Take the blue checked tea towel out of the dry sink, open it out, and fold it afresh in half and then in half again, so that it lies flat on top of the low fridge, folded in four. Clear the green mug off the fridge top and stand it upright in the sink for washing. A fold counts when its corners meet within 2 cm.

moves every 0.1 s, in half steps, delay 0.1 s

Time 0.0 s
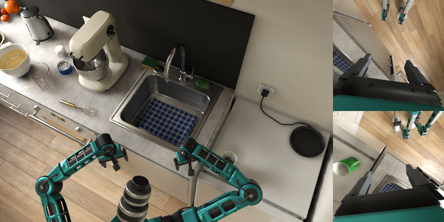C560 R514820362500600500404500472094e572780319 L430816365500600500404500472094e370785329

hold
Re498492494
Re496478487
Re492468482
Re489464478
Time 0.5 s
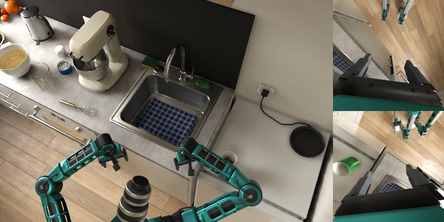C560 R514820362500600500404500472094e571776316 L430816365500600500404500472094e370785329

Re488464477
R516506505504512499500e499484477
R535512512508526498500
R544516513510532499500
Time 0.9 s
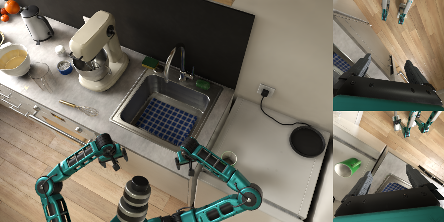C560 R518822363501600503402502481094e571773312 L430816365500600500404500472094e370785329

R544518513510534497500
R544516513510534497500
R547516514511534496500
R547516514511532496500
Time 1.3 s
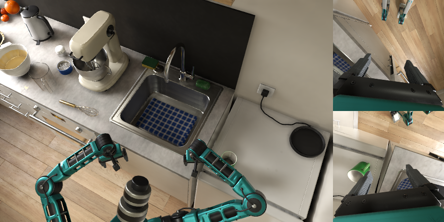C560 R529826367505599511401504511094e575781307 L430816365500600500404500472094e370785329

R546516512510532497500
R546516512510534497500
R546516512509534495500
R546516512509532495500
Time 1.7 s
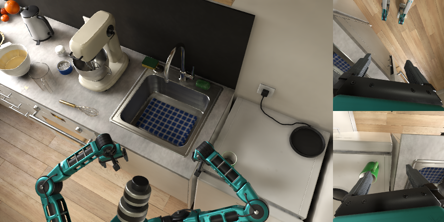C560 R539829369510598516406504534094e576780301 L430816365500600500404500472094e370785329

R547516514511534496500
R547516514511534496500
R546514512510532497500
R546514512510532497500
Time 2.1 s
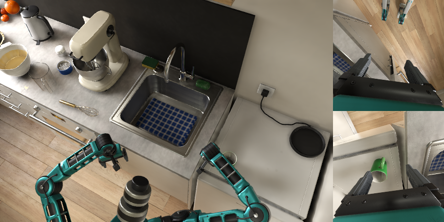C560 R549833372517597520418503557094e576778297 L430816365500600500404500472094e370785329

R546516512511534496500
R546516512511534496500
R545514510510532497500
R545516510510532497500
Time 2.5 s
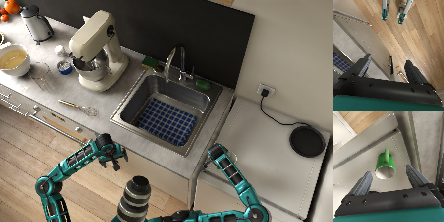C560 R560836375525594522436499576094e575777295 L430816365500600500404500472094e370785329

R545516510510532497500
R532510507508522498500
hold
hold
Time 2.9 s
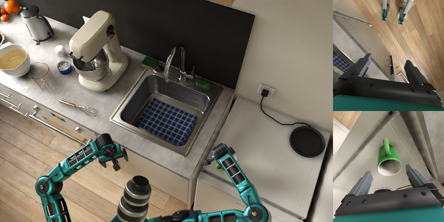C560 R566839376530593522449496586094e575776295 L430816365500600500404500472094e370785329

hold
R501500502
R503508503
R508530506
R514548510
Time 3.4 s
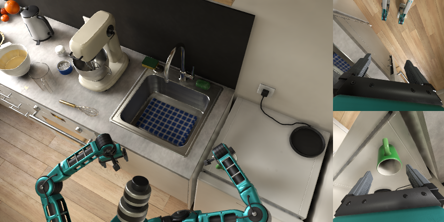C560 R567840376530593522448496586094e575777296 L430816365500600500404500472094e370785329

R518554511
R518554511
R516552512
R513542508
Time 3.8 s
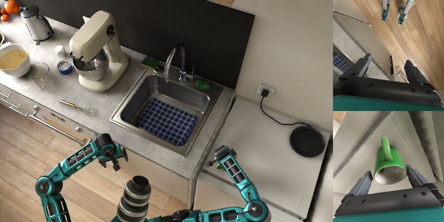C560 R571852379530593522448496586094e576780300 L430816365500600500404500472094e370785329

R508522504
hold
hold
R500500500500500500460
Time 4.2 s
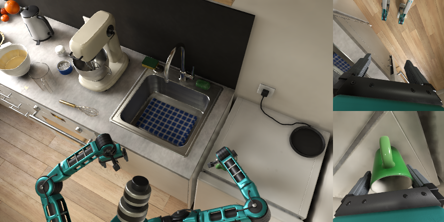C560 R572856380530593522448496586094e577781301 L430816365500600500404500472094e370785329

R500500500500500500460
R500500500500500500460
R500500500500500500460
R500500500500500500490
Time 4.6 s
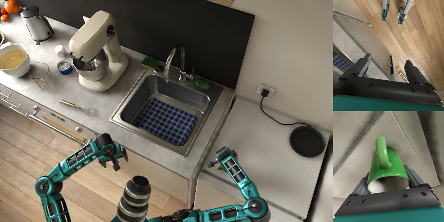C560 R572856380530593522448496586082e577781301 L430816365500600500404500472094e370785329

R500500500500500500490
R500500500500500500490
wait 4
R498464513500496500500 L503504503494492489496e492500496
R496430527500492500500 L507510508489482478493e484506495
R494416533500492500500 L508510510487478473500e482514497
R494422540500492500500 L508510510485478473491e483520499
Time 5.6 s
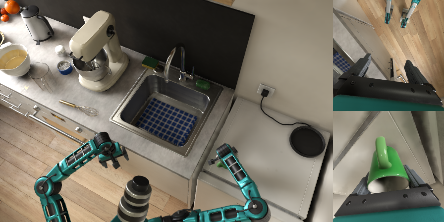C560 R571847384529593523445496584082e577782302 L431817366511599495407508463088e367786328

R490438554500488500500 L508512510485480473500e481528500
R487454563502486499500 L508510512488480475497e481532500
R486476555502488499500 L507508508490484482500
R489490544500490500500e500554546 L506504504494490487500
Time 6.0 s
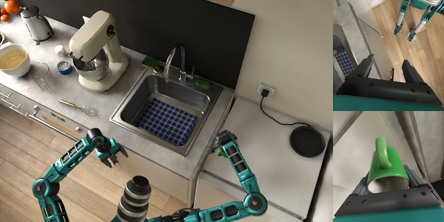C560 R569834395527593526438496578082e577790313 L432819369531594487417520448080e364792328

R491494539500490500500e496538539 L503502503496492489500
R493496538502492499500e490494526 L501504504494492489500
R490494541503490501500e481456525 L504504505494492489496
R483494558501486502500e464426537 L504504507493488485500
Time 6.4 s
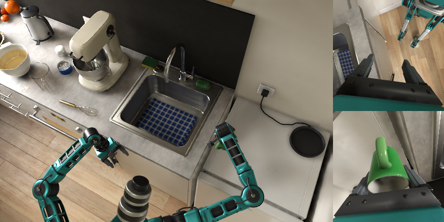C560 R568834404525593527433497574082e575790320 L433820370540591486423525441077e362795328

R479496576500484500500e446420555 L505506509490486482500
R473494591502482499500e438440568 L506506511489484478497
R472494602503478501500 L508506510488482477500
R472494608503476501500 L508506510488480475496
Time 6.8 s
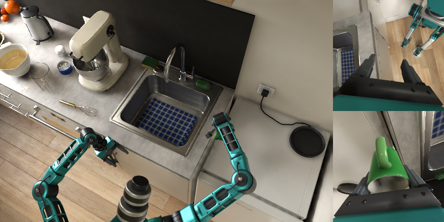C560 R563834422521593530424497565082e562777335 L435821372554583485434530431073e359801327

R469494611502476499500 L506508513485480473500
R471496604504478499500 L507508515485480473496
R475498590504480499500 L507506515488478475500
R481504565503484501500 L508506512488480475497
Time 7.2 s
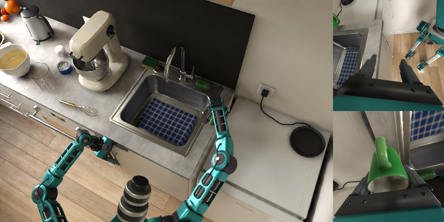C560 R558835445516593533414497551082e544783355 L436823375572568486453533418065e355809325

R487514538 L506506513485480473500
R495520518502498499500 L505504515485480473496
R498522507 L504504513488480475500
R499516503 L504506513488478475497
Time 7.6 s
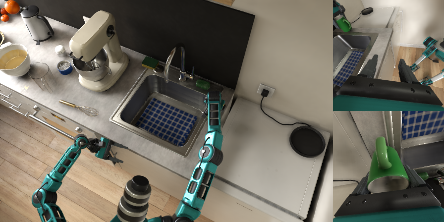C560 R555839452514593534411496546082e538789360 L438824378586551492473531409058e352818322

R500506500 L505506515488478475500
R501500497 L503506516486480475496
L504504518485480473500
L504506518487480473496
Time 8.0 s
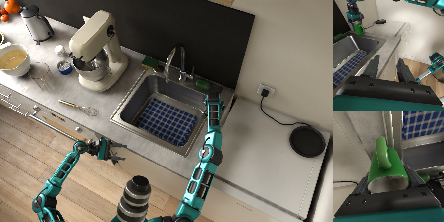C560 R555841452513593535411496546082e538789360 L439825382594533502494524403051e350826319

L503506516488480475500
L503506516488478475497
L503506516488478475500
L502506518485480473496
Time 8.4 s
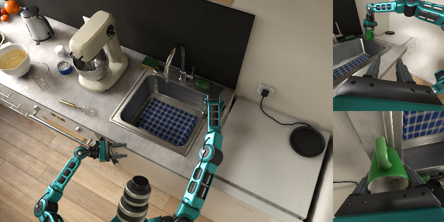C560 R555841452513593535411496546082e538789360 L440827385598515516514513402044e349835314

L500504519485480473500
L500504513489484480500
L500502506497492490500
hold
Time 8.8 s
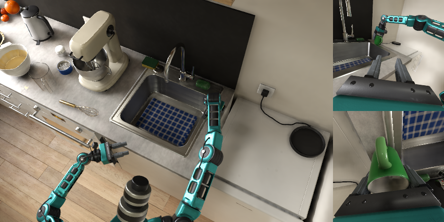C560 R555841452514593535411496546082e538789360 L440828389596501528528500404040e350842311

hold
hold
R500500500
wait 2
R500502500500500500510
R499496498500500500505
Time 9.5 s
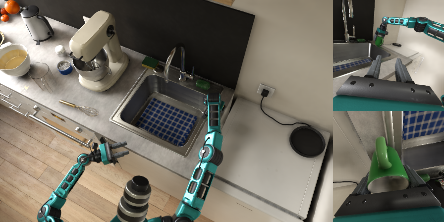C560 R555841452514593535411496546082e538789360 L440828389596500528528501404040e350842311

R499490496500500500512
R496478493
R495468491
R496458487
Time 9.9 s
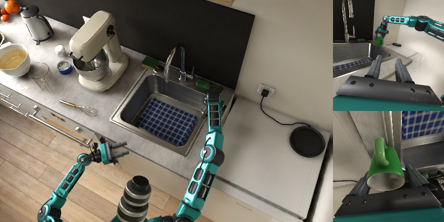C560 R555836451514593535411496546094e540786358 L440828389596500528528501404040e350842311

R493450483
R491444478
R486442471
R478444457
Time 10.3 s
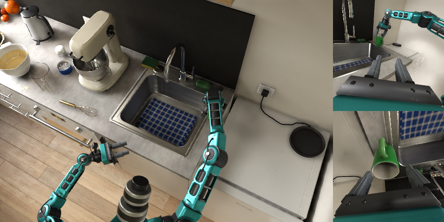C560 R552824446513593535411496546094e543777353 L440828389596500528528501404040e350842311

R474450445
R481470460
hold
R498502501
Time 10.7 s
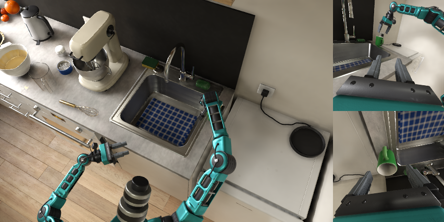C560 R549817438514593535411496546094e548771345 L440828389596500528528501404040e350842311

hold
hold
hold
R505518456493508504490
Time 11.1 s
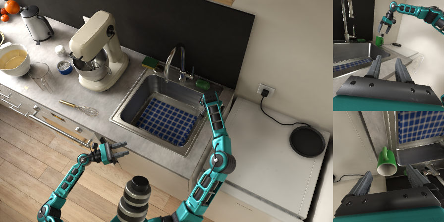C560 R548817438514593535411496546094e547771346 L440828389596500528528501404040e350842311

R507536412488516508479
R511540398486518509500
R509542398484520509476
R509542398485522511500
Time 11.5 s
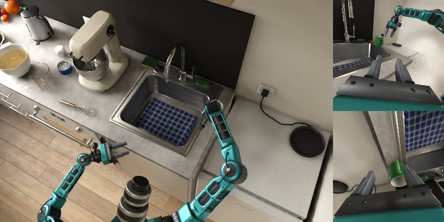C560 R550826417511596524419495558069e561772332 L440828389596500528528501404040e350842311

R509540398485520511484
R508540396484520509500
R507540399484520509488e555572444
R506536410486518509500e542560448
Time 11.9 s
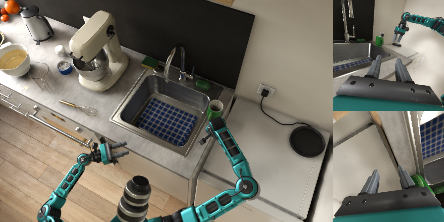C560 R552834395506599512429496570045e573784319 L440828389596500528528500404040e350842311

R504534421485516507500e519510450 L500500500
R499530427485516507491e507480451
R494528437487518506500
R482524464489518506500
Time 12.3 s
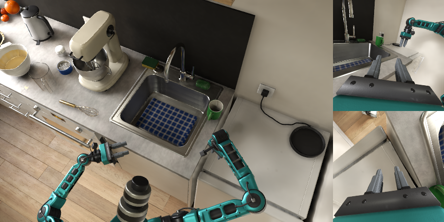C560 R551841379502600503439499579034e576783309 L440828389596500528528501404040e350842311

R462514506493516504500
R448508536496512501500
R455504542500512500500
R462500538500510500500e478480543
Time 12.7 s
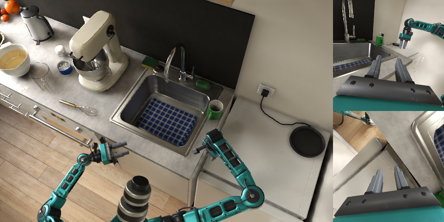C560 R542844384500600500448501585034e575789318 L440828389596500528528500404040e350842311

R464498537500508500500e467450540
R457498543503508501500
R445498558503512501500
R432498570500514500500
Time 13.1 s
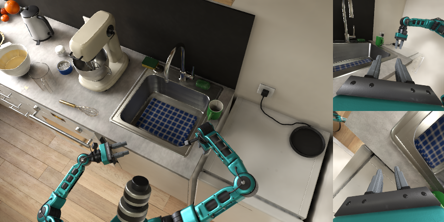C560 R532843394500600500455500589034e565777330 L440828389596500528528501404040e350842311

R426500577500514500500
R426500577503516501500
R427500574503516501500
R430506571503514501500
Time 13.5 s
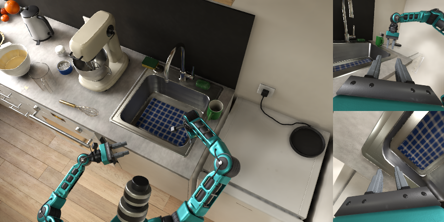C560 R516844410500600499466501594034e547771347 L440828389596500528528501404040e350842311

R443524558503512501500
R460544545503508501500
R478568528
R488586516
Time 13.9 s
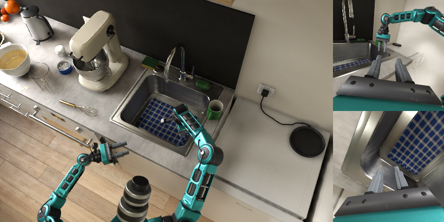C560 R506854420499600499472501596034e535777357 L440828389596500528528501404040e350842311

R497594509502500499500
R498596507
R497598505
R499586503e464522518
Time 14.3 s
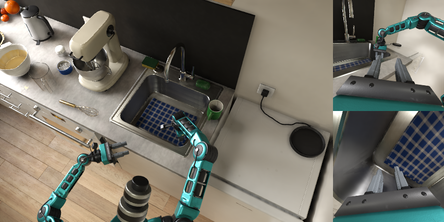C560 R505876422500600499472501596034e531787362 L440828389596500528528501404040e350842311

R500548500e468502510
Re488496502
R502498499502500499500
R500500500
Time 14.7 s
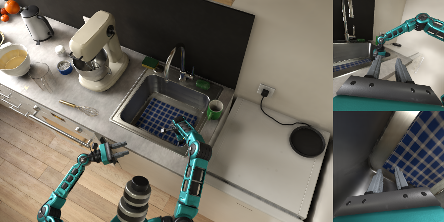C560 R506882422500600500472500596034e527787364 L440828389596500528528501404040e350842311

hold
R500500500
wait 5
R501504497
hold
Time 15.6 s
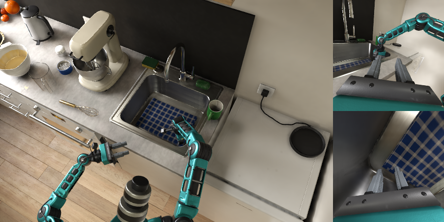C560 R505882422500600500472500596034e527787364 L440828389596500528528501404040e350842311

hold
hold
R500504500 L500506500
R500518500e500516500 L500518500e496512499
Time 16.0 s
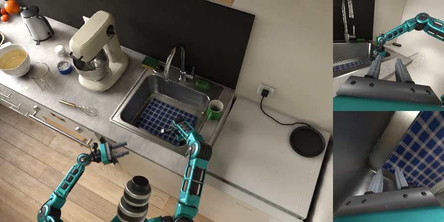C560 R506882422500600500472500596034e527787364 L440828389596500528528501404040e350842311

R498534501e500534500 L500534500e496528499
R500544500e500542500 L500544500e497540499
R501544502e500542500 L500544500e499542498
R500538500e500538500 L500538500e500540500
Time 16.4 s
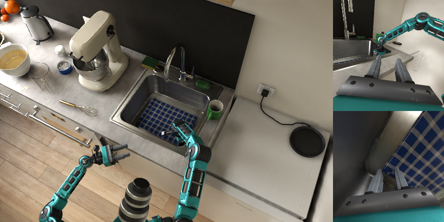C560 R506892422500600500472500596034e527796364 L440837389596500528528501404040e350850311

R498524501e501526497 L501524502e499528503
Le499512503
L500500500
hold
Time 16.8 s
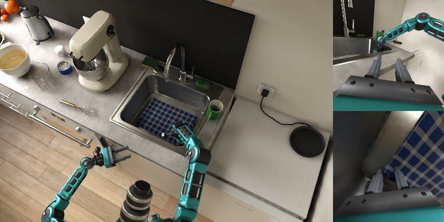C560 R505894422500600501472499596034e527799364 L440840389596500528528501404040e350854311

hold
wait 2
R502508499 L500504500
L500506500
R501508497
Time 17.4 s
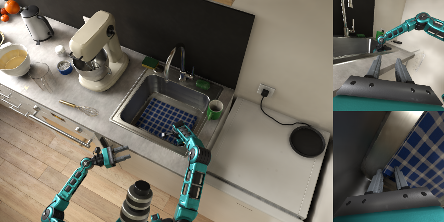C560 R505894422500600501472499596033e527799364 L440841388596500528528501404040e350854311

hold
L501500502
hold
hold
R501508497498500501493
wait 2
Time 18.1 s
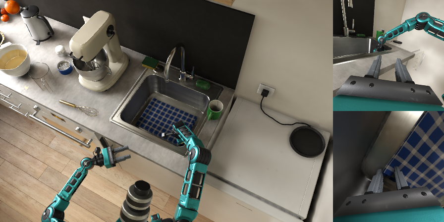C560 R505894422499600501472499596028e527799364 L440841389596500528528501404040e350854311

R501508497
R501508497499500498493
hold
hold
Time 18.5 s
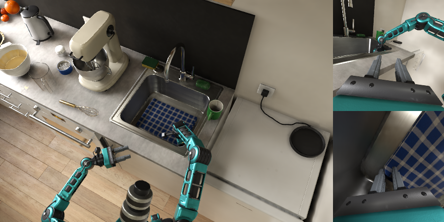C560 R505894422500600502472498596020e527799364 L440841389596500528528501404040e350854311

hold
R501508497498500501492
hold
hold
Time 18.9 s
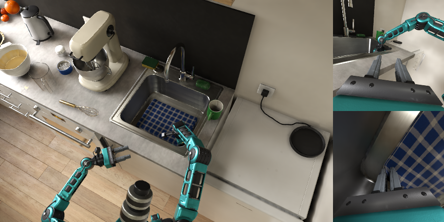C560 R505894422499600502472498596013e527799364 L440841389596500528528501404040e350854311

hold
R503508495497500499495
hold
hold
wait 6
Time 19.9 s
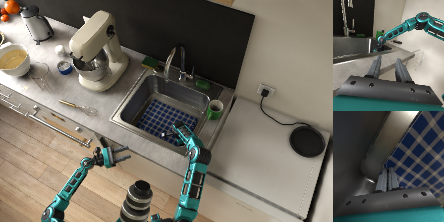C560 R505894422500600501472499596007e527799364 L440841389596500528528501404040e350854311

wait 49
R501480496e513496494
R498450494e521482487
R495428497498500501494e524476484
R492422496498502501500e518472484
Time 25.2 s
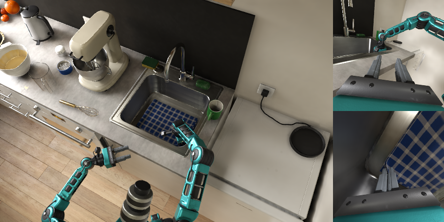C560 R505884421500600500472500596006e531796361 L440841389596500528528501404040e350854311

R491420492498512501500e508462480
R486414490500522500500e508464480
R483408487499526498500e512466477
R482404485497528499500e510470480
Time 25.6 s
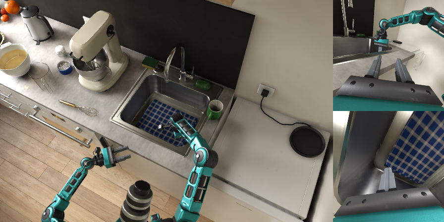C560 R502865419500600500485500599000e534788356 L440841389596500528528500404040e350854311

R482402485498528501500e508472480
R482402485500528500500e509478482
R482402485500528500500e501478485
R483410487500526500500e496482489
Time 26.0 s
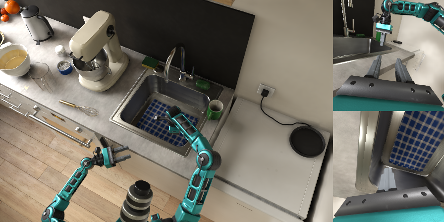C560 R498843416499600500508500600000e535782352 L440841389596500528528500404040e350854311

R489446491500516500500e497492497
R497484497
hold
hold
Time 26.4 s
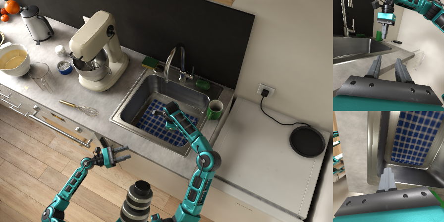C560 R496835414499600500515500599000e535781351 L440841389596500528528501404040e350854311

R500502500
R501512502e499512503 L500510500e499510498
R501528502e499528503 L500526500e499526498
R500538500e500538500 L500538500e499538498
R500538500e500540500 L500540500e500540500
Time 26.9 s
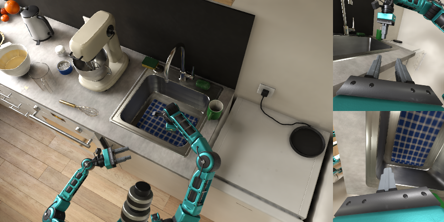C560 R497841415500600500515500599000e535786352 L440846389596500528528500404040e350859311

R500530500e498532501 L500530500e500532500
R500516500e498516501 L498516501
L500502500
hold
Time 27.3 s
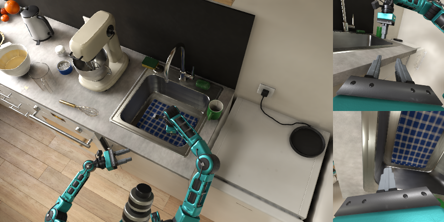C560 R496845415499600500515500599000e535791352 L440850389596500528528501404040e350864311

hold
hold
R513532506499486498517 L500502500
R525560513499470498533
R528572516498466501500
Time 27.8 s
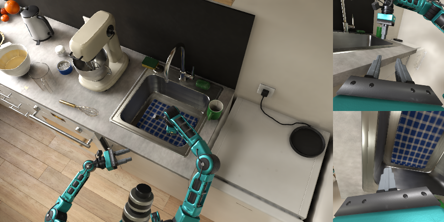C560 R498850416500600500507500600000e536793353 L440850389596500528528501404040e350864311

R526572515500466500540
R521574512500474500500
R518576509500484500500
R514580504500492500500
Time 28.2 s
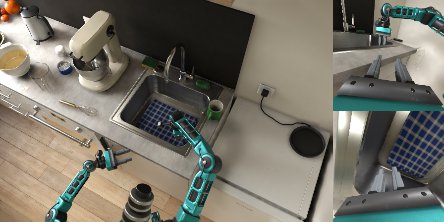C560 R504868419500600499483501599036e539801356 L440851389596500528528500404040e350864311

R511582503e510538511
R509580501
R507574502
R504558501
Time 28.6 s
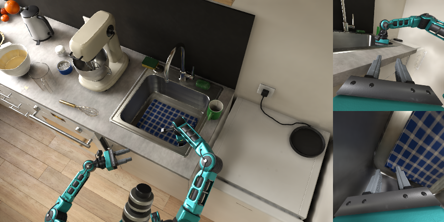C560 R506884419500600499482501598040e540808358 L440851389596500528528501404040e350864311

R503544501
R502532499
R500524500
R500514500
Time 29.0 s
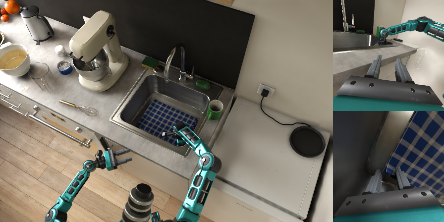C560 R507894419500600499482501598040e539811360 L440851389596500528528501404040e350864311

hold
R502506499500500500500
hold
hold
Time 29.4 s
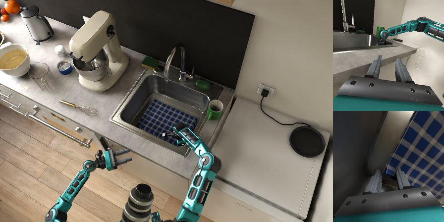C560 R507894419500600500482500598040e539811360 L440851389596500528528501404040e350864311

R500506500498500501494
hold
hold
hold
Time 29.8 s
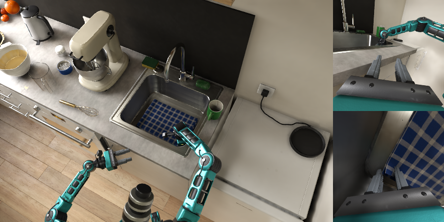C560 R507894420500600500482500598034e539811360 L440851389596500528528501404040e350864311

R501506497497500499494
hold
hold
hold
R501506496500500500493
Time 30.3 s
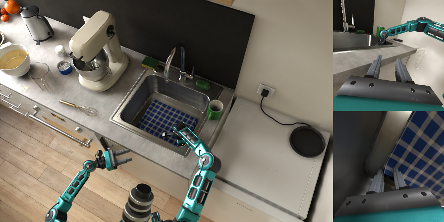C560 R506894420500600500482500598028e539811360 L440850389596500528528501404040e350864311

hold
R503508497
hold
R501506497497500499493
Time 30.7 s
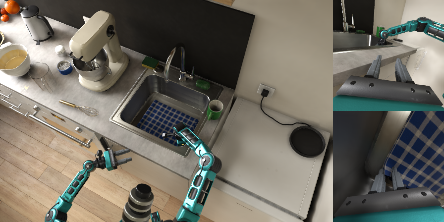C560 R506894420500600501482499598022e539811359 L440850389596500528528501404040e350864311

hold
R501508497
hold
R501508497498500501494
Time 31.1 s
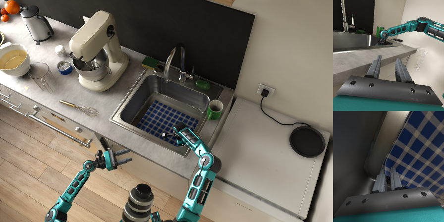C560 R506894420500600501482499598016e539811360 L440850389596500528528501404040e350864311

hold
hold
R503508495497500499500
R503508495497500499496
R501508497
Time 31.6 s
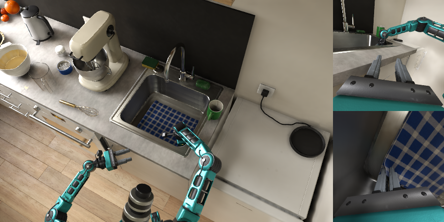C560 R507894420500600500482499598007e539811360 L440850389596500528528501404040e350864311

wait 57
R501506497
R501504497
R501502497
R501500497
R501498497
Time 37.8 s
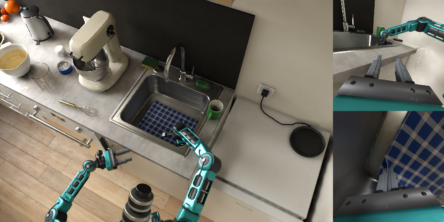C560 R507894419500600500482500598004e539811360 L440851389596500528528501404040e350864311

R501496497
R500494500500500500495
R500490500
R500488500
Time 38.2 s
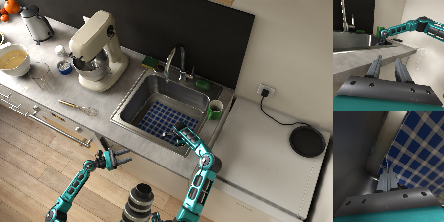C560 R507892419500600500482500598003e539810359 L440851389596500528528501404040e350864311

R500488500
hold
R500498500
hold
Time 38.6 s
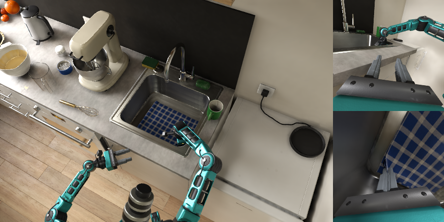C560 R507891419500600500482500598003e540810359 L440851389596500528528501404040e350864311

hold
R497480499
R496458499
R495448497
R493448498498502501500
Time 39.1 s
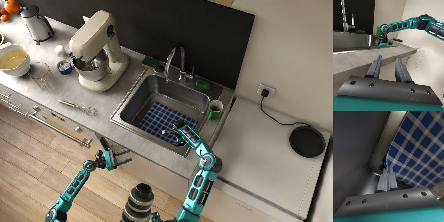C560 R506882419500600500482500598003e540806357 L440851389596500528528501404040e350864311

R491442497498510501500
R488434495500518500500
R484428495499526498500
R479422494499530498500
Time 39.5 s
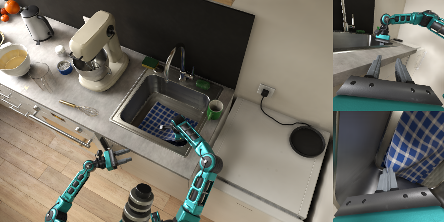C560 R503869418500600499495501600003e538800355 L440851389596500528528501404040e350864311

R477418495500532500500
R482424495500530500500e486474490
R488454495500518500500
hold
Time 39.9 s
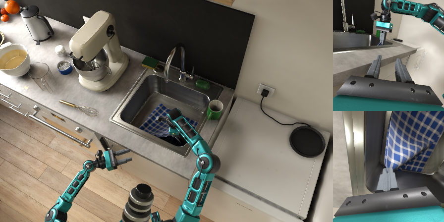C560 R499854417500600500516500599003e536794353 L440851389596500528528500404040e350864311

hold
hold
hold
hold
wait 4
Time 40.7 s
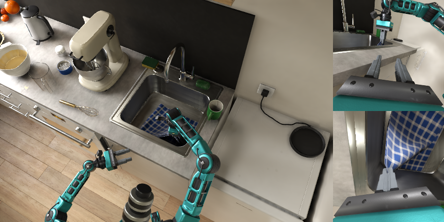C560 R499854417500600500516500599003e535794353 L440851389596500528528501404040e350864311

R500496500 L500496500
R500486500e500486500 L500486500e499484498
R500472500e501472502 L500472500e499470498
R500462500e500462500 L500462500e500462500
R500454500e497458499 L500454500e498458501
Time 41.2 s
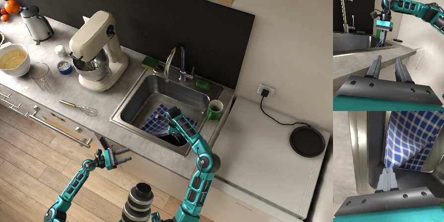C560 R499849417500600500516500599003e535788353 L440846389596500528528501404040e349858311

R500452500e497458499 L500454500e498458501
R500458500e500462500 L500458500e500460500
R500462500e501462502 L500462500e500462500
R500462500e500460500 L500462500e500462500
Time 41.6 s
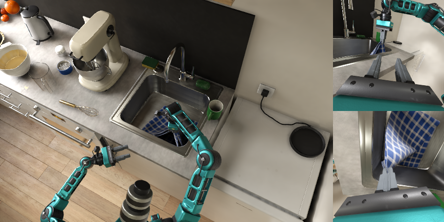C560 R499839417500600500516500599003e535779353 L440836389596500528528501404040e349849312

R500460500e500460500 L500460500e500462500
R500460500e500462500 L500460500e500460500
R500462500e500462500 L500462500e500462500
R500464500e500462500 L500464500e499462498
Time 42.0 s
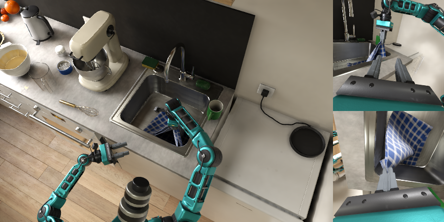C560 R499830417500600500516500599003e535770353 L440827389596500528528501404040e349840312

R500464500e500462500 L500464500e499462498
R500462500e500462500 L500462500e500462500
R500462500e500462500 L500462500e500462500
R500466500e501464502 L500466500e501464497
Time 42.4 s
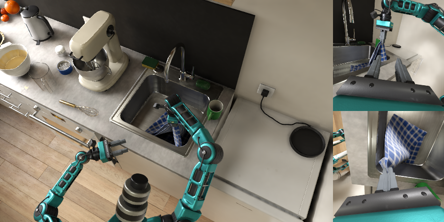C560 R499822417500600500516500599003e535762353 L440819389596500528528500404040e349831312

R500476500e503468501 L500476500e501470497
R500490500e501482502 L500490500e501486497
R500498500
hold
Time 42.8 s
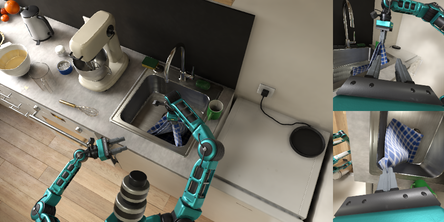C560 R499818417500600500516500599003e535757353 L440815389596500528528500404040e350827311

hold
hold
hold
hold
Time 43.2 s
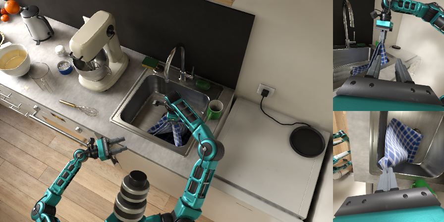C560 R499818417500600500516500599003e535757353 L440814389596500528528501404040e350827311

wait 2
R480484483500488500500 L526492510498500501503
R460468469500474500500 L552484519498500501507
R454462462500470500500 L563482519
R454464462500472500500 L559482521499498498505
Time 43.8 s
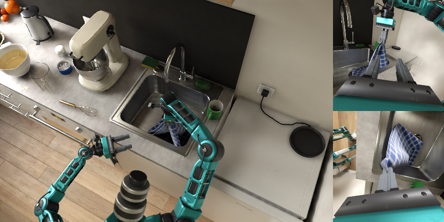C560 R492812412500600500500500600003e535754352 L449812392596500528528500404047e355825317

R455466464500472500500e496488493 L561482520
R455466464498472501500e498500501 L557484519
R457466464498472501500e494498502 L533490512
R460470469500474500500 L509498503
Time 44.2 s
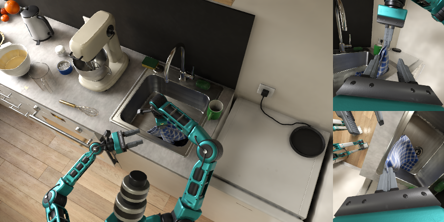C560 R482804404500600500478500598003e533752351 L460809396596500528528499404050e363823323

R474480479500484500500
hold
hold
hold
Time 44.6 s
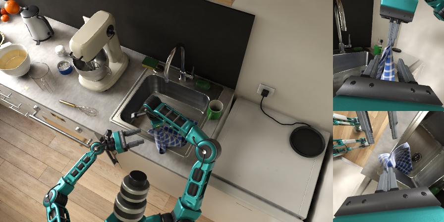C560 R479802401500600500472500596003e532751350 L461809396596500528528499404050e363823323

hold
hold
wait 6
L530498514501500502509
L561496525501500502512
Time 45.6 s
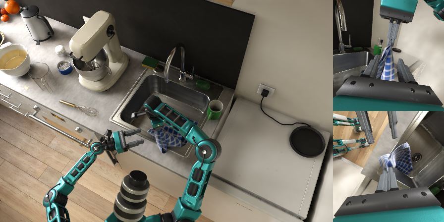C560 R479802401501600500472500596003e532751350 L461809396596500529529499404050e365822325

L571496525
L564498523
L561498520
L556500518
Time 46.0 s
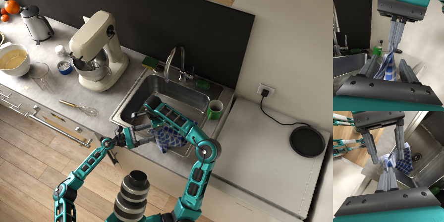C560 R479802401501600500472500596003e532751351 L476808401596500528528500404062e378820331

L533500510
hold
hold
L500500500
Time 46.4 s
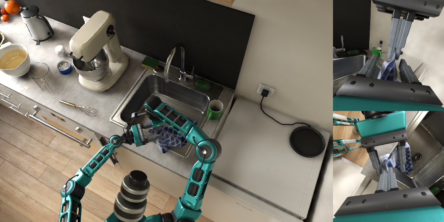C560 R479802401500600500472500596003e532751350 L482808403596500528528500404062e382819332

hold
L500500500502500499460
L499500498502500499460
L500500500500500500460
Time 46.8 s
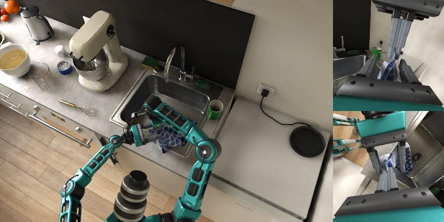C560 R479802401500600500472500596003e532751350 L482808403596500528528501404062e382820332

L500500500498500501460
L500500500500500500460
L500500500500500500461
hold
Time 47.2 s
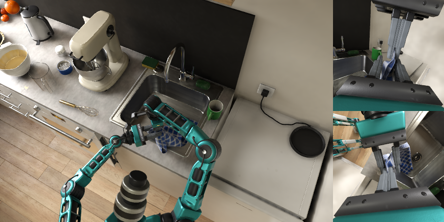C560 R479802401500600500472500596003e532751350 L482808403596500529529500404026e382820332

hold
hold
hold
hold
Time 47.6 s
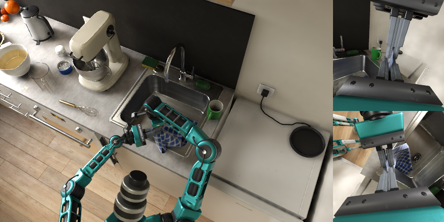C560 R479802401500600500472500596003e532751350 L483808403596500528528500404008e382820332

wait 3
R499500498500498500510
R499500498500498500507
hold
R501500497 L497500503
hold
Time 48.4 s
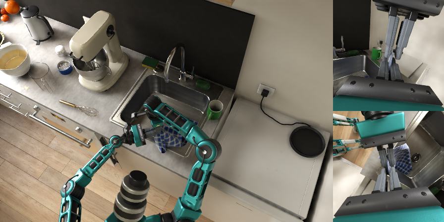C560 R479802401500600501471499596009e532751350 L482808403596500528528500404008e382820332

hold
R500500500498500501511
R500498500
hold
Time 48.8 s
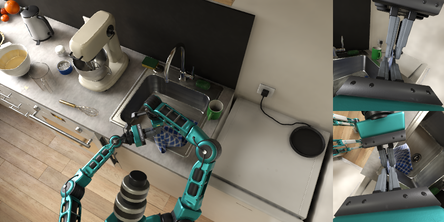C560 R479802401500600500471500596013e532751350 L482808403596500528528500404008e382820332

hold
hold
hold
R500500500500500500510
R500498500
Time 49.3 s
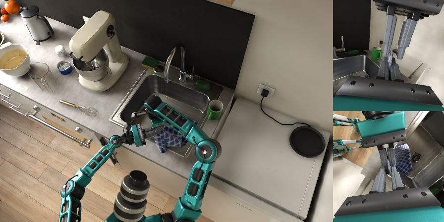C560 R479801401500600500471500596029e532751350 L482808403596500528528500404008e382820332

R501494502
R499492503
R499492503
R499490503
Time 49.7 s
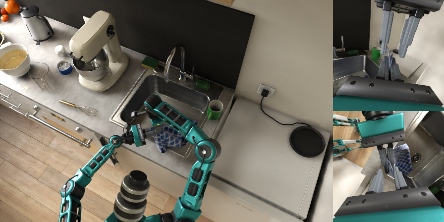C560 R479800402500600500471500596030e532750350 L482808403596500528528500404008e382820332

R499492503
hold
R500500500
hold
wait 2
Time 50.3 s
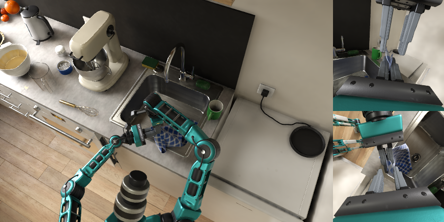C560 R479799402500600500471500596030e531750350 L482808403596500528528500404008e382820332

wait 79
R498502501
R497504503502502499500
R497506503
R497506503
hold
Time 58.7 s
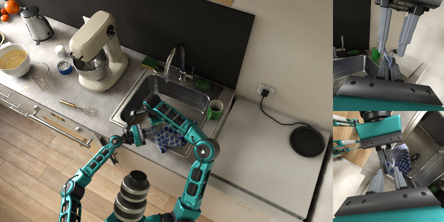C560 R478800402500600501472499596030e531750351 L482808403596500528528500404008e382820332

R500502500
R500500500500500500470
R500500500
hold
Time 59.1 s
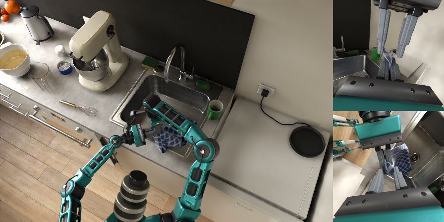C560 R478800403500600501472499596023e530750351 L482808403596500528528500404008e382820332

hold
hold
hold
hold
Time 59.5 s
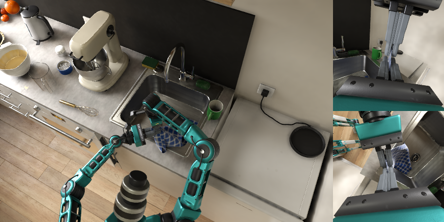C560 R478800402500600500472500596003e531750351 L482808403596500528528500404008e382820332

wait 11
L498500501500500500510
L497500499
L496500499
L496500499500500500509
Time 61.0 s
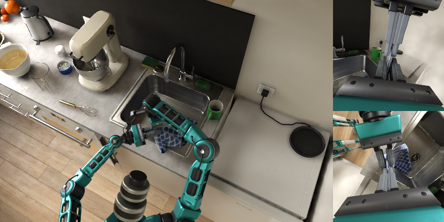C560 R478800403500600501472499596003e531750351 L482808403596500528528500404018e382820332

L496500499
L491500499500500500510
L484500497
L479500494500500500504
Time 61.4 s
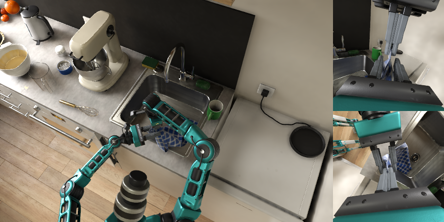C560 R478800403500600501472499596003e531750351 L480808403596500528528500404037e380820332

L472500490
L463500489
L451500486
L441500481
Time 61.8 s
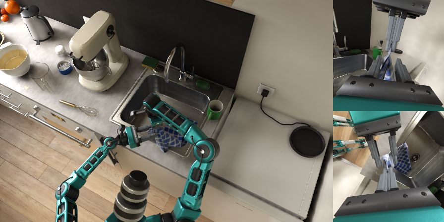C560 R478800403500600501472499596003e531750351 L473808401596500529529500404040e372821329

L432500478
L432500480
L458500486
L488500495
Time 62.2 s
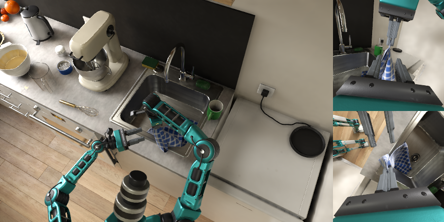C560 R478800403500600501472499596003e531750351 L458808397596501529529500404040e362823323

hold
hold
hold
R501486496500514506500 L480506490514502506500
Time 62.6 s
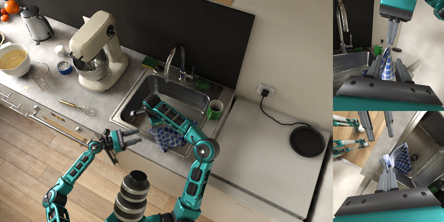C560 R478800403500600501472499596003e531750351 L458808396596500528528500404040e362823323

R500472494501526515500 L459512478528502514500
R498464494502530518500 L452514474530502515500
R498466494502532518500 L454514475530504515497e464500472
R501468496502532518500 L454514475528504516500e464498472
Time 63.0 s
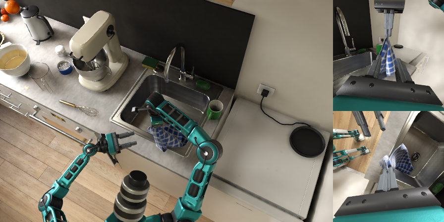C560 R478794401490599503491496600003e535749347 L450810392596504527526521406040e354824317

R501466496502530518500 L452514474528504516500
R499464496502530518500 L452514476530504515500
R499466496502530518500 L455514477531504517500
R501468496502530518500 L454514475531504517500
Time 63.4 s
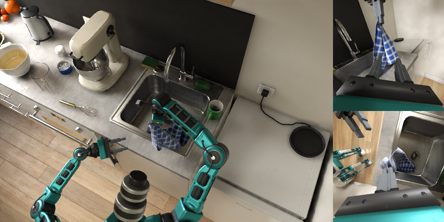C560 R478787401477597508516495599003e541748343 L439813386596510526519545413037e347825310

R501466496502532518500 L454512475530502515500
R501466496502532518500 L462512479530502515497
R501466496502530518500e524502482 L469512481530504515500
R501466497502530518500e522504484 L475512481528506516500
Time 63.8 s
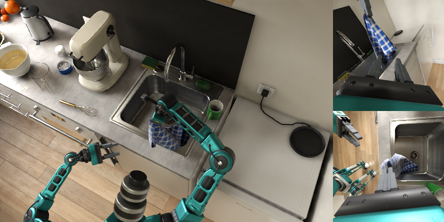C560 R478779399466593516540498592003e546748338 L429816381595515527511567426037e342826303

R501466497504530518500 L477512480528506516500
R501466496504530518500 L479512475528508514500
R501468496502530518500 L481514475528510514500
R501468497502530518500 L485516473528510516500
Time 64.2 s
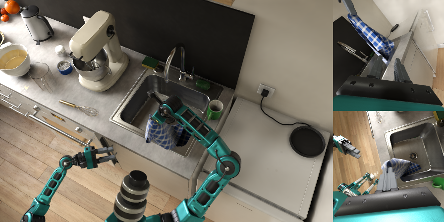C560 R478772399459587527560503580003e551747333 L424819376594520526499582443034e339827298

R501468496499530517500 L489516472528510516500
R499468492491526518500 L492516469528510514500
R499470490483522518500 L494516468530510514500
R499470490478520518500 L497516472528510516500
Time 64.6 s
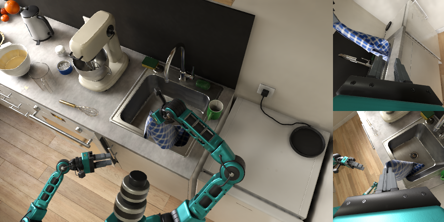C560 R478765397454582533574516565003e552746330 L422823370594525524485592463034e337828293

R498468488476518518500 L498514473528510516500
R498468486476518518500 L496514474528512516500
R496470487476518518500 L496516476528512516500
R496472487475518519500 L498516475528510514500e489494480
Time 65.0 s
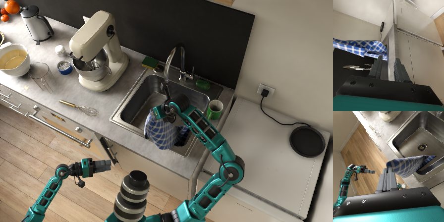C560 R478758395446580526579537549003e551744330 L421826364592531523471595487034e335828289

R496472489475516519500 L498514473528510514500
R496470489475516519500 L498514473528510516500
R496470487475518519500 L496514476528510516500
R496470487476518518500 L496514476528510516500
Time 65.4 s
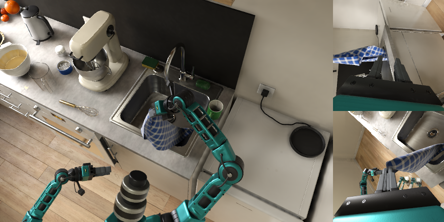C560 R477751392438576518577556529003e550744329 L420829358590537524460591510034e333827284

R496470487476518518500 L496514476528510516500
R496470489475518519500 L496514476528510514500
R496470489475518519500e504506501 L497514478525510513500
R496470489476518518500 L499508485516506510500
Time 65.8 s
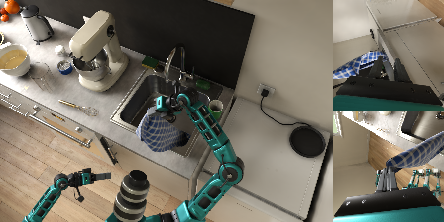C560 R476745389430570514571570506003e550744329 L420832353587541525452581533034e331827279

R498468488477518520500
R498468488477518520500
R496470489475518519500
R494470487475518519500
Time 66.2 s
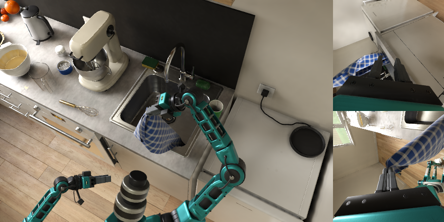C560 R475738386422561512559579483003e552744327 L419833351587543526450578538034e331827279

R495472485476518518500
R494476483476518518500
R494478481475516519500
R491482480473514515500
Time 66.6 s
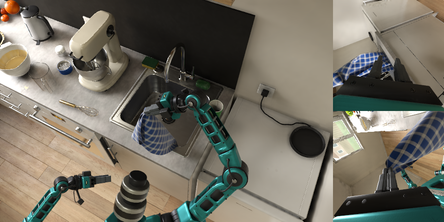C560 R474732383415551513543581460003e555744324 L420833351587543526450578537034e331827279

R491484478470512512500
R491488473466510507500
R491492471466508505500
R488496470466508505500
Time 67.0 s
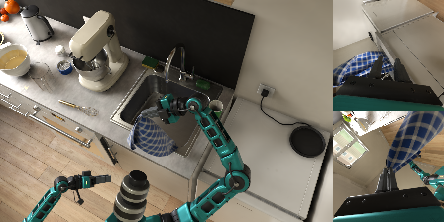C560 R472729377412547509532572438003e555743322 L420833352587543526450578537034e331827279

R488498470466508505500
R487498466466508505500
R486500464466506505500
R486500464466506505500
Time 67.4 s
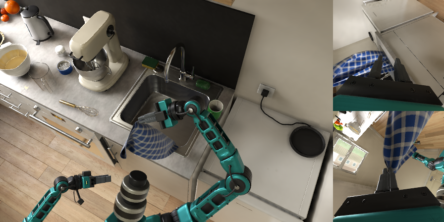C560 R469728370411545502525554419003e556743319 L420833351587543526450578537034e331827279

R486500464466508505500e510504491
R486498464466508505500e510504491
R486498464466508505500e507502489
R486500464466506505500
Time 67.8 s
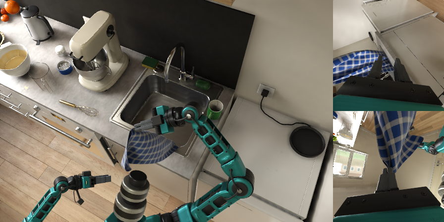C560 R465728361409541495517528406003e557743316 L420833352587543526450578537034e331827279

R486500464466506505500
R486498464466508505500
R487498466468508504500
R493500479480504502500
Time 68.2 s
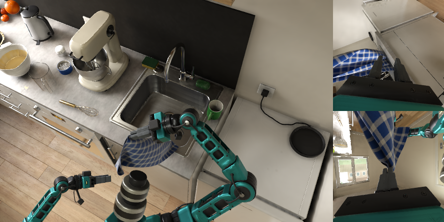C560 R462728354407536491512506401003e559744313 L420833351587543526450578537034e331827279

R498500494
hold
hold
hold
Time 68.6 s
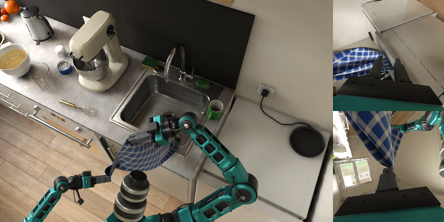C560 R462728353407535490511500401003e559744312 L420833352587543526450578537034e331827279

hold
hold
hold
hold
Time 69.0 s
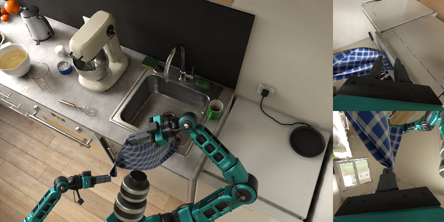C560 R462728353407535490511500401003e559744313 L420833351587543526450578537034e331827279

hold
hold
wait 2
R503510503500502494500 L493478498489494497500
R504522505499502485500 L489456497475486495500
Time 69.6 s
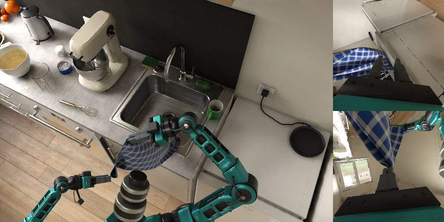C560 R462729353407537491510500401003e559743312 L419831351586543526450580533034e330826279

R504526507500502481500 L489450497471484495500
R504526507502504480500 L489450497471484495500
R506524506501504483500 L487450498471484495500
R506524506501504483500 L487450498471484495500
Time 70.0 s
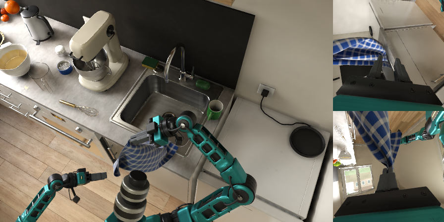C560 R463735355413549493508499400003e557740311 L416820351585546527451587508034e328819280

R506526506500502481500 L487450498471484495500
R506526506500502481500 L488450495470484493500
R506524506501504483500 L489450497470484493500
R507524508503504482500 L489450497471484495500
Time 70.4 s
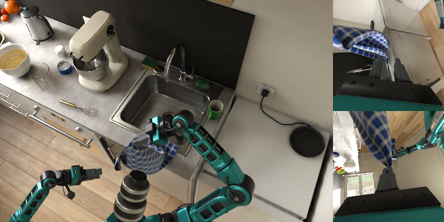C560 R465741356421561495505499400003e554738310 L413808350583548527455587482034e327813283

R506524506502504480500e492496507 L489450497471484495500
R506524506500504481500e495500516 L487450498471484495500
R507524508501502483500e493496511 L491452497471486495500
R506524506501502483500e492496509 L492452496471484495500
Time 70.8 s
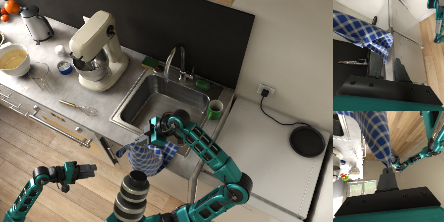C560 R466746358430572498503499400003e552737311 L411797350582551525462582457034e326806286

R506524506501504483500e493500511 L497454499471484495500
R508524506500504481500e490496508 L502456499471484495500
R509524508500502481500 L511458501473482494500
R506524506501502483500e489494506 L517458501473480496500
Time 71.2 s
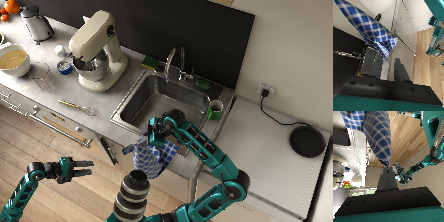C560 R468751359441581499501499400003e550735313 L411787349581554524472571435034e327800290

R506524506501504483500e493498511 L521460501473480496500
R508522506501504483500e492496509 L528462503473480496500
R505512503501502489500 L530464503473480496500
R501504502 L532464502473480494500
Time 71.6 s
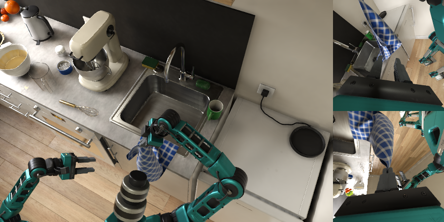C560 R469756360450587501498500400003e548735315 L417779350578557525485556419034e330792297

L533464504473480494500
L533464504473480496500e518456524
L532464502473480496500e519454521
L534464502473482496500e522458522
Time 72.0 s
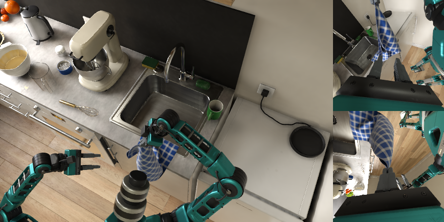C560 R469756361451587501498500400003e548735315 L424770350576560525500538407034e335782303

L533464504473480496500
L533464504473480496500
L534464502475480495500
L532464502475480495500
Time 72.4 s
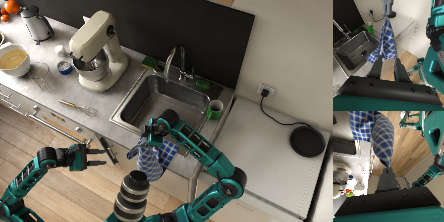C560 R469756361451587501498500400003e548735315 L432762351574563523516518403034e341772308

L532464502473480494500
L530468503475482495500
L519480500485490499500
L506492498496496499500
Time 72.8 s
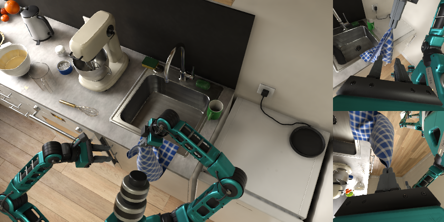C560 R469756361450587501498500400003e548735315 L438756351573565521528500404034e347765311

hold
hold
hold
hold
L520508510508510493500
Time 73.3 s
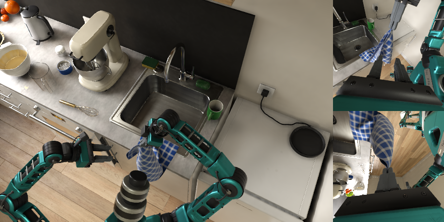C560 R469756361450587501498500400003e548735315 L438756351573565522528500404034e347765310

L540514519515520489500
L547516523517524488500
L547514521517524488500
L544516519517522486500
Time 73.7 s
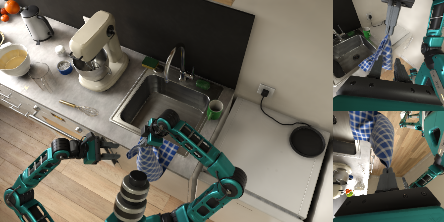C560 R469756361450587501498500400003e548735315 L448759355582555516512510401034e351772318

L544516519517522486500
L542514518517522488500
L538512515515518489500
L522508510508510493500
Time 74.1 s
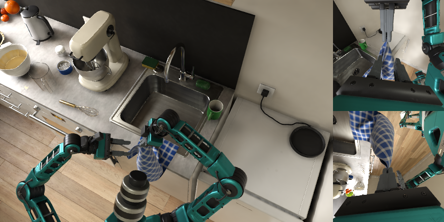C560 R469756361451587501498500400003e548735315 L457762359589546508498522403034e356780324

hold
hold
L499500498500500500500
hold
L500500500
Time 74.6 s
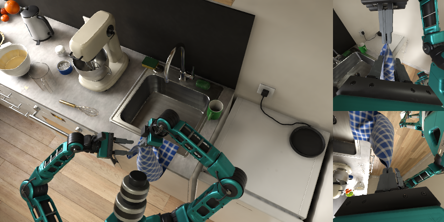C560 R469756361450587501498500400003e548735315 L458763360589545507496523403034e357780325

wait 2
L509504501
L517508501
L519508500
L515508499
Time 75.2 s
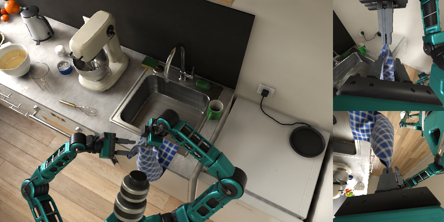C560 R469756361450587501498500400003e548735315 L461764360589545508497523403034e358780326

L507506496
L502504493
L502502493
L504502492
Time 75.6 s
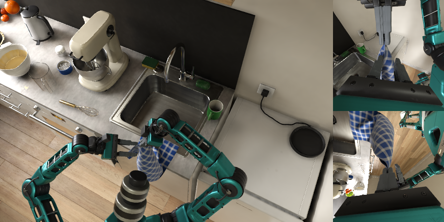C560 R469756361450587501498500400003e548735315 L462765359589545507496523403034e358781326

L504504494
L505504496
L510506497
L512508498
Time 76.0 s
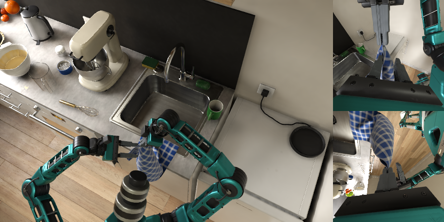C560 R469756361450587501498500400003e548735315 L463766358589545508497523403034e359781326

L513508500
L513506500
hold
hold
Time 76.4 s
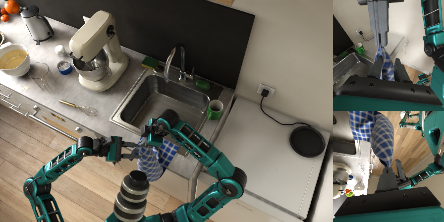C560 R469756361450587501498500400003e548735315 L466767357589545507496523403034e360781327

L500500500
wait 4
L496498495
L492498490
L490498489
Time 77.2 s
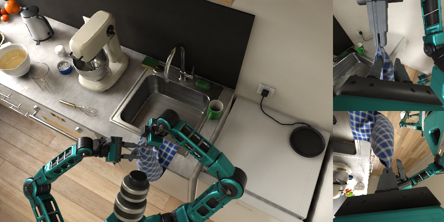C560 R469756361450587501498500400003e548735315 L465767356589545508497523403034e359781326

L490498489
L493498492
L496500495
L497500497
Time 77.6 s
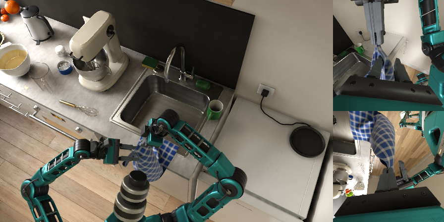C560 R469756361450587501498500400003e548735315 L463767355589545508497523403034e357781325

L500500500
L504502501
L511504503
L511506503
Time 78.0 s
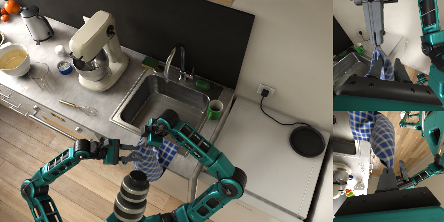C560 R469756361450587501498500400003e548735315 L464767355589545507496523403034e358781326

L509504503
L507502502
hold
L500500500
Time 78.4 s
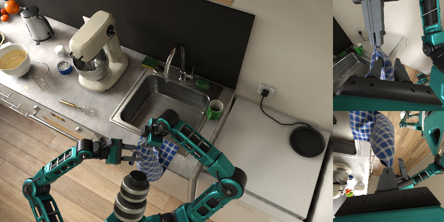C560 R469756361451587501498500400003e548735315 L466768355589545507496523403034e359781326

hold
hold
hold
hold
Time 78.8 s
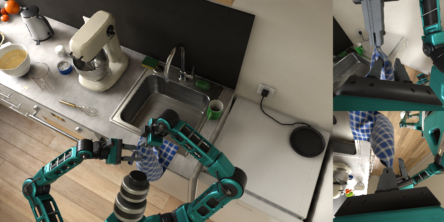C560 R469756361450587501498500400003e548735315 L466768355589545507496523403034e359781326

hold
hold
hold
hold
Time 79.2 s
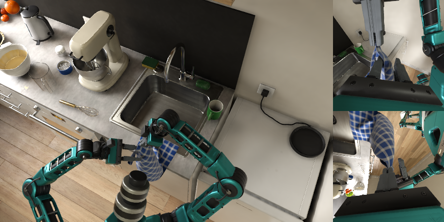C560 R469756361451587501498500400003e548735315 L466768355589545507496523403034e359781326

L500500500498500501500
L501498496487494500500
L504496492476488497500e496482493
L503494491472486497500
L503494491472486499500
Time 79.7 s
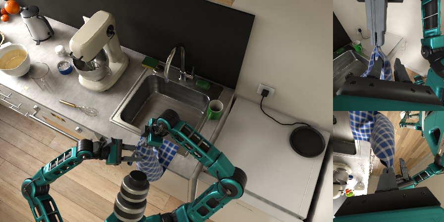C560 R469756361450587501498500400003e548735315 L466767354589545507503511401034e358778325

L502492493472486499500
L503492495470486497500
L503494495472484497500
L504494494472484497500
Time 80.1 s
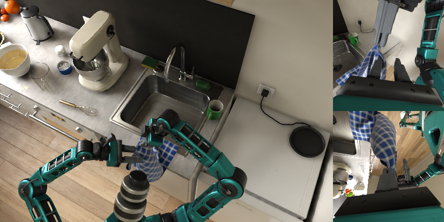C560 R469756361450587501498500400003e548735315 L467765353589545507514488402034e358775324

L504492494472486497500
L503492497472486499500
L503492497472486499500
L504492494472486497500
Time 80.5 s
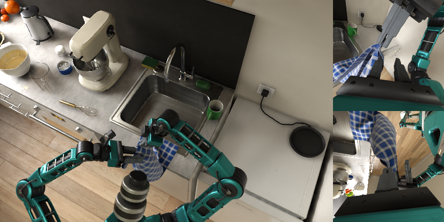C560 R469756361450587501498500400003e548735315 L468764352589545507525467409034e358771323

L505492496472486497500
L503492497472486497500
L503492497472486497500
L503492497472486499500
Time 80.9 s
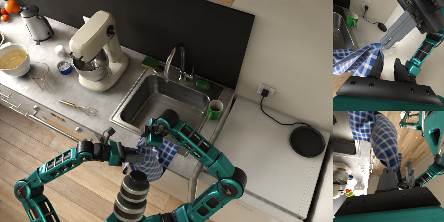C560 R469756361450587501498500400003e548735315 L469762351589545507533447422034e358769321

L502494499483492499500
hold
hold
hold
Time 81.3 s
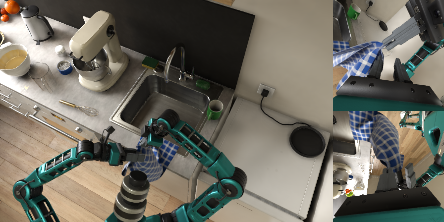C560 R469756361450587501498500400003e548735315 L469761351589545507536439430034e358767321

hold
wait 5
L499502503500500500466
L500502506
L499504509
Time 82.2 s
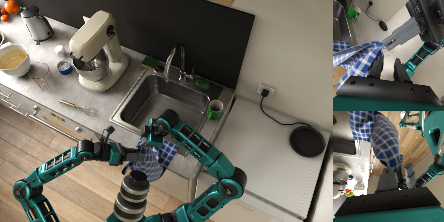C560 R469756361450587501498500400003e548735315 L469761351589545507536439429026e358768321

L497506509
L497504509
L497504509
hold
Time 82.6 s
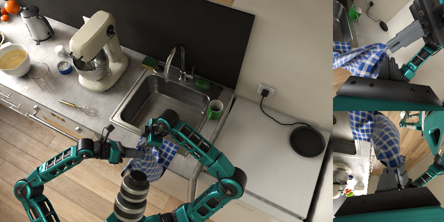C560 R469756361450587501498500400003e548735315 L468762353589545507536439429007e358769322

L499502503
L499500503
hold
hold
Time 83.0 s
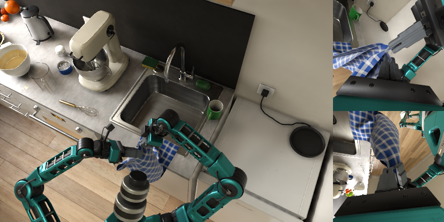C560 R469756361450587501498500400003e548735315 L468763354589545507536439429007e358769322

hold
hold
hold
hold
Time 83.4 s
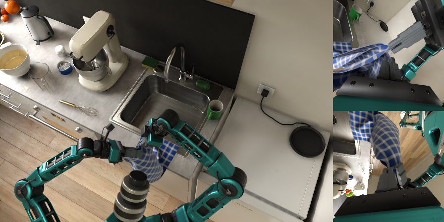C560 R469756361450587501498500400003e548735315 L468763354589545507536439429007e358769322

hold
hold
hold
hold
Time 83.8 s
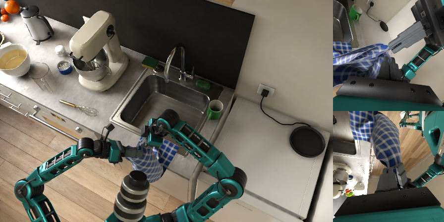C560 R469756361450587501498500400003e548735315 L468763354589545507536439429007e358769322

hold
R500500500500500500512
hold
hold
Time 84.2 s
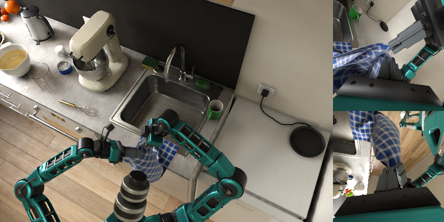C560 R469756361450587501498500400013e548735315 L468763354589545507536439429007e358769322

hold
R500500500500500500515
hold
hold
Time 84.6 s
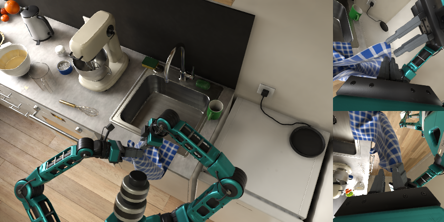C560 R469756361450587501498500400030e548735315 L468763354589545507536439429007e358769322

hold
R509492501500500500505
R527476504
R541468503500500500505
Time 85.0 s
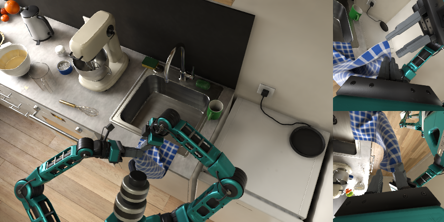C560 R472753361450587501498500400035e549735314 L468763354589545507536439429007e358769322

R547468504
R547478502500502506500 L500494500497494499500
R545494496501506516500 L499482503491484492500
R547508489502510525500 L499470503487478485500
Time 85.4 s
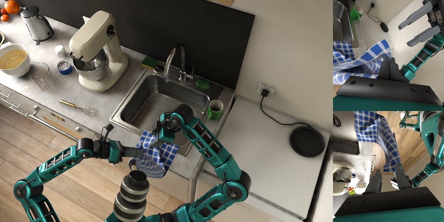C560 R482749361445584502496500400040e555740312 L468761354590543511539436434007e357768321

R548516486503510528500 L499466503484474484500
R546520485503510528500 L497466503484472484500
R543522484502510527500e568600495 L497468503484474484500
R540524481502510527500 L497468503484474484500
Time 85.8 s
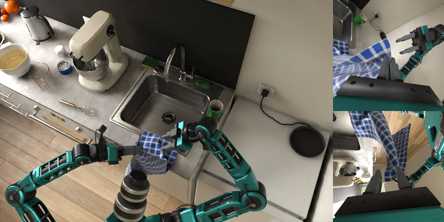C560 R492753357429569510488501401040e572759309 L467753355591534525542424450007e354761315

R536528480502510527500 L496466506484472484500
R525526481501508523500 L497472503485476486500
R512520486501506516500 L496482501491484490500
R505514490501502510500 L497488503494490494500
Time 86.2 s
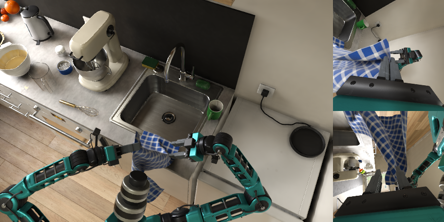C560 R498758353418555516481500402040e578786315 L467747355589528537541415466006e353753307

R504510492502502508500 L499490503494492496500
R506512492502502508500e489556531 L499490503494492496500
R504512492501502510500e494548514 L498490501496492495500e502494493
R504512492501502510500e500536494 L498490501496492495500e502480480
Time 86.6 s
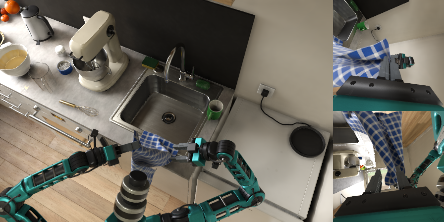C560 R499761352415549518479501402040e577798321 L466745356587526542540413472006e353750305

R505518488504504513500e501546483 L498484501494488494500
R506526479506504519500e500570473 L498474501491484490500
R507532477506506523500e495582464 L496470501488482489500
R504538473507508527500e485600459 L493464504486478488500
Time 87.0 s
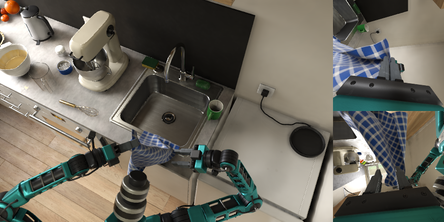C560 R500767348409535523476501403040e576813315 L466740356584523549536408482006e355742297

R502544466507508529500e470618453 L493456504485474486500
R501548464508508531500e455624439 L492452502484472484500
R502546466508508531500e445614421 L492452502484472484500
R501528479504504520500e461568443 L490452503484472484500
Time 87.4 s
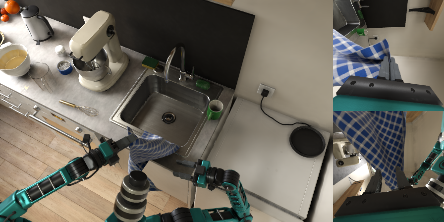C560 R500777340406511531469501405040e567839302 L464730357575521563527404500006e361732284

R500510494e487520479 L489452504484472484500e528474464
R500502500 L490454503487476485500e520486483
L490456503489482487500e515492495
L492454502494490494500e508500512
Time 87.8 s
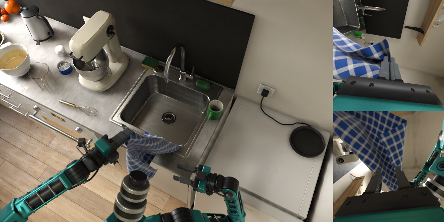C560 R501778340406509532468500405040e565842299 L462720358565521573515402515006e366727279

L494452502497496499500e502506527
L490436503
L488416502
L487408500
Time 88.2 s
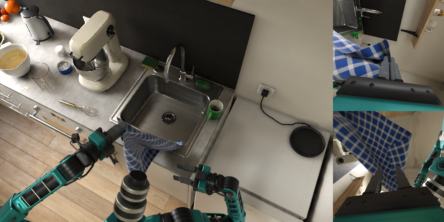C560 R500778340405509531469500405040e565842299 L460705358563521574514402516006e369728285

L487406500
L486406502
L488408502
L492440501
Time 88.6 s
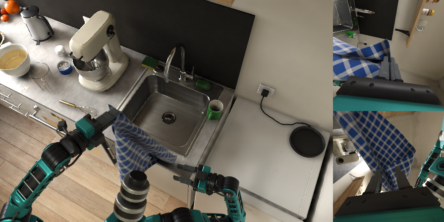C560 R500778340405509531468500405040e565842299 L457684359564522574515402516006e380725289

hold
hold
L498498501
hold
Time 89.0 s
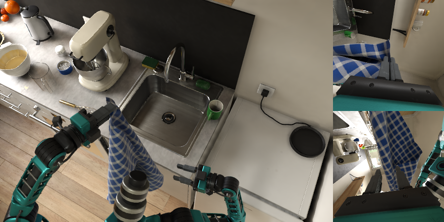C560 R500778340405509531469500405040e565842299 L456682359563521574514402516006e382725289

hold
hold
hold
hold
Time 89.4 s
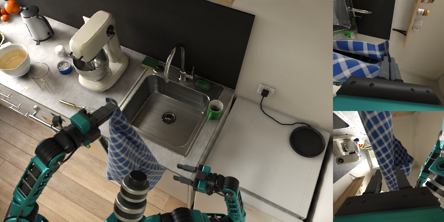C560 R501778340405509531469500405040e565842299 L456682359563521574514402516006e382725289

hold
hold
L500500500
hold
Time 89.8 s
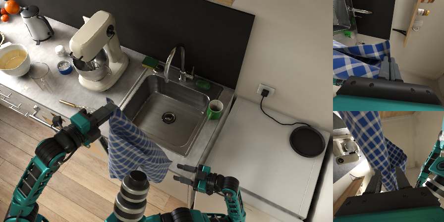C560 R501778340405509531469500405040e565842299 L456682359563521574514402516006e382725289

hold
hold
hold
hold
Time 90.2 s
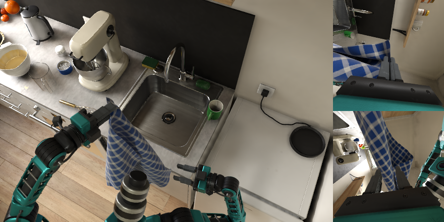C560 R501778340405509531469500405040e565842299 L456682359563521574514402516006e382725289

hold
hold
hold
hold
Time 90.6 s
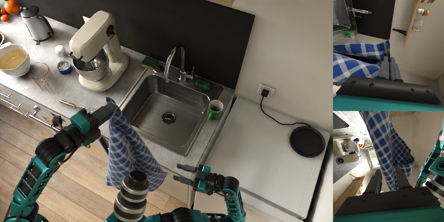C560 R501778340405509531469500405040e565842299 L456682359563521574514402516006e382725289

hold
hold
hold
hold
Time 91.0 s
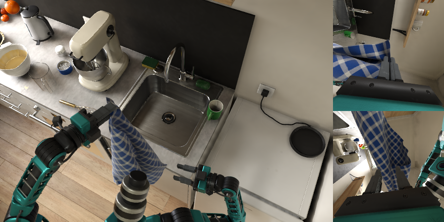C560 R501778340405509531469500405040e565842299 L456682359563521574514402516006e382725289

hold
hold
hold
hold
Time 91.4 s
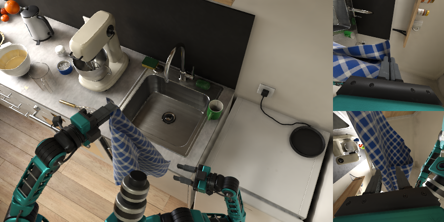C560 R501778340405509531469500405040e565842299 L456682359563521574514402516006e382725289

hold
hold
hold
hold
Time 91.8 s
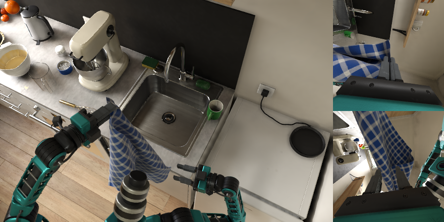C560 R501778340405509531469500405040e565842299 L456682359563521574514402516006e382725289

hold
hold
hold
hold
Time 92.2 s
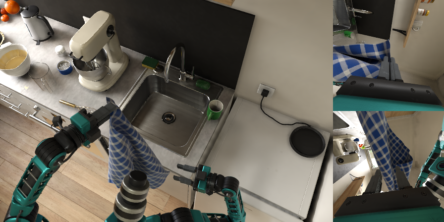C560 R501778340405509531469500405040e565842299 L456682359563521574514402516006e382725289

hold
hold
hold
hold
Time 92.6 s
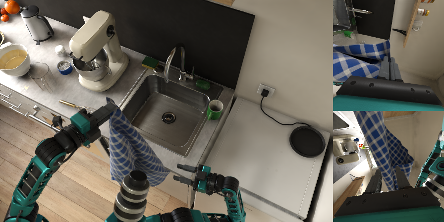C560 R501778340405509531469500405040e565842299 L456682359563521574514402516006e382725289

hold
hold
hold
hold
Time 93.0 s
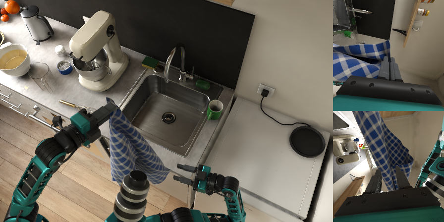C560 R501778340405509531469500405040e565842299 L456682359563521574514402516006e382725289

hold
hold
hold
hold
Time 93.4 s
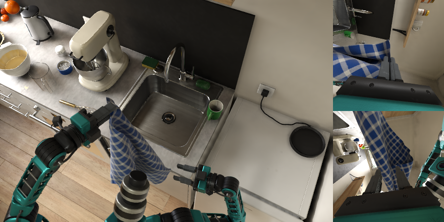C560 R501778340405509531469500405040e565842299 L456682359563521574514402516006e382725289

hold
hold
hold
hold
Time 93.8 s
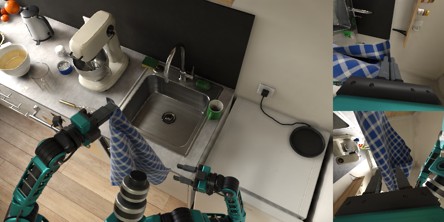C560 R501778340405509531469500405040e565842299 L456682359563521574514402516006e382725289

hold
hold
hold
hold
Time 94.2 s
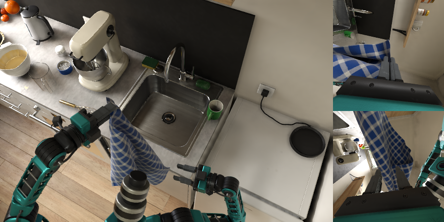C560 R501778340405509531469500405040e565842299 L456682359563521574514402516006e382725289

hold
hold
hold
hold
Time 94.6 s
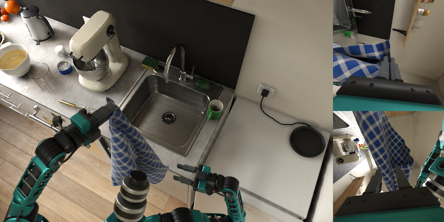C560 R501778340405509531469500405040e565842299 L456682359563521574514402516006e382725289

hold
hold
hold
hold
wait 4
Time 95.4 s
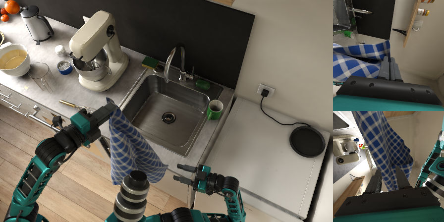C560 R501778340405509531469500405040e565842299 L456682359563521574514402516006e382725289

hold
hold
hold
hold
hold
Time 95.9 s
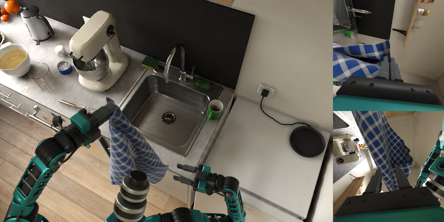C560 R501778340405509531469500405040e565842299 L456682359563521574514402516006e382725289

hold
hold
hold
hold
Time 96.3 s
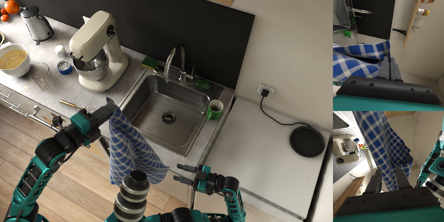C560 R501778340405509531469500405040e565842299 L456682359563521574514402516006e382725289

hold
hold
hold
hold
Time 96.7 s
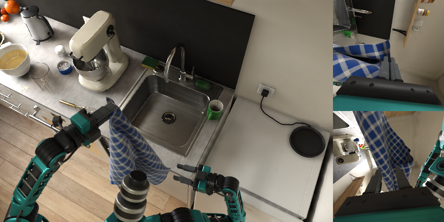C560 R501778340405509531469500405040e565842299 L456682359563521574514402516006e382725289

hold
hold
hold
hold
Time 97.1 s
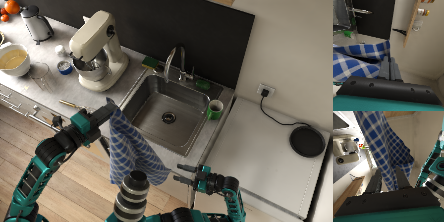C560 R501778340405509531469500405040e565842299 L456682359563521574514402516006e382725289

hold
hold
hold
hold
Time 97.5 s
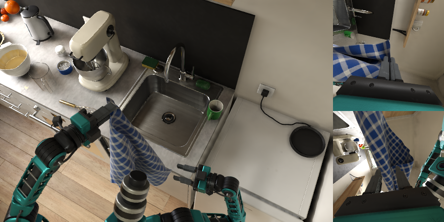C560 R501778340405509531469500405040e565842299 L456682359563521574514402516006e382725289

hold
hold
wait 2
R489496512494494513500e503498489 L493506504
R481492525487488523503e506494479 L486510509
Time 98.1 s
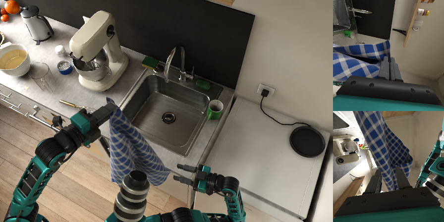C560 R500778341405506529471497404040e565842298 L456682359563521574514402516006e381725289

R478492530485486524500e510488480 L480512511
R476492529485486526500e509484489 L482512510
R476492529485486526500e504494501 L484512509
R478492528485486526500e499500511 L484512509
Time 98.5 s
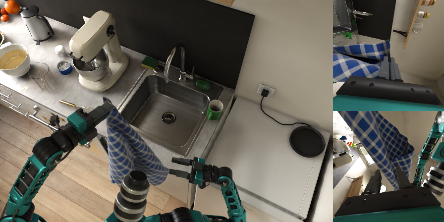C560 R494776347402489518484481403043e567839296 L452685361563521574514402516006e377727290

R473494521485486526500e494506514 L484512509
R468496517485486526503 L484512509
R467496515485486524500 L484512509
R468498512485486524500 L482512510
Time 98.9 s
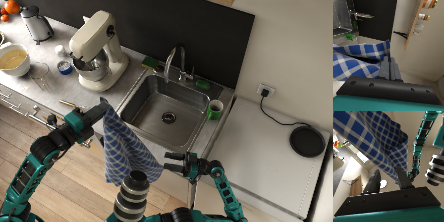C560 R487775352404472509500469405046e566841300 L449688363564521574514402516006e373728290

R470498510485486526500 L482510510
R469498508485486526500 L484510509
R471498507485486524500 L484512509
R472498505485486524503 L484512509
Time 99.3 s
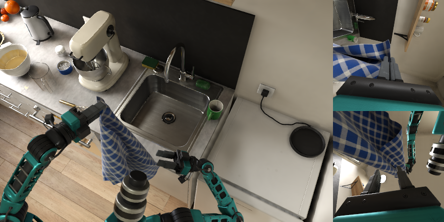C560 R481774354411454503518460410046e561846304 L445690366563521574514402516006e369730291

R472500503485486526500 L484512509
R473502502485486524500 L484510509
R471508507481486521500e454536508 L484512509
R466516511478486518500e456532508 L484512509
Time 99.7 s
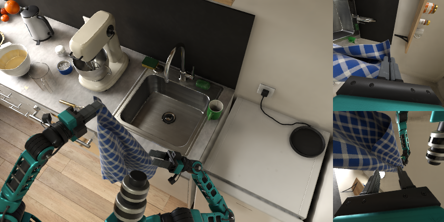C560 R474775355421438501536454419049e551854307 L441693368563521574514402516006e366732292

R460520513477486514500e462526506 L482512510
R458522512477486512500 L484512509
R457524510476486510500 L484512509
R456524508476486510500 L484510509
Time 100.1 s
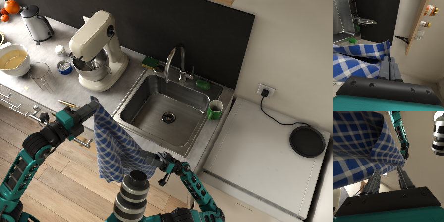C560 R465780358428431504549445433049e543860308 L438696370563521574514402516006e363734292

R455524504477486512500 L483510507
R454526500477486512500 L483512507
R453526498477486512500 L484512509
R453524496476486510500 L484510509
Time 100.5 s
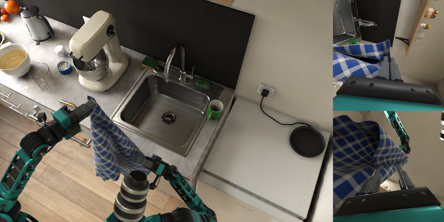C560 R454785358435425510562439450049e533865306 L434698372564521574514402516006e360736293

R451524493476486510500e451520478 L491506505
R450524489477486512500e446520469 L498502501
R451524484477486512500e450516468
R455524483478486511500e458510467
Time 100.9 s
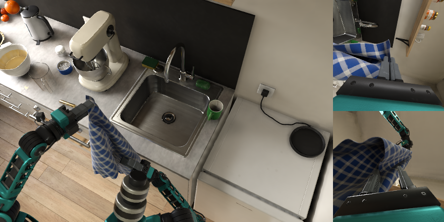C560 R443791356440422517572438469049e521869300 L433699373563521574514402516006e359737293

R472514490487492506500e475506481
Re492502494
hold
R502500499
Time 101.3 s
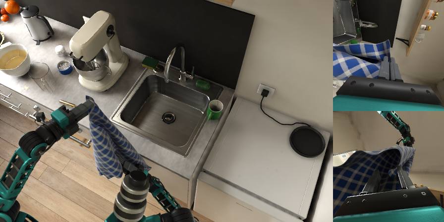C560 R439792355442421520575439475049e517870297 L433699373563521574514402516006e359737293

hold
R500500500
hold
hold
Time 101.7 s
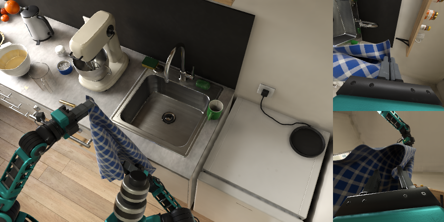C560 R439792355442421519575439475049e517870297 L433699373563521574514402516006e359737293

hold
hold
hold
hold
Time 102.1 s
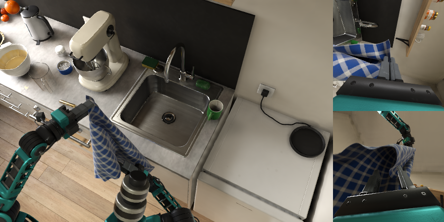C560 R439792355442421519575439475049e517870297 L433699373563521574514402516006e359737293

hold
hold
hold
hold
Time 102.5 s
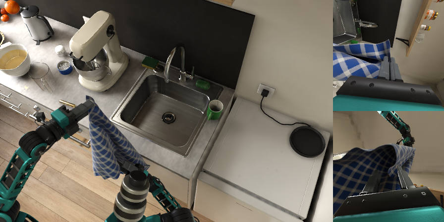C560 R439792355442421519575439475049e517870297 L433699373563521574514402516006e359737293

hold
hold
hold
hold
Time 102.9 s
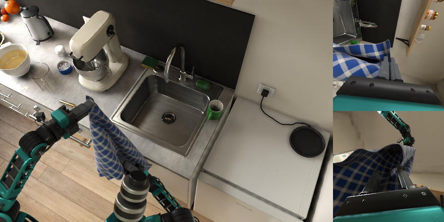C560 R439792355442421519575439475049e517870297 L433699373563521574514402516006e359737293

hold
hold
hold
hold
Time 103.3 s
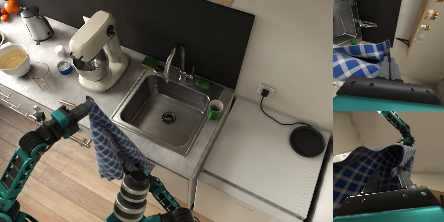C560 R439792355442421519575439475049e517870297 L433699373563521574514402516006e359737293

hold
hold
hold
hold
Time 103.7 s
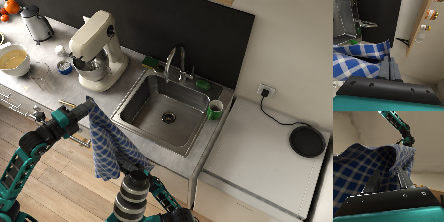C560 R439792355442421519575439475049e517870297 L433699373563521574514402516006e359737293

hold
hold
hold
hold
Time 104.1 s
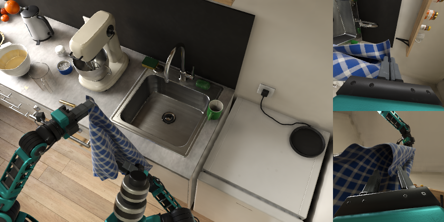C560 R439792355442421519575439475049e517870297 L433699373563521574514402516006e359737293

hold
hold
hold
hold
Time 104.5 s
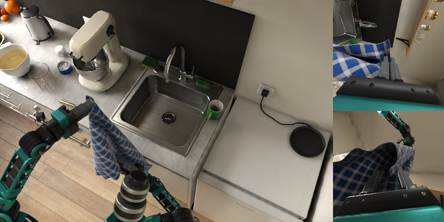C560 R439792355442421519575439475049e517870297 L433699373563521574514402516006e359737293

hold
hold
hold
hold
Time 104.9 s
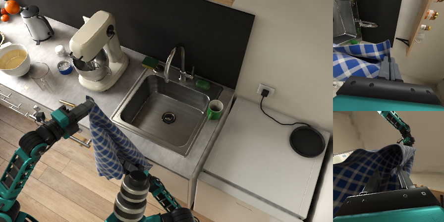C560 R439792355442421519575439475049e517870297 L433699373563521574514402516006e359737293

hold
hold
hold
hold
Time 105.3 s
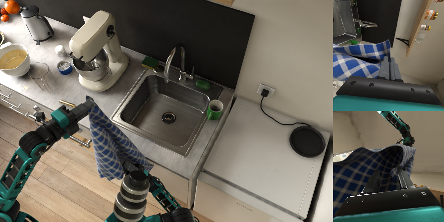C560 R439792355442421519575439475049e517870297 L433699373563521574514402516006e359737293

hold
hold
hold
hold
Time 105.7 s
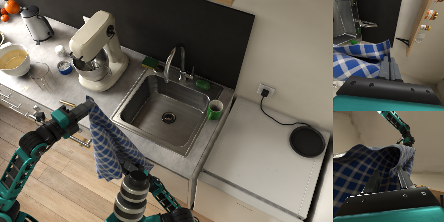C560 R439792355442421519575439475049e517870297 L433699373563521574514402516006e359737293

hold
hold
hold
hold
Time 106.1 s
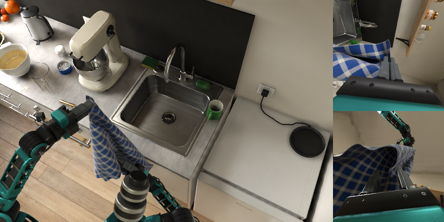C560 R439792355442421519575439475049e517870297 L433699373563521574514402516006e359737293

hold
hold
hold
hold
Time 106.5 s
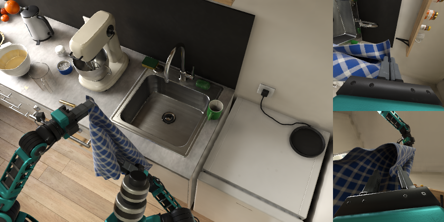C560 R439792355442421519575439475049e517870297 L433699373563521574514402516006e359737293

hold
hold
hold
hold
hold
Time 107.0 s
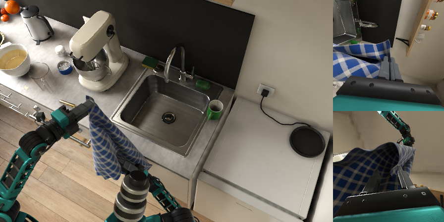C560 R439792355442421519575439475049e517870297 L433699373563521574514402516006e359737293

hold
hold
hold
hold
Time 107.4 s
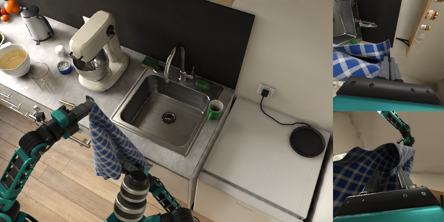C560 R439792355442421519575439475049e517870297 L433699373563521574514402516006e359737293

hold
hold
hold
hold
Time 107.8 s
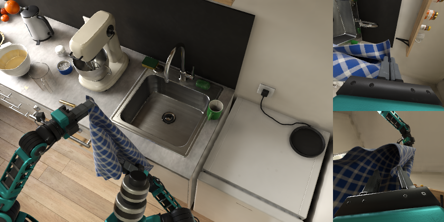C560 R439792355442421519575439475049e517870297 L433699373563521574514402516006e359737293

hold
hold
hold
hold
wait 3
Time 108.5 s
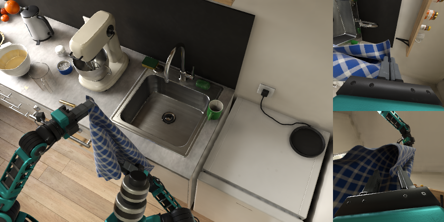C560 R439792355442421519575439475049e517870297 L433699373563521574514402516006e359737293

R497486511
R492474521
R491470524
R490470522
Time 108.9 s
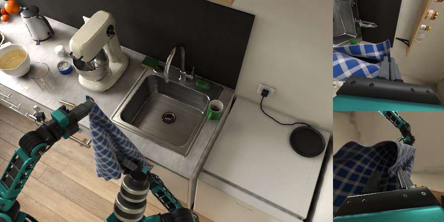C560 R438788358442421519575439475049e516869304 L433699373563521574514402516006e359737293

R489470518
R485472513
R482474510
R482474510
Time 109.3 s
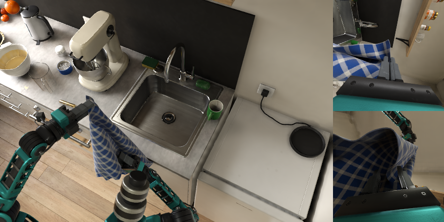C560 R434781362442421519575439475049e513868313 L433699373563521574514402516006e359737293

R484476509
R487480506
R492488502
R498496501
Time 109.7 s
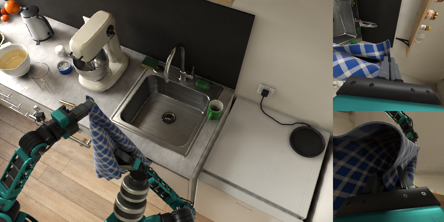C560 R432777363442421519575439475049e510867318 L433699373563521574514402516006e359737293

hold
hold
hold
hold
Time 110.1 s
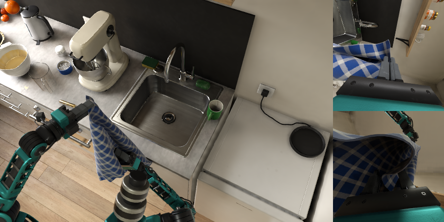C560 R432777363442421519575439475049e510867318 L433699373563521574514402516006e359737293

hold
hold
hold
R499500503
R497498509
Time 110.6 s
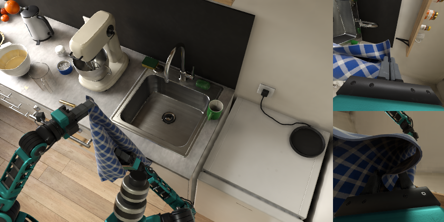C560 R432777364442421520575439475049e510867318 L433699373563521574514402516006e359737293

R495498516
R494498521
R494498521
R495498518
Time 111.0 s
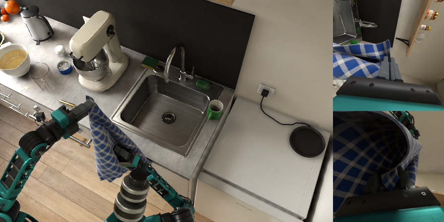C560 R431776368442421519575439475049e508866321 L433699373563521574514402516006e359737293

R498500513
R497500505500500500497
R498500501
R500500500
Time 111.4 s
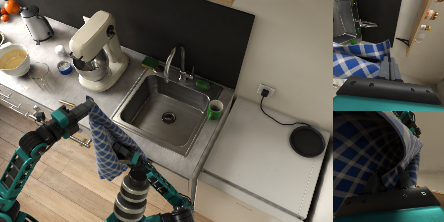C560 R430776369442421519575439475046e508865322 L433699373563521574514402516006e359737293

hold
hold
hold
hold
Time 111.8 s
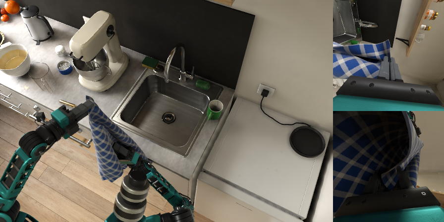C560 R431776369442421519575439475046e508865322 L433699373563521574514402516006e359737293

R500500500500500500503
hold
hold
R500500500500500500497
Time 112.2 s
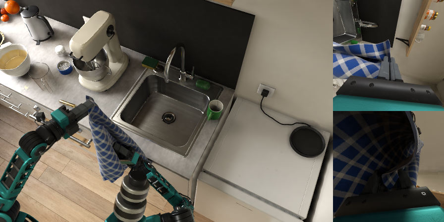C560 R431776370442421519575439475049e508865322 L433699373563521574514402516006e359737293

hold
hold
hold
hold
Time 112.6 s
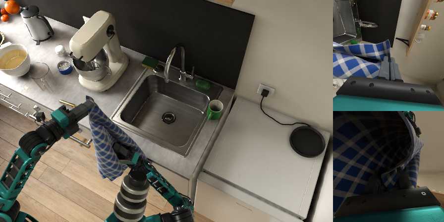C560 R431776370442421519575439475046e508865322 L433699373563521574514402516006e359737293

hold
hold
R500500500500500500503
hold
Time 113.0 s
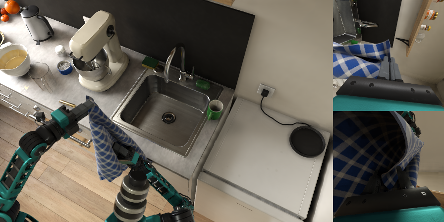C560 R431776370442421519575439475048e508865322 L433699373563521574514402516006e359737293

hold
R500500500500500500497
hold
hold
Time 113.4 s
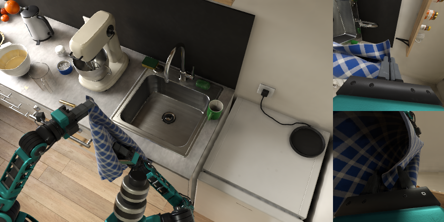C560 R431776370442421519575439475046e508865322 L433699373563521574514402516006e359737293

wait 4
R500500500500500500503
hold
hold
R500500500500500500497
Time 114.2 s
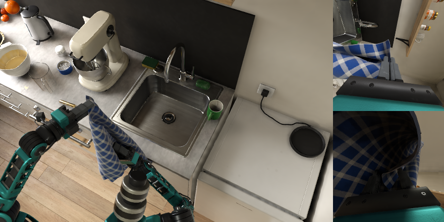C560 R431776370442421519575439475049e508865322 L433699373563521574514402516006e359737293

hold
hold
hold
hold
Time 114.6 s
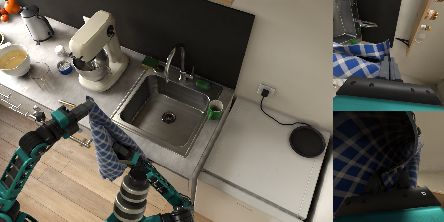C560 R431776370442421519575439475046e508865322 L433699373563521574514402516006e359737293

hold
hold
R500500500500500500503
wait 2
R500500500500500500497
hold
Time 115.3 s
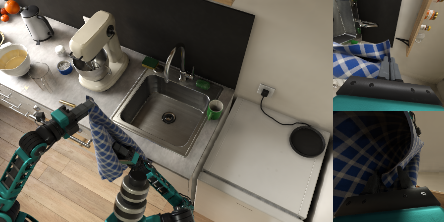C560 R431776370442421519575439475046e508865322 L433699373563521574514402516006e359737293

R500500500500500500490
R500502500500500500490
R501502502500500500490
R501504504500500500490
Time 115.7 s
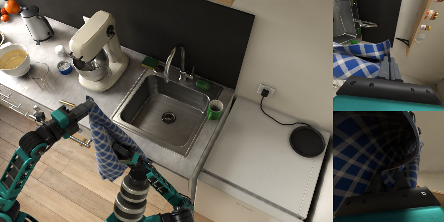C560 R431777370442421520575439475027e508865322 L433699373563521574514402516006e359737293

R501504504500500500490
R501502502500500500490
R501502502500500500491
R500502500500500500492
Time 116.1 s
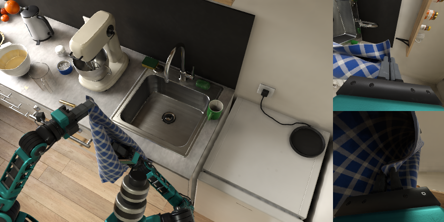C560 R431777370442421519575439475007e508865322 L433699373563521574514402516006e359737293

R500500500
hold
hold
hold
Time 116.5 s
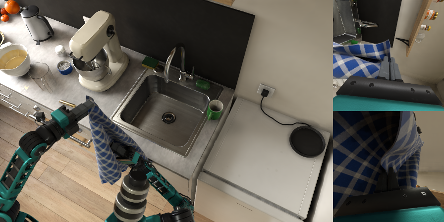C560 R431777370442421520575439475007e508865322 L433699373563521574514402516006e359737293

hold
hold
hold
hold
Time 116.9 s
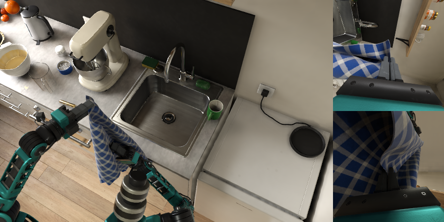C560 R431777370442421519575439475007e508865322 L433699373563521574514402516006e359737293

hold
hold
hold
hold
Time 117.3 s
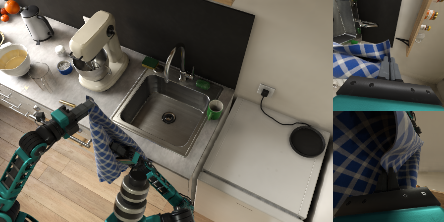C560 R431777370442421519575439475007e508865322 L433699373563521574514402516006e359737293

hold
hold
hold
hold
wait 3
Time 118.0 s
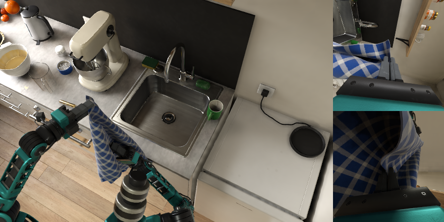C560 R431777370442421519575439475007e508865322 L433699373563521574514402516006e359737293

hold
hold
hold
hold
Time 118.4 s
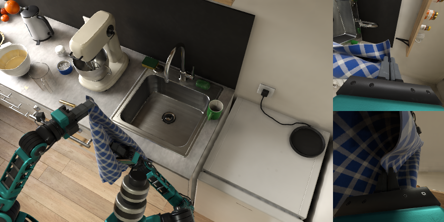C560 R431777370442421519575439475007e508865322 L433699373563521574514402516006e359737293

hold
hold
hold
hold
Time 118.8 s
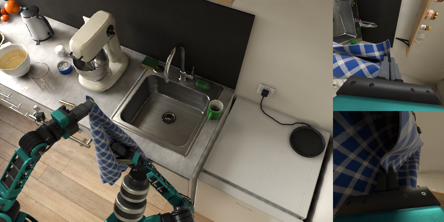C560 R431777370442421519575439475007e508865322 L433699373563521574514402516006e359737293

hold
R511500496510502492500e525494513 L486524502494496502500
R522498491522504482500e557482528 L472548505487492504500
R527498491525506479500e570474534 L466556507485490507500
R527498491525508479500 L466556507485490507500
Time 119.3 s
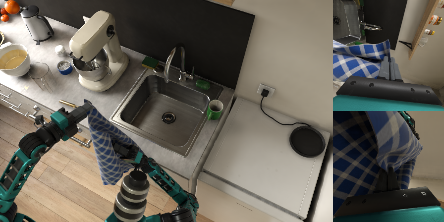C560 R435777369434426512567435465007e518862327 L428708374559529576516404524006e355738291

R526498489525506481500 L466556507485490507500
R527498491524506482500 L468556504483490507500
R527500493523506480500 L468556504483490507500
R527500491525506479500 L468554504485490507500
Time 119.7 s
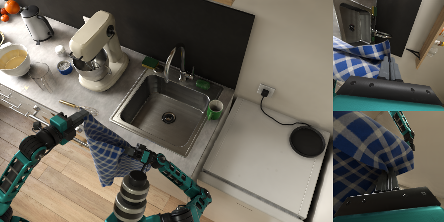C560 R441777367424435502555434449007e534854332 L421720375551540576519409536006e351740289

R523502493525506481500 L468554506485490507500
R523502494524506482500 L466556505485490507500
R523502494523506480500 L468556504485490507500
R523502494525506479500 L468554504485490507500
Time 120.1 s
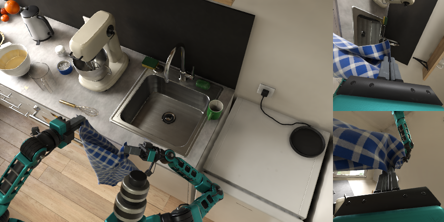C560 R446777365414449495542437435007e546844335 L413733376543551575520414547006e348742287

R524504496525506481500 L468554504485490507500
R524506496525508481500 L468556504483490507500e494502494
R524506496525508479500e538462494 L468556504483490507500e496502493
R525508498525506479500e536464495 L467554502485490507500
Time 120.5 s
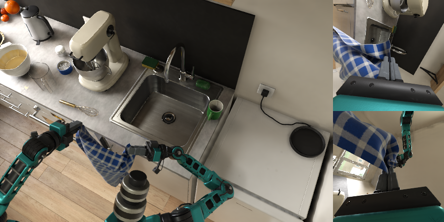C560 R452779364407464492528445421007e556835334 L406745377534562571521421558006e346744286

R523508499525506479500e535460493 L465554503485490507500
R523508501525506479500 L468554504485490507500
R523510501525506479500 L470554504485490507500
R523512501525506479500 L467554502485490507500
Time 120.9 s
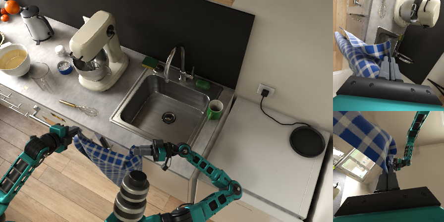C560 R457781364402482491516458411007e564826332 L399758378525571566520429568006e345745286

R521512501525508479500 L467554502485492507500
R522510503525508481500 L467554502485490507500
R522510503525506481500 L468554504485490507500
R522512503525506479500 L468554504483490507500
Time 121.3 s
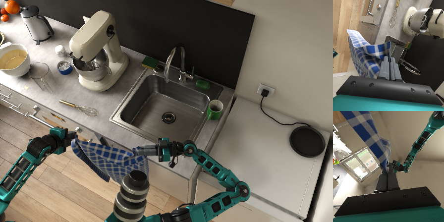C560 R462783365400499495506475403007e569818328 L391770379517579559518439577006e343747287

R521512501525506479500 L467554502483490507500
R522510503525506479500e520468483 L471550501487490506500
R522510503525506479500e516470484 L481530500493494504500
R522510503523506480500e515474482
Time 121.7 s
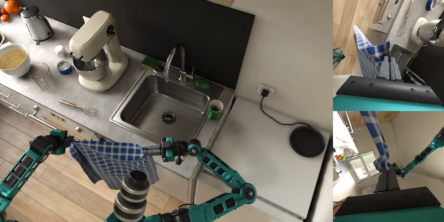C560 R467786366401515501498494400007e574810325 L385780379509585552515447583006e343749289

R515506501515504487500
hold
hold
hold
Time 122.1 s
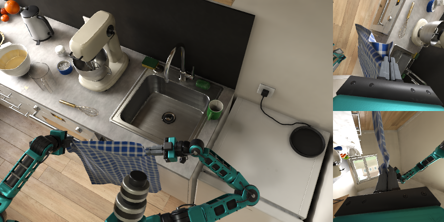C560 R469786366402521504496500400007e575808323 L385780379509585552515447583006e343749289

hold
hold
hold
hold
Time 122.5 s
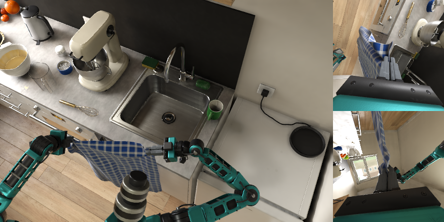C560 R469786366402521504496500400007e575808323 L385780379509585552515447583006e343749289

hold
hold
hold
hold
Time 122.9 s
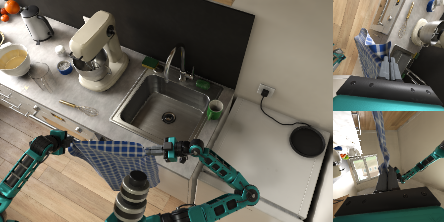C560 R469786366402521504496500400007e575808323 L385780379509585552515447583006e343749289

hold
hold
hold
hold
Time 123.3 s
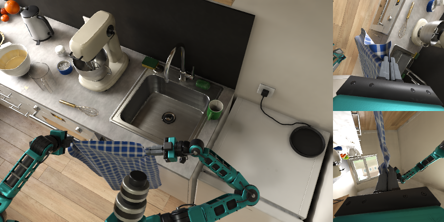C560 R469786366402521504496500400007e575808323 L385780379509585552515447583006e343749289

hold
hold
hold
hold
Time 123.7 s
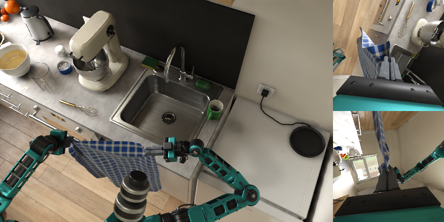C560 R469786366402521504496500400007e575808323 L385780379509585552515447583006e343749289

hold
hold
hold
hold
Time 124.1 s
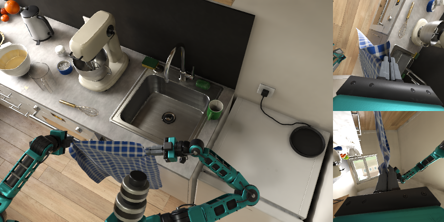C560 R469786366402521504496500400007e575808323 L385780379509585552515447583006e343749289

hold
hold
hold
hold
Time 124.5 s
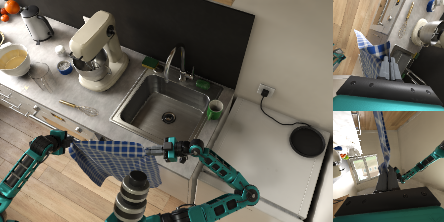C560 R469786366402521504496500400007e575808323 L385780379509585552515447583006e343749289

hold
hold
hold
hold
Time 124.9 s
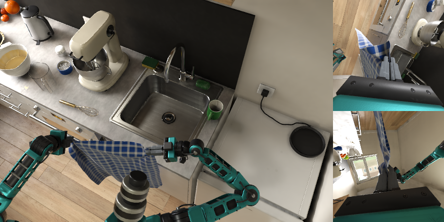C560 R469786366402521504496500400007e575808323 L385780379509585552515447583006e343749289

hold
hold
hold
hold
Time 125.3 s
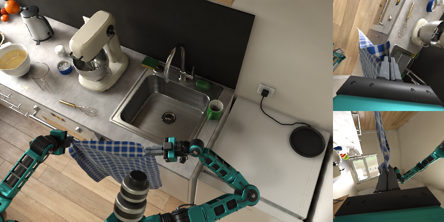C560 R469786366402521504496500400007e575808323 L385780379509585552515447583006e343749289

hold
hold
hold
hold
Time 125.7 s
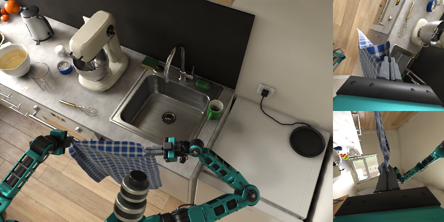C560 R469786366402521504496500400007e575808323 L385780379509585552515447583006e343749289

hold
hold
hold
hold
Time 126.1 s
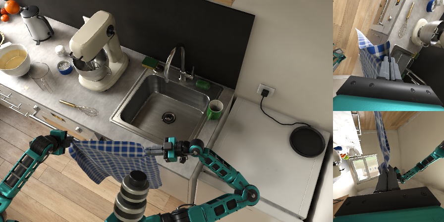C560 R469786366402521504496500400007e575808323 L385780379509585552515447583006e343749289

hold
hold
hold
hold
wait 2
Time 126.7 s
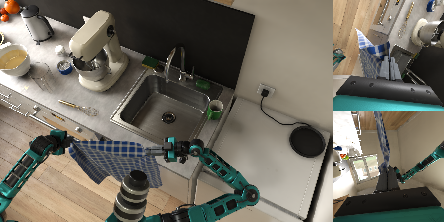C560 R469786366402521504496500400007e575808323 L385780379509585552515447583006e343749289

hold
hold
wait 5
L500500500501500502500
L494498500502492514500
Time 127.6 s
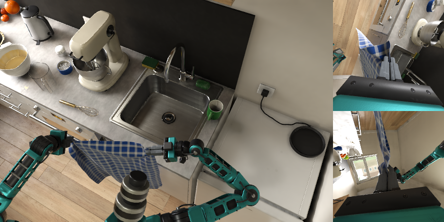C560 R469786366402521504496500400007e575808323 L385780379509585552516447583006e343749289

L490496501504484526500e528466497
L489494499505480530500
L487496498505480530500
L485496499506480532500
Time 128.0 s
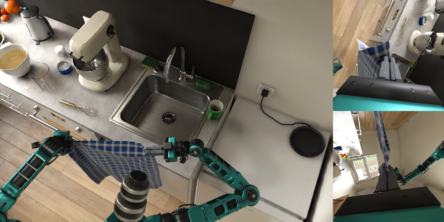C560 R469786366402521504496500400007e575808323 L382779379484582555515447583006e350742289

L487494500506480532500
R500500500 L489492497504480532500
L489494497503482528500
L493496498504488518500e515496514
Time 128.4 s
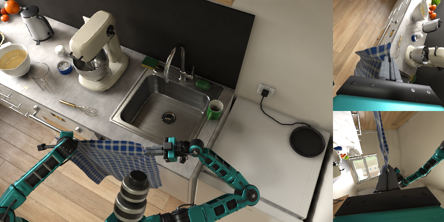C560 R469786366402521504496500400007e575808323 L380778379457572554516447583002e359736291

R502502499 L500500500502500506500
R508516504500502500500 L516508503498522501500
R518530509500504500500 L532512508494540502500
R523538512500504500500 L541514510494550502500
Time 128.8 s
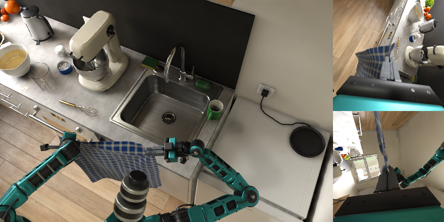C560 R471790367402521505495500400007e574813322 L383779380463572559529449581002e356738292

R523540512500506500500 L543516509494554502500
R519538506500506500500 L542516507494554502500
R518538505500504500500 L542514507494554500500
R518538505500504500500 L542516505494554500500
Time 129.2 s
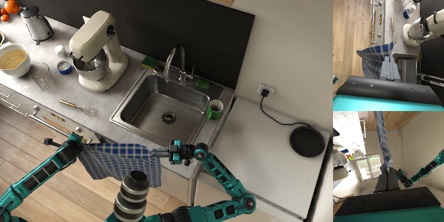C560 R476799368403520509491500400007e573824316 L393782382488574566561453564002e349744292

R518538503500504500500 L542516505496552499500
R517538501499504498500 L546516504496552501500
R519538500499504498500 L546518504494554502500
R518538498500504500500 L549520503494554502500
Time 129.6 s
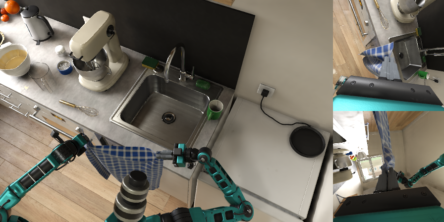C560 R480807369403521512488500401007e571831309 L403786383514577562582456536002e345751295

R516538497500506500500 L551522502494552502500e499526528
R515538493 L552524500494554502500e502526533
R514536491500504500500 L552524498494554500500
R512536492500506500500 L549528497494552500500
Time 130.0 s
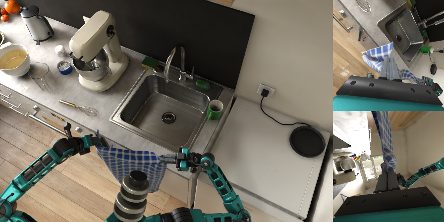C560 R483816367403520516484500401007e568838301 L414792383536580548590457502002e345758303

R511536490 L547528495496552501500
R513534489500504500500 L547528495496554501500
R513534489500504500500 L546530493498554501500
R510534486499504498500 L544530494508552499500
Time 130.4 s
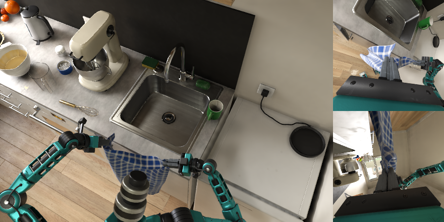C560 R486824365404520519480500402007e565842292 L425798381551582527584458467002e348766313

R510534486499506498500 L542530495516550497500
R511532488500508500500e480518458 L546534492517548494500
R510530491500508500500 L548538491519548494500
R510530491500510500500 L554546491520550496500
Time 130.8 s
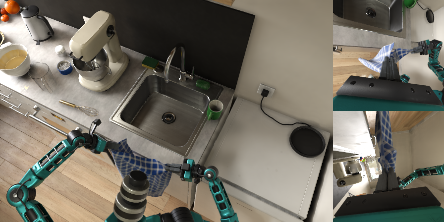C560 R488831362405521524475500403007e562845283 L435806379562577515564462433002e351776319

R510530491500510500500 L560550489520550496500
R509530489500510500500 L561550487519550494500
R508526487500510500500 L555548488519548494500
R508524487500510500500 L553546487520548496500e539534529
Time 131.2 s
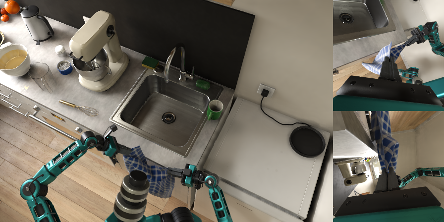C560 R490838360408521532467500406007e557847273 L448817377568573501532471410002e358787326

R508524487500510500500 L551544483518546496500
R508524485500510500500 L551542481515538493500
R505522484500508500500 L549540482510528491500
R503520484500508500500 L548538480508524491500
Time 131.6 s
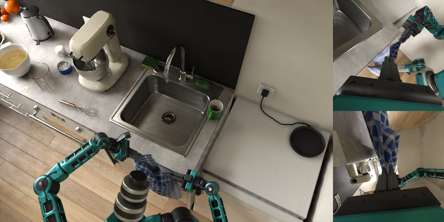C560 R492843356410520539460500408007e552847264 L460827373570570488502481402002e366795331

R505520484499510498500 L550538478508524493500
R505518482499510498500 L549536476508522493500
R505516482500510500500 L545534477508522491500
R503514482500510500500 L543532478508524491500
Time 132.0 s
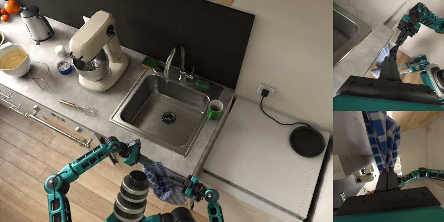C560 R493847353414521546453500412007e547845255 L471835368572567479484487402002e373802334

R503514482500510500500 L543530478508524491500
R503508489 L541530476508524491500
L541530476508522491500
L541532478510522491500
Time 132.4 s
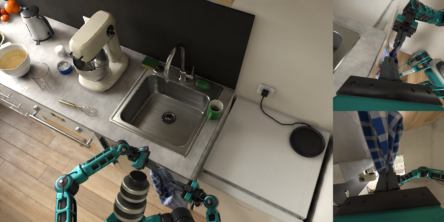C560 R493849350416521550449500414007e543844250 L480842362571563470465495406002e381809335

L537530479508522493500
L523516488505514496500
L507504496
hold
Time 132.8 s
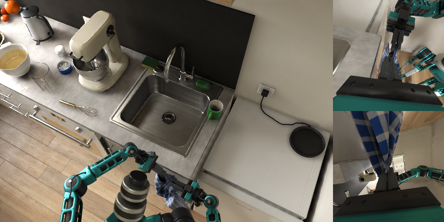C560 R493849350416521549449500414007e543844250 L485846359570562465455500411002e387812335

L498500501
hold
hold
hold
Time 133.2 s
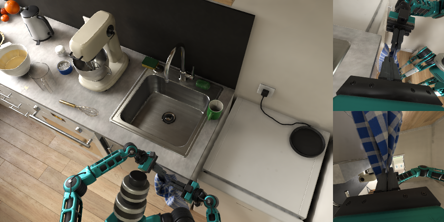C560 R493849350416521549449500414007e543844250 L485846359570562465455500411002e387812335

hold
hold
hold
hold
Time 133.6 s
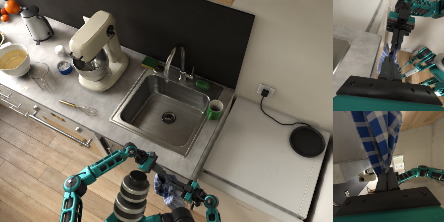C560 R493849350416521549449500414007e543844250 L485846359570562465455500411002e387812335

hold
hold
hold
hold
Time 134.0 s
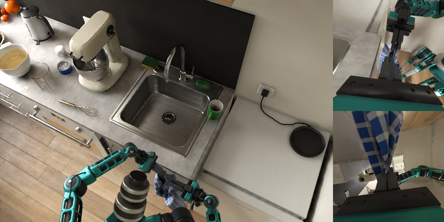C560 R493849350416521549449500414007e543844250 L485846359570562465455500411002e387812335

hold
hold
hold
hold
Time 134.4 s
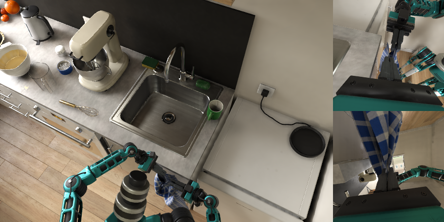C560 R493849350416521549449500414007e543844250 L485846359570562465455500411002e387812335

hold
hold
hold
hold
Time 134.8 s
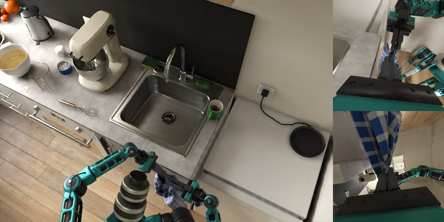C560 R493849350416521549449500414007e543844250 L485846359570562465455500411002e387812335

hold
hold
hold
hold
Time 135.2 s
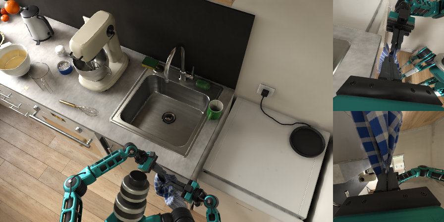C560 R493849350416521549449500414007e543844250 L485846359570562465455500411002e387812335

hold
hold
hold
hold
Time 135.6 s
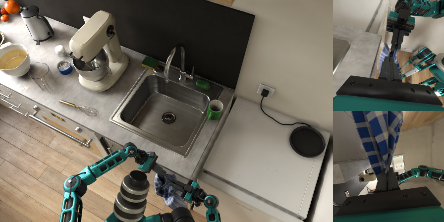C560 R493849350416521549449500414007e543844250 L485846359570562465455500411002e387812335

hold
hold
hold
hold
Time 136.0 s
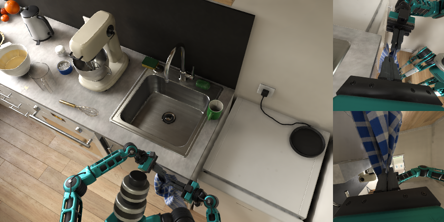C560 R493849350416521549449500414007e543844250 L485846359570562465455500411002e387812335

hold
hold
hold
hold
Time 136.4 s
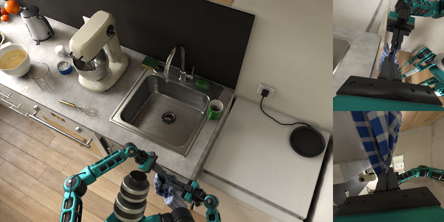C560 R493849350416521549449500414007e543844250 L485846359570562465455500411002e387812335

hold
hold
hold
hold
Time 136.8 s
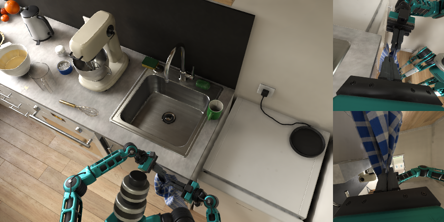C560 R493849350416521549449500414007e543844250 L485846359570562465455500411002e387812335

hold
hold
hold
hold
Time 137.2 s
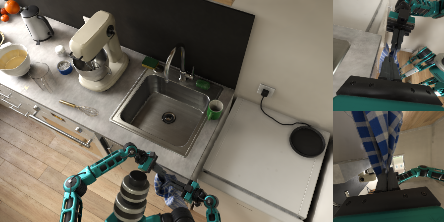C560 R493849350416521549449500414007e543844250 L485846359570562465455500411002e387812335

hold
hold
hold
hold
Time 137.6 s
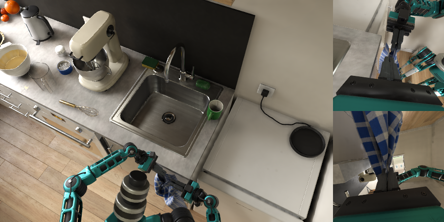C560 R493849350416521549449500414007e543844250 L485846359570562465455500411002e387812335

hold
hold
hold
hold
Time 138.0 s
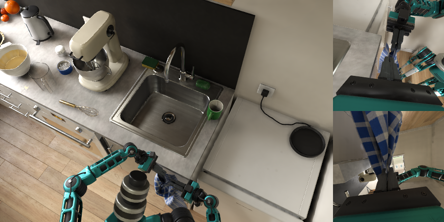C560 R493849350416521549449500414007e543844250 L485846359570562465455500411002e387812335

hold
hold
hold
hold
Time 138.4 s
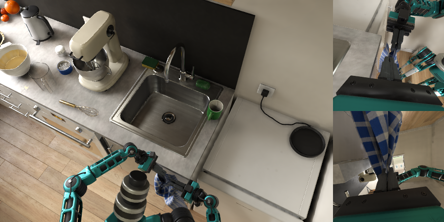C560 R493849350416521549449500414007e543844250 L485846359570562465455500411002e387812335

hold
hold
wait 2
R502500499 L501502497499498498500
R514502491499492498500 L511510490501492491500
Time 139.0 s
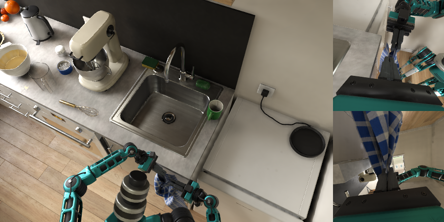C560 R493849350416521549449500414007e543844250 L485846359570562465456500410002e387813335

R526504483498484494500 L522518482505484484500
R532504481500482494500 L527518479506480481500
R530504482500482494500 L525516479506480479500
R527504485498482494500 L522516482506480479500
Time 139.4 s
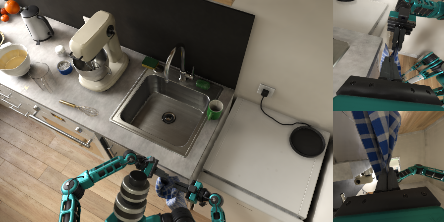C560 R499849347412524540459502409007e548841252 L490849355581554476467508406002e381820332

R523504488498482492500 L518518486506482481500
R524506490499478492500 L519518488506484481500
R525508492499476492500 L518520490505484484500
R523506494499476490500e531494538 L518522490504484486500
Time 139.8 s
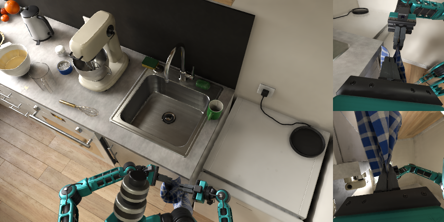C560 R505851344408530525475503403007e556839258 L494853352590542490482516403002e377828327

R522506495499476490500 L518522490504486486500
R520508498497476490500 L515522493505486484500
R520508498497474490500 L513522496505486484500
R520508498499474490500 L514520498504486486500
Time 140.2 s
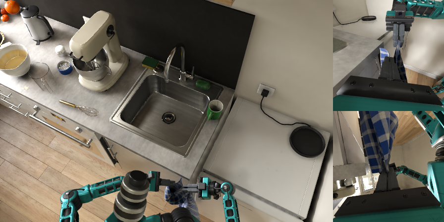C560 R510852343408537507493502400007e563836267 L498858350595531502495521402002e377836322

R518508498499476490500 L514520498504486486500
R519508500497476490500 L514520498503484484500
R519506500499478492500 L512520498504486486500
R510504499501486496500 L508512498504492492500
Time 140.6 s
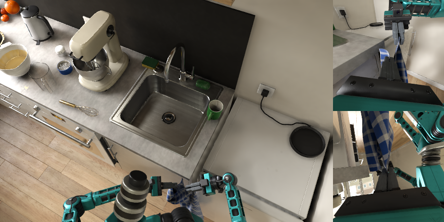C560 R514854343411544489513500401007e569833276 L501863350597520514509523403002e379845316

R504502499499496498500
R500500500
hold
hold
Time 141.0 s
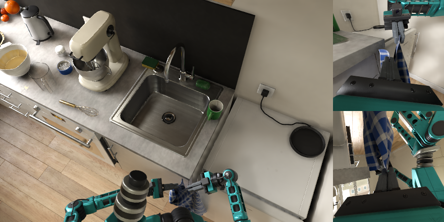C560 R515854343412545485516500401007e570832277 L502864350597518516512524404002e380846315

hold
hold
hold
hold
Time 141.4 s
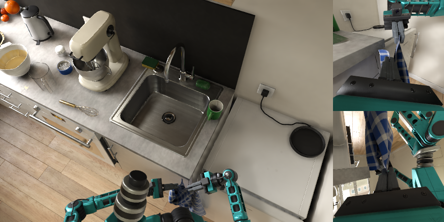C560 R515854343412545485516500401007e570832277 L502864350597518516511524404002e380846315

hold
hold
hold
hold
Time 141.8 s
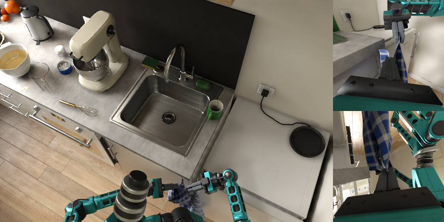C560 R515854343412545486516500401007e570832277 L502864350597518516511524404002e380846315

hold
hold
hold
hold
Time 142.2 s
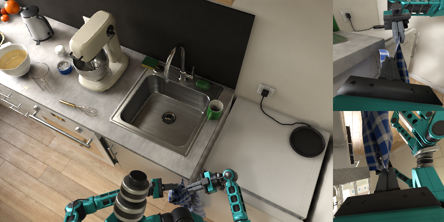C560 R515854343412545486516500401007e570832277 L502864350597518516511524404002e380846315

hold
hold
hold
hold
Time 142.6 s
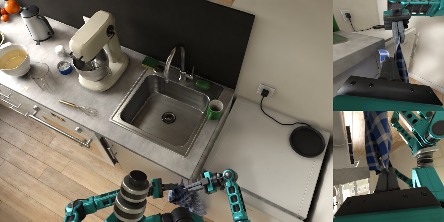C560 R515854343412545486516500401007e570832277 L502864350597518516511524404002e380846315

hold
hold
hold
hold
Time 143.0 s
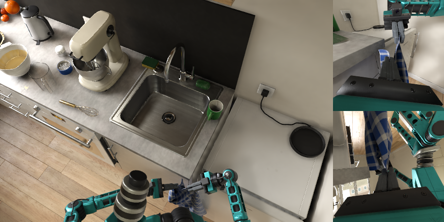C560 R515854343412545486516500401007e570832277 L502864350597518516511524404002e380846315

hold
hold
hold
hold
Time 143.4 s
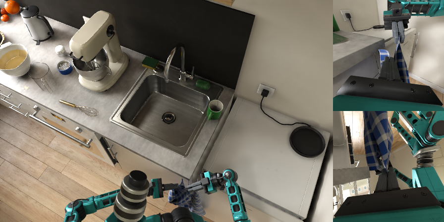C560 R515854343412545486516500401007e570832277 L502864350597518516511524404002e380846315

hold
hold
hold
hold
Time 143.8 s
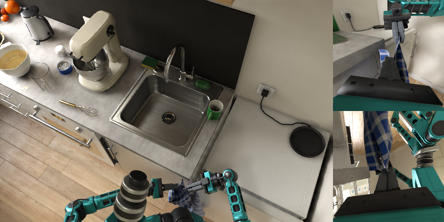C560 R515854343412545486516500401007e570832277 L502864350597518516511524404002e380846315

hold
hold
hold
hold
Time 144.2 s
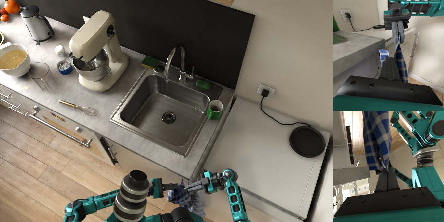C560 R515854343412545486516500401007e570832277 L502864350597518516511524404002e380846315

hold
hold
hold
hold
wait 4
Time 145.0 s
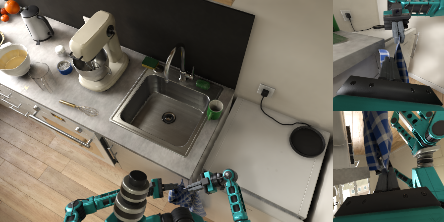C560 R515854343412545486516500401007e570832277 L502864350597518516511524404002e380846315

hold
hold
hold
hold
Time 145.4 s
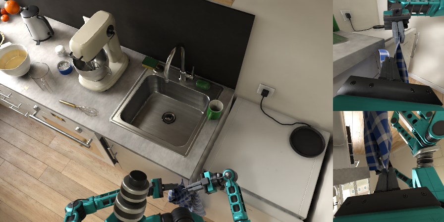C560 R515854343412545486516500401007e570832277 L502864350597518516511524404002e380846315

hold
hold
hold
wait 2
Le503512491
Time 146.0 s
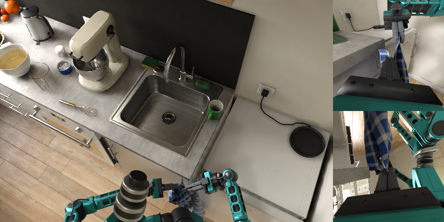C560 R515854343412545486516500401007e570832277 L502864350597518516511524404002e380846315

Le506522481
R500500500500498500500 L500498500497498503500e504510492
R500500500503498501500 L502494499495498510500
R500500500506498500500 L504492499492498515500
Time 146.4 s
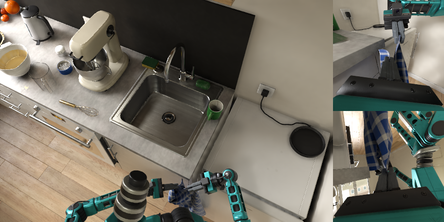C560 R515854343412545485517501401007e570833277 L502863350596522516511523403002e380847315

R499502498506496500500 L503490497490496520500e511496507
R497502499507496502500 L503490497489494525500
R498502501507496502500 L504490499488494527500
R498502501509496501500 L504488499486494528500
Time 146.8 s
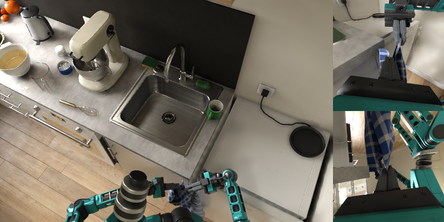C560 R515855342412545485520506402007e569833277 L503861349590540517511517402002e384846316

R500502500509496501500 L502486499488494527500
R499500498507496502500 L501486497487494525500
R499500498507496502500 L503486497488496527500
R498502501509496501500 L503486497488496527500
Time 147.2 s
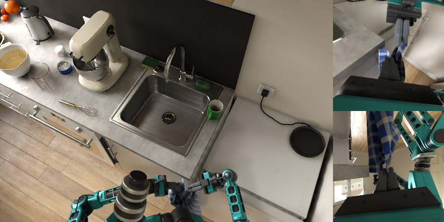C560 R514855342412545485523513404007e569834277 L503858348579559516512510401002e390841322

R498502501 L501486496488494527500
R500500500502498499500 L501486496488494527500
L501486496486496528500
R500500500 L501486496486496528500
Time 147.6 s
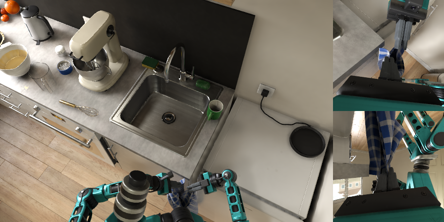C560 R514855342412545485525515404007e568834277 L503855348564576512515503401002e398832328

L501488496490496520500
hold
hold
L501500502500500500500
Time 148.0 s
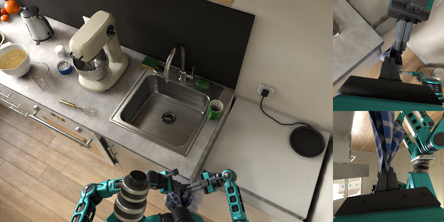C560 R514855342412546485525515404007e568834277 L503853347556582509516500401002e402828330

hold
L500500500
hold
hold
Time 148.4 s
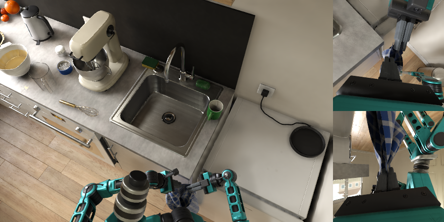C560 R514855342412545485524515404007e568834277 L503853347556582509516500401002e402828330

hold
hold
hold
hold
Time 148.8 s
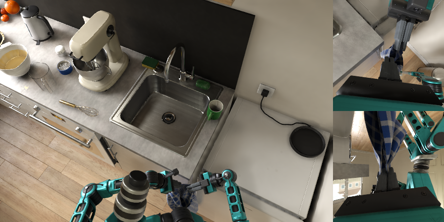C560 R514855342412545485524515404007e568834277 L503853347556582509516500401002e402828330

hold
hold
hold
hold
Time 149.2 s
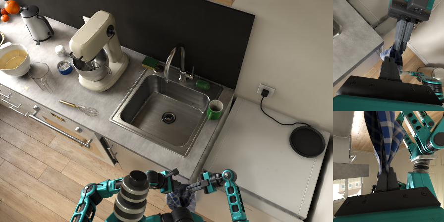C560 R514855342412545485524515404007e568834277 L503854347556582509516500401002e402828330

hold
hold
hold
L503492503
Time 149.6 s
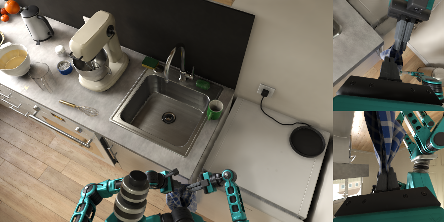C560 R514855342412545485524515404007e568834277 L503854347556582509516500401002e402828330

L504484507
R500500506 L502484508
R497500511 L502486508
R498500513 L501490508
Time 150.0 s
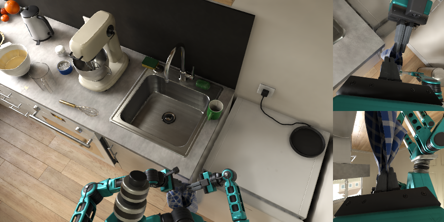C560 R514855344412545485524515404007e569834279 L504850349556582509516500401002e404826331

R498500513 L501494508
R498500513 L499498511
R498500513 L499500511
R498500513 L499500509
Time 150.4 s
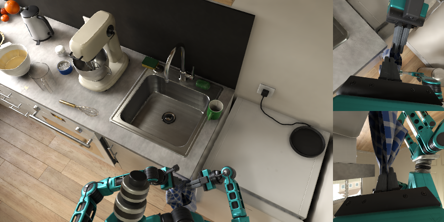C560 R514855347412545485525515404007e570834282 L504850351556582509516500401002e404825332

R497500511 L498498507
R498500507 L499498504
hold
L500500500
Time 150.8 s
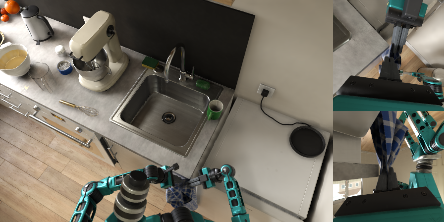C560 R513855348412545485525515404007e570834283 L504849352556582509516500401002e404825332

hold
hold
hold
R501500502
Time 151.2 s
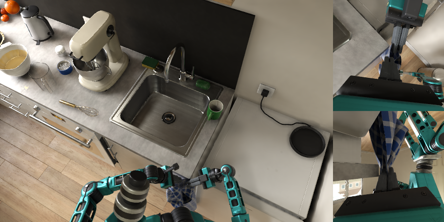C560 R513855348412545485524515404007e570834283 L504850352556582509516500401002e404825332

R499500504
hold
R499500504
R499500504
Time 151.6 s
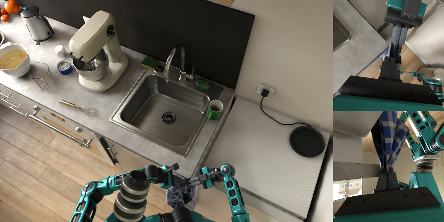C560 R513855349412545485524515404007e570834284 L504850352556582509516500401002e404825332

R499500504
R499500504
hold
hold
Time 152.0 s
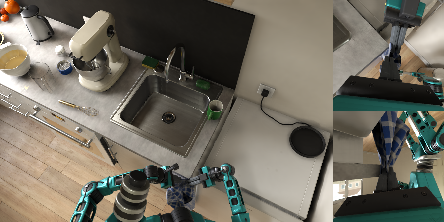C560 R513855349412545484525515404007e570834285 L504849352556582509516500401002e404825332

hold
R498500507
R497500505
hold
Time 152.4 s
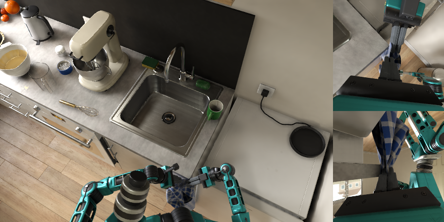C560 R513855349412545484525515404007e570834285 L504849352556582510516500401002e404825332

hold
R499500504503502501500
hold
hold
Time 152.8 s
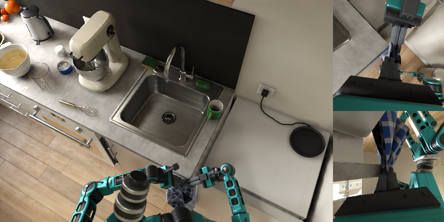C560 R513855349412545485524515404007e570834285 L504849352556582509516500401002e404825332

hold
hold
hold
R500500500
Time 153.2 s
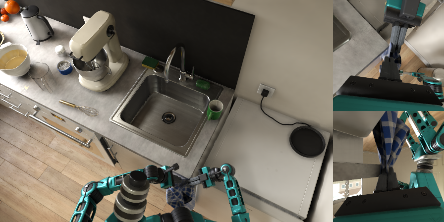C560 R513855349412545485524515404007e570834285 L504849352556582509516500401002e404825332

R501500496502502499500
R500500494 L504502501
L506504500
L508506499
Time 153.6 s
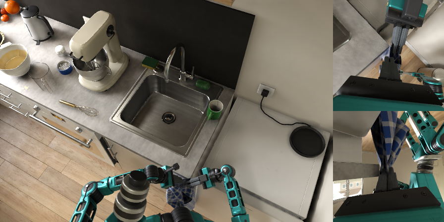C560 R513855348412546486524516404007e570834283 L505850352556582509516500401002e404825332

L506506500
L504504501
hold
R499500503
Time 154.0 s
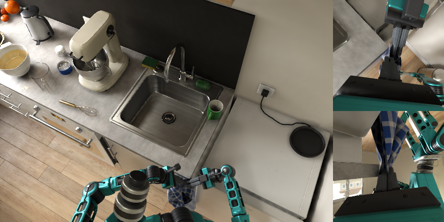C560 R513855348412546486524516404007e570834283 L506851352556582509516500401002e405825331

R499500504
hold
hold
hold
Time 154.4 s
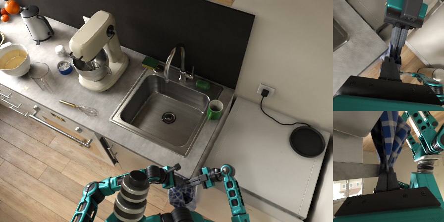C560 R513855349412546486524516404007e570834284 L506851352556582509516500401002e405825331

hold
R501500502
R499500504
hold
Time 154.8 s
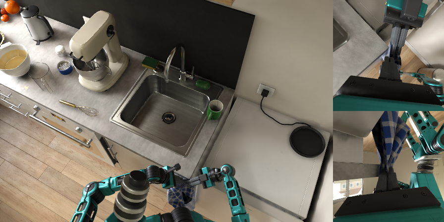C560 R513855349412546486524516404007e570834284 L506851352556582509516500401002e405825331

R499500504
R498500507
hold
hold
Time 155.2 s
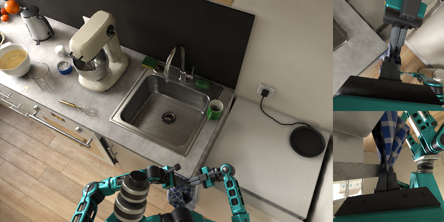C560 R513855349412546485524515404007e570834285 L506851352556582510516500401002e405825331

hold
hold
R499500504
hold
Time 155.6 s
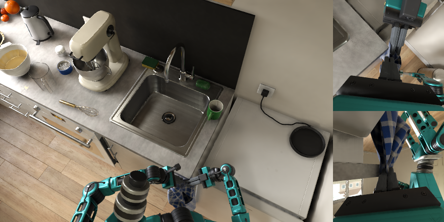C560 R513855349412546485524515404007e570834284 L506851352556582510516500401002e405825331

hold
hold
hold
hold
L496506501503496484500
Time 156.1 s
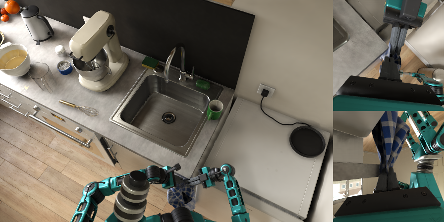C560 R513855349412546485524515404007e570834284 L506851352556582509516500401002e405825331

L494510502505490469500
R497498505 L492512502505488465500
L493512504508488466500
L495514504510488465500
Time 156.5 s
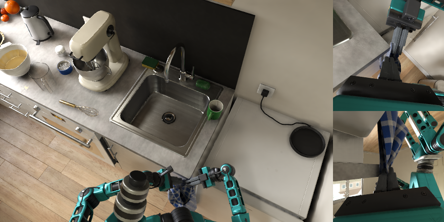C560 R513855349412546485524515404007e570834284 L505853353574565518524500403002e395837325

L495514504510490465500
R500500506 L496514506510490467500
L496516506510488467500
L497516505510492467500
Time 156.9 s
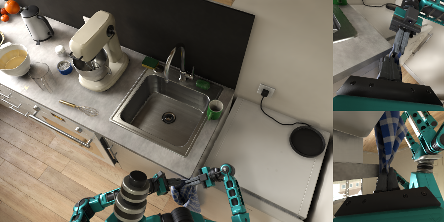C560 R513855349412546485524515404007e570834285 L504856353586542529532500405002e389849314

L499514503512498467500
L501516502513500468500
L501516504510498467500
R499498504 L501516504510498467500
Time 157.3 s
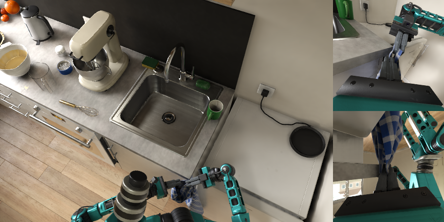C560 R513855349412546485524515404007e570834285 L505860353594513533533499406002e386855307

L501516504512498467500
L502514506512498467500
R499500504 L504514505511500469500
L506514504511500469500
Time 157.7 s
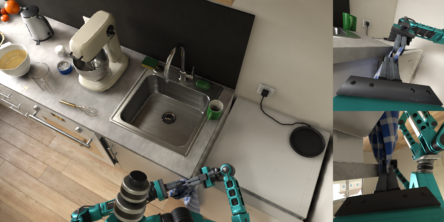C560 R513855349412546485524515404007e570834284 L505862354594489533533500406002e387853310

L508512504512498467500
L508512504512498467500
L507510502511500469500
L503504501506500481500
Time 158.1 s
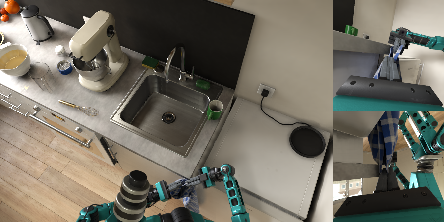C560 R513855349412546485524515404007e570834284 L507865354588463531533500406002e398854310

L500502500
hold
hold
hold
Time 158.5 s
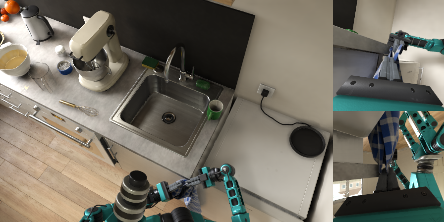C560 R513855349412546485524515404007e570834284 L507865354587461531533500406002e400854310

hold
R500498506
hold
hold
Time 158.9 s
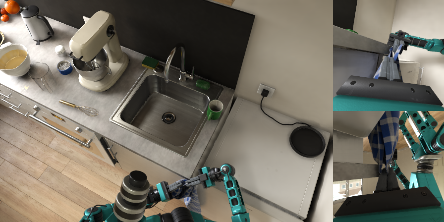C560 R513855349412546485524515404007e570834285 L507865354587461531533500406002e400854310

hold
hold
hold
hold
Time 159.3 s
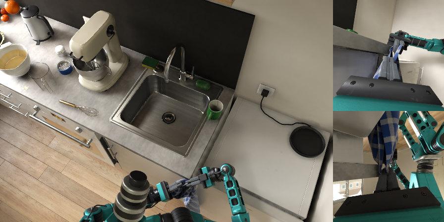C560 R513855349412546485524515404007e570834285 L507865354587461531533500406002e400854310

R499500504
R501500496503502501500
R502500487 L498500501499500503500
R503500484507498502500 L498496492494500514500
R502500487511494503500 L496490482490500526500
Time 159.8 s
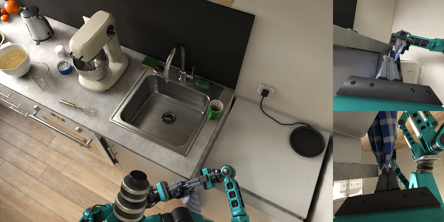C560 R514855347412545486524518405007e569835281 L507865353589466532534500406002e396854310

R503502489513492502500 L495488478489500531500
R503502489513492502500 L496486480489500531500
R503502491513494502500 L496486487487500532500
R502502493513494502500 L496488493488502533500
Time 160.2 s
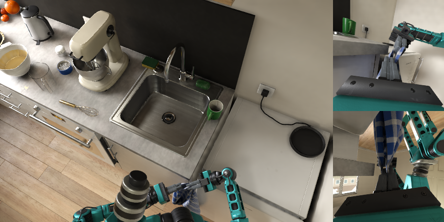C560 R514856345412545486529528408007e568836279 L506862350594492534534499406002e386856306

R502502493513492502500 L495488497490502533500e502524466
R503502495513494502500 L496488499490500533500e516524465
R501502497509496501500 L496488499488500533500e525516479
L498488501488500533500e528504497
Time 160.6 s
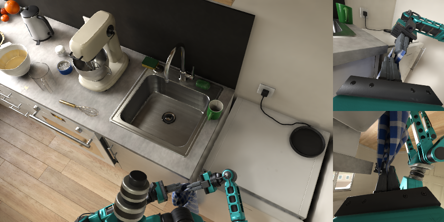C560 R514856344412545487532537413007e567837278 L505859349593519532533500406002e388860300

R500500500 L498488501488500533500e528494516
L500488500488500533500e527484531
L499488498488504533500
L501486496488508533500
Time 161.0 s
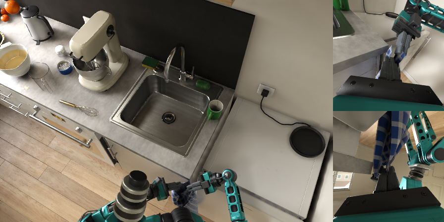C560 R514856344412545486533537413007e567837278 L505856349585544528532500405002e394857306

L503486497490510533500
L503488497490512533500
L503488497490512535500
L504486499492512534500
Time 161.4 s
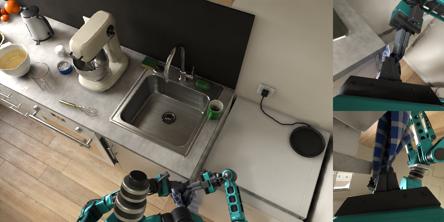C560 R514856344412545486533537413007e567837278 L505853348572567517524500403002e401846318

L501486504492512534500
L498488507493510532500
L497492505495506518500
hold
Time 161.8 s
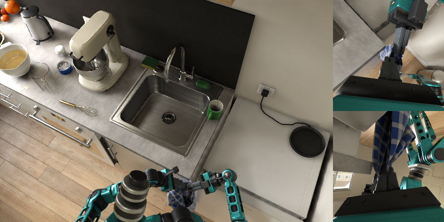C560 R515856344412545486533537413007e567837278 L505851349557581509517499401002e408835326

hold
hold
hold
hold
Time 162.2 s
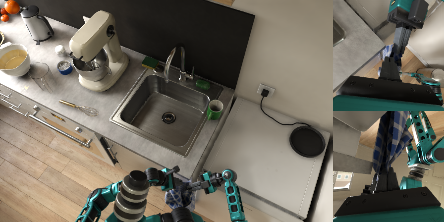C560 R515856344412545486533537413007e567837278 L505851349557581509517499401002e408835326

hold
hold
hold
hold
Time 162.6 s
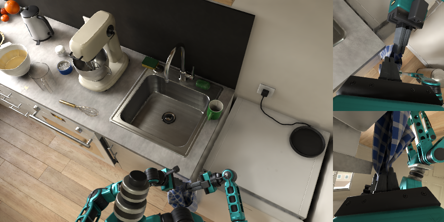C560 R514856344412545486533537413007e567837278 L505851349557581509517499401002e408835326

hold
hold
hold
hold
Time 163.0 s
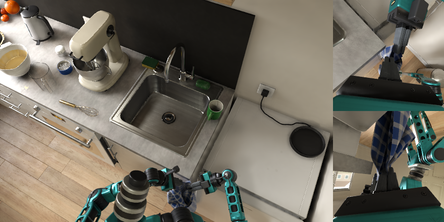C560 R514856344412545486533537413007e567837278 L505851349557581509517499401002e408835326

R499500504 L499498504501500502500
R499498509 L499498509
R499498511 L499496511
R499498509 L499496511
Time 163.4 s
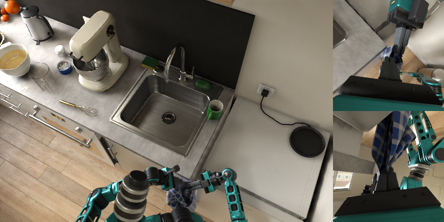C560 R514856345412545486533537413007e567837279 L505850351557582509517500401002e409834326

R499498509 L497496511
R499498511 L497498509
R499498511498500501500 L498500507
R499498509
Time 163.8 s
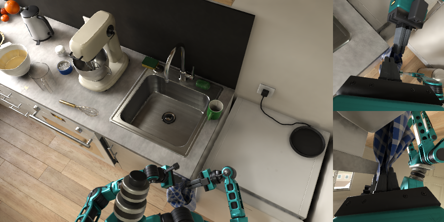C560 R514856347412545486533536413007e568837282 L505850353557582509517500401002e409833327

hold
hold
hold
hold
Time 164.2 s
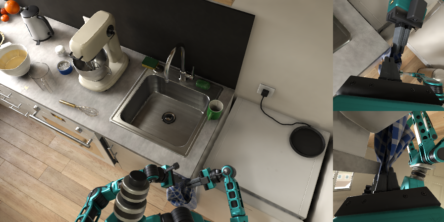C560 R514855348412545486532536413007e568837283 L505850353557582509517500401002e409833327

hold
R499500503
hold
hold
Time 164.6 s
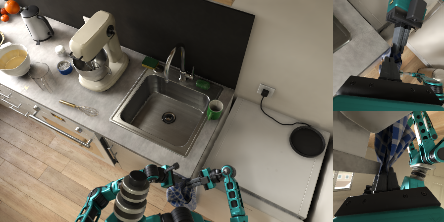C560 R514855348412545486532536413007e568837283 L505850353557582509517500401002e409833327

hold
hold
hold
R501498502
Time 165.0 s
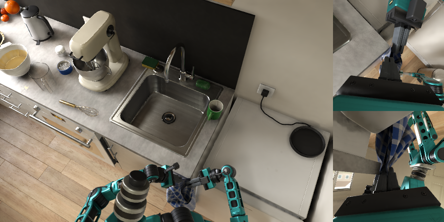C560 R514855348412545486532536413007e568837283 L505850353557582509517500401002e409833327

hold
R500500500
hold
hold
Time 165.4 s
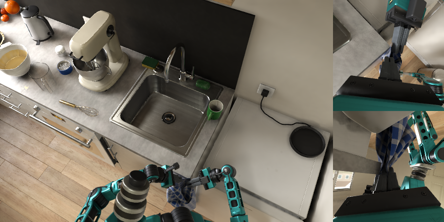C560 R514855348412545486532536413007e568837283 L505850353557582509517500401002e409833327

hold
R501500502
hold
hold
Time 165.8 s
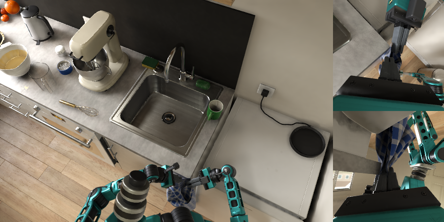C560 R514855349412545486532536413007e568837283 L505850353557582509517500401002e409833327

R499500503
hold
hold
hold
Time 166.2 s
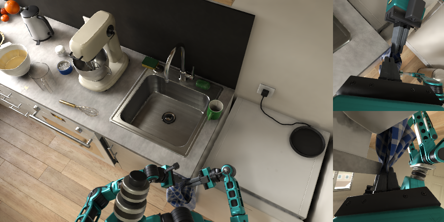C560 R514855349412545486533536413007e568837284 L505850353557582509517500401002e409833327

hold
hold
hold
hold
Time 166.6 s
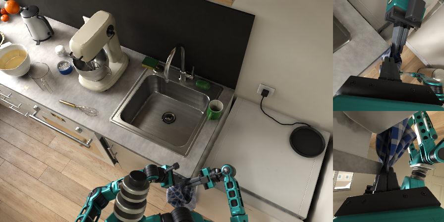C560 R514855349412545486533536413007e568837284 L505850353557582509517500401002e409833327

R500500500500498500500 L505498496501502502500
R499500498 L509496495
L510496497
L506498498e503494503
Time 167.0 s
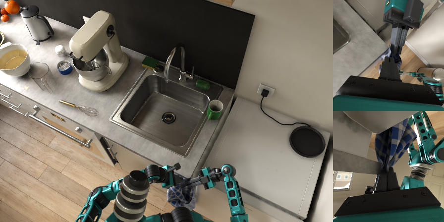C560 R514855349412545485533536413007e568837284 L506849352556582509516500401002e410832327

R501500502 L504500499e499492504
R500500506
hold
R499500504502500499500
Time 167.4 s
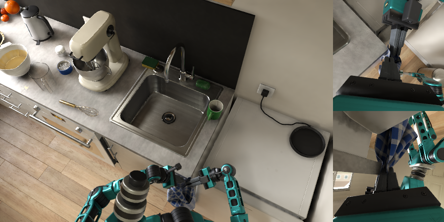C560 R514855349412545484534536413007e569836284 L507849352556582509516500401002e410831327

hold
hold
hold
hold
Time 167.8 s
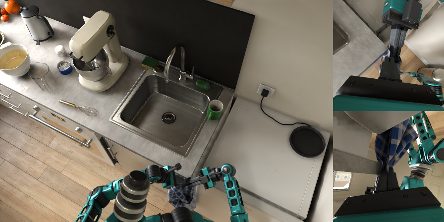C560 R514855349412545484534536413007e569836284 L507849352556582509516500401002e410831327

hold
hold
hold
R499500503
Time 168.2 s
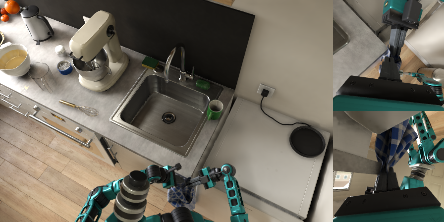C560 R514855349412545484534536413007e569836284 L506849352556582509516500401002e410831327

hold
hold
R499500504
hold
hold
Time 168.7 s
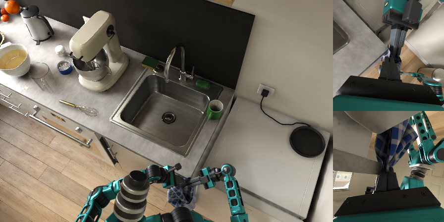C560 R514855349412545484534536413007e569836284 L506849352556582509516500401002e410831327

hold
hold
hold
hold
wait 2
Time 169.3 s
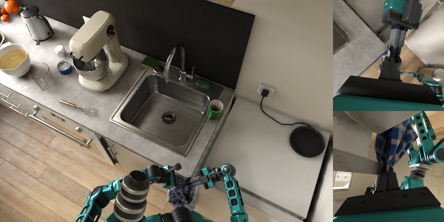C560 R514855349412545484534536413007e569836284 L507849352556582509516500401002e410831327

R501500491500502500500 L499500498
R503500478502504499500 L498502494499498498500
R504500467 L500502481
R506500467 L503500470500500500500
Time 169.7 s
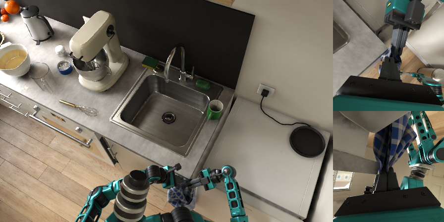C560 R514855346412546486533537413007e567837279 L506850351557582510517500401002e409833327

R504500480 L506500479
L506500494
L505500503
R501500502 L503500510
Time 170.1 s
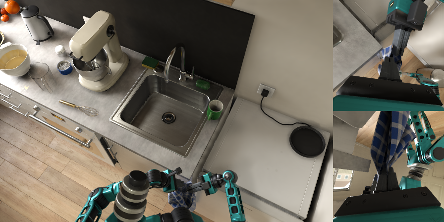C560 R515855342412546486533537413007e567837276 L507850347557582510517500401002e410833327

R499500511 L501498516
R496500520 L498498520
R496500520 L494500519
R497500516 L490500516
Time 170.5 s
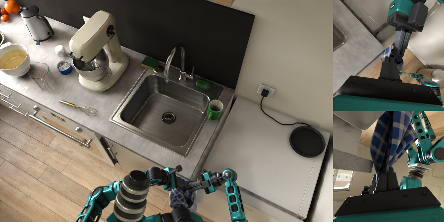C560 R514855345412546486533537413007e568837280 L507849351557582509516500401002e410832327

R497500511 L488500508
R499500509 L489500504
R500500506 L492500501
R499500504
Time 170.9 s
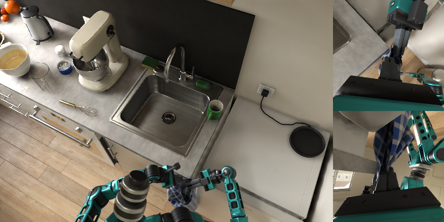C560 R514855347412546486533537413007e568836282 L505849353557582510517500401002e408832328

R499500504
R500500506
hold
hold
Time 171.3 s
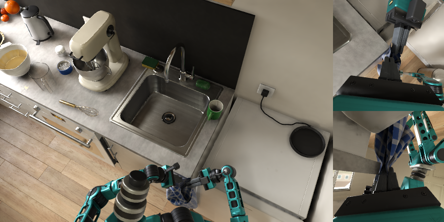C560 R514855349412546486533537413007e568836283 L505850353557582510517500401002e408832328

hold
hold
hold
hold
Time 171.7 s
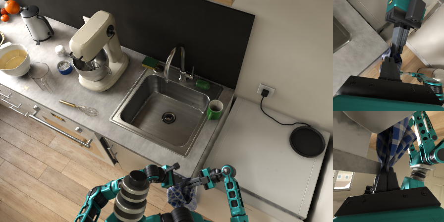C560 R514855349412546486533537413007e568836283 L505850353557582510517500401002e408832328

hold
hold
hold
hold
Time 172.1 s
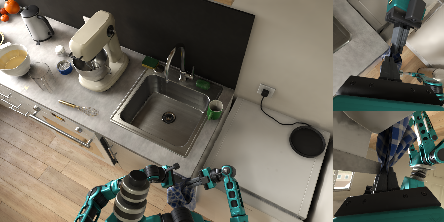C560 R514855348412546486533537413007e568836283 L505850353557582510517500401002e408832328

hold
hold
hold
R501500496 L501500497
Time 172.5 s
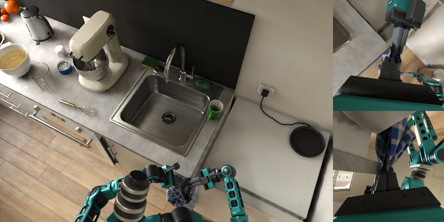C560 R514855348412546486533537413007e568836283 L505850353557582510517500401002e408832328

R504500480 L502500480
R507500462 L505500463
R508500453 L507500456
R507500456 L507500458
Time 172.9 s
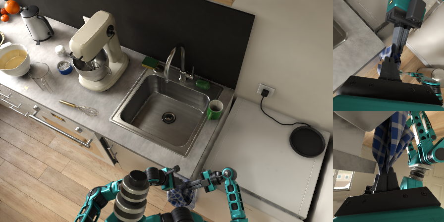C560 R515855343412546486533537413007e567836275 L506850347557582510517500401002e408833327

R503500472 L512500471
R502500487 L513500487
R502500499 L511502501
R498500507 L508500510
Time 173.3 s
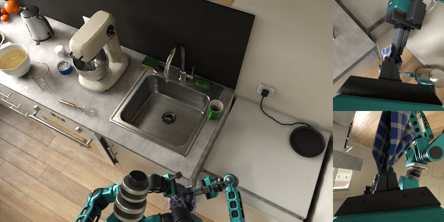C560 R516856337412546486533537413007e565836272 L508850342557582510517500401002e410833326

R495500518 L503498522
R496500527 L498500532e503498501
R495500531 L492500534
R494498533 L491500530
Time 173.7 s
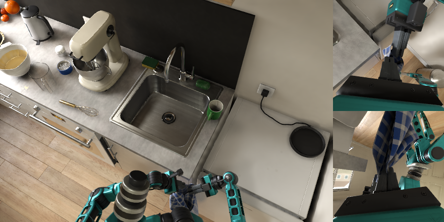C560 R515856342412546486533537413007e567836277 L508850347557582509516500401002e410833327

R496498527 L491500524
R497500518 L492500515
R498500513 L496500508
R497500511
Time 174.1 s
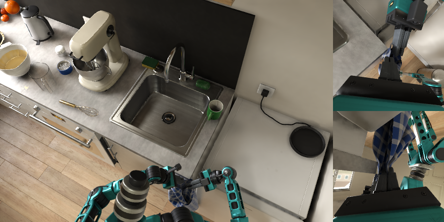C560 R514855347412546486533537413007e568836282 L506850352557582510517500401002e410832327

R499500509
R500500506
hold
hold
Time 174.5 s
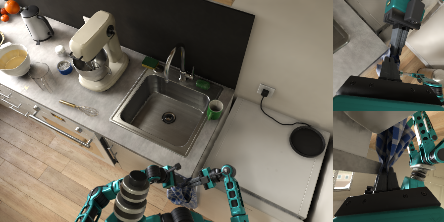C560 R514855349412546486533537413007e569836283 L506850352557582510517500401002e410832327

hold
hold
hold
hold
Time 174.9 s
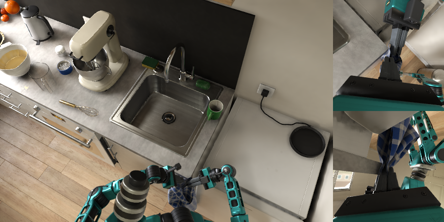C560 R514855349412546486533537413007e569836283 L506850352557582510517500401002e410832327

hold
hold
hold
hold
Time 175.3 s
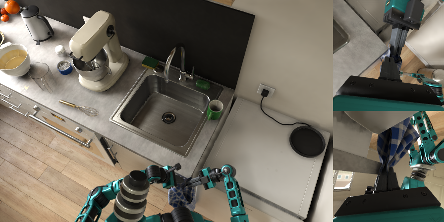C560 R514855349412546486533537413007e569836283 L507850352557582510517500401002e410832327

hold
hold
hold
hold
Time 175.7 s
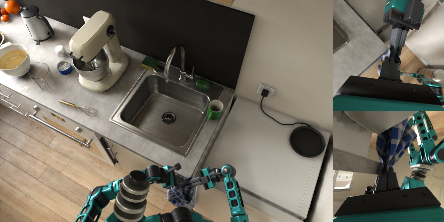C560 R514855349412546486533537413007e569836283 L507850352557582510517500401002e410832327

hold
R499500503
hold
hold
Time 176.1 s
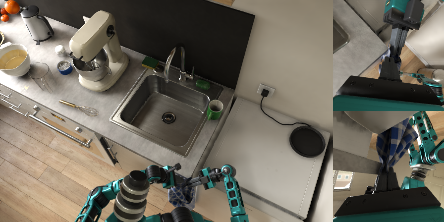C560 R514855349412546486533537413007e569836283 L507850352557582510517500401002e410832327

hold
hold
hold
R499500504 L496504501503496484500
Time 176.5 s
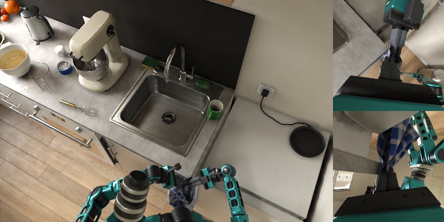C560 R514855349412546486533537413007e569836283 L507850352557582510517500401002e410832327

L493510504507490468500
L491514505509488461500
L495514504509488461500
R499500503500502500500 L496514506509486463500
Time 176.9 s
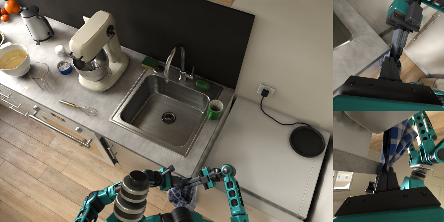C560 R514855349412546486533536413007e569836284 L505852353573566518524500403002e399844320

L496512506510488465500
L497514505512490465500
L497514505513492462500
L499514503513496462500
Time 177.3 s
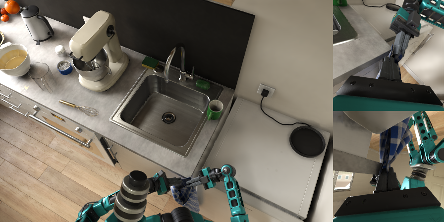C560 R514856349412546486533536413007e569836284 L505855354586542529532500405002e393855308

L501514502512498465500
R499500504 L502514499512500465500
L503514501514500464500
L503512503514498464500
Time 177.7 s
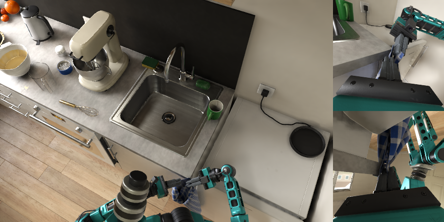C560 R514856349412546486533536413007e569836284 L505858353594513532532500405002e387857305

L504512505512498465500e487448565
L502514506512498465500
L504512505514500464500
L506510504514500464500
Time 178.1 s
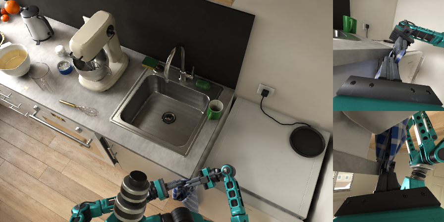C560 R514856349412546486533536413007e569836284 L506861354593484533533500406002e389848315

R501498504 L507508502512500467500
L504506499506500479500
hold
hold
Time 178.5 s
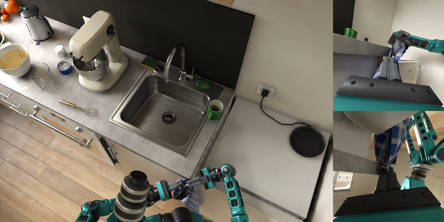C560 R514856349412546486533536413007e569836284 L507863354588464531533500406002e397850315

hold
hold
hold
hold
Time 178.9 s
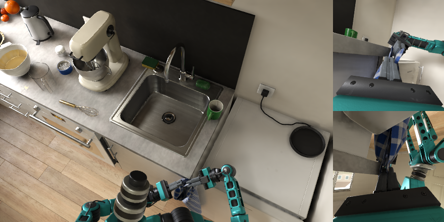C560 R514856349412546486533536413007e569836284 L507863354588464531533500406002e397850315

hold
hold
hold
hold
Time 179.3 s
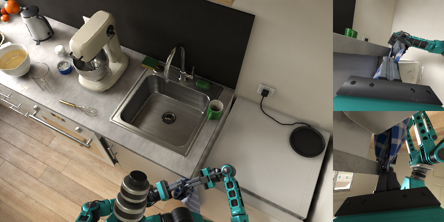C560 R514856349412546486533536413007e569836284 L508863354588464531533500406002e397850315

hold
hold
L504504501
L510508499
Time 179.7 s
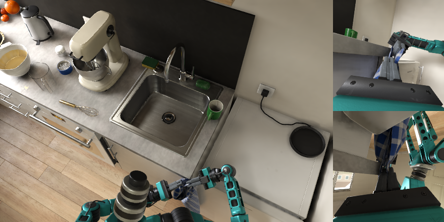C560 R514856349412546486533536413007e569836284 L508863354588464531533500406002e397850315

L512510498
L510510499
L506506498
L502504499
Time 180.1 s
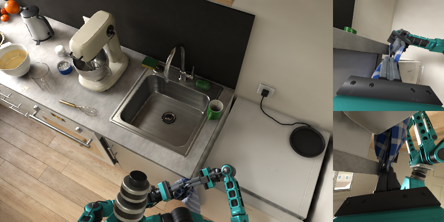C560 R514856349412546486533536413007e569836284 L510865354588464531533500406002e400850314

hold
hold
hold
hold
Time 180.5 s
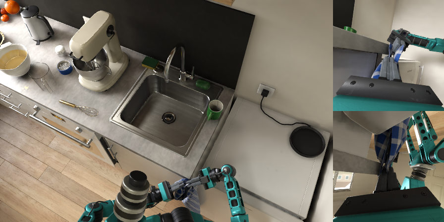C560 R514856349412546486533536413007e569836284 L510865354588464531533500406002e400850314

R499498504
R498498507
hold
hold
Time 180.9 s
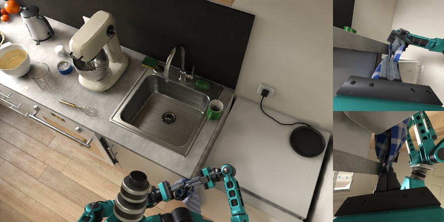C560 R514856349412546485533536413007e569836284 L510865354588464531533500406002e400850314

R499500509
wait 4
L501502502500500500510
L501502502500500500506
hold
hold
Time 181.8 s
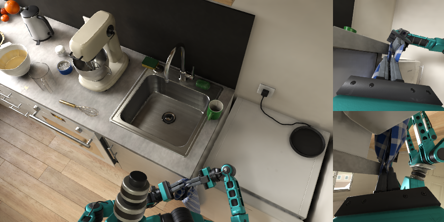C560 R514856349412546485533536413007e569836284 L510865354588464531533500406006e401850314

hold
hold
L499500503500500500508
hold
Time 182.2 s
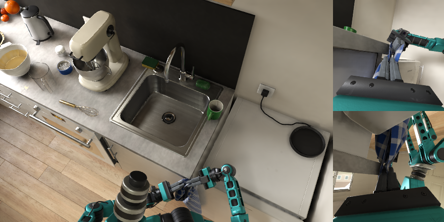C560 R514856349412546485533536413007e569836284 L510865354588464531533500406007e401850314

L500500500
L500500500
hold
hold
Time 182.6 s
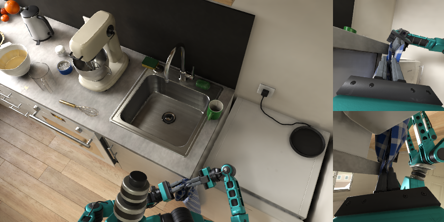C560 R514856349412546485533536413007e569836284 L510865354588464531533500406014e400850314

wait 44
L494502500
L481508494
L472514490498500501504
L474512492497502505500
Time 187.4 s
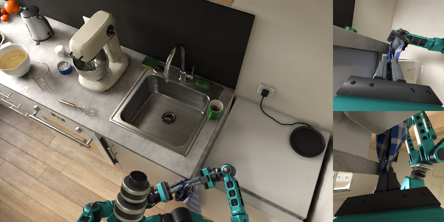C560 R514856349412546485533536413007e569836284 L506866352588465531533500406014e397851313

L481508494496502514511
L486504494493504523500
L487502494491504530508
L490500495490504533500
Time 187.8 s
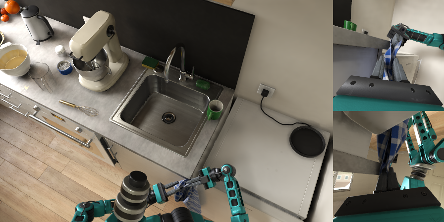C560 R514856349412546485533536413007e569836284 L503867351594482530531501405033e387848315

L492498494488506533507
L492498494488506533500
L492500494492506528500
L496500495496504514500
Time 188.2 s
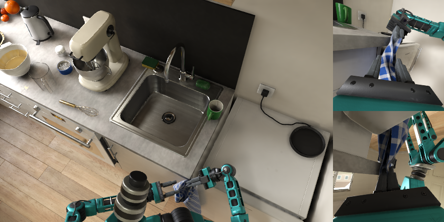C560 R514856349412546485533536413007e569836284 L501867349596507527527500404040e379847314

L499500498
hold
hold
hold
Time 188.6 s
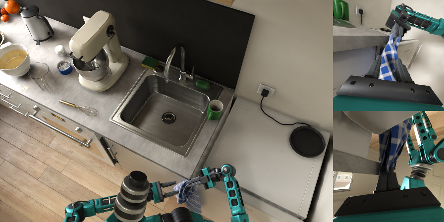C560 R514856349412546485533536413007e569836284 L501867349596509526526500403040e379847314

hold
hold
hold
hold
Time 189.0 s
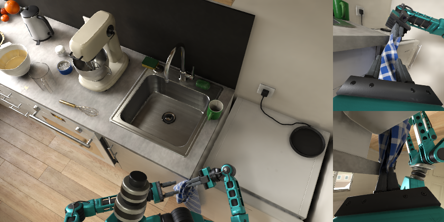C560 R514856349412546485533536413007e569836284 L501867349596508526526500403040e379847314

hold
L513492494498498507500
L523486486496496514497e539580414
L521488487495496516500
L517492494496494514500
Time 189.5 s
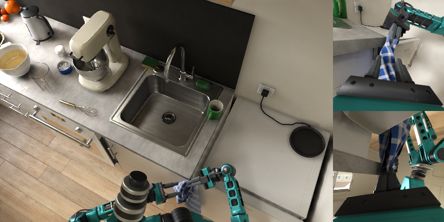C560 R514856349412546485533536413007e569836284 L505864346595517528528500404037e386859301

L520498502496496508500
R497498509 L523502505
L523504507500500500500
L521504508
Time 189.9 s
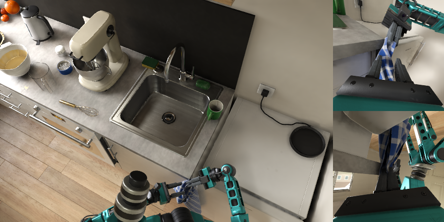C560 R514856349412546485533535413007e569836284 L510865347593521529530500404037e392861299

L522504510
L520504508
L512502505
hold
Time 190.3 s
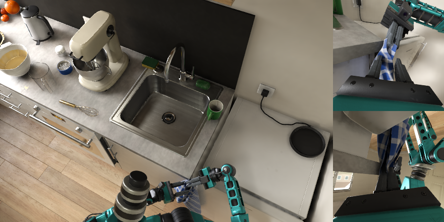C560 R514856349412546485533535413007e569836284 L514865348593521529530500405037e396860300

hold
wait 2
L497500505500500500495
L494500508500500500489
L494500508
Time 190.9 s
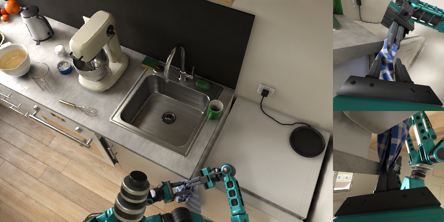C560 R514856349412546485533535413007e569836284 L513865349593521529530500405032e396860301

L494502506500500500490
L494502506500502500500
L496502508500504500497
L497500509500504500500
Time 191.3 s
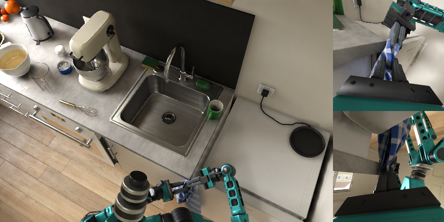C560 R514856349412546485533535413007e569836284 L512865350594521528528500404019e394858304

L496500508500504500497
L496502506498504501500
L496500508500504500500
hold
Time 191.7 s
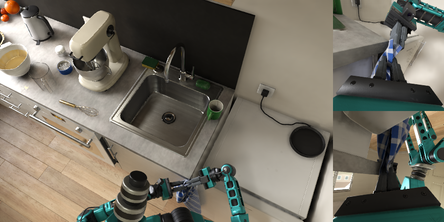C560 R514856349412546485533535413007e569836284 L511865352595521525525500403016e392855308

hold
hold
hold
hold
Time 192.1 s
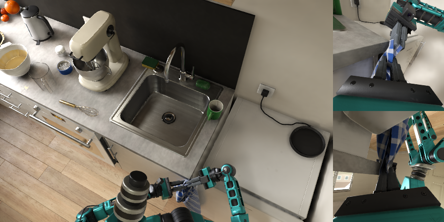C560 R514856349412546485533535413007e569836284 L511865352595521525525501403016e392854309

hold
L499502503
hold
L499500503
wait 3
L499500504498502501497
L500500506
L500500506500504500500
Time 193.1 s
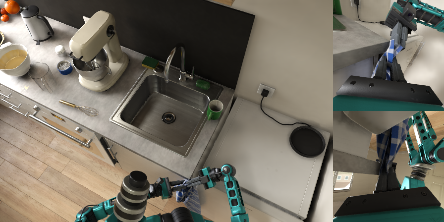C560 R514856349412546485533535413007e569836284 L511865353595521524524500403016e392853311

L500500506500504500497
L499500509500502500500
L498500507499502498500
L497500505
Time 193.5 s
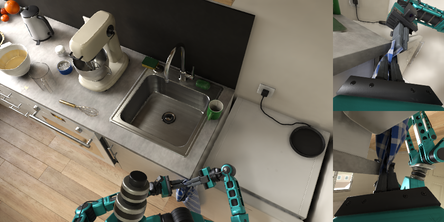C560 R514856349412546485533535413007e569836284 L511865354595521522522500402010e390849315

hold
hold
L499500503500500500503
hold
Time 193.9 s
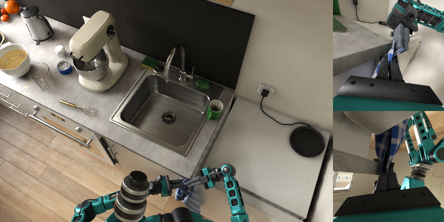C560 R514856349412546485533535413007e569836284 L511865354596520521522500402010e390849315

hold
L500502500500500500497
hold
L500500500500500500509
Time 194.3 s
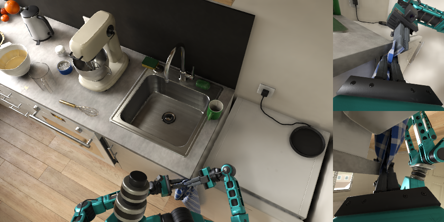C560 R514856349412546485533535413007e569836284 L511865354596520521522500402013e390849315

hold
hold
hold
hold
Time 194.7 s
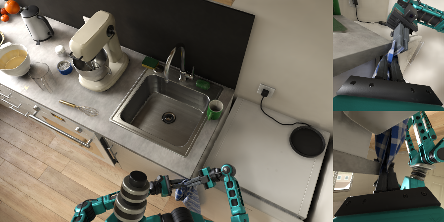C560 R514856349412546485533535413007e569836284 L511865354596521521522500402012e390849315

L498502501499502504500
L496502501498502507500
L494500502496500508500
L494502502497500509500
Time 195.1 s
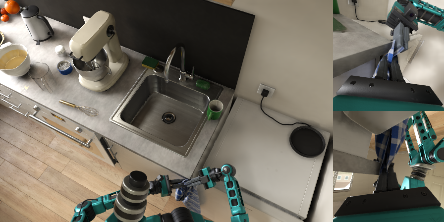C560 R514856349412546485533535413007e569836284 L511865354595524520521500402012e390849315

L494502502499500509500
L496502501499500509500
hold
hold
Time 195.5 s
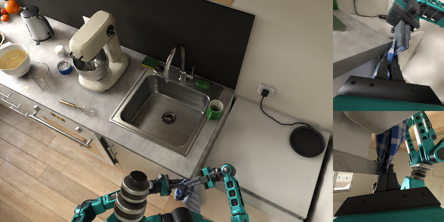C560 R514856349412546485533535413007e569836284 L510865354593531520521500402012e391849315

hold
hold
hold
hold
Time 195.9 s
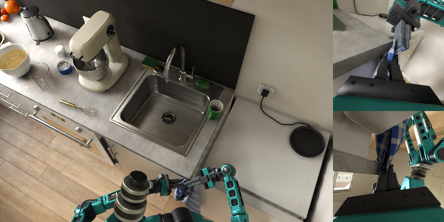C560 R514856349412546485533535413007e569836284 L510865354593531520521500402012e391849315

hold
hold
hold
hold
L499500503500500500494
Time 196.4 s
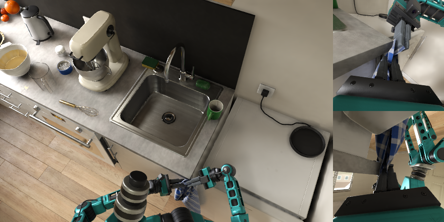C560 R514856349412546485533535413007e569836284 L510865354593531520521500402012e391849315

L499500503500500500494
L498500501500500500494
L500500500500500500495
hold
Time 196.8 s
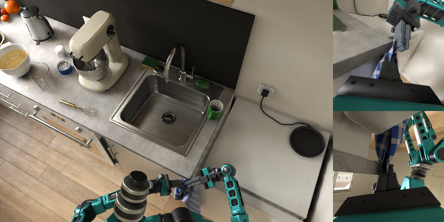C560 R514856349412546485533535413007e569836284 L510865354593531520521501402003e391849315

hold
L499502503
hold
hold
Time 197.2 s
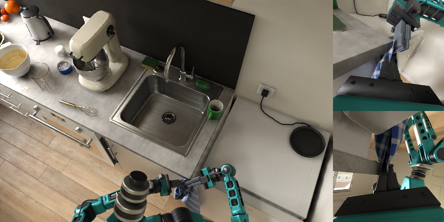C560 R514856349412546485533535413007e569836284 L510865354593531520521500402003e391849315

hold
hold
hold
hold
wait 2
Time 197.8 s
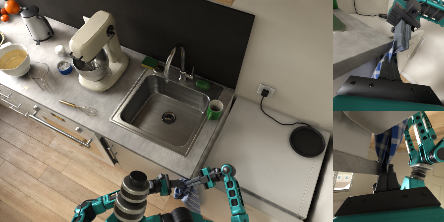C560 R514856349412546485533535413007e569836284 L510865354593531520521501402003e391849315

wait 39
L499500498499498498505
L503498495499496496509
L503498495500498494500
L503498495500498494503
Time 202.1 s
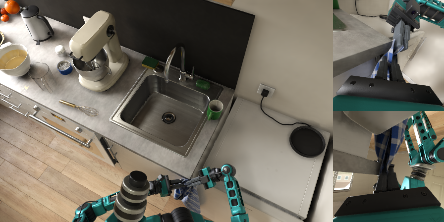C560 R514856349412546485533535413007e569836284 L510865353594528521522500403012e391851313

L503500495501496496500
L503500495501496496500
L503500497501498496500
L501500497501498496500
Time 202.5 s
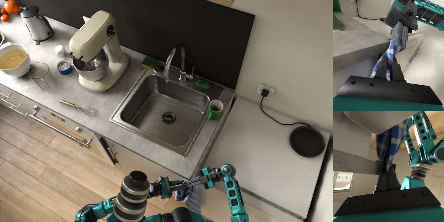C560 R514856349412546485533535413007e569836284 L511865352594525524525499403016e391854310

L501500497501496496500
L501500497
hold
hold
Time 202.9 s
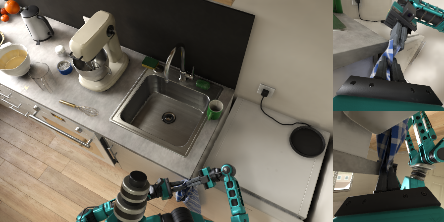C560 R514856349412546485533535413007e569836284 L511865351594523526527499404016e392855307

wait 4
L503502501501498502492
L503502501500498506492
L500500500499500504492
L500500500498500501495
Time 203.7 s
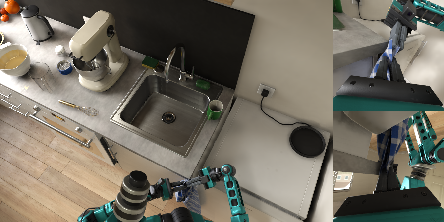C560 R514856349412546485533535413007e569836284 L512865351593525526527500404006e393856306

L498502501500500500500
hold
hold
L501500502
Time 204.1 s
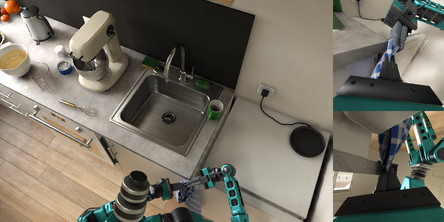C560 R514856349412546485533535413007e569836284 L511865351593526526527500404003e393856306

hold
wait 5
R498500507
R499500503
R499498498
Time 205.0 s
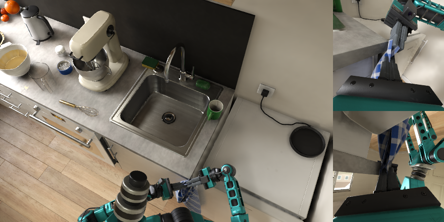C560 R514856349412546486533536413007e569836284 L512865351593526526527500404003e393856306

R501498496
R501500496
hold
hold
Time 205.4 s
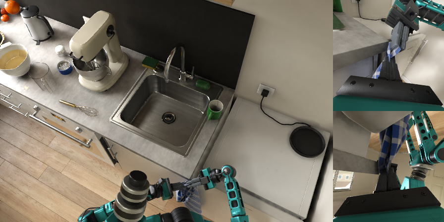C560 R514855348412546486532536413007e569836283 L512865351593526526527500404003e393856306

hold
hold
hold
hold
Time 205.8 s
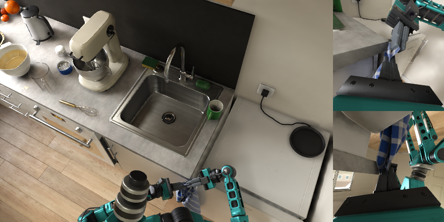C560 R514855348412546486532536413007e569836282 L512865351593526526527500404003e393856306

hold
hold
hold
hold
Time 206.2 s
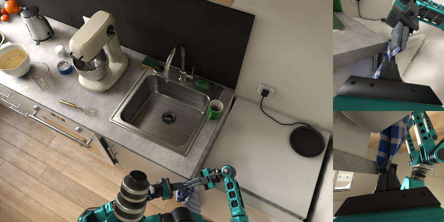C560 R514855348412546486532536413007e569836282 L512865351593526526527500404003e393856306

hold
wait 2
R502498499
R504496501
R504496501
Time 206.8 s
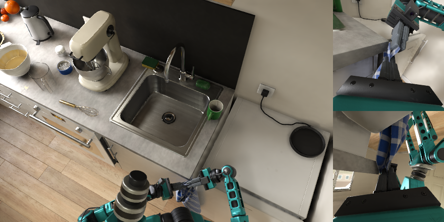C560 R514855348412546486532536413007e569836283 L512865351593526526527500404003e393856306

R504496501
R504494501
hold
R502498499
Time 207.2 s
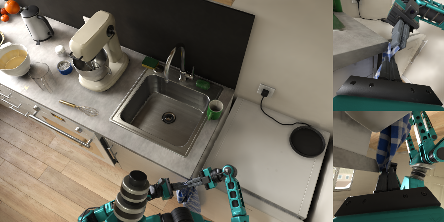C560 R515854348412546486532536413007e569836283 L512865351593526526527500404003e394856306

hold
hold
hold
hold
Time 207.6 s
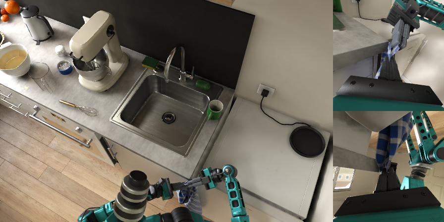C560 R515854348412546486532536413007e569836283 L512865351593526526527500404003e394856306

hold
hold
hold
hold
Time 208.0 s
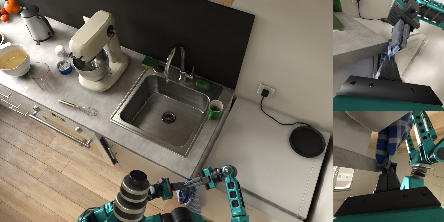C560 R515854348412546486532536413007e569836283 L512865351593526526527500404003e394856306

hold
hold
hold
hold
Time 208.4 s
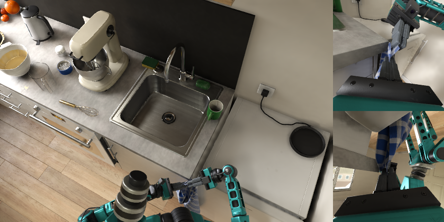C560 R515854348412546486532536413007e569836283 L512865351593526526527500404003e394856306

hold
R503498501
R504496501
R506494500
hold
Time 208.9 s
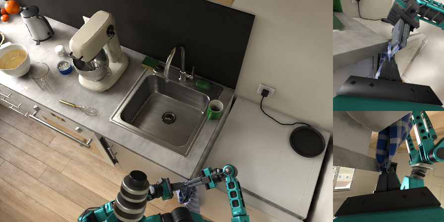C560 R516854348412546486532536413007e569835283 L512865351593526526527500404003e394856306

R504496501
R506496500
hold
hold
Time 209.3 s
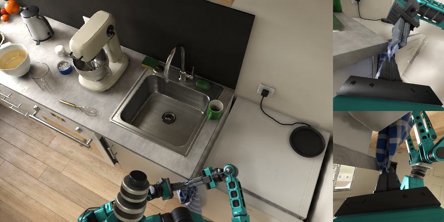C560 R516853348412546486532536413007e569835283 L512865351593525526527500404003e394856306

hold
hold
hold
hold
hold
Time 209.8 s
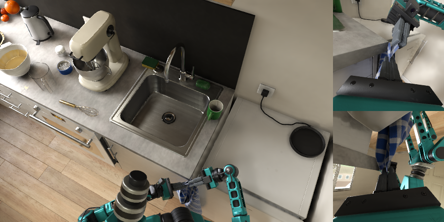C560 R516853348412546486532536413007e569835283 L512865351593525526527500404003e394856306

hold
hold
hold
hold
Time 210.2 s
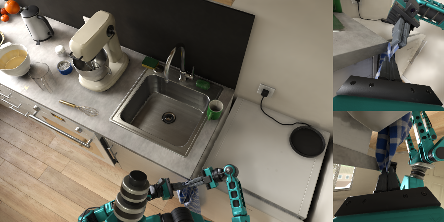C560 R516853348412546486532536413007e569835283 L512865351593525526527500404003e394856306

hold
hold
hold
hold
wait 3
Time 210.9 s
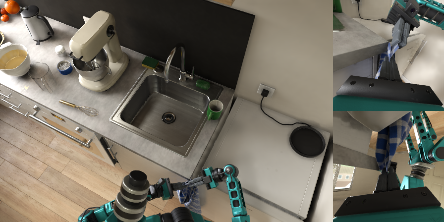C560 R516853348412546486532536413007e569835283 L512865351593525526527500404003e394856306

hold
hold
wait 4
R499500498500500500503
R499502496500500500512
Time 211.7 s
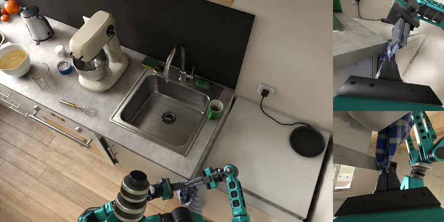C560 R516853348412545486532536413007e569835282 L512865351593525526527500404003e394856306

R498502494
R498504494500500500505
R499504496
hold
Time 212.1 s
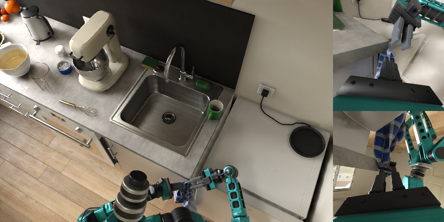C560 R516854347412545486532536413020e569836281 L511865351593526526527500404003e393856306

hold
R502498499500500500503
R515490501
R531484505500500500504
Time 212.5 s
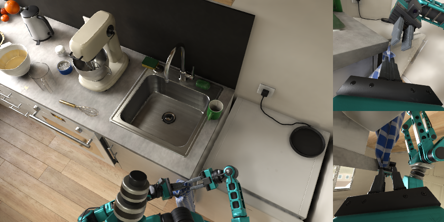C560 R517853347412545486532536413023e569835281 L512865351593526526527500404003e393856306

R540480508
R540478508 L497498499
R529484505 L484492490499502503500
R515492501 L469486483499506504500
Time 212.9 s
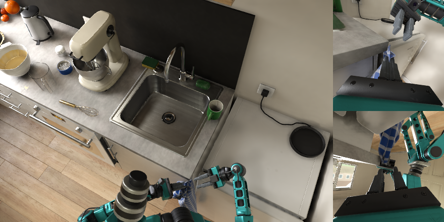C560 R526849349412545486532536413027e571833283 L510864350593527526527500404003e392856306

R506496500 L460482479499506504500
L457478478499506503500e451486505
L458470480499508503500
R497500499500500500504 L458464482497508505500
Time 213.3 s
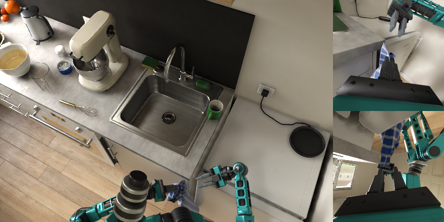C560 R526848349412545486532536413027e571833283 L501859346593529521522500402003e382853307

R497500490494506500500 L462454487497508505500
R498498482486512502510 L466444492499508504500
R495496472478516505500 L465430497499508504500
R493496466475520506506 L464416499499508504500
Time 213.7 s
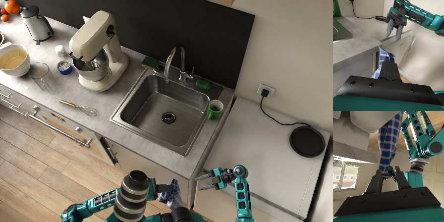C560 R526848345410542489524528407037e569833278 L492847344593533515516500401003e374847312

R493496465475522506500 L463412497500508506500
R491498467475522506505 L463412497500508506500
R489500472475522506500 L464414499499508504500
R486506475475520506500 L464416499499508504500
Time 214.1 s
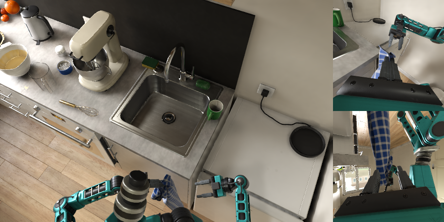C560 R523848338407537497507509401048e565833266 L484827344592538510510500401003e368835319

R481512481481516506500 L465416501499508504500
R477516487492512507504 L466416500499508504500
R472520492498510507500 L466416500499508504500
R469524495500508506500 L466414500499508504500
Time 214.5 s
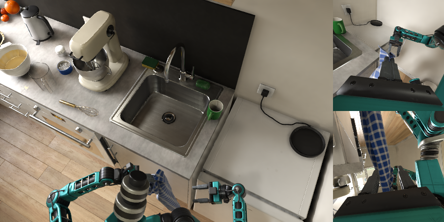C560 R518851334405532504496501400052e561834259 L476808344591541504504500400003e364822325

R465528501500506506500 L467414502499508504500
R463532503500506506500 L467416502499508504500
R463534503502508508500 L469416502499508504500
R463532503502508508504e469528489 L469416502501506504500
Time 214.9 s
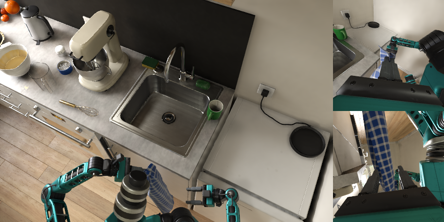C560 R510858335404526510490501400052e555838256 L468789344589545498498500400003e363809328

R463532503500508506500e470526491 L470414504501506504500
R461532504500508506505 L470414504501508504500
R461532504500508506500 L472416503499508504500
R464532505502508506500 L472418503499506504500
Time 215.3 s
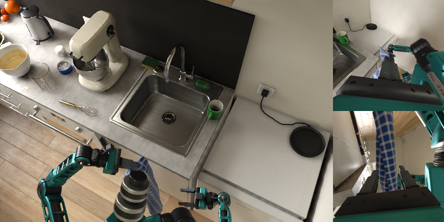C560 R501865336403521515484500401058e549844255 L461770345588548494493500400003e365796331

R464534505502508506500 L472418505501506504500
R463534503500508506500 L472418505501506504500
R463532503500508506500 L472418503499506504500
R465530503500506506503 L472418503501508504500
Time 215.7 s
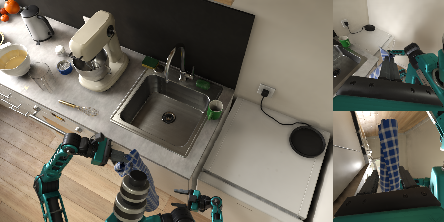C560 R493873337404516522478500402058e542848253 L455751346585551490488500401003e368781331

R480518502 L472420505501508504500
L474422504499506504500
L476428504501506504500
L479438500501504504500
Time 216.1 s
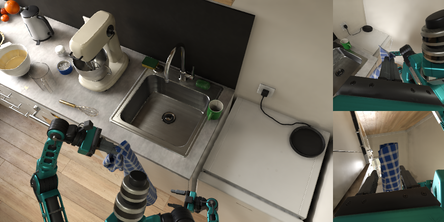C560 R490875337404514523477500403061e540849254 L449734346583554485482500402003e373766328

L484450501
L486460502500500500500
L489466504
L490472503
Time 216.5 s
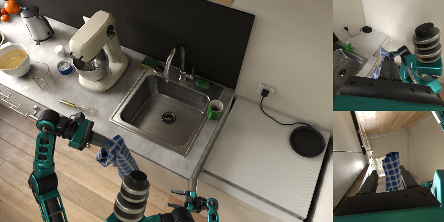C560 R490875337404514523477500403061e540849253 L445724347582555484482500402003e377757325

L496484501
hold
hold
hold
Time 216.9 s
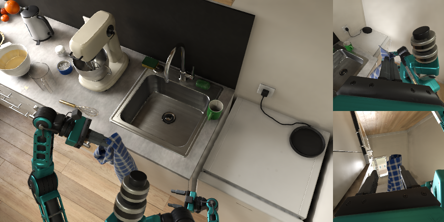C560 R491875337404514523477500403061e540849253 L445722347582555484482500402003e378755324

hold
hold
hold
hold
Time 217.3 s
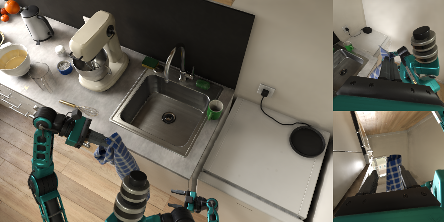C560 R491875337404514523477500403061e540849253 L445722347582555485482500402003e378755324

hold
hold
hold
hold
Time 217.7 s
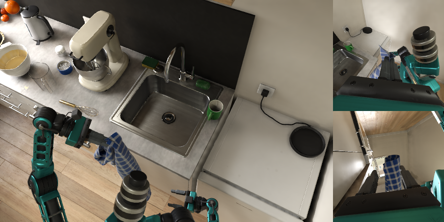C560 R491875337404514523477500403061e540849253 L445722347582555485482500402003e378755324

hold
hold
hold
hold
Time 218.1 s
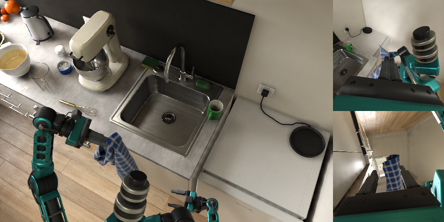C560 R491875337404514523477500403061e540849253 L445722347582555485482500402003e378755324

hold
hold
hold
hold
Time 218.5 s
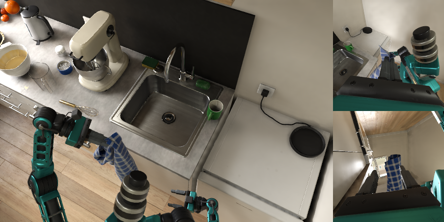C560 R491875337404514523477500403061e540849253 L445722347582555485482500402003e378755324

hold
hold
hold
hold
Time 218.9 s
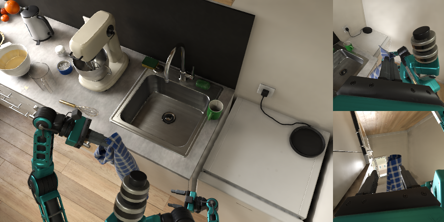C560 R491875337404514523477500403061e540849253 L445722347582555485482500402003e378755324

hold
hold
hold
hold
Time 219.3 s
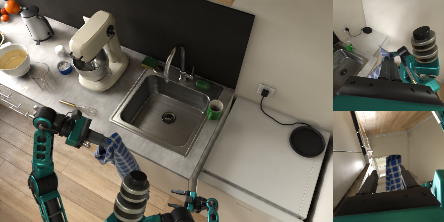C560 R491875337404514523477500403061e540849253 L445722347582555485482500402003e378755324

hold
hold
hold
hold
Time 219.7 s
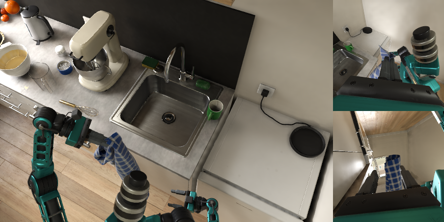C560 R491875337404514523477500403061e540849253 L445722347582555485482500402003e378755324

hold
hold
hold
hold
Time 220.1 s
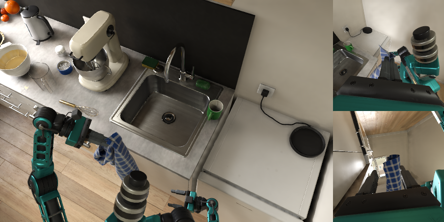C560 R491875337404514523477500403061e540849253 L445722347582555485482500402003e378755324

hold
hold
hold
hold
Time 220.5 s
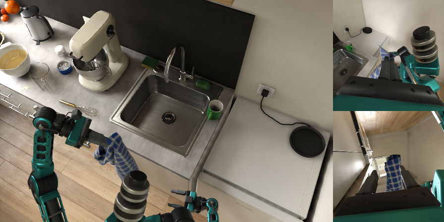C560 R491875337404514523477500403061e540849253 L445722347582555485482500402003e378755324

hold
hold
hold
hold
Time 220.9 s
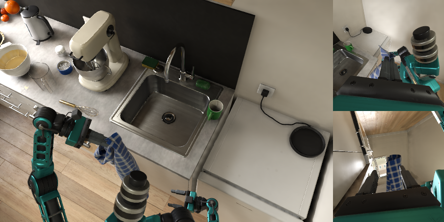C560 R491875337404514523477500403061e540849253 L445722347582555485482500402003e378755324

hold
hold
R475466514501498502500 L492502501500504500500
R450432529501494504503e504514526 L484506503500506500500
R442422534501490504500e507520542 L481508506499506498500
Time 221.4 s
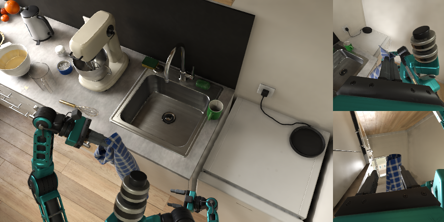C560 R487870340403513521478500402061e540851256 L444723347582555483480500402003e378756324

R442422534501490504500e512522551 L482510504500506500500
R443420533499492504500e513524559 L484510501500506500500
R447420532499492504500 L484508501500506500500
R449418529501492504500 L482508504500506500500
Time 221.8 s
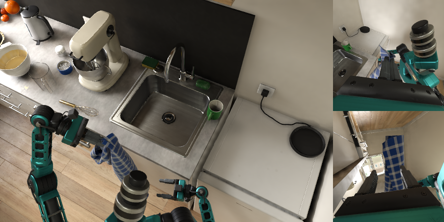C560 R474852347402510514485500401064e544856270 L440725348581554480476500403003e376758325

R452416528502492506500 L484508503500506500500
R457414524502494506503 L482508504500506500500
R463412521499494504500e503510587 L482510504500506500500
R466406517499494504500e499506595 L482510504500506500500e488502495
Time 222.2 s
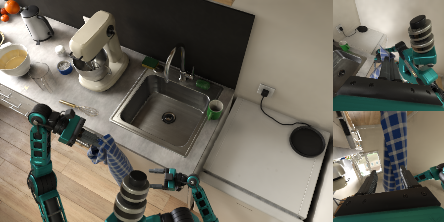C560 R464833353401507509491500400064e546859290 L436727349580554476471500404003e376759326

R470404516502494506500 L482508502500506500500e487498494
R473402513502494506500 L482506502500506500500
R476400510500494506500 L484508503500506500500
R479398507500494506500 L484510503500506500500
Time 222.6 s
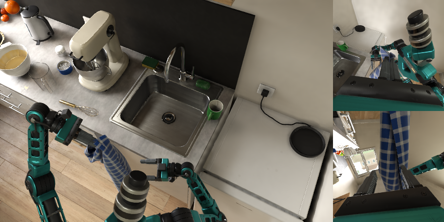C560 R457811357400503504496501400067e547856313 L432728349579554472467500406003e374759325

R480398504499496504500e491462602 L482510502500506500500
R483400499499496503500 L482508504500506500500e489494493
R484404497 L484508503500506500500e483488487
R490412495501498502500 L485506501500504500500e485488486
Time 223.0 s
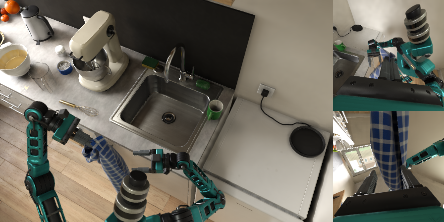C560 R452789357400501500500500400067e545845335 L428731350578554469463500407003e371758324

R493420492501498502500e504434564 L486506502500504500500e487488487
R492420490501496502503e554390543 L489506504500504500500e491490490
R492420490e581354524 Le494494496
R495418491500498500500e567356512
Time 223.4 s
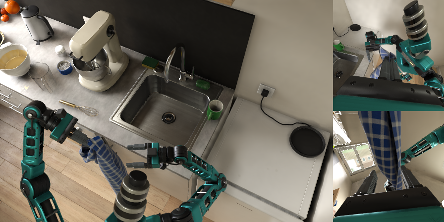C560 R450770355400501498502500400069e555821346 L425732351577554466460500408003e369757322

R494422494e540376506
R492426496e523394501
R493430498e513410500
R493438498e504428499 Le500500500
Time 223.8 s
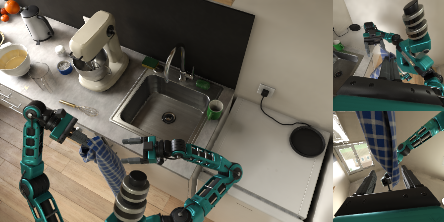C560 R449753354400501497503500400070e561796347 L426732351577554466460500408003e369757322

R495464497e502462499
Re501486497
hold
hold
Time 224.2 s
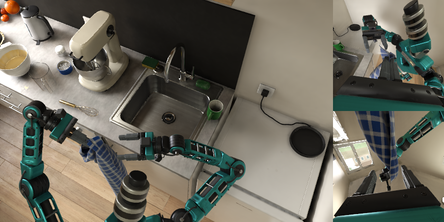C560 R448747354400501497503500400070e561791347 L425732351577554466460500408003e369757322

hold
R500500500
L499500498
hold
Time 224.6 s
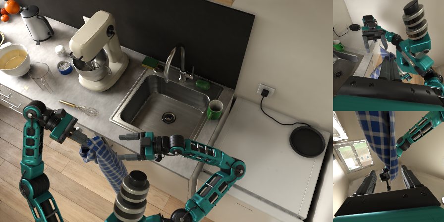C560 R448747354400501497503500400070e561791347 L425732351577555466460500408003e369757322

L499498498
hold
hold
L500500500
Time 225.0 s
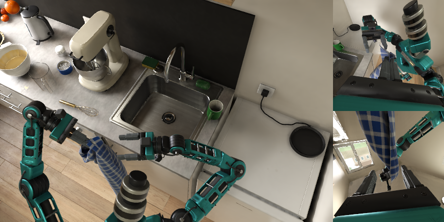C560 R448747354400501497503500400070e561791347 L425732350577554466460500408003e369757322

hold
hold
hold
hold
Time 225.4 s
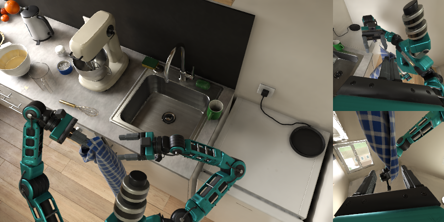C560 R448747354400501497503500400070e561791347 L425732350577554466460500408003e369757322

hold
hold
hold
hold
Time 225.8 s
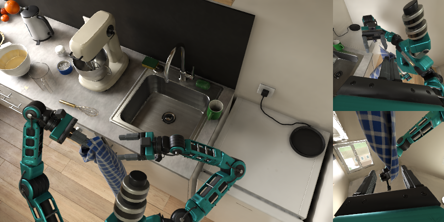C560 R448747354400501497503500400070e561791347 L425732350577554466460500408003e369757322

hold
hold
hold
hold
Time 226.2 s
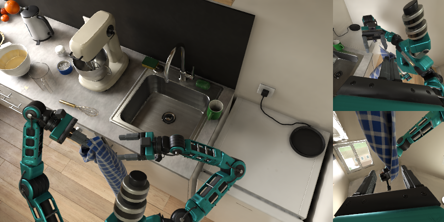C560 R448747354400501497503500400070e561791347 L425732350577554466460500408003e369757322

hold
hold
hold
hold
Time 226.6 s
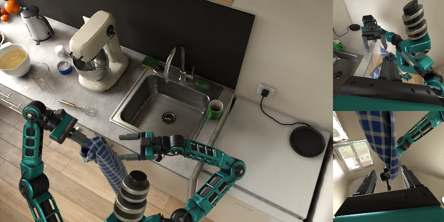C560 R448747354400501497503500400070e561791347 L425732350577554466460500408003e369757322

hold
hold
hold
hold
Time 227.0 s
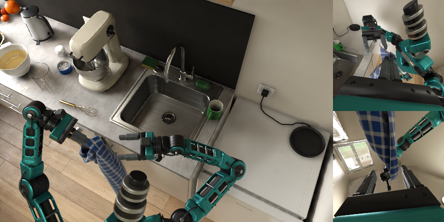C560 R448747354400501497503500400070e561791347 L425732350577554466460500408003e369757322

hold
hold
hold
hold
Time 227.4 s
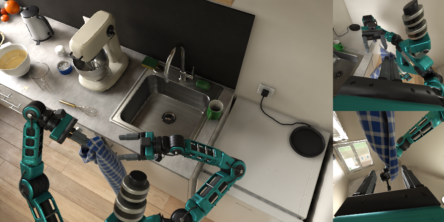C560 R448747354400501497503500400070e561791347 L425732350577554466460500408003e369757322

hold
hold
hold
hold
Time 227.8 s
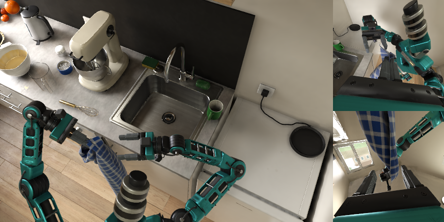C560 R448747354400501497503500400070e561791347 L425732350577554466460500408003e369757322

hold
hold
hold
hold
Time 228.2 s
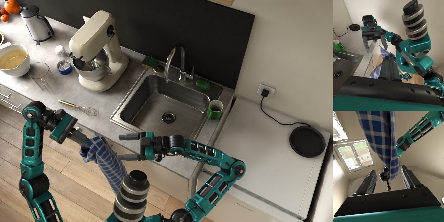C560 R448747354400501497503500400070e561791347 L425732350577554466460500408003e369757322

hold
hold
hold
hold
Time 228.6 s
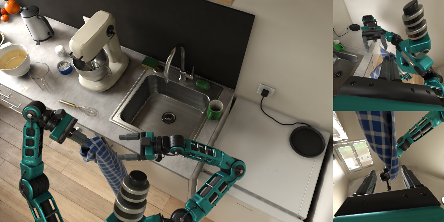C560 R448747354400501497503500400070e561791347 L425732350577554466460500408003e369757322

hold
hold
hold
hold
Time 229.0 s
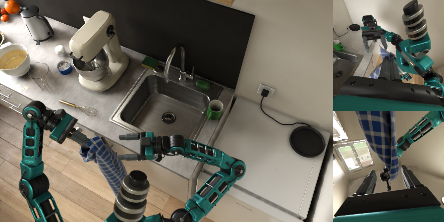C560 R448747354400501497503500400070e561791347 L425732350577554466460500408003e369757322

hold
hold
hold
hold
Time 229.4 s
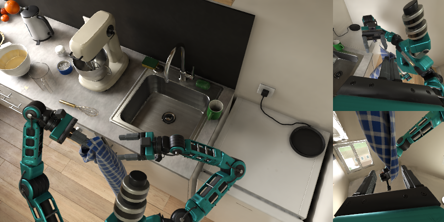C560 R448747354400501497503500400070e561791347 L425732350577554466460500408003e369757322

hold
hold
hold
hold
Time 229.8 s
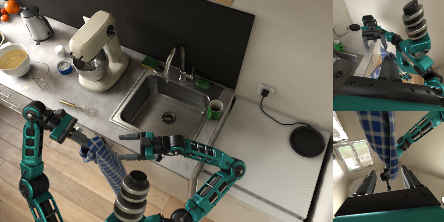C560 R448747354400501497503500400070e561791347 L425732350577554466460500408003e369757322

hold
hold
hold
hold
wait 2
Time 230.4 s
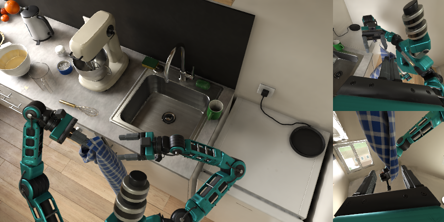C560 R448747354400501497503500400070e561791347 L425732350577554466460500408003e369757322

hold
hold
hold
hold
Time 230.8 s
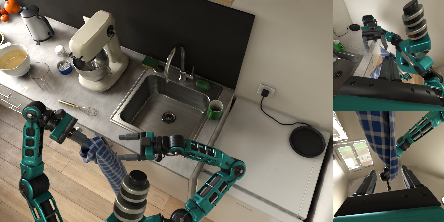C560 R448747354400501497503500400070e561791347 L425732350577554466460500408003e369757322

hold
hold
hold
hold
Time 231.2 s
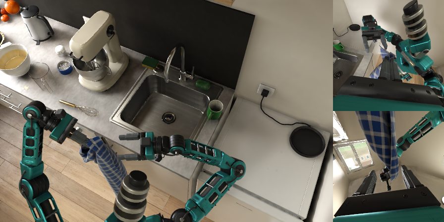C560 R448747354400501497503500400070e561791347 L425732350577554466460500408003e369757322

hold
hold
hold
R491514492500500500492
R482528483500500500485e511494490
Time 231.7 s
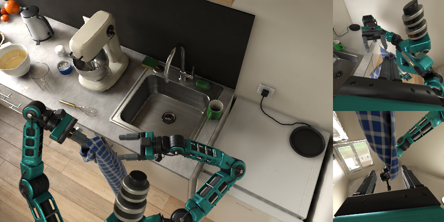C560 R447748353400501497503500400070e561791347 L425732350577554466460500408003e369757322

R479530481e511486488
R481528481501500502481e510482486
R479530481e510478486
R475528483500500500496e504474492
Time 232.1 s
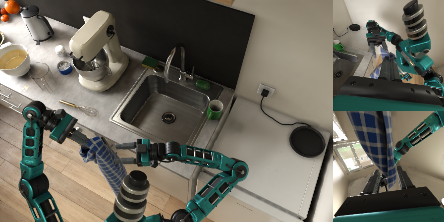C560 R442755349400500497503500400047e563787344 L425732351577554466460500408003e369757322

R468520487e493458498
R462512493e486446502
R457508497e478440505
R455508498499500498496e473440507
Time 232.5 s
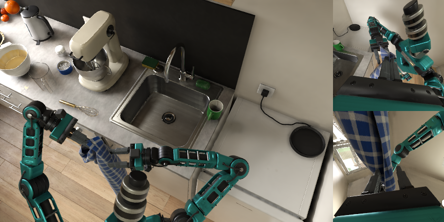C560 R434758347400500497503500400044e560776344 L425732350577554466460500408003e369757322

R460506500
R468504500500502500495
R479506500
R487506500500500500495
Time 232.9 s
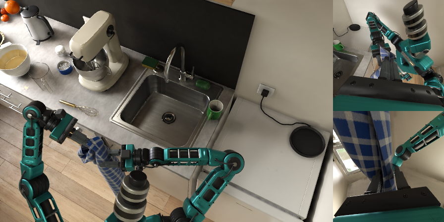C560 R426759347400500497503500400035e555767345 L425732350577554466460500408003e369757322

R492508501
R494512500500500500494
R497512497
R497514499500500500495
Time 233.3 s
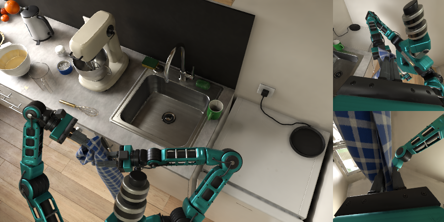C560 R425761347400500497503500400024e553766346 L425732350577554466460500408003e369757322

R498516501
R498518501
R500524500
R499532498e500512506
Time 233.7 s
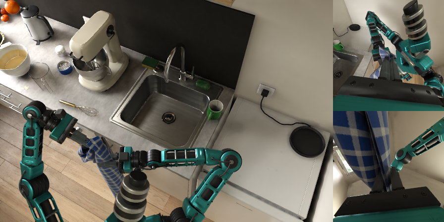C560 R425766347400500497503500400019e553766346 L425732350577554466460500408003e369757322

R500540500e499520511
R500546500e500524513
R500546500e498526513
R500548500
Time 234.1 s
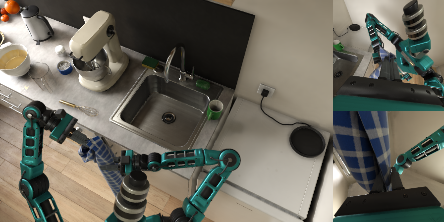C560 R425776347400500497503500400019e553771349 L425732350577555466460500408003e369757322

R498546501
R498546501
R500548500
R500548500
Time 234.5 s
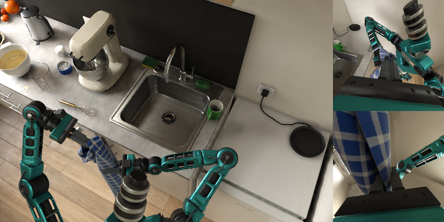C560 R424786347400500497503500400019e552778352 L425732350577554466460500408003e369757322

R500548500
R500544500
R500526500
hold
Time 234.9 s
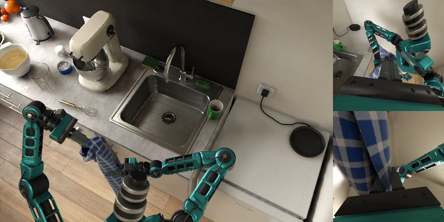C560 R424795347400500497503500400019e552785354 L425732351577554466460500408003e369757322

hold
hold
hold
hold
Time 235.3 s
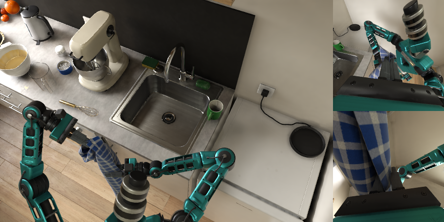C560 R424795347400500497503500400019e552785354 L425732350577554466460500408003e369757322

hold
hold
hold
hold
hold
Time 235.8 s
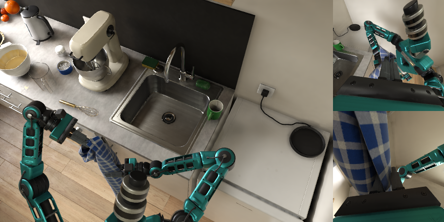C560 R424795347400500497503500400019e552785354 L425732350577554466460500408003e369757322

hold
hold
hold
hold
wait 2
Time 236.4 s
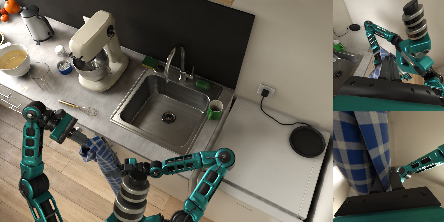C560 R424795347400500497503500400019e552785354 L425732350577554466460500408003e369757322

hold
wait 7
R500508500 L500486500499496496500
R500518500 L500472500498492492500
R500520500e499508503 L502468499499492490500
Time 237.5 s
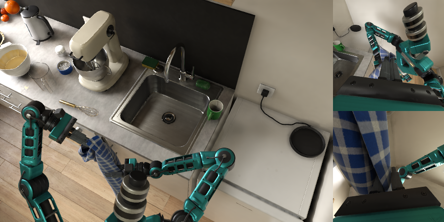C560 R424797347400500497503500400019e552786354 L425729351579552468463500407003e369756321

R500518500 L502468499499490490500
R500518500 L500468500497490490500
R500520500 L500468500497492490500
R500520500 L503468501499492490500
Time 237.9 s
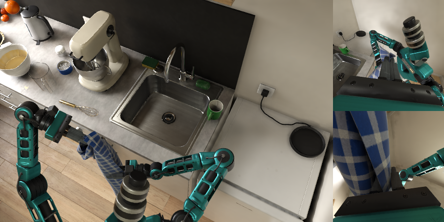C560 R424801347400500497503500400019e552789354 L426722350585546473469501405003e369754319

R500518500 L500468500499490490500
R500518500 L498468501497490490500
R500520500 L500468500497490490500
R502520499 L502468499499490490500
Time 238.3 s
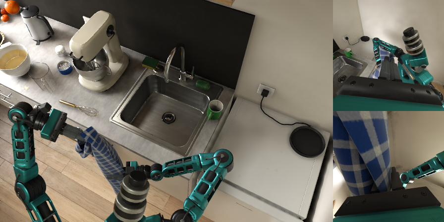C560 R424805347400500497503500400019e551793355 L426715351590539479477501403003e368752318

R502518499 L500468500499492490500
R500518500 L500468500499492490500
R500520500 L503470501497490490500
R499518498 L501468502497490490500
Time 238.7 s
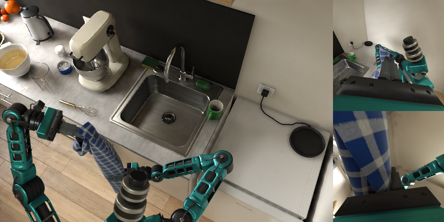C560 R424810347400500497503500400019e552797355 L426708351594532485484501401003e368750316

R499518498 L498468501499490492500
R500518500 L500468500499490492500
R500518500e498508501 L500468500499490490500
R500520500 L500468500499492490500
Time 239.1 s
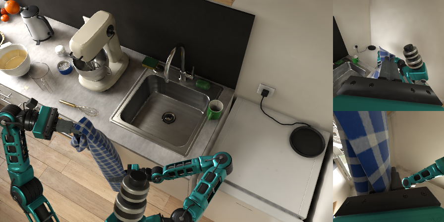C560 R424814346400500497503500400019e551800355 L426701351596525492491501400003e368748314

R500520500 L498468501499492490500
R502520499 L501468502497490490500
R500518500 L499470503497490490500
R500518500 L498482501
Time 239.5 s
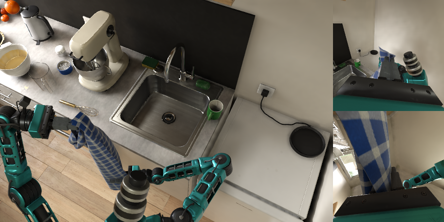C560 R424818346400500497503500400019e551803354 L426694351598518498498500400003e368746313

R500518500
hold
R500502500
hold
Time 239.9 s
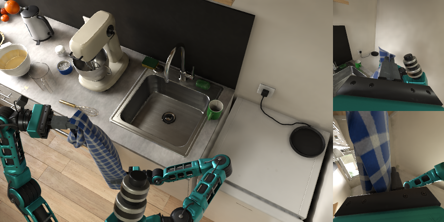C560 R424820346400500497503500400019e551805354 L426693351598518499499500400003e368746312

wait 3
R500508500 L500500500500490500500
R500516500 L502500499500482500500
R500518500 L500498500500480500500
R500518500 L501498502500480500500
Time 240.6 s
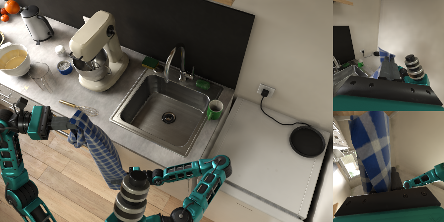C560 R424823346400500497503500400019e551808354 L426693351598518507507500400003e363747310

R500518500 L502500499499478503500
R499518498 L500500500499478503500
R501518497 L500498500500480500500
R502518499 L500500500500480500500
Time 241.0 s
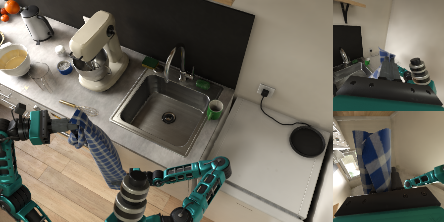C560 R424827346400500497503500400019e551811353 L426693351595519523524499403003e357747306

R500518500 L500500500500480500500
R499518498 L500498500500480500500
R500518500 L498500501501478502500
R501518502 L498500501499478503500
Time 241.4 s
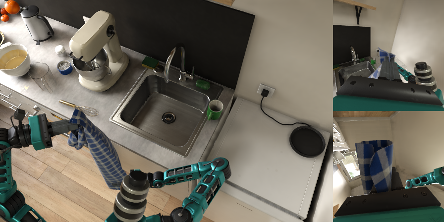C560 R424831346400500497503500400019e550812353 L426693351590519538539500408003e354746301

R500518500 L499498498498480501500
R500518500 L500500500500480500500
R500518500 L498500501501480502500
R500516500 L497500499501480502500
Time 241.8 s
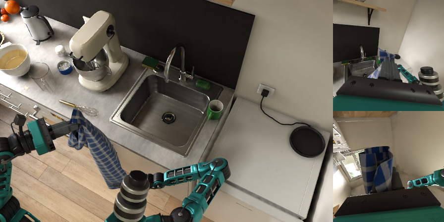C560 R424835346400500497503500400019e550814353 L426693351582521553555500416003e352744296

R502510499 L499500498500488500500
hold
hold
hold
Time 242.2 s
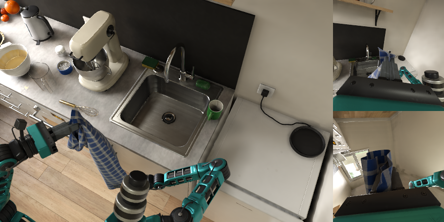C560 R425837346400500497503500400019e550814353 L426693351579521558559500419003e351744295

hold
hold
hold
hold
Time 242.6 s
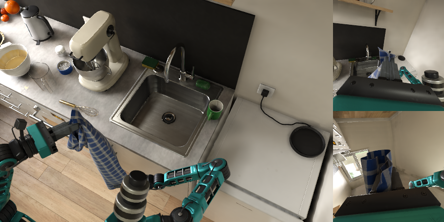C560 R425837346400500497503500400019e550814353 L426693351579521558559500419003e351744295

hold
hold
hold
hold
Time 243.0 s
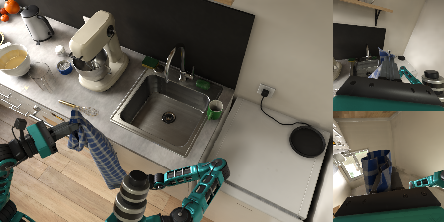C560 R425836346400500497503500400019e550814353 L426693351579521558559500419003e351744295

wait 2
R502500499
R506500500500500500497
R508500499
R508500499500500500495
R506500500
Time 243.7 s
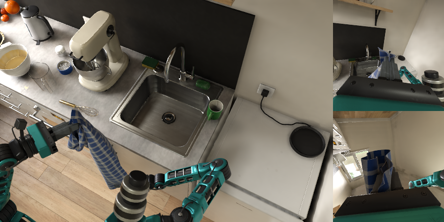C560 R426837346400500497503500400014e551813352 L426693351579521558559500419003e351744295

R506500500
R499500498
R489500499
R483500499
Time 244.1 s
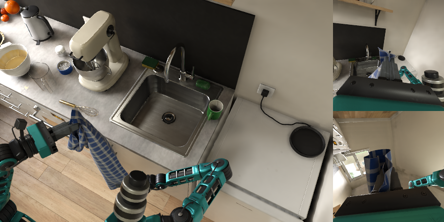C560 R426837346400500497503500400014e551813353 L426693351579521558559500419003e351744295

R483498499e484506509
R483498499
R481500500
R481500500
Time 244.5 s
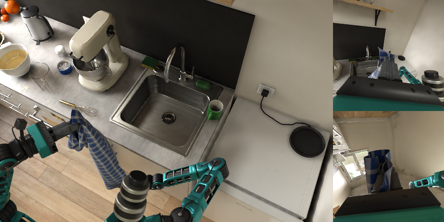C560 R422836346400500497503500400014e547815355 L426693351579521558559500419003e351744295

R481500500
R483500499
R482498497
R481498500
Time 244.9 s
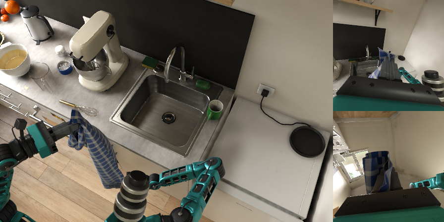C560 R418836346400500497503500400014e543817356 L426693351579521558559500419003e351744295

R481500500
R482500502
R481500500
R483498499
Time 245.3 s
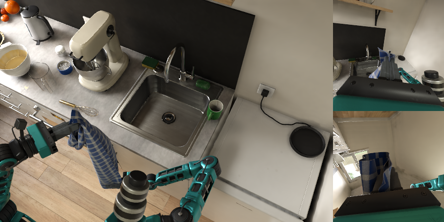C560 R414836346400500497503500400014e539818358 L426693351579521558559500419003e351744295

R485500499
R492500501
hold
R500500500
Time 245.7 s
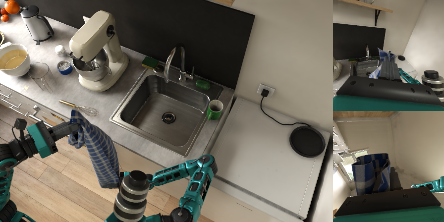C560 R411836346400500497503500400014e536818360 L426693351579521558559500419003e351744295

hold
hold
hold
hold
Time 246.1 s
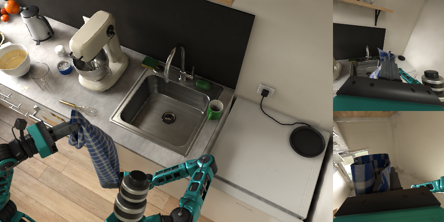C560 R411836346400500497503500400014e536818360 L426693351579521558559500419003e351744295

hold
hold
hold
R500496500501500504500 L517500501500504500500
R500492500500500506500 L532500502501506497500e508496506
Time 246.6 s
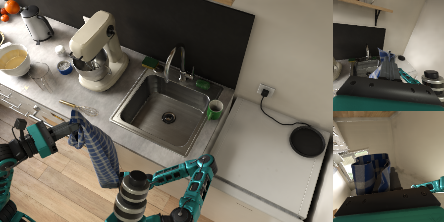C560 R411836345400500497503500400014e537819359 L426693351579521557559500419003e352744295

R502490499499500509500 L540502502501508497500
R502490499499500509500 L538502500501510497500
R500490500501500508500 L536502501501510496500
R500490500501500508500 L537500503503508495500
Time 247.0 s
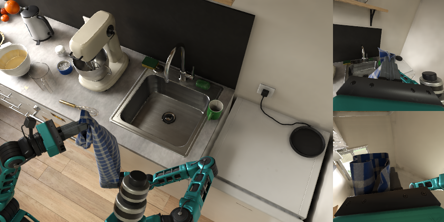C560 R411834345400494497503500400014e537821358 L435694352583519552553499415003e354743298

R499490498499500509500 L538500500503508497500
R502490499499500509503 L540502500501510497500
R502490499501500508500 L539502502501510497500
R500490500500500506500 L537502503501508497500
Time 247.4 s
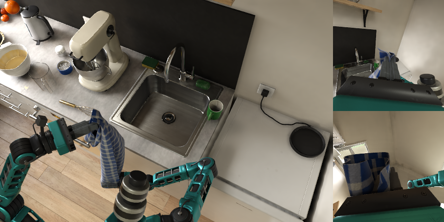C560 R412831345401487497503500400014e537822357 L443694352587516546547499412003e358743302

R500490500500500506500 L536502501501508496500
R500490500501500508497 L538502500503508495500
R502490499499500509500 L538502500503510497500
R502490499499500509496 L538500500501510497500
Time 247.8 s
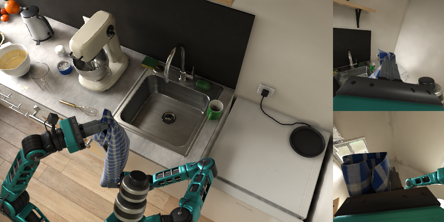C560 R411829345402481497503500400015e536823358 L452694352590513541541499409003e362744306

R502490499501500508500 L536500501501508497500
R500490500501500508504 L536502501501508497500
R500490500499500509500 L538502500501510496500
R502492499501500508500 L539502502501510496500
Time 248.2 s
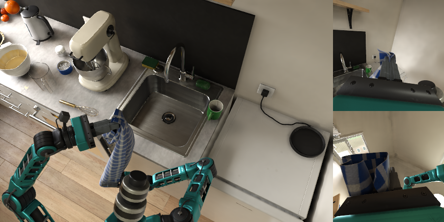C560 R412827345403475497503500400013e536823358 L460695352593511534535499406003e367744310

R502490499500500506500 L538500500503508497500
R500490500498500507500 L534500500503508497500
R500494500 L519500500
R500500500501500502500 L507502502
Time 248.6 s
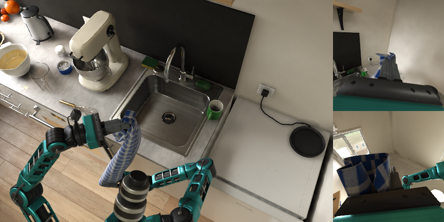C560 R412825345405470497503500400017e535824358 L468695352596509528528500404003e371744313

R500500500 L500500500
hold
hold
hold
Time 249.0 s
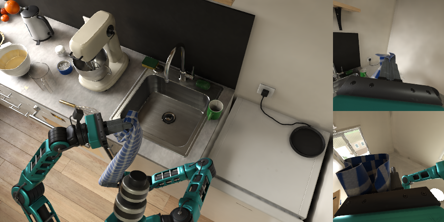C560 R412825345405469497503500400017e535824358 L468695352596509528528500404003e371744313

hold
hold
hold
hold
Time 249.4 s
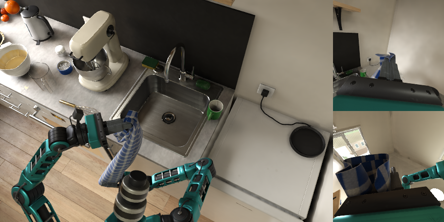C560 R412825345405469497503500400017e535824358 L468695352595509528528500404003e371744313

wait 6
R500502500499500498500 L489498512500494500500
R500506500501500496500 L476498523498488501500
R500506500500500494500 L471496526498486501500
R500506500500500494500 L471496526500486500500
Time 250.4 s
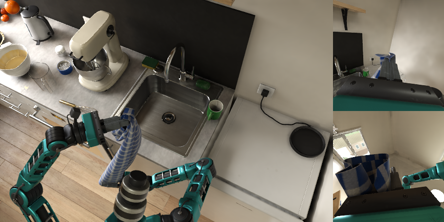C560 R412826345404473497503500400017e536824358 L463694357593509536537499407003e370744312

R502506499500500494500 L473496526500484500500
R502506499500500494500 L473496526500484500500
R500506500501500496500 L474496523501484502500
R500506500501500496503 L474498525501486502500
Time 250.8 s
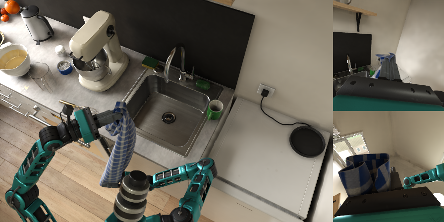C560 R412827345403476497503500400017e537823357 L458694362588510546546500411003e368742309

R500508500500500494500 L473498526500486500500
R503506501500500494500 L472498524498484501500
R502506499500500494500 L471498522500484500500
R500506500501500496497 L471500522500484500500
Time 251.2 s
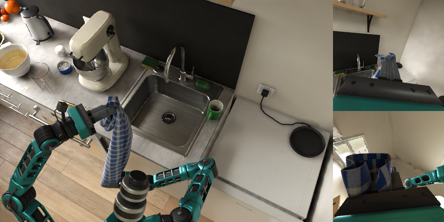C560 R413829345402481497503500400020e538823357 L452693367582510556556500417003e366741307

R500506500501500496500 L470502524498486501500
R500506500500500494496 L471500522499488503500
R502506499500500494500 L471500522501488502500
R502506499501500496504 L469502523500486500500
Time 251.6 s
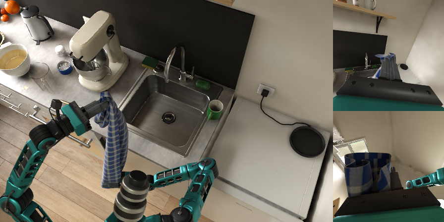C560 R413830345401485498503500400016e538822357 L445694373576511564564500423003e364741305

R500506500501500496500 L468502523498486501500
R500506500500500494500 L467502521498486501500e496494487
R503506501500500494500 L469502521500488500500e493494485
R502506499500500494500 L469502521500488500500e495496491
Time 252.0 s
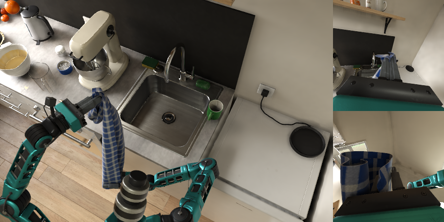C560 R413831345401489497503500400020e539822357 L438694378569512571572500430003e363740302

R500506500500500494500 L469504521499486503500
R500506500501500496500 L468502519499486503500
R502506499501500496500 L468502519500486500500
R502508499500500494500 L469502521500488500500
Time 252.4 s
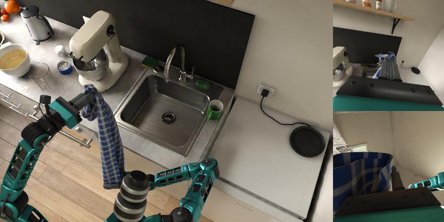C560 R413833345400493497503500400020e540822357 L431695382561513578579500438003e362740301

R500506500500500494500 L469502521500488500500
R500506500501500496500 L473504519498488501500
L484502509498492501500
hold
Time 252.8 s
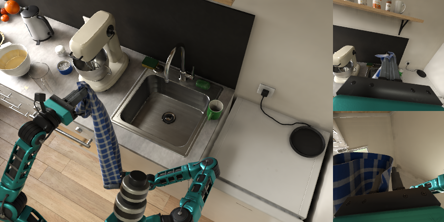C560 R413834345400496497503500400020e540821357 L425696386555514582583500444003e362739300

hold
hold
hold
hold
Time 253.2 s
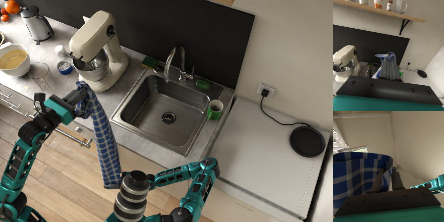C560 R413834345400496498502500400020e540821357 L425696386555515582583500445003e362739300

hold
hold
hold
hold
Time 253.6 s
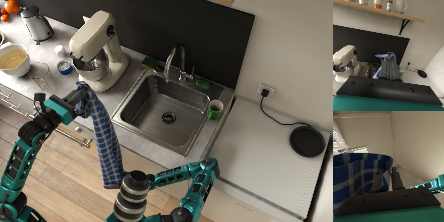C560 R413834345400496498502500400020e540821357 L425696386555514582583500445003e362739300

hold
hold
hold
hold
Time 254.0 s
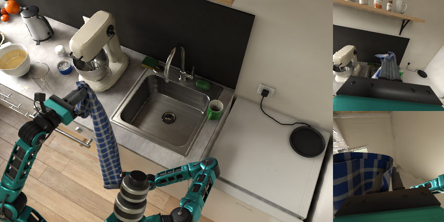C560 R413834345400496498502500400020e540821357 L425696386555515582583500445003e362739300

hold
hold
hold
hold
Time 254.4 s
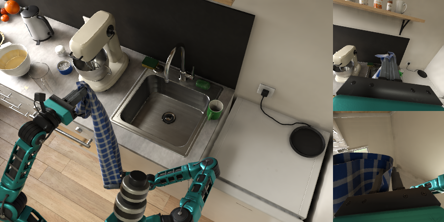C560 R413834345400496498502500400020e540821357 L425696386555515582583500445003e362739300

hold
hold
hold
hold
hold
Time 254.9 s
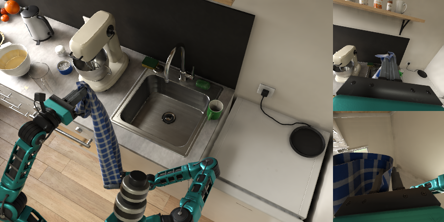C560 R413834345400496498502500400020e540821357 L425696386555515582583500445003e362739300

hold
hold
hold
hold
R506500500
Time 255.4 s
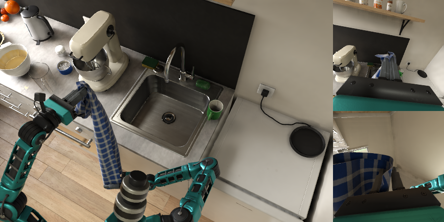C560 R413834345400496498502500400020e540821357 L425696386555515582583500445003e362739300

R515500501
R517502501
R516502499
R516500499
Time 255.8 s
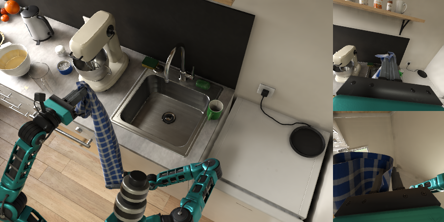C560 R417834345400496498502500400020e543821355 L425696386555514582583500445003e362739300

R517500501
R515502499
R515500501
R517500501
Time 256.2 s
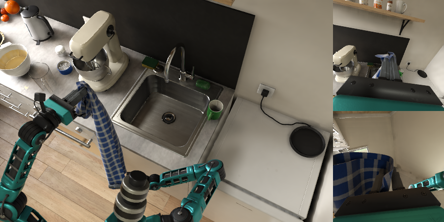C560 R420834345400496498502500400020e547819353 L425696386555514582583500445003e362739300

R516500499
R515500499
R515500499
R515502501
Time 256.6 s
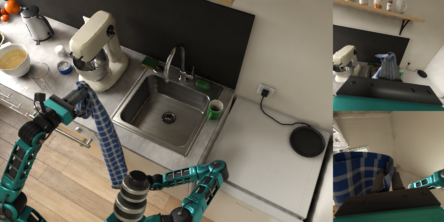C560 R424834345400496498502500400020e550817352 L425696386555514582583500445003e362739300

R515502499
R508500499
hold
hold
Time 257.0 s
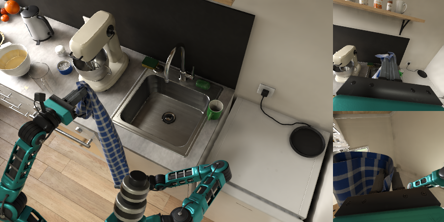C560 R426834345400496498502500400020e551815351 L425696386555514582583500445003e362739300

hold
hold
hold
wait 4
L496498493
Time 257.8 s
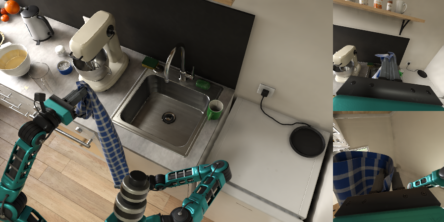C560 R426835345400496498502500400020e551815351 L425696386555515582583500445003e362739300

L491498486
L490496482
L491496484
L493498485
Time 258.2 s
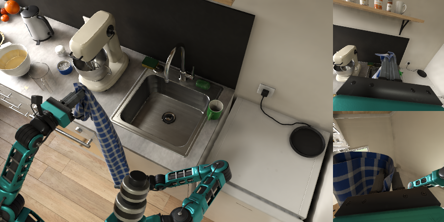C560 R426835345400496498502500400020e551815351 L423695382555514582583500445003e359739298

L493498483
L490496482
L491496484
L491498486
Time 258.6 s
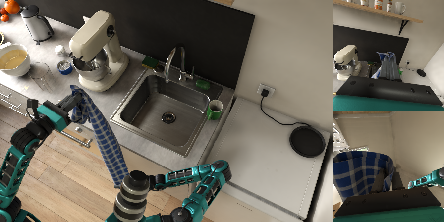C560 R426834345400496498502500400020e551815351 L421694379555514582583500445003e357740296

L491498484
L491496484
L493496483
L493498483
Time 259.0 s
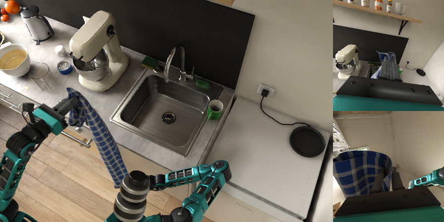C560 R426834345400496498502500400020e551815351 L419694376555514582583500445003e355740293

L493498485
L495498491
hold
hold
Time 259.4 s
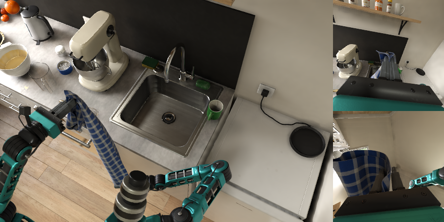C560 R426834345400496498502500400020e551815351 L418694373555514582583500445003e354740292

hold
hold
hold
hold
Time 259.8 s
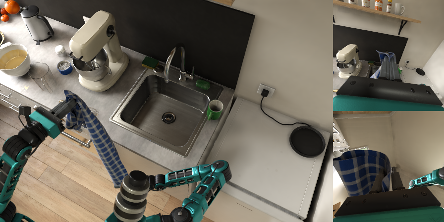C560 R426835345400496498502500400020e551815351 L418694373555514582583500445003e354740292

hold
hold
hold
hold
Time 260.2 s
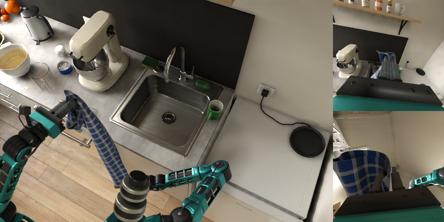C560 R426835345400496498502500400020e551815351 L418694374555515582583500445003e354740292

hold
hold
R489498499499500498503
R479498499
R478496497
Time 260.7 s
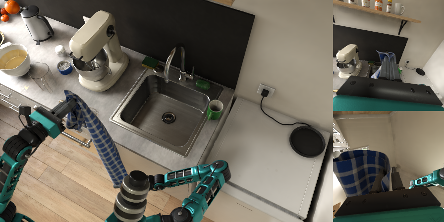C560 R424834345400497497503500400020e550817352 L418694374555515582583500445003e354740292

R482492497
R491486499
R497480499
R500478500
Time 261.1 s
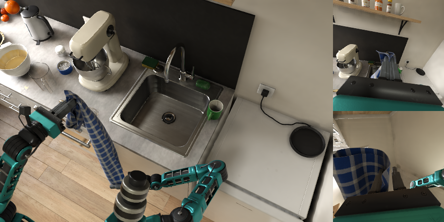C560 R421831345400497497503500400023e548818353 L418694374555515582583500445003e354740292

R500482500
R500492500
R500502500
R501512502
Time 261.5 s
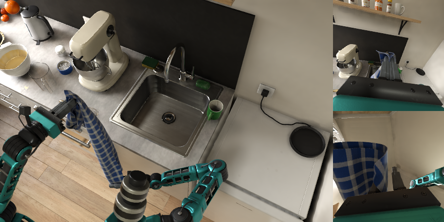C560 R421829345400497498502500400023e548818353 L418694373555514582583500445003e354740292

R500518500
R499520498
R500520500
R500514500
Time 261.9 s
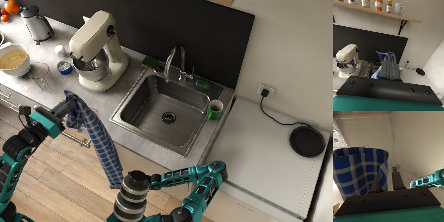C560 R421833345400497498502500400023e548820352 L418694374555515582583500445003e354740292

hold
hold
hold
hold
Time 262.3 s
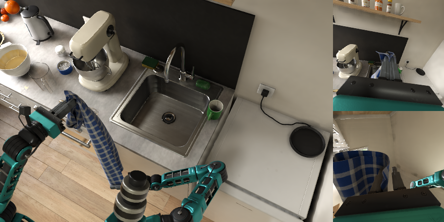C560 R421834345400497498502500400023e548820352 L418694374555515582583500445003e354740292

hold
hold
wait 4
R509500501
R517498501501500496500
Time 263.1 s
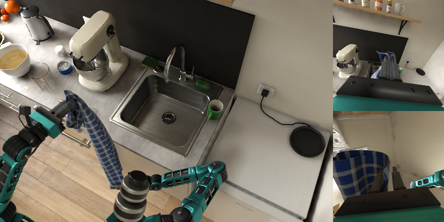C560 R422834345400497498502500400023e549819352 L418694374555514582583500445003e354740292

R519498500
R519500500501500496500
R519500500500500494500
R521498500500500494500
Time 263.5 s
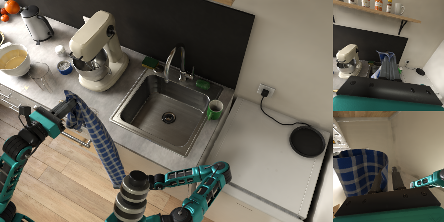C560 R427834345400502498502500400023e553816350 L418694374555514582583500445003e354740292

R519498500501500496500
R519500500501500496500
R519500500498500494500
R519498500499500496500
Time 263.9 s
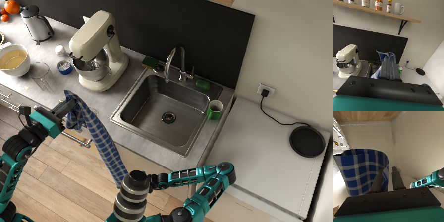C560 R431834345400506498502500400023e557812348 L418694374555514582583500445003e354740292

R519498500501498496500
R519498500501500496500e511468496
R519498500501500496500
R519500500500500494500
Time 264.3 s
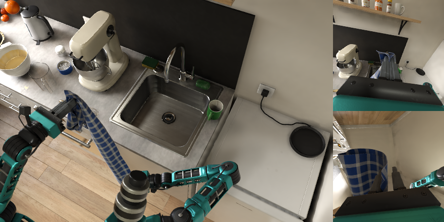C560 R435833345400509498502500400023e560806346 L418694373555514582583500445003e354740292

R518500498500500494500e506464498
R519498500501500496500e501450504
R511498503e504470501
hold
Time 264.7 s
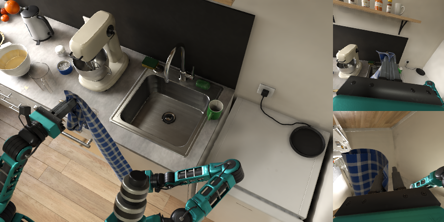C560 R439833345401512498502500400023e561798346 L418694373555514582583500445003e354740292

hold
hold
hold
hold
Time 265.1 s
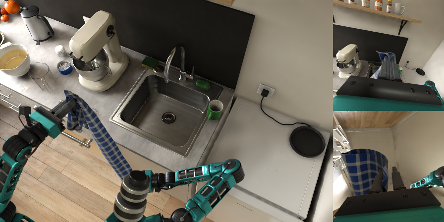C560 R439833345401512498502500400023e561798346 L418694373555514582583500445003e354740292

hold
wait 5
R500494500
R499488498
R497484499
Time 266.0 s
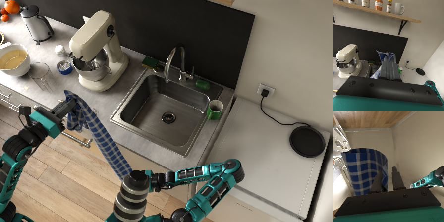C560 R439832345401512498502500400023e562798346 L418694374555515582583500445003e354740292

R498486501
R500498500
R500506500
R503512501
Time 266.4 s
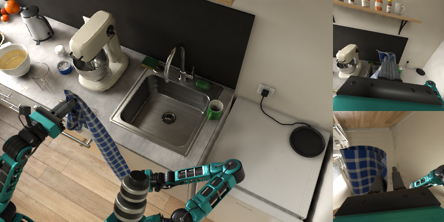C560 R438831345401512498502500400023e562798345 L418694373555515582583500445003e354740292

R503514501
hold
hold
hold
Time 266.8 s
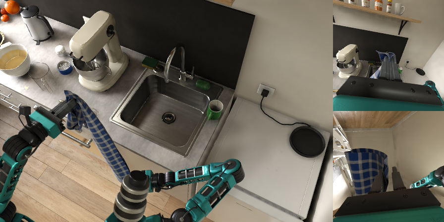C560 R439832345401512498502500400023e562798346 L418694374555515582583500445003e354740292

hold
hold
hold
hold
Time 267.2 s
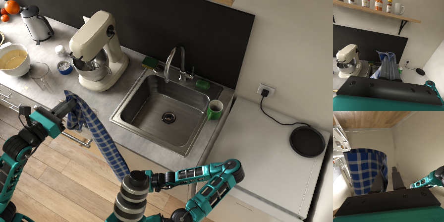C560 R439832345401512498502500400023e562798346 L418694374555515582583500445003e354740292

hold
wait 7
R500500500500500500491
hold
hold
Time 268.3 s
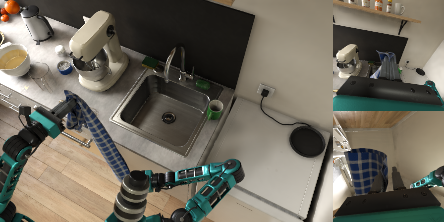C560 R439832345401512498502500400018e562798346 L418694374555515582583500445003e354740292

hold
hold
hold
R500500500500500500494
hold
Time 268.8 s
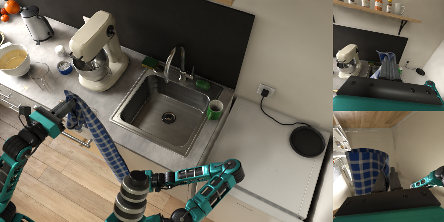C560 R439832345401512498502500400013e562798346 L418694374555515582583500445003e354740292

hold
hold
hold
hold
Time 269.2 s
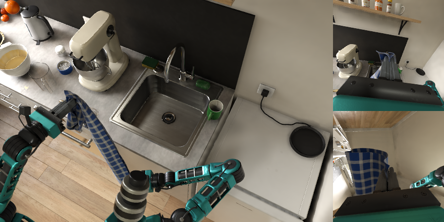C560 R439832345401512498502500400008e562798346 L418694374555515582583500445003e354740292

hold
hold
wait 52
R501510504487504494500 L506524500499508503500
R501520510474510490500 L513548502496516506500
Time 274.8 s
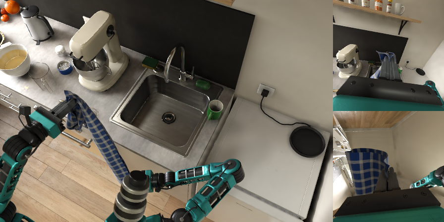C560 R439833345401514499501496400008e562798346 L419696373557515581582500443003e353741293

R501524510469510489500 L512556505494518506500
R503524510469510489500 L513554502494518508500
R504522505469510489500 L513554500496520508500
R503524503469510489500 L513556502494520506500
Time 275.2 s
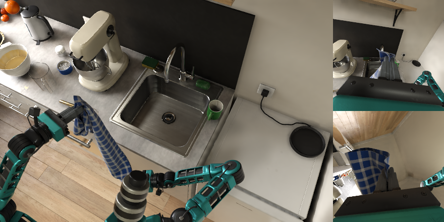C560 R439839347402522502492472404008e562800345 L422708374567522571573502431003e349748297

R503522501469508489500 L512554505494518506500
R506522498470508491500e497496503 L513554502494518506500
R506522494468506492500e498502501 L513554500494518506500
R504520492468506492500e495500504 L511556501494518508500
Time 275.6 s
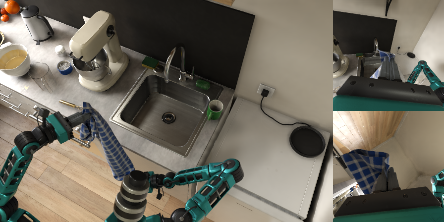C560 R440843347404529501484451414008e561799346 L425721374575529560562502422003e346754301

R503518491468506492500e495500504 L511556503494520508500
R502514487468504492500e495500504 L513554500494520506500
R504512486468504492500 L513554500494518506500
R503510484467504494500 L511556501494518506500
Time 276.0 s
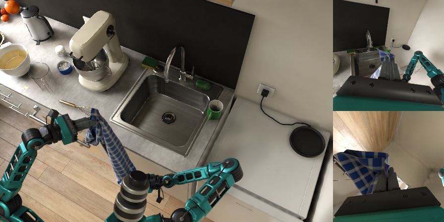C560 R441847344406535497477432430008e560798347 L427733375581535547550501414003e345760306

R501508483467504494500 L511556503494518506500
R501508485467504496500 L511556503494518508500
R501504483467504496500 L511556501495518510500e503518516
R501502483467504496500 L513558500497518511500e505514515
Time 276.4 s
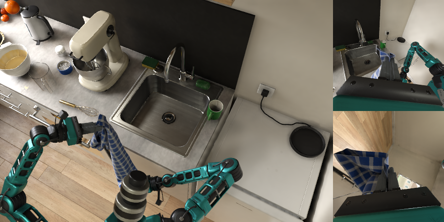C560 R441849340407537490472417451008e560799347 L430746375584542534538500407003e346766310

R499498484468504498500 L511558503499518511500
R499498484466504498500e500506500 L509558503497516511500
R498494486466506500500e498504501 L511556503497516511500
R496492487468506500500 L511558501497516511500
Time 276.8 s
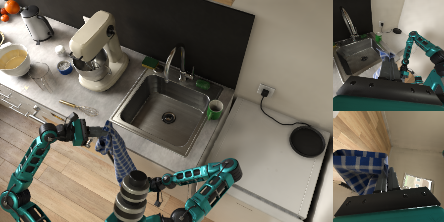C560 R441848337407534485470408475008e560801347 L432759375584550522525502403003e348770314

R496490489466506500500 L509558501497516511500
R497488490467506502500 L509558501499516511500
R496488493467506502500 L511558503499518511500
R494486496467508502500 L511558503497518511500
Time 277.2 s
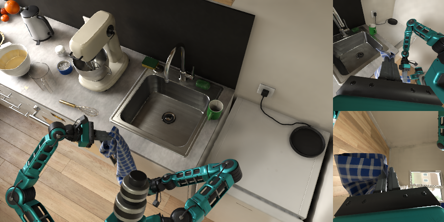C560 R440845335406529481471404500008e560802347 L435772376581557511512502401003e350774318

R495486497467508502500e501508497 L509558503497516511500
R496486499468510504500e499506498 L509558501499516511500
R492486502468510504500e504516494 L509556501499516511500
R493484504468510504500e502518493 L507556502497516511500
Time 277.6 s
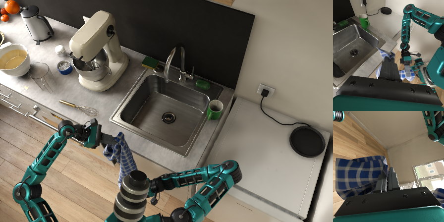C560 R438842334404521481474407526008e560805346 L437785376577564500499501400003e354778322

R494486508470512504500e506516492 L509554501497516511500
R494486513470514504500e504516492 L507552502499516511500
R494488514470514504500e506516492 L507550502501514508500
R495490516470514504500e506522487 L507550502500512506500
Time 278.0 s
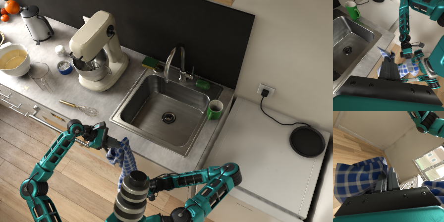C560 R437839337402515487481416550008e561808345 L438797377571570491487500401003e358782326

R496492520469516502500e507526483 L507550502502512506500
R497494522469516502500 L507550502502510506500
R495496525472516503500 L506550500502510506500
R496498527473518500500 L504546501502510506500
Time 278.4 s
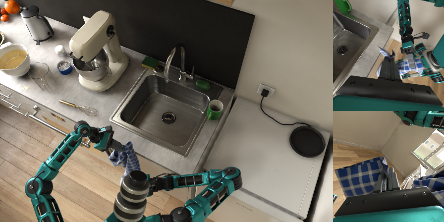C560 R436838342401511496489430570008e562814341 L440808377567573486478500402003e360786328

R499500528470520499500 L505544503502510506500
R500504527471520501500 L507544502502512506500
R501508529473518500500 L507546502502512506500
R501510529472520499500e499558458 L504546501502510506500
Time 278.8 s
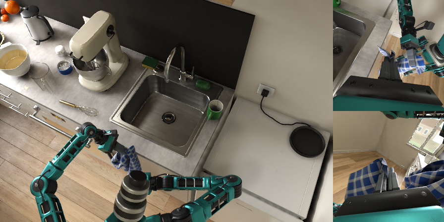C560 R436839348401511508500447585008e563824335 L441818377562576481470501405003e363790330

R503514528473520496500e495568447 L504544501501510504500
R507518529473520496500e490566444 L504546501502510506500
R508522531473522494500e485562448 L507546502502510506500
R509524529473522494500e479560448 L507544502502512506500
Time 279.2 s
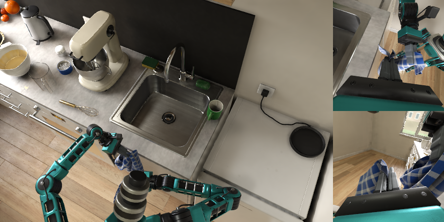C560 R437843354404518520513466593008e561838323 L443829378557579477462500407003e367794332

R511526526473522494500e477556449 L505544503502512506500
R512530523472520492500e471552450 L505544503502510506500
R513534521474520490500e469550451 L504546501502510506500
R516538518474522490500e468546452 L504544501501510504500
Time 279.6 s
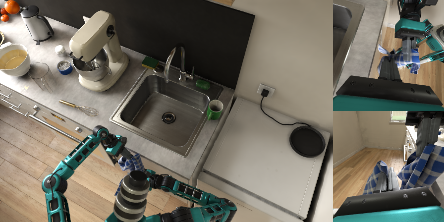C560 R440849360409529530527485595008e555850313 L444839378552581473455500411003e371797333

R518538515473520488500e464542453 L503526501501506502500
R516536512475518487500e464536459
R510524505485512492500e477520476
Re493506492
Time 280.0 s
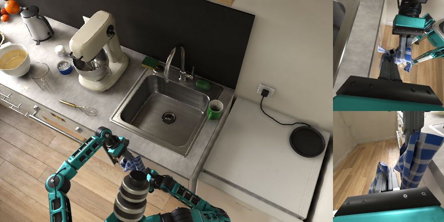C560 R443857362416541535538500592008e548857304 L444842378550582472452500412003e373799334

hold
hold
hold
hold
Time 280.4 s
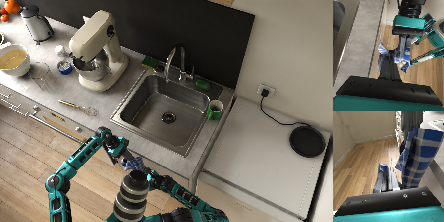C560 R443857362416541535538500592008e548857304 L444842378550582472452500412003e373799334

hold
hold
hold
hold
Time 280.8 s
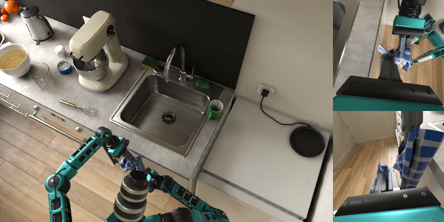C560 R443857362416541535538499592008e548857304 L444842378550582472452500412003e373799334

hold
hold
hold
hold
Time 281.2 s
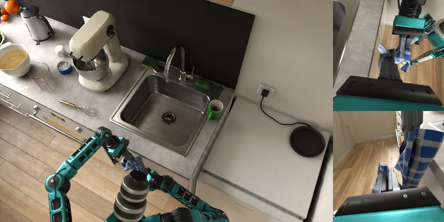C560 R443857362416541535538499592008e548857304 L444842378550582472452500412003e373799334

hold
hold
hold
hold
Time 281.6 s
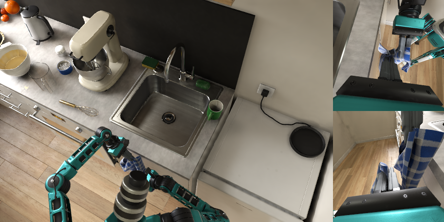C560 R443857362416541535538499592008e548857304 L444842378550582472452500412003e373799334

hold
hold
hold
hold
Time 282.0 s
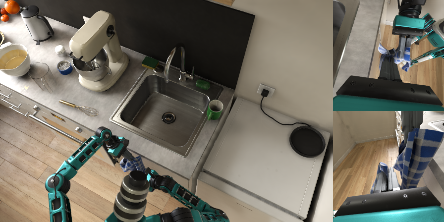C560 R443857362416541535538499592008e548857304 L444842378550582472452500412003e373799334

hold
hold
hold
hold
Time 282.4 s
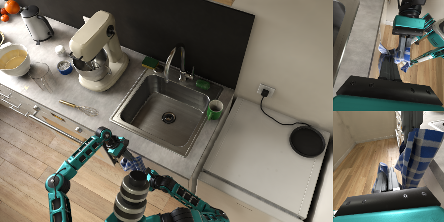C560 R443857362416541535538499592008e548857304 L444842378550582472452500412003e373799334

hold
hold
hold
hold
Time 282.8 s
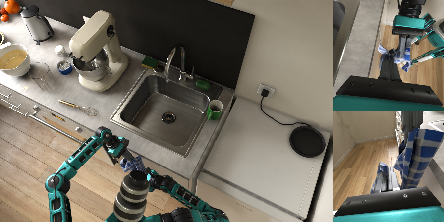C560 R443857362416541535538499592008e548857304 L444842378550582472452500412003e373799334

hold
hold
hold
hold
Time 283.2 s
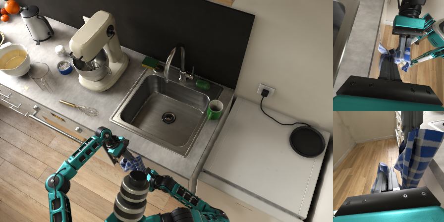C560 R443857362416541535538499592008e548857304 L444842378550582472452500412003e373799334

hold
hold
hold
hold
hold
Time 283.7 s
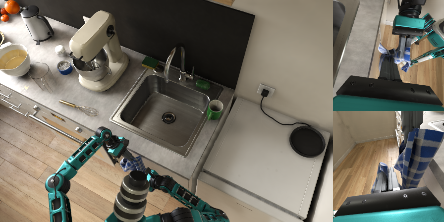C560 R443857362416541535538499592008e548857304 L444842378550582472452500412003e373799334

hold
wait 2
R518500496502502506500e513496468 L520502491
R537502490506506513500e526490437 L541504483
R544502488507506515500e530484429 L550506478
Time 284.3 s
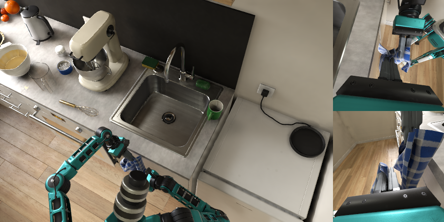C560 R446857362415538537540500592008e551856297 L447843377550582472452500412003e374799334

R541502491507506515500e530476438 L546506479
R541502491507506515500e541460453 L546506479
R545502490507508515500e558442473 L550504478
R546500487507508515500e572422502 L551504477
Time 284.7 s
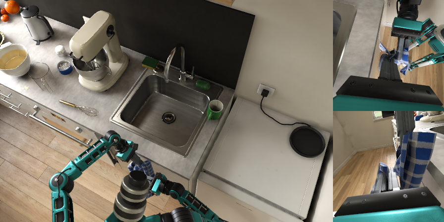C560 R456857359413526543544499590008e561846287 L458844372550582472452500412003e378800336

R546498485507506515500e583394542 L550504478
R546500487503508510500e575380568 L548504480500502500500
R549502490501510502500e553386565 L550504480500504500500
R550498486501508502500e534398552 L552506479
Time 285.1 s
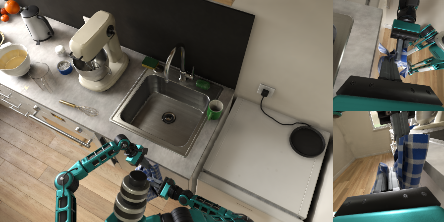C560 R468858355415518549550500587008e577822299 L470845366550582471451500413003e385800337

R547494483503506503500e522410543 L550506480500502500500
R537494486503506501500e513422546 L541504483500504500500
R526494489501504502500e499434561 L532502488
R522494489499502504500e478428602 L528500489
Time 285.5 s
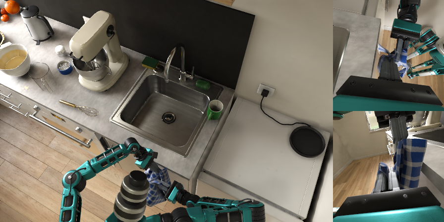C560 R476857352417517553553499585008e580803311 L479846363549582470449499414003e391800338

R524496490501504502500e455422634 L528502489499502498500
R533498491502506499500e456442596 L534504487
R541496489503508501500e481466533 L543502482500504500500
R541492489503508503500e496482501 L543502482
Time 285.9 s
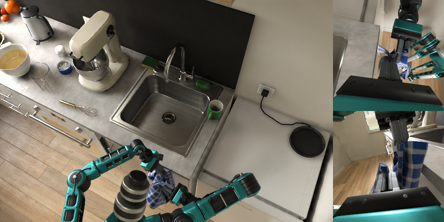C560 R482856350418516555556499583008e572790331 L486847360549582469448499415003e398801338

R533496491501508502500e501488496 L535504491502502499500
R526496496e500488494 L527504498
R523496499501504502500 L525504498500498500500
R520498502501504502500 L520504504
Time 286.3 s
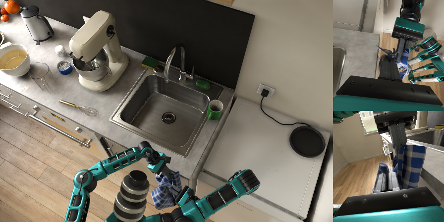C560 R489855348421514559560499580008e572787330 L494847358549582469447500415003e404801338

R516498505500504500500e498490501 L514504510500496500500
R511496509500504500500 L508504512500496500500
R508496510500504500500 L506504513500496500500
R506498511500504500500 L505504515500496500500
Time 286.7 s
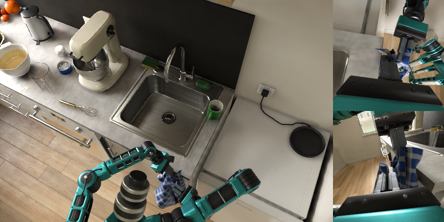C560 R493855349422514561562500578008e572784331 L497848360549582471449500414003e407801337

R504498513500504500500 L503504516
R504498513500504500500 L503504516500496500500
R504498511500504500500 L502502514
R504498507 L502502508
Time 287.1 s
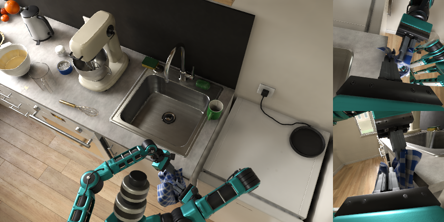C560 R494854352424514564564500577008e571784331 L497849363550582472452499412003e409802337

L501500502
hold
hold
hold
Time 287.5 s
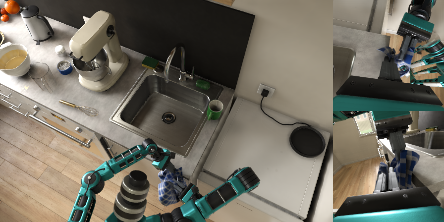C560 R494854353425514564565500576008e571783332 L498849364550582472452500412003e410802337

hold
hold
hold
hold
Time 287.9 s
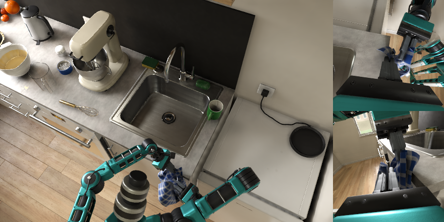C560 R494854353425514564565500576008e571783332 L498849364550582472452500412003e410802337

hold
hold
hold
hold
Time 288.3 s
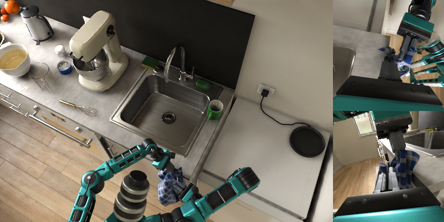C560 R494854353425514564565500576008e571783332 L498849364550582472452500412003e410802337

hold
hold
R501500504497500497500
R505498509494500494500 L503502501
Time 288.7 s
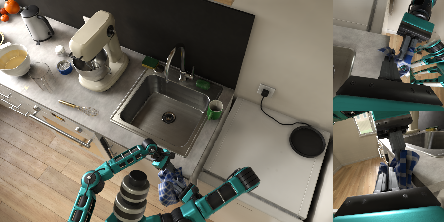C560 R494854353425515564565500576008e570782332 L498849364550582472452500412003e410802337

R508498512493500492500 L501502502502498499500
R508498512495500491500 L500502500
R508500510493500492500
R506500511494502494500
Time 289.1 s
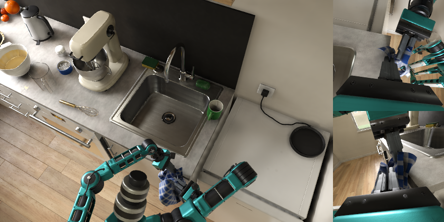C560 R496854355426523563565499576008e566775336 L498850364551582473453500412003e409802337

R503500510496502495500
R502500508499500498500
R502500508
R501500508
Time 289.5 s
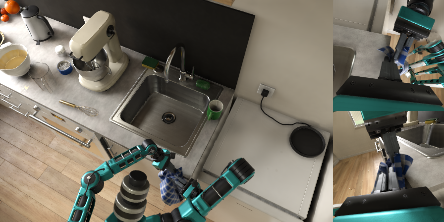C560 R497854357427526563565499576008e565773337 L498850364551582473453500412003e409802337

R500498506
R500498506
hold
hold
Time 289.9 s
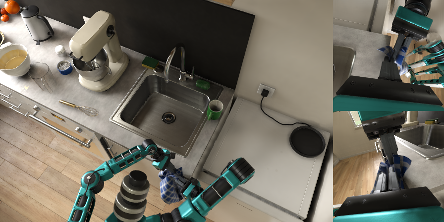C560 R497854359427526563565499576008e564772337 L498850364551582473453500412003e409802337

hold
hold
R501500502
R501500504
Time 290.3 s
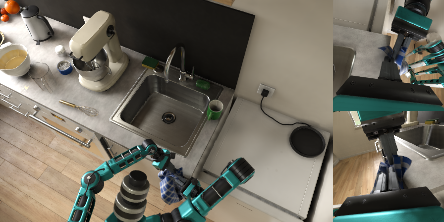C560 R497854359427526563565499576008e564772337 L498850364551582473453500412003e409802337

R504500505
R504500505
R502500506
R502500506
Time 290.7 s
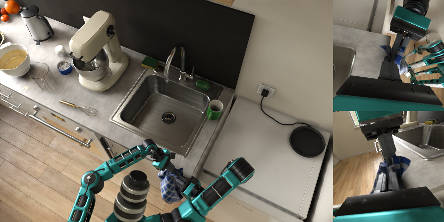C560 R497854360427526563565499576008e564772337 L498850364551582473453500412003e409802337

R504500505
R504500505 L500500500
hold
hold
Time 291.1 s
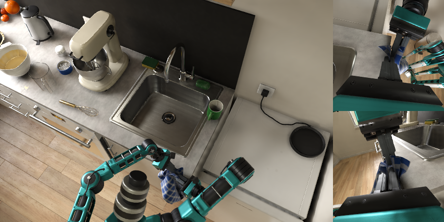C560 R498854360426526562564500576008e564771337 L498850364551582474453501412003e409802337

hold
R504500505
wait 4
R501502502 L499502496
R499500496497502499500
R498500494 L499504496498502501500
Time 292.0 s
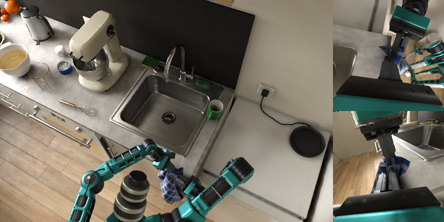C560 R498854360426526562565500576008e564771338 L498850364551582474453501412003e409802337

R496500495497502499500
R498500494494502496500 L499502498
R499500496492502490500 L499502498
R497500499492500488500 L500502500498500501500
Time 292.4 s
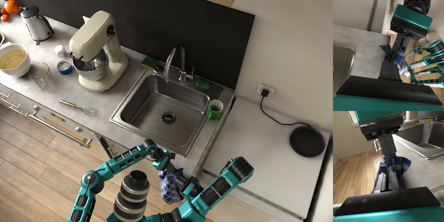C560 R497854359428532562566500575008e562768338 L498851364550582473452500412003e409802337

R500500500491500490500 L500500500
R500502500491500490500
R501500502492500490500
hold
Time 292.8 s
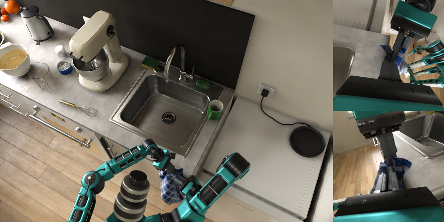C560 R497854359431541560565500576008e557762340 L498851364550582472452499412003e410802337

R500500500497500499500
hold
hold
hold
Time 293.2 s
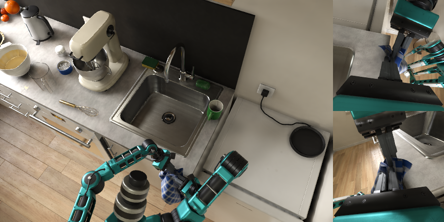C560 R497854359431543559565500576008e557761340 L498851364550582472452499412003e410802337

hold
R501500502
R504500505
R504500507
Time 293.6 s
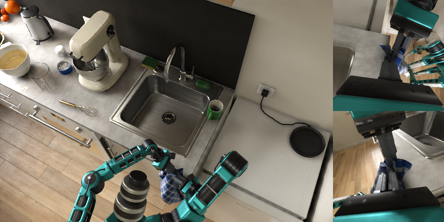C560 R497854359431543559565500576008e557761340 L498851364550582472452499412003e410802337

R504500507
R504500507
hold
hold
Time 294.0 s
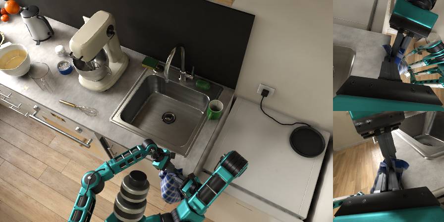C560 R497854360431543558565501576008e556761340 L498850364551582473453500412003e410802337

hold
hold
L499500496
R504500507 L499500498
L500498500
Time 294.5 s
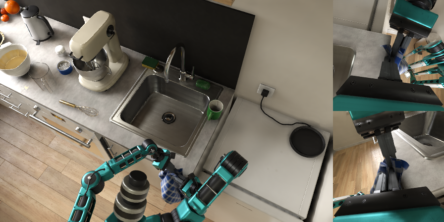C560 R497854360431543558565501576008e556761340 L498850364551582473453500412003e410802337

L499498498500504500500
L500498500
hold
R504502507
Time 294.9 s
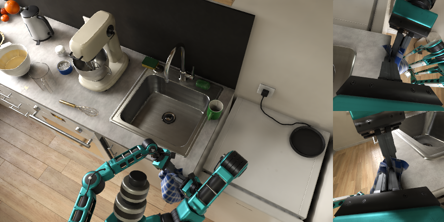C560 R498854360431543558565501576008e556761340 L498850364550582472452500412003e411802337

hold
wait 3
L501498502500500500505
L501498502500500500511
L501498504
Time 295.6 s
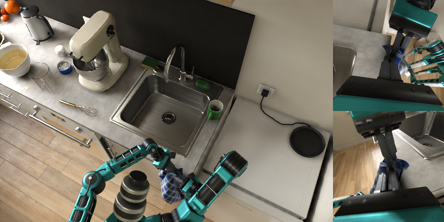C560 R498854360431542558565501576008e556761340 L498850365550582472452500412013e411802337

hold
R504500507
hold
hold
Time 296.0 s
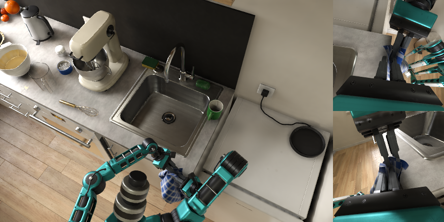C560 R498854360431543558565501576008e556760340 L498850365550582472452500412014e411802337

hold
L495500504
L490500508
L486500509
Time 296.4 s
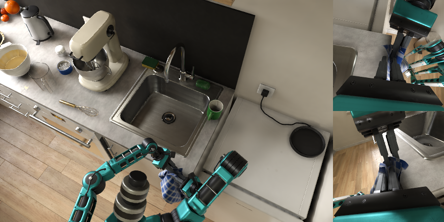C560 R498854360431543558565501576008e556760340 L497850366550582472452500412014e411802337

L486500509
L486500509
L488500508
hold
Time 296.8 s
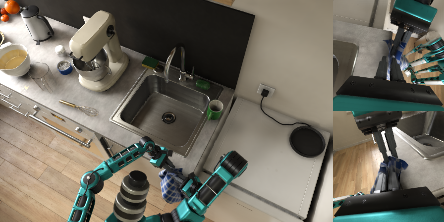C560 R498854360431543558565501576008e556760340 L494850367550582472452500412014e409802337

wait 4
L501502502
hold
hold
hold
L494490502
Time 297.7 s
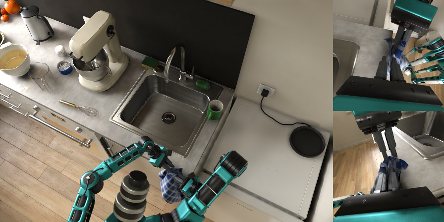C560 R498854360431543558565501576008e556760340 L494850368550582472452500412014e409802337

L488480502500500500497
L485480501500500500497
L487484500499498498496
L490490495496492493500
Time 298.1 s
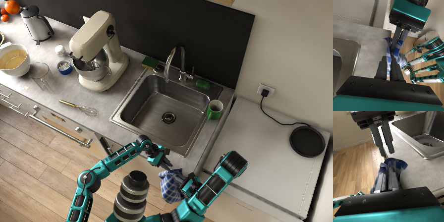C560 R498854360431543558565501576008e556760340 L491846367551582473452500412010e405800338

L489496493493484485500
L488500489494480481500
L489502487493480479497
L489506487493482479500e438524491
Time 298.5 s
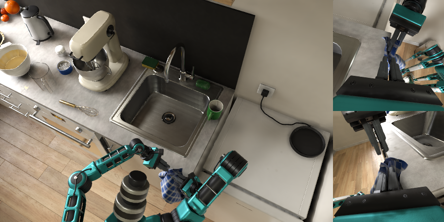C560 R498854360431543558565501576008e556760340 L488845365565573477465501406004e392805337

L489506487493482479500e441524488
L491506486494480481500e446532484
L492506488494480481495e452534482
L494510487493482479500e456534481
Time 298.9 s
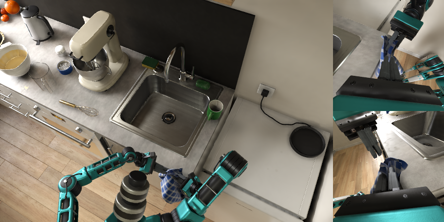C560 R498854360431543558565501576008e556760340 L486846362578561485480501402000e379811334

L496512487493482479500e462536479
L498512488496482480500
L501512491500484481500
L503514491502484480500
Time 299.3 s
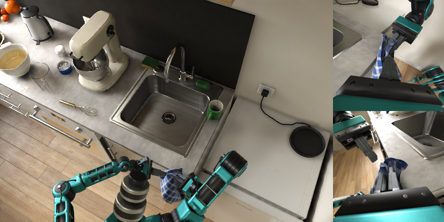C560 R498854360431543558565501576008e556760340 L486849359588547494493501400000e372819329

L505516490501484479500
L508516491500484479500
L510518491500484479500
L509518489502484480500
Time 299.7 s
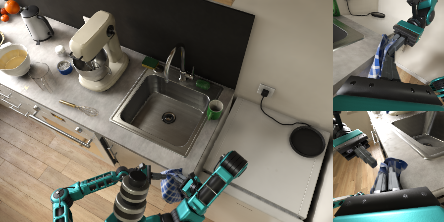C560 R498854360431543558565501576008e556760340 L487852357594532506506501400000e368829323

L508520491502484480500
L508518491501484479500
L506516492500486481500
L503512495501492489500
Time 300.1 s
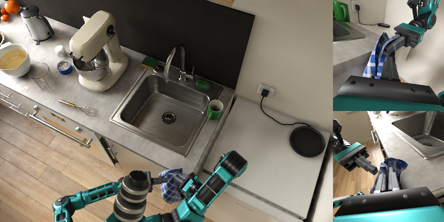C560 R498854360431543558565501576008e556760340 L489856354597518518518500402000e368840315

hold
hold
hold
L507500508
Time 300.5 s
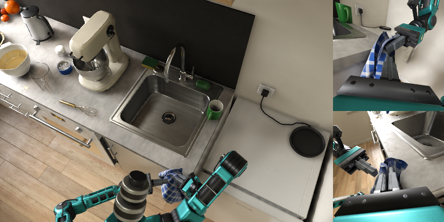C560 R498854360431543558565501576008e556760340 L489857354597516519519500402000e368842314

L513502515
L515504514
L513502513
L509500514
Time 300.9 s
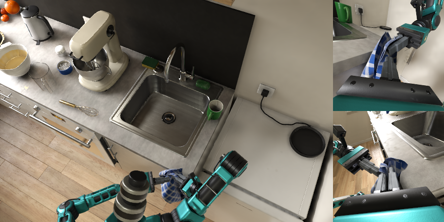C560 R498854360431543558565501576008e556760340 L491857357597516519519500402000e372843315

L509502514
L508502512
L508502512
L508502512
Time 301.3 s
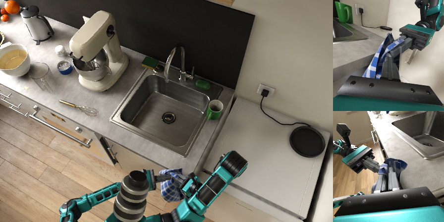C560 R498854360431543558565501576008e556760340 L493857360597516519519500402000e375844315

L508502510
L504502507
L501500504
hold
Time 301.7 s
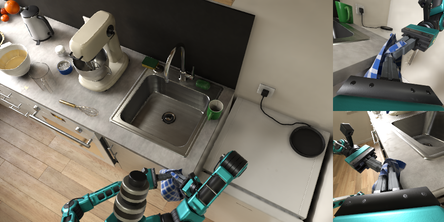C560 R498854360431543558565501576008e556760340 L494858361597516519519500402000e377845315

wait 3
L501500504
L504500505
L504500505
L504502505
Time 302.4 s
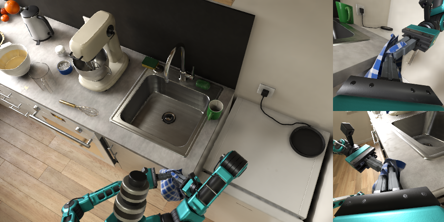C560 R498854360431543558565501576008e556760340 L494858362597516519519500402000e377845316

L504502505
L504500505
L502500506
L502500506
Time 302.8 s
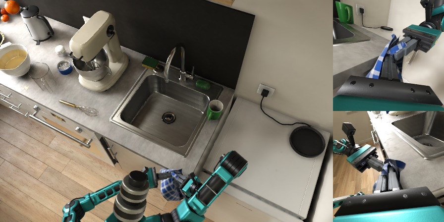C560 R498854360431543558565501576008e556760340 L495858362597516519519500402000e378845316

hold
hold
L502500506
L502502508
hold
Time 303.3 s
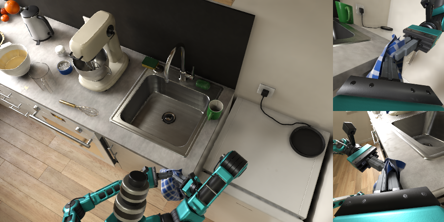C560 R498854360431543558565501576008e556760340 L495858363597516518519500402000e378845316

L502500508
R505502509 L505500509
hold
L504500511
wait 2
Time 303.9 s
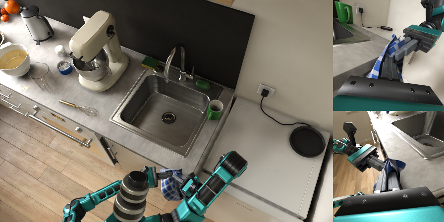C560 R498854360431543558565501576008e556760340 L495858363597516518518500402000e379845316

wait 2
L506500511
hold
R504502505503502501500
R503502503503502501504
R502502499503502501500
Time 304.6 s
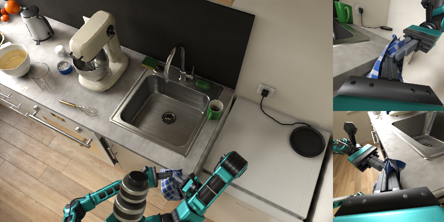C560 R497854360431542559565500576010e557761340 L495858363597516518518500402000e379845316

R501502497503500503509
R501502497503500503500
R502502499
R502502499501502502500
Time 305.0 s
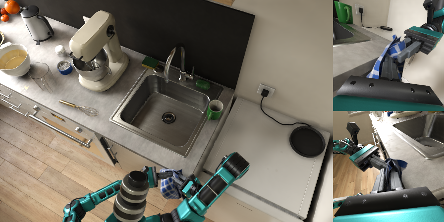C560 R497854359430540559564499577017e558763339 L495858363597516518518500402000e379845316

R502500499
R511498496503498501500
R518498492503498503500
R522496489504498505500
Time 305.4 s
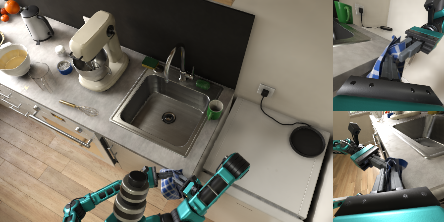C560 R499853358429537560564499577017e559763339 L495858363597516518518500402000e379845316

R523496488504498505500
R523496488504496505500
R523496488
R522496489501498504500
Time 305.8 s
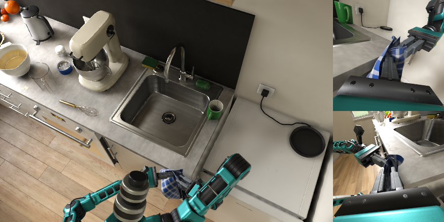C560 R504852355426534559562499578017e559763338 L495858363597516518518500402000e379845316

R522496489504498505500
R523498488504498505500
R522498489504498505500
R513498496
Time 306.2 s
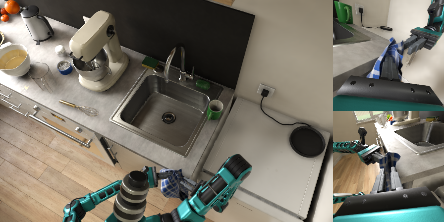C560 R509851352424529559561499579017e561764337 L495858363597516518518500402000e379845316

hold
L504500511
hold
hold
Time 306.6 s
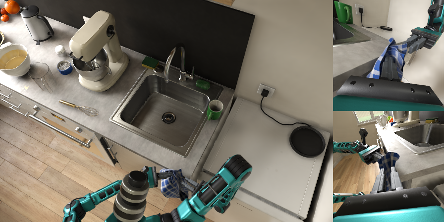C560 R509851352424529559561499579017e561764337 L495858363597516518518500402000e379845316

hold
hold
R501502502
hold
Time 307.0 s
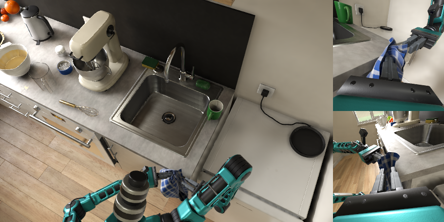C560 R509851352424529559561499579017e561764337 L495858363597516518518500402000e379845316

hold
hold
hold
hold
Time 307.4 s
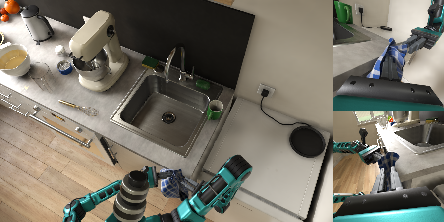C560 R509851352424529559561499579017e561765337 L495858363597516518518500402000e379845316

hold
hold
hold
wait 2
R496506499501506504508
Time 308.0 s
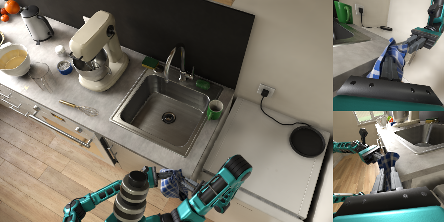C560 R509851352424529559561499579017e561765337 L495858363597516518518500402000e379845316

R492510496504514507515
R492510494506518506500
R490510495506518506517
R490510495506518506500
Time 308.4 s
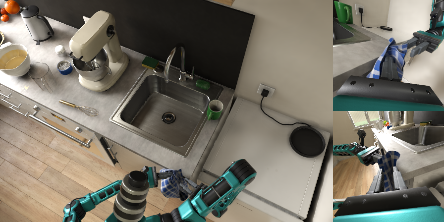C560 R508853351430523567569499572036e568774333 L495858363597516518518500402000e379845316

R490510495506518506508
R490510495506518506500
R489510497506516506500
R486508502506514506500
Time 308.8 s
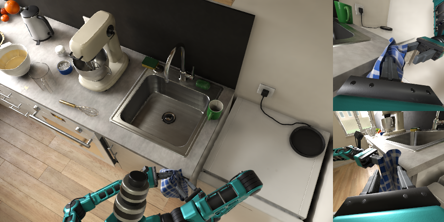C560 R505855349439516578579499562048e575786325 L495858363597516518518500402000e379845316

R485506507506512506500
R482504510506512504500
R483504512506512504503
R483502514506512504500
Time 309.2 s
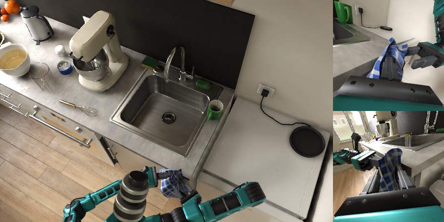C560 R501856351447509584585500553048e578798317 L495858363597516518518500402000e379845316

R485504513505510503500
R485502511503508501500
R485502511501504502496
R487502511500502500500
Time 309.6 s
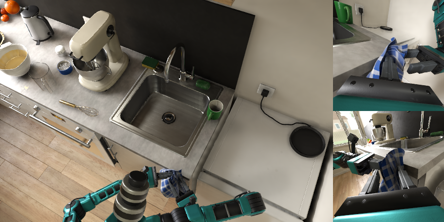C560 R497856354453506588588500547051e579806312 L495858363597516518518500402000e379845316

R490502509500502500497
R490502509498502501500
R491502511498502501500
R493502511500502500500
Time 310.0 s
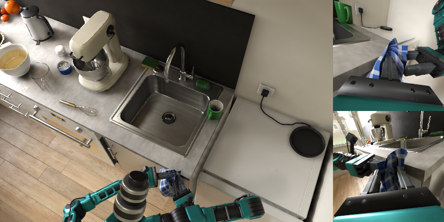C560 R495856356455506589589500545046e579809310 L495858363597516518518500402000e379845316

R493502511
R495500510500500500497
R497500509
hold
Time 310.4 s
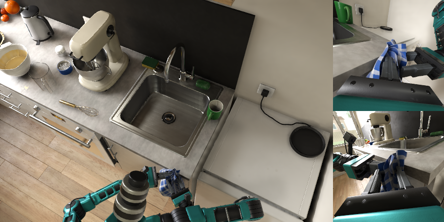C560 R494857357455506589589500545043e578811309 L495858363597516518518500402000e379845316

R499502503
hold
hold
hold
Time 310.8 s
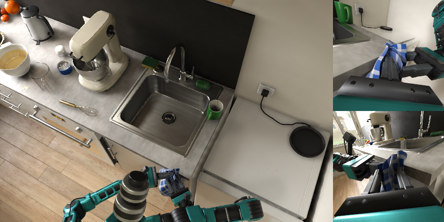C560 R493857358455506589589500545043e578812309 L495858363597516518518500402000e379845316

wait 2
R498500501500502500507
R496500499500504500512
R495502497
R497502497500504500509
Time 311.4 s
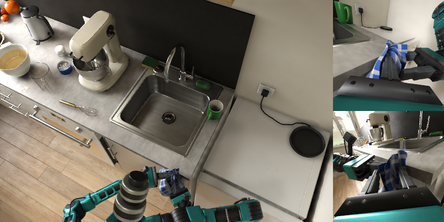C560 R492856357457506590590500543055e578814308 L495858363597516518518500402000e379845316

R499502496
R499502496500504500500
hold
hold
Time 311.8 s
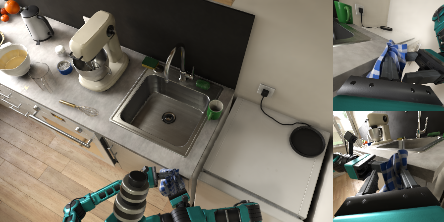C560 R492857356460506591592500540060e578817306 L495858363597516518518500402000e379845316

R501500502
hold
hold
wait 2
R503502503501506502503
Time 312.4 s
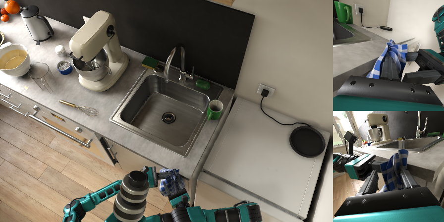C560 R492857356460505591591500540060e578816306 L495858363597516518518500402000e379845316

R505502503503512501506e493530473
R505500503505514503500
R505500503507514502503
R505502503505514503500
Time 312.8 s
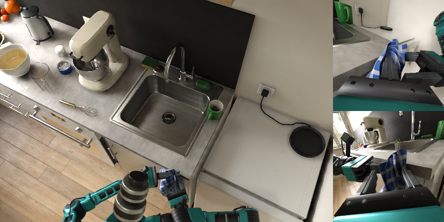C560 R493857356469501595595500531069e576824300 L495858363597516518518500402000e379845316

R505502503505514503503
R505502503504512501500
R505500503504512501500
hold
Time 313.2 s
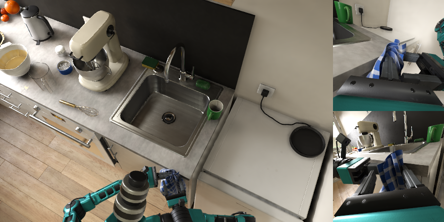C560 R494857357479497598598500521072e573830295 L495858363597516518518500402000e379845316

R503502501
hold
hold
hold
hold
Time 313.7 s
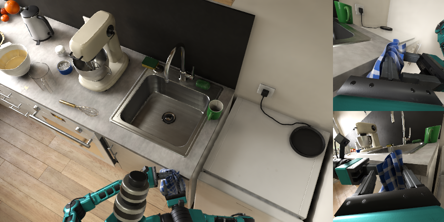C560 R494857357479497598598500521072e573830295 L495858363597516518518500402000e379845316

hold
R499506498501502502504
R498512494503502501500
R501518496502502499500
R502522499500504500500
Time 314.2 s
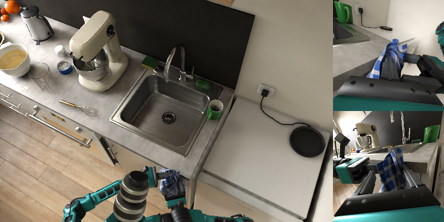C560 R494858356480496598598500520076e572833293 L495858363597516518518500402000e379845316

R500524500
R501526502500502500500
R501526504498502501500
R501522504498504501500
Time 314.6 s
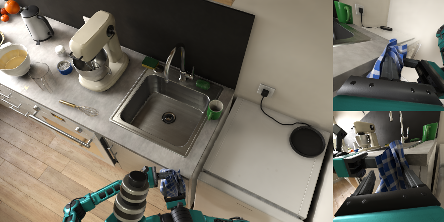C560 R494864356483496598599500517076e570836291 L495858363597516518518500402000e379845316

R502516506500508500500
R503512510500510500497
R502508514500510500500
R502506514500510500500
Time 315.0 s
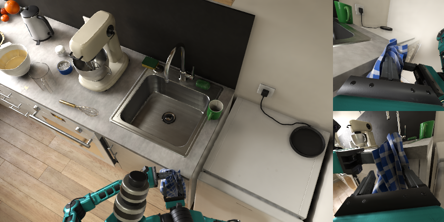C560 R494867357489496599599500511073e566841289 L495858363597516518518500402000e379845316

hold
R501502502498502501500
hold
hold
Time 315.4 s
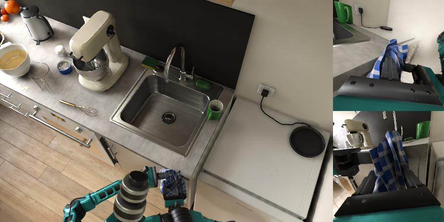C560 R494867358493496600600500507073e565842289 L495858363597516518518500402000e379845316

hold
hold
R504502501500492500492
R509502501500486500485
R509500501500484500500
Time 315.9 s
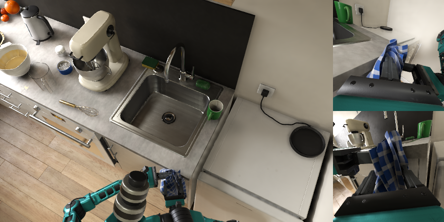C560 R495867358487496599599500513063e568839291 L495858363597516518518500402000e379845316

R507500502500484500490
R507500502500484500490
R509502501500484500490
R508502499500482500500
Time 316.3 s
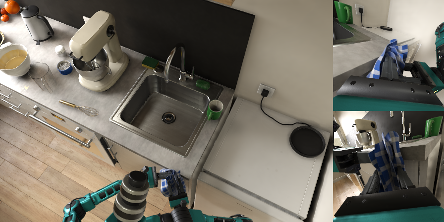C560 R497867358475496597597500525043e573831296 L495858363597516518518500402000e379845316

R508502499498480501492
R508502499497482499500
R506500500499482498492
R506500498498480501500
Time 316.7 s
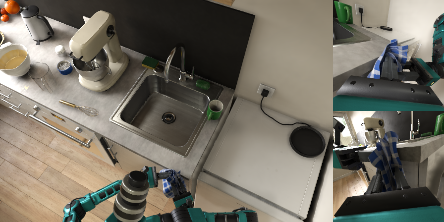C560 R498867358461497592592500539027e576822301 L495858363597516518518500402000e379845316

R508500498498482501500
R506502498499490498500
hold
R501502502
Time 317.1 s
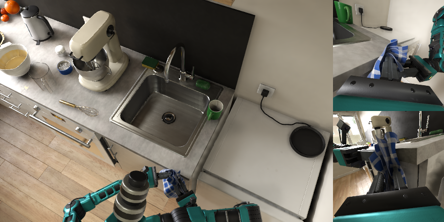C560 R499867357453498588588500547027e578817305 L495858363597516518518500402000e379845316

hold
hold
hold
hold
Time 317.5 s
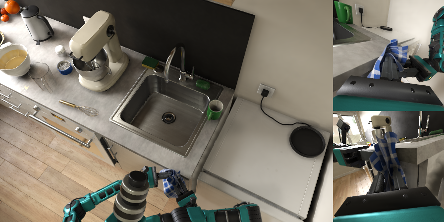C560 R499867357453498588588500547027e578817305 L495858363597516518518500402000e379845316

R501498497497490499496
R504494492495482497490
R503494491493480498500
R503492491493482498500
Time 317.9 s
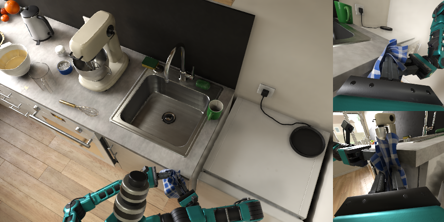C560 R499866356442502582582500558017e579810309 L495858363597516518518500402000e379845316

R503488495494488496500
R499486498496492495500
R500486500497496497500
R500484500495498497500
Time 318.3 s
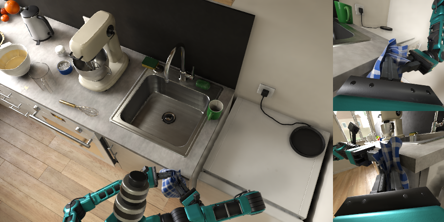C560 R499863355438506578578500562017e579802315 L495858363597516518518500402000e379845316

R501482502494496496500
R501482502494496496500
R500482500495496497500
R502484499497496497500
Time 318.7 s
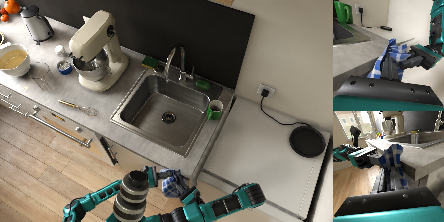C560 R499859355436512576577500564017e577793320 L495858363597516518518500402000e379845316

R503484501497498497500
R501484502495498497500
R501490502
hold
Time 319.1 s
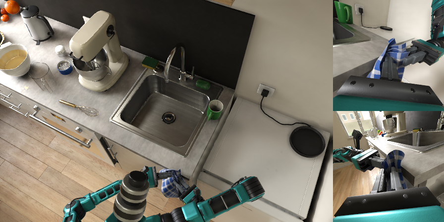C560 R499856355435515575575500566017e575786324 L495858363597516518518500402000e379845316

R501500502500500500500
hold
hold
hold
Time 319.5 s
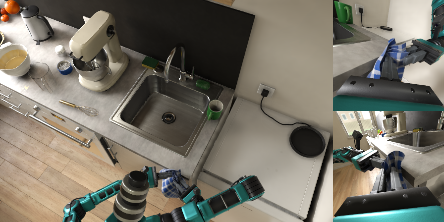C560 R499855355435515575575500566017e575786324 L495858363597516518518500402000e379845316

hold
R504504492501502502504
R510504484503504503509
R511504482503506503500
R509506482503506501512
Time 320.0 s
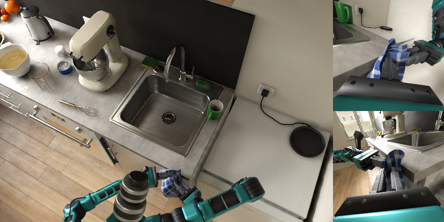C560 R501856352437513577577500563026e576789323 L495858363597516518518500402000e379845316

R507506483503506503500
R505508484503508503505
R499512485505514503500
R494514489508520504506
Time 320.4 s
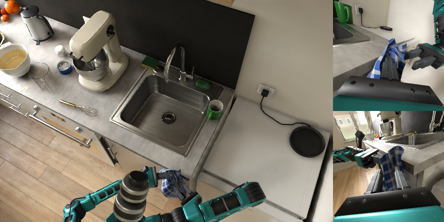C560 R501858348443509581582500557035e578796318 L495858363597516518518500402000e379845316

R492518490508522506500
R491518490508524506505
R489516493508524504500
R490516495506522504500
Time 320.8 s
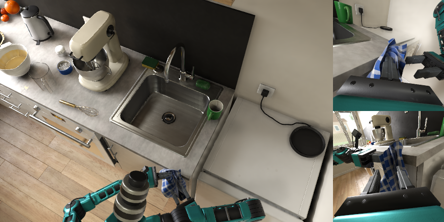C560 R499862345460501592592500540046e579814304 L495858363597516518518500402000e379845316

R489518497505520503500
R487516500503518501504
R486514502503518501500
R486514502503518501500
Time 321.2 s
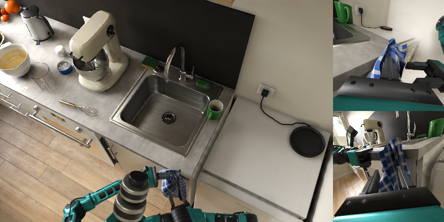C560 R496865345473498596596500527050e574828294 L495858363597516518518500402000e379845316

R486514502503518501500
R486512502503516501500
R492508502500510500500
R499504503500502500503
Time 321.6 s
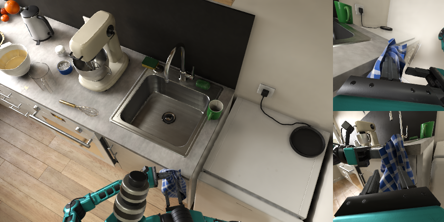C560 R493867345484496599599500516050e568837287 L495858363597516518518500402000e379845316

hold
hold
hold
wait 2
R499500511
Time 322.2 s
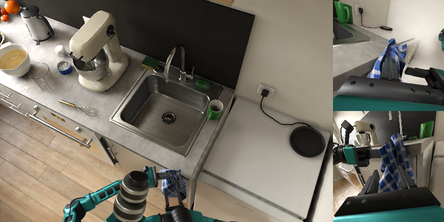C560 R493867346484496599599500516053e569837288 L495858363597516518518500402000e379845316

R498500520
R497500524
R497500522
R497502522
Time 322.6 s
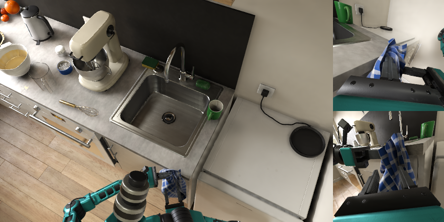C560 R493867350484496599599500516053e568838289 L495858363597516518518500402000e379845316

R499502521498500501505
R500502519498502501500
R502500518500506500509
R504502518500506500500
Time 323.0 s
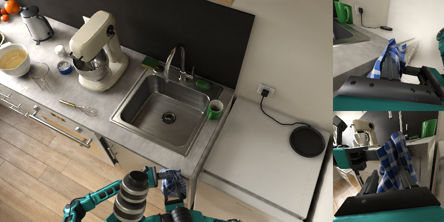C560 R492867354485496599599500515062e567840290 L495858363597516518518500402000e379845316

R504502518500506500504
R503502516500506500500
R505502515500506500500
hold
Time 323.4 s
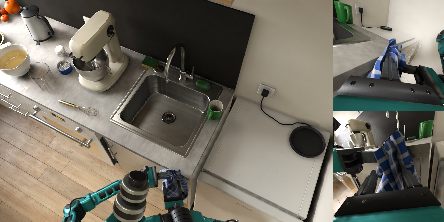C560 R493867357490496599599500510066e566842290 L495858363597516518518500402000e379845316

hold
hold
hold
hold
R505502503500494500493
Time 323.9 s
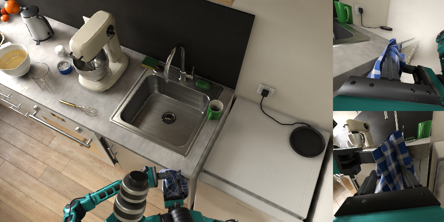C560 R493867358491496599600500509066e565842290 L495858363597516518518500402000e379845316

R508502504498488501487
R509500503498486501500
R509500501500484500491
R509500501500484500500
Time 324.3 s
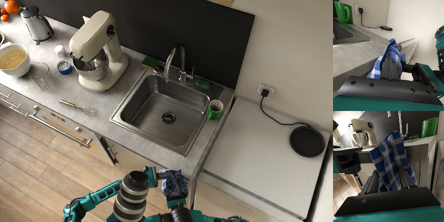C560 R495867358480496598598500520046e570835294 L495858363597516518518500402000e379845316

R509502501500486500492
R509502501500484500500
R509502501499482498493
R506500500497480499500
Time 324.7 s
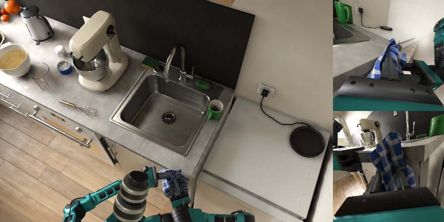C560 R497867358466497594594500534031e575827299 L495858363597516518518500402000e379845316

R506500498498480501492
R506500498500482500500
R506498498497482499497
R506496498495480497500
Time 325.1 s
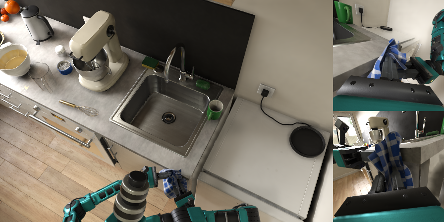C560 R498867357454498589589500546020e577818305 L495858363597516518518500402000e379845316

R504496499495480497496
R501494497495480497500
R501490497495480497500
R501488497494486496500
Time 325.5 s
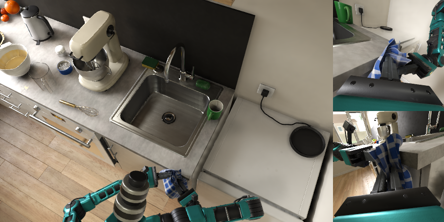C560 R498865357440503580580500560016e579808312 L495858363597516518518500402000e379845316

R501488502494492494497
R501486502494494494496
R501484502494494496500
R501484502492494496500
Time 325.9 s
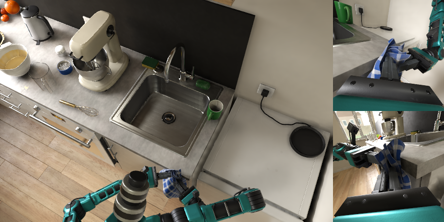C560 R498861356436510576576500565012e578798317 L495858363597516518518500402000e379845316

R501484502492494494500
hold
hold
R501500502500500500503
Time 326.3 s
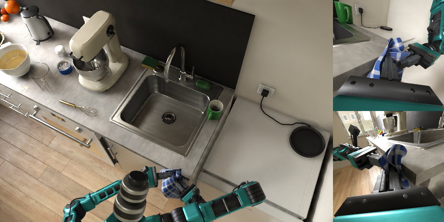C560 R498860356435514574575500566012e577792320 L495858363597516518518500402000e379845316

hold
hold
hold
R501502502501500502497
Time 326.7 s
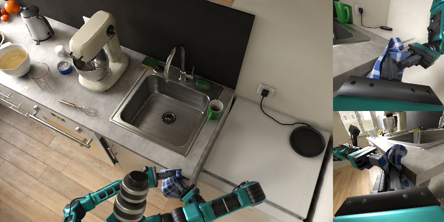C560 R498859356434514574575500566015e577792320 L495858363597516518518500402000e379845316

hold
hold
hold
hold
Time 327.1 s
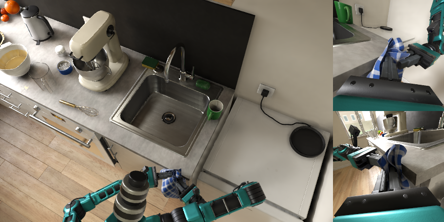C560 R498860357434513574575500566012e577793320 L495858363597516518518500402000e379845316

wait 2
R499500503500502500503
R497500505500504500500
R496502506500506500500
R496502506
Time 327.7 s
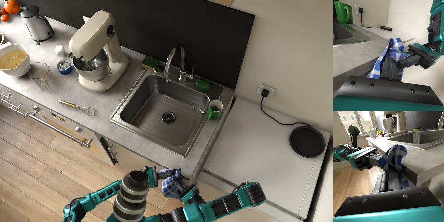C560 R498860357436513576576500565015e578794319 L495858363597516518518500402000e379845316

R497500505500502500500
hold
R501502502
hold
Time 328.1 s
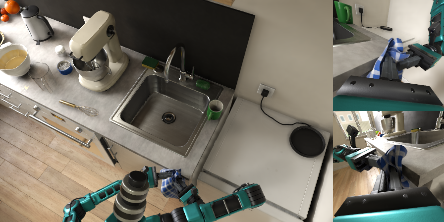C560 R497860357437513577577500563014e578795319 L495858363597516518518500402000e379845316

hold
hold
R501502502500500500493
hold
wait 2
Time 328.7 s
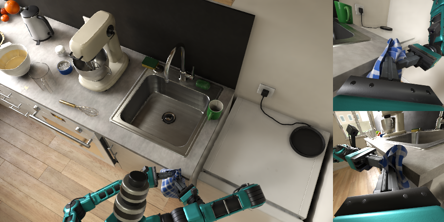C560 R497860357437513577577500563007e578795319 L495858363597516518518500402000e379845316

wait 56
R502500499498502501504
R502502499498504501514
R502502499500504500500
R501502497500504500500
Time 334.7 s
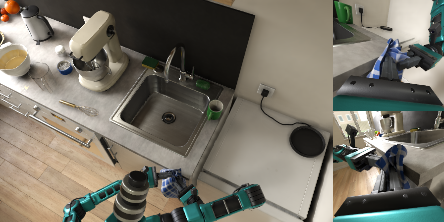C560 R497860357439514578579500562021e578796318 L495858363597516518518500402000e379845316

R500502500500504500500
hold
R501500502
hold
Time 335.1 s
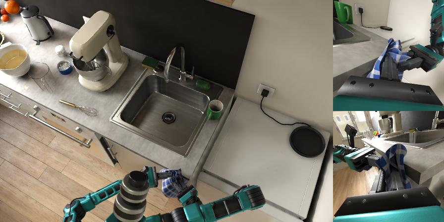C560 R497860357440513579580500560021e578797318 L495858363597516518518500402000e379845316

R501502502
R499502504
R497502505
R497502505
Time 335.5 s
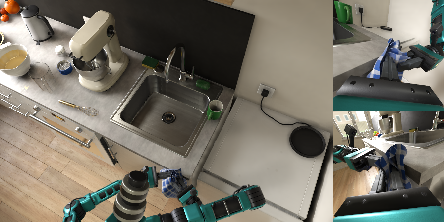C560 R497860357440514579580500560021e578797318 L495858363597516518518500402000e379845316

hold
R499502504
R499502504
hold
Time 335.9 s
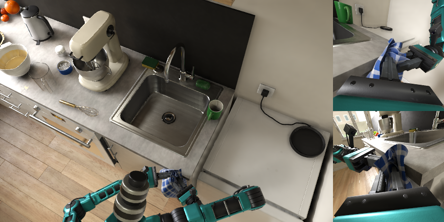C560 R496860358440513579580500560021e578798317 L495858363597516518518500402000e379845316

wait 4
R501500502500500500490
hold
hold
hold
R501502502500500500497
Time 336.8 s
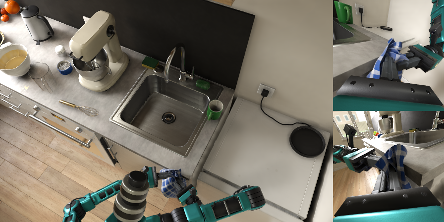C560 R496860358440513579580500560011e578798317 L495858363597516518518500402000e379845316

hold
R501500502500500500503
R501500502500500500495
hold
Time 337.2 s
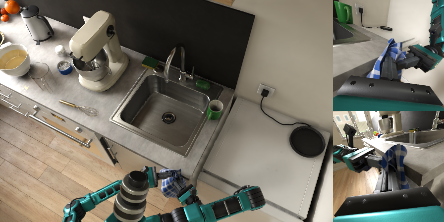C560 R496860358440513579580500560007e578798317 L495858363597516518518500402000e379845316

R501502502498500501495
hold
hold
hold
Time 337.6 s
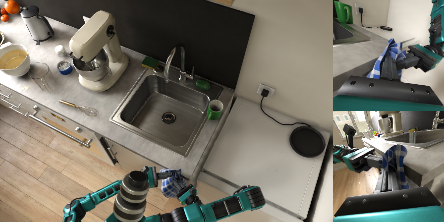C560 R496860358440514579580500560007e578798317 L495858363597516518518500402000e379845316

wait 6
R501500496505512503500
R501500489508522506500
R502500487508526506500
R503498489508526506500
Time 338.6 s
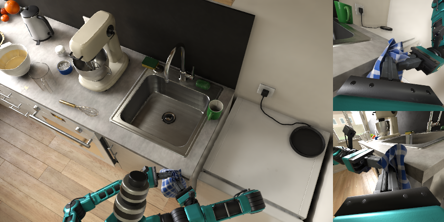C560 R496860356449509586586500551007e579807312 L495858363597516518518500402000e379845316

R501494491
R503488495503502501500
R504486499
R504488499500496500500
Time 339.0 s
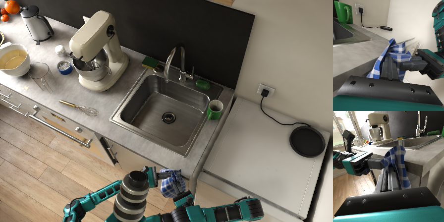C560 R497858355457505590590500543007e579810310 L495858363597516518518500402000e379845316

R504492501495488497500
R506498504489478493500
R508500506489474491500
R508500506489476493500
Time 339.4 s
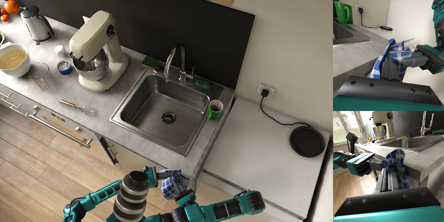C560 R498856355447511584584499554007e578796318 L495858363597516518518500402000e379845316

R508500506489476493500
R508500506489476493500
R505500503494486496500
hold
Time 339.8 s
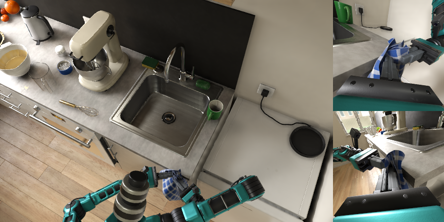C560 R499856356433521572573500568007e574783326 L495858363597516518518500402000e379845316

R501500502500500500500
hold
hold
hold
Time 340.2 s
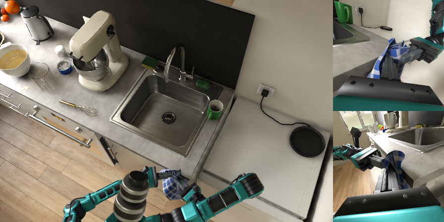C560 R499856356433521572573500568007e574782326 L495858363597516518518500402000e379845316

hold
hold
hold
hold
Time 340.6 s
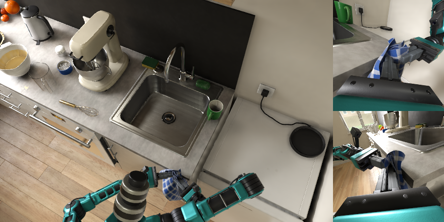C560 R499856356433521572573500568007e574782326 L495858363597516518518500402000e379845316

hold
hold
hold
hold
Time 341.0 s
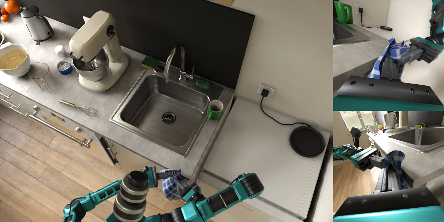C560 R499856356433521572573500568007e574782326 L495858363597516518518500402000e379845316

hold
R503500501497496499500
R503496503495494497500
R504496505494492496500
R503498503496492495500
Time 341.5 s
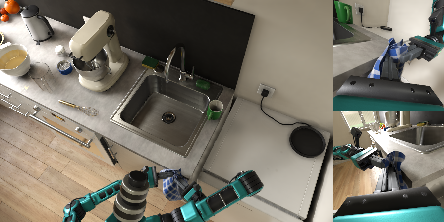C560 R500855356431524568570500571007e572778328 L495858363597516518518500402000e379845316

R503498503497494497500
R504498505497494499500
R504500507499494498500
R506502506499494498500
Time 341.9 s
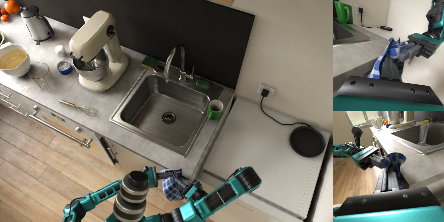C560 R500855357428527564567500574007e570774329 L495858363597516518518500402000e379845316

hold
hold
hold
hold
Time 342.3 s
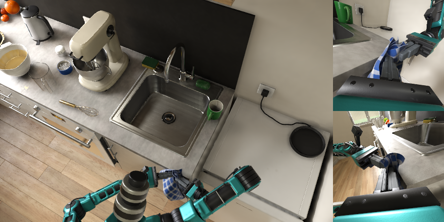C560 R501855357427527563566500575007e569773330 L495858363597516518518500402000e379845316

R501500502
R502500506
R502500508
R504502507
R504502507
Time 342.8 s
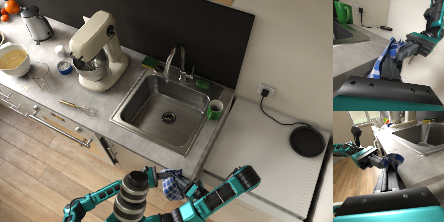C560 R501855358427527563566500575007e569772330 L495858363597516518518500402000e379845316

R505500509
R505500509
R506502511500500500500
hold
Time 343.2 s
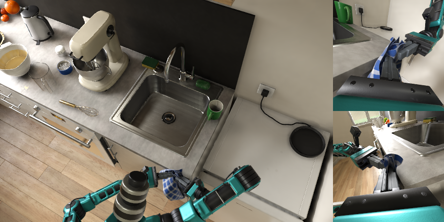C560 R501855358427527563565500576007e569772330 L495858363597516518518500402000e379845316

L506500513
hold
hold
hold
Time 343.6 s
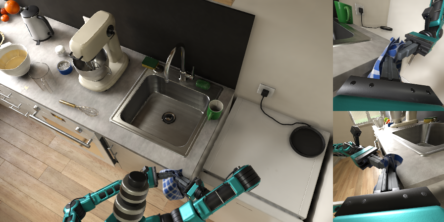C560 R501855358427527562565500576007e569772330 L495858363597516518518500402000e379845316

hold
R505502509
L504500511
L498500507499496498500
L490500503499494498500
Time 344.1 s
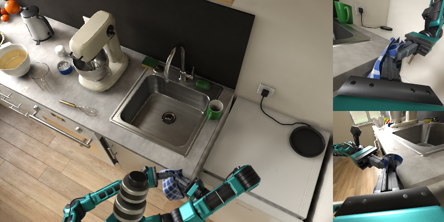C560 R501855358427527562565500576007e569772330 L495858363597516518518500402000e378846315

L484498497
R504500507 L482494491499498503500
L480488492497506509500
L477484495497514518500
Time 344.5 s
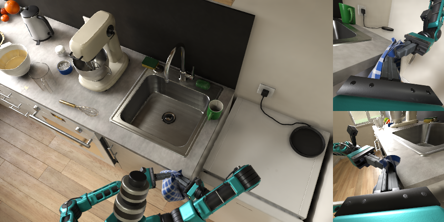C560 R501855358427527562565500576007e569772330 L491856361597519518519500402000e373841317

L480480496497520522500
L484478497497520524510
L491476499500520525509
L496476501500520525514
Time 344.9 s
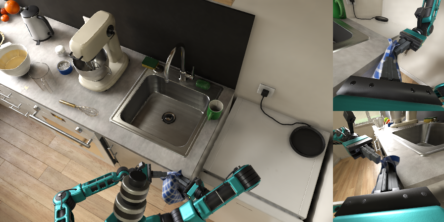C560 R501855358427527562565500576007e569772330 L487851361593536504504501400005e370827325

L501478504500520527500
L503478503502520527513
L503478503502520527500
L503478503502520527509
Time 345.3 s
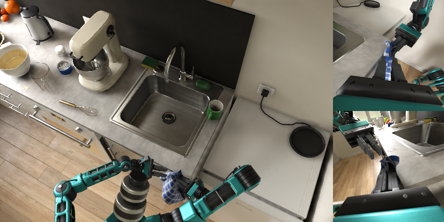C560 R501855358427527562565500576007e569772330 L487846361583554491488501401021e376815332

L506480504502520527500
L508480506504520526509
L510482505504520526500
L514486506506520525513
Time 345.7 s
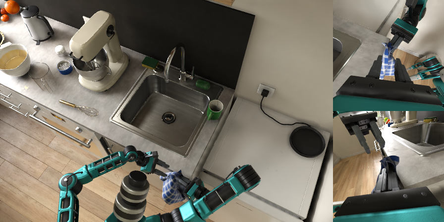C560 R501855358427527562565500576007e569772330 L489841362568570481472500404037e387804337

L519488506508520525500
L521490508510520524515
L521490508510520524500
L521492506509518522500
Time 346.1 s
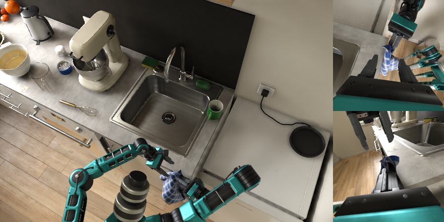C560 R501855358427527562565500576007e569772330 L493838363550583476457500410060e403795338

L512496505
L503500503501502504500
hold
R504502507
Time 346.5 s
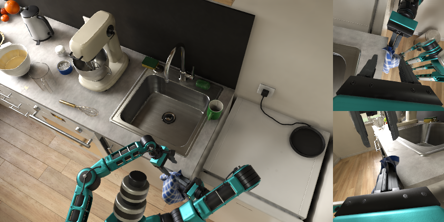C560 R501855358427527562565500576007e569772330 L495838364544586476453500412060e408793337

hold
R504500507499502498500
R504502507495502491500
R504502507493502485500
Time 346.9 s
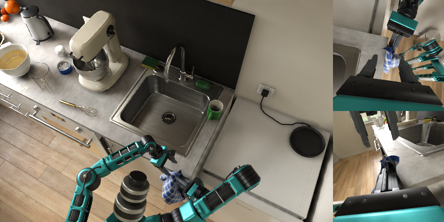C560 R501855358428532562565499576007e568770331 L495838364544586476454500411060e408793337

R504500507493502485500
R504500507493502485500
R504500505493502483500
R504500507493502483500
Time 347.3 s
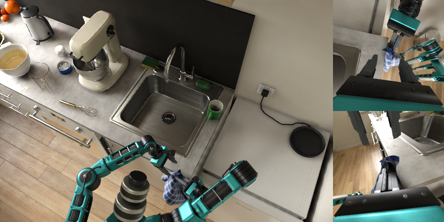C560 R502855358432544559565496576007e563763332 L495838364544586476454500411060e408793337

R504500507493502485500
R506500506493502485500
R506502506494500489500
hold
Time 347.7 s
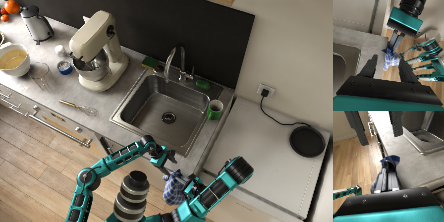C560 R502855358436552556564495577007e559757333 L495838364544586476454500411060e408793337

hold
hold
hold
hold
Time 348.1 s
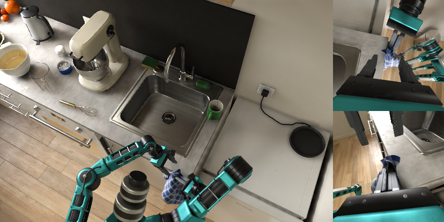C560 R502855358436552556564495577007e559756333 L495838364544586476454500411060e408793337

hold
hold
hold
hold
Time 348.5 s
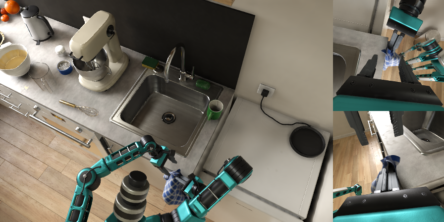C560 R502855358436552556564495577007e559756333 L495838364544586476454500411060e408793337

R505500509504504505500
R503498510508504512500
R502498508512502517500
R502498508512502519500
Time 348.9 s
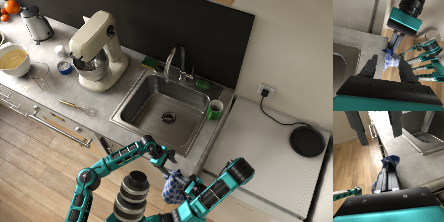C560 R502855358433544559564496576007e563761332 L495838364544586476454500411060e408793337

R502498508513502521500
R502498508513502521500
R504498507511502520500
R504498507511502520500
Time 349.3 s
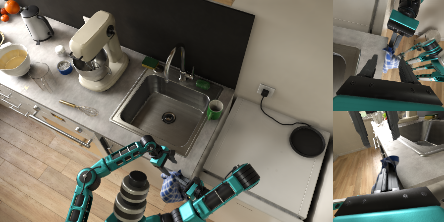C560 R501854358427528562565500576007e569771330 L495838364544586476454500411060e408793337

R502498508512502519500
R504498507513502521500
R504498507509502516500
hold
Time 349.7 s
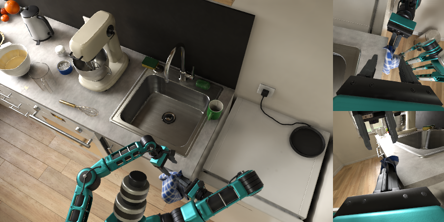C560 R501854358424513564564503576007e573780326 L495838364544586476454500411060e408793337

hold
R504500505
hold
hold
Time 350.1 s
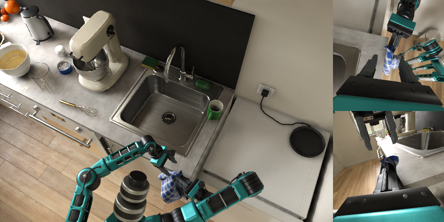C560 R501854358424513564565503576007e573780326 L495838364544586476454500411060e408793337

hold
hold
hold
hold
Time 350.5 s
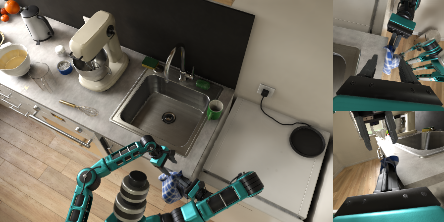C560 R501854358424513564565503576007e573780326 L495838364544586476454500411060e408793337

hold
hold
hold
hold
L503514495500500500493
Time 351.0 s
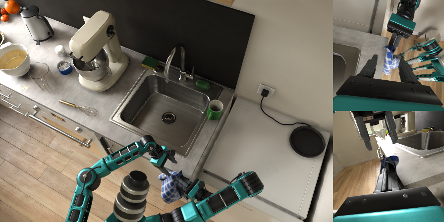C560 R501854358424513564565503576007e573780326 L495838364544586476454500411060e408793337

L503528489500502500486
L503530489
L503526491500502500500
L506524492
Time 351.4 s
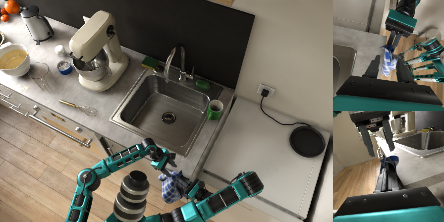C560 R501854358424513564565503576007e573780326 L495844361544586476452500412046e407796338

L508522493
L509520495
L509518495
L508516498
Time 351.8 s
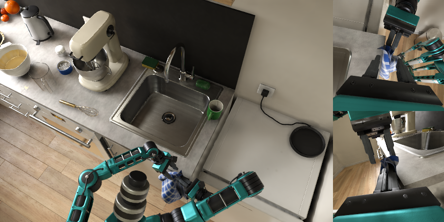C560 R501854358424513564565503576007e573780326 L497848360544586476452500412046e408798337

L508512498
L504508499
hold
hold
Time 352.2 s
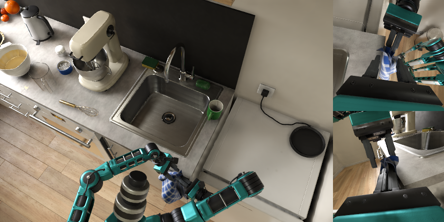C560 R501854358424513564565503576007e573780326 L498850359544586476452500412046e409799337

hold
L502500499500500500493
hold
L501500502
L501500502500500500495
hold
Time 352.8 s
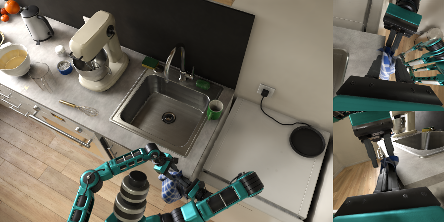C560 R501854358424513564565503576007e573780326 L498850359544586476452500412037e409799337

hold
L500500500500500500493
hold
hold
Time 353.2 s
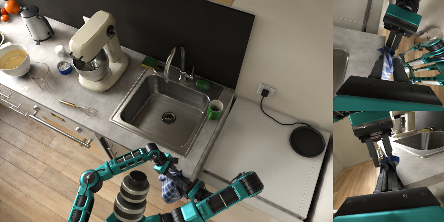C560 R501854358424513564565503576007e573780326 L498850359544586476452500412030e409799337

L501502502500500500497
hold
hold
L500500500500500500493
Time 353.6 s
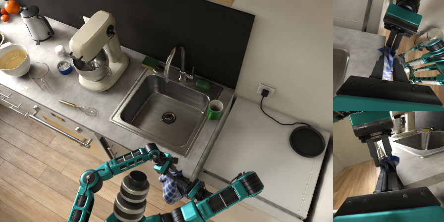C560 R501854358424513564565503576007e573780326 L498850359544586476452500412027e409799337

hold
L500500500500500500497
hold
hold
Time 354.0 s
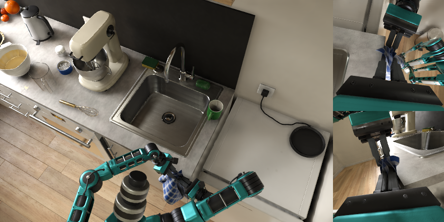C560 R501854358424513564565503576007e573780326 L498850359544586476452500412018e409799337

hold
L501502502500500500493
hold
L502500499498500501497
hold
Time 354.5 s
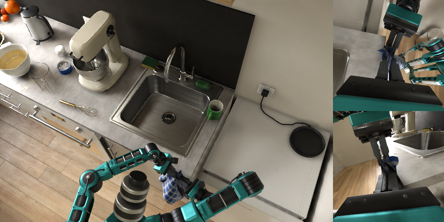C560 R501854358424513564565503576007e573780326 L498850360545586476453500412007e409799337

L501500497500502500503
L499500498500502500497
L499500498500500500497
hold
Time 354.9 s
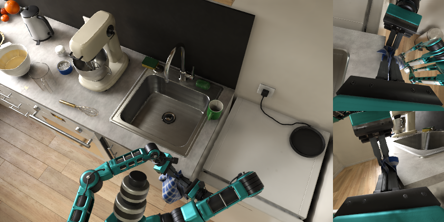C560 R501854358424512564564503576007e573780326 L498850360545586477453501412005e409799337

L499502498498502501497
hold
hold
L501500496500500500504
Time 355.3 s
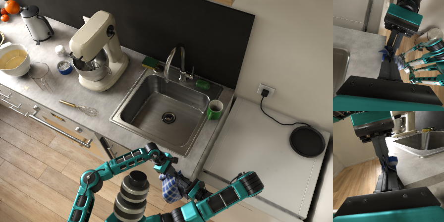C560 R501854358424513564564503576007e573780326 L498850360545586476453500412005e409799337

hold
hold
hold
hold
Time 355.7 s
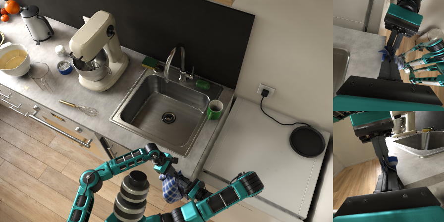C560 R501854358424512564564503576007e573780326 L498850360545586477453501412005e409799337

hold
hold
hold
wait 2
R501500502
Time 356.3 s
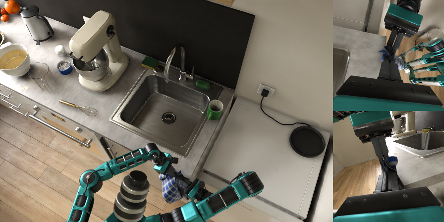C560 R501854358424512564564503576007e573780326 L498850360545586477453501412005e409799337

R500500500
R497500499 L499500498
R497500497498500501506
R496500495
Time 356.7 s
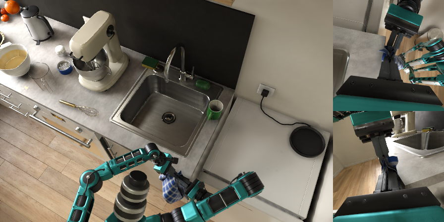C560 R501854358424513564565503576007e573780326 L498850359544586476452500412005e409799337

R496500495500500500512
R497500497
R499500496500500500506
R504500494
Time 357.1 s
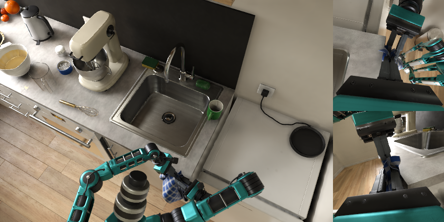C560 R500854357424513564565503576021e573781326 L498850360545586476453500412005e409799337

R510498492
R515498489
R520496485 L500498500
R524494482 L499490498
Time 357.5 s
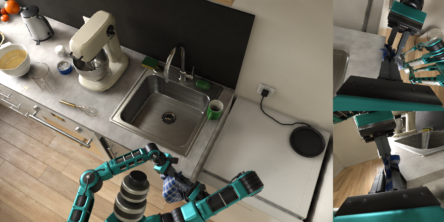C560 R504853354424513564565503576022e572778327 L498850359545586476452500412005e409799337

R524490482500500500504 L497480497
R524484484502498499500 L497472497
R523478486501494497508 L497470497
R523474486501492497500 L499480496
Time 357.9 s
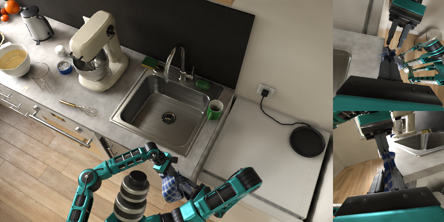C560 R509850350423513562563502578030e569772329 L497845359544586476452500412005e408796338

R521472487501492497500
R515482493
hold
hold
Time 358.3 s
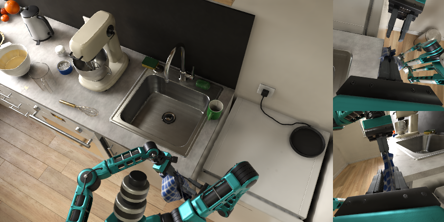C560 R512846348421514560560501580030e566767331 L497844358545586476452500412005e407796338

R500500500
hold
hold
hold
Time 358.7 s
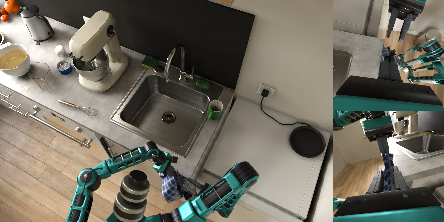C560 R512846348421514560560501580030e566767331 L497844358545586476452500412005e407796338

R499500498
hold
hold
hold
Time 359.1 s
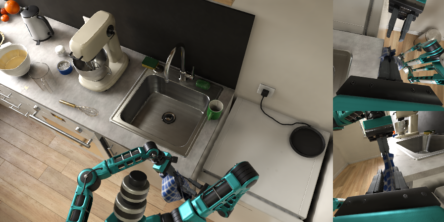C560 R512846348421514560560501580030e566767331 L497844358545586476452500412005e407796338

hold
hold
hold
hold
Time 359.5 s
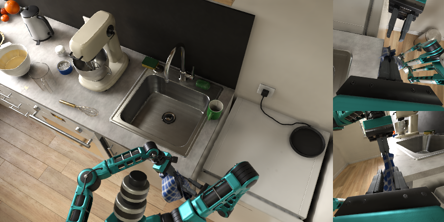C560 R512846348421514560560501580030e566767331 L497844358545586476452500412005e407796338

hold
hold
hold
R501492497494494489503 L504504494
R501484496486488477504 L511506488
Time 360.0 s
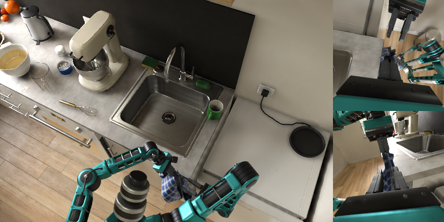C560 R512846348421515559560501580030e564764332 L498844358545586476453500412005e408796338

R499480496483488474500 L512506484
R501480496484490476500 L512508484
R503480495486488475500 L512508484
R503482495486488477500 L512506486
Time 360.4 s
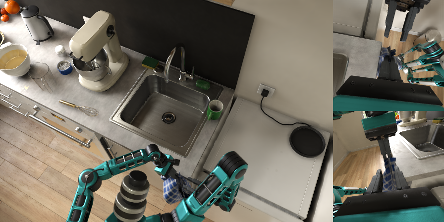C560 R512841347421537549552500585034e547747337 L500846355544586476452500412005e409796337

R501490496491494486500 L508504491
R499498498496498495503
hold
hold
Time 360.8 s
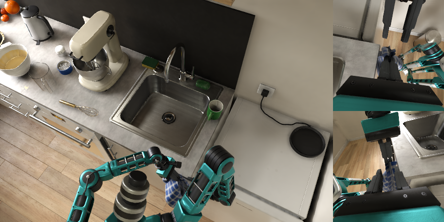C560 R512839346423547543548500587036e540743338 L502846353545586476452500412005e409797337

hold
hold
hold
hold
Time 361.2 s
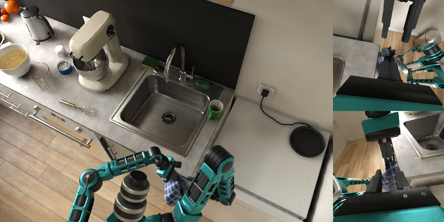C560 R512839346423547543548500587037e540743338 L501846353545586476452500412005e409797337

hold
hold
hold
hold
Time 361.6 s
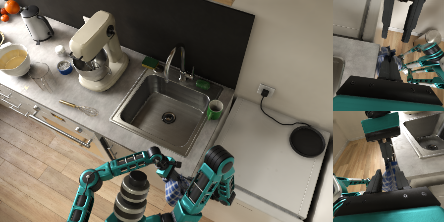C560 R512839346423547543548500587037e540743338 L501846353545586476452500412005e409797337

hold
hold
R491506505499500498500
R483514512499500496500e506500494
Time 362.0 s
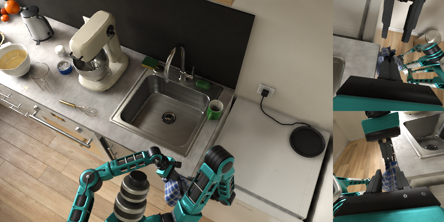C560 R512840347423547543548500587037e540743338 L501846353545586476452500412005e409797337

R481516512499500496500e513498487
R483514512497500497500e513498489
R486512509e513500489
R489508506499500498500e515502489
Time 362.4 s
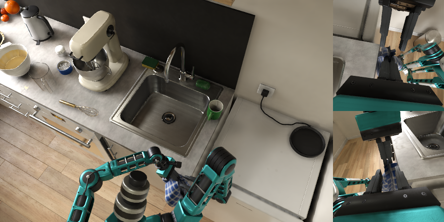C560 R508843349424550541548501588037e543743335 L501846353545586476452500412005e409797337

R491506505e515502487
R491504505e515502489
Re510502492
R500502500
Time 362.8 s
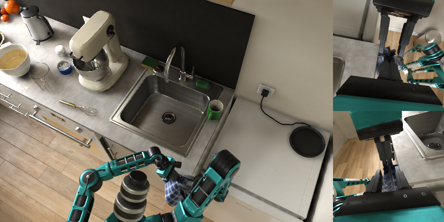C560 R506844350424550542548500588037e546743333 L501846353545586476452500412005e409796337

hold
R500500500
hold
hold
hold
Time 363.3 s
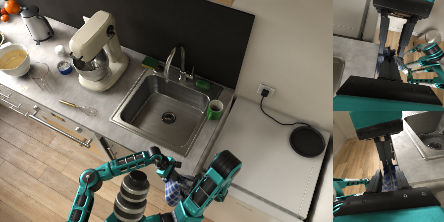C560 R506844350424551542548500588037e546743333 L501846353545586476452500412005e409797337

hold
R496502501
R494504502500500500491
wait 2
R500500500
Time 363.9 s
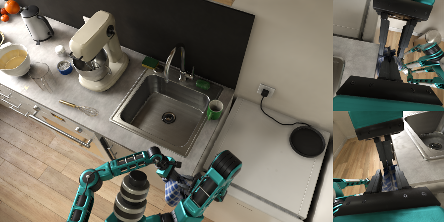C560 R505845351424550542548500588028e547744333 L501846353545586476452500412005e409797337

R500500500500500500492
hold
R500500500500500500492
hold
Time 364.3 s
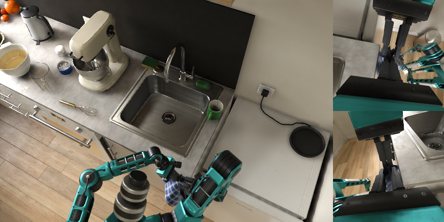C560 R505845351424551542548500588016e547744333 L501846353544586476452500412005e409797337

L501498502500500500500
R499498498
R499498498500498500495
hold
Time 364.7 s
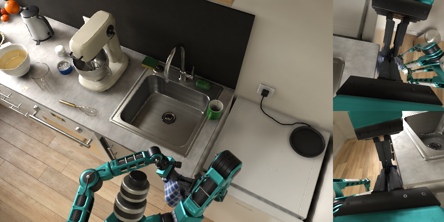C560 R505845351425551542549500587009e547743333 L501846353544586476452500412005e409796337

hold
R499500498
hold
hold
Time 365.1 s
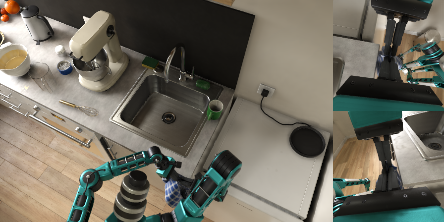C560 R506845351424551542548500588007e547743333 L501846353544586475452500412005e410796337

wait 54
R499498498
R501496496
L501500502
hold
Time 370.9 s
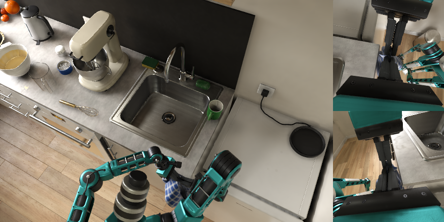C560 R506844351424551542548500588007e546743333 L501846353544586475452500412005e410796337

hold
hold
hold
hold
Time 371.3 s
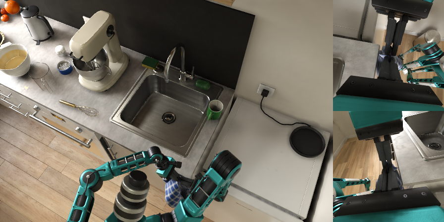C560 R506844350424551542548500588007e546743333 L501846353544586475452500412005e410796337

hold
hold
hold
hold
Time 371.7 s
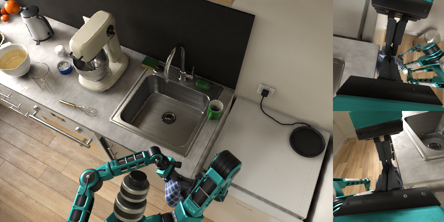C560 R506844350424551542548500588007e546743333 L501846353544586475452500412005e410796337

hold
hold
hold
hold
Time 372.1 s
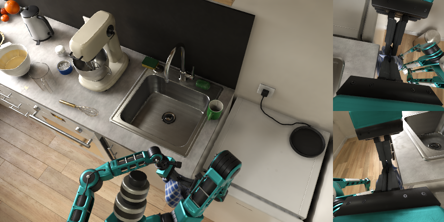C560 R506844350424551542548500588007e546743333 L501846353544586475452500412005e410796337

R497500499500500500503
hold
R499500498501500502511
hold
R500500500
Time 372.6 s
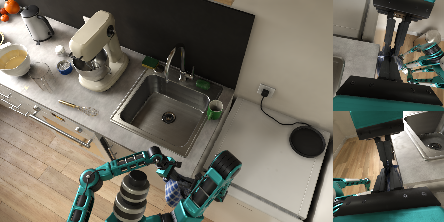C560 R506844350424550542549500587018e547743333 L501846353544586476452500412005e410796337

hold
R500498500501498502500
R500496500504500507500
R500496500506500513500
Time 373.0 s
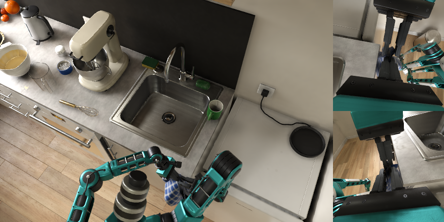C560 R506844350423549542548500588018e548744333 L501846353544586476452500412005e409796337

R500496500507500515500
R498496501506500511497
R496496501504500505500
R496496501
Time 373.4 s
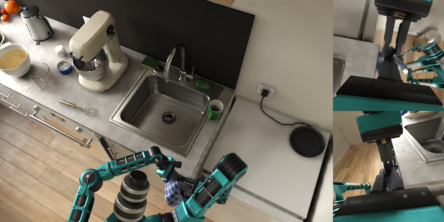C560 R505843350419540544548500588015e553748332 L501846353544586476452500412005e409796337

hold
R499500503
R498500501500500500495
R500500500
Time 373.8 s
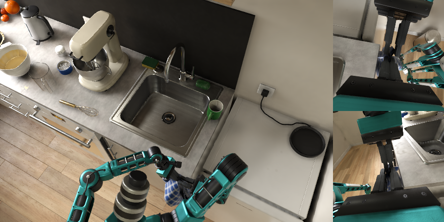C560 R505843351419540544548500588011e552748332 L501846353544586476452500412005e409796337

hold
R500500500500500500497
hold
hold
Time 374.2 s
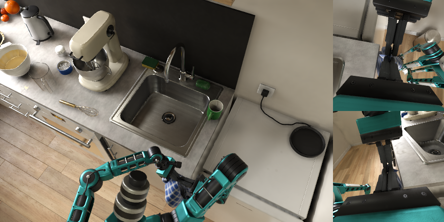C560 R505843351420540545548500588006e552748332 L501846353544586475452500412005e410796337

hold
hold
hold
hold
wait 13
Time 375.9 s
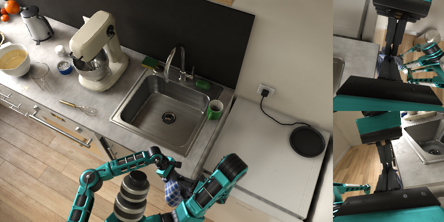C560 R505843351420540545548500587006e553748332 L501846353544586475452500412005e410796337

hold
hold
hold
hold
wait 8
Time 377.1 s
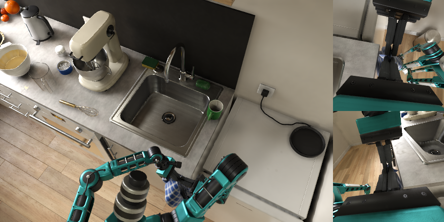C560 R505843351420540545548500587006e553748332 L501846353544586475452500412005e410796337

hold
hold
hold
hold
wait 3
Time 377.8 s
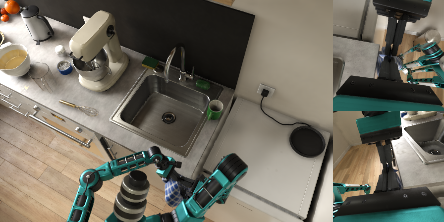C560 R505843351420540545548500587006e553748332 L501846353544586475452500412005e410796337

hold
hold
hold
hold
hold
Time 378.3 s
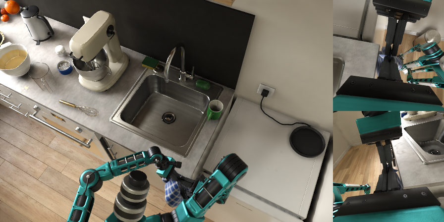C560 R505843351420540545548500587006e553748332 L501846353544586475452500412005e410796337

hold
hold
hold
hold
hold
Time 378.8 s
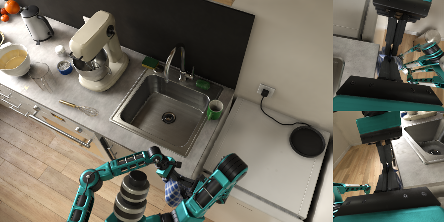C560 R505843351420540545548500587006e553748332 L501846353544586475452500412005e410796337

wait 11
L501500502502500499509
hold
L501500502500498500500
hold
L501500502500500500509
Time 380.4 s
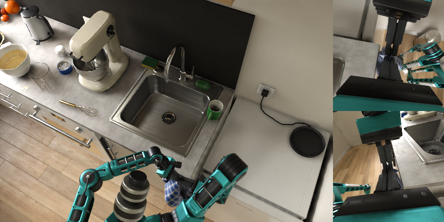C560 R505843351420540545548500587006e553748332 L501846353544586476452500412006e409796337

hold
hold
hold
R499500498
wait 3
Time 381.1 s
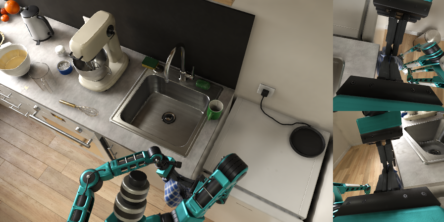C560 R505843351420540545548500587006e553748332 L501846353544586476452500412006e410796337

R497500499498500501497
hold
hold
hold
hold
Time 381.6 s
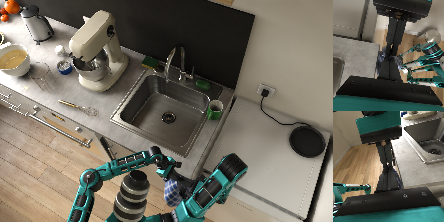C560 R505843351420540545549500587004e552748332 L501846353544587475452500412006e410796337

hold
hold
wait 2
R500498500
R502498499
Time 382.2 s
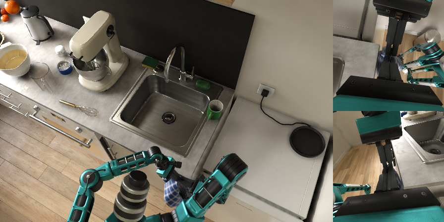C560 R505843351420540545549501587004e552747332 L501846353544587475452500412006e410796337

R504498499
R503496497
R503496497
R505496496
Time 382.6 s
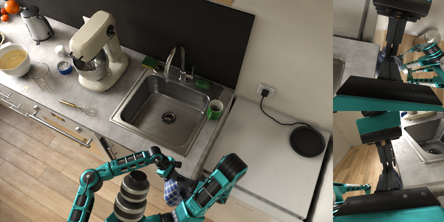C560 R506842351420540544549501587004e552747332 L502846353544586475452500412006e410796337

R505496496
R505496496
hold
hold
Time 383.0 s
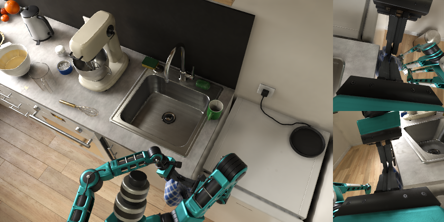C560 R506842350420540544549501587004e552746332 L502846353544586475452500412006e410797337

R502498499
hold
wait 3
L497502503501498502504
hold
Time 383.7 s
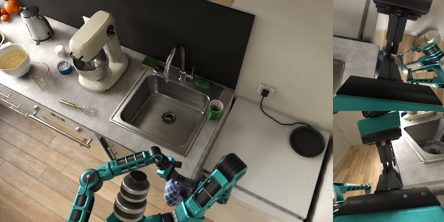C560 R506842350420540544549501587004e552746332 L502846353544586475452500412006e410796337

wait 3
R500500500
hold
hold
L498502501
R501498497500500500510
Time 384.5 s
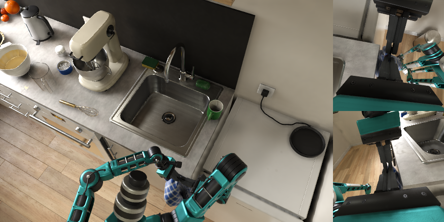C560 R506842351420540544549501587004e552747332 L502846353544586476452500412005e410796337

R502498499500500500508
hold
hold
R500500500501500502500
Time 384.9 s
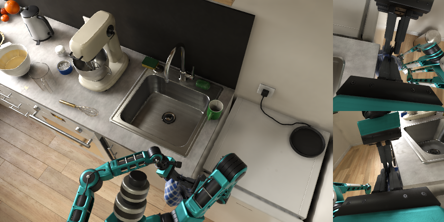C560 R506842350420540544549501587012e551746331 L501846353544587476453500412005e410796337

R499500498504500505500
R501500497504500507500
R500498500504500507500
R498498501504498507500
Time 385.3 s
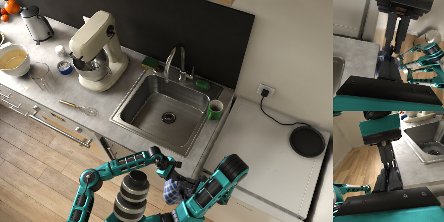C560 R507842350418536545549500587012e554749331 L501846353544587476453500412005e410796337

hold
hold
R500500500500500500496
hold
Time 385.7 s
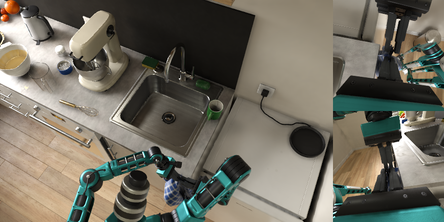C560 R506841350417533545548500588012e555750331 L501846353544587476453500412005e410796337

hold
R500500500500502500497
hold
R500500500500500500504
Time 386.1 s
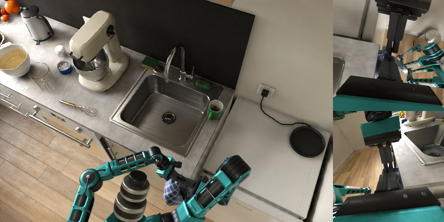C560 R506841350417533546548500587004e556750331 L501846353544587476452500412005e410796337

R500500500500498500497
hold
R500500500500500500497
hold
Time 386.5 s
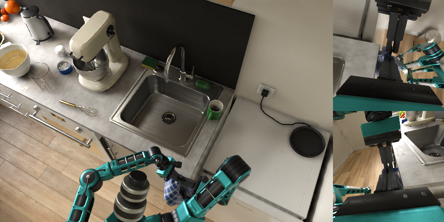C560 R506841350417533545548500588004e555750331 L501846353544587476452500412005e410796337

hold
hold
hold
hold
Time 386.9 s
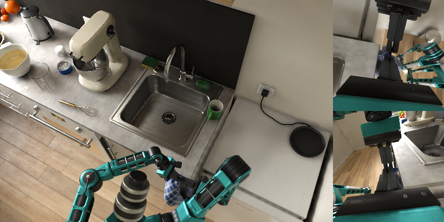C560 R506841350417533545548500588004e555750331 L501846353544587476452500412005e410796337

hold
hold
hold
hold
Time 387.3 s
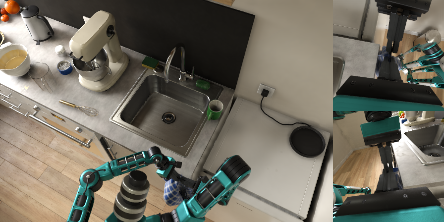C560 R506841350417533545548500588004e555750331 L501846353544587476452500412005e410796337

hold
hold
hold
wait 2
L500500500499500498509
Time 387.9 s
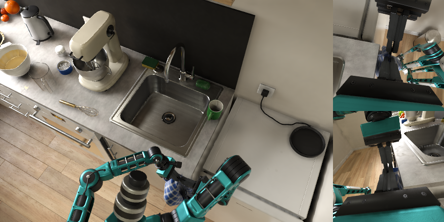C560 R506841350417533545548500588004e555750331 L501846353544587476452500412005e410796337

hold
L500500500500500500500
hold
hold
hold
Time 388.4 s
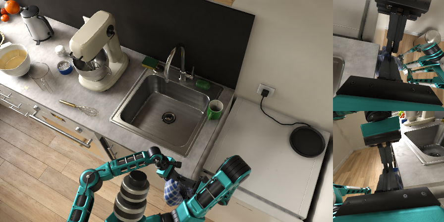C560 R506841350417533545548500588004e555750331 L501847353544586476452500412005e409797337

L500498500500500500509
hold
L500500500
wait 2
R502500499
R504498499
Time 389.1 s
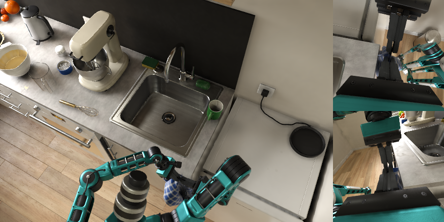C560 R506841350417533545548500588004e555750331 L501846353544586476452500412006e409796337

R506496498
R506494498
R506494498
R505496496
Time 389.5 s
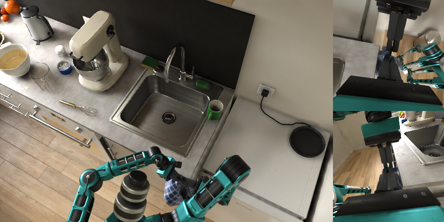C560 R507841350417533545548500588004e555749331 L502846353545586476452500412006e409797337

R505496496
R506496498
R504496499
hold
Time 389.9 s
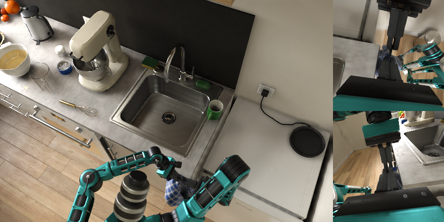C560 R508840349417533545548500588004e554748331 L502846353545586476452500412006e409797337

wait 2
R502498499
R504498499
R504496499
R504496499
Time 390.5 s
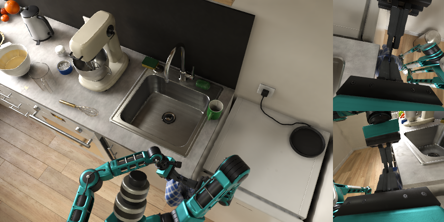C560 R509840349417533545548500588004e554748331 L502846353545586476452500412006e409797337

hold
hold
hold
hold
L498500501500500500492
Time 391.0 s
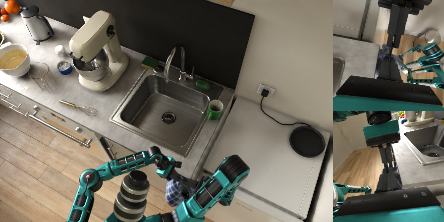C560 R509839349417533545548500588004e554748331 L501846353545586476452500412006e409797337

hold
hold
L500502500501500502497
hold
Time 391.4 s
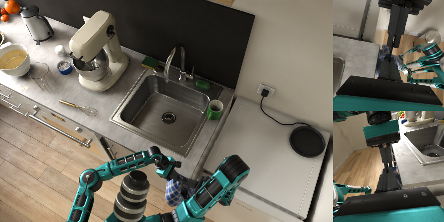C560 R509839349417533545548500588004e554748331 L501846353545586476453500412005e409796337

hold
hold
hold
hold
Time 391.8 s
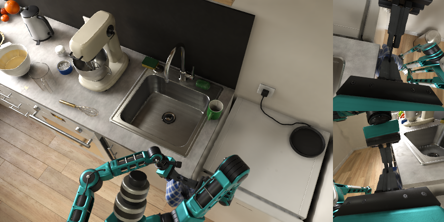C560 R509839349417533545548500588004e554748331 L501846353544586476453500412005e409796337

hold
hold
R502500499500500500510
R501500502
hold
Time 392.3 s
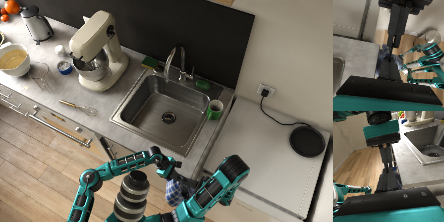C560 R509840349417533545548500588011e554748331 L501847353544587476453500412005e409796337

R501502502499500498507
R501504502
R499504504499500496507e490498509
R499504504497500497500e484496516
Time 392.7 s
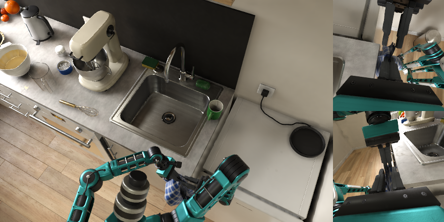C560 R509840350417534545548500588025e553748331 L501847353544587476453500412005e410796337

R499502504497500497507e485496513
R501504504498500494500e485494511
R501504504498500494507e483496512
R501502504499500496500e483496512
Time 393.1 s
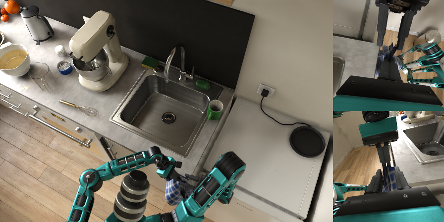C560 R509841351419538544548500588039e549747334 L501847353544587476453500412005e410796337

R501504504497500497504e485498513
R497506505e491500511
R494508506499500498503
R491512505
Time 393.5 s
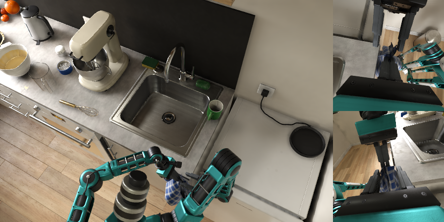C560 R508842352420541543548500588049e547747337 L501847353544587476453500412005e410796337

R487512504
R487512506
R487510506
R485510507
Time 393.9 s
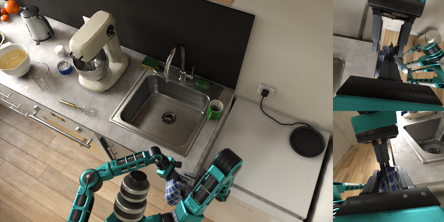C560 R506845353420541544548500588049e549749337 L501846353544587476453500412005e410796337

R485510507
R488510508
R487508506
R493506504
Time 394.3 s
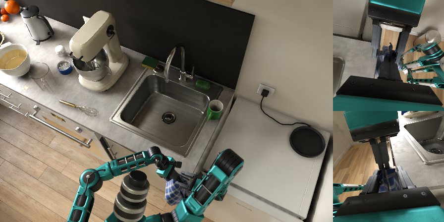C560 R502847355420541543548500588049e551751338 L501847353544587476453500412005e410796337

hold
hold
hold
hold
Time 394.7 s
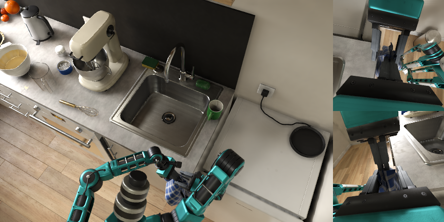C560 R502847355420541544548500588049e551752338 L501847353544587476453500412005e410796337

hold
hold
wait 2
R499500498500500500497
hold
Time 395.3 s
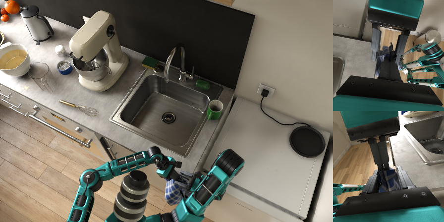C560 R502847355420541544548500588049e551752338 L501847353544587476453500412005e410796337

R499500498500500500495
R499500498500500500496
R501498497
R503498497500500500497
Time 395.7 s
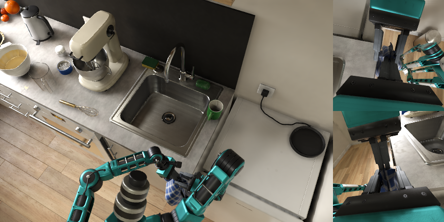C560 R502847355420541544548500588042e551751338 L501846353544587476453500412005e410796337

R503498495
R503496497500502500497 L499500498500502500500
R503496497
R505496496
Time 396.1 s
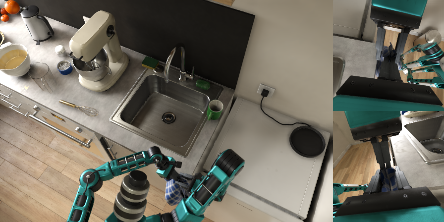C560 R503846354420541544548500588038e551751337 L501846353544587476452500412005e410796337

R508496498
R508494498
R507494496
R507494496
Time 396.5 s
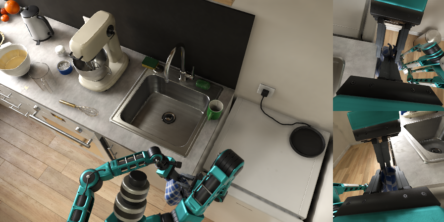C560 R504845353420541544548500588037e550750337 L501847353544587476452500412005e410796337

R508496498
R508496498
hold
hold
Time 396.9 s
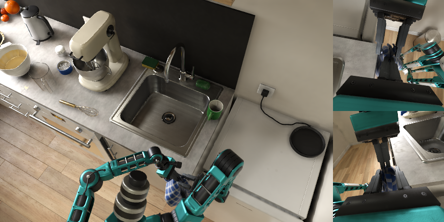C560 R506844352420541544548500587037e550749336 L501847353544587476452500412005e410796337

hold
hold
hold
hold
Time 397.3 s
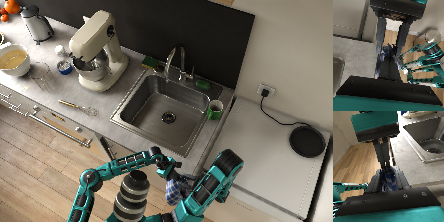C560 R506844352420541544548500588037e550749336 L501847353544587476452500412005e410796337

hold
hold
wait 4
R499498498500500500496
R501498497500500500493
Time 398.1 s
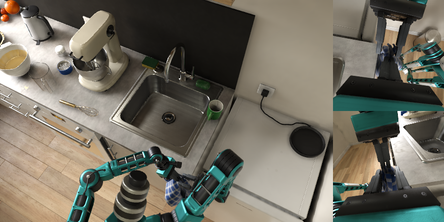C560 R506844352420541544548500587037e549749336 L501847353544587476452500412005e410796337

R503498497
R503498497500500500493
R501498497500500500495
R501498497
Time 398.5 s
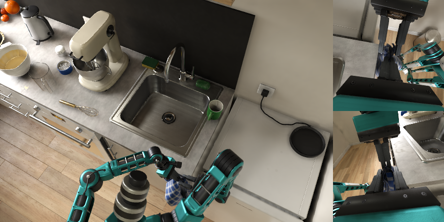C560 R506844351420541544548500588025e549748336 L501846353544587476452500412005e410796337

R503498497500500500496
R503498497500500500493
R503498497
R501498497500498500497
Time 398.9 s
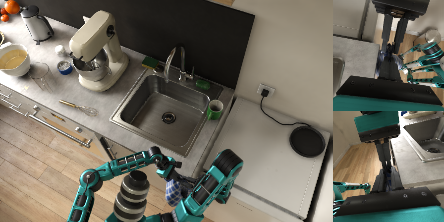C560 R507843351420541544548500587018e549748336 L501846353544587476452500412005e410796337

R501498497
R503498497500500500497
R503496497
R503496497
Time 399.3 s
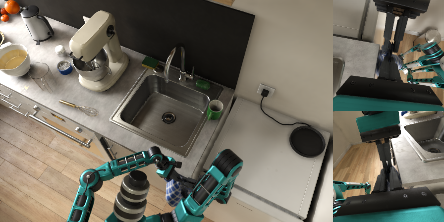C560 R508843350420541544548500588013e549747336 L501847353544587476452500412005e410796337

hold
hold
hold
hold
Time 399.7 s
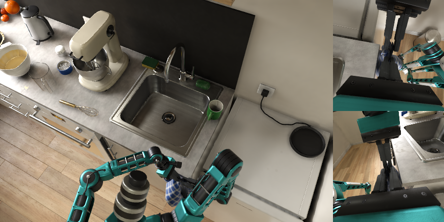C560 R508842350420541544548500588013e549747336 L501847353544587476452500412005e410796337

hold
hold
hold
R500500500500500500510 L500498500501504497500
R501500502499500498518 L501498502505508496500
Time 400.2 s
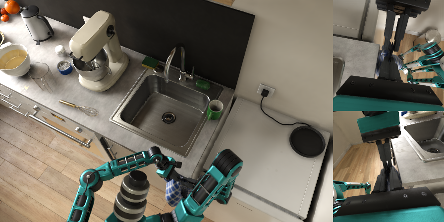C560 R508842350420541544548500588013e549747336 L501846353544586476451501413005e409797337

R503500501 L501500502505510496500
R503500501500500500527 L502500499505510496500
R501502502 L502500499505510496500
R497504503500500500535 L500498500505510496500
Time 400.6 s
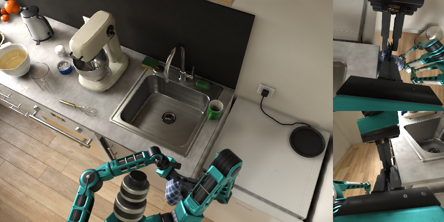C560 R508843350420541544548500588023e548747336 L502846353545586476445506417005e409797337

R497504503 L498498501504510499500
R499504503500500500526 L500500500504510499500
R499504504e496504508 L502500499505510496500
R497504505500500500510 L500500500505510496500
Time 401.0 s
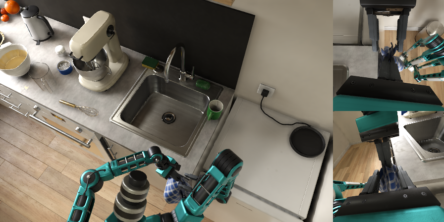C560 R508844351420541544548500588058e548748337 L502846353544586476438510422005e410798337

R495504504 L498500501505512496500
R492506502 L500500500507512496500
R490506503 L500500500508512498500
R490506503500500500503 L500500500508514498500
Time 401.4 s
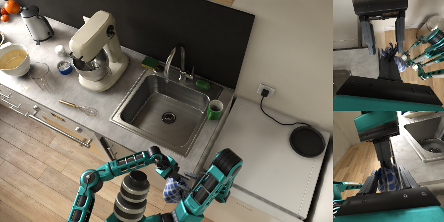C560 R506845352420541543548500588060e549749337 L502846353544586476432515428005e410798337

R490508503 L500498500507514496500
R490508503 L500500500507514496500
R491508505 L500500500507514496500
R491506505 L499500498507512496500
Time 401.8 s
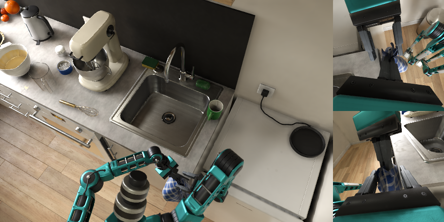C560 R504847353420541543548500588063e550751337 L502846353545586476425521437005e410799337

L499500498504508499500
hold
hold
hold
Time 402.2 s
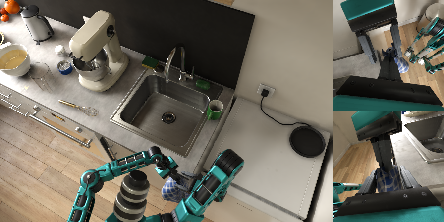C560 R503847353420541543548500588063e551751338 L502846353544586476423522440005e410799337

hold
hold
L500498500
hold
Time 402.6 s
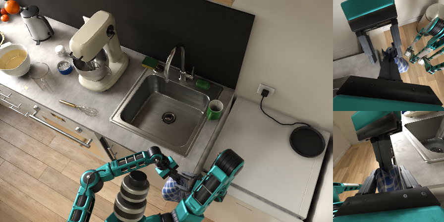C560 R503847353420541543548500588063e551751338 L502846353544586476423522440005e410799337

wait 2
R497502497500500500497 L499498496
R495504491 L496496495
R494504489 L496496495500498500500
R495502491500500500492 L496496495
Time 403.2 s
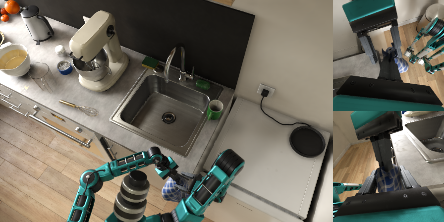C560 R503847352420541543548500588060e552752337 L501846352544586476423522440005e409798337

R498504492 L497496497
R498504494 L499498498
R501504496 L499498498
R501504496500500500494 L499498496
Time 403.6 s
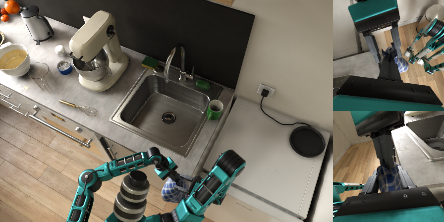C560 R502848350420541543548500588051e553753337 L501845352544586476424522439005e408798337

R499504496
R497502497500500500497
hold
R497502499500500500497
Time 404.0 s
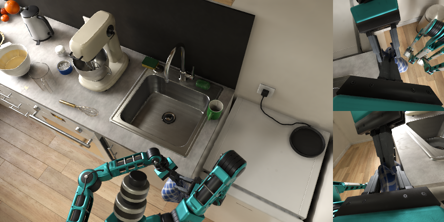C560 R502849350420541543548500588043e553754337 L501845351544586476424522439005e408798337

R497502499
R497500499498500501497
hold
hold
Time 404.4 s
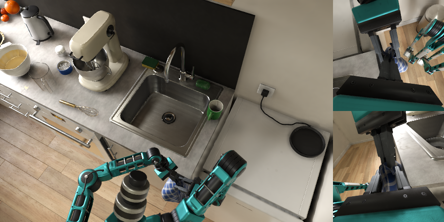C560 R501849349420541543548501588037e553754338 L501845351544586476424522439005e408798337

hold
hold
hold
R500502500502500499503
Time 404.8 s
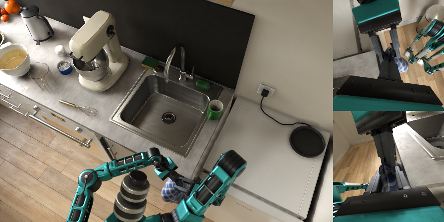C560 R501849349420541543548501588037e553754338 L501845351544586476424522439005e408798337

R500500500
R502498499 L500500500498500501500
R503498497498500501496 L500500500498498501500
R503498497 L500498500498496501500
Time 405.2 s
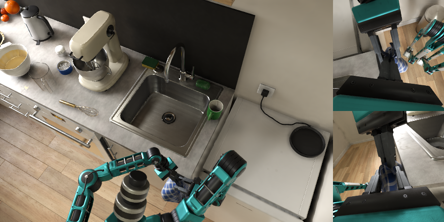C560 R502849349420541543548501588040e553754337 L501845351544586476424521438005e408798337

R503498497500500500495 L498498501498496501500
R501496497 L498500501498496501500
R502496499500500500497 L500500500498496501500
R504496499 L500500500496494501500
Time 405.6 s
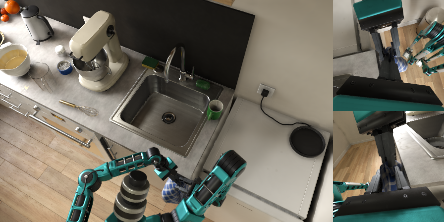C560 R502848348420541543548501588032e553753337 L501845351545586476426520435005e408798337

R506496498 L500500500496492501500
L500500500497492503500
R504498499500500500497 L500500500497494503500
R506496498500500500496 L500500500494494502500
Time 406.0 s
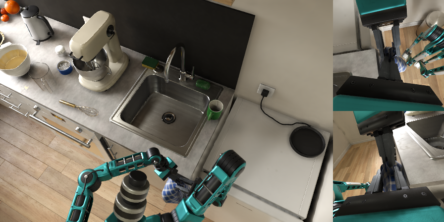C560 R503847348420541543548501588029e552752337 L501845351544586476430516430005e408797337

R504496501 L500500500494492502500
R504496501 L500500500496492501500
R504496499 L499500498497492503500
R504496499 L498500501497492503500
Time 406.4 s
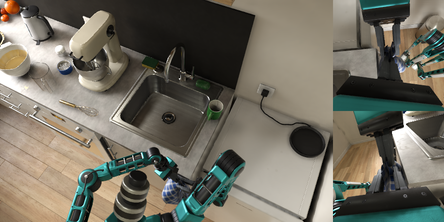C560 R504847348420541543548501588029e552751337 L501845351545586476434513426005e408797338

R504496501500500500497 L500500500496492501500
R504498501500500500496 L500500500494492502500
R503498501 L501498497494492502500
R503496501 L501498497496492501500
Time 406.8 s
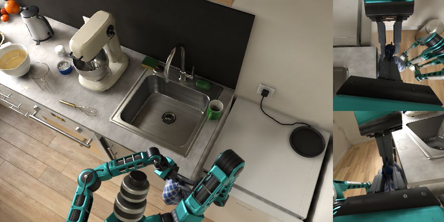C560 R505846348420541543547501588026e551751337 L500845351545586476439509421005e408797338

R503496501 L500500500496492501500
R503496501 L500500500494492502500
R503498501 L501500497494494502500
R503498501
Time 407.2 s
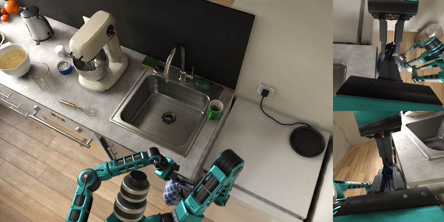C560 R506845348420541543547501588025e550750337 L501845351545586475443506418005e408797338

hold
L500498500500500500500
R500502500
hold
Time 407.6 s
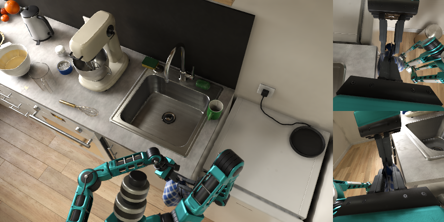C560 R506845348420541543547501588025e550750337 L501845351545586476443506418005e408797338

hold
hold
hold
hold
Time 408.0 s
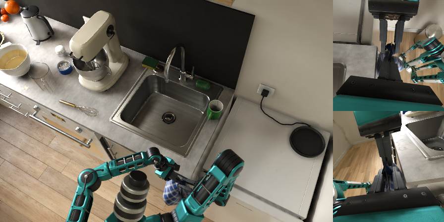C560 R506845348420541543547501588025e550750337 L501845351545586476443506418005e408797338

hold
hold
hold
hold
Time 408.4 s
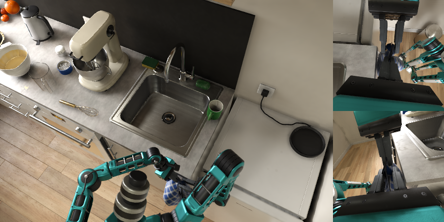C560 R506845348420541543547501588025e550750337 L501845351545586476443506418005e408797338

hold
hold
hold
hold
hold
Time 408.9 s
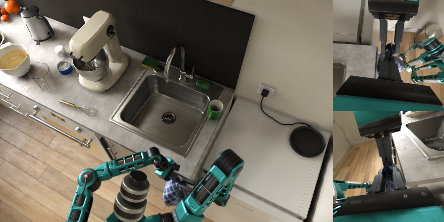C560 R506845348420541543547501588025e550750337 L501845351545586476443506418005e408797338

hold
hold
hold
hold
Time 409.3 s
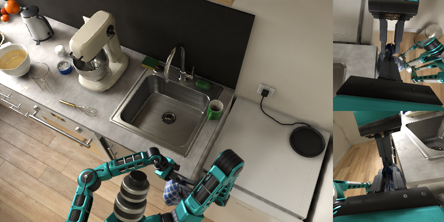C560 R506845348420541543547501588025e550750337 L501845351545586476443506418005e408797338

hold
hold
R500496500 L500500500498496501500
R498494501 L500500500497492503500
R498494501 L499500498495490504500
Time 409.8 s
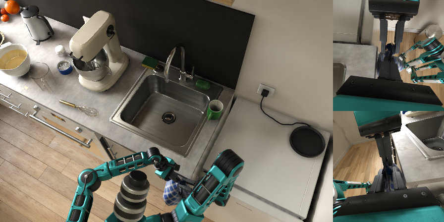C560 R506845348420541543548501588025e550749337 L501845351545586476445505416005e408796338

R498494501500500500497 L500500500494490502500
R498494501500500500509 L500500500496494501500
R498494501500500500508 L498500501498496501500
R500494500e491494505 L500500500498496501500
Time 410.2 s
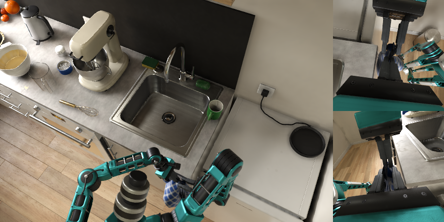C560 R505843348420542543548501588024e548748336 L501845351545586475450501413005e407796338

R500494500500500500508
R498494501 L500500500498498501500
R498494501 L500500500498496501500
R500496500
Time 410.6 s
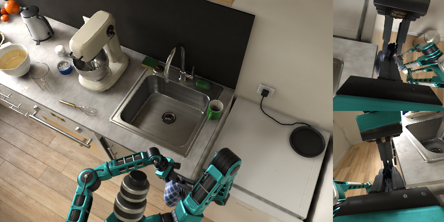C560 R505842348420542543548501588022e547746337 L501845351545586475452500412005e407796338

hold
hold
hold
hold
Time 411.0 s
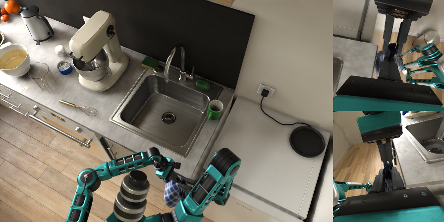C560 R505842348420542543548501588022e547746337 L501845351545586476453500412005e407796338

hold
hold
hold
hold
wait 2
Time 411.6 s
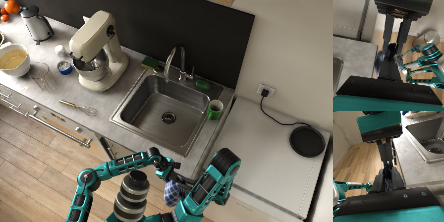C560 R505842348420542543548501588022e547746337 L501845351545586476453500412005e407796338

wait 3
R501502502500500500503 L500500500501500502500
R503504503500500500507
R505504503
R504506501
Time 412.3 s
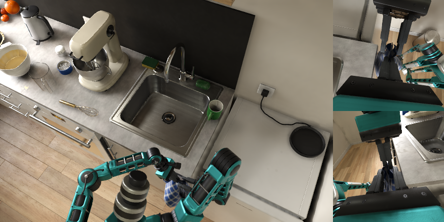C560 R506842349420542543548501588029e547747337 L501845351544586476453500412005e408796338

R502508499
R504510499
R504510499
R504510499
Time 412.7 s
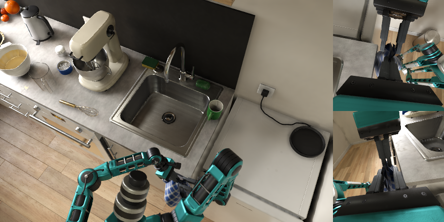C560 R507844348420541543548501588029e549749337 L501845351544586476453500412005e408796338

R504510499
R504510499500500500496
R501506497
R499502496500500500493
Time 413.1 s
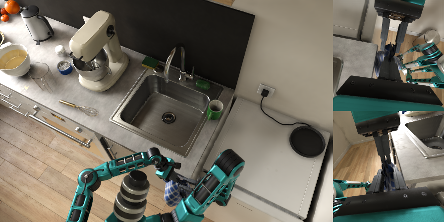C560 R507846348420541543548501588028e551751337 L501845351544586476453500412005e408796338

R498500494
R498498494500500500494
R496498495 L501500502
R497498497500500500497
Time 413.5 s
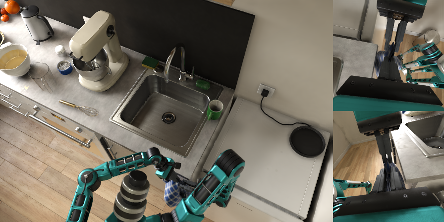C560 R507846347420541543548501588016e551751337 L501845351544586476453500412005e408796338

R499498496
R498496494
hold
hold
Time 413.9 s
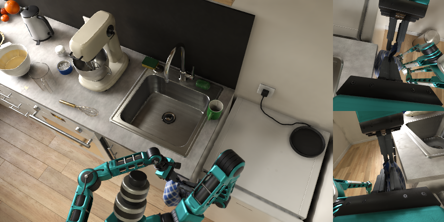C560 R507846346420542543548501588014e551751337 L500845351544586476452499412005e408796338

hold
hold
hold
hold
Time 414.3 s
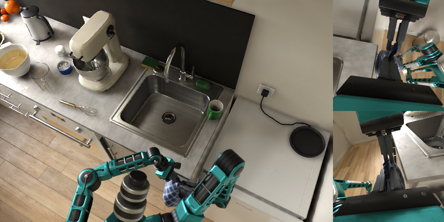C560 R507846346420542543548501588014e551751337 L500845351544586476452499412005e408796338

hold
hold
hold
hold
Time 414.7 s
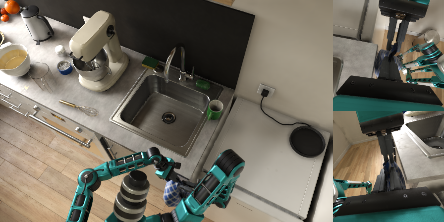C560 R507846346420542543548501588014e551751337 L500845351544586476452499412005e408796338

hold
hold
hold
hold
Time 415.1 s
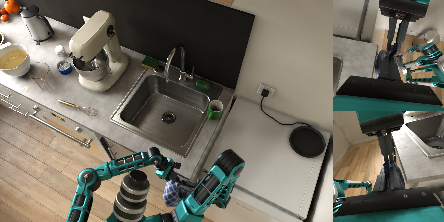C560 R507846346420542543548501588014e551751337 L500845351544586476452499412005e408796338

hold
hold
hold
hold
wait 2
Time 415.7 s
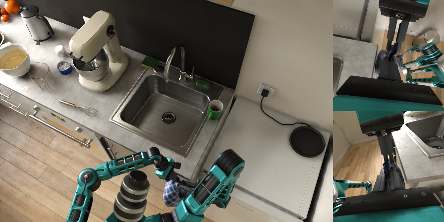C560 R507846346420542543548501588014e551751337 L500845351544586476452499412005e408796338

hold
hold
hold
hold
R500496500
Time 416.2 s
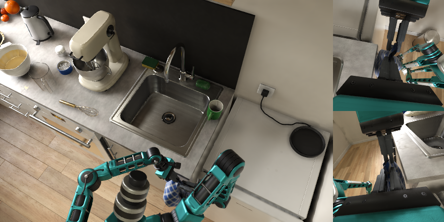C560 R507846346420542543548501588014e551751337 L500845351544586476452499412005e408796338

R498492501
R496492501
R498492501
R498492501
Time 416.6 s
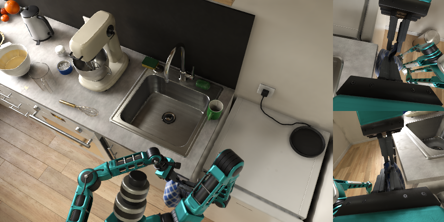C560 R506844346420542543548501588014e550749337 L500845352544586476453500412005e408796338

R498494501
R498494501
R498494501
R498494501
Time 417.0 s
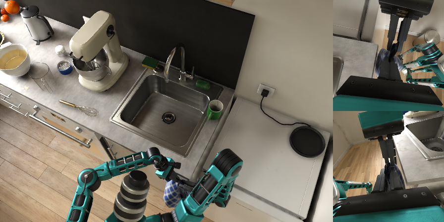C560 R506843346420542543548501588014e548747336 L500845352544586476453500412005e408796338

R498494501
hold
hold
hold
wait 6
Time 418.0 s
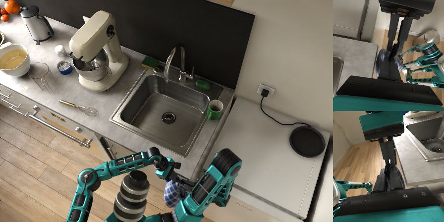C560 R506842346420542543548501588014e548747336 L500845352544586476453500412005e408796338

hold
R498498501500500500503
R497498499500500500504
hold
R499498496
R497496499
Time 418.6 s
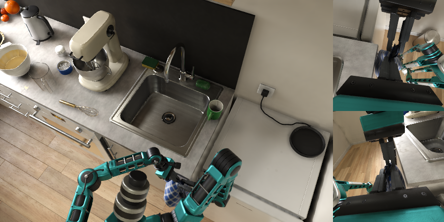C560 R505842346420542543548501588018e547746336 L501845352544586476453500412005e408796338

R496494501
R496494501
R499494503500500500497
R499496504500500500508
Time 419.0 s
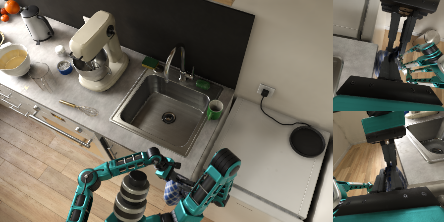C560 R505840346420542543548501588018e546745336 L500845351544586476453500412005e408796338

R502500506500500500507e493500504
R504500507e496502506
R504500507500500500507e499500503
R504502505e500502500
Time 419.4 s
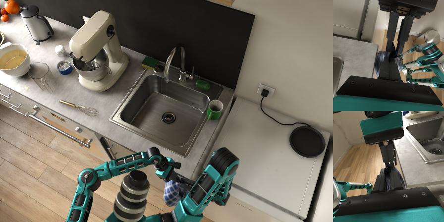C560 R505840348420542543547501588013e545745336 L500845352544587476453500412005e408796338

R504502505e500502500
R504502505
R503504503
R503506501
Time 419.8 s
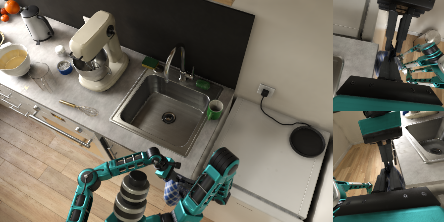C560 R506841348420542543547501588013e545745337 L500845352544587476453500412005e408796338

R503504501
hold
R500502500
hold
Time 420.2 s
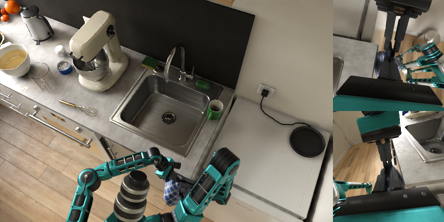C560 R506841348420542543548501588013e546746337 L500845352544586476453500412005e408796338

hold
hold
hold
hold
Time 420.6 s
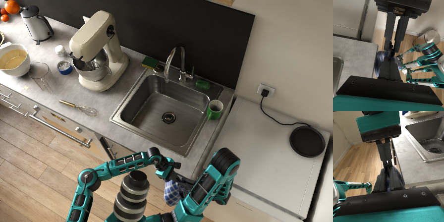C560 R506842348420542543548501588013e546746337 L500845352544586476453500412005e408796338

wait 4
R499500498502500499506 L500498500498498501500
R497500499502500499512
R497500497 L500500500498496501500
L500500500497494503500
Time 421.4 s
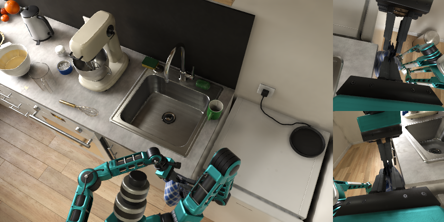C560 R506841348420541543548500588025e547746337 L501845351544586476454499411005e408796338

R501500502 L500500500493486504500
R500502506 L500500500489476506500
R499502509 L498500501485472507500
R501502510498500501497 L500500500485472507500
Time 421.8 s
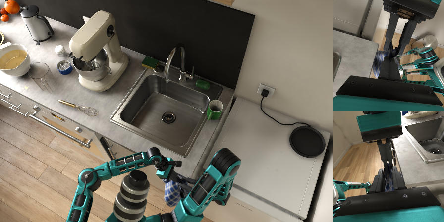C560 R506842349420541543548500588025e547746337 L500845351544587476466491406005e408795338

R502502508 L500500500487476506500
R502502506500500500493 L500498500491482505500
R500502506 L500498500493486504500
R500502506500500500496 L502500499495492504500
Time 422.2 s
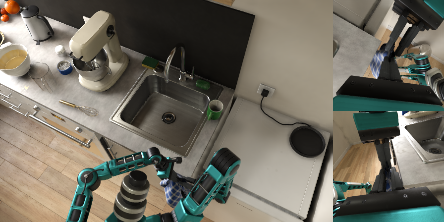C560 R506842350420542543548501588018e547746337 L500845352544587476483482403005e408794338

R502500506 L502500499496494501500
R502500506502500499497 L501500497496494501500
R501500502 L499498496500500500500
R501498496 L501498496503508497500
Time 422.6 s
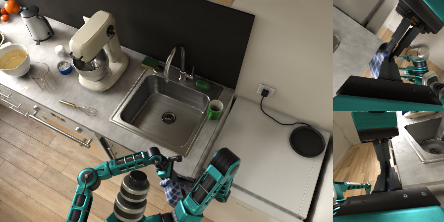C560 R507842351420542543547500588012e547746337 L500845352544587476489479403005e408794337

R499496492 L501498497508520493500
R501496491 L499500498512528492500
R501498491 L500500500515530493500
R501498491 L500500500515530493500
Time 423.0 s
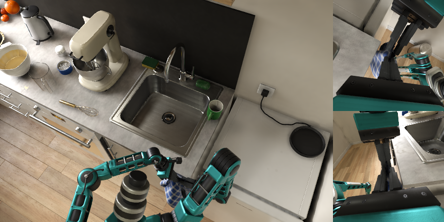C560 R507842349420542543547500588011e547746336 L500845351544586476472487405005e408795337

R500498494 L500500500514528491500
L500500500514526491500
L500500500509516495500
hold
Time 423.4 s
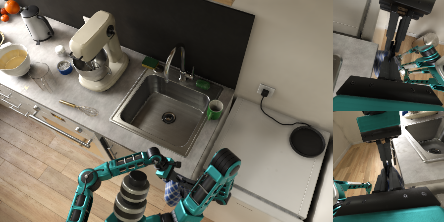C560 R507841348420542543547500588011e547746336 L501845351544586476453499412005e408796338

hold
hold
hold
hold
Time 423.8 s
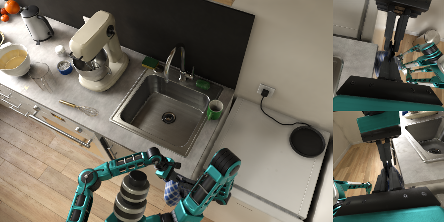C560 R507841348420542543547500588011e547746336 L501845351544586476453500412005e408796338

hold
hold
hold
hold
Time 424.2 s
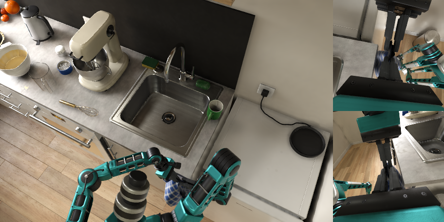C560 R507841348420542543547500588011e547746336 L501845351544586476453500412005e408796338

hold
R500500500500500500510
R499502498 L500500500498498501500
R499502498500500500519 L500500500496494501500
R499504498 L500500500497494503500
R499504496500500500509 L498498501497492503500
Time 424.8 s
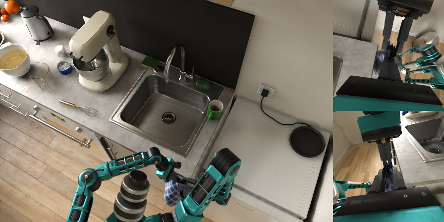C560 R507842348420542543547500588031e547746336 L501845351544587476456497410005e408796337

R500506500 L500498500494488502500
R499508503 L500500500492486502500
R499510504 L500500500491484505500
R502508506500500500505 L500500500491482505500
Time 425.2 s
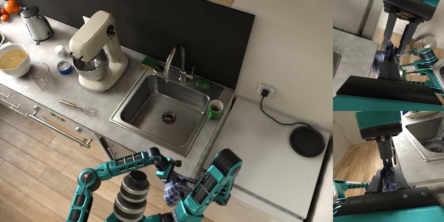C560 R507844348420542543547500588034e549748337 L501845351544586476466491407005e408795337

R502508506 L500500500491484505500
R501508504500500500503 L498500501493484504500
R501510504 L500500500493482504500
R499508504500500500495 L500498500491482505500
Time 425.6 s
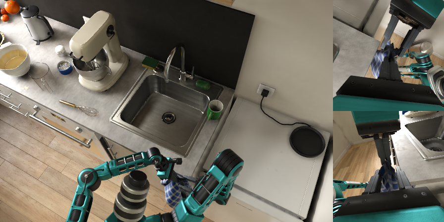C560 R507845349420541543547500588042e550750337 L500845351544587476479484404005e408794338

R500506506 L500498500491484505500
R500504506500500500493e496504508 L500500500493486504500
R498504507500500500496 L500500500492484502500
R499504509500502500493 L500500500490484503500
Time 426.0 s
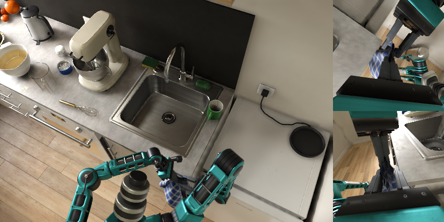C560 R507847351420541543547500588029e550751338 L500845352544587476493477403005e408794338

R499502511 L500500500491486505500
R499500511500500500496 L501500497493488504500
R502498506
R504498499500500500495 L499500498500502500500
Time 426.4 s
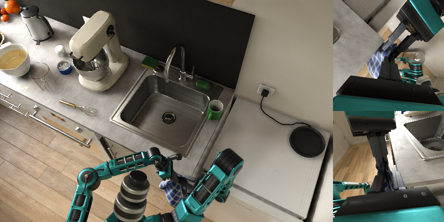C560 R507847352420541543547501588024e550751338 L501845352544587476501473404005e408793337

R503498497 L499500498502506499500
R504496499500500500497 L499500498503508497500
R502494499 L498500501505510496500
R501492497500500500497 L498500501506512498500
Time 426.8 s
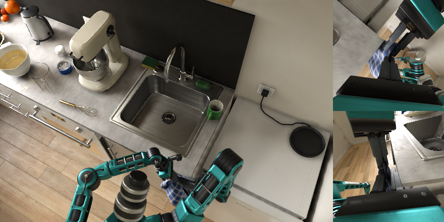C560 R507846352420541543547501588015e550750338 L500845352544586476494477403005e408794338

R501490496 L500500500506514498500
R499490496 L501500497507516496500
R499490496 L500500500511522494500
R500492494500500500497 L500498500514526491500
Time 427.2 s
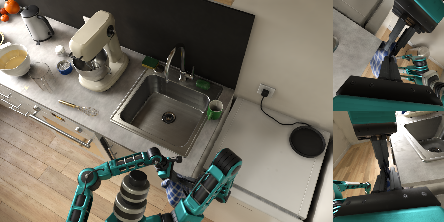C560 R507844351420542543547501588015e548748337 L500845351544587476481483403005e408794337

R499492492500500500496 L500498500514528491500
R499492490 L498500501515530493500
R499492490 L500500500515530493500
R499494492 L500500500515526493500
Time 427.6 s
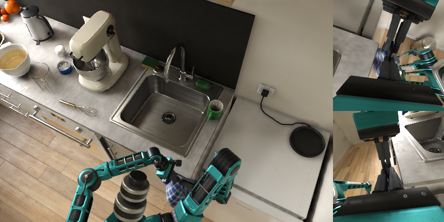C560 R507842349420542543547501588011e547747337 L500845351544587476459495409005e408796337

R501496496 L500500500509516495500
hold
hold
hold
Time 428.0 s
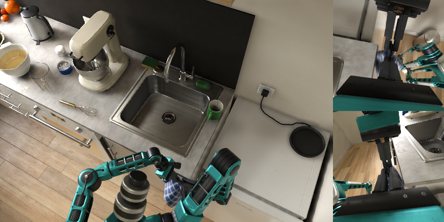C560 R507842348420542543547501588011e547746336 L500845352544587476453500412005e408796337

hold
hold
hold
hold
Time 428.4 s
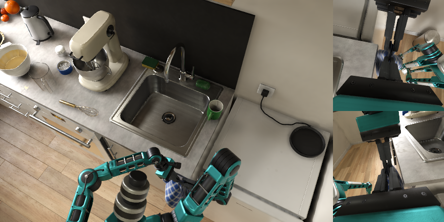C560 R507842348420542543547501588011e547746336 L501845351544587476453499412005e408796337

hold
hold
hold
hold
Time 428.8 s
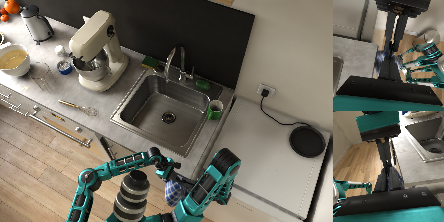C560 R507842348420542543547501588011e547746336 L501845351544587476453499412005e408796337

hold
hold
hold
hold
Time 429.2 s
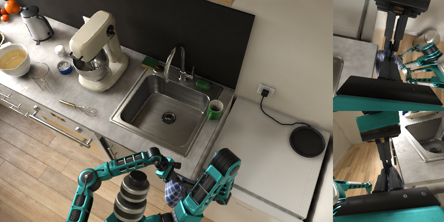C560 R507842348420542543547501588011e547746336 L501845351544587476453499412005e408796337

hold
hold
hold
hold
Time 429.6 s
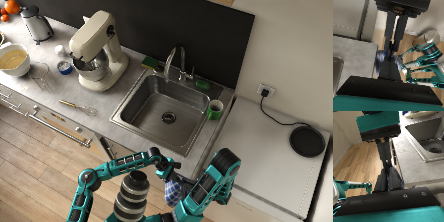C560 R507842348420542543547501588011e547746336 L501845351544587476453499412005e408796337

hold
hold
hold
hold
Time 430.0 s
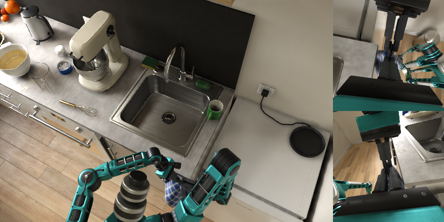C560 R507842348420542543547501588011e547746336 L501845351544587476453499412005e408796337

hold
hold
hold
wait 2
R499500498500500500507 L500500500500502500500
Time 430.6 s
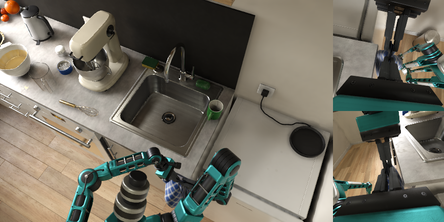C560 R507842348420542543547501588011e547746336 L501845351544587476453499412005e408796337

R496500495500500500513
R496500493
R498500494500500500518
R498500494 L500500500502502499500
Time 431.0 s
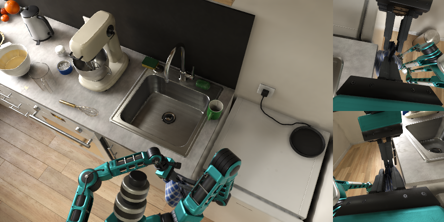C560 R506842347420542543547501588030e547746336 L501845351544587476452499412005e408796337

R496500495500500500506
R496500493
hold
R499500496
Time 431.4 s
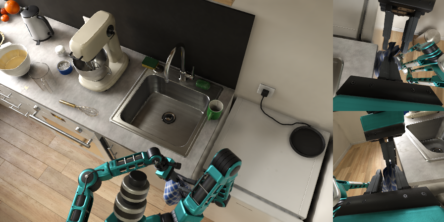C560 R506842346420542543547501588036e547746336 L501845351543587476451500413005e408796337

hold
hold
hold
hold
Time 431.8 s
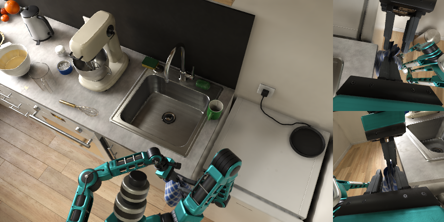C560 R506842346420542543547501588036e547746336 L501845351543587476451500413005e408796337

hold
hold
hold
hold
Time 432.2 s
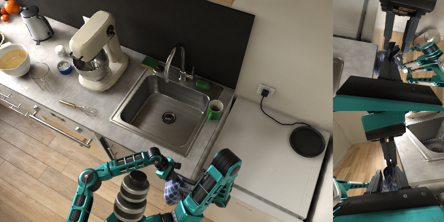C560 R506842346420542543547501588036e547746336 L501845352543587476451500413005e408796337

hold
hold
hold
R501500502 L500498500496492501500
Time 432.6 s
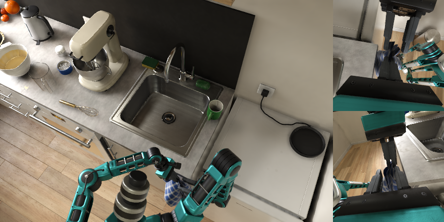C560 R506842346420542543547501588036e547746336 L501845352543587476451500413005e408796337

R501500504500500500503 L500498500490482503500
R501500504 L499500498489480504500
R501502504 L499500498489478504500
R502502506 L500500500489476506500
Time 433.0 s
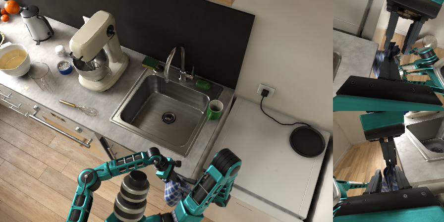C560 R506842346420542543547501588039e547746336 L501845351545586476465492407005e407796338

R502502506 L500500500487476506500
R501502508 L500500500485476507500
R501502508500500500493 L500500500487476506500
R502500506 L500500500491484505500
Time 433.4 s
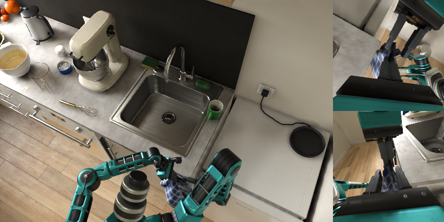C560 R506842348420542543547501588039e547747336 L501845351545586476484481403005e407795338

R501500504500502500493 L500498500497492503500e502490499
R502500506500502500494 L500498500498496501500
R502500506 L500500500498496501500
R501500504 L500500500496494501500
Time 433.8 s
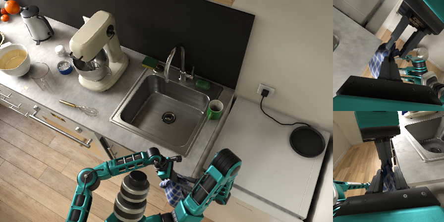C560 R507842349420542543548501588032e547747336 L500845351545586476489478403005e408794338

R501500504500500500493
R503500503500500500493 L500500500500500500500
L500500500502504499500
R502498499502500499495 L500500500504508499500
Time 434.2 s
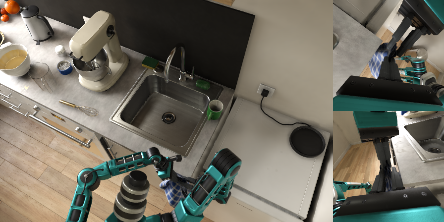C560 R507842350420542543548501588020e547747336 L501845351545586476489478403005e408794338

L500500500504508499500
R502498499500500500497 L500500500503506497500
L500500500503506497500
hold
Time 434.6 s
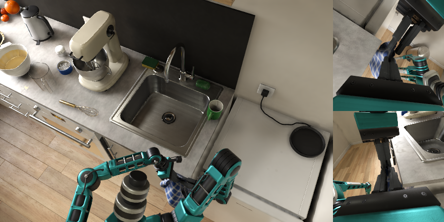C560 R507842350420542543548500588012e547746336 L501845351545586476484481403005e408794338

hold
hold
hold
hold
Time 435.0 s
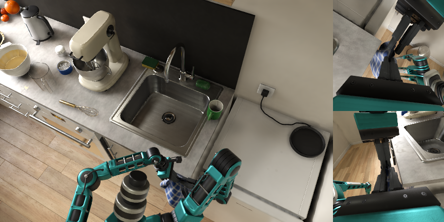C560 R507842350420542543548500588012e547746336 L501845351545586476483481403005e408794338

hold
hold
hold
hold
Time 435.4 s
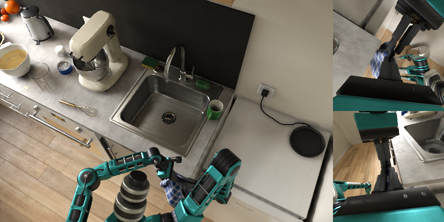C560 R507842350420542543548500588012e547746336 L501845351545586476483481403005e408794338

hold
hold
R499500496500500500508 L500498500504508499500
R498502492500500500516 L500498500507512496500
R496502493 L500500500507512496500
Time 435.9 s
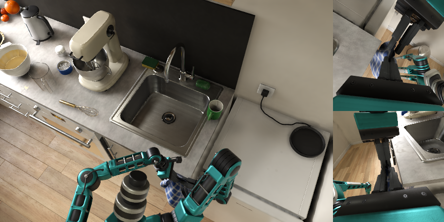C560 R507842349420542543548500588013e547746336 L501845351544586476479483404005e408794338

R496502493500500500514 L498500501505512496500
R497504497 L500500500502506499500
R499506503500500500503e501508508 L500500500498496501500
R501508504 L500500500496492501500
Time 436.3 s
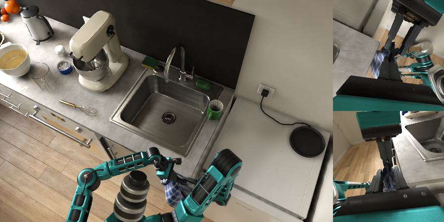C560 R506843348420541544548500588034e548747337 L501845351544586475474486404005e408795338

R501508504500500500503 L498500501496492501500
R501508504 L500498500497492503500
R501510504500500500503 L500498500497492503500
R501510504 L500500500496492501500
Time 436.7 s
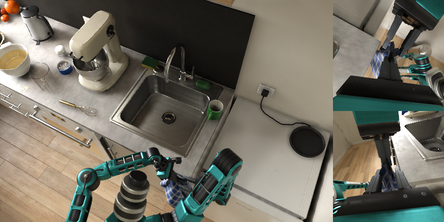C560 R507845349420541544548500588040e550750337 L500845351545586476480483403005e407794338

R501508504500500500495 L500500500494492502500
R499506504 L500500500493490504500
R498504507500500500493 L502500499493486504500
R499502509500500500495 L500500500493484504500
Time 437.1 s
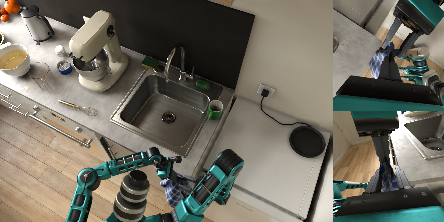C560 R507846350420541543548500588033e551751337 L501845351544586476488479403005e408794338

R499502509500500500494 L498500501492484502500
R499504509 L500500500490486503500
R499502509500500500495 L501500497491488505500
R502500506
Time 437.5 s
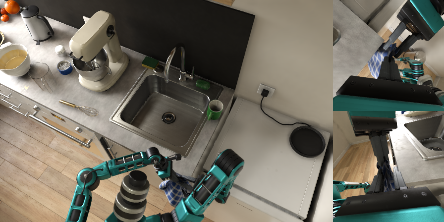C560 R506847352420541543548500588024e551751338 L500845352545586476500473404005e408793338

R503498501500500500496 L499500498502502499500
R504496499 L499500498503506497500
R503496497500500500497 L500498500503508497500
R503494497 L500498500504506499500
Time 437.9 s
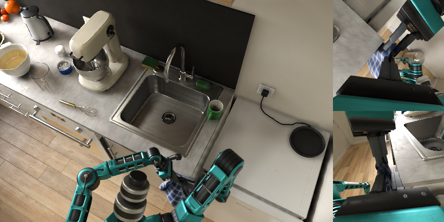C560 R507846352420541543547501588017e550751338 L500845351545586476499473404005e407793338

R501490497500500500497 L499500498502506499500
R499490498 L500500500502504499500
R499492498 L500500500502504499500
R499492498 L500500500504508499500
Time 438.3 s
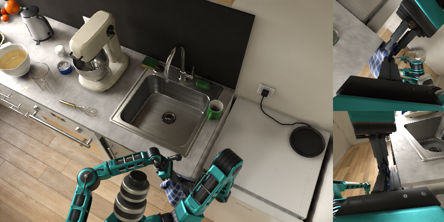C560 R507845351420541543547501588014e549749337 L501845351545586476495476403005e408793338

R501492496500500500497 L500500500505512496500
R501494496500500500496 L500500500507512496500
R499494498 L500500500505512496500
R499494496500500500503 L500500500505512496500
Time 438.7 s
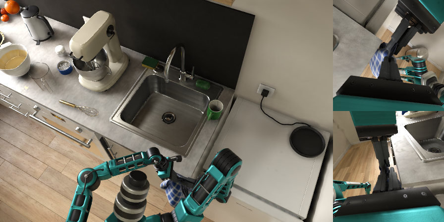C560 R507843351420542543547501588010e548747337 L501845351545586476486480403005e408794338

R501494496 L500500500505510496500
L500500500504506499500
hold
hold
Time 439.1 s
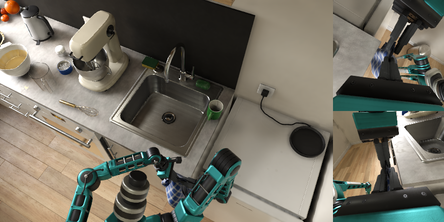C560 R507842350420542543547501588013e547746336 L501845351544586476480483404005e408795338

hold
hold
hold
hold
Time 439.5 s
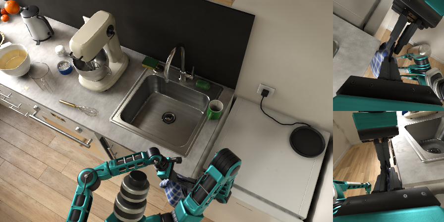C560 R507842350420542543547501588013e547746336 L501845351544586476480483404005e408795338

hold
hold
hold
hold
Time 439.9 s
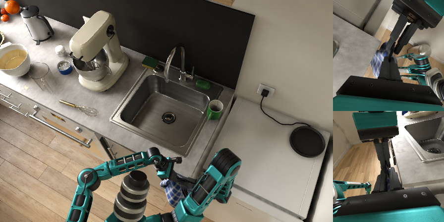C560 R507842350420542543547501588013e547746336 L501845351544586476480483404005e408795338

hold
R500500500500500500495
hold
R500500500500500500495
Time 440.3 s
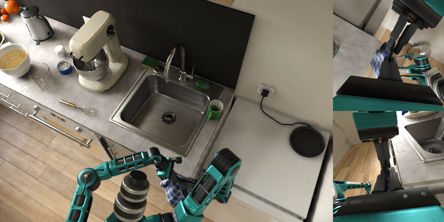C560 R507842350420542543547501588012e547746336 L501845351544586476480483404005e408795338

hold
hold
hold
R503498501
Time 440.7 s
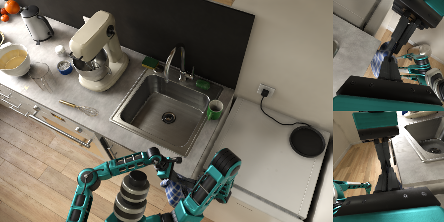C560 R507842350420542543547501588007e547746336 L501845351544586476480483403005e408795338

hold
hold
hold
hold
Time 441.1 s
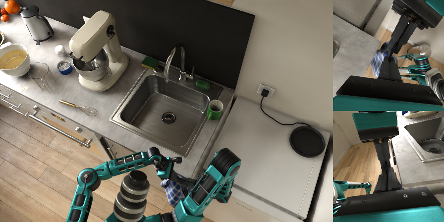C560 R507842350420542543547501588007e547746336 L501845351545586476480483403005e408795338

hold
hold
hold
hold
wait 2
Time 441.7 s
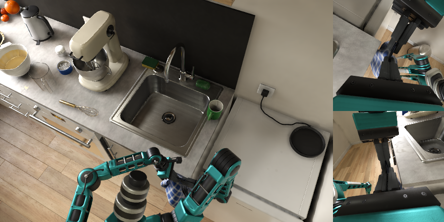C560 R507842350420542543547501588007e547746336 L501845351545586476480483403005e408795338

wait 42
R500500500
hold
hold
hold
hold
R502500499500502500497
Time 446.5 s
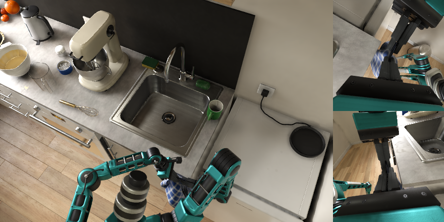C560 R507842350420542543547501588007e547746336 L501845351545586476480483403005e408795338

hold
hold
hold
hold
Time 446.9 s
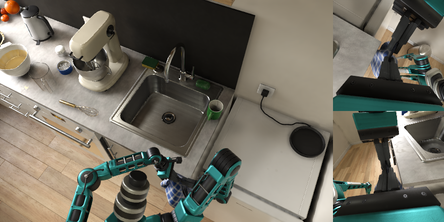C560 R507842350420542543548501588006e547746336 L501845351545586476480483403005e408795338

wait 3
L497500499500502500509
hold
L497500499500500500500
L499500498500500500509
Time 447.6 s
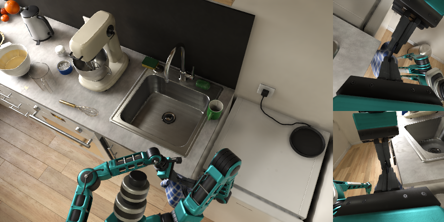C560 R507842350420542543547501588005e547746336 L501845351545586476479484404005e407795338

hold
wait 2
R503498501
R504496501
R506496500
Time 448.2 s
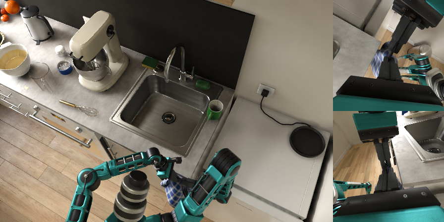C560 R508842350420542543547501588005e547746336 L501845352545586476480484403006e407795338

R506496500 L497500499
R506496500
R508496499
hold
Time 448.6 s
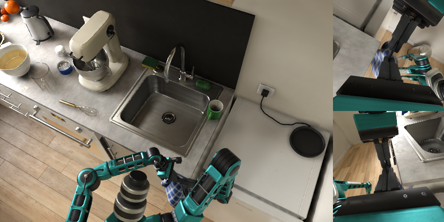C560 R509841349420542543547501588005e546746336 L501845351545586476479484403006e407795338

hold
hold
hold
hold
hold
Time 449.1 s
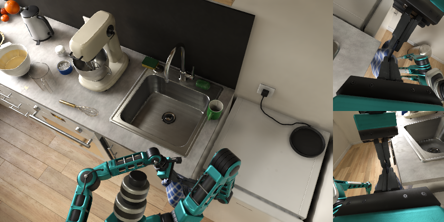C560 R509841349420542543548501588005e546746336 L501845352546586476480484403006e407795338

hold
R503498501
hold
hold
L500500500500500500500
hold
hold
hold
L500500500500500500500
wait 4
L499500498500500500510
L499500498500500500506
hold
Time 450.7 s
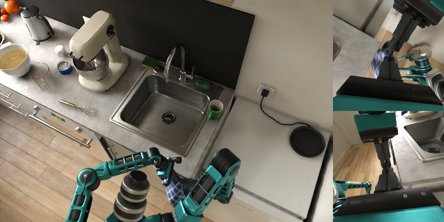C560 R509841349420542543548501588005e546745336 L501845352546586477480485403009e407795338

hold
L500500500500500500508
hold
L500500500
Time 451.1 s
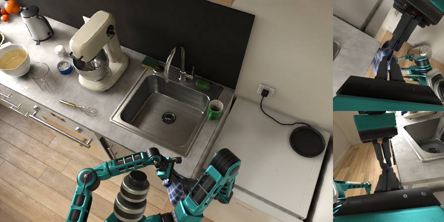C560 R509841350420542543548501588005e546745336 L501845352546586477480484403015e407795338

hold
hold
hold
L494492502499500503500
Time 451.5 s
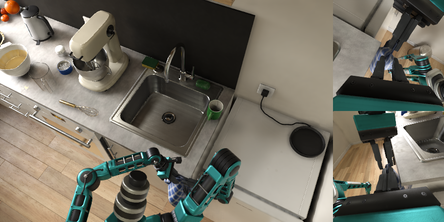C560 R509841350420542543548501588005e546745336 L501845352546586477480484403024e407795338

L485478505
L477466507500500500503
L471464509501500496500
L461466510502498487506
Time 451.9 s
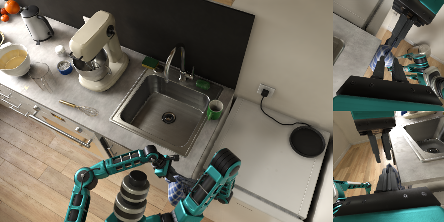C560 R509841350420542543548501588005e546745336 L496838353546585477480484403027e403792338

L451474510505496475500
L442478508506494467505
L439478507505492465500
R497496499504494501500 L444480508505494465505
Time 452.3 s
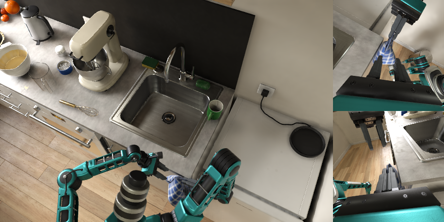C560 R509841350420542543548501588005e546745336 L484833355566573483482493402035e380797336

R491490497515482501500 L450482508505494465500
R486484496522474503500 L454484508504490467500
R486482494523472505500 L458488512505486469500
R485484492523470505500 L456492514503482470504
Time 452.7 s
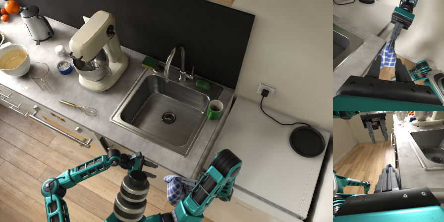C560 R506838349413534534532489594005e548746335 L473829358583554491489501401040e363808328

R485484492522470503500 L454492515501480470500
R485482492522472503500 L457494516501478472500
R487482494524472503500 L459496515501478472500
R489482493525470505500 L459498517501478472505
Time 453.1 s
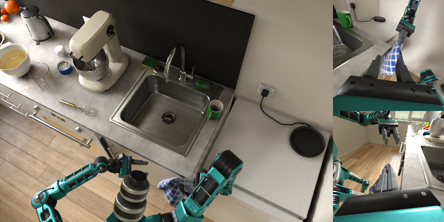C560 R503834347406528519511472595005e548746334 L464828361594534507506503400044e351818317

R489482493525470505500e495498504 L461498517501476472500
R489482493524472503500e492494501 L463498516501476472500
R489482493524472503500 L461496517503478472500
R491480492524472503500 L468498512503482478500
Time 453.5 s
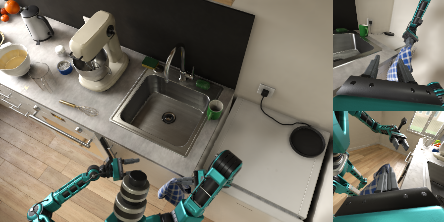C560 R501830345403523502491455589005e548745334 L455827365596513524524501403049e346829305

R491480492524474503500e506490481 L485500507501492489500
R493480492524474503500e517494474
R496480493524472503500e510494480
R496480495524472503500
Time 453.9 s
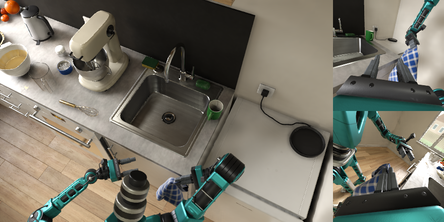C560 R499826344404523486474439575005e549743329 L453827366596509528528500404049e345832303

R496480495524472503500e509496482
R498482494526472502500e519498473 L500500500
R501484496526474502500e510496480
R501482496526474502500e499490485
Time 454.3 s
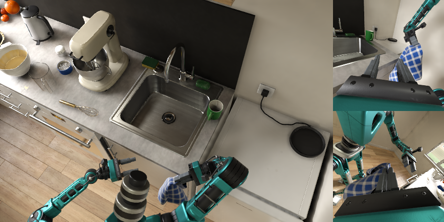C560 R499822343408526471461426554005e551742325 L453827366596509528528500404049e345832303

R503482495525474500500e510494478
R505482496525474500500e519500473
R506480498526474502500e510498480
R506480498526472502500e499494485
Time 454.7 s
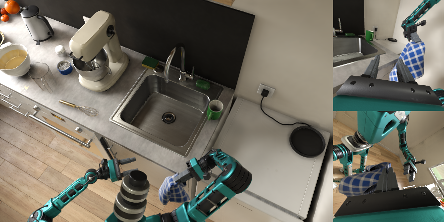C560 R500817342415533458453417530005e553741320 L453827366596509528528500404049e345832303

R506480498525472500500e510500480
R508480499525474500500e519506475
R511480501525474500500e510500480
R509480503527474500500e501494485
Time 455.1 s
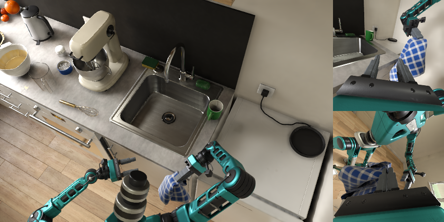C560 R502813342425543449449414502005e555741316 L453827366596509528528500404049e345832303

R509478503527474498500e510500480
R512476505525474498500e518508477
R514474506525474500500e511504482
R513472506527474500500e501494483
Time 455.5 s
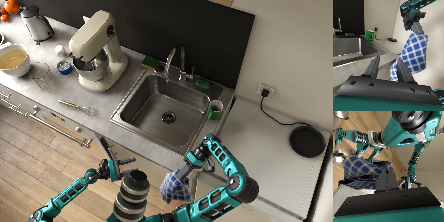C560 R504808343437555445451417474005e557741311 L453827366596509528528500404049e345832303

R512472505527474498500e500494481
R512470505526476496500e513508481
R511468507526476496500e515510482
R511466507528474495500e505500484
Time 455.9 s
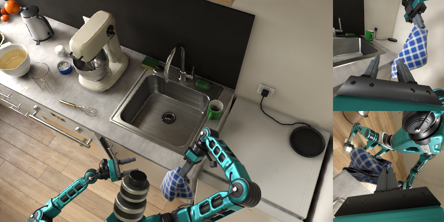C560 R507801344449568447456427449005e559741307 L453827366596509528528500404049e345832303

R511464507528474495500
R513462508526476496500e501498483
R513460508526476496500e513512489
R511458509527476493500e511508490
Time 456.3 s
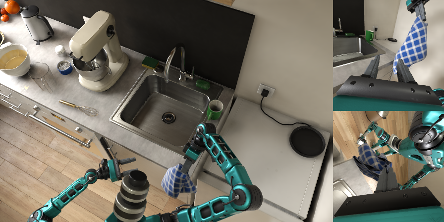C560 R510792346462580454465441427005e560742304 L453827366596509528528500404049e345832303

R509456510527476493500
R508456510527476493500
R508454512529478491500
R508454512529478491500e492492488
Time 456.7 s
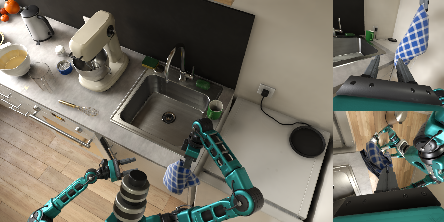C560 R512782348475591467477461411005e559740301 L453827366596509528528500404049e345832302

R506452513529478491500e502504499
R507450515529480491500e500502500
R507452517528480489500e492492494
R506452519528480489500
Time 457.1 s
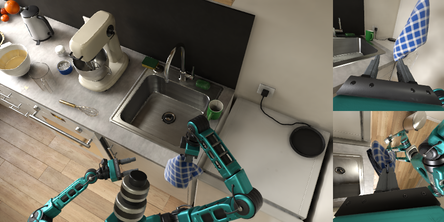C560 R514771351487598485490483402005e558739300 L453827366596509528528500404049e345832303

R509454527528480489500
R511456534529482486500
R510458537530484484500
R510458539531484486500
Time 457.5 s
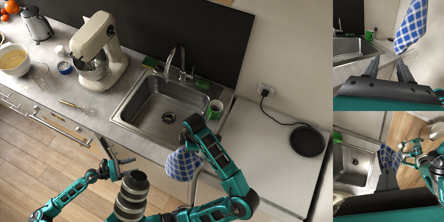C560 R516761358498600506504506400005e554736299 L453827366596509528528500404049e345832303

R512456542529484486500
R514458548529484484500e492494509
R513466555529486480500e500502521
R518474563529488478500e497500522
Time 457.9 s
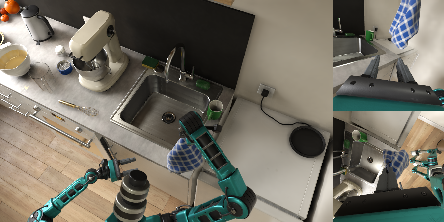C560 R519752369509595528518526405005e552735301 L453827366596509528528500404049e345832303

R523482572526490477500e490494520
R525484576525490473500e491496524
R523484579525490473500e496504533
R518488563520492479500e499506528
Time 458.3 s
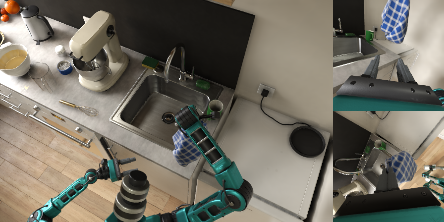C560 R524748386524585547532538413005e550734307 L453827366596509528528500404049e345832303

R510494532
hold
R499500498502500499500
hold
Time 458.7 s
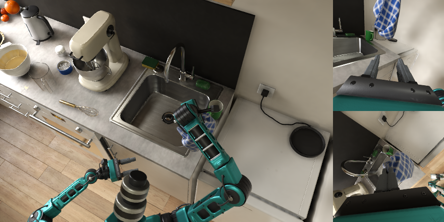C560 R526747390528582551535541416005e550734309 L453827366596509528528500404049e345832303

R500500500
hold
hold
hold
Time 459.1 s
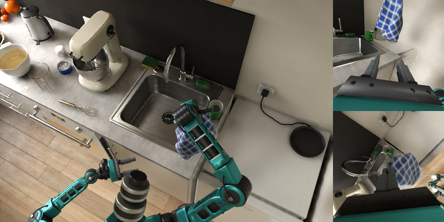C560 R526747390528582551535541416005e550734309 L453827366596509528528500404049e345832303

hold
hold
hold
hold
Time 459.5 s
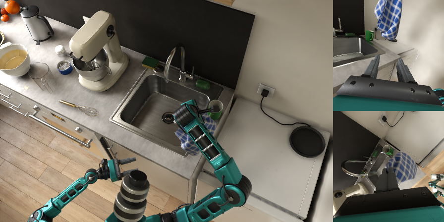C560 R526748390528582551535541416005e550734309 L453827366596509528528500404049e345832303

hold
hold
hold
hold
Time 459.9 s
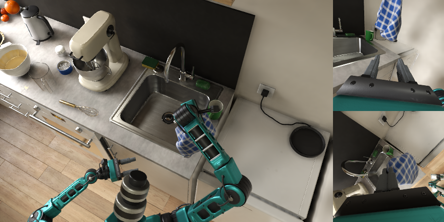C560 R526748390528582551535541416005e550734309 L453827366596509528528500404049e345832303

hold
hold
hold
hold
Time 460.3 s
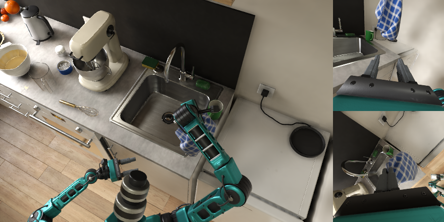C560 R526748390528582551535541416005e550734309 L453827366596509528528500404049e345832303

hold
hold
hold
hold
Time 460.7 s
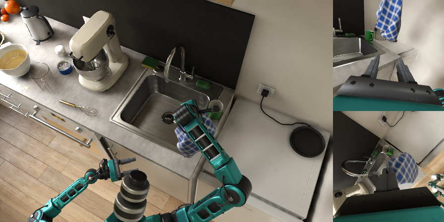C560 R526748390528582551535541416005e550734309 L453827366596509528528500404049e345832303

hold
hold
hold
hold
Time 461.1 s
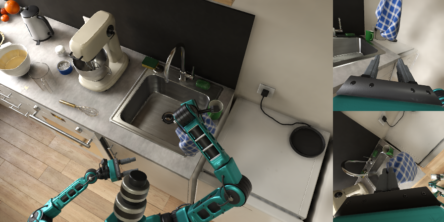C560 R526748390528582551535541416005e550734309 L453827366596509528528500404049e345832303

hold
hold
hold
hold
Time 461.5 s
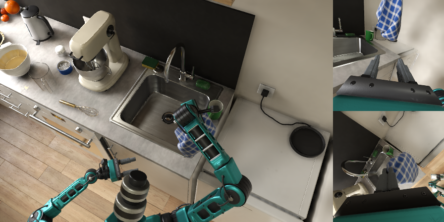C560 R526748390528582551535541416005e550734309 L453827366596509528528500404049e345832303

hold
hold
hold
R492500496500494500500 L505500496502502487503
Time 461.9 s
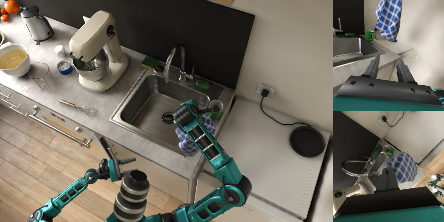C560 R526748390528582551535541416005e550734309 L453827366596509528528500404049e345832303

R484500490500486500500 L511500494503506476500
R484500488502482499500 L512502492504508473500
R484498488501482502500 L512502492504508473500
R474500485501476502500 L513502494504506473500
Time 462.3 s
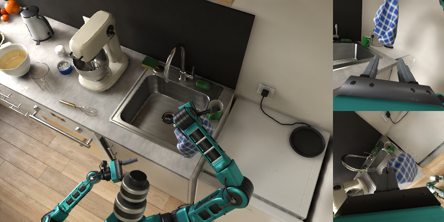C560 R522748388521581554545541420005e553736308 L455827364597490523522498403052e355847297

R467500481500468500500 L511502494503506472500
R466500479500464500500 L510500492503508472500
R464500480500464500500 L510500492504508473504
R464500480500466500500 L508502493504506473500
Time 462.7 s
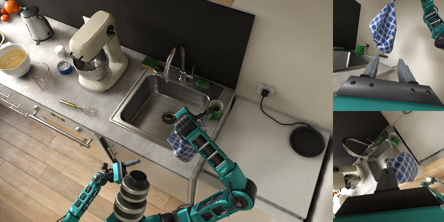C560 R514748383507581558564541435005e557739307 L458827363593469517516496401054e367857292

R464500480500464500500 L508502493504506473500
R463500478500464500500 L510502492504508473500
R465500478500466500500 L510502492504508473500
R463500478500464500500 L508502493504506473500
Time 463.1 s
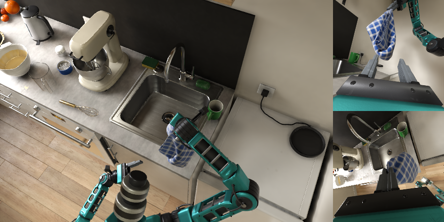C560 R505748378490581557581541457005e559742307 L460828361584447510509496401056e379863290

R463500478501464502500e511516515 L508502493504506473500
R465502478499466503500 L506504494504508473503
R468502479498466501500 L506504494502508474500
R472500484500472500500 L508502493502508474500
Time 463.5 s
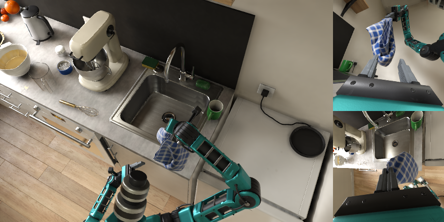C560 R498748374476581553588541477005e561745309 L461829360574433505504497400059e390865290

R479500488500480500500 L506502494504508473500
R484500488500482500500 L506504494504508473500
R484500490500484500500 L506504494505506475500e530494515
L503502495501504485500e513494513
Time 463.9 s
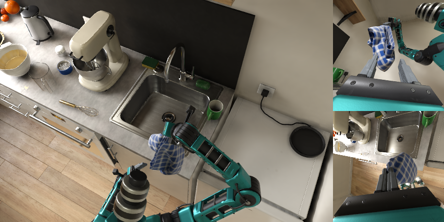C560 R494748371469581549591541490005e562745311 L463829358559419499498500400059e400864292

R497498499500498500500 L499500498501502496500
hold
R500500500
hold
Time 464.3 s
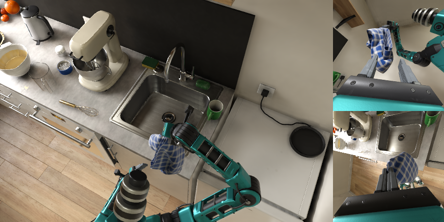C560 R494748371468581549591541491005e562745311 L462829358557418498497500400059e400864293

hold
hold
hold
hold
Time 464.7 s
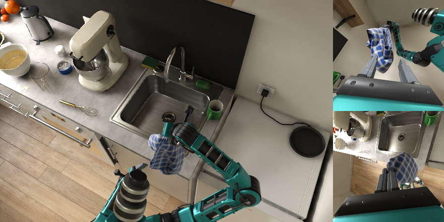C560 R494748371468581549591541491005e562745311 L462829358557418498497500400059e400864293

hold
hold
hold
hold
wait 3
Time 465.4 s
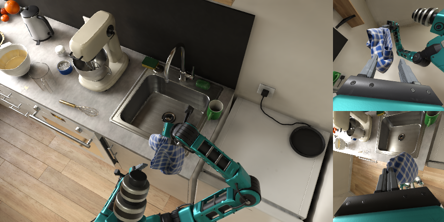C560 R494748371468581549591541491005e562745311 L462829358557418498497500400059e400864293

hold
hold
L518478503499502498500e499496511
L535456503500502494500e506492519
L540450502500502494500e510488524
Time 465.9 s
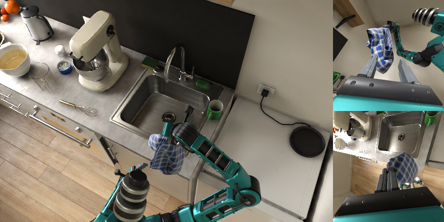C560 R494748371468581549591541491005e561745311 L466825358555417498496500400059e401863295

L540452500500504494497e512486523
L535454499500504494500e511488522
L530460501499502496494e509488520
L525464500e507490515
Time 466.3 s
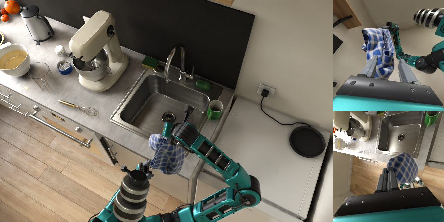C560 R494748371468581549591541491005e562745311 L473816358552414497494500400053e403860300

L521468500e509494510
L518470498e509496508
L515474499500500500500
L508484499
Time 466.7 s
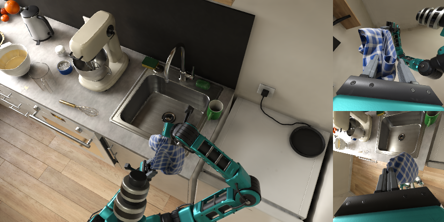C560 R494748371468581549591541491005e562745311 L478808358551414497494500400053e405859302

L502494499500500500497
L500500500
L500502500500500500492
hold
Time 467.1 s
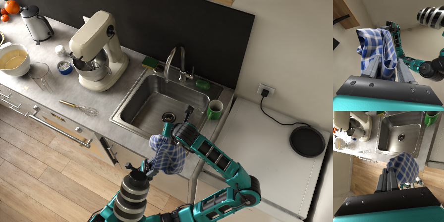C560 R494748371468581549591541491005e562745311 L479807358551414497494500400046e405859302

L500500500500500500492
hold
L500500500500500500497
hold
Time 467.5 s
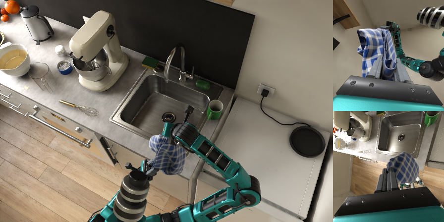C560 R494748371468581549591541491005e562745311 L479807358551414497494500400032e405859302

L500500500500500500492
hold
L500500500500500500495
hold
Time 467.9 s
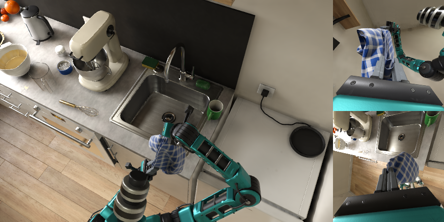C560 R494748371468581549591541491005e562745311 L479807358551414497494500400020e405859302

hold
hold
L500500500500500500492
hold
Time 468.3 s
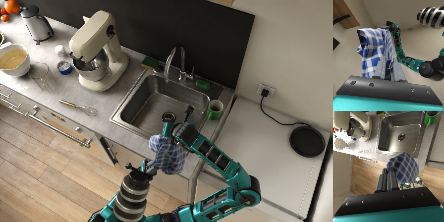C560 R494748371468581549591541491005e562745311 L479807358551414497494500400016e405859302

L500500500500500500497
hold
L500500500500500500497
hold
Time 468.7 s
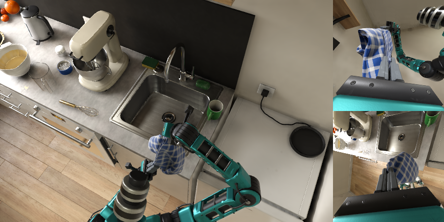C560 R494748371468581549591541491005e562745311 L479807358551414497494500400008e405859302

L500500500500500500497
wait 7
Re494488477
Re491478459
Re488476458
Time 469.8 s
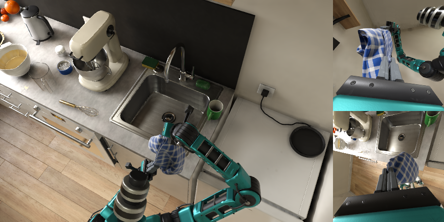C560 R494748371468581549591541491005e560743306 L479807358551414497494500400008e405859302

Re485476459
Re481476456
Re478476457
R502498499e476478459 L500498500
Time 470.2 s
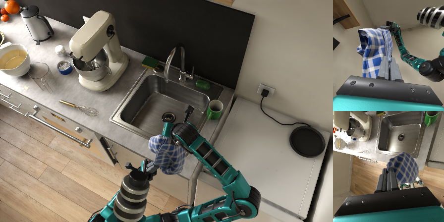C560 R494748371468581549591541491005e556737297 L479807358551414497494500400008e405859302

R520500508501512497500e486486475 L502490506500496506500
R539500517500526494500e496496493 L503482510501492515500
R549502520499532492500e499500504 L504480513500490519500
R549502522501534491500e500502506 L502480514498490520500
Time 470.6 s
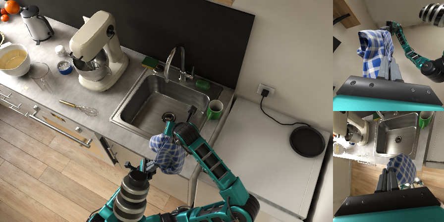C560 R500748373477582552590538479005e554736294 L479805360558418499498500400008e401858304

R551500521501534491500e501500508 L502478514498490520500
R550500519499532492500e500500513 L505478515500490519500
R553504521499532492500e504504518 L506478517500490519500
R556508524499534492500e508508525 L508478518500490519500
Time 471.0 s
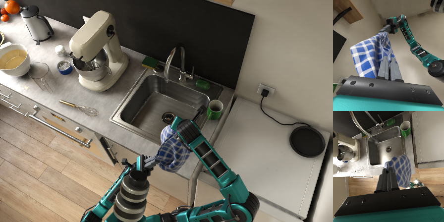C560 R511748378496583556584533457005e555736297 L480800363569428504505500400008e394856307

R554512524495532497500e511512534 L509480520499490521500
R552518525490530503500e513516540 L511482522495490525500
R555524526489530504500e509514533 L514482523495490525500
R557526528489532504500 L516482524495492525500
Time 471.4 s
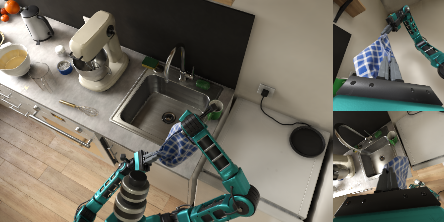C560 R523752383509586551571530436005e558739305 L483795368580441511513499401008e387849314

R559526527489532506500 L517482526496492527500
R559526527489530506500 L517482528496490527500
R560528529489530506500 L518484530495490525500
R557530532489530506500 L520484529495492525500
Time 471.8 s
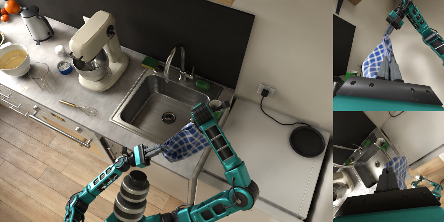C560 R537758390516590539552526419005e557740309 L487791374589458518520500402008e380835324

R551534534490522508500 L521488531493492525500
R547538535493512511500 L523490532493492523500
R546542538494506513500 L526492534493492523500
R545544540494506513500 L526494534493494523500
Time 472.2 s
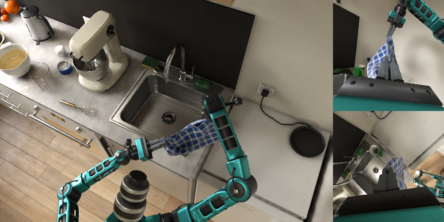C560 R548766397514594530538523411005e558743316 L492788381594476525526500403008e378815333

R543544541494506513500 L524496536492494521500
R542544539494506513500 L526498534492492521500
R540542540494506513500 L527498531493492523500
R540540538494506513500 L525500532493494523500
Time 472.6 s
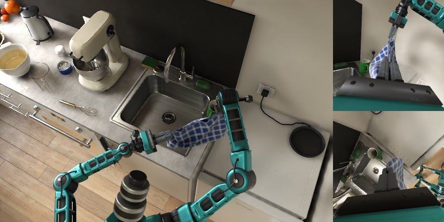C560 R558776406505597524532521408005e558748325 L498787388595494531531499405008e382794337

R535540537495504512500 L523502532494494519500
R531542538499500509500 L524504530494492514500
R529542537499498509500 L524508530494492513500
R528540535499498509500 L524510530494492513500
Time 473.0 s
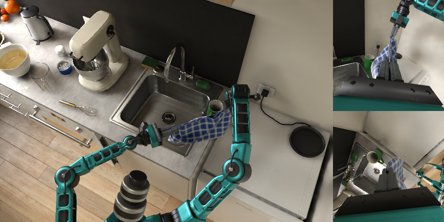C560 R565785414496598521529521407005e556754335 L504788395593508536536500407008e392781337

R526536534498498507500 L521512527494492514500
R523532531498498507500 L520512523495492512500
R518530524499498504500 L514508518497494509500
R515526520499500503500 L511508513498494507500
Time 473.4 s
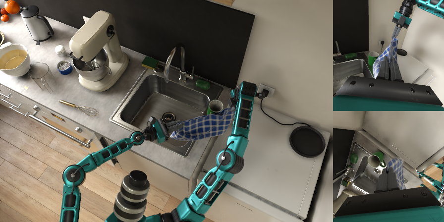C560 R570793421488598518529521407005e551761346 L509790401590518540541500409008e402774335

R513520515499500503500 L508508510497494503500
R509518510501500502500e470538543 L506508511497496503500
R506512504e481524527
Re494510513 L500502500
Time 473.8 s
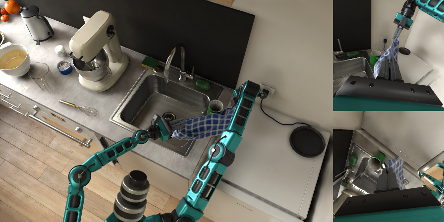C560 R572798424485597518529521407005e544768354 L512792404588522543544500410008e406773334

hold
hold
hold
R500502500
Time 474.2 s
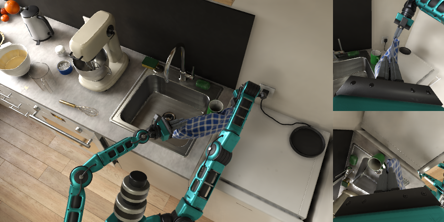C560 R572798424485597518529522407005e544769354 L512791404588522543544500410008e406773334

Re501500502
hold
hold
hold
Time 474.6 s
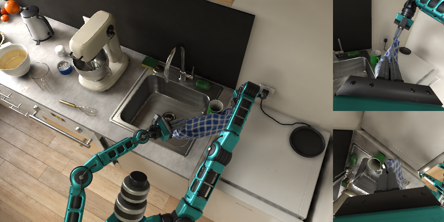C560 R572799424485597518529522407005e544769354 L512792404587522543544500410008e406773334

hold
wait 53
R505494496504502501500e531462465 L500500494
R503492491509502501500e555440430 L502500487
R501490485513500502500 L503498482499502498500
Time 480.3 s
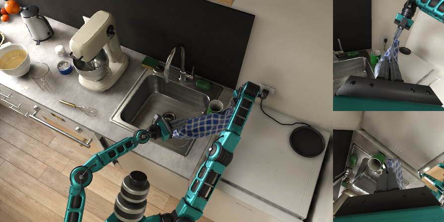C560 R572798422484597521528525407005e550763347 L512791403588522543544500410008e406772334

R497494484515500501500 L501498485499504498500
R498496486513502502500 L502500487499504498500
R498490482516502503500 L506498481501504497500
R496486474522502503500e559504424 L507498477501504497500
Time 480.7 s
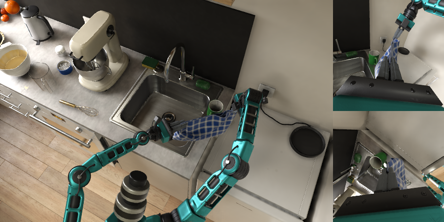C560 R572797420483594530527534410005e560758332 L513791400589521541542500409008e404772334

R495478464525502505500e566520411 L508490468501506497500
R505418437518500505500e539500420 L520424439
R524342406e499460439 L532342405e511368437
R521370424 L524374425
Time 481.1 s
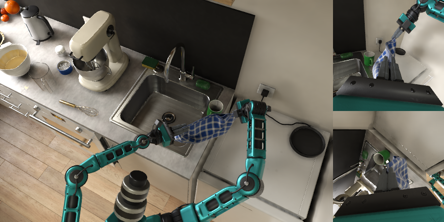C560 R573783409481588544525547416005e568757315 L516779390590519539540500408008e404758328

R492518509 L497514505
R473642585 L477638583
R486584553 L488586554
R515420455 L513424456499500498500e502444474
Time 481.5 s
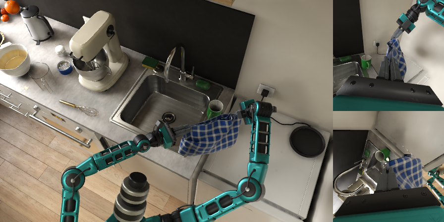C560 R572791412481589542525546415005e569760318 L515786394590520539540499408008e403768333

R526342405 L524350406e510392446
R503466476 L504470473
R480612569 L482608567
R477648590 L478642589
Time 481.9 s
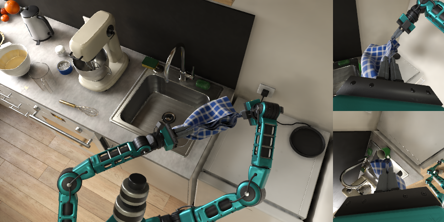C560 R574777404481588544526548416005e568758316 L517773385590519539540501408008e402765332

R496514508 L498516507e494532513
R520372424 L520376424e503414465
R521368422 L521372422e507410462
R497512503 L499510503
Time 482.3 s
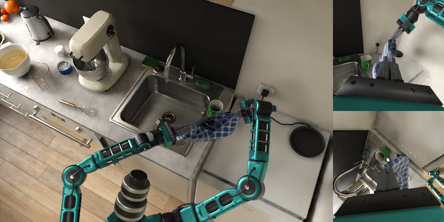C560 R575772402481587545525549416005e567754313 L518768383590518539539501408008e402760329

R477632579 L479626578
R474650588 L478644587
R484578543 L486580540
R496518506 L495520504
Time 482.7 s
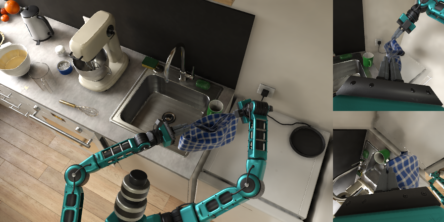C560 R571794414481588542525546415005e569761320 L514790396590519539540499408008e401783337

hold
hold
hold
hold
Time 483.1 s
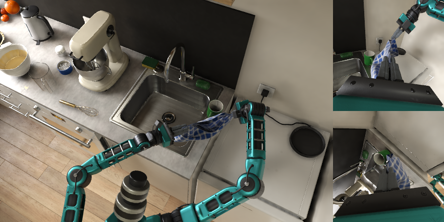C560 R571794414481588543525547416005e569761319 L514790395590519539540500408008e401783337

hold
hold
R498500501
L500500500
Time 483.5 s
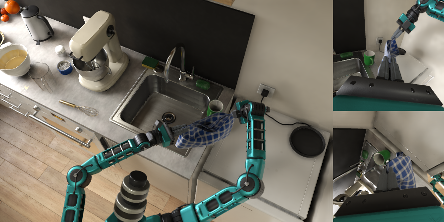C560 R571794414481588543525547416005e569761319 L514790395590519539540500408008e401783337

hold
hold
hold
hold
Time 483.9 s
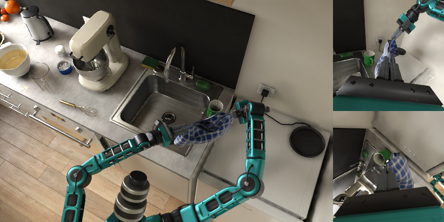C560 R571794414481588543525547416005e569761319 L514790395590519539540500408008e401783337

hold
hold
hold
hold
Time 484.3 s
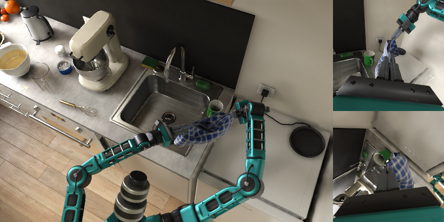C560 R571794414481588543525547416005e569761319 L514790395590519539540500408008e401783337

hold
hold
hold
hold
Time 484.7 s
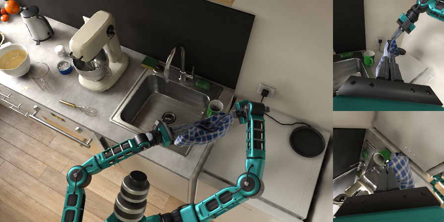C560 R571794414481588543525547416005e569761319 L514790395590519539540500408008e401783337

hold
hold
hold
hold
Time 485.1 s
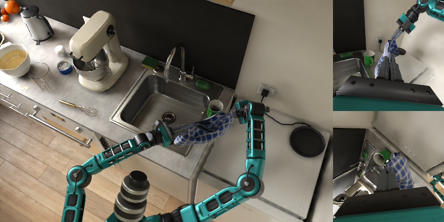C560 R571794414481588543525547416005e569761319 L514790395590519539540500408008e401783337

hold
hold
hold
hold
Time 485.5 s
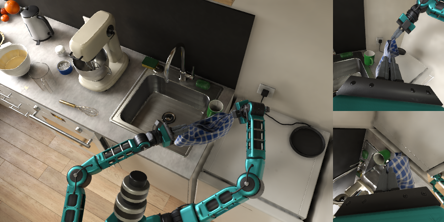C560 R571794414481588543525547416005e569761319 L514790395590519539540500408008e401783337

hold
hold
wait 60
R502532499501502504500e516526497 L499522503508502506500
R504564501502502508500 L497544503515504514500
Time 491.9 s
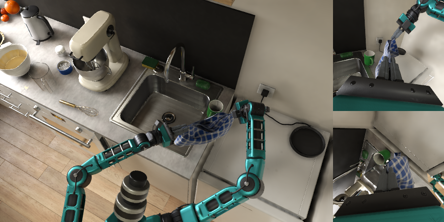C560 R571797414480588544524548416005e570763319 L514792395590519539539503408008e401785337

R504572501503502510500 L501550502518504515500
R503564495502502508500 L500544500518506515500
R503558489502504506500 L498540494519508515500
R504556486504504505500 L499540492521508514500
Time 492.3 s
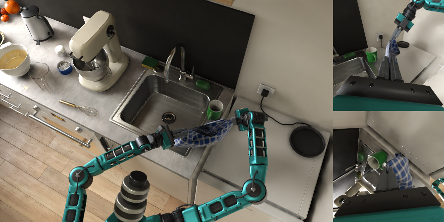C560 R572812413476585546520551416005e575773315 L514802395589524538533520408008e401790338

R503550482503502503500 L503538489521510514500
R501544479503504503500 L504534486521510514500
R503542478503504503500 L503534484521510514500
R505544475503504503500 L503534482523510513500
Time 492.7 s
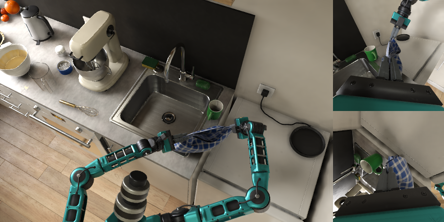C560 R572822409475583549516554417005e578775309 L514810392589528535523539411008e400793338

R506544473504504505500 L502534480524512515500
R505542471504504505500 L502532480524514515500
R505542469505506503500 L505532477523514513500
R506542467505506503500 L505534477525514513500
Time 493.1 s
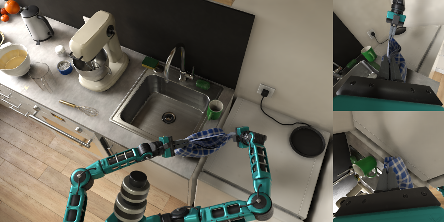C560 R573832403474581553511557419005e578773302 L515818388589531532510557418008e400796338

R506542467505506503500 L505534475526514515500
R506542467505506503500 L505534475526514515500
R506542467505506503500 L505534475525514513500
R504542467505504503500 L504534473523514513500
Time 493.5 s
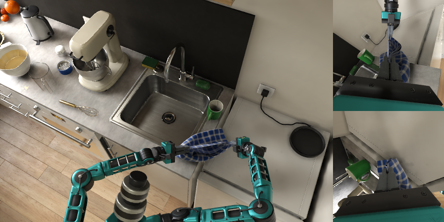C560 R574842395475578557506560421005e578772296 L516826382589534529495572431008e400798338

R504542467505504503500 L504532473525516513500
R505542465505506503500 L506534473525516513500
R506538467505506503500 L505532475525516513500
R505536469505506503500 L505528477525516511500
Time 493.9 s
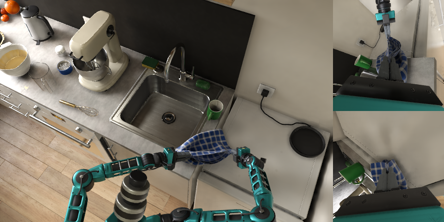C560 R575851387476575562502564423005e579774290 L517833377589538525480583449008e400800338

R503536470504506501500 L505528475520512510500e502508499
R505534469506504500500 L505526475518510509500e502512499
R505530469506504500500 L505524477518510509500e499514498
R503528470505504503500 L503524478518510509500e502510499
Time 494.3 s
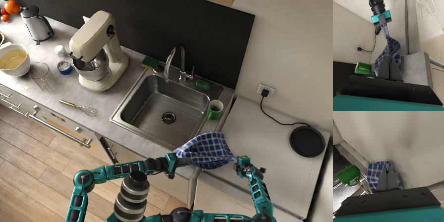C560 R576859381478572566499567426005e579778284 L518839372589540524470588464008e400803338

R503528472505504503500 L503522478517510507500e502504499
R504526473504504501500 L504518480515510508500e499508498
R501516485 L503512489510506505500e502504499
R501506496
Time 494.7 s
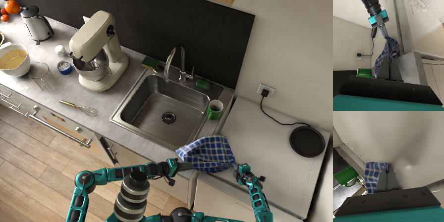C560 R576863375478569569496570428005e579783278 L519843368588542522463590476008e401804338

R502502499500500500500 L500500500
hold
hold
R500502500
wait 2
R487500500 L485502501
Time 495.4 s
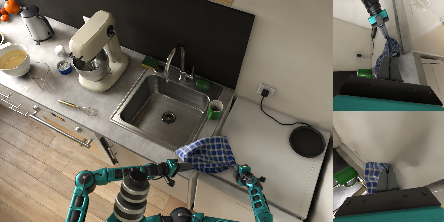C560 R577864375478569569497570429005e579783278 L519843368588542522463590476008e401804338

R473500502 L473504502
R467500502 L468504504
R472502503 L472504503500500500504
R484502501 L484504501
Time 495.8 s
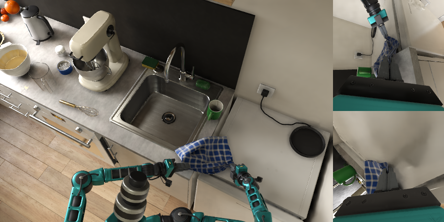C560 R571864376479569569497570428005e579780280 L513844368588542523463590476008e395804338

L494502500500500500515
hold
hold
hold
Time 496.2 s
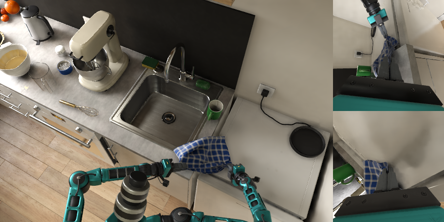C560 R570864376478569569497570429005e579780280 L512844368588542523463590476010e394804338

hold
hold
L497498499
L482490495
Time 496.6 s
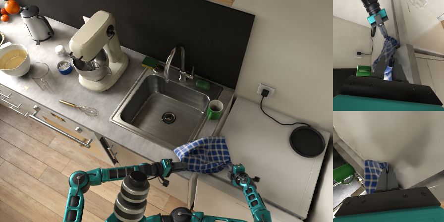C560 R570864376478569569496570429005e579780280 L512844368588542523463590476023e394804338

L463484491
R498500501 L456480489
L458480488498500501503
L468484493492494501500
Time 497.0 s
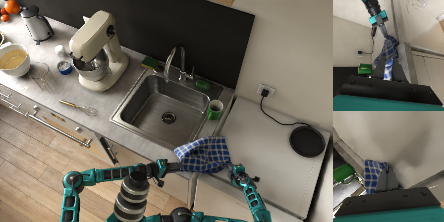C560 R570863376479569569496570429005e579780280 L504840366588542523463590476023e384803337

L480488498485488499500
L489490504477484499500
L492490507473480500500
L495490510471478501500
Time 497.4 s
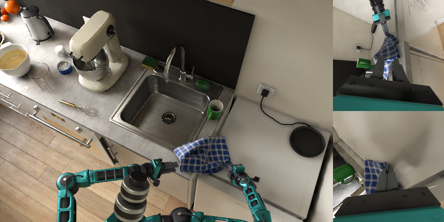C560 R570863376479569569496570429005e579780280 L500837367585545526467585460026e381805336

L496488514471476501500
L498490513470476499503
L499492511470476499500
L499492511471478501500
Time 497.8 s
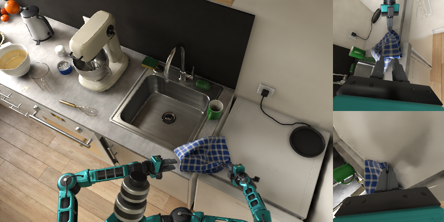C560 R570864376478569569496570429005e579780280 L499835369580552530476573436026e383806336

L499492511471478501504
L499492511473476500500
L499492509472476499500e514486504
L499492511470478499500
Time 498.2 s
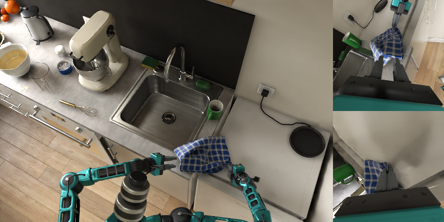C560 R570864376479569569496570429005e579780280 L499833371575559531489557419030e386804337

L499492511471478501500
L499492509471478501500
L501492508471478501503
L499492509473476500500
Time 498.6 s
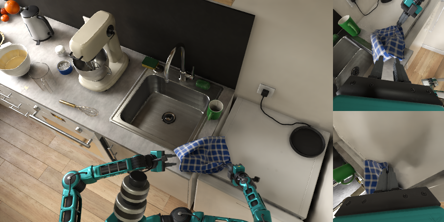C560 R570864376479569569497570429005e579780280 L498831374569566529504536407030e390801338

L499492509472476499500
L499492509470478499500
L499492509471478501500
L501492508471478501500
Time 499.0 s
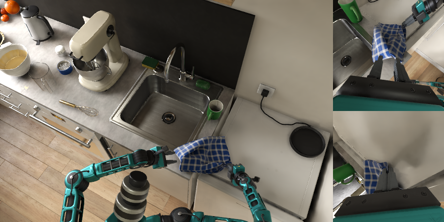C560 R570864376479569569497570429005e579780280 L498830375564573525521515403033e394799338

L501492508473478500500
L499496504484486501500
L498498501496496499500
L500500500
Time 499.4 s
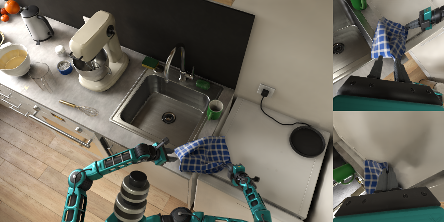C560 R570864376478569569496570429005e579780280 L498828377561577521533499406033e397798338

hold
hold
L500500500
L513508500500502500506
L538520500
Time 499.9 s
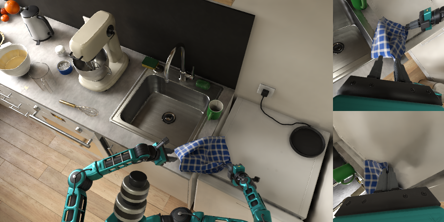C560 R570863376479569569497570429005e579780280 L498828377561576521533500406033e398799338

L553530502500504500511
L551532500
L538534500500504500500
L521536501
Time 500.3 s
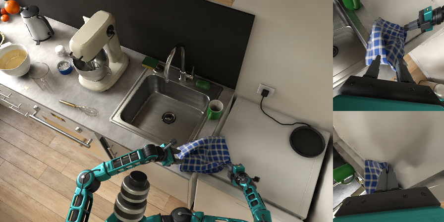C560 R570864376478569569497570429005e579780280 L509835377561576519530500405044e408802337

L511538501
L504540501
L500536500
L500530500
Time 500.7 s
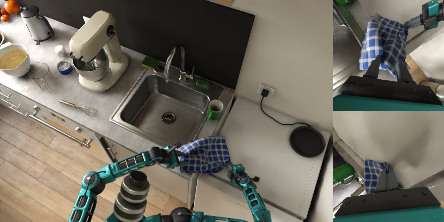C560 R570864376478569569497570429005e579780280 L511844377562576519529499404044e410806336

L500524500
L500520500
L498514501
hold
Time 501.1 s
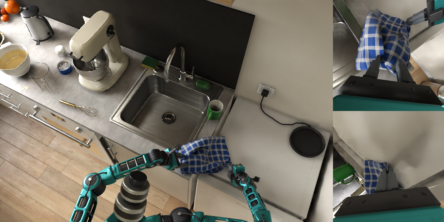C560 R570863376479569569496570429005e579780280 L511848377562576519530500404044e410808336

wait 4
L500502500500500500508
L500504500
hold
hold
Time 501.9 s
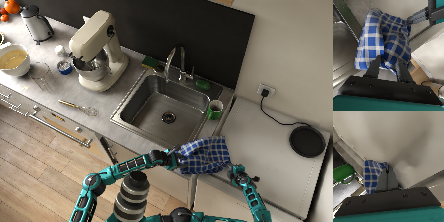C560 R570863376478569569497570429005e579780280 L511849377562576519530500404049e409808336

hold
L501502502
L501502502500500500510
hold
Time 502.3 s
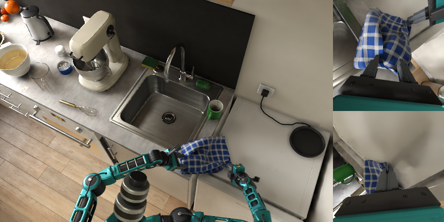C560 R570864376478569569497570429005e579780280 L511849377562576519530500404061e410808336

hold
hold
L501502502500500500509
L501504502
hold
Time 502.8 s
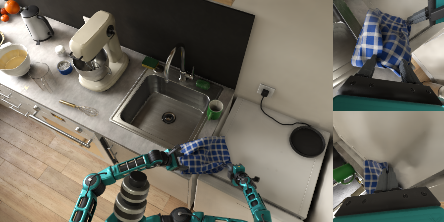C560 R570863376478569569497570429005e579780280 L511849377562576519529500404070e410809336

hold
L500504500499498503509
hold
L501504502500500500500
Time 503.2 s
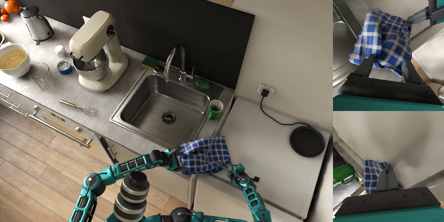C560 R570863376479569569497570429005e579780280 L511849377561576520530500405078e410808336

hold
L501504502500500500509
hold
L500504500498500501500
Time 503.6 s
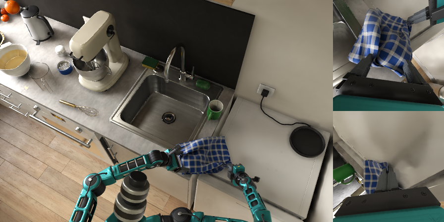C560 R570863376478569569497570429005e579780280 L511849377562576520530500405087e410808336

hold
L500502500500500500507
hold
hold
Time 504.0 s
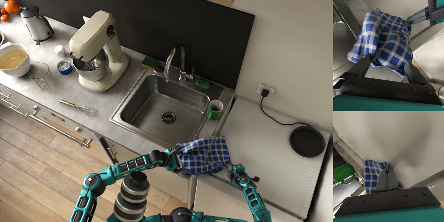C560 R570863376478569569497570429005e579780280 L511849377562576520530500405093e410809336

L501504502
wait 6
L498480501
L496458501498500501492
L492454502
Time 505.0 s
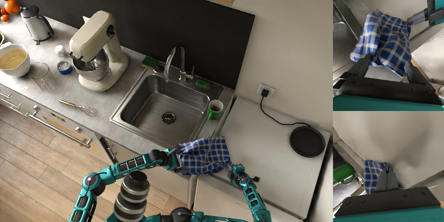C560 R570864376478569569497570429005e579780280 L511845377562576519530500405091e409806337

L487464504
L482472508500500500492
L480474511
L482474508500500500492
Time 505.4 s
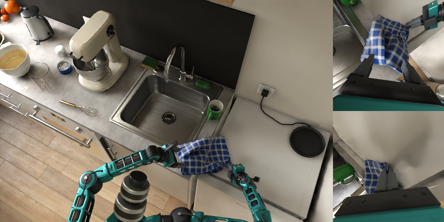C560 R570863376478569569496570429005e579780280 L507838378562576519530500405077e406803337

L482478508
L489486506500500500492
hold
L502500499500500500492
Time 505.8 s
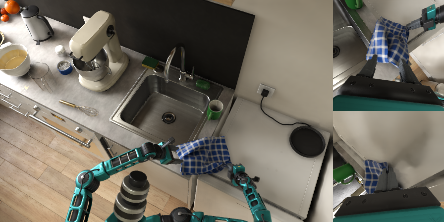C560 R570864376478569569496570429005e579780280 L504834379562576519530500405057e404801338

hold
L500500500500500500497
L500502500500500500493
L509514503500502500500
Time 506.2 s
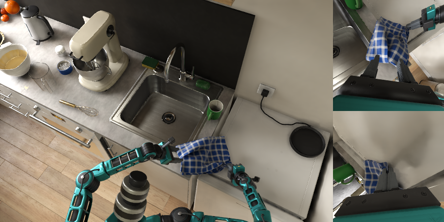C560 R570864376478569569497570429005e579780280 L505834379562576519530500405046e404801338

L520528508500504500500
L522534510500506500500
L517536507
L508538504
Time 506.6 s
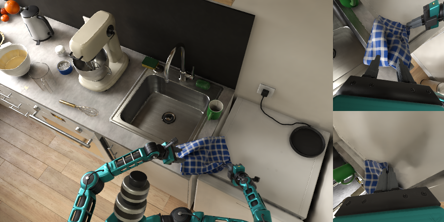C560 R570864376478569569497570429005e579780280 L509841381562576517527500404046e410805337

L503538501500500500497
L500528500
L500520500
L500516500
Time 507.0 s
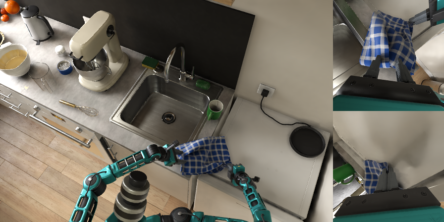C560 R570863376478569569497570429005e579780280 L509848381562576517527500404043e410808336

L500512500
L500508500
hold
hold
hold
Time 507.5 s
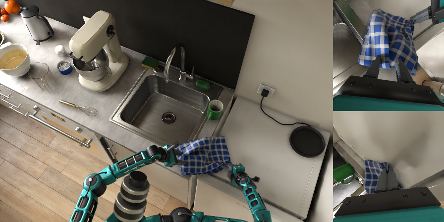C560 R570863376478569569497570429005e579780280 L509849381563576517527500404043e410809336

hold
L500500500500500500500
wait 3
L500502500500500500509
L500504500
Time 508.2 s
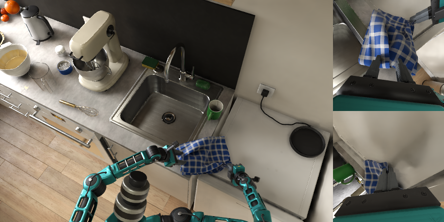C560 R570863376478569569497570429005e579780280 L509849381563576518527500404046e410809336

L500506500499500503500
hold
L500506500498500501509
L499506498
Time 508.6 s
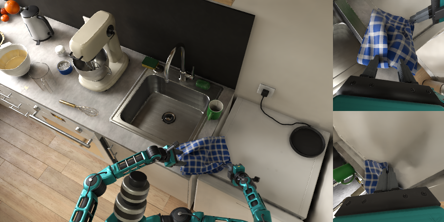C560 R570863376479569569497570429005e579780280 L509849381562576517526500404060e410809336

L499506496500500500510
L500508494
L502506493498500501510
L503506491
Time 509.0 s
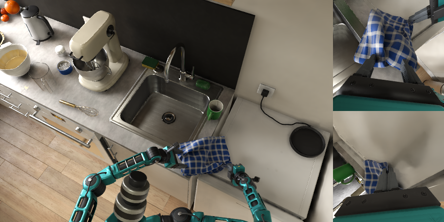C560 R570863376478569569497570429005e579780280 L510849379563576517526501403079e410809336

L501506491498500501509
L503506489
L501506491498498501507
L501506491
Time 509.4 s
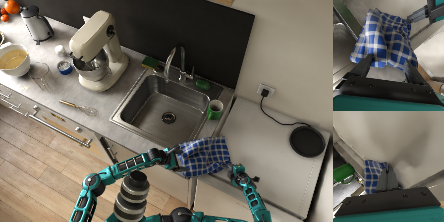C560 R570863376478569569497570429005e579780280 L510849377563576518526501404094e409809336

L502506493
L503506491
L503506491
L500506494
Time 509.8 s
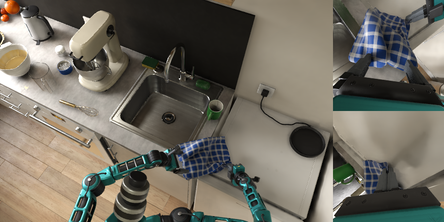C560 R570863376479569569497570429005e579780280 L511849376563576518527501404094e409809336

hold
L499506498
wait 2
L497506499499500503500
L493506498501500502500
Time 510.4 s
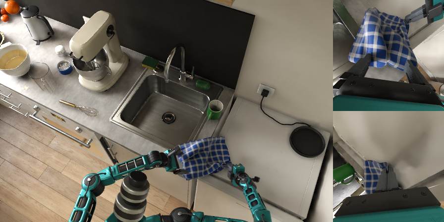C560 R570863376478569569497570429005e579780280 L510849375562576518527501404094e408809336

L486506496
L480506498
L480506498
L482504497499500503500
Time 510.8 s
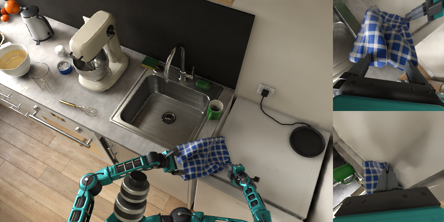C560 R570863376478569569497570429005e579780280 L507850374563576519527501404094e404809337

L489504497
hold
hold
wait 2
L498484501
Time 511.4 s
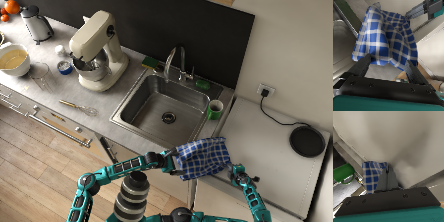C560 R570863376478569569497570429005e579780280 L506850374562576518527501404094e403809337

L497464499498502501492
L499462498
R500502500500500500510 L497474497
R501502502500500500504 L494480496
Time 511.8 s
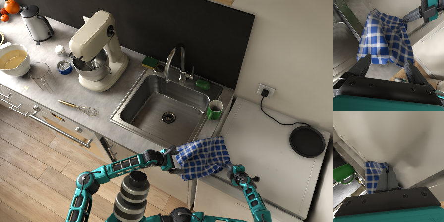C560 R570864376478569569497570429005e579780280 L505843374562576517526500403086e403805337

R501500502500500500512 L491484497500498500492
L493488498
R499500498500500500512 L493488498500500500492
R503498489 L492488496
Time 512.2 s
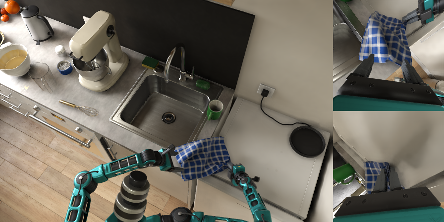C560 R570864376478569569497570429020e579780280 L504840373562576517527500404070e401804338

R506498479 L492490496500500500492
R508498472 L492490496
R511494469 L492488496500500500492
R510482472 L492488496
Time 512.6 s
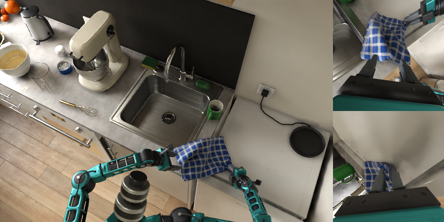C560 R572862369479569569496570429020e578780274 L502837372562576517527500404054e399803338

R508472474 L492488496500500500492
R508462474 L493490498
R507458477 L493490498500500500492
R504474486
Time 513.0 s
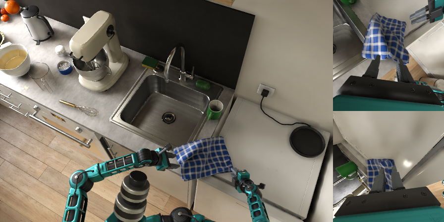C560 R573855364479569569497570429020e574775267 L500835371562576518527500404038e397801338

L499498498500500500492
R501500502
L500502500500500500492
hold
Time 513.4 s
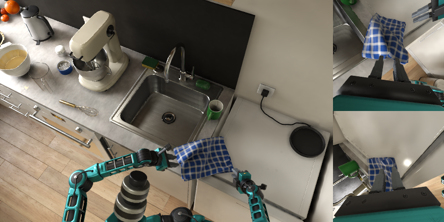C560 R573854364478569569497570429020e573774266 L500834371562576518527500404022e397801338

L500500500500500500492
hold
L500500500500500500494
hold
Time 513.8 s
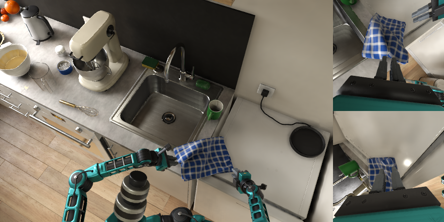C560 R573854364478569569497570429020e573774266 L500834371562576518527500404006e397801338

L500500500498500501497
R497494503498498501496
R483472514488494502500 L500500500
R470454524480492502493
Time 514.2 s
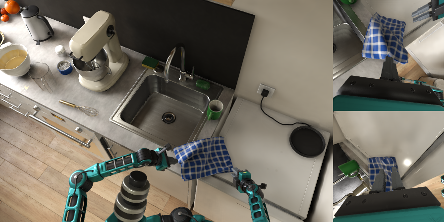C560 R572851365477572566498567426016e573770269 L500834371562577517527500404000e397801338

R461448528478490503500
R461448528478490505497
R457450529478490505500e488458548
R447456530478488503500 L504502499501500497500
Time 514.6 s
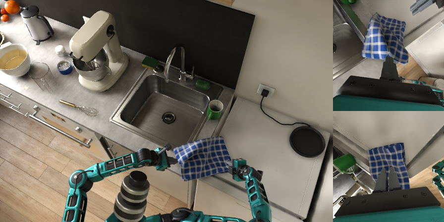C560 R563839372470581550502553415010e570757281 L500834371562577517527500404000e397801338

R435470527476486504500 L517510494503498491500
R425484527474486504500 L530516488505496484500
R414492528472486503500 L535518484506494481500
R406494528472486503497 L533518485506494481500
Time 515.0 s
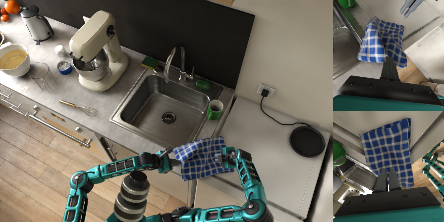C560 R546835378464589529511535407010e568751297 L506837369569569522530500404000e397806337

R402496530472486505500 L531522486506494481500
R403496531472484505500 L527526487505494484500
R403494531472484505497 L516536491503498491500
R406494528474486504500 L506542498
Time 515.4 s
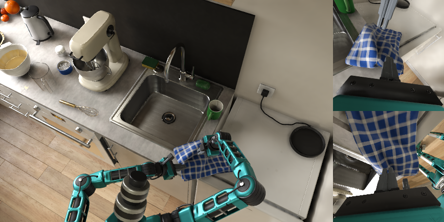C560 R525834385459591504521513403000e564752318 L511844366575560526533500406000e398813336

R417500523476488504500 L500532500
R430508512482490504500 L500518500
R443522500492494502500 L500516500
R455532491499498503500 L500512500
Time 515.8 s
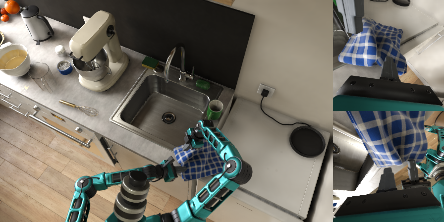C560 R509836387458590488528500404000e556754333 L511849366576560526533500406000e398817335

R464538486
R473542488 L500506500
R480542490 L500506500498498501500
R487540492
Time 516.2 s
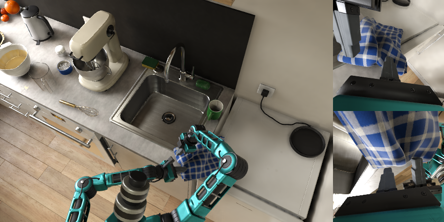C560 R502845385458590488528500404000e554755337 L511849366576559527533500406000e398817335

R495528497
R498516501
R501512502
R500512500
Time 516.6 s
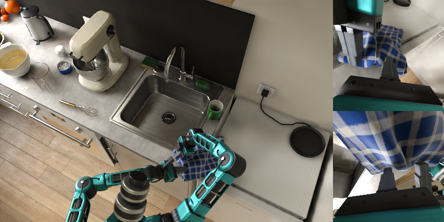C560 R501850384457590488528501404000e554757339 L511849366576559527534500406000e398817335

hold
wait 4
R501508502 L500508500
R500508506
R497506511
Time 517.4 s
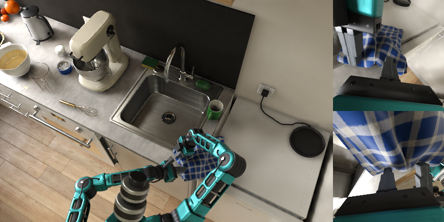C560 R501850385457590488528501404000e553757340 L511849366576559527534500406000e398817335

R497506516
R496506520
R495506523
R495506523
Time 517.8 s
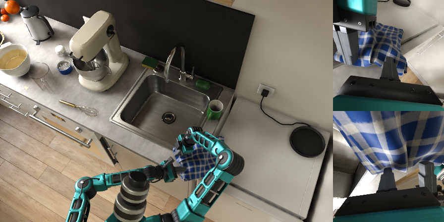C560 R500850388457590488528500404000e551758342 L511849366576559527534500406000e398817335

R494506521
R494506521
R494506521
R495506523
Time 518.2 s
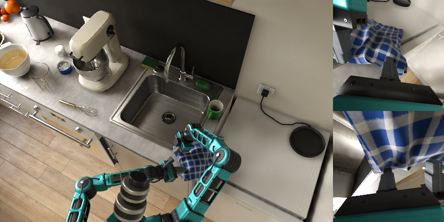C560 R498850392457590487528500404000e549759345 L511849366576559527534500406000e398817335

R493506523
R493506523
R496504520
R497504516
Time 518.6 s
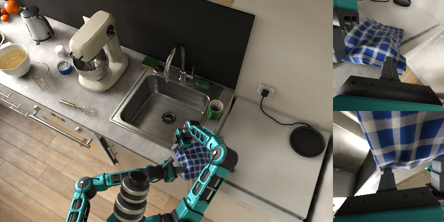C560 R497850395458590487528500404000e547760348 L511849366576559527534500406000e398817335

R499504509
hold
L501508497
hold
hold
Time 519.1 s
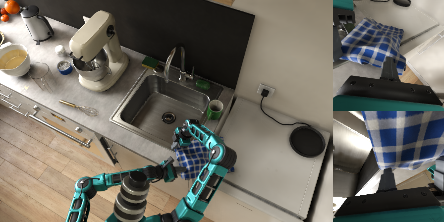C560 R497850396457590487528500404000e547760348 L511849366576559527534500406000e398817335

R500484500
R499466496
R499464484
R501474472
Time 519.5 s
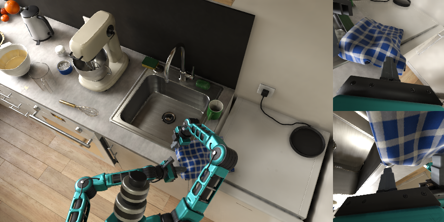C560 R497844395457590488528500404000e547757345 L511849366576559527534500406000e398817335

R504482467
R502486468
R502492480
hold
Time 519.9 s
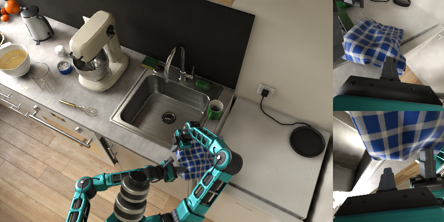C560 R497841389457590488528501404000e550754340 L511849366576559527534500406000e398817335

hold
hold
R504512499
R505524496
R506530494
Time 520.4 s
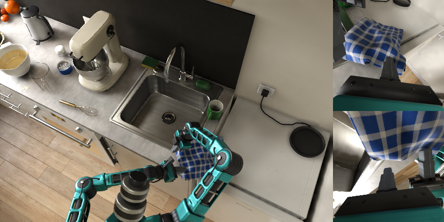C560 R497843388457590488528500404000e551755340 L511849366576559527534500406000e398817335

R505528496
R504522499
R502518499
R500518500
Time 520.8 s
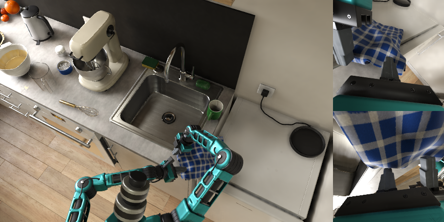C560 R498848387457590488528500404000e551757342 L511849366576559527534500406000e398817335

R500516500
hold
hold
hold
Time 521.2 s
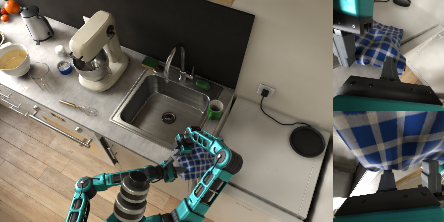C560 R498850387457590488528501404000e551757342 L511849366576559527534500406000e398817335

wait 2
R500508500
R500510500
L502508493
L505508488
L506508486
L506510486
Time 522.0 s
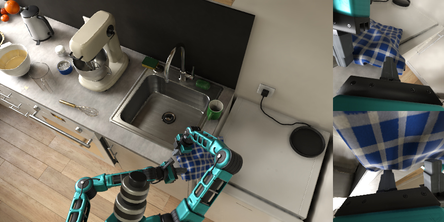C560 R498850387457590488528501404000e551758342 L512849364576559527534500406000e398818335

L505510484
L506508481
L507510483
L506510486
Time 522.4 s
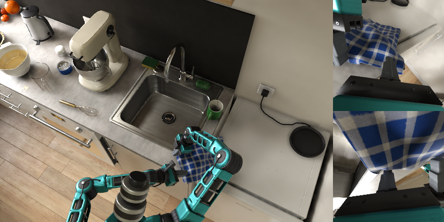C560 R498850387457590488528501404000e551758342 L513849361576559527534500406000e399819334

hold
hold
hold
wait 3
R507478502 L494484496
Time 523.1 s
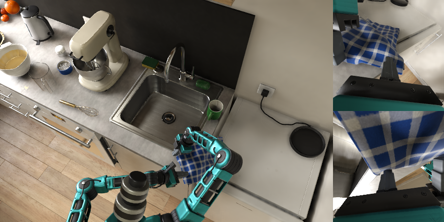C560 R498850387457590488528501404000e551758342 L513849360576559527534500406000e399819334

R518448503499500498516 L486458494499502503512
R542442505503502489500 L467448496
R569454505506506479532e505466463 L445460493500500500525
R587462508505506475500e506468460 L434466492
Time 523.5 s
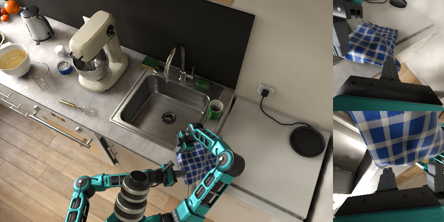C560 R505840388463592490527500404010e552751335 L508841359576560527533500406005e391814336

R593466508504506473533e503472465 L430466493498500501529e431476495
R592476506504506473500e513486468 L426468492e428474492
R591488502505506475526e512494473 L425468495500500500517e428478485
R592508499507506475500e506492481 L420472501500496500500e429480481
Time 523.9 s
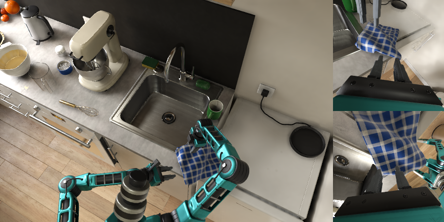C560 R525834389480598495522499402046e555748328 L492834357576560527533500406041e375810334

R590524498507504475520 L415474509499490503505
R585534496505504475500 L410474514497488503500
R585540496505504475515 L407476518497486505505
R584540494505504475500 L406474520499486504500
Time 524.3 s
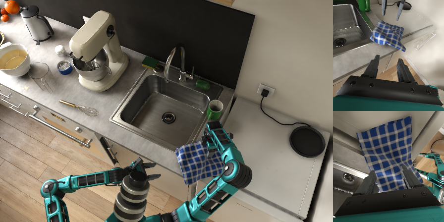C560 R545839389498600499518500402075e555747326 L472828360572561532541499409054e359805327

R584540494505504475515 L405476518499486503506
R585540496505504477500 L405476518497486503500
R578536496506504479500 L413476518497488503500
R547522495504502486500 L447486511499492503500
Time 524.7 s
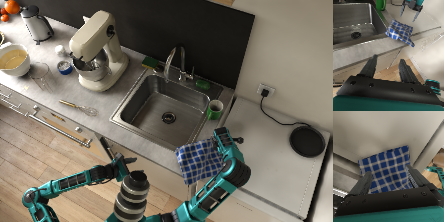C560 R564848387516599503515500401094e554748329 L451822364567564539550499414061e345802317

R514506498
hold
hold
hold
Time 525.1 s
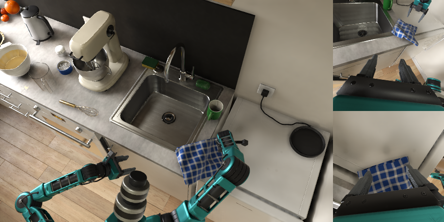C560 R568850387520598504515501401094e554748329 L447821365566564540552499415061e344801316

L498500501
R498500501
hold
hold
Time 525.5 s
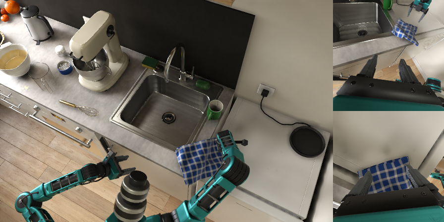C560 R567850387520598504515501401094e553748329 L446821365566564540552500415061e344801316

hold
R500528500500490500494
R500552500497482499500
R502556499497482499493
R500546500500486500497
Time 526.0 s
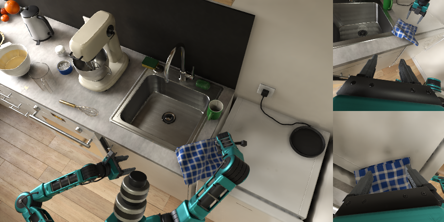C560 R568857387520598504523499403087e555752333 L447821365566564540552500415061e344801316

R499534498
R499526498
R500516500
R500510500
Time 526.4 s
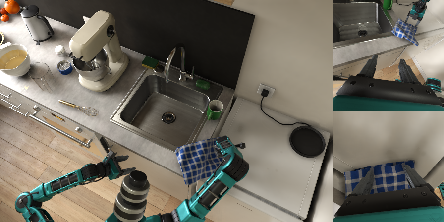C560 R567865386520598505527499404085e555755336 L447821365566564540552500415061e344801316

R501508502
R500508500
hold
hold
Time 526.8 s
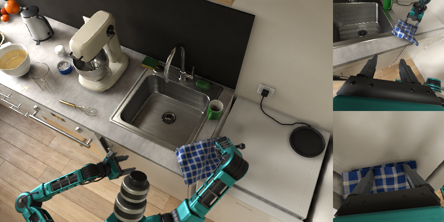C560 R567866387520598506527500404085e555756336 L446821365566564540552500415061e344801316

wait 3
R500506500
hold
R506506500499500498500
R513506500
R523506499499502498500
R529506499501502496500
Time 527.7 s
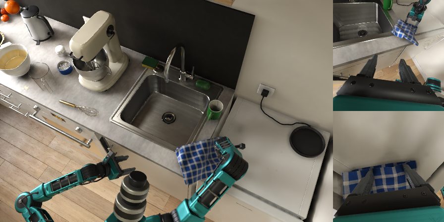C560 R569866387521598506528500404085e556756336 L446821365566564540552500415061e344801316

R534506500500502494500
R538506500500502494500
R538506500501502496500
R535506499501502496500
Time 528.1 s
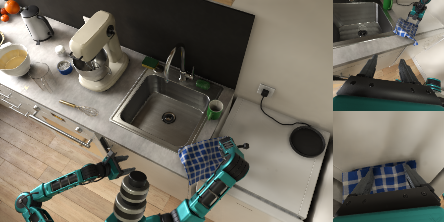C560 R576866387524597507526500404085e557757336 L446821365566564540552500415061e344801316

R525506498
hold
hold
hold
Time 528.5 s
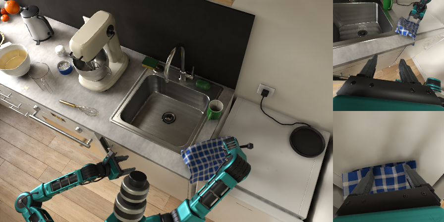C560 R580866388526596507526500403085e558758335 L446821365566564540552500415061e344801316

hold
hold
R512506498499500498500
R521508500501502496500
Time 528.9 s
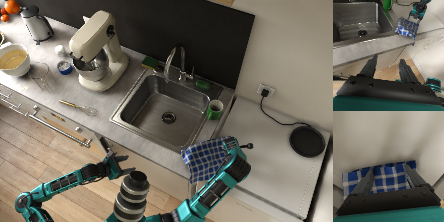C560 R580866388526596507526500403085e558758335 L446821365566564540552500415061e344801316

R530508501501502496500
R538506500500502494500
R542506499500502494500
R544506500500502494500
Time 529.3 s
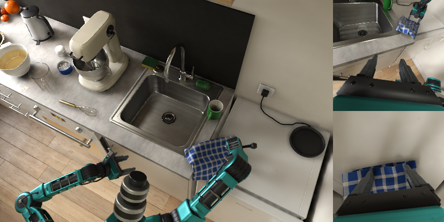C560 R588866388530595508525500403085e559759335 L446821365566564540552500415061e344801316

R549508501500502494500
R552508500502502493500
R552506500501502491500
R553506502501504491500
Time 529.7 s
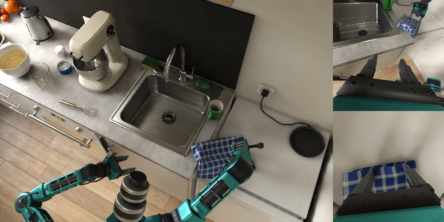C560 R598865389535593509524500403085e561762335 L446821365566564540552500415061e344801316

R553508502500504494500
R552508500500502494500
R552508500501502491500
R552508500501502491500
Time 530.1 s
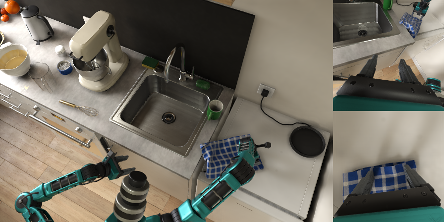C560 R609865389540591509522500402085e563766335 L446821365566564540552500415061e344801316

R552508500499502492500
R552508500499502492500
R552508500502504493500
R552508500502504493500
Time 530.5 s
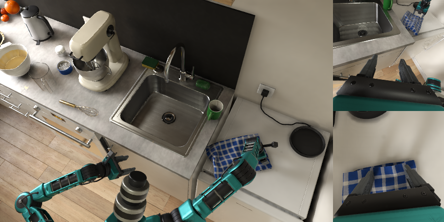C560 R619865390545589509520500402085e565771335 L446821365566564540552500415061e344801316

R553508502499502492500
R553508502499502492500
R552508500502502493500
R550508499500502494500
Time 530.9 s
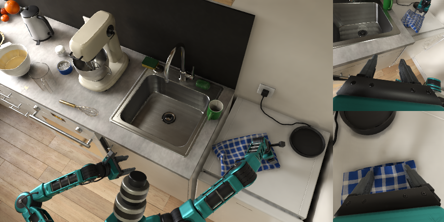C560 R630865391550586510519500402085e568778335 L446821365566564540552500415061e344801316

R548508499500502494500
R546508500500502494500
R544508498500502494500
R540508500500502494500
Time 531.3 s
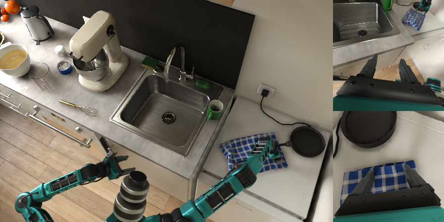C560 R640865391554583510517500402085e569785336 L446821365566564540552500415061e344801316

R531508498501502496500
R525508498
R516508497499502498500
hold
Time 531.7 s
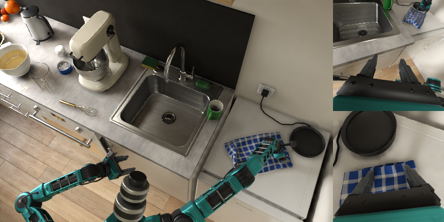C560 R645865392557582509516500401085e568790337 L446821365566564540552500415061e344801316

hold
hold
R497488497
R492468496499500503493
R489456493499500509500
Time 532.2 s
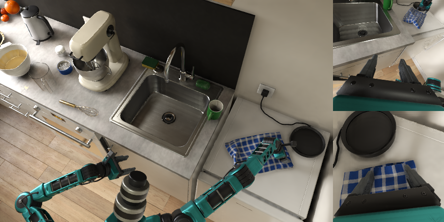C560 R645863391556582509516500401085e569786336 L447821365566564540552500415061e344801316

R487456487497500516493 L500500500
R489460485495500518500
R491462484495500518493
R488462483498500520500
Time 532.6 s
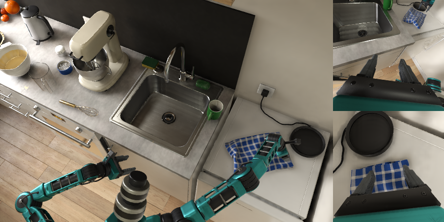C560 R642853389547588507516500401078e571782331 L447821365566564540552500415061e344801316

R488464483497500518493
R492480490497500511493
R497494497
R500500500500500500496
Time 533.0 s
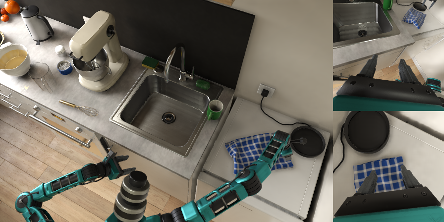C560 R640847386537593506517500401064e572781329 L447821365566564540552500415061e344801316

hold
R500500500
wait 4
R502500499
hold
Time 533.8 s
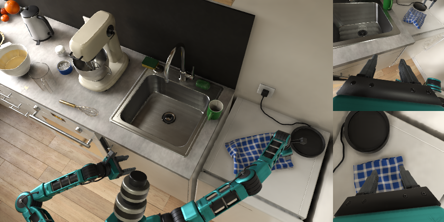C560 R640847386537593506517500401060e572781329 L447821365566564540552500415061e344801316

hold
hold
R459502503496498508497
R417502504495496516493
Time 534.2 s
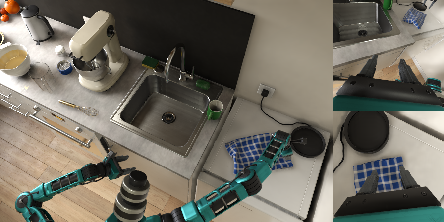C560 R637848386535594505517499402060e572779328 L447821365566564540552500415061e344801316

R402498502495494518500
R399500499496494520493
R395502500496494520496
R393502501494494521493
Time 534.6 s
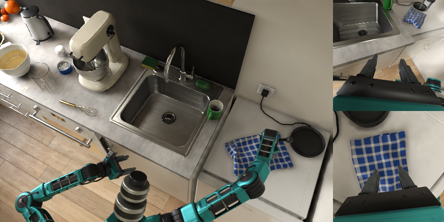C560 R614848387521598504522499402049e571769323 L447821365566564540552500415061e344801316

R393502501494494521500
R396502502495494523497
R402504502494494521500
R412512501495494518500
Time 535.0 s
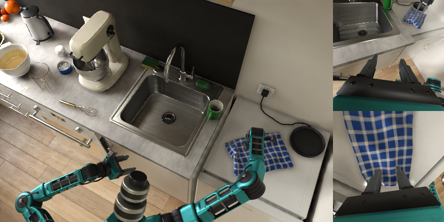C560 R592848387505600501527499404042e570765322 L447821365566564540552500415061e344801316

R430526498497496511500
R446538496
R465542497501500502500
R480544498
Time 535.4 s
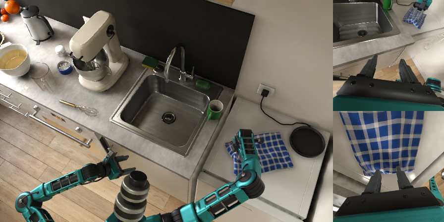C560 R579856387501600499528499404042e570766323 L447821365566564540552500415061e344801316

R491542499
R497538499
R500530500
R500524500
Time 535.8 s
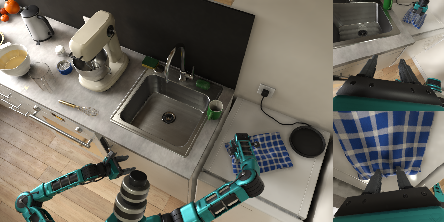C560 R578864387500600500528500404042e571770325 L447821365566564540552500415061e344801316

R500518500
R500514500
R500510500
hold
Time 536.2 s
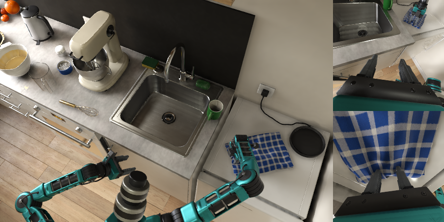C560 R578866387500600500528500404043e571772325 L447821365566564540552500415061e344801316

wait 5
R499508498
R499508498500500500509
hold
R500510500
hold
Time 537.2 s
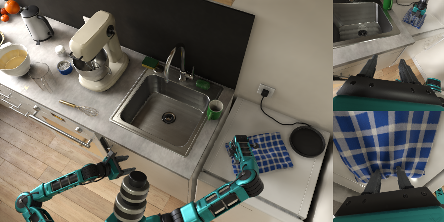C560 R578867387501600500528500404051e571772325 L447821365566564540552500415061e344801316

R501508497499500503509
hold
hold
hold
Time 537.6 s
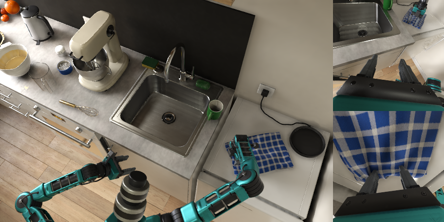C560 R578867387500600500529500404059e571772325 L447821365566564540552500415061e344801316

R501508497500500500509
hold
R501508496
hold
R501508496498502501510
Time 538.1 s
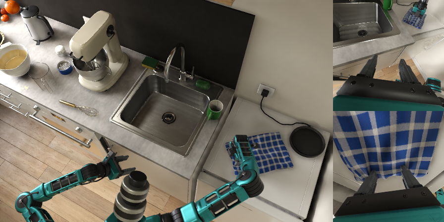C560 R578867387500600501529501404066e571772325 L447821365566564540552500415061e344801316

hold
hold
hold
R499508498500500500509
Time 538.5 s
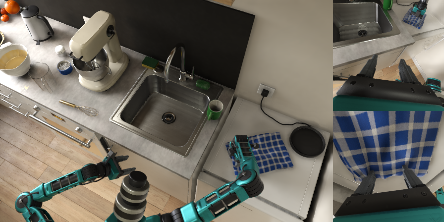C560 R578867387500600500528500404075e571772325 L447821365566564540552500415061e344801316

hold
R500508500
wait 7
R500496500
R500484500
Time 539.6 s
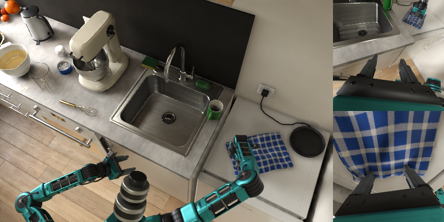C560 R578867387500600500528500404083e571771325 L447821365566564540552500415061e344801316

R498474501
R495470497500500500493
R486468494
R474466492498500501493
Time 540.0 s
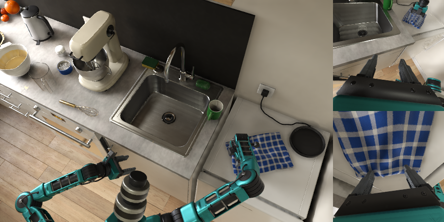C560 R577861386500600500528500404083e570767323 L447821365566564540552500415061e344801316

R467464490500500500493
R465464490500500500500
R465462490500500500493
R466466492500500500493
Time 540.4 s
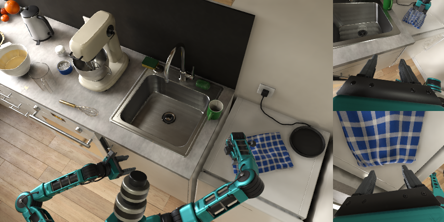C560 R570853384500600500528500404070e567759321 L447821365566564540552500415061e344801316

R479480494498500501493
R493494498498500501493
R500500500500500500493
R502500499500500500492
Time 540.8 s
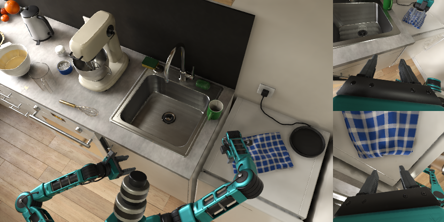C560 R566849383500600500528499404056e566756320 L447821365566564540552500415061e344801316

R507500502501498497500
R535504518505494490496
R569506532510492480492
R582506539513490475500
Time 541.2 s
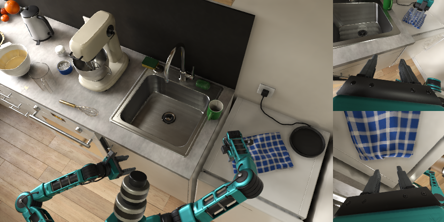C560 R572849386506600503531501405042e566757321 L447821365566564540552500415061e344801316

R584506538514488472496
R584504538514488470500
R584504538514490470496
R583504541514490472500
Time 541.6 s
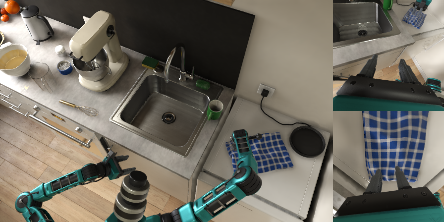C560 R591851394526596513539502408034e565760325 L447821365566564540552500415061e344801316

R583502541514488472496
R583502541514488472500
R583502541514488472496
R582502539514488472500
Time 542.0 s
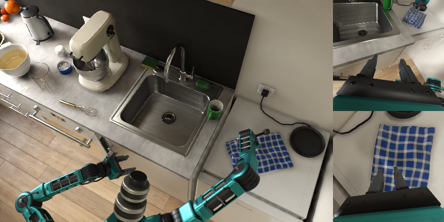C560 R609851403544586525547502412026e566765330 L447821365566564540552500415061e344801316

R577502536514490472500
R547500523510494484500e505526509
R515500508504498494500e518522486 Le496494501
Re524524477
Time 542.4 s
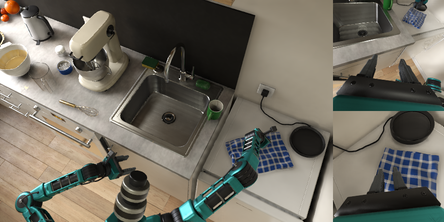C560 R622852409554577535553501415026e568771331 L447821365566564540552500415061e344801316

Re524526476
Re523530474
Re523534474
Re520534477
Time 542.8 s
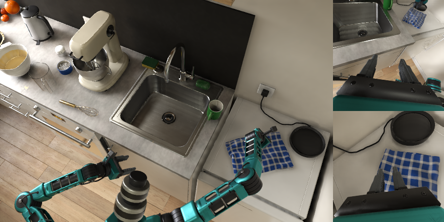C560 R622852409554576535553501415026e573778326 L447821365566564540552500415061e344801316

Re517534480
Re515536481
Re513538483
Re510534486
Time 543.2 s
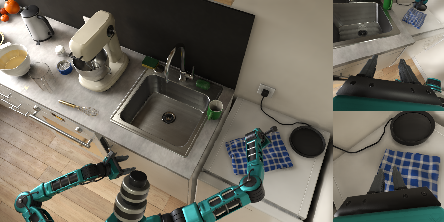C560 R622851409554576535553501415026e576786321 L447821365566564540552499415061e344801316

Re507528489
Re505526490
hold
Re503516497
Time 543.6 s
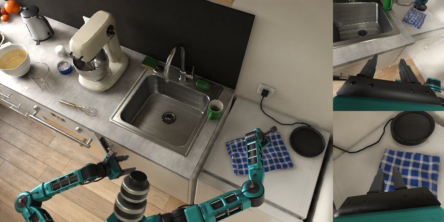C560 R622852409554576535553502415026e577791320 L447821365566564540552500415061e344801316

hold
R506500504501498497496
R532504515506494487500
R552508525510492480500
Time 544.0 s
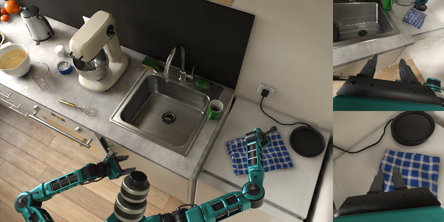C560 R625852410557573538554501416026e578795320 L447821365566564540552500415061e344801316

R550520524506494486500
R538530519e486558521
R525536513e485546524
R516536510
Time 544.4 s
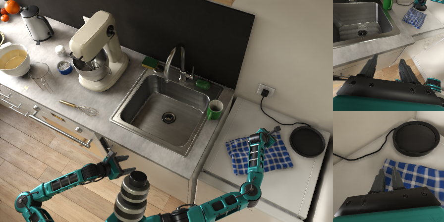C560 R633857414560569541557499418022e575806324 L447821365566564540552500415061e344801316

R508530506
R503522501
R502518499
R502516499
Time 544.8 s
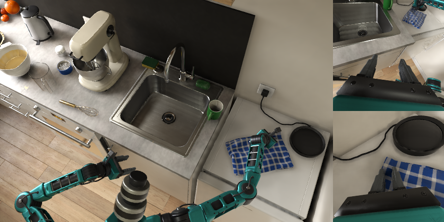C560 R635863415560568541557499418022e573811326 L447821365566564540552500415061e344801316

R503510501 L500500500
R504506501
R509506501
R509504501
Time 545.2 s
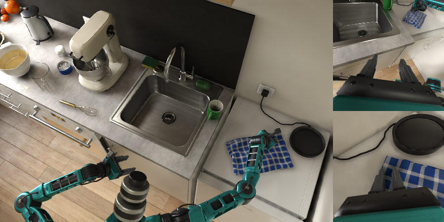C560 R636864415560568541557500418022e572812327 L446821365566564540552500415061e344801316

R507492502
R503480501
R496468499
R485460499499496503510
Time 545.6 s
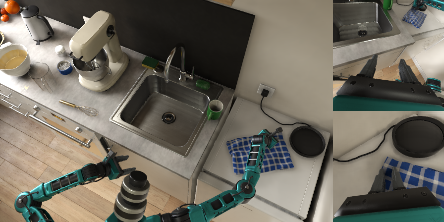C560 R637861415560568541557499418022e573810326 L447821365566564540552500415061e344801316

R470454497496490506500
R454450494492486509518
R446448494491484511500
R441450494491482511510
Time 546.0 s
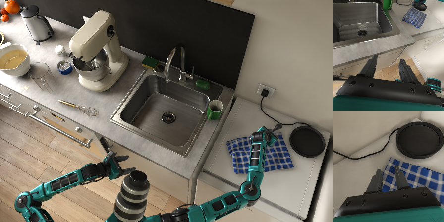C560 R629850414554573543563499422041e577798321 L447821365566564540552500415061e344801316

R441450494490482509500
R449454493492484509500
R470472497
R491492499499498503500
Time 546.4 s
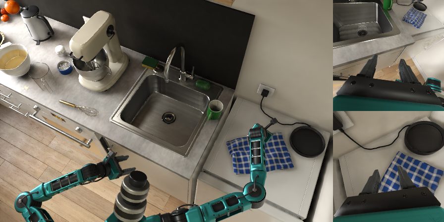C560 R617840413544578545572499431051e578788317 L447821365566564540552500415061e344801316

hold
R501500502
hold
hold
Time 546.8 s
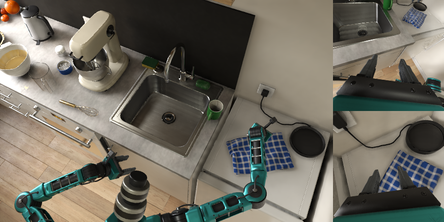C560 R617840413543579544572500431051e578788317 L447821365566564540552500415061e344801316

R463478516493492504516
R426456532487486511532
R423454534485486511500
R430460531485486511540
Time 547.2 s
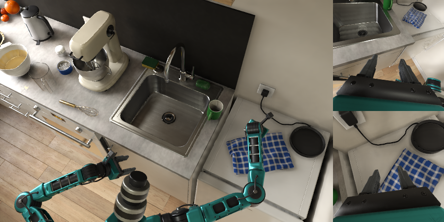C560 R607833418536583542577499436058e575803325 L447821365566564540552500415061e344801316

R426460532487486511500
R419464537489486510500
R417472542490488508500
R417482544492492502500
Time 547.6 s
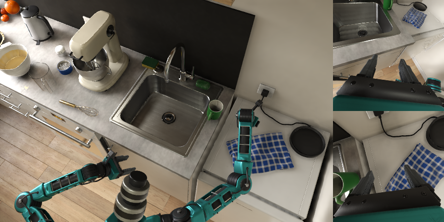C560 R588825427523590536584500445094e564807341 L447821365565564540552500415061e344801316

R419490543496496501500
R422496544499496503500
R422500544497494503500
R424500544496494501500e456480539
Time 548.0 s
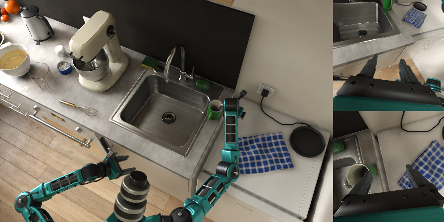C560 R572823436521591534586500448094e553806352 L447821365565564540552500415061e344801316

R424498544496494501500
R423498542497496503500
R443500531499496503500e462480527
R477500514e490488508
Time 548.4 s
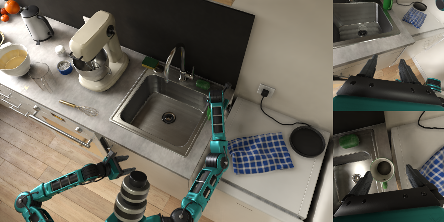C560 R555823445518593532588500452094e543801360 L447821365566564540552500415061e344801316

hold
hold
R500504500
R501524504
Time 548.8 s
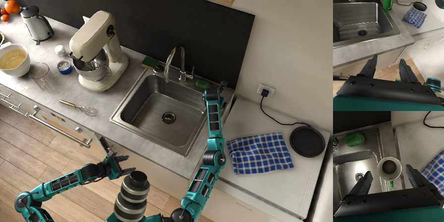C560 R554823446518593533588500452094e543801360 L447821365566564540552500415061e344801316

R505544509
R506554511
R506552511
R505544509
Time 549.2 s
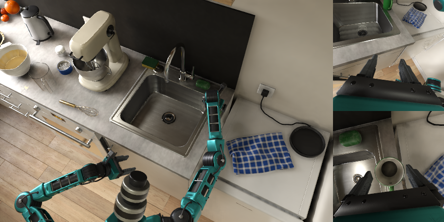C560 R555833448518593533588500452094e543805360 L447821365566564540552500415061e344801316

R505536509
R505530509
R505526509
R502516506
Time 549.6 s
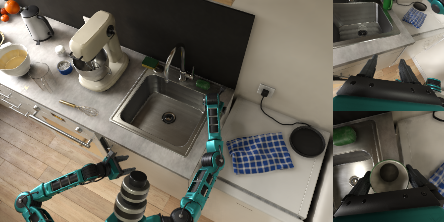C560 R556841450518593533588500452094e542806360 L447821365566564540552500415061e344801316

hold
hold
R502500499500500500466
hold
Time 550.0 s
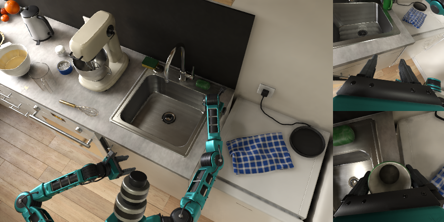C560 R556842450518593533588500452094e541806360 L447821365566564540552500415061e344801316

R500500500
hold
hold
hold
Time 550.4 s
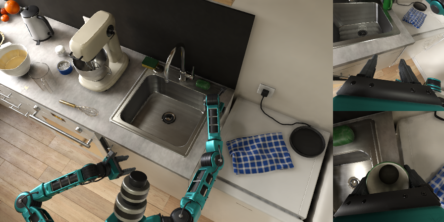C560 R556842450518593533588500452083e541806360 L447821365566564540552500415061e344801316

R498500501500500500490
R500500500500500500490
R500500500500500500490
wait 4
R494480500
R485460499
R465462497
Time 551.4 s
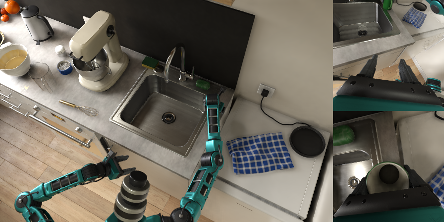C560 R555839450518593533588500452082e541805361 L447821365566564540552500415061e344801316

R446476496
R427490496
R416496494
R412498493
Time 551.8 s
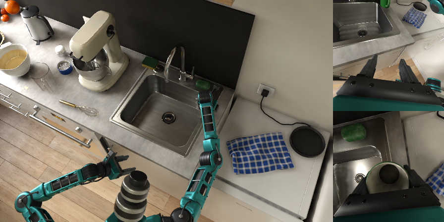C560 R542835450518593533588500452082e539807362 L447821365566564540552500415061e344801316

R412498495
R412500495
R418502495
R429514494
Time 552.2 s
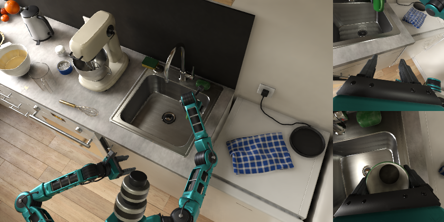C560 R522835449518593533588500452082e532809364 L447821365566564540552500415061e344801316

R443530493
R463548495
R477562495
R486572494
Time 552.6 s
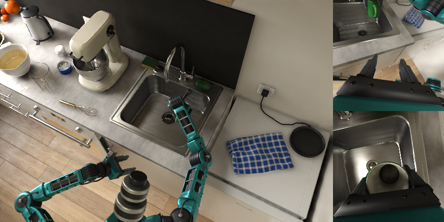C560 R512844448518593533588500452082e529814364 L447821365566564540552500415061e344801316

R490576495
R492576494
R494574496
R494568496
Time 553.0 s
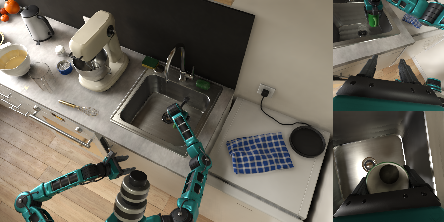C560 R509861447518593533588500452082e529822362 L447821365566564540552500415061e344801316

R496560495
R499548496
R500540500
R498538501
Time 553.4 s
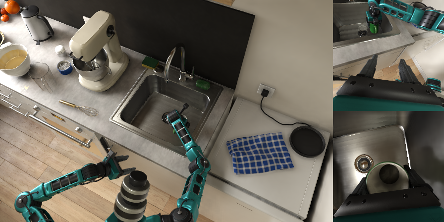C560 R509874446518593533588500452082e527826360 L447821365566564540552500415061e344801316

R499534498
R499520498
hold
hold
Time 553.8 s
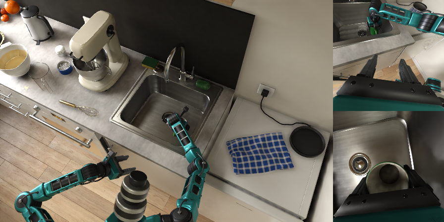C560 R509881446518593533588500452082e526828360 L447821365566564540552500415061e344801316

hold
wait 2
R500502500
R500506500
R500508500
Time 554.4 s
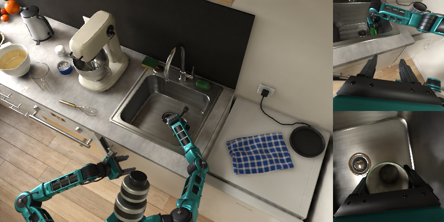C560 R509882446518593533588500452082e526828360 L447821365566564540552500415061e344801316

R500508500
R499508498
R499508498
R500506500
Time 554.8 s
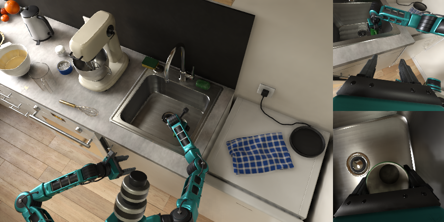C560 R509884446518593533588500452082e526829359 L447821365566564540552500415061e344801316

R500506500
R498508501
R500510500
R500498500
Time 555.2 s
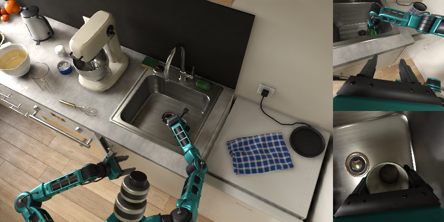C560 R509885446518593532588499452082e525829360 L447821365566564540552500415061e344801316

hold
hold
hold
hold
hold
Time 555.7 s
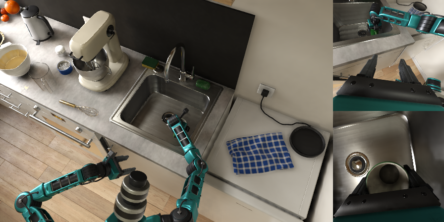C560 R509885446518593533588500452082e525829360 L447821365566564540552500415061e344801316

R500500500500500500512
hold
hold
hold
hold
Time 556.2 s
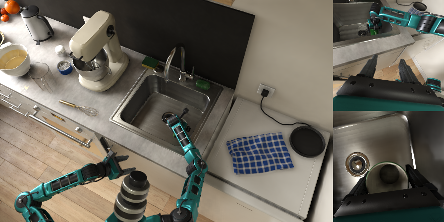C560 R509885446518593533588500452094e525829360 L447821365566564540552500415061e344801316

hold
R499496498
R498478494
R495462491
R495454491
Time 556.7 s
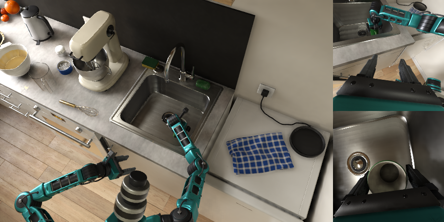C560 R508880445518593533588500452094e527828359 L447821365566564540552500415061e344801316

R494454489
R494452489
R496448487
R495440485
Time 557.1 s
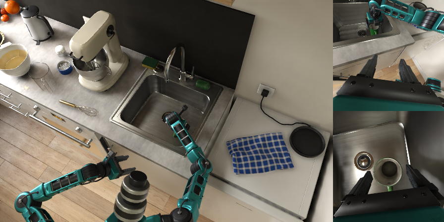C560 R507867442518593533588500452094e531825359 L447821365566564540552500415061e344801316

R498428482
R500418475
R501412470
R502410466
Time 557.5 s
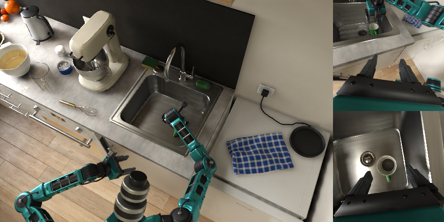C560 R507851437518593533588500452094e536820359 L447821365566564540552500415061e344801316

R503416459498502501500e531458498
R508424447497506503500e542448495
R511430436494512506500e550446486
R513438424492514509500e551446481
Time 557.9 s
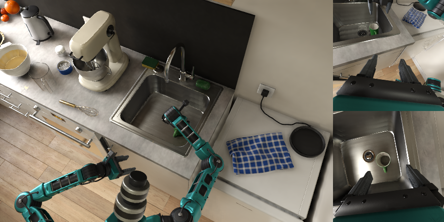C560 R508833425517594531585501448094e545810358 L447821365566564540552499415061e344801316

R515442417490514509500e553448474
R517446415491516511500e555446468
R513452424492514509500e546452468
R507472456494508506500e525470481
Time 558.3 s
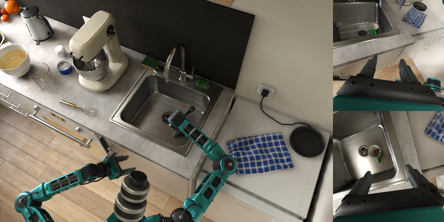C560 R511821407513596525579505439094e556798351 L447821365566564540552500415061e344800316

R502492487e508490493
hold
hold
hold
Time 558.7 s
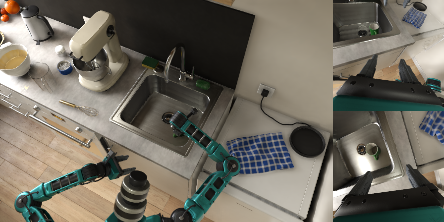C560 R511820406512597523578505438094e557797350 L447821365566564540552500415061e344801316

hold
R498500501
hold
R498500501
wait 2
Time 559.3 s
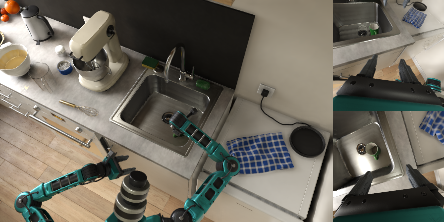C560 R511820406512597523578505438094e556797351 L447821365566564540552500415061e344801316

hold
hold
hold
hold
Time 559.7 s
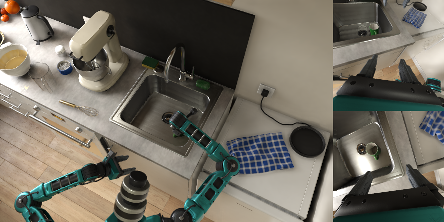C560 R511820406512597523578505438094e556797351 L447821365566564540552500415061e344801316

hold
hold
hold
hold
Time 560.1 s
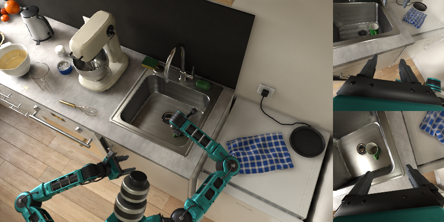C560 R511820406512597523578505438094e556797351 L447821365566564540552500415061e344801316

done
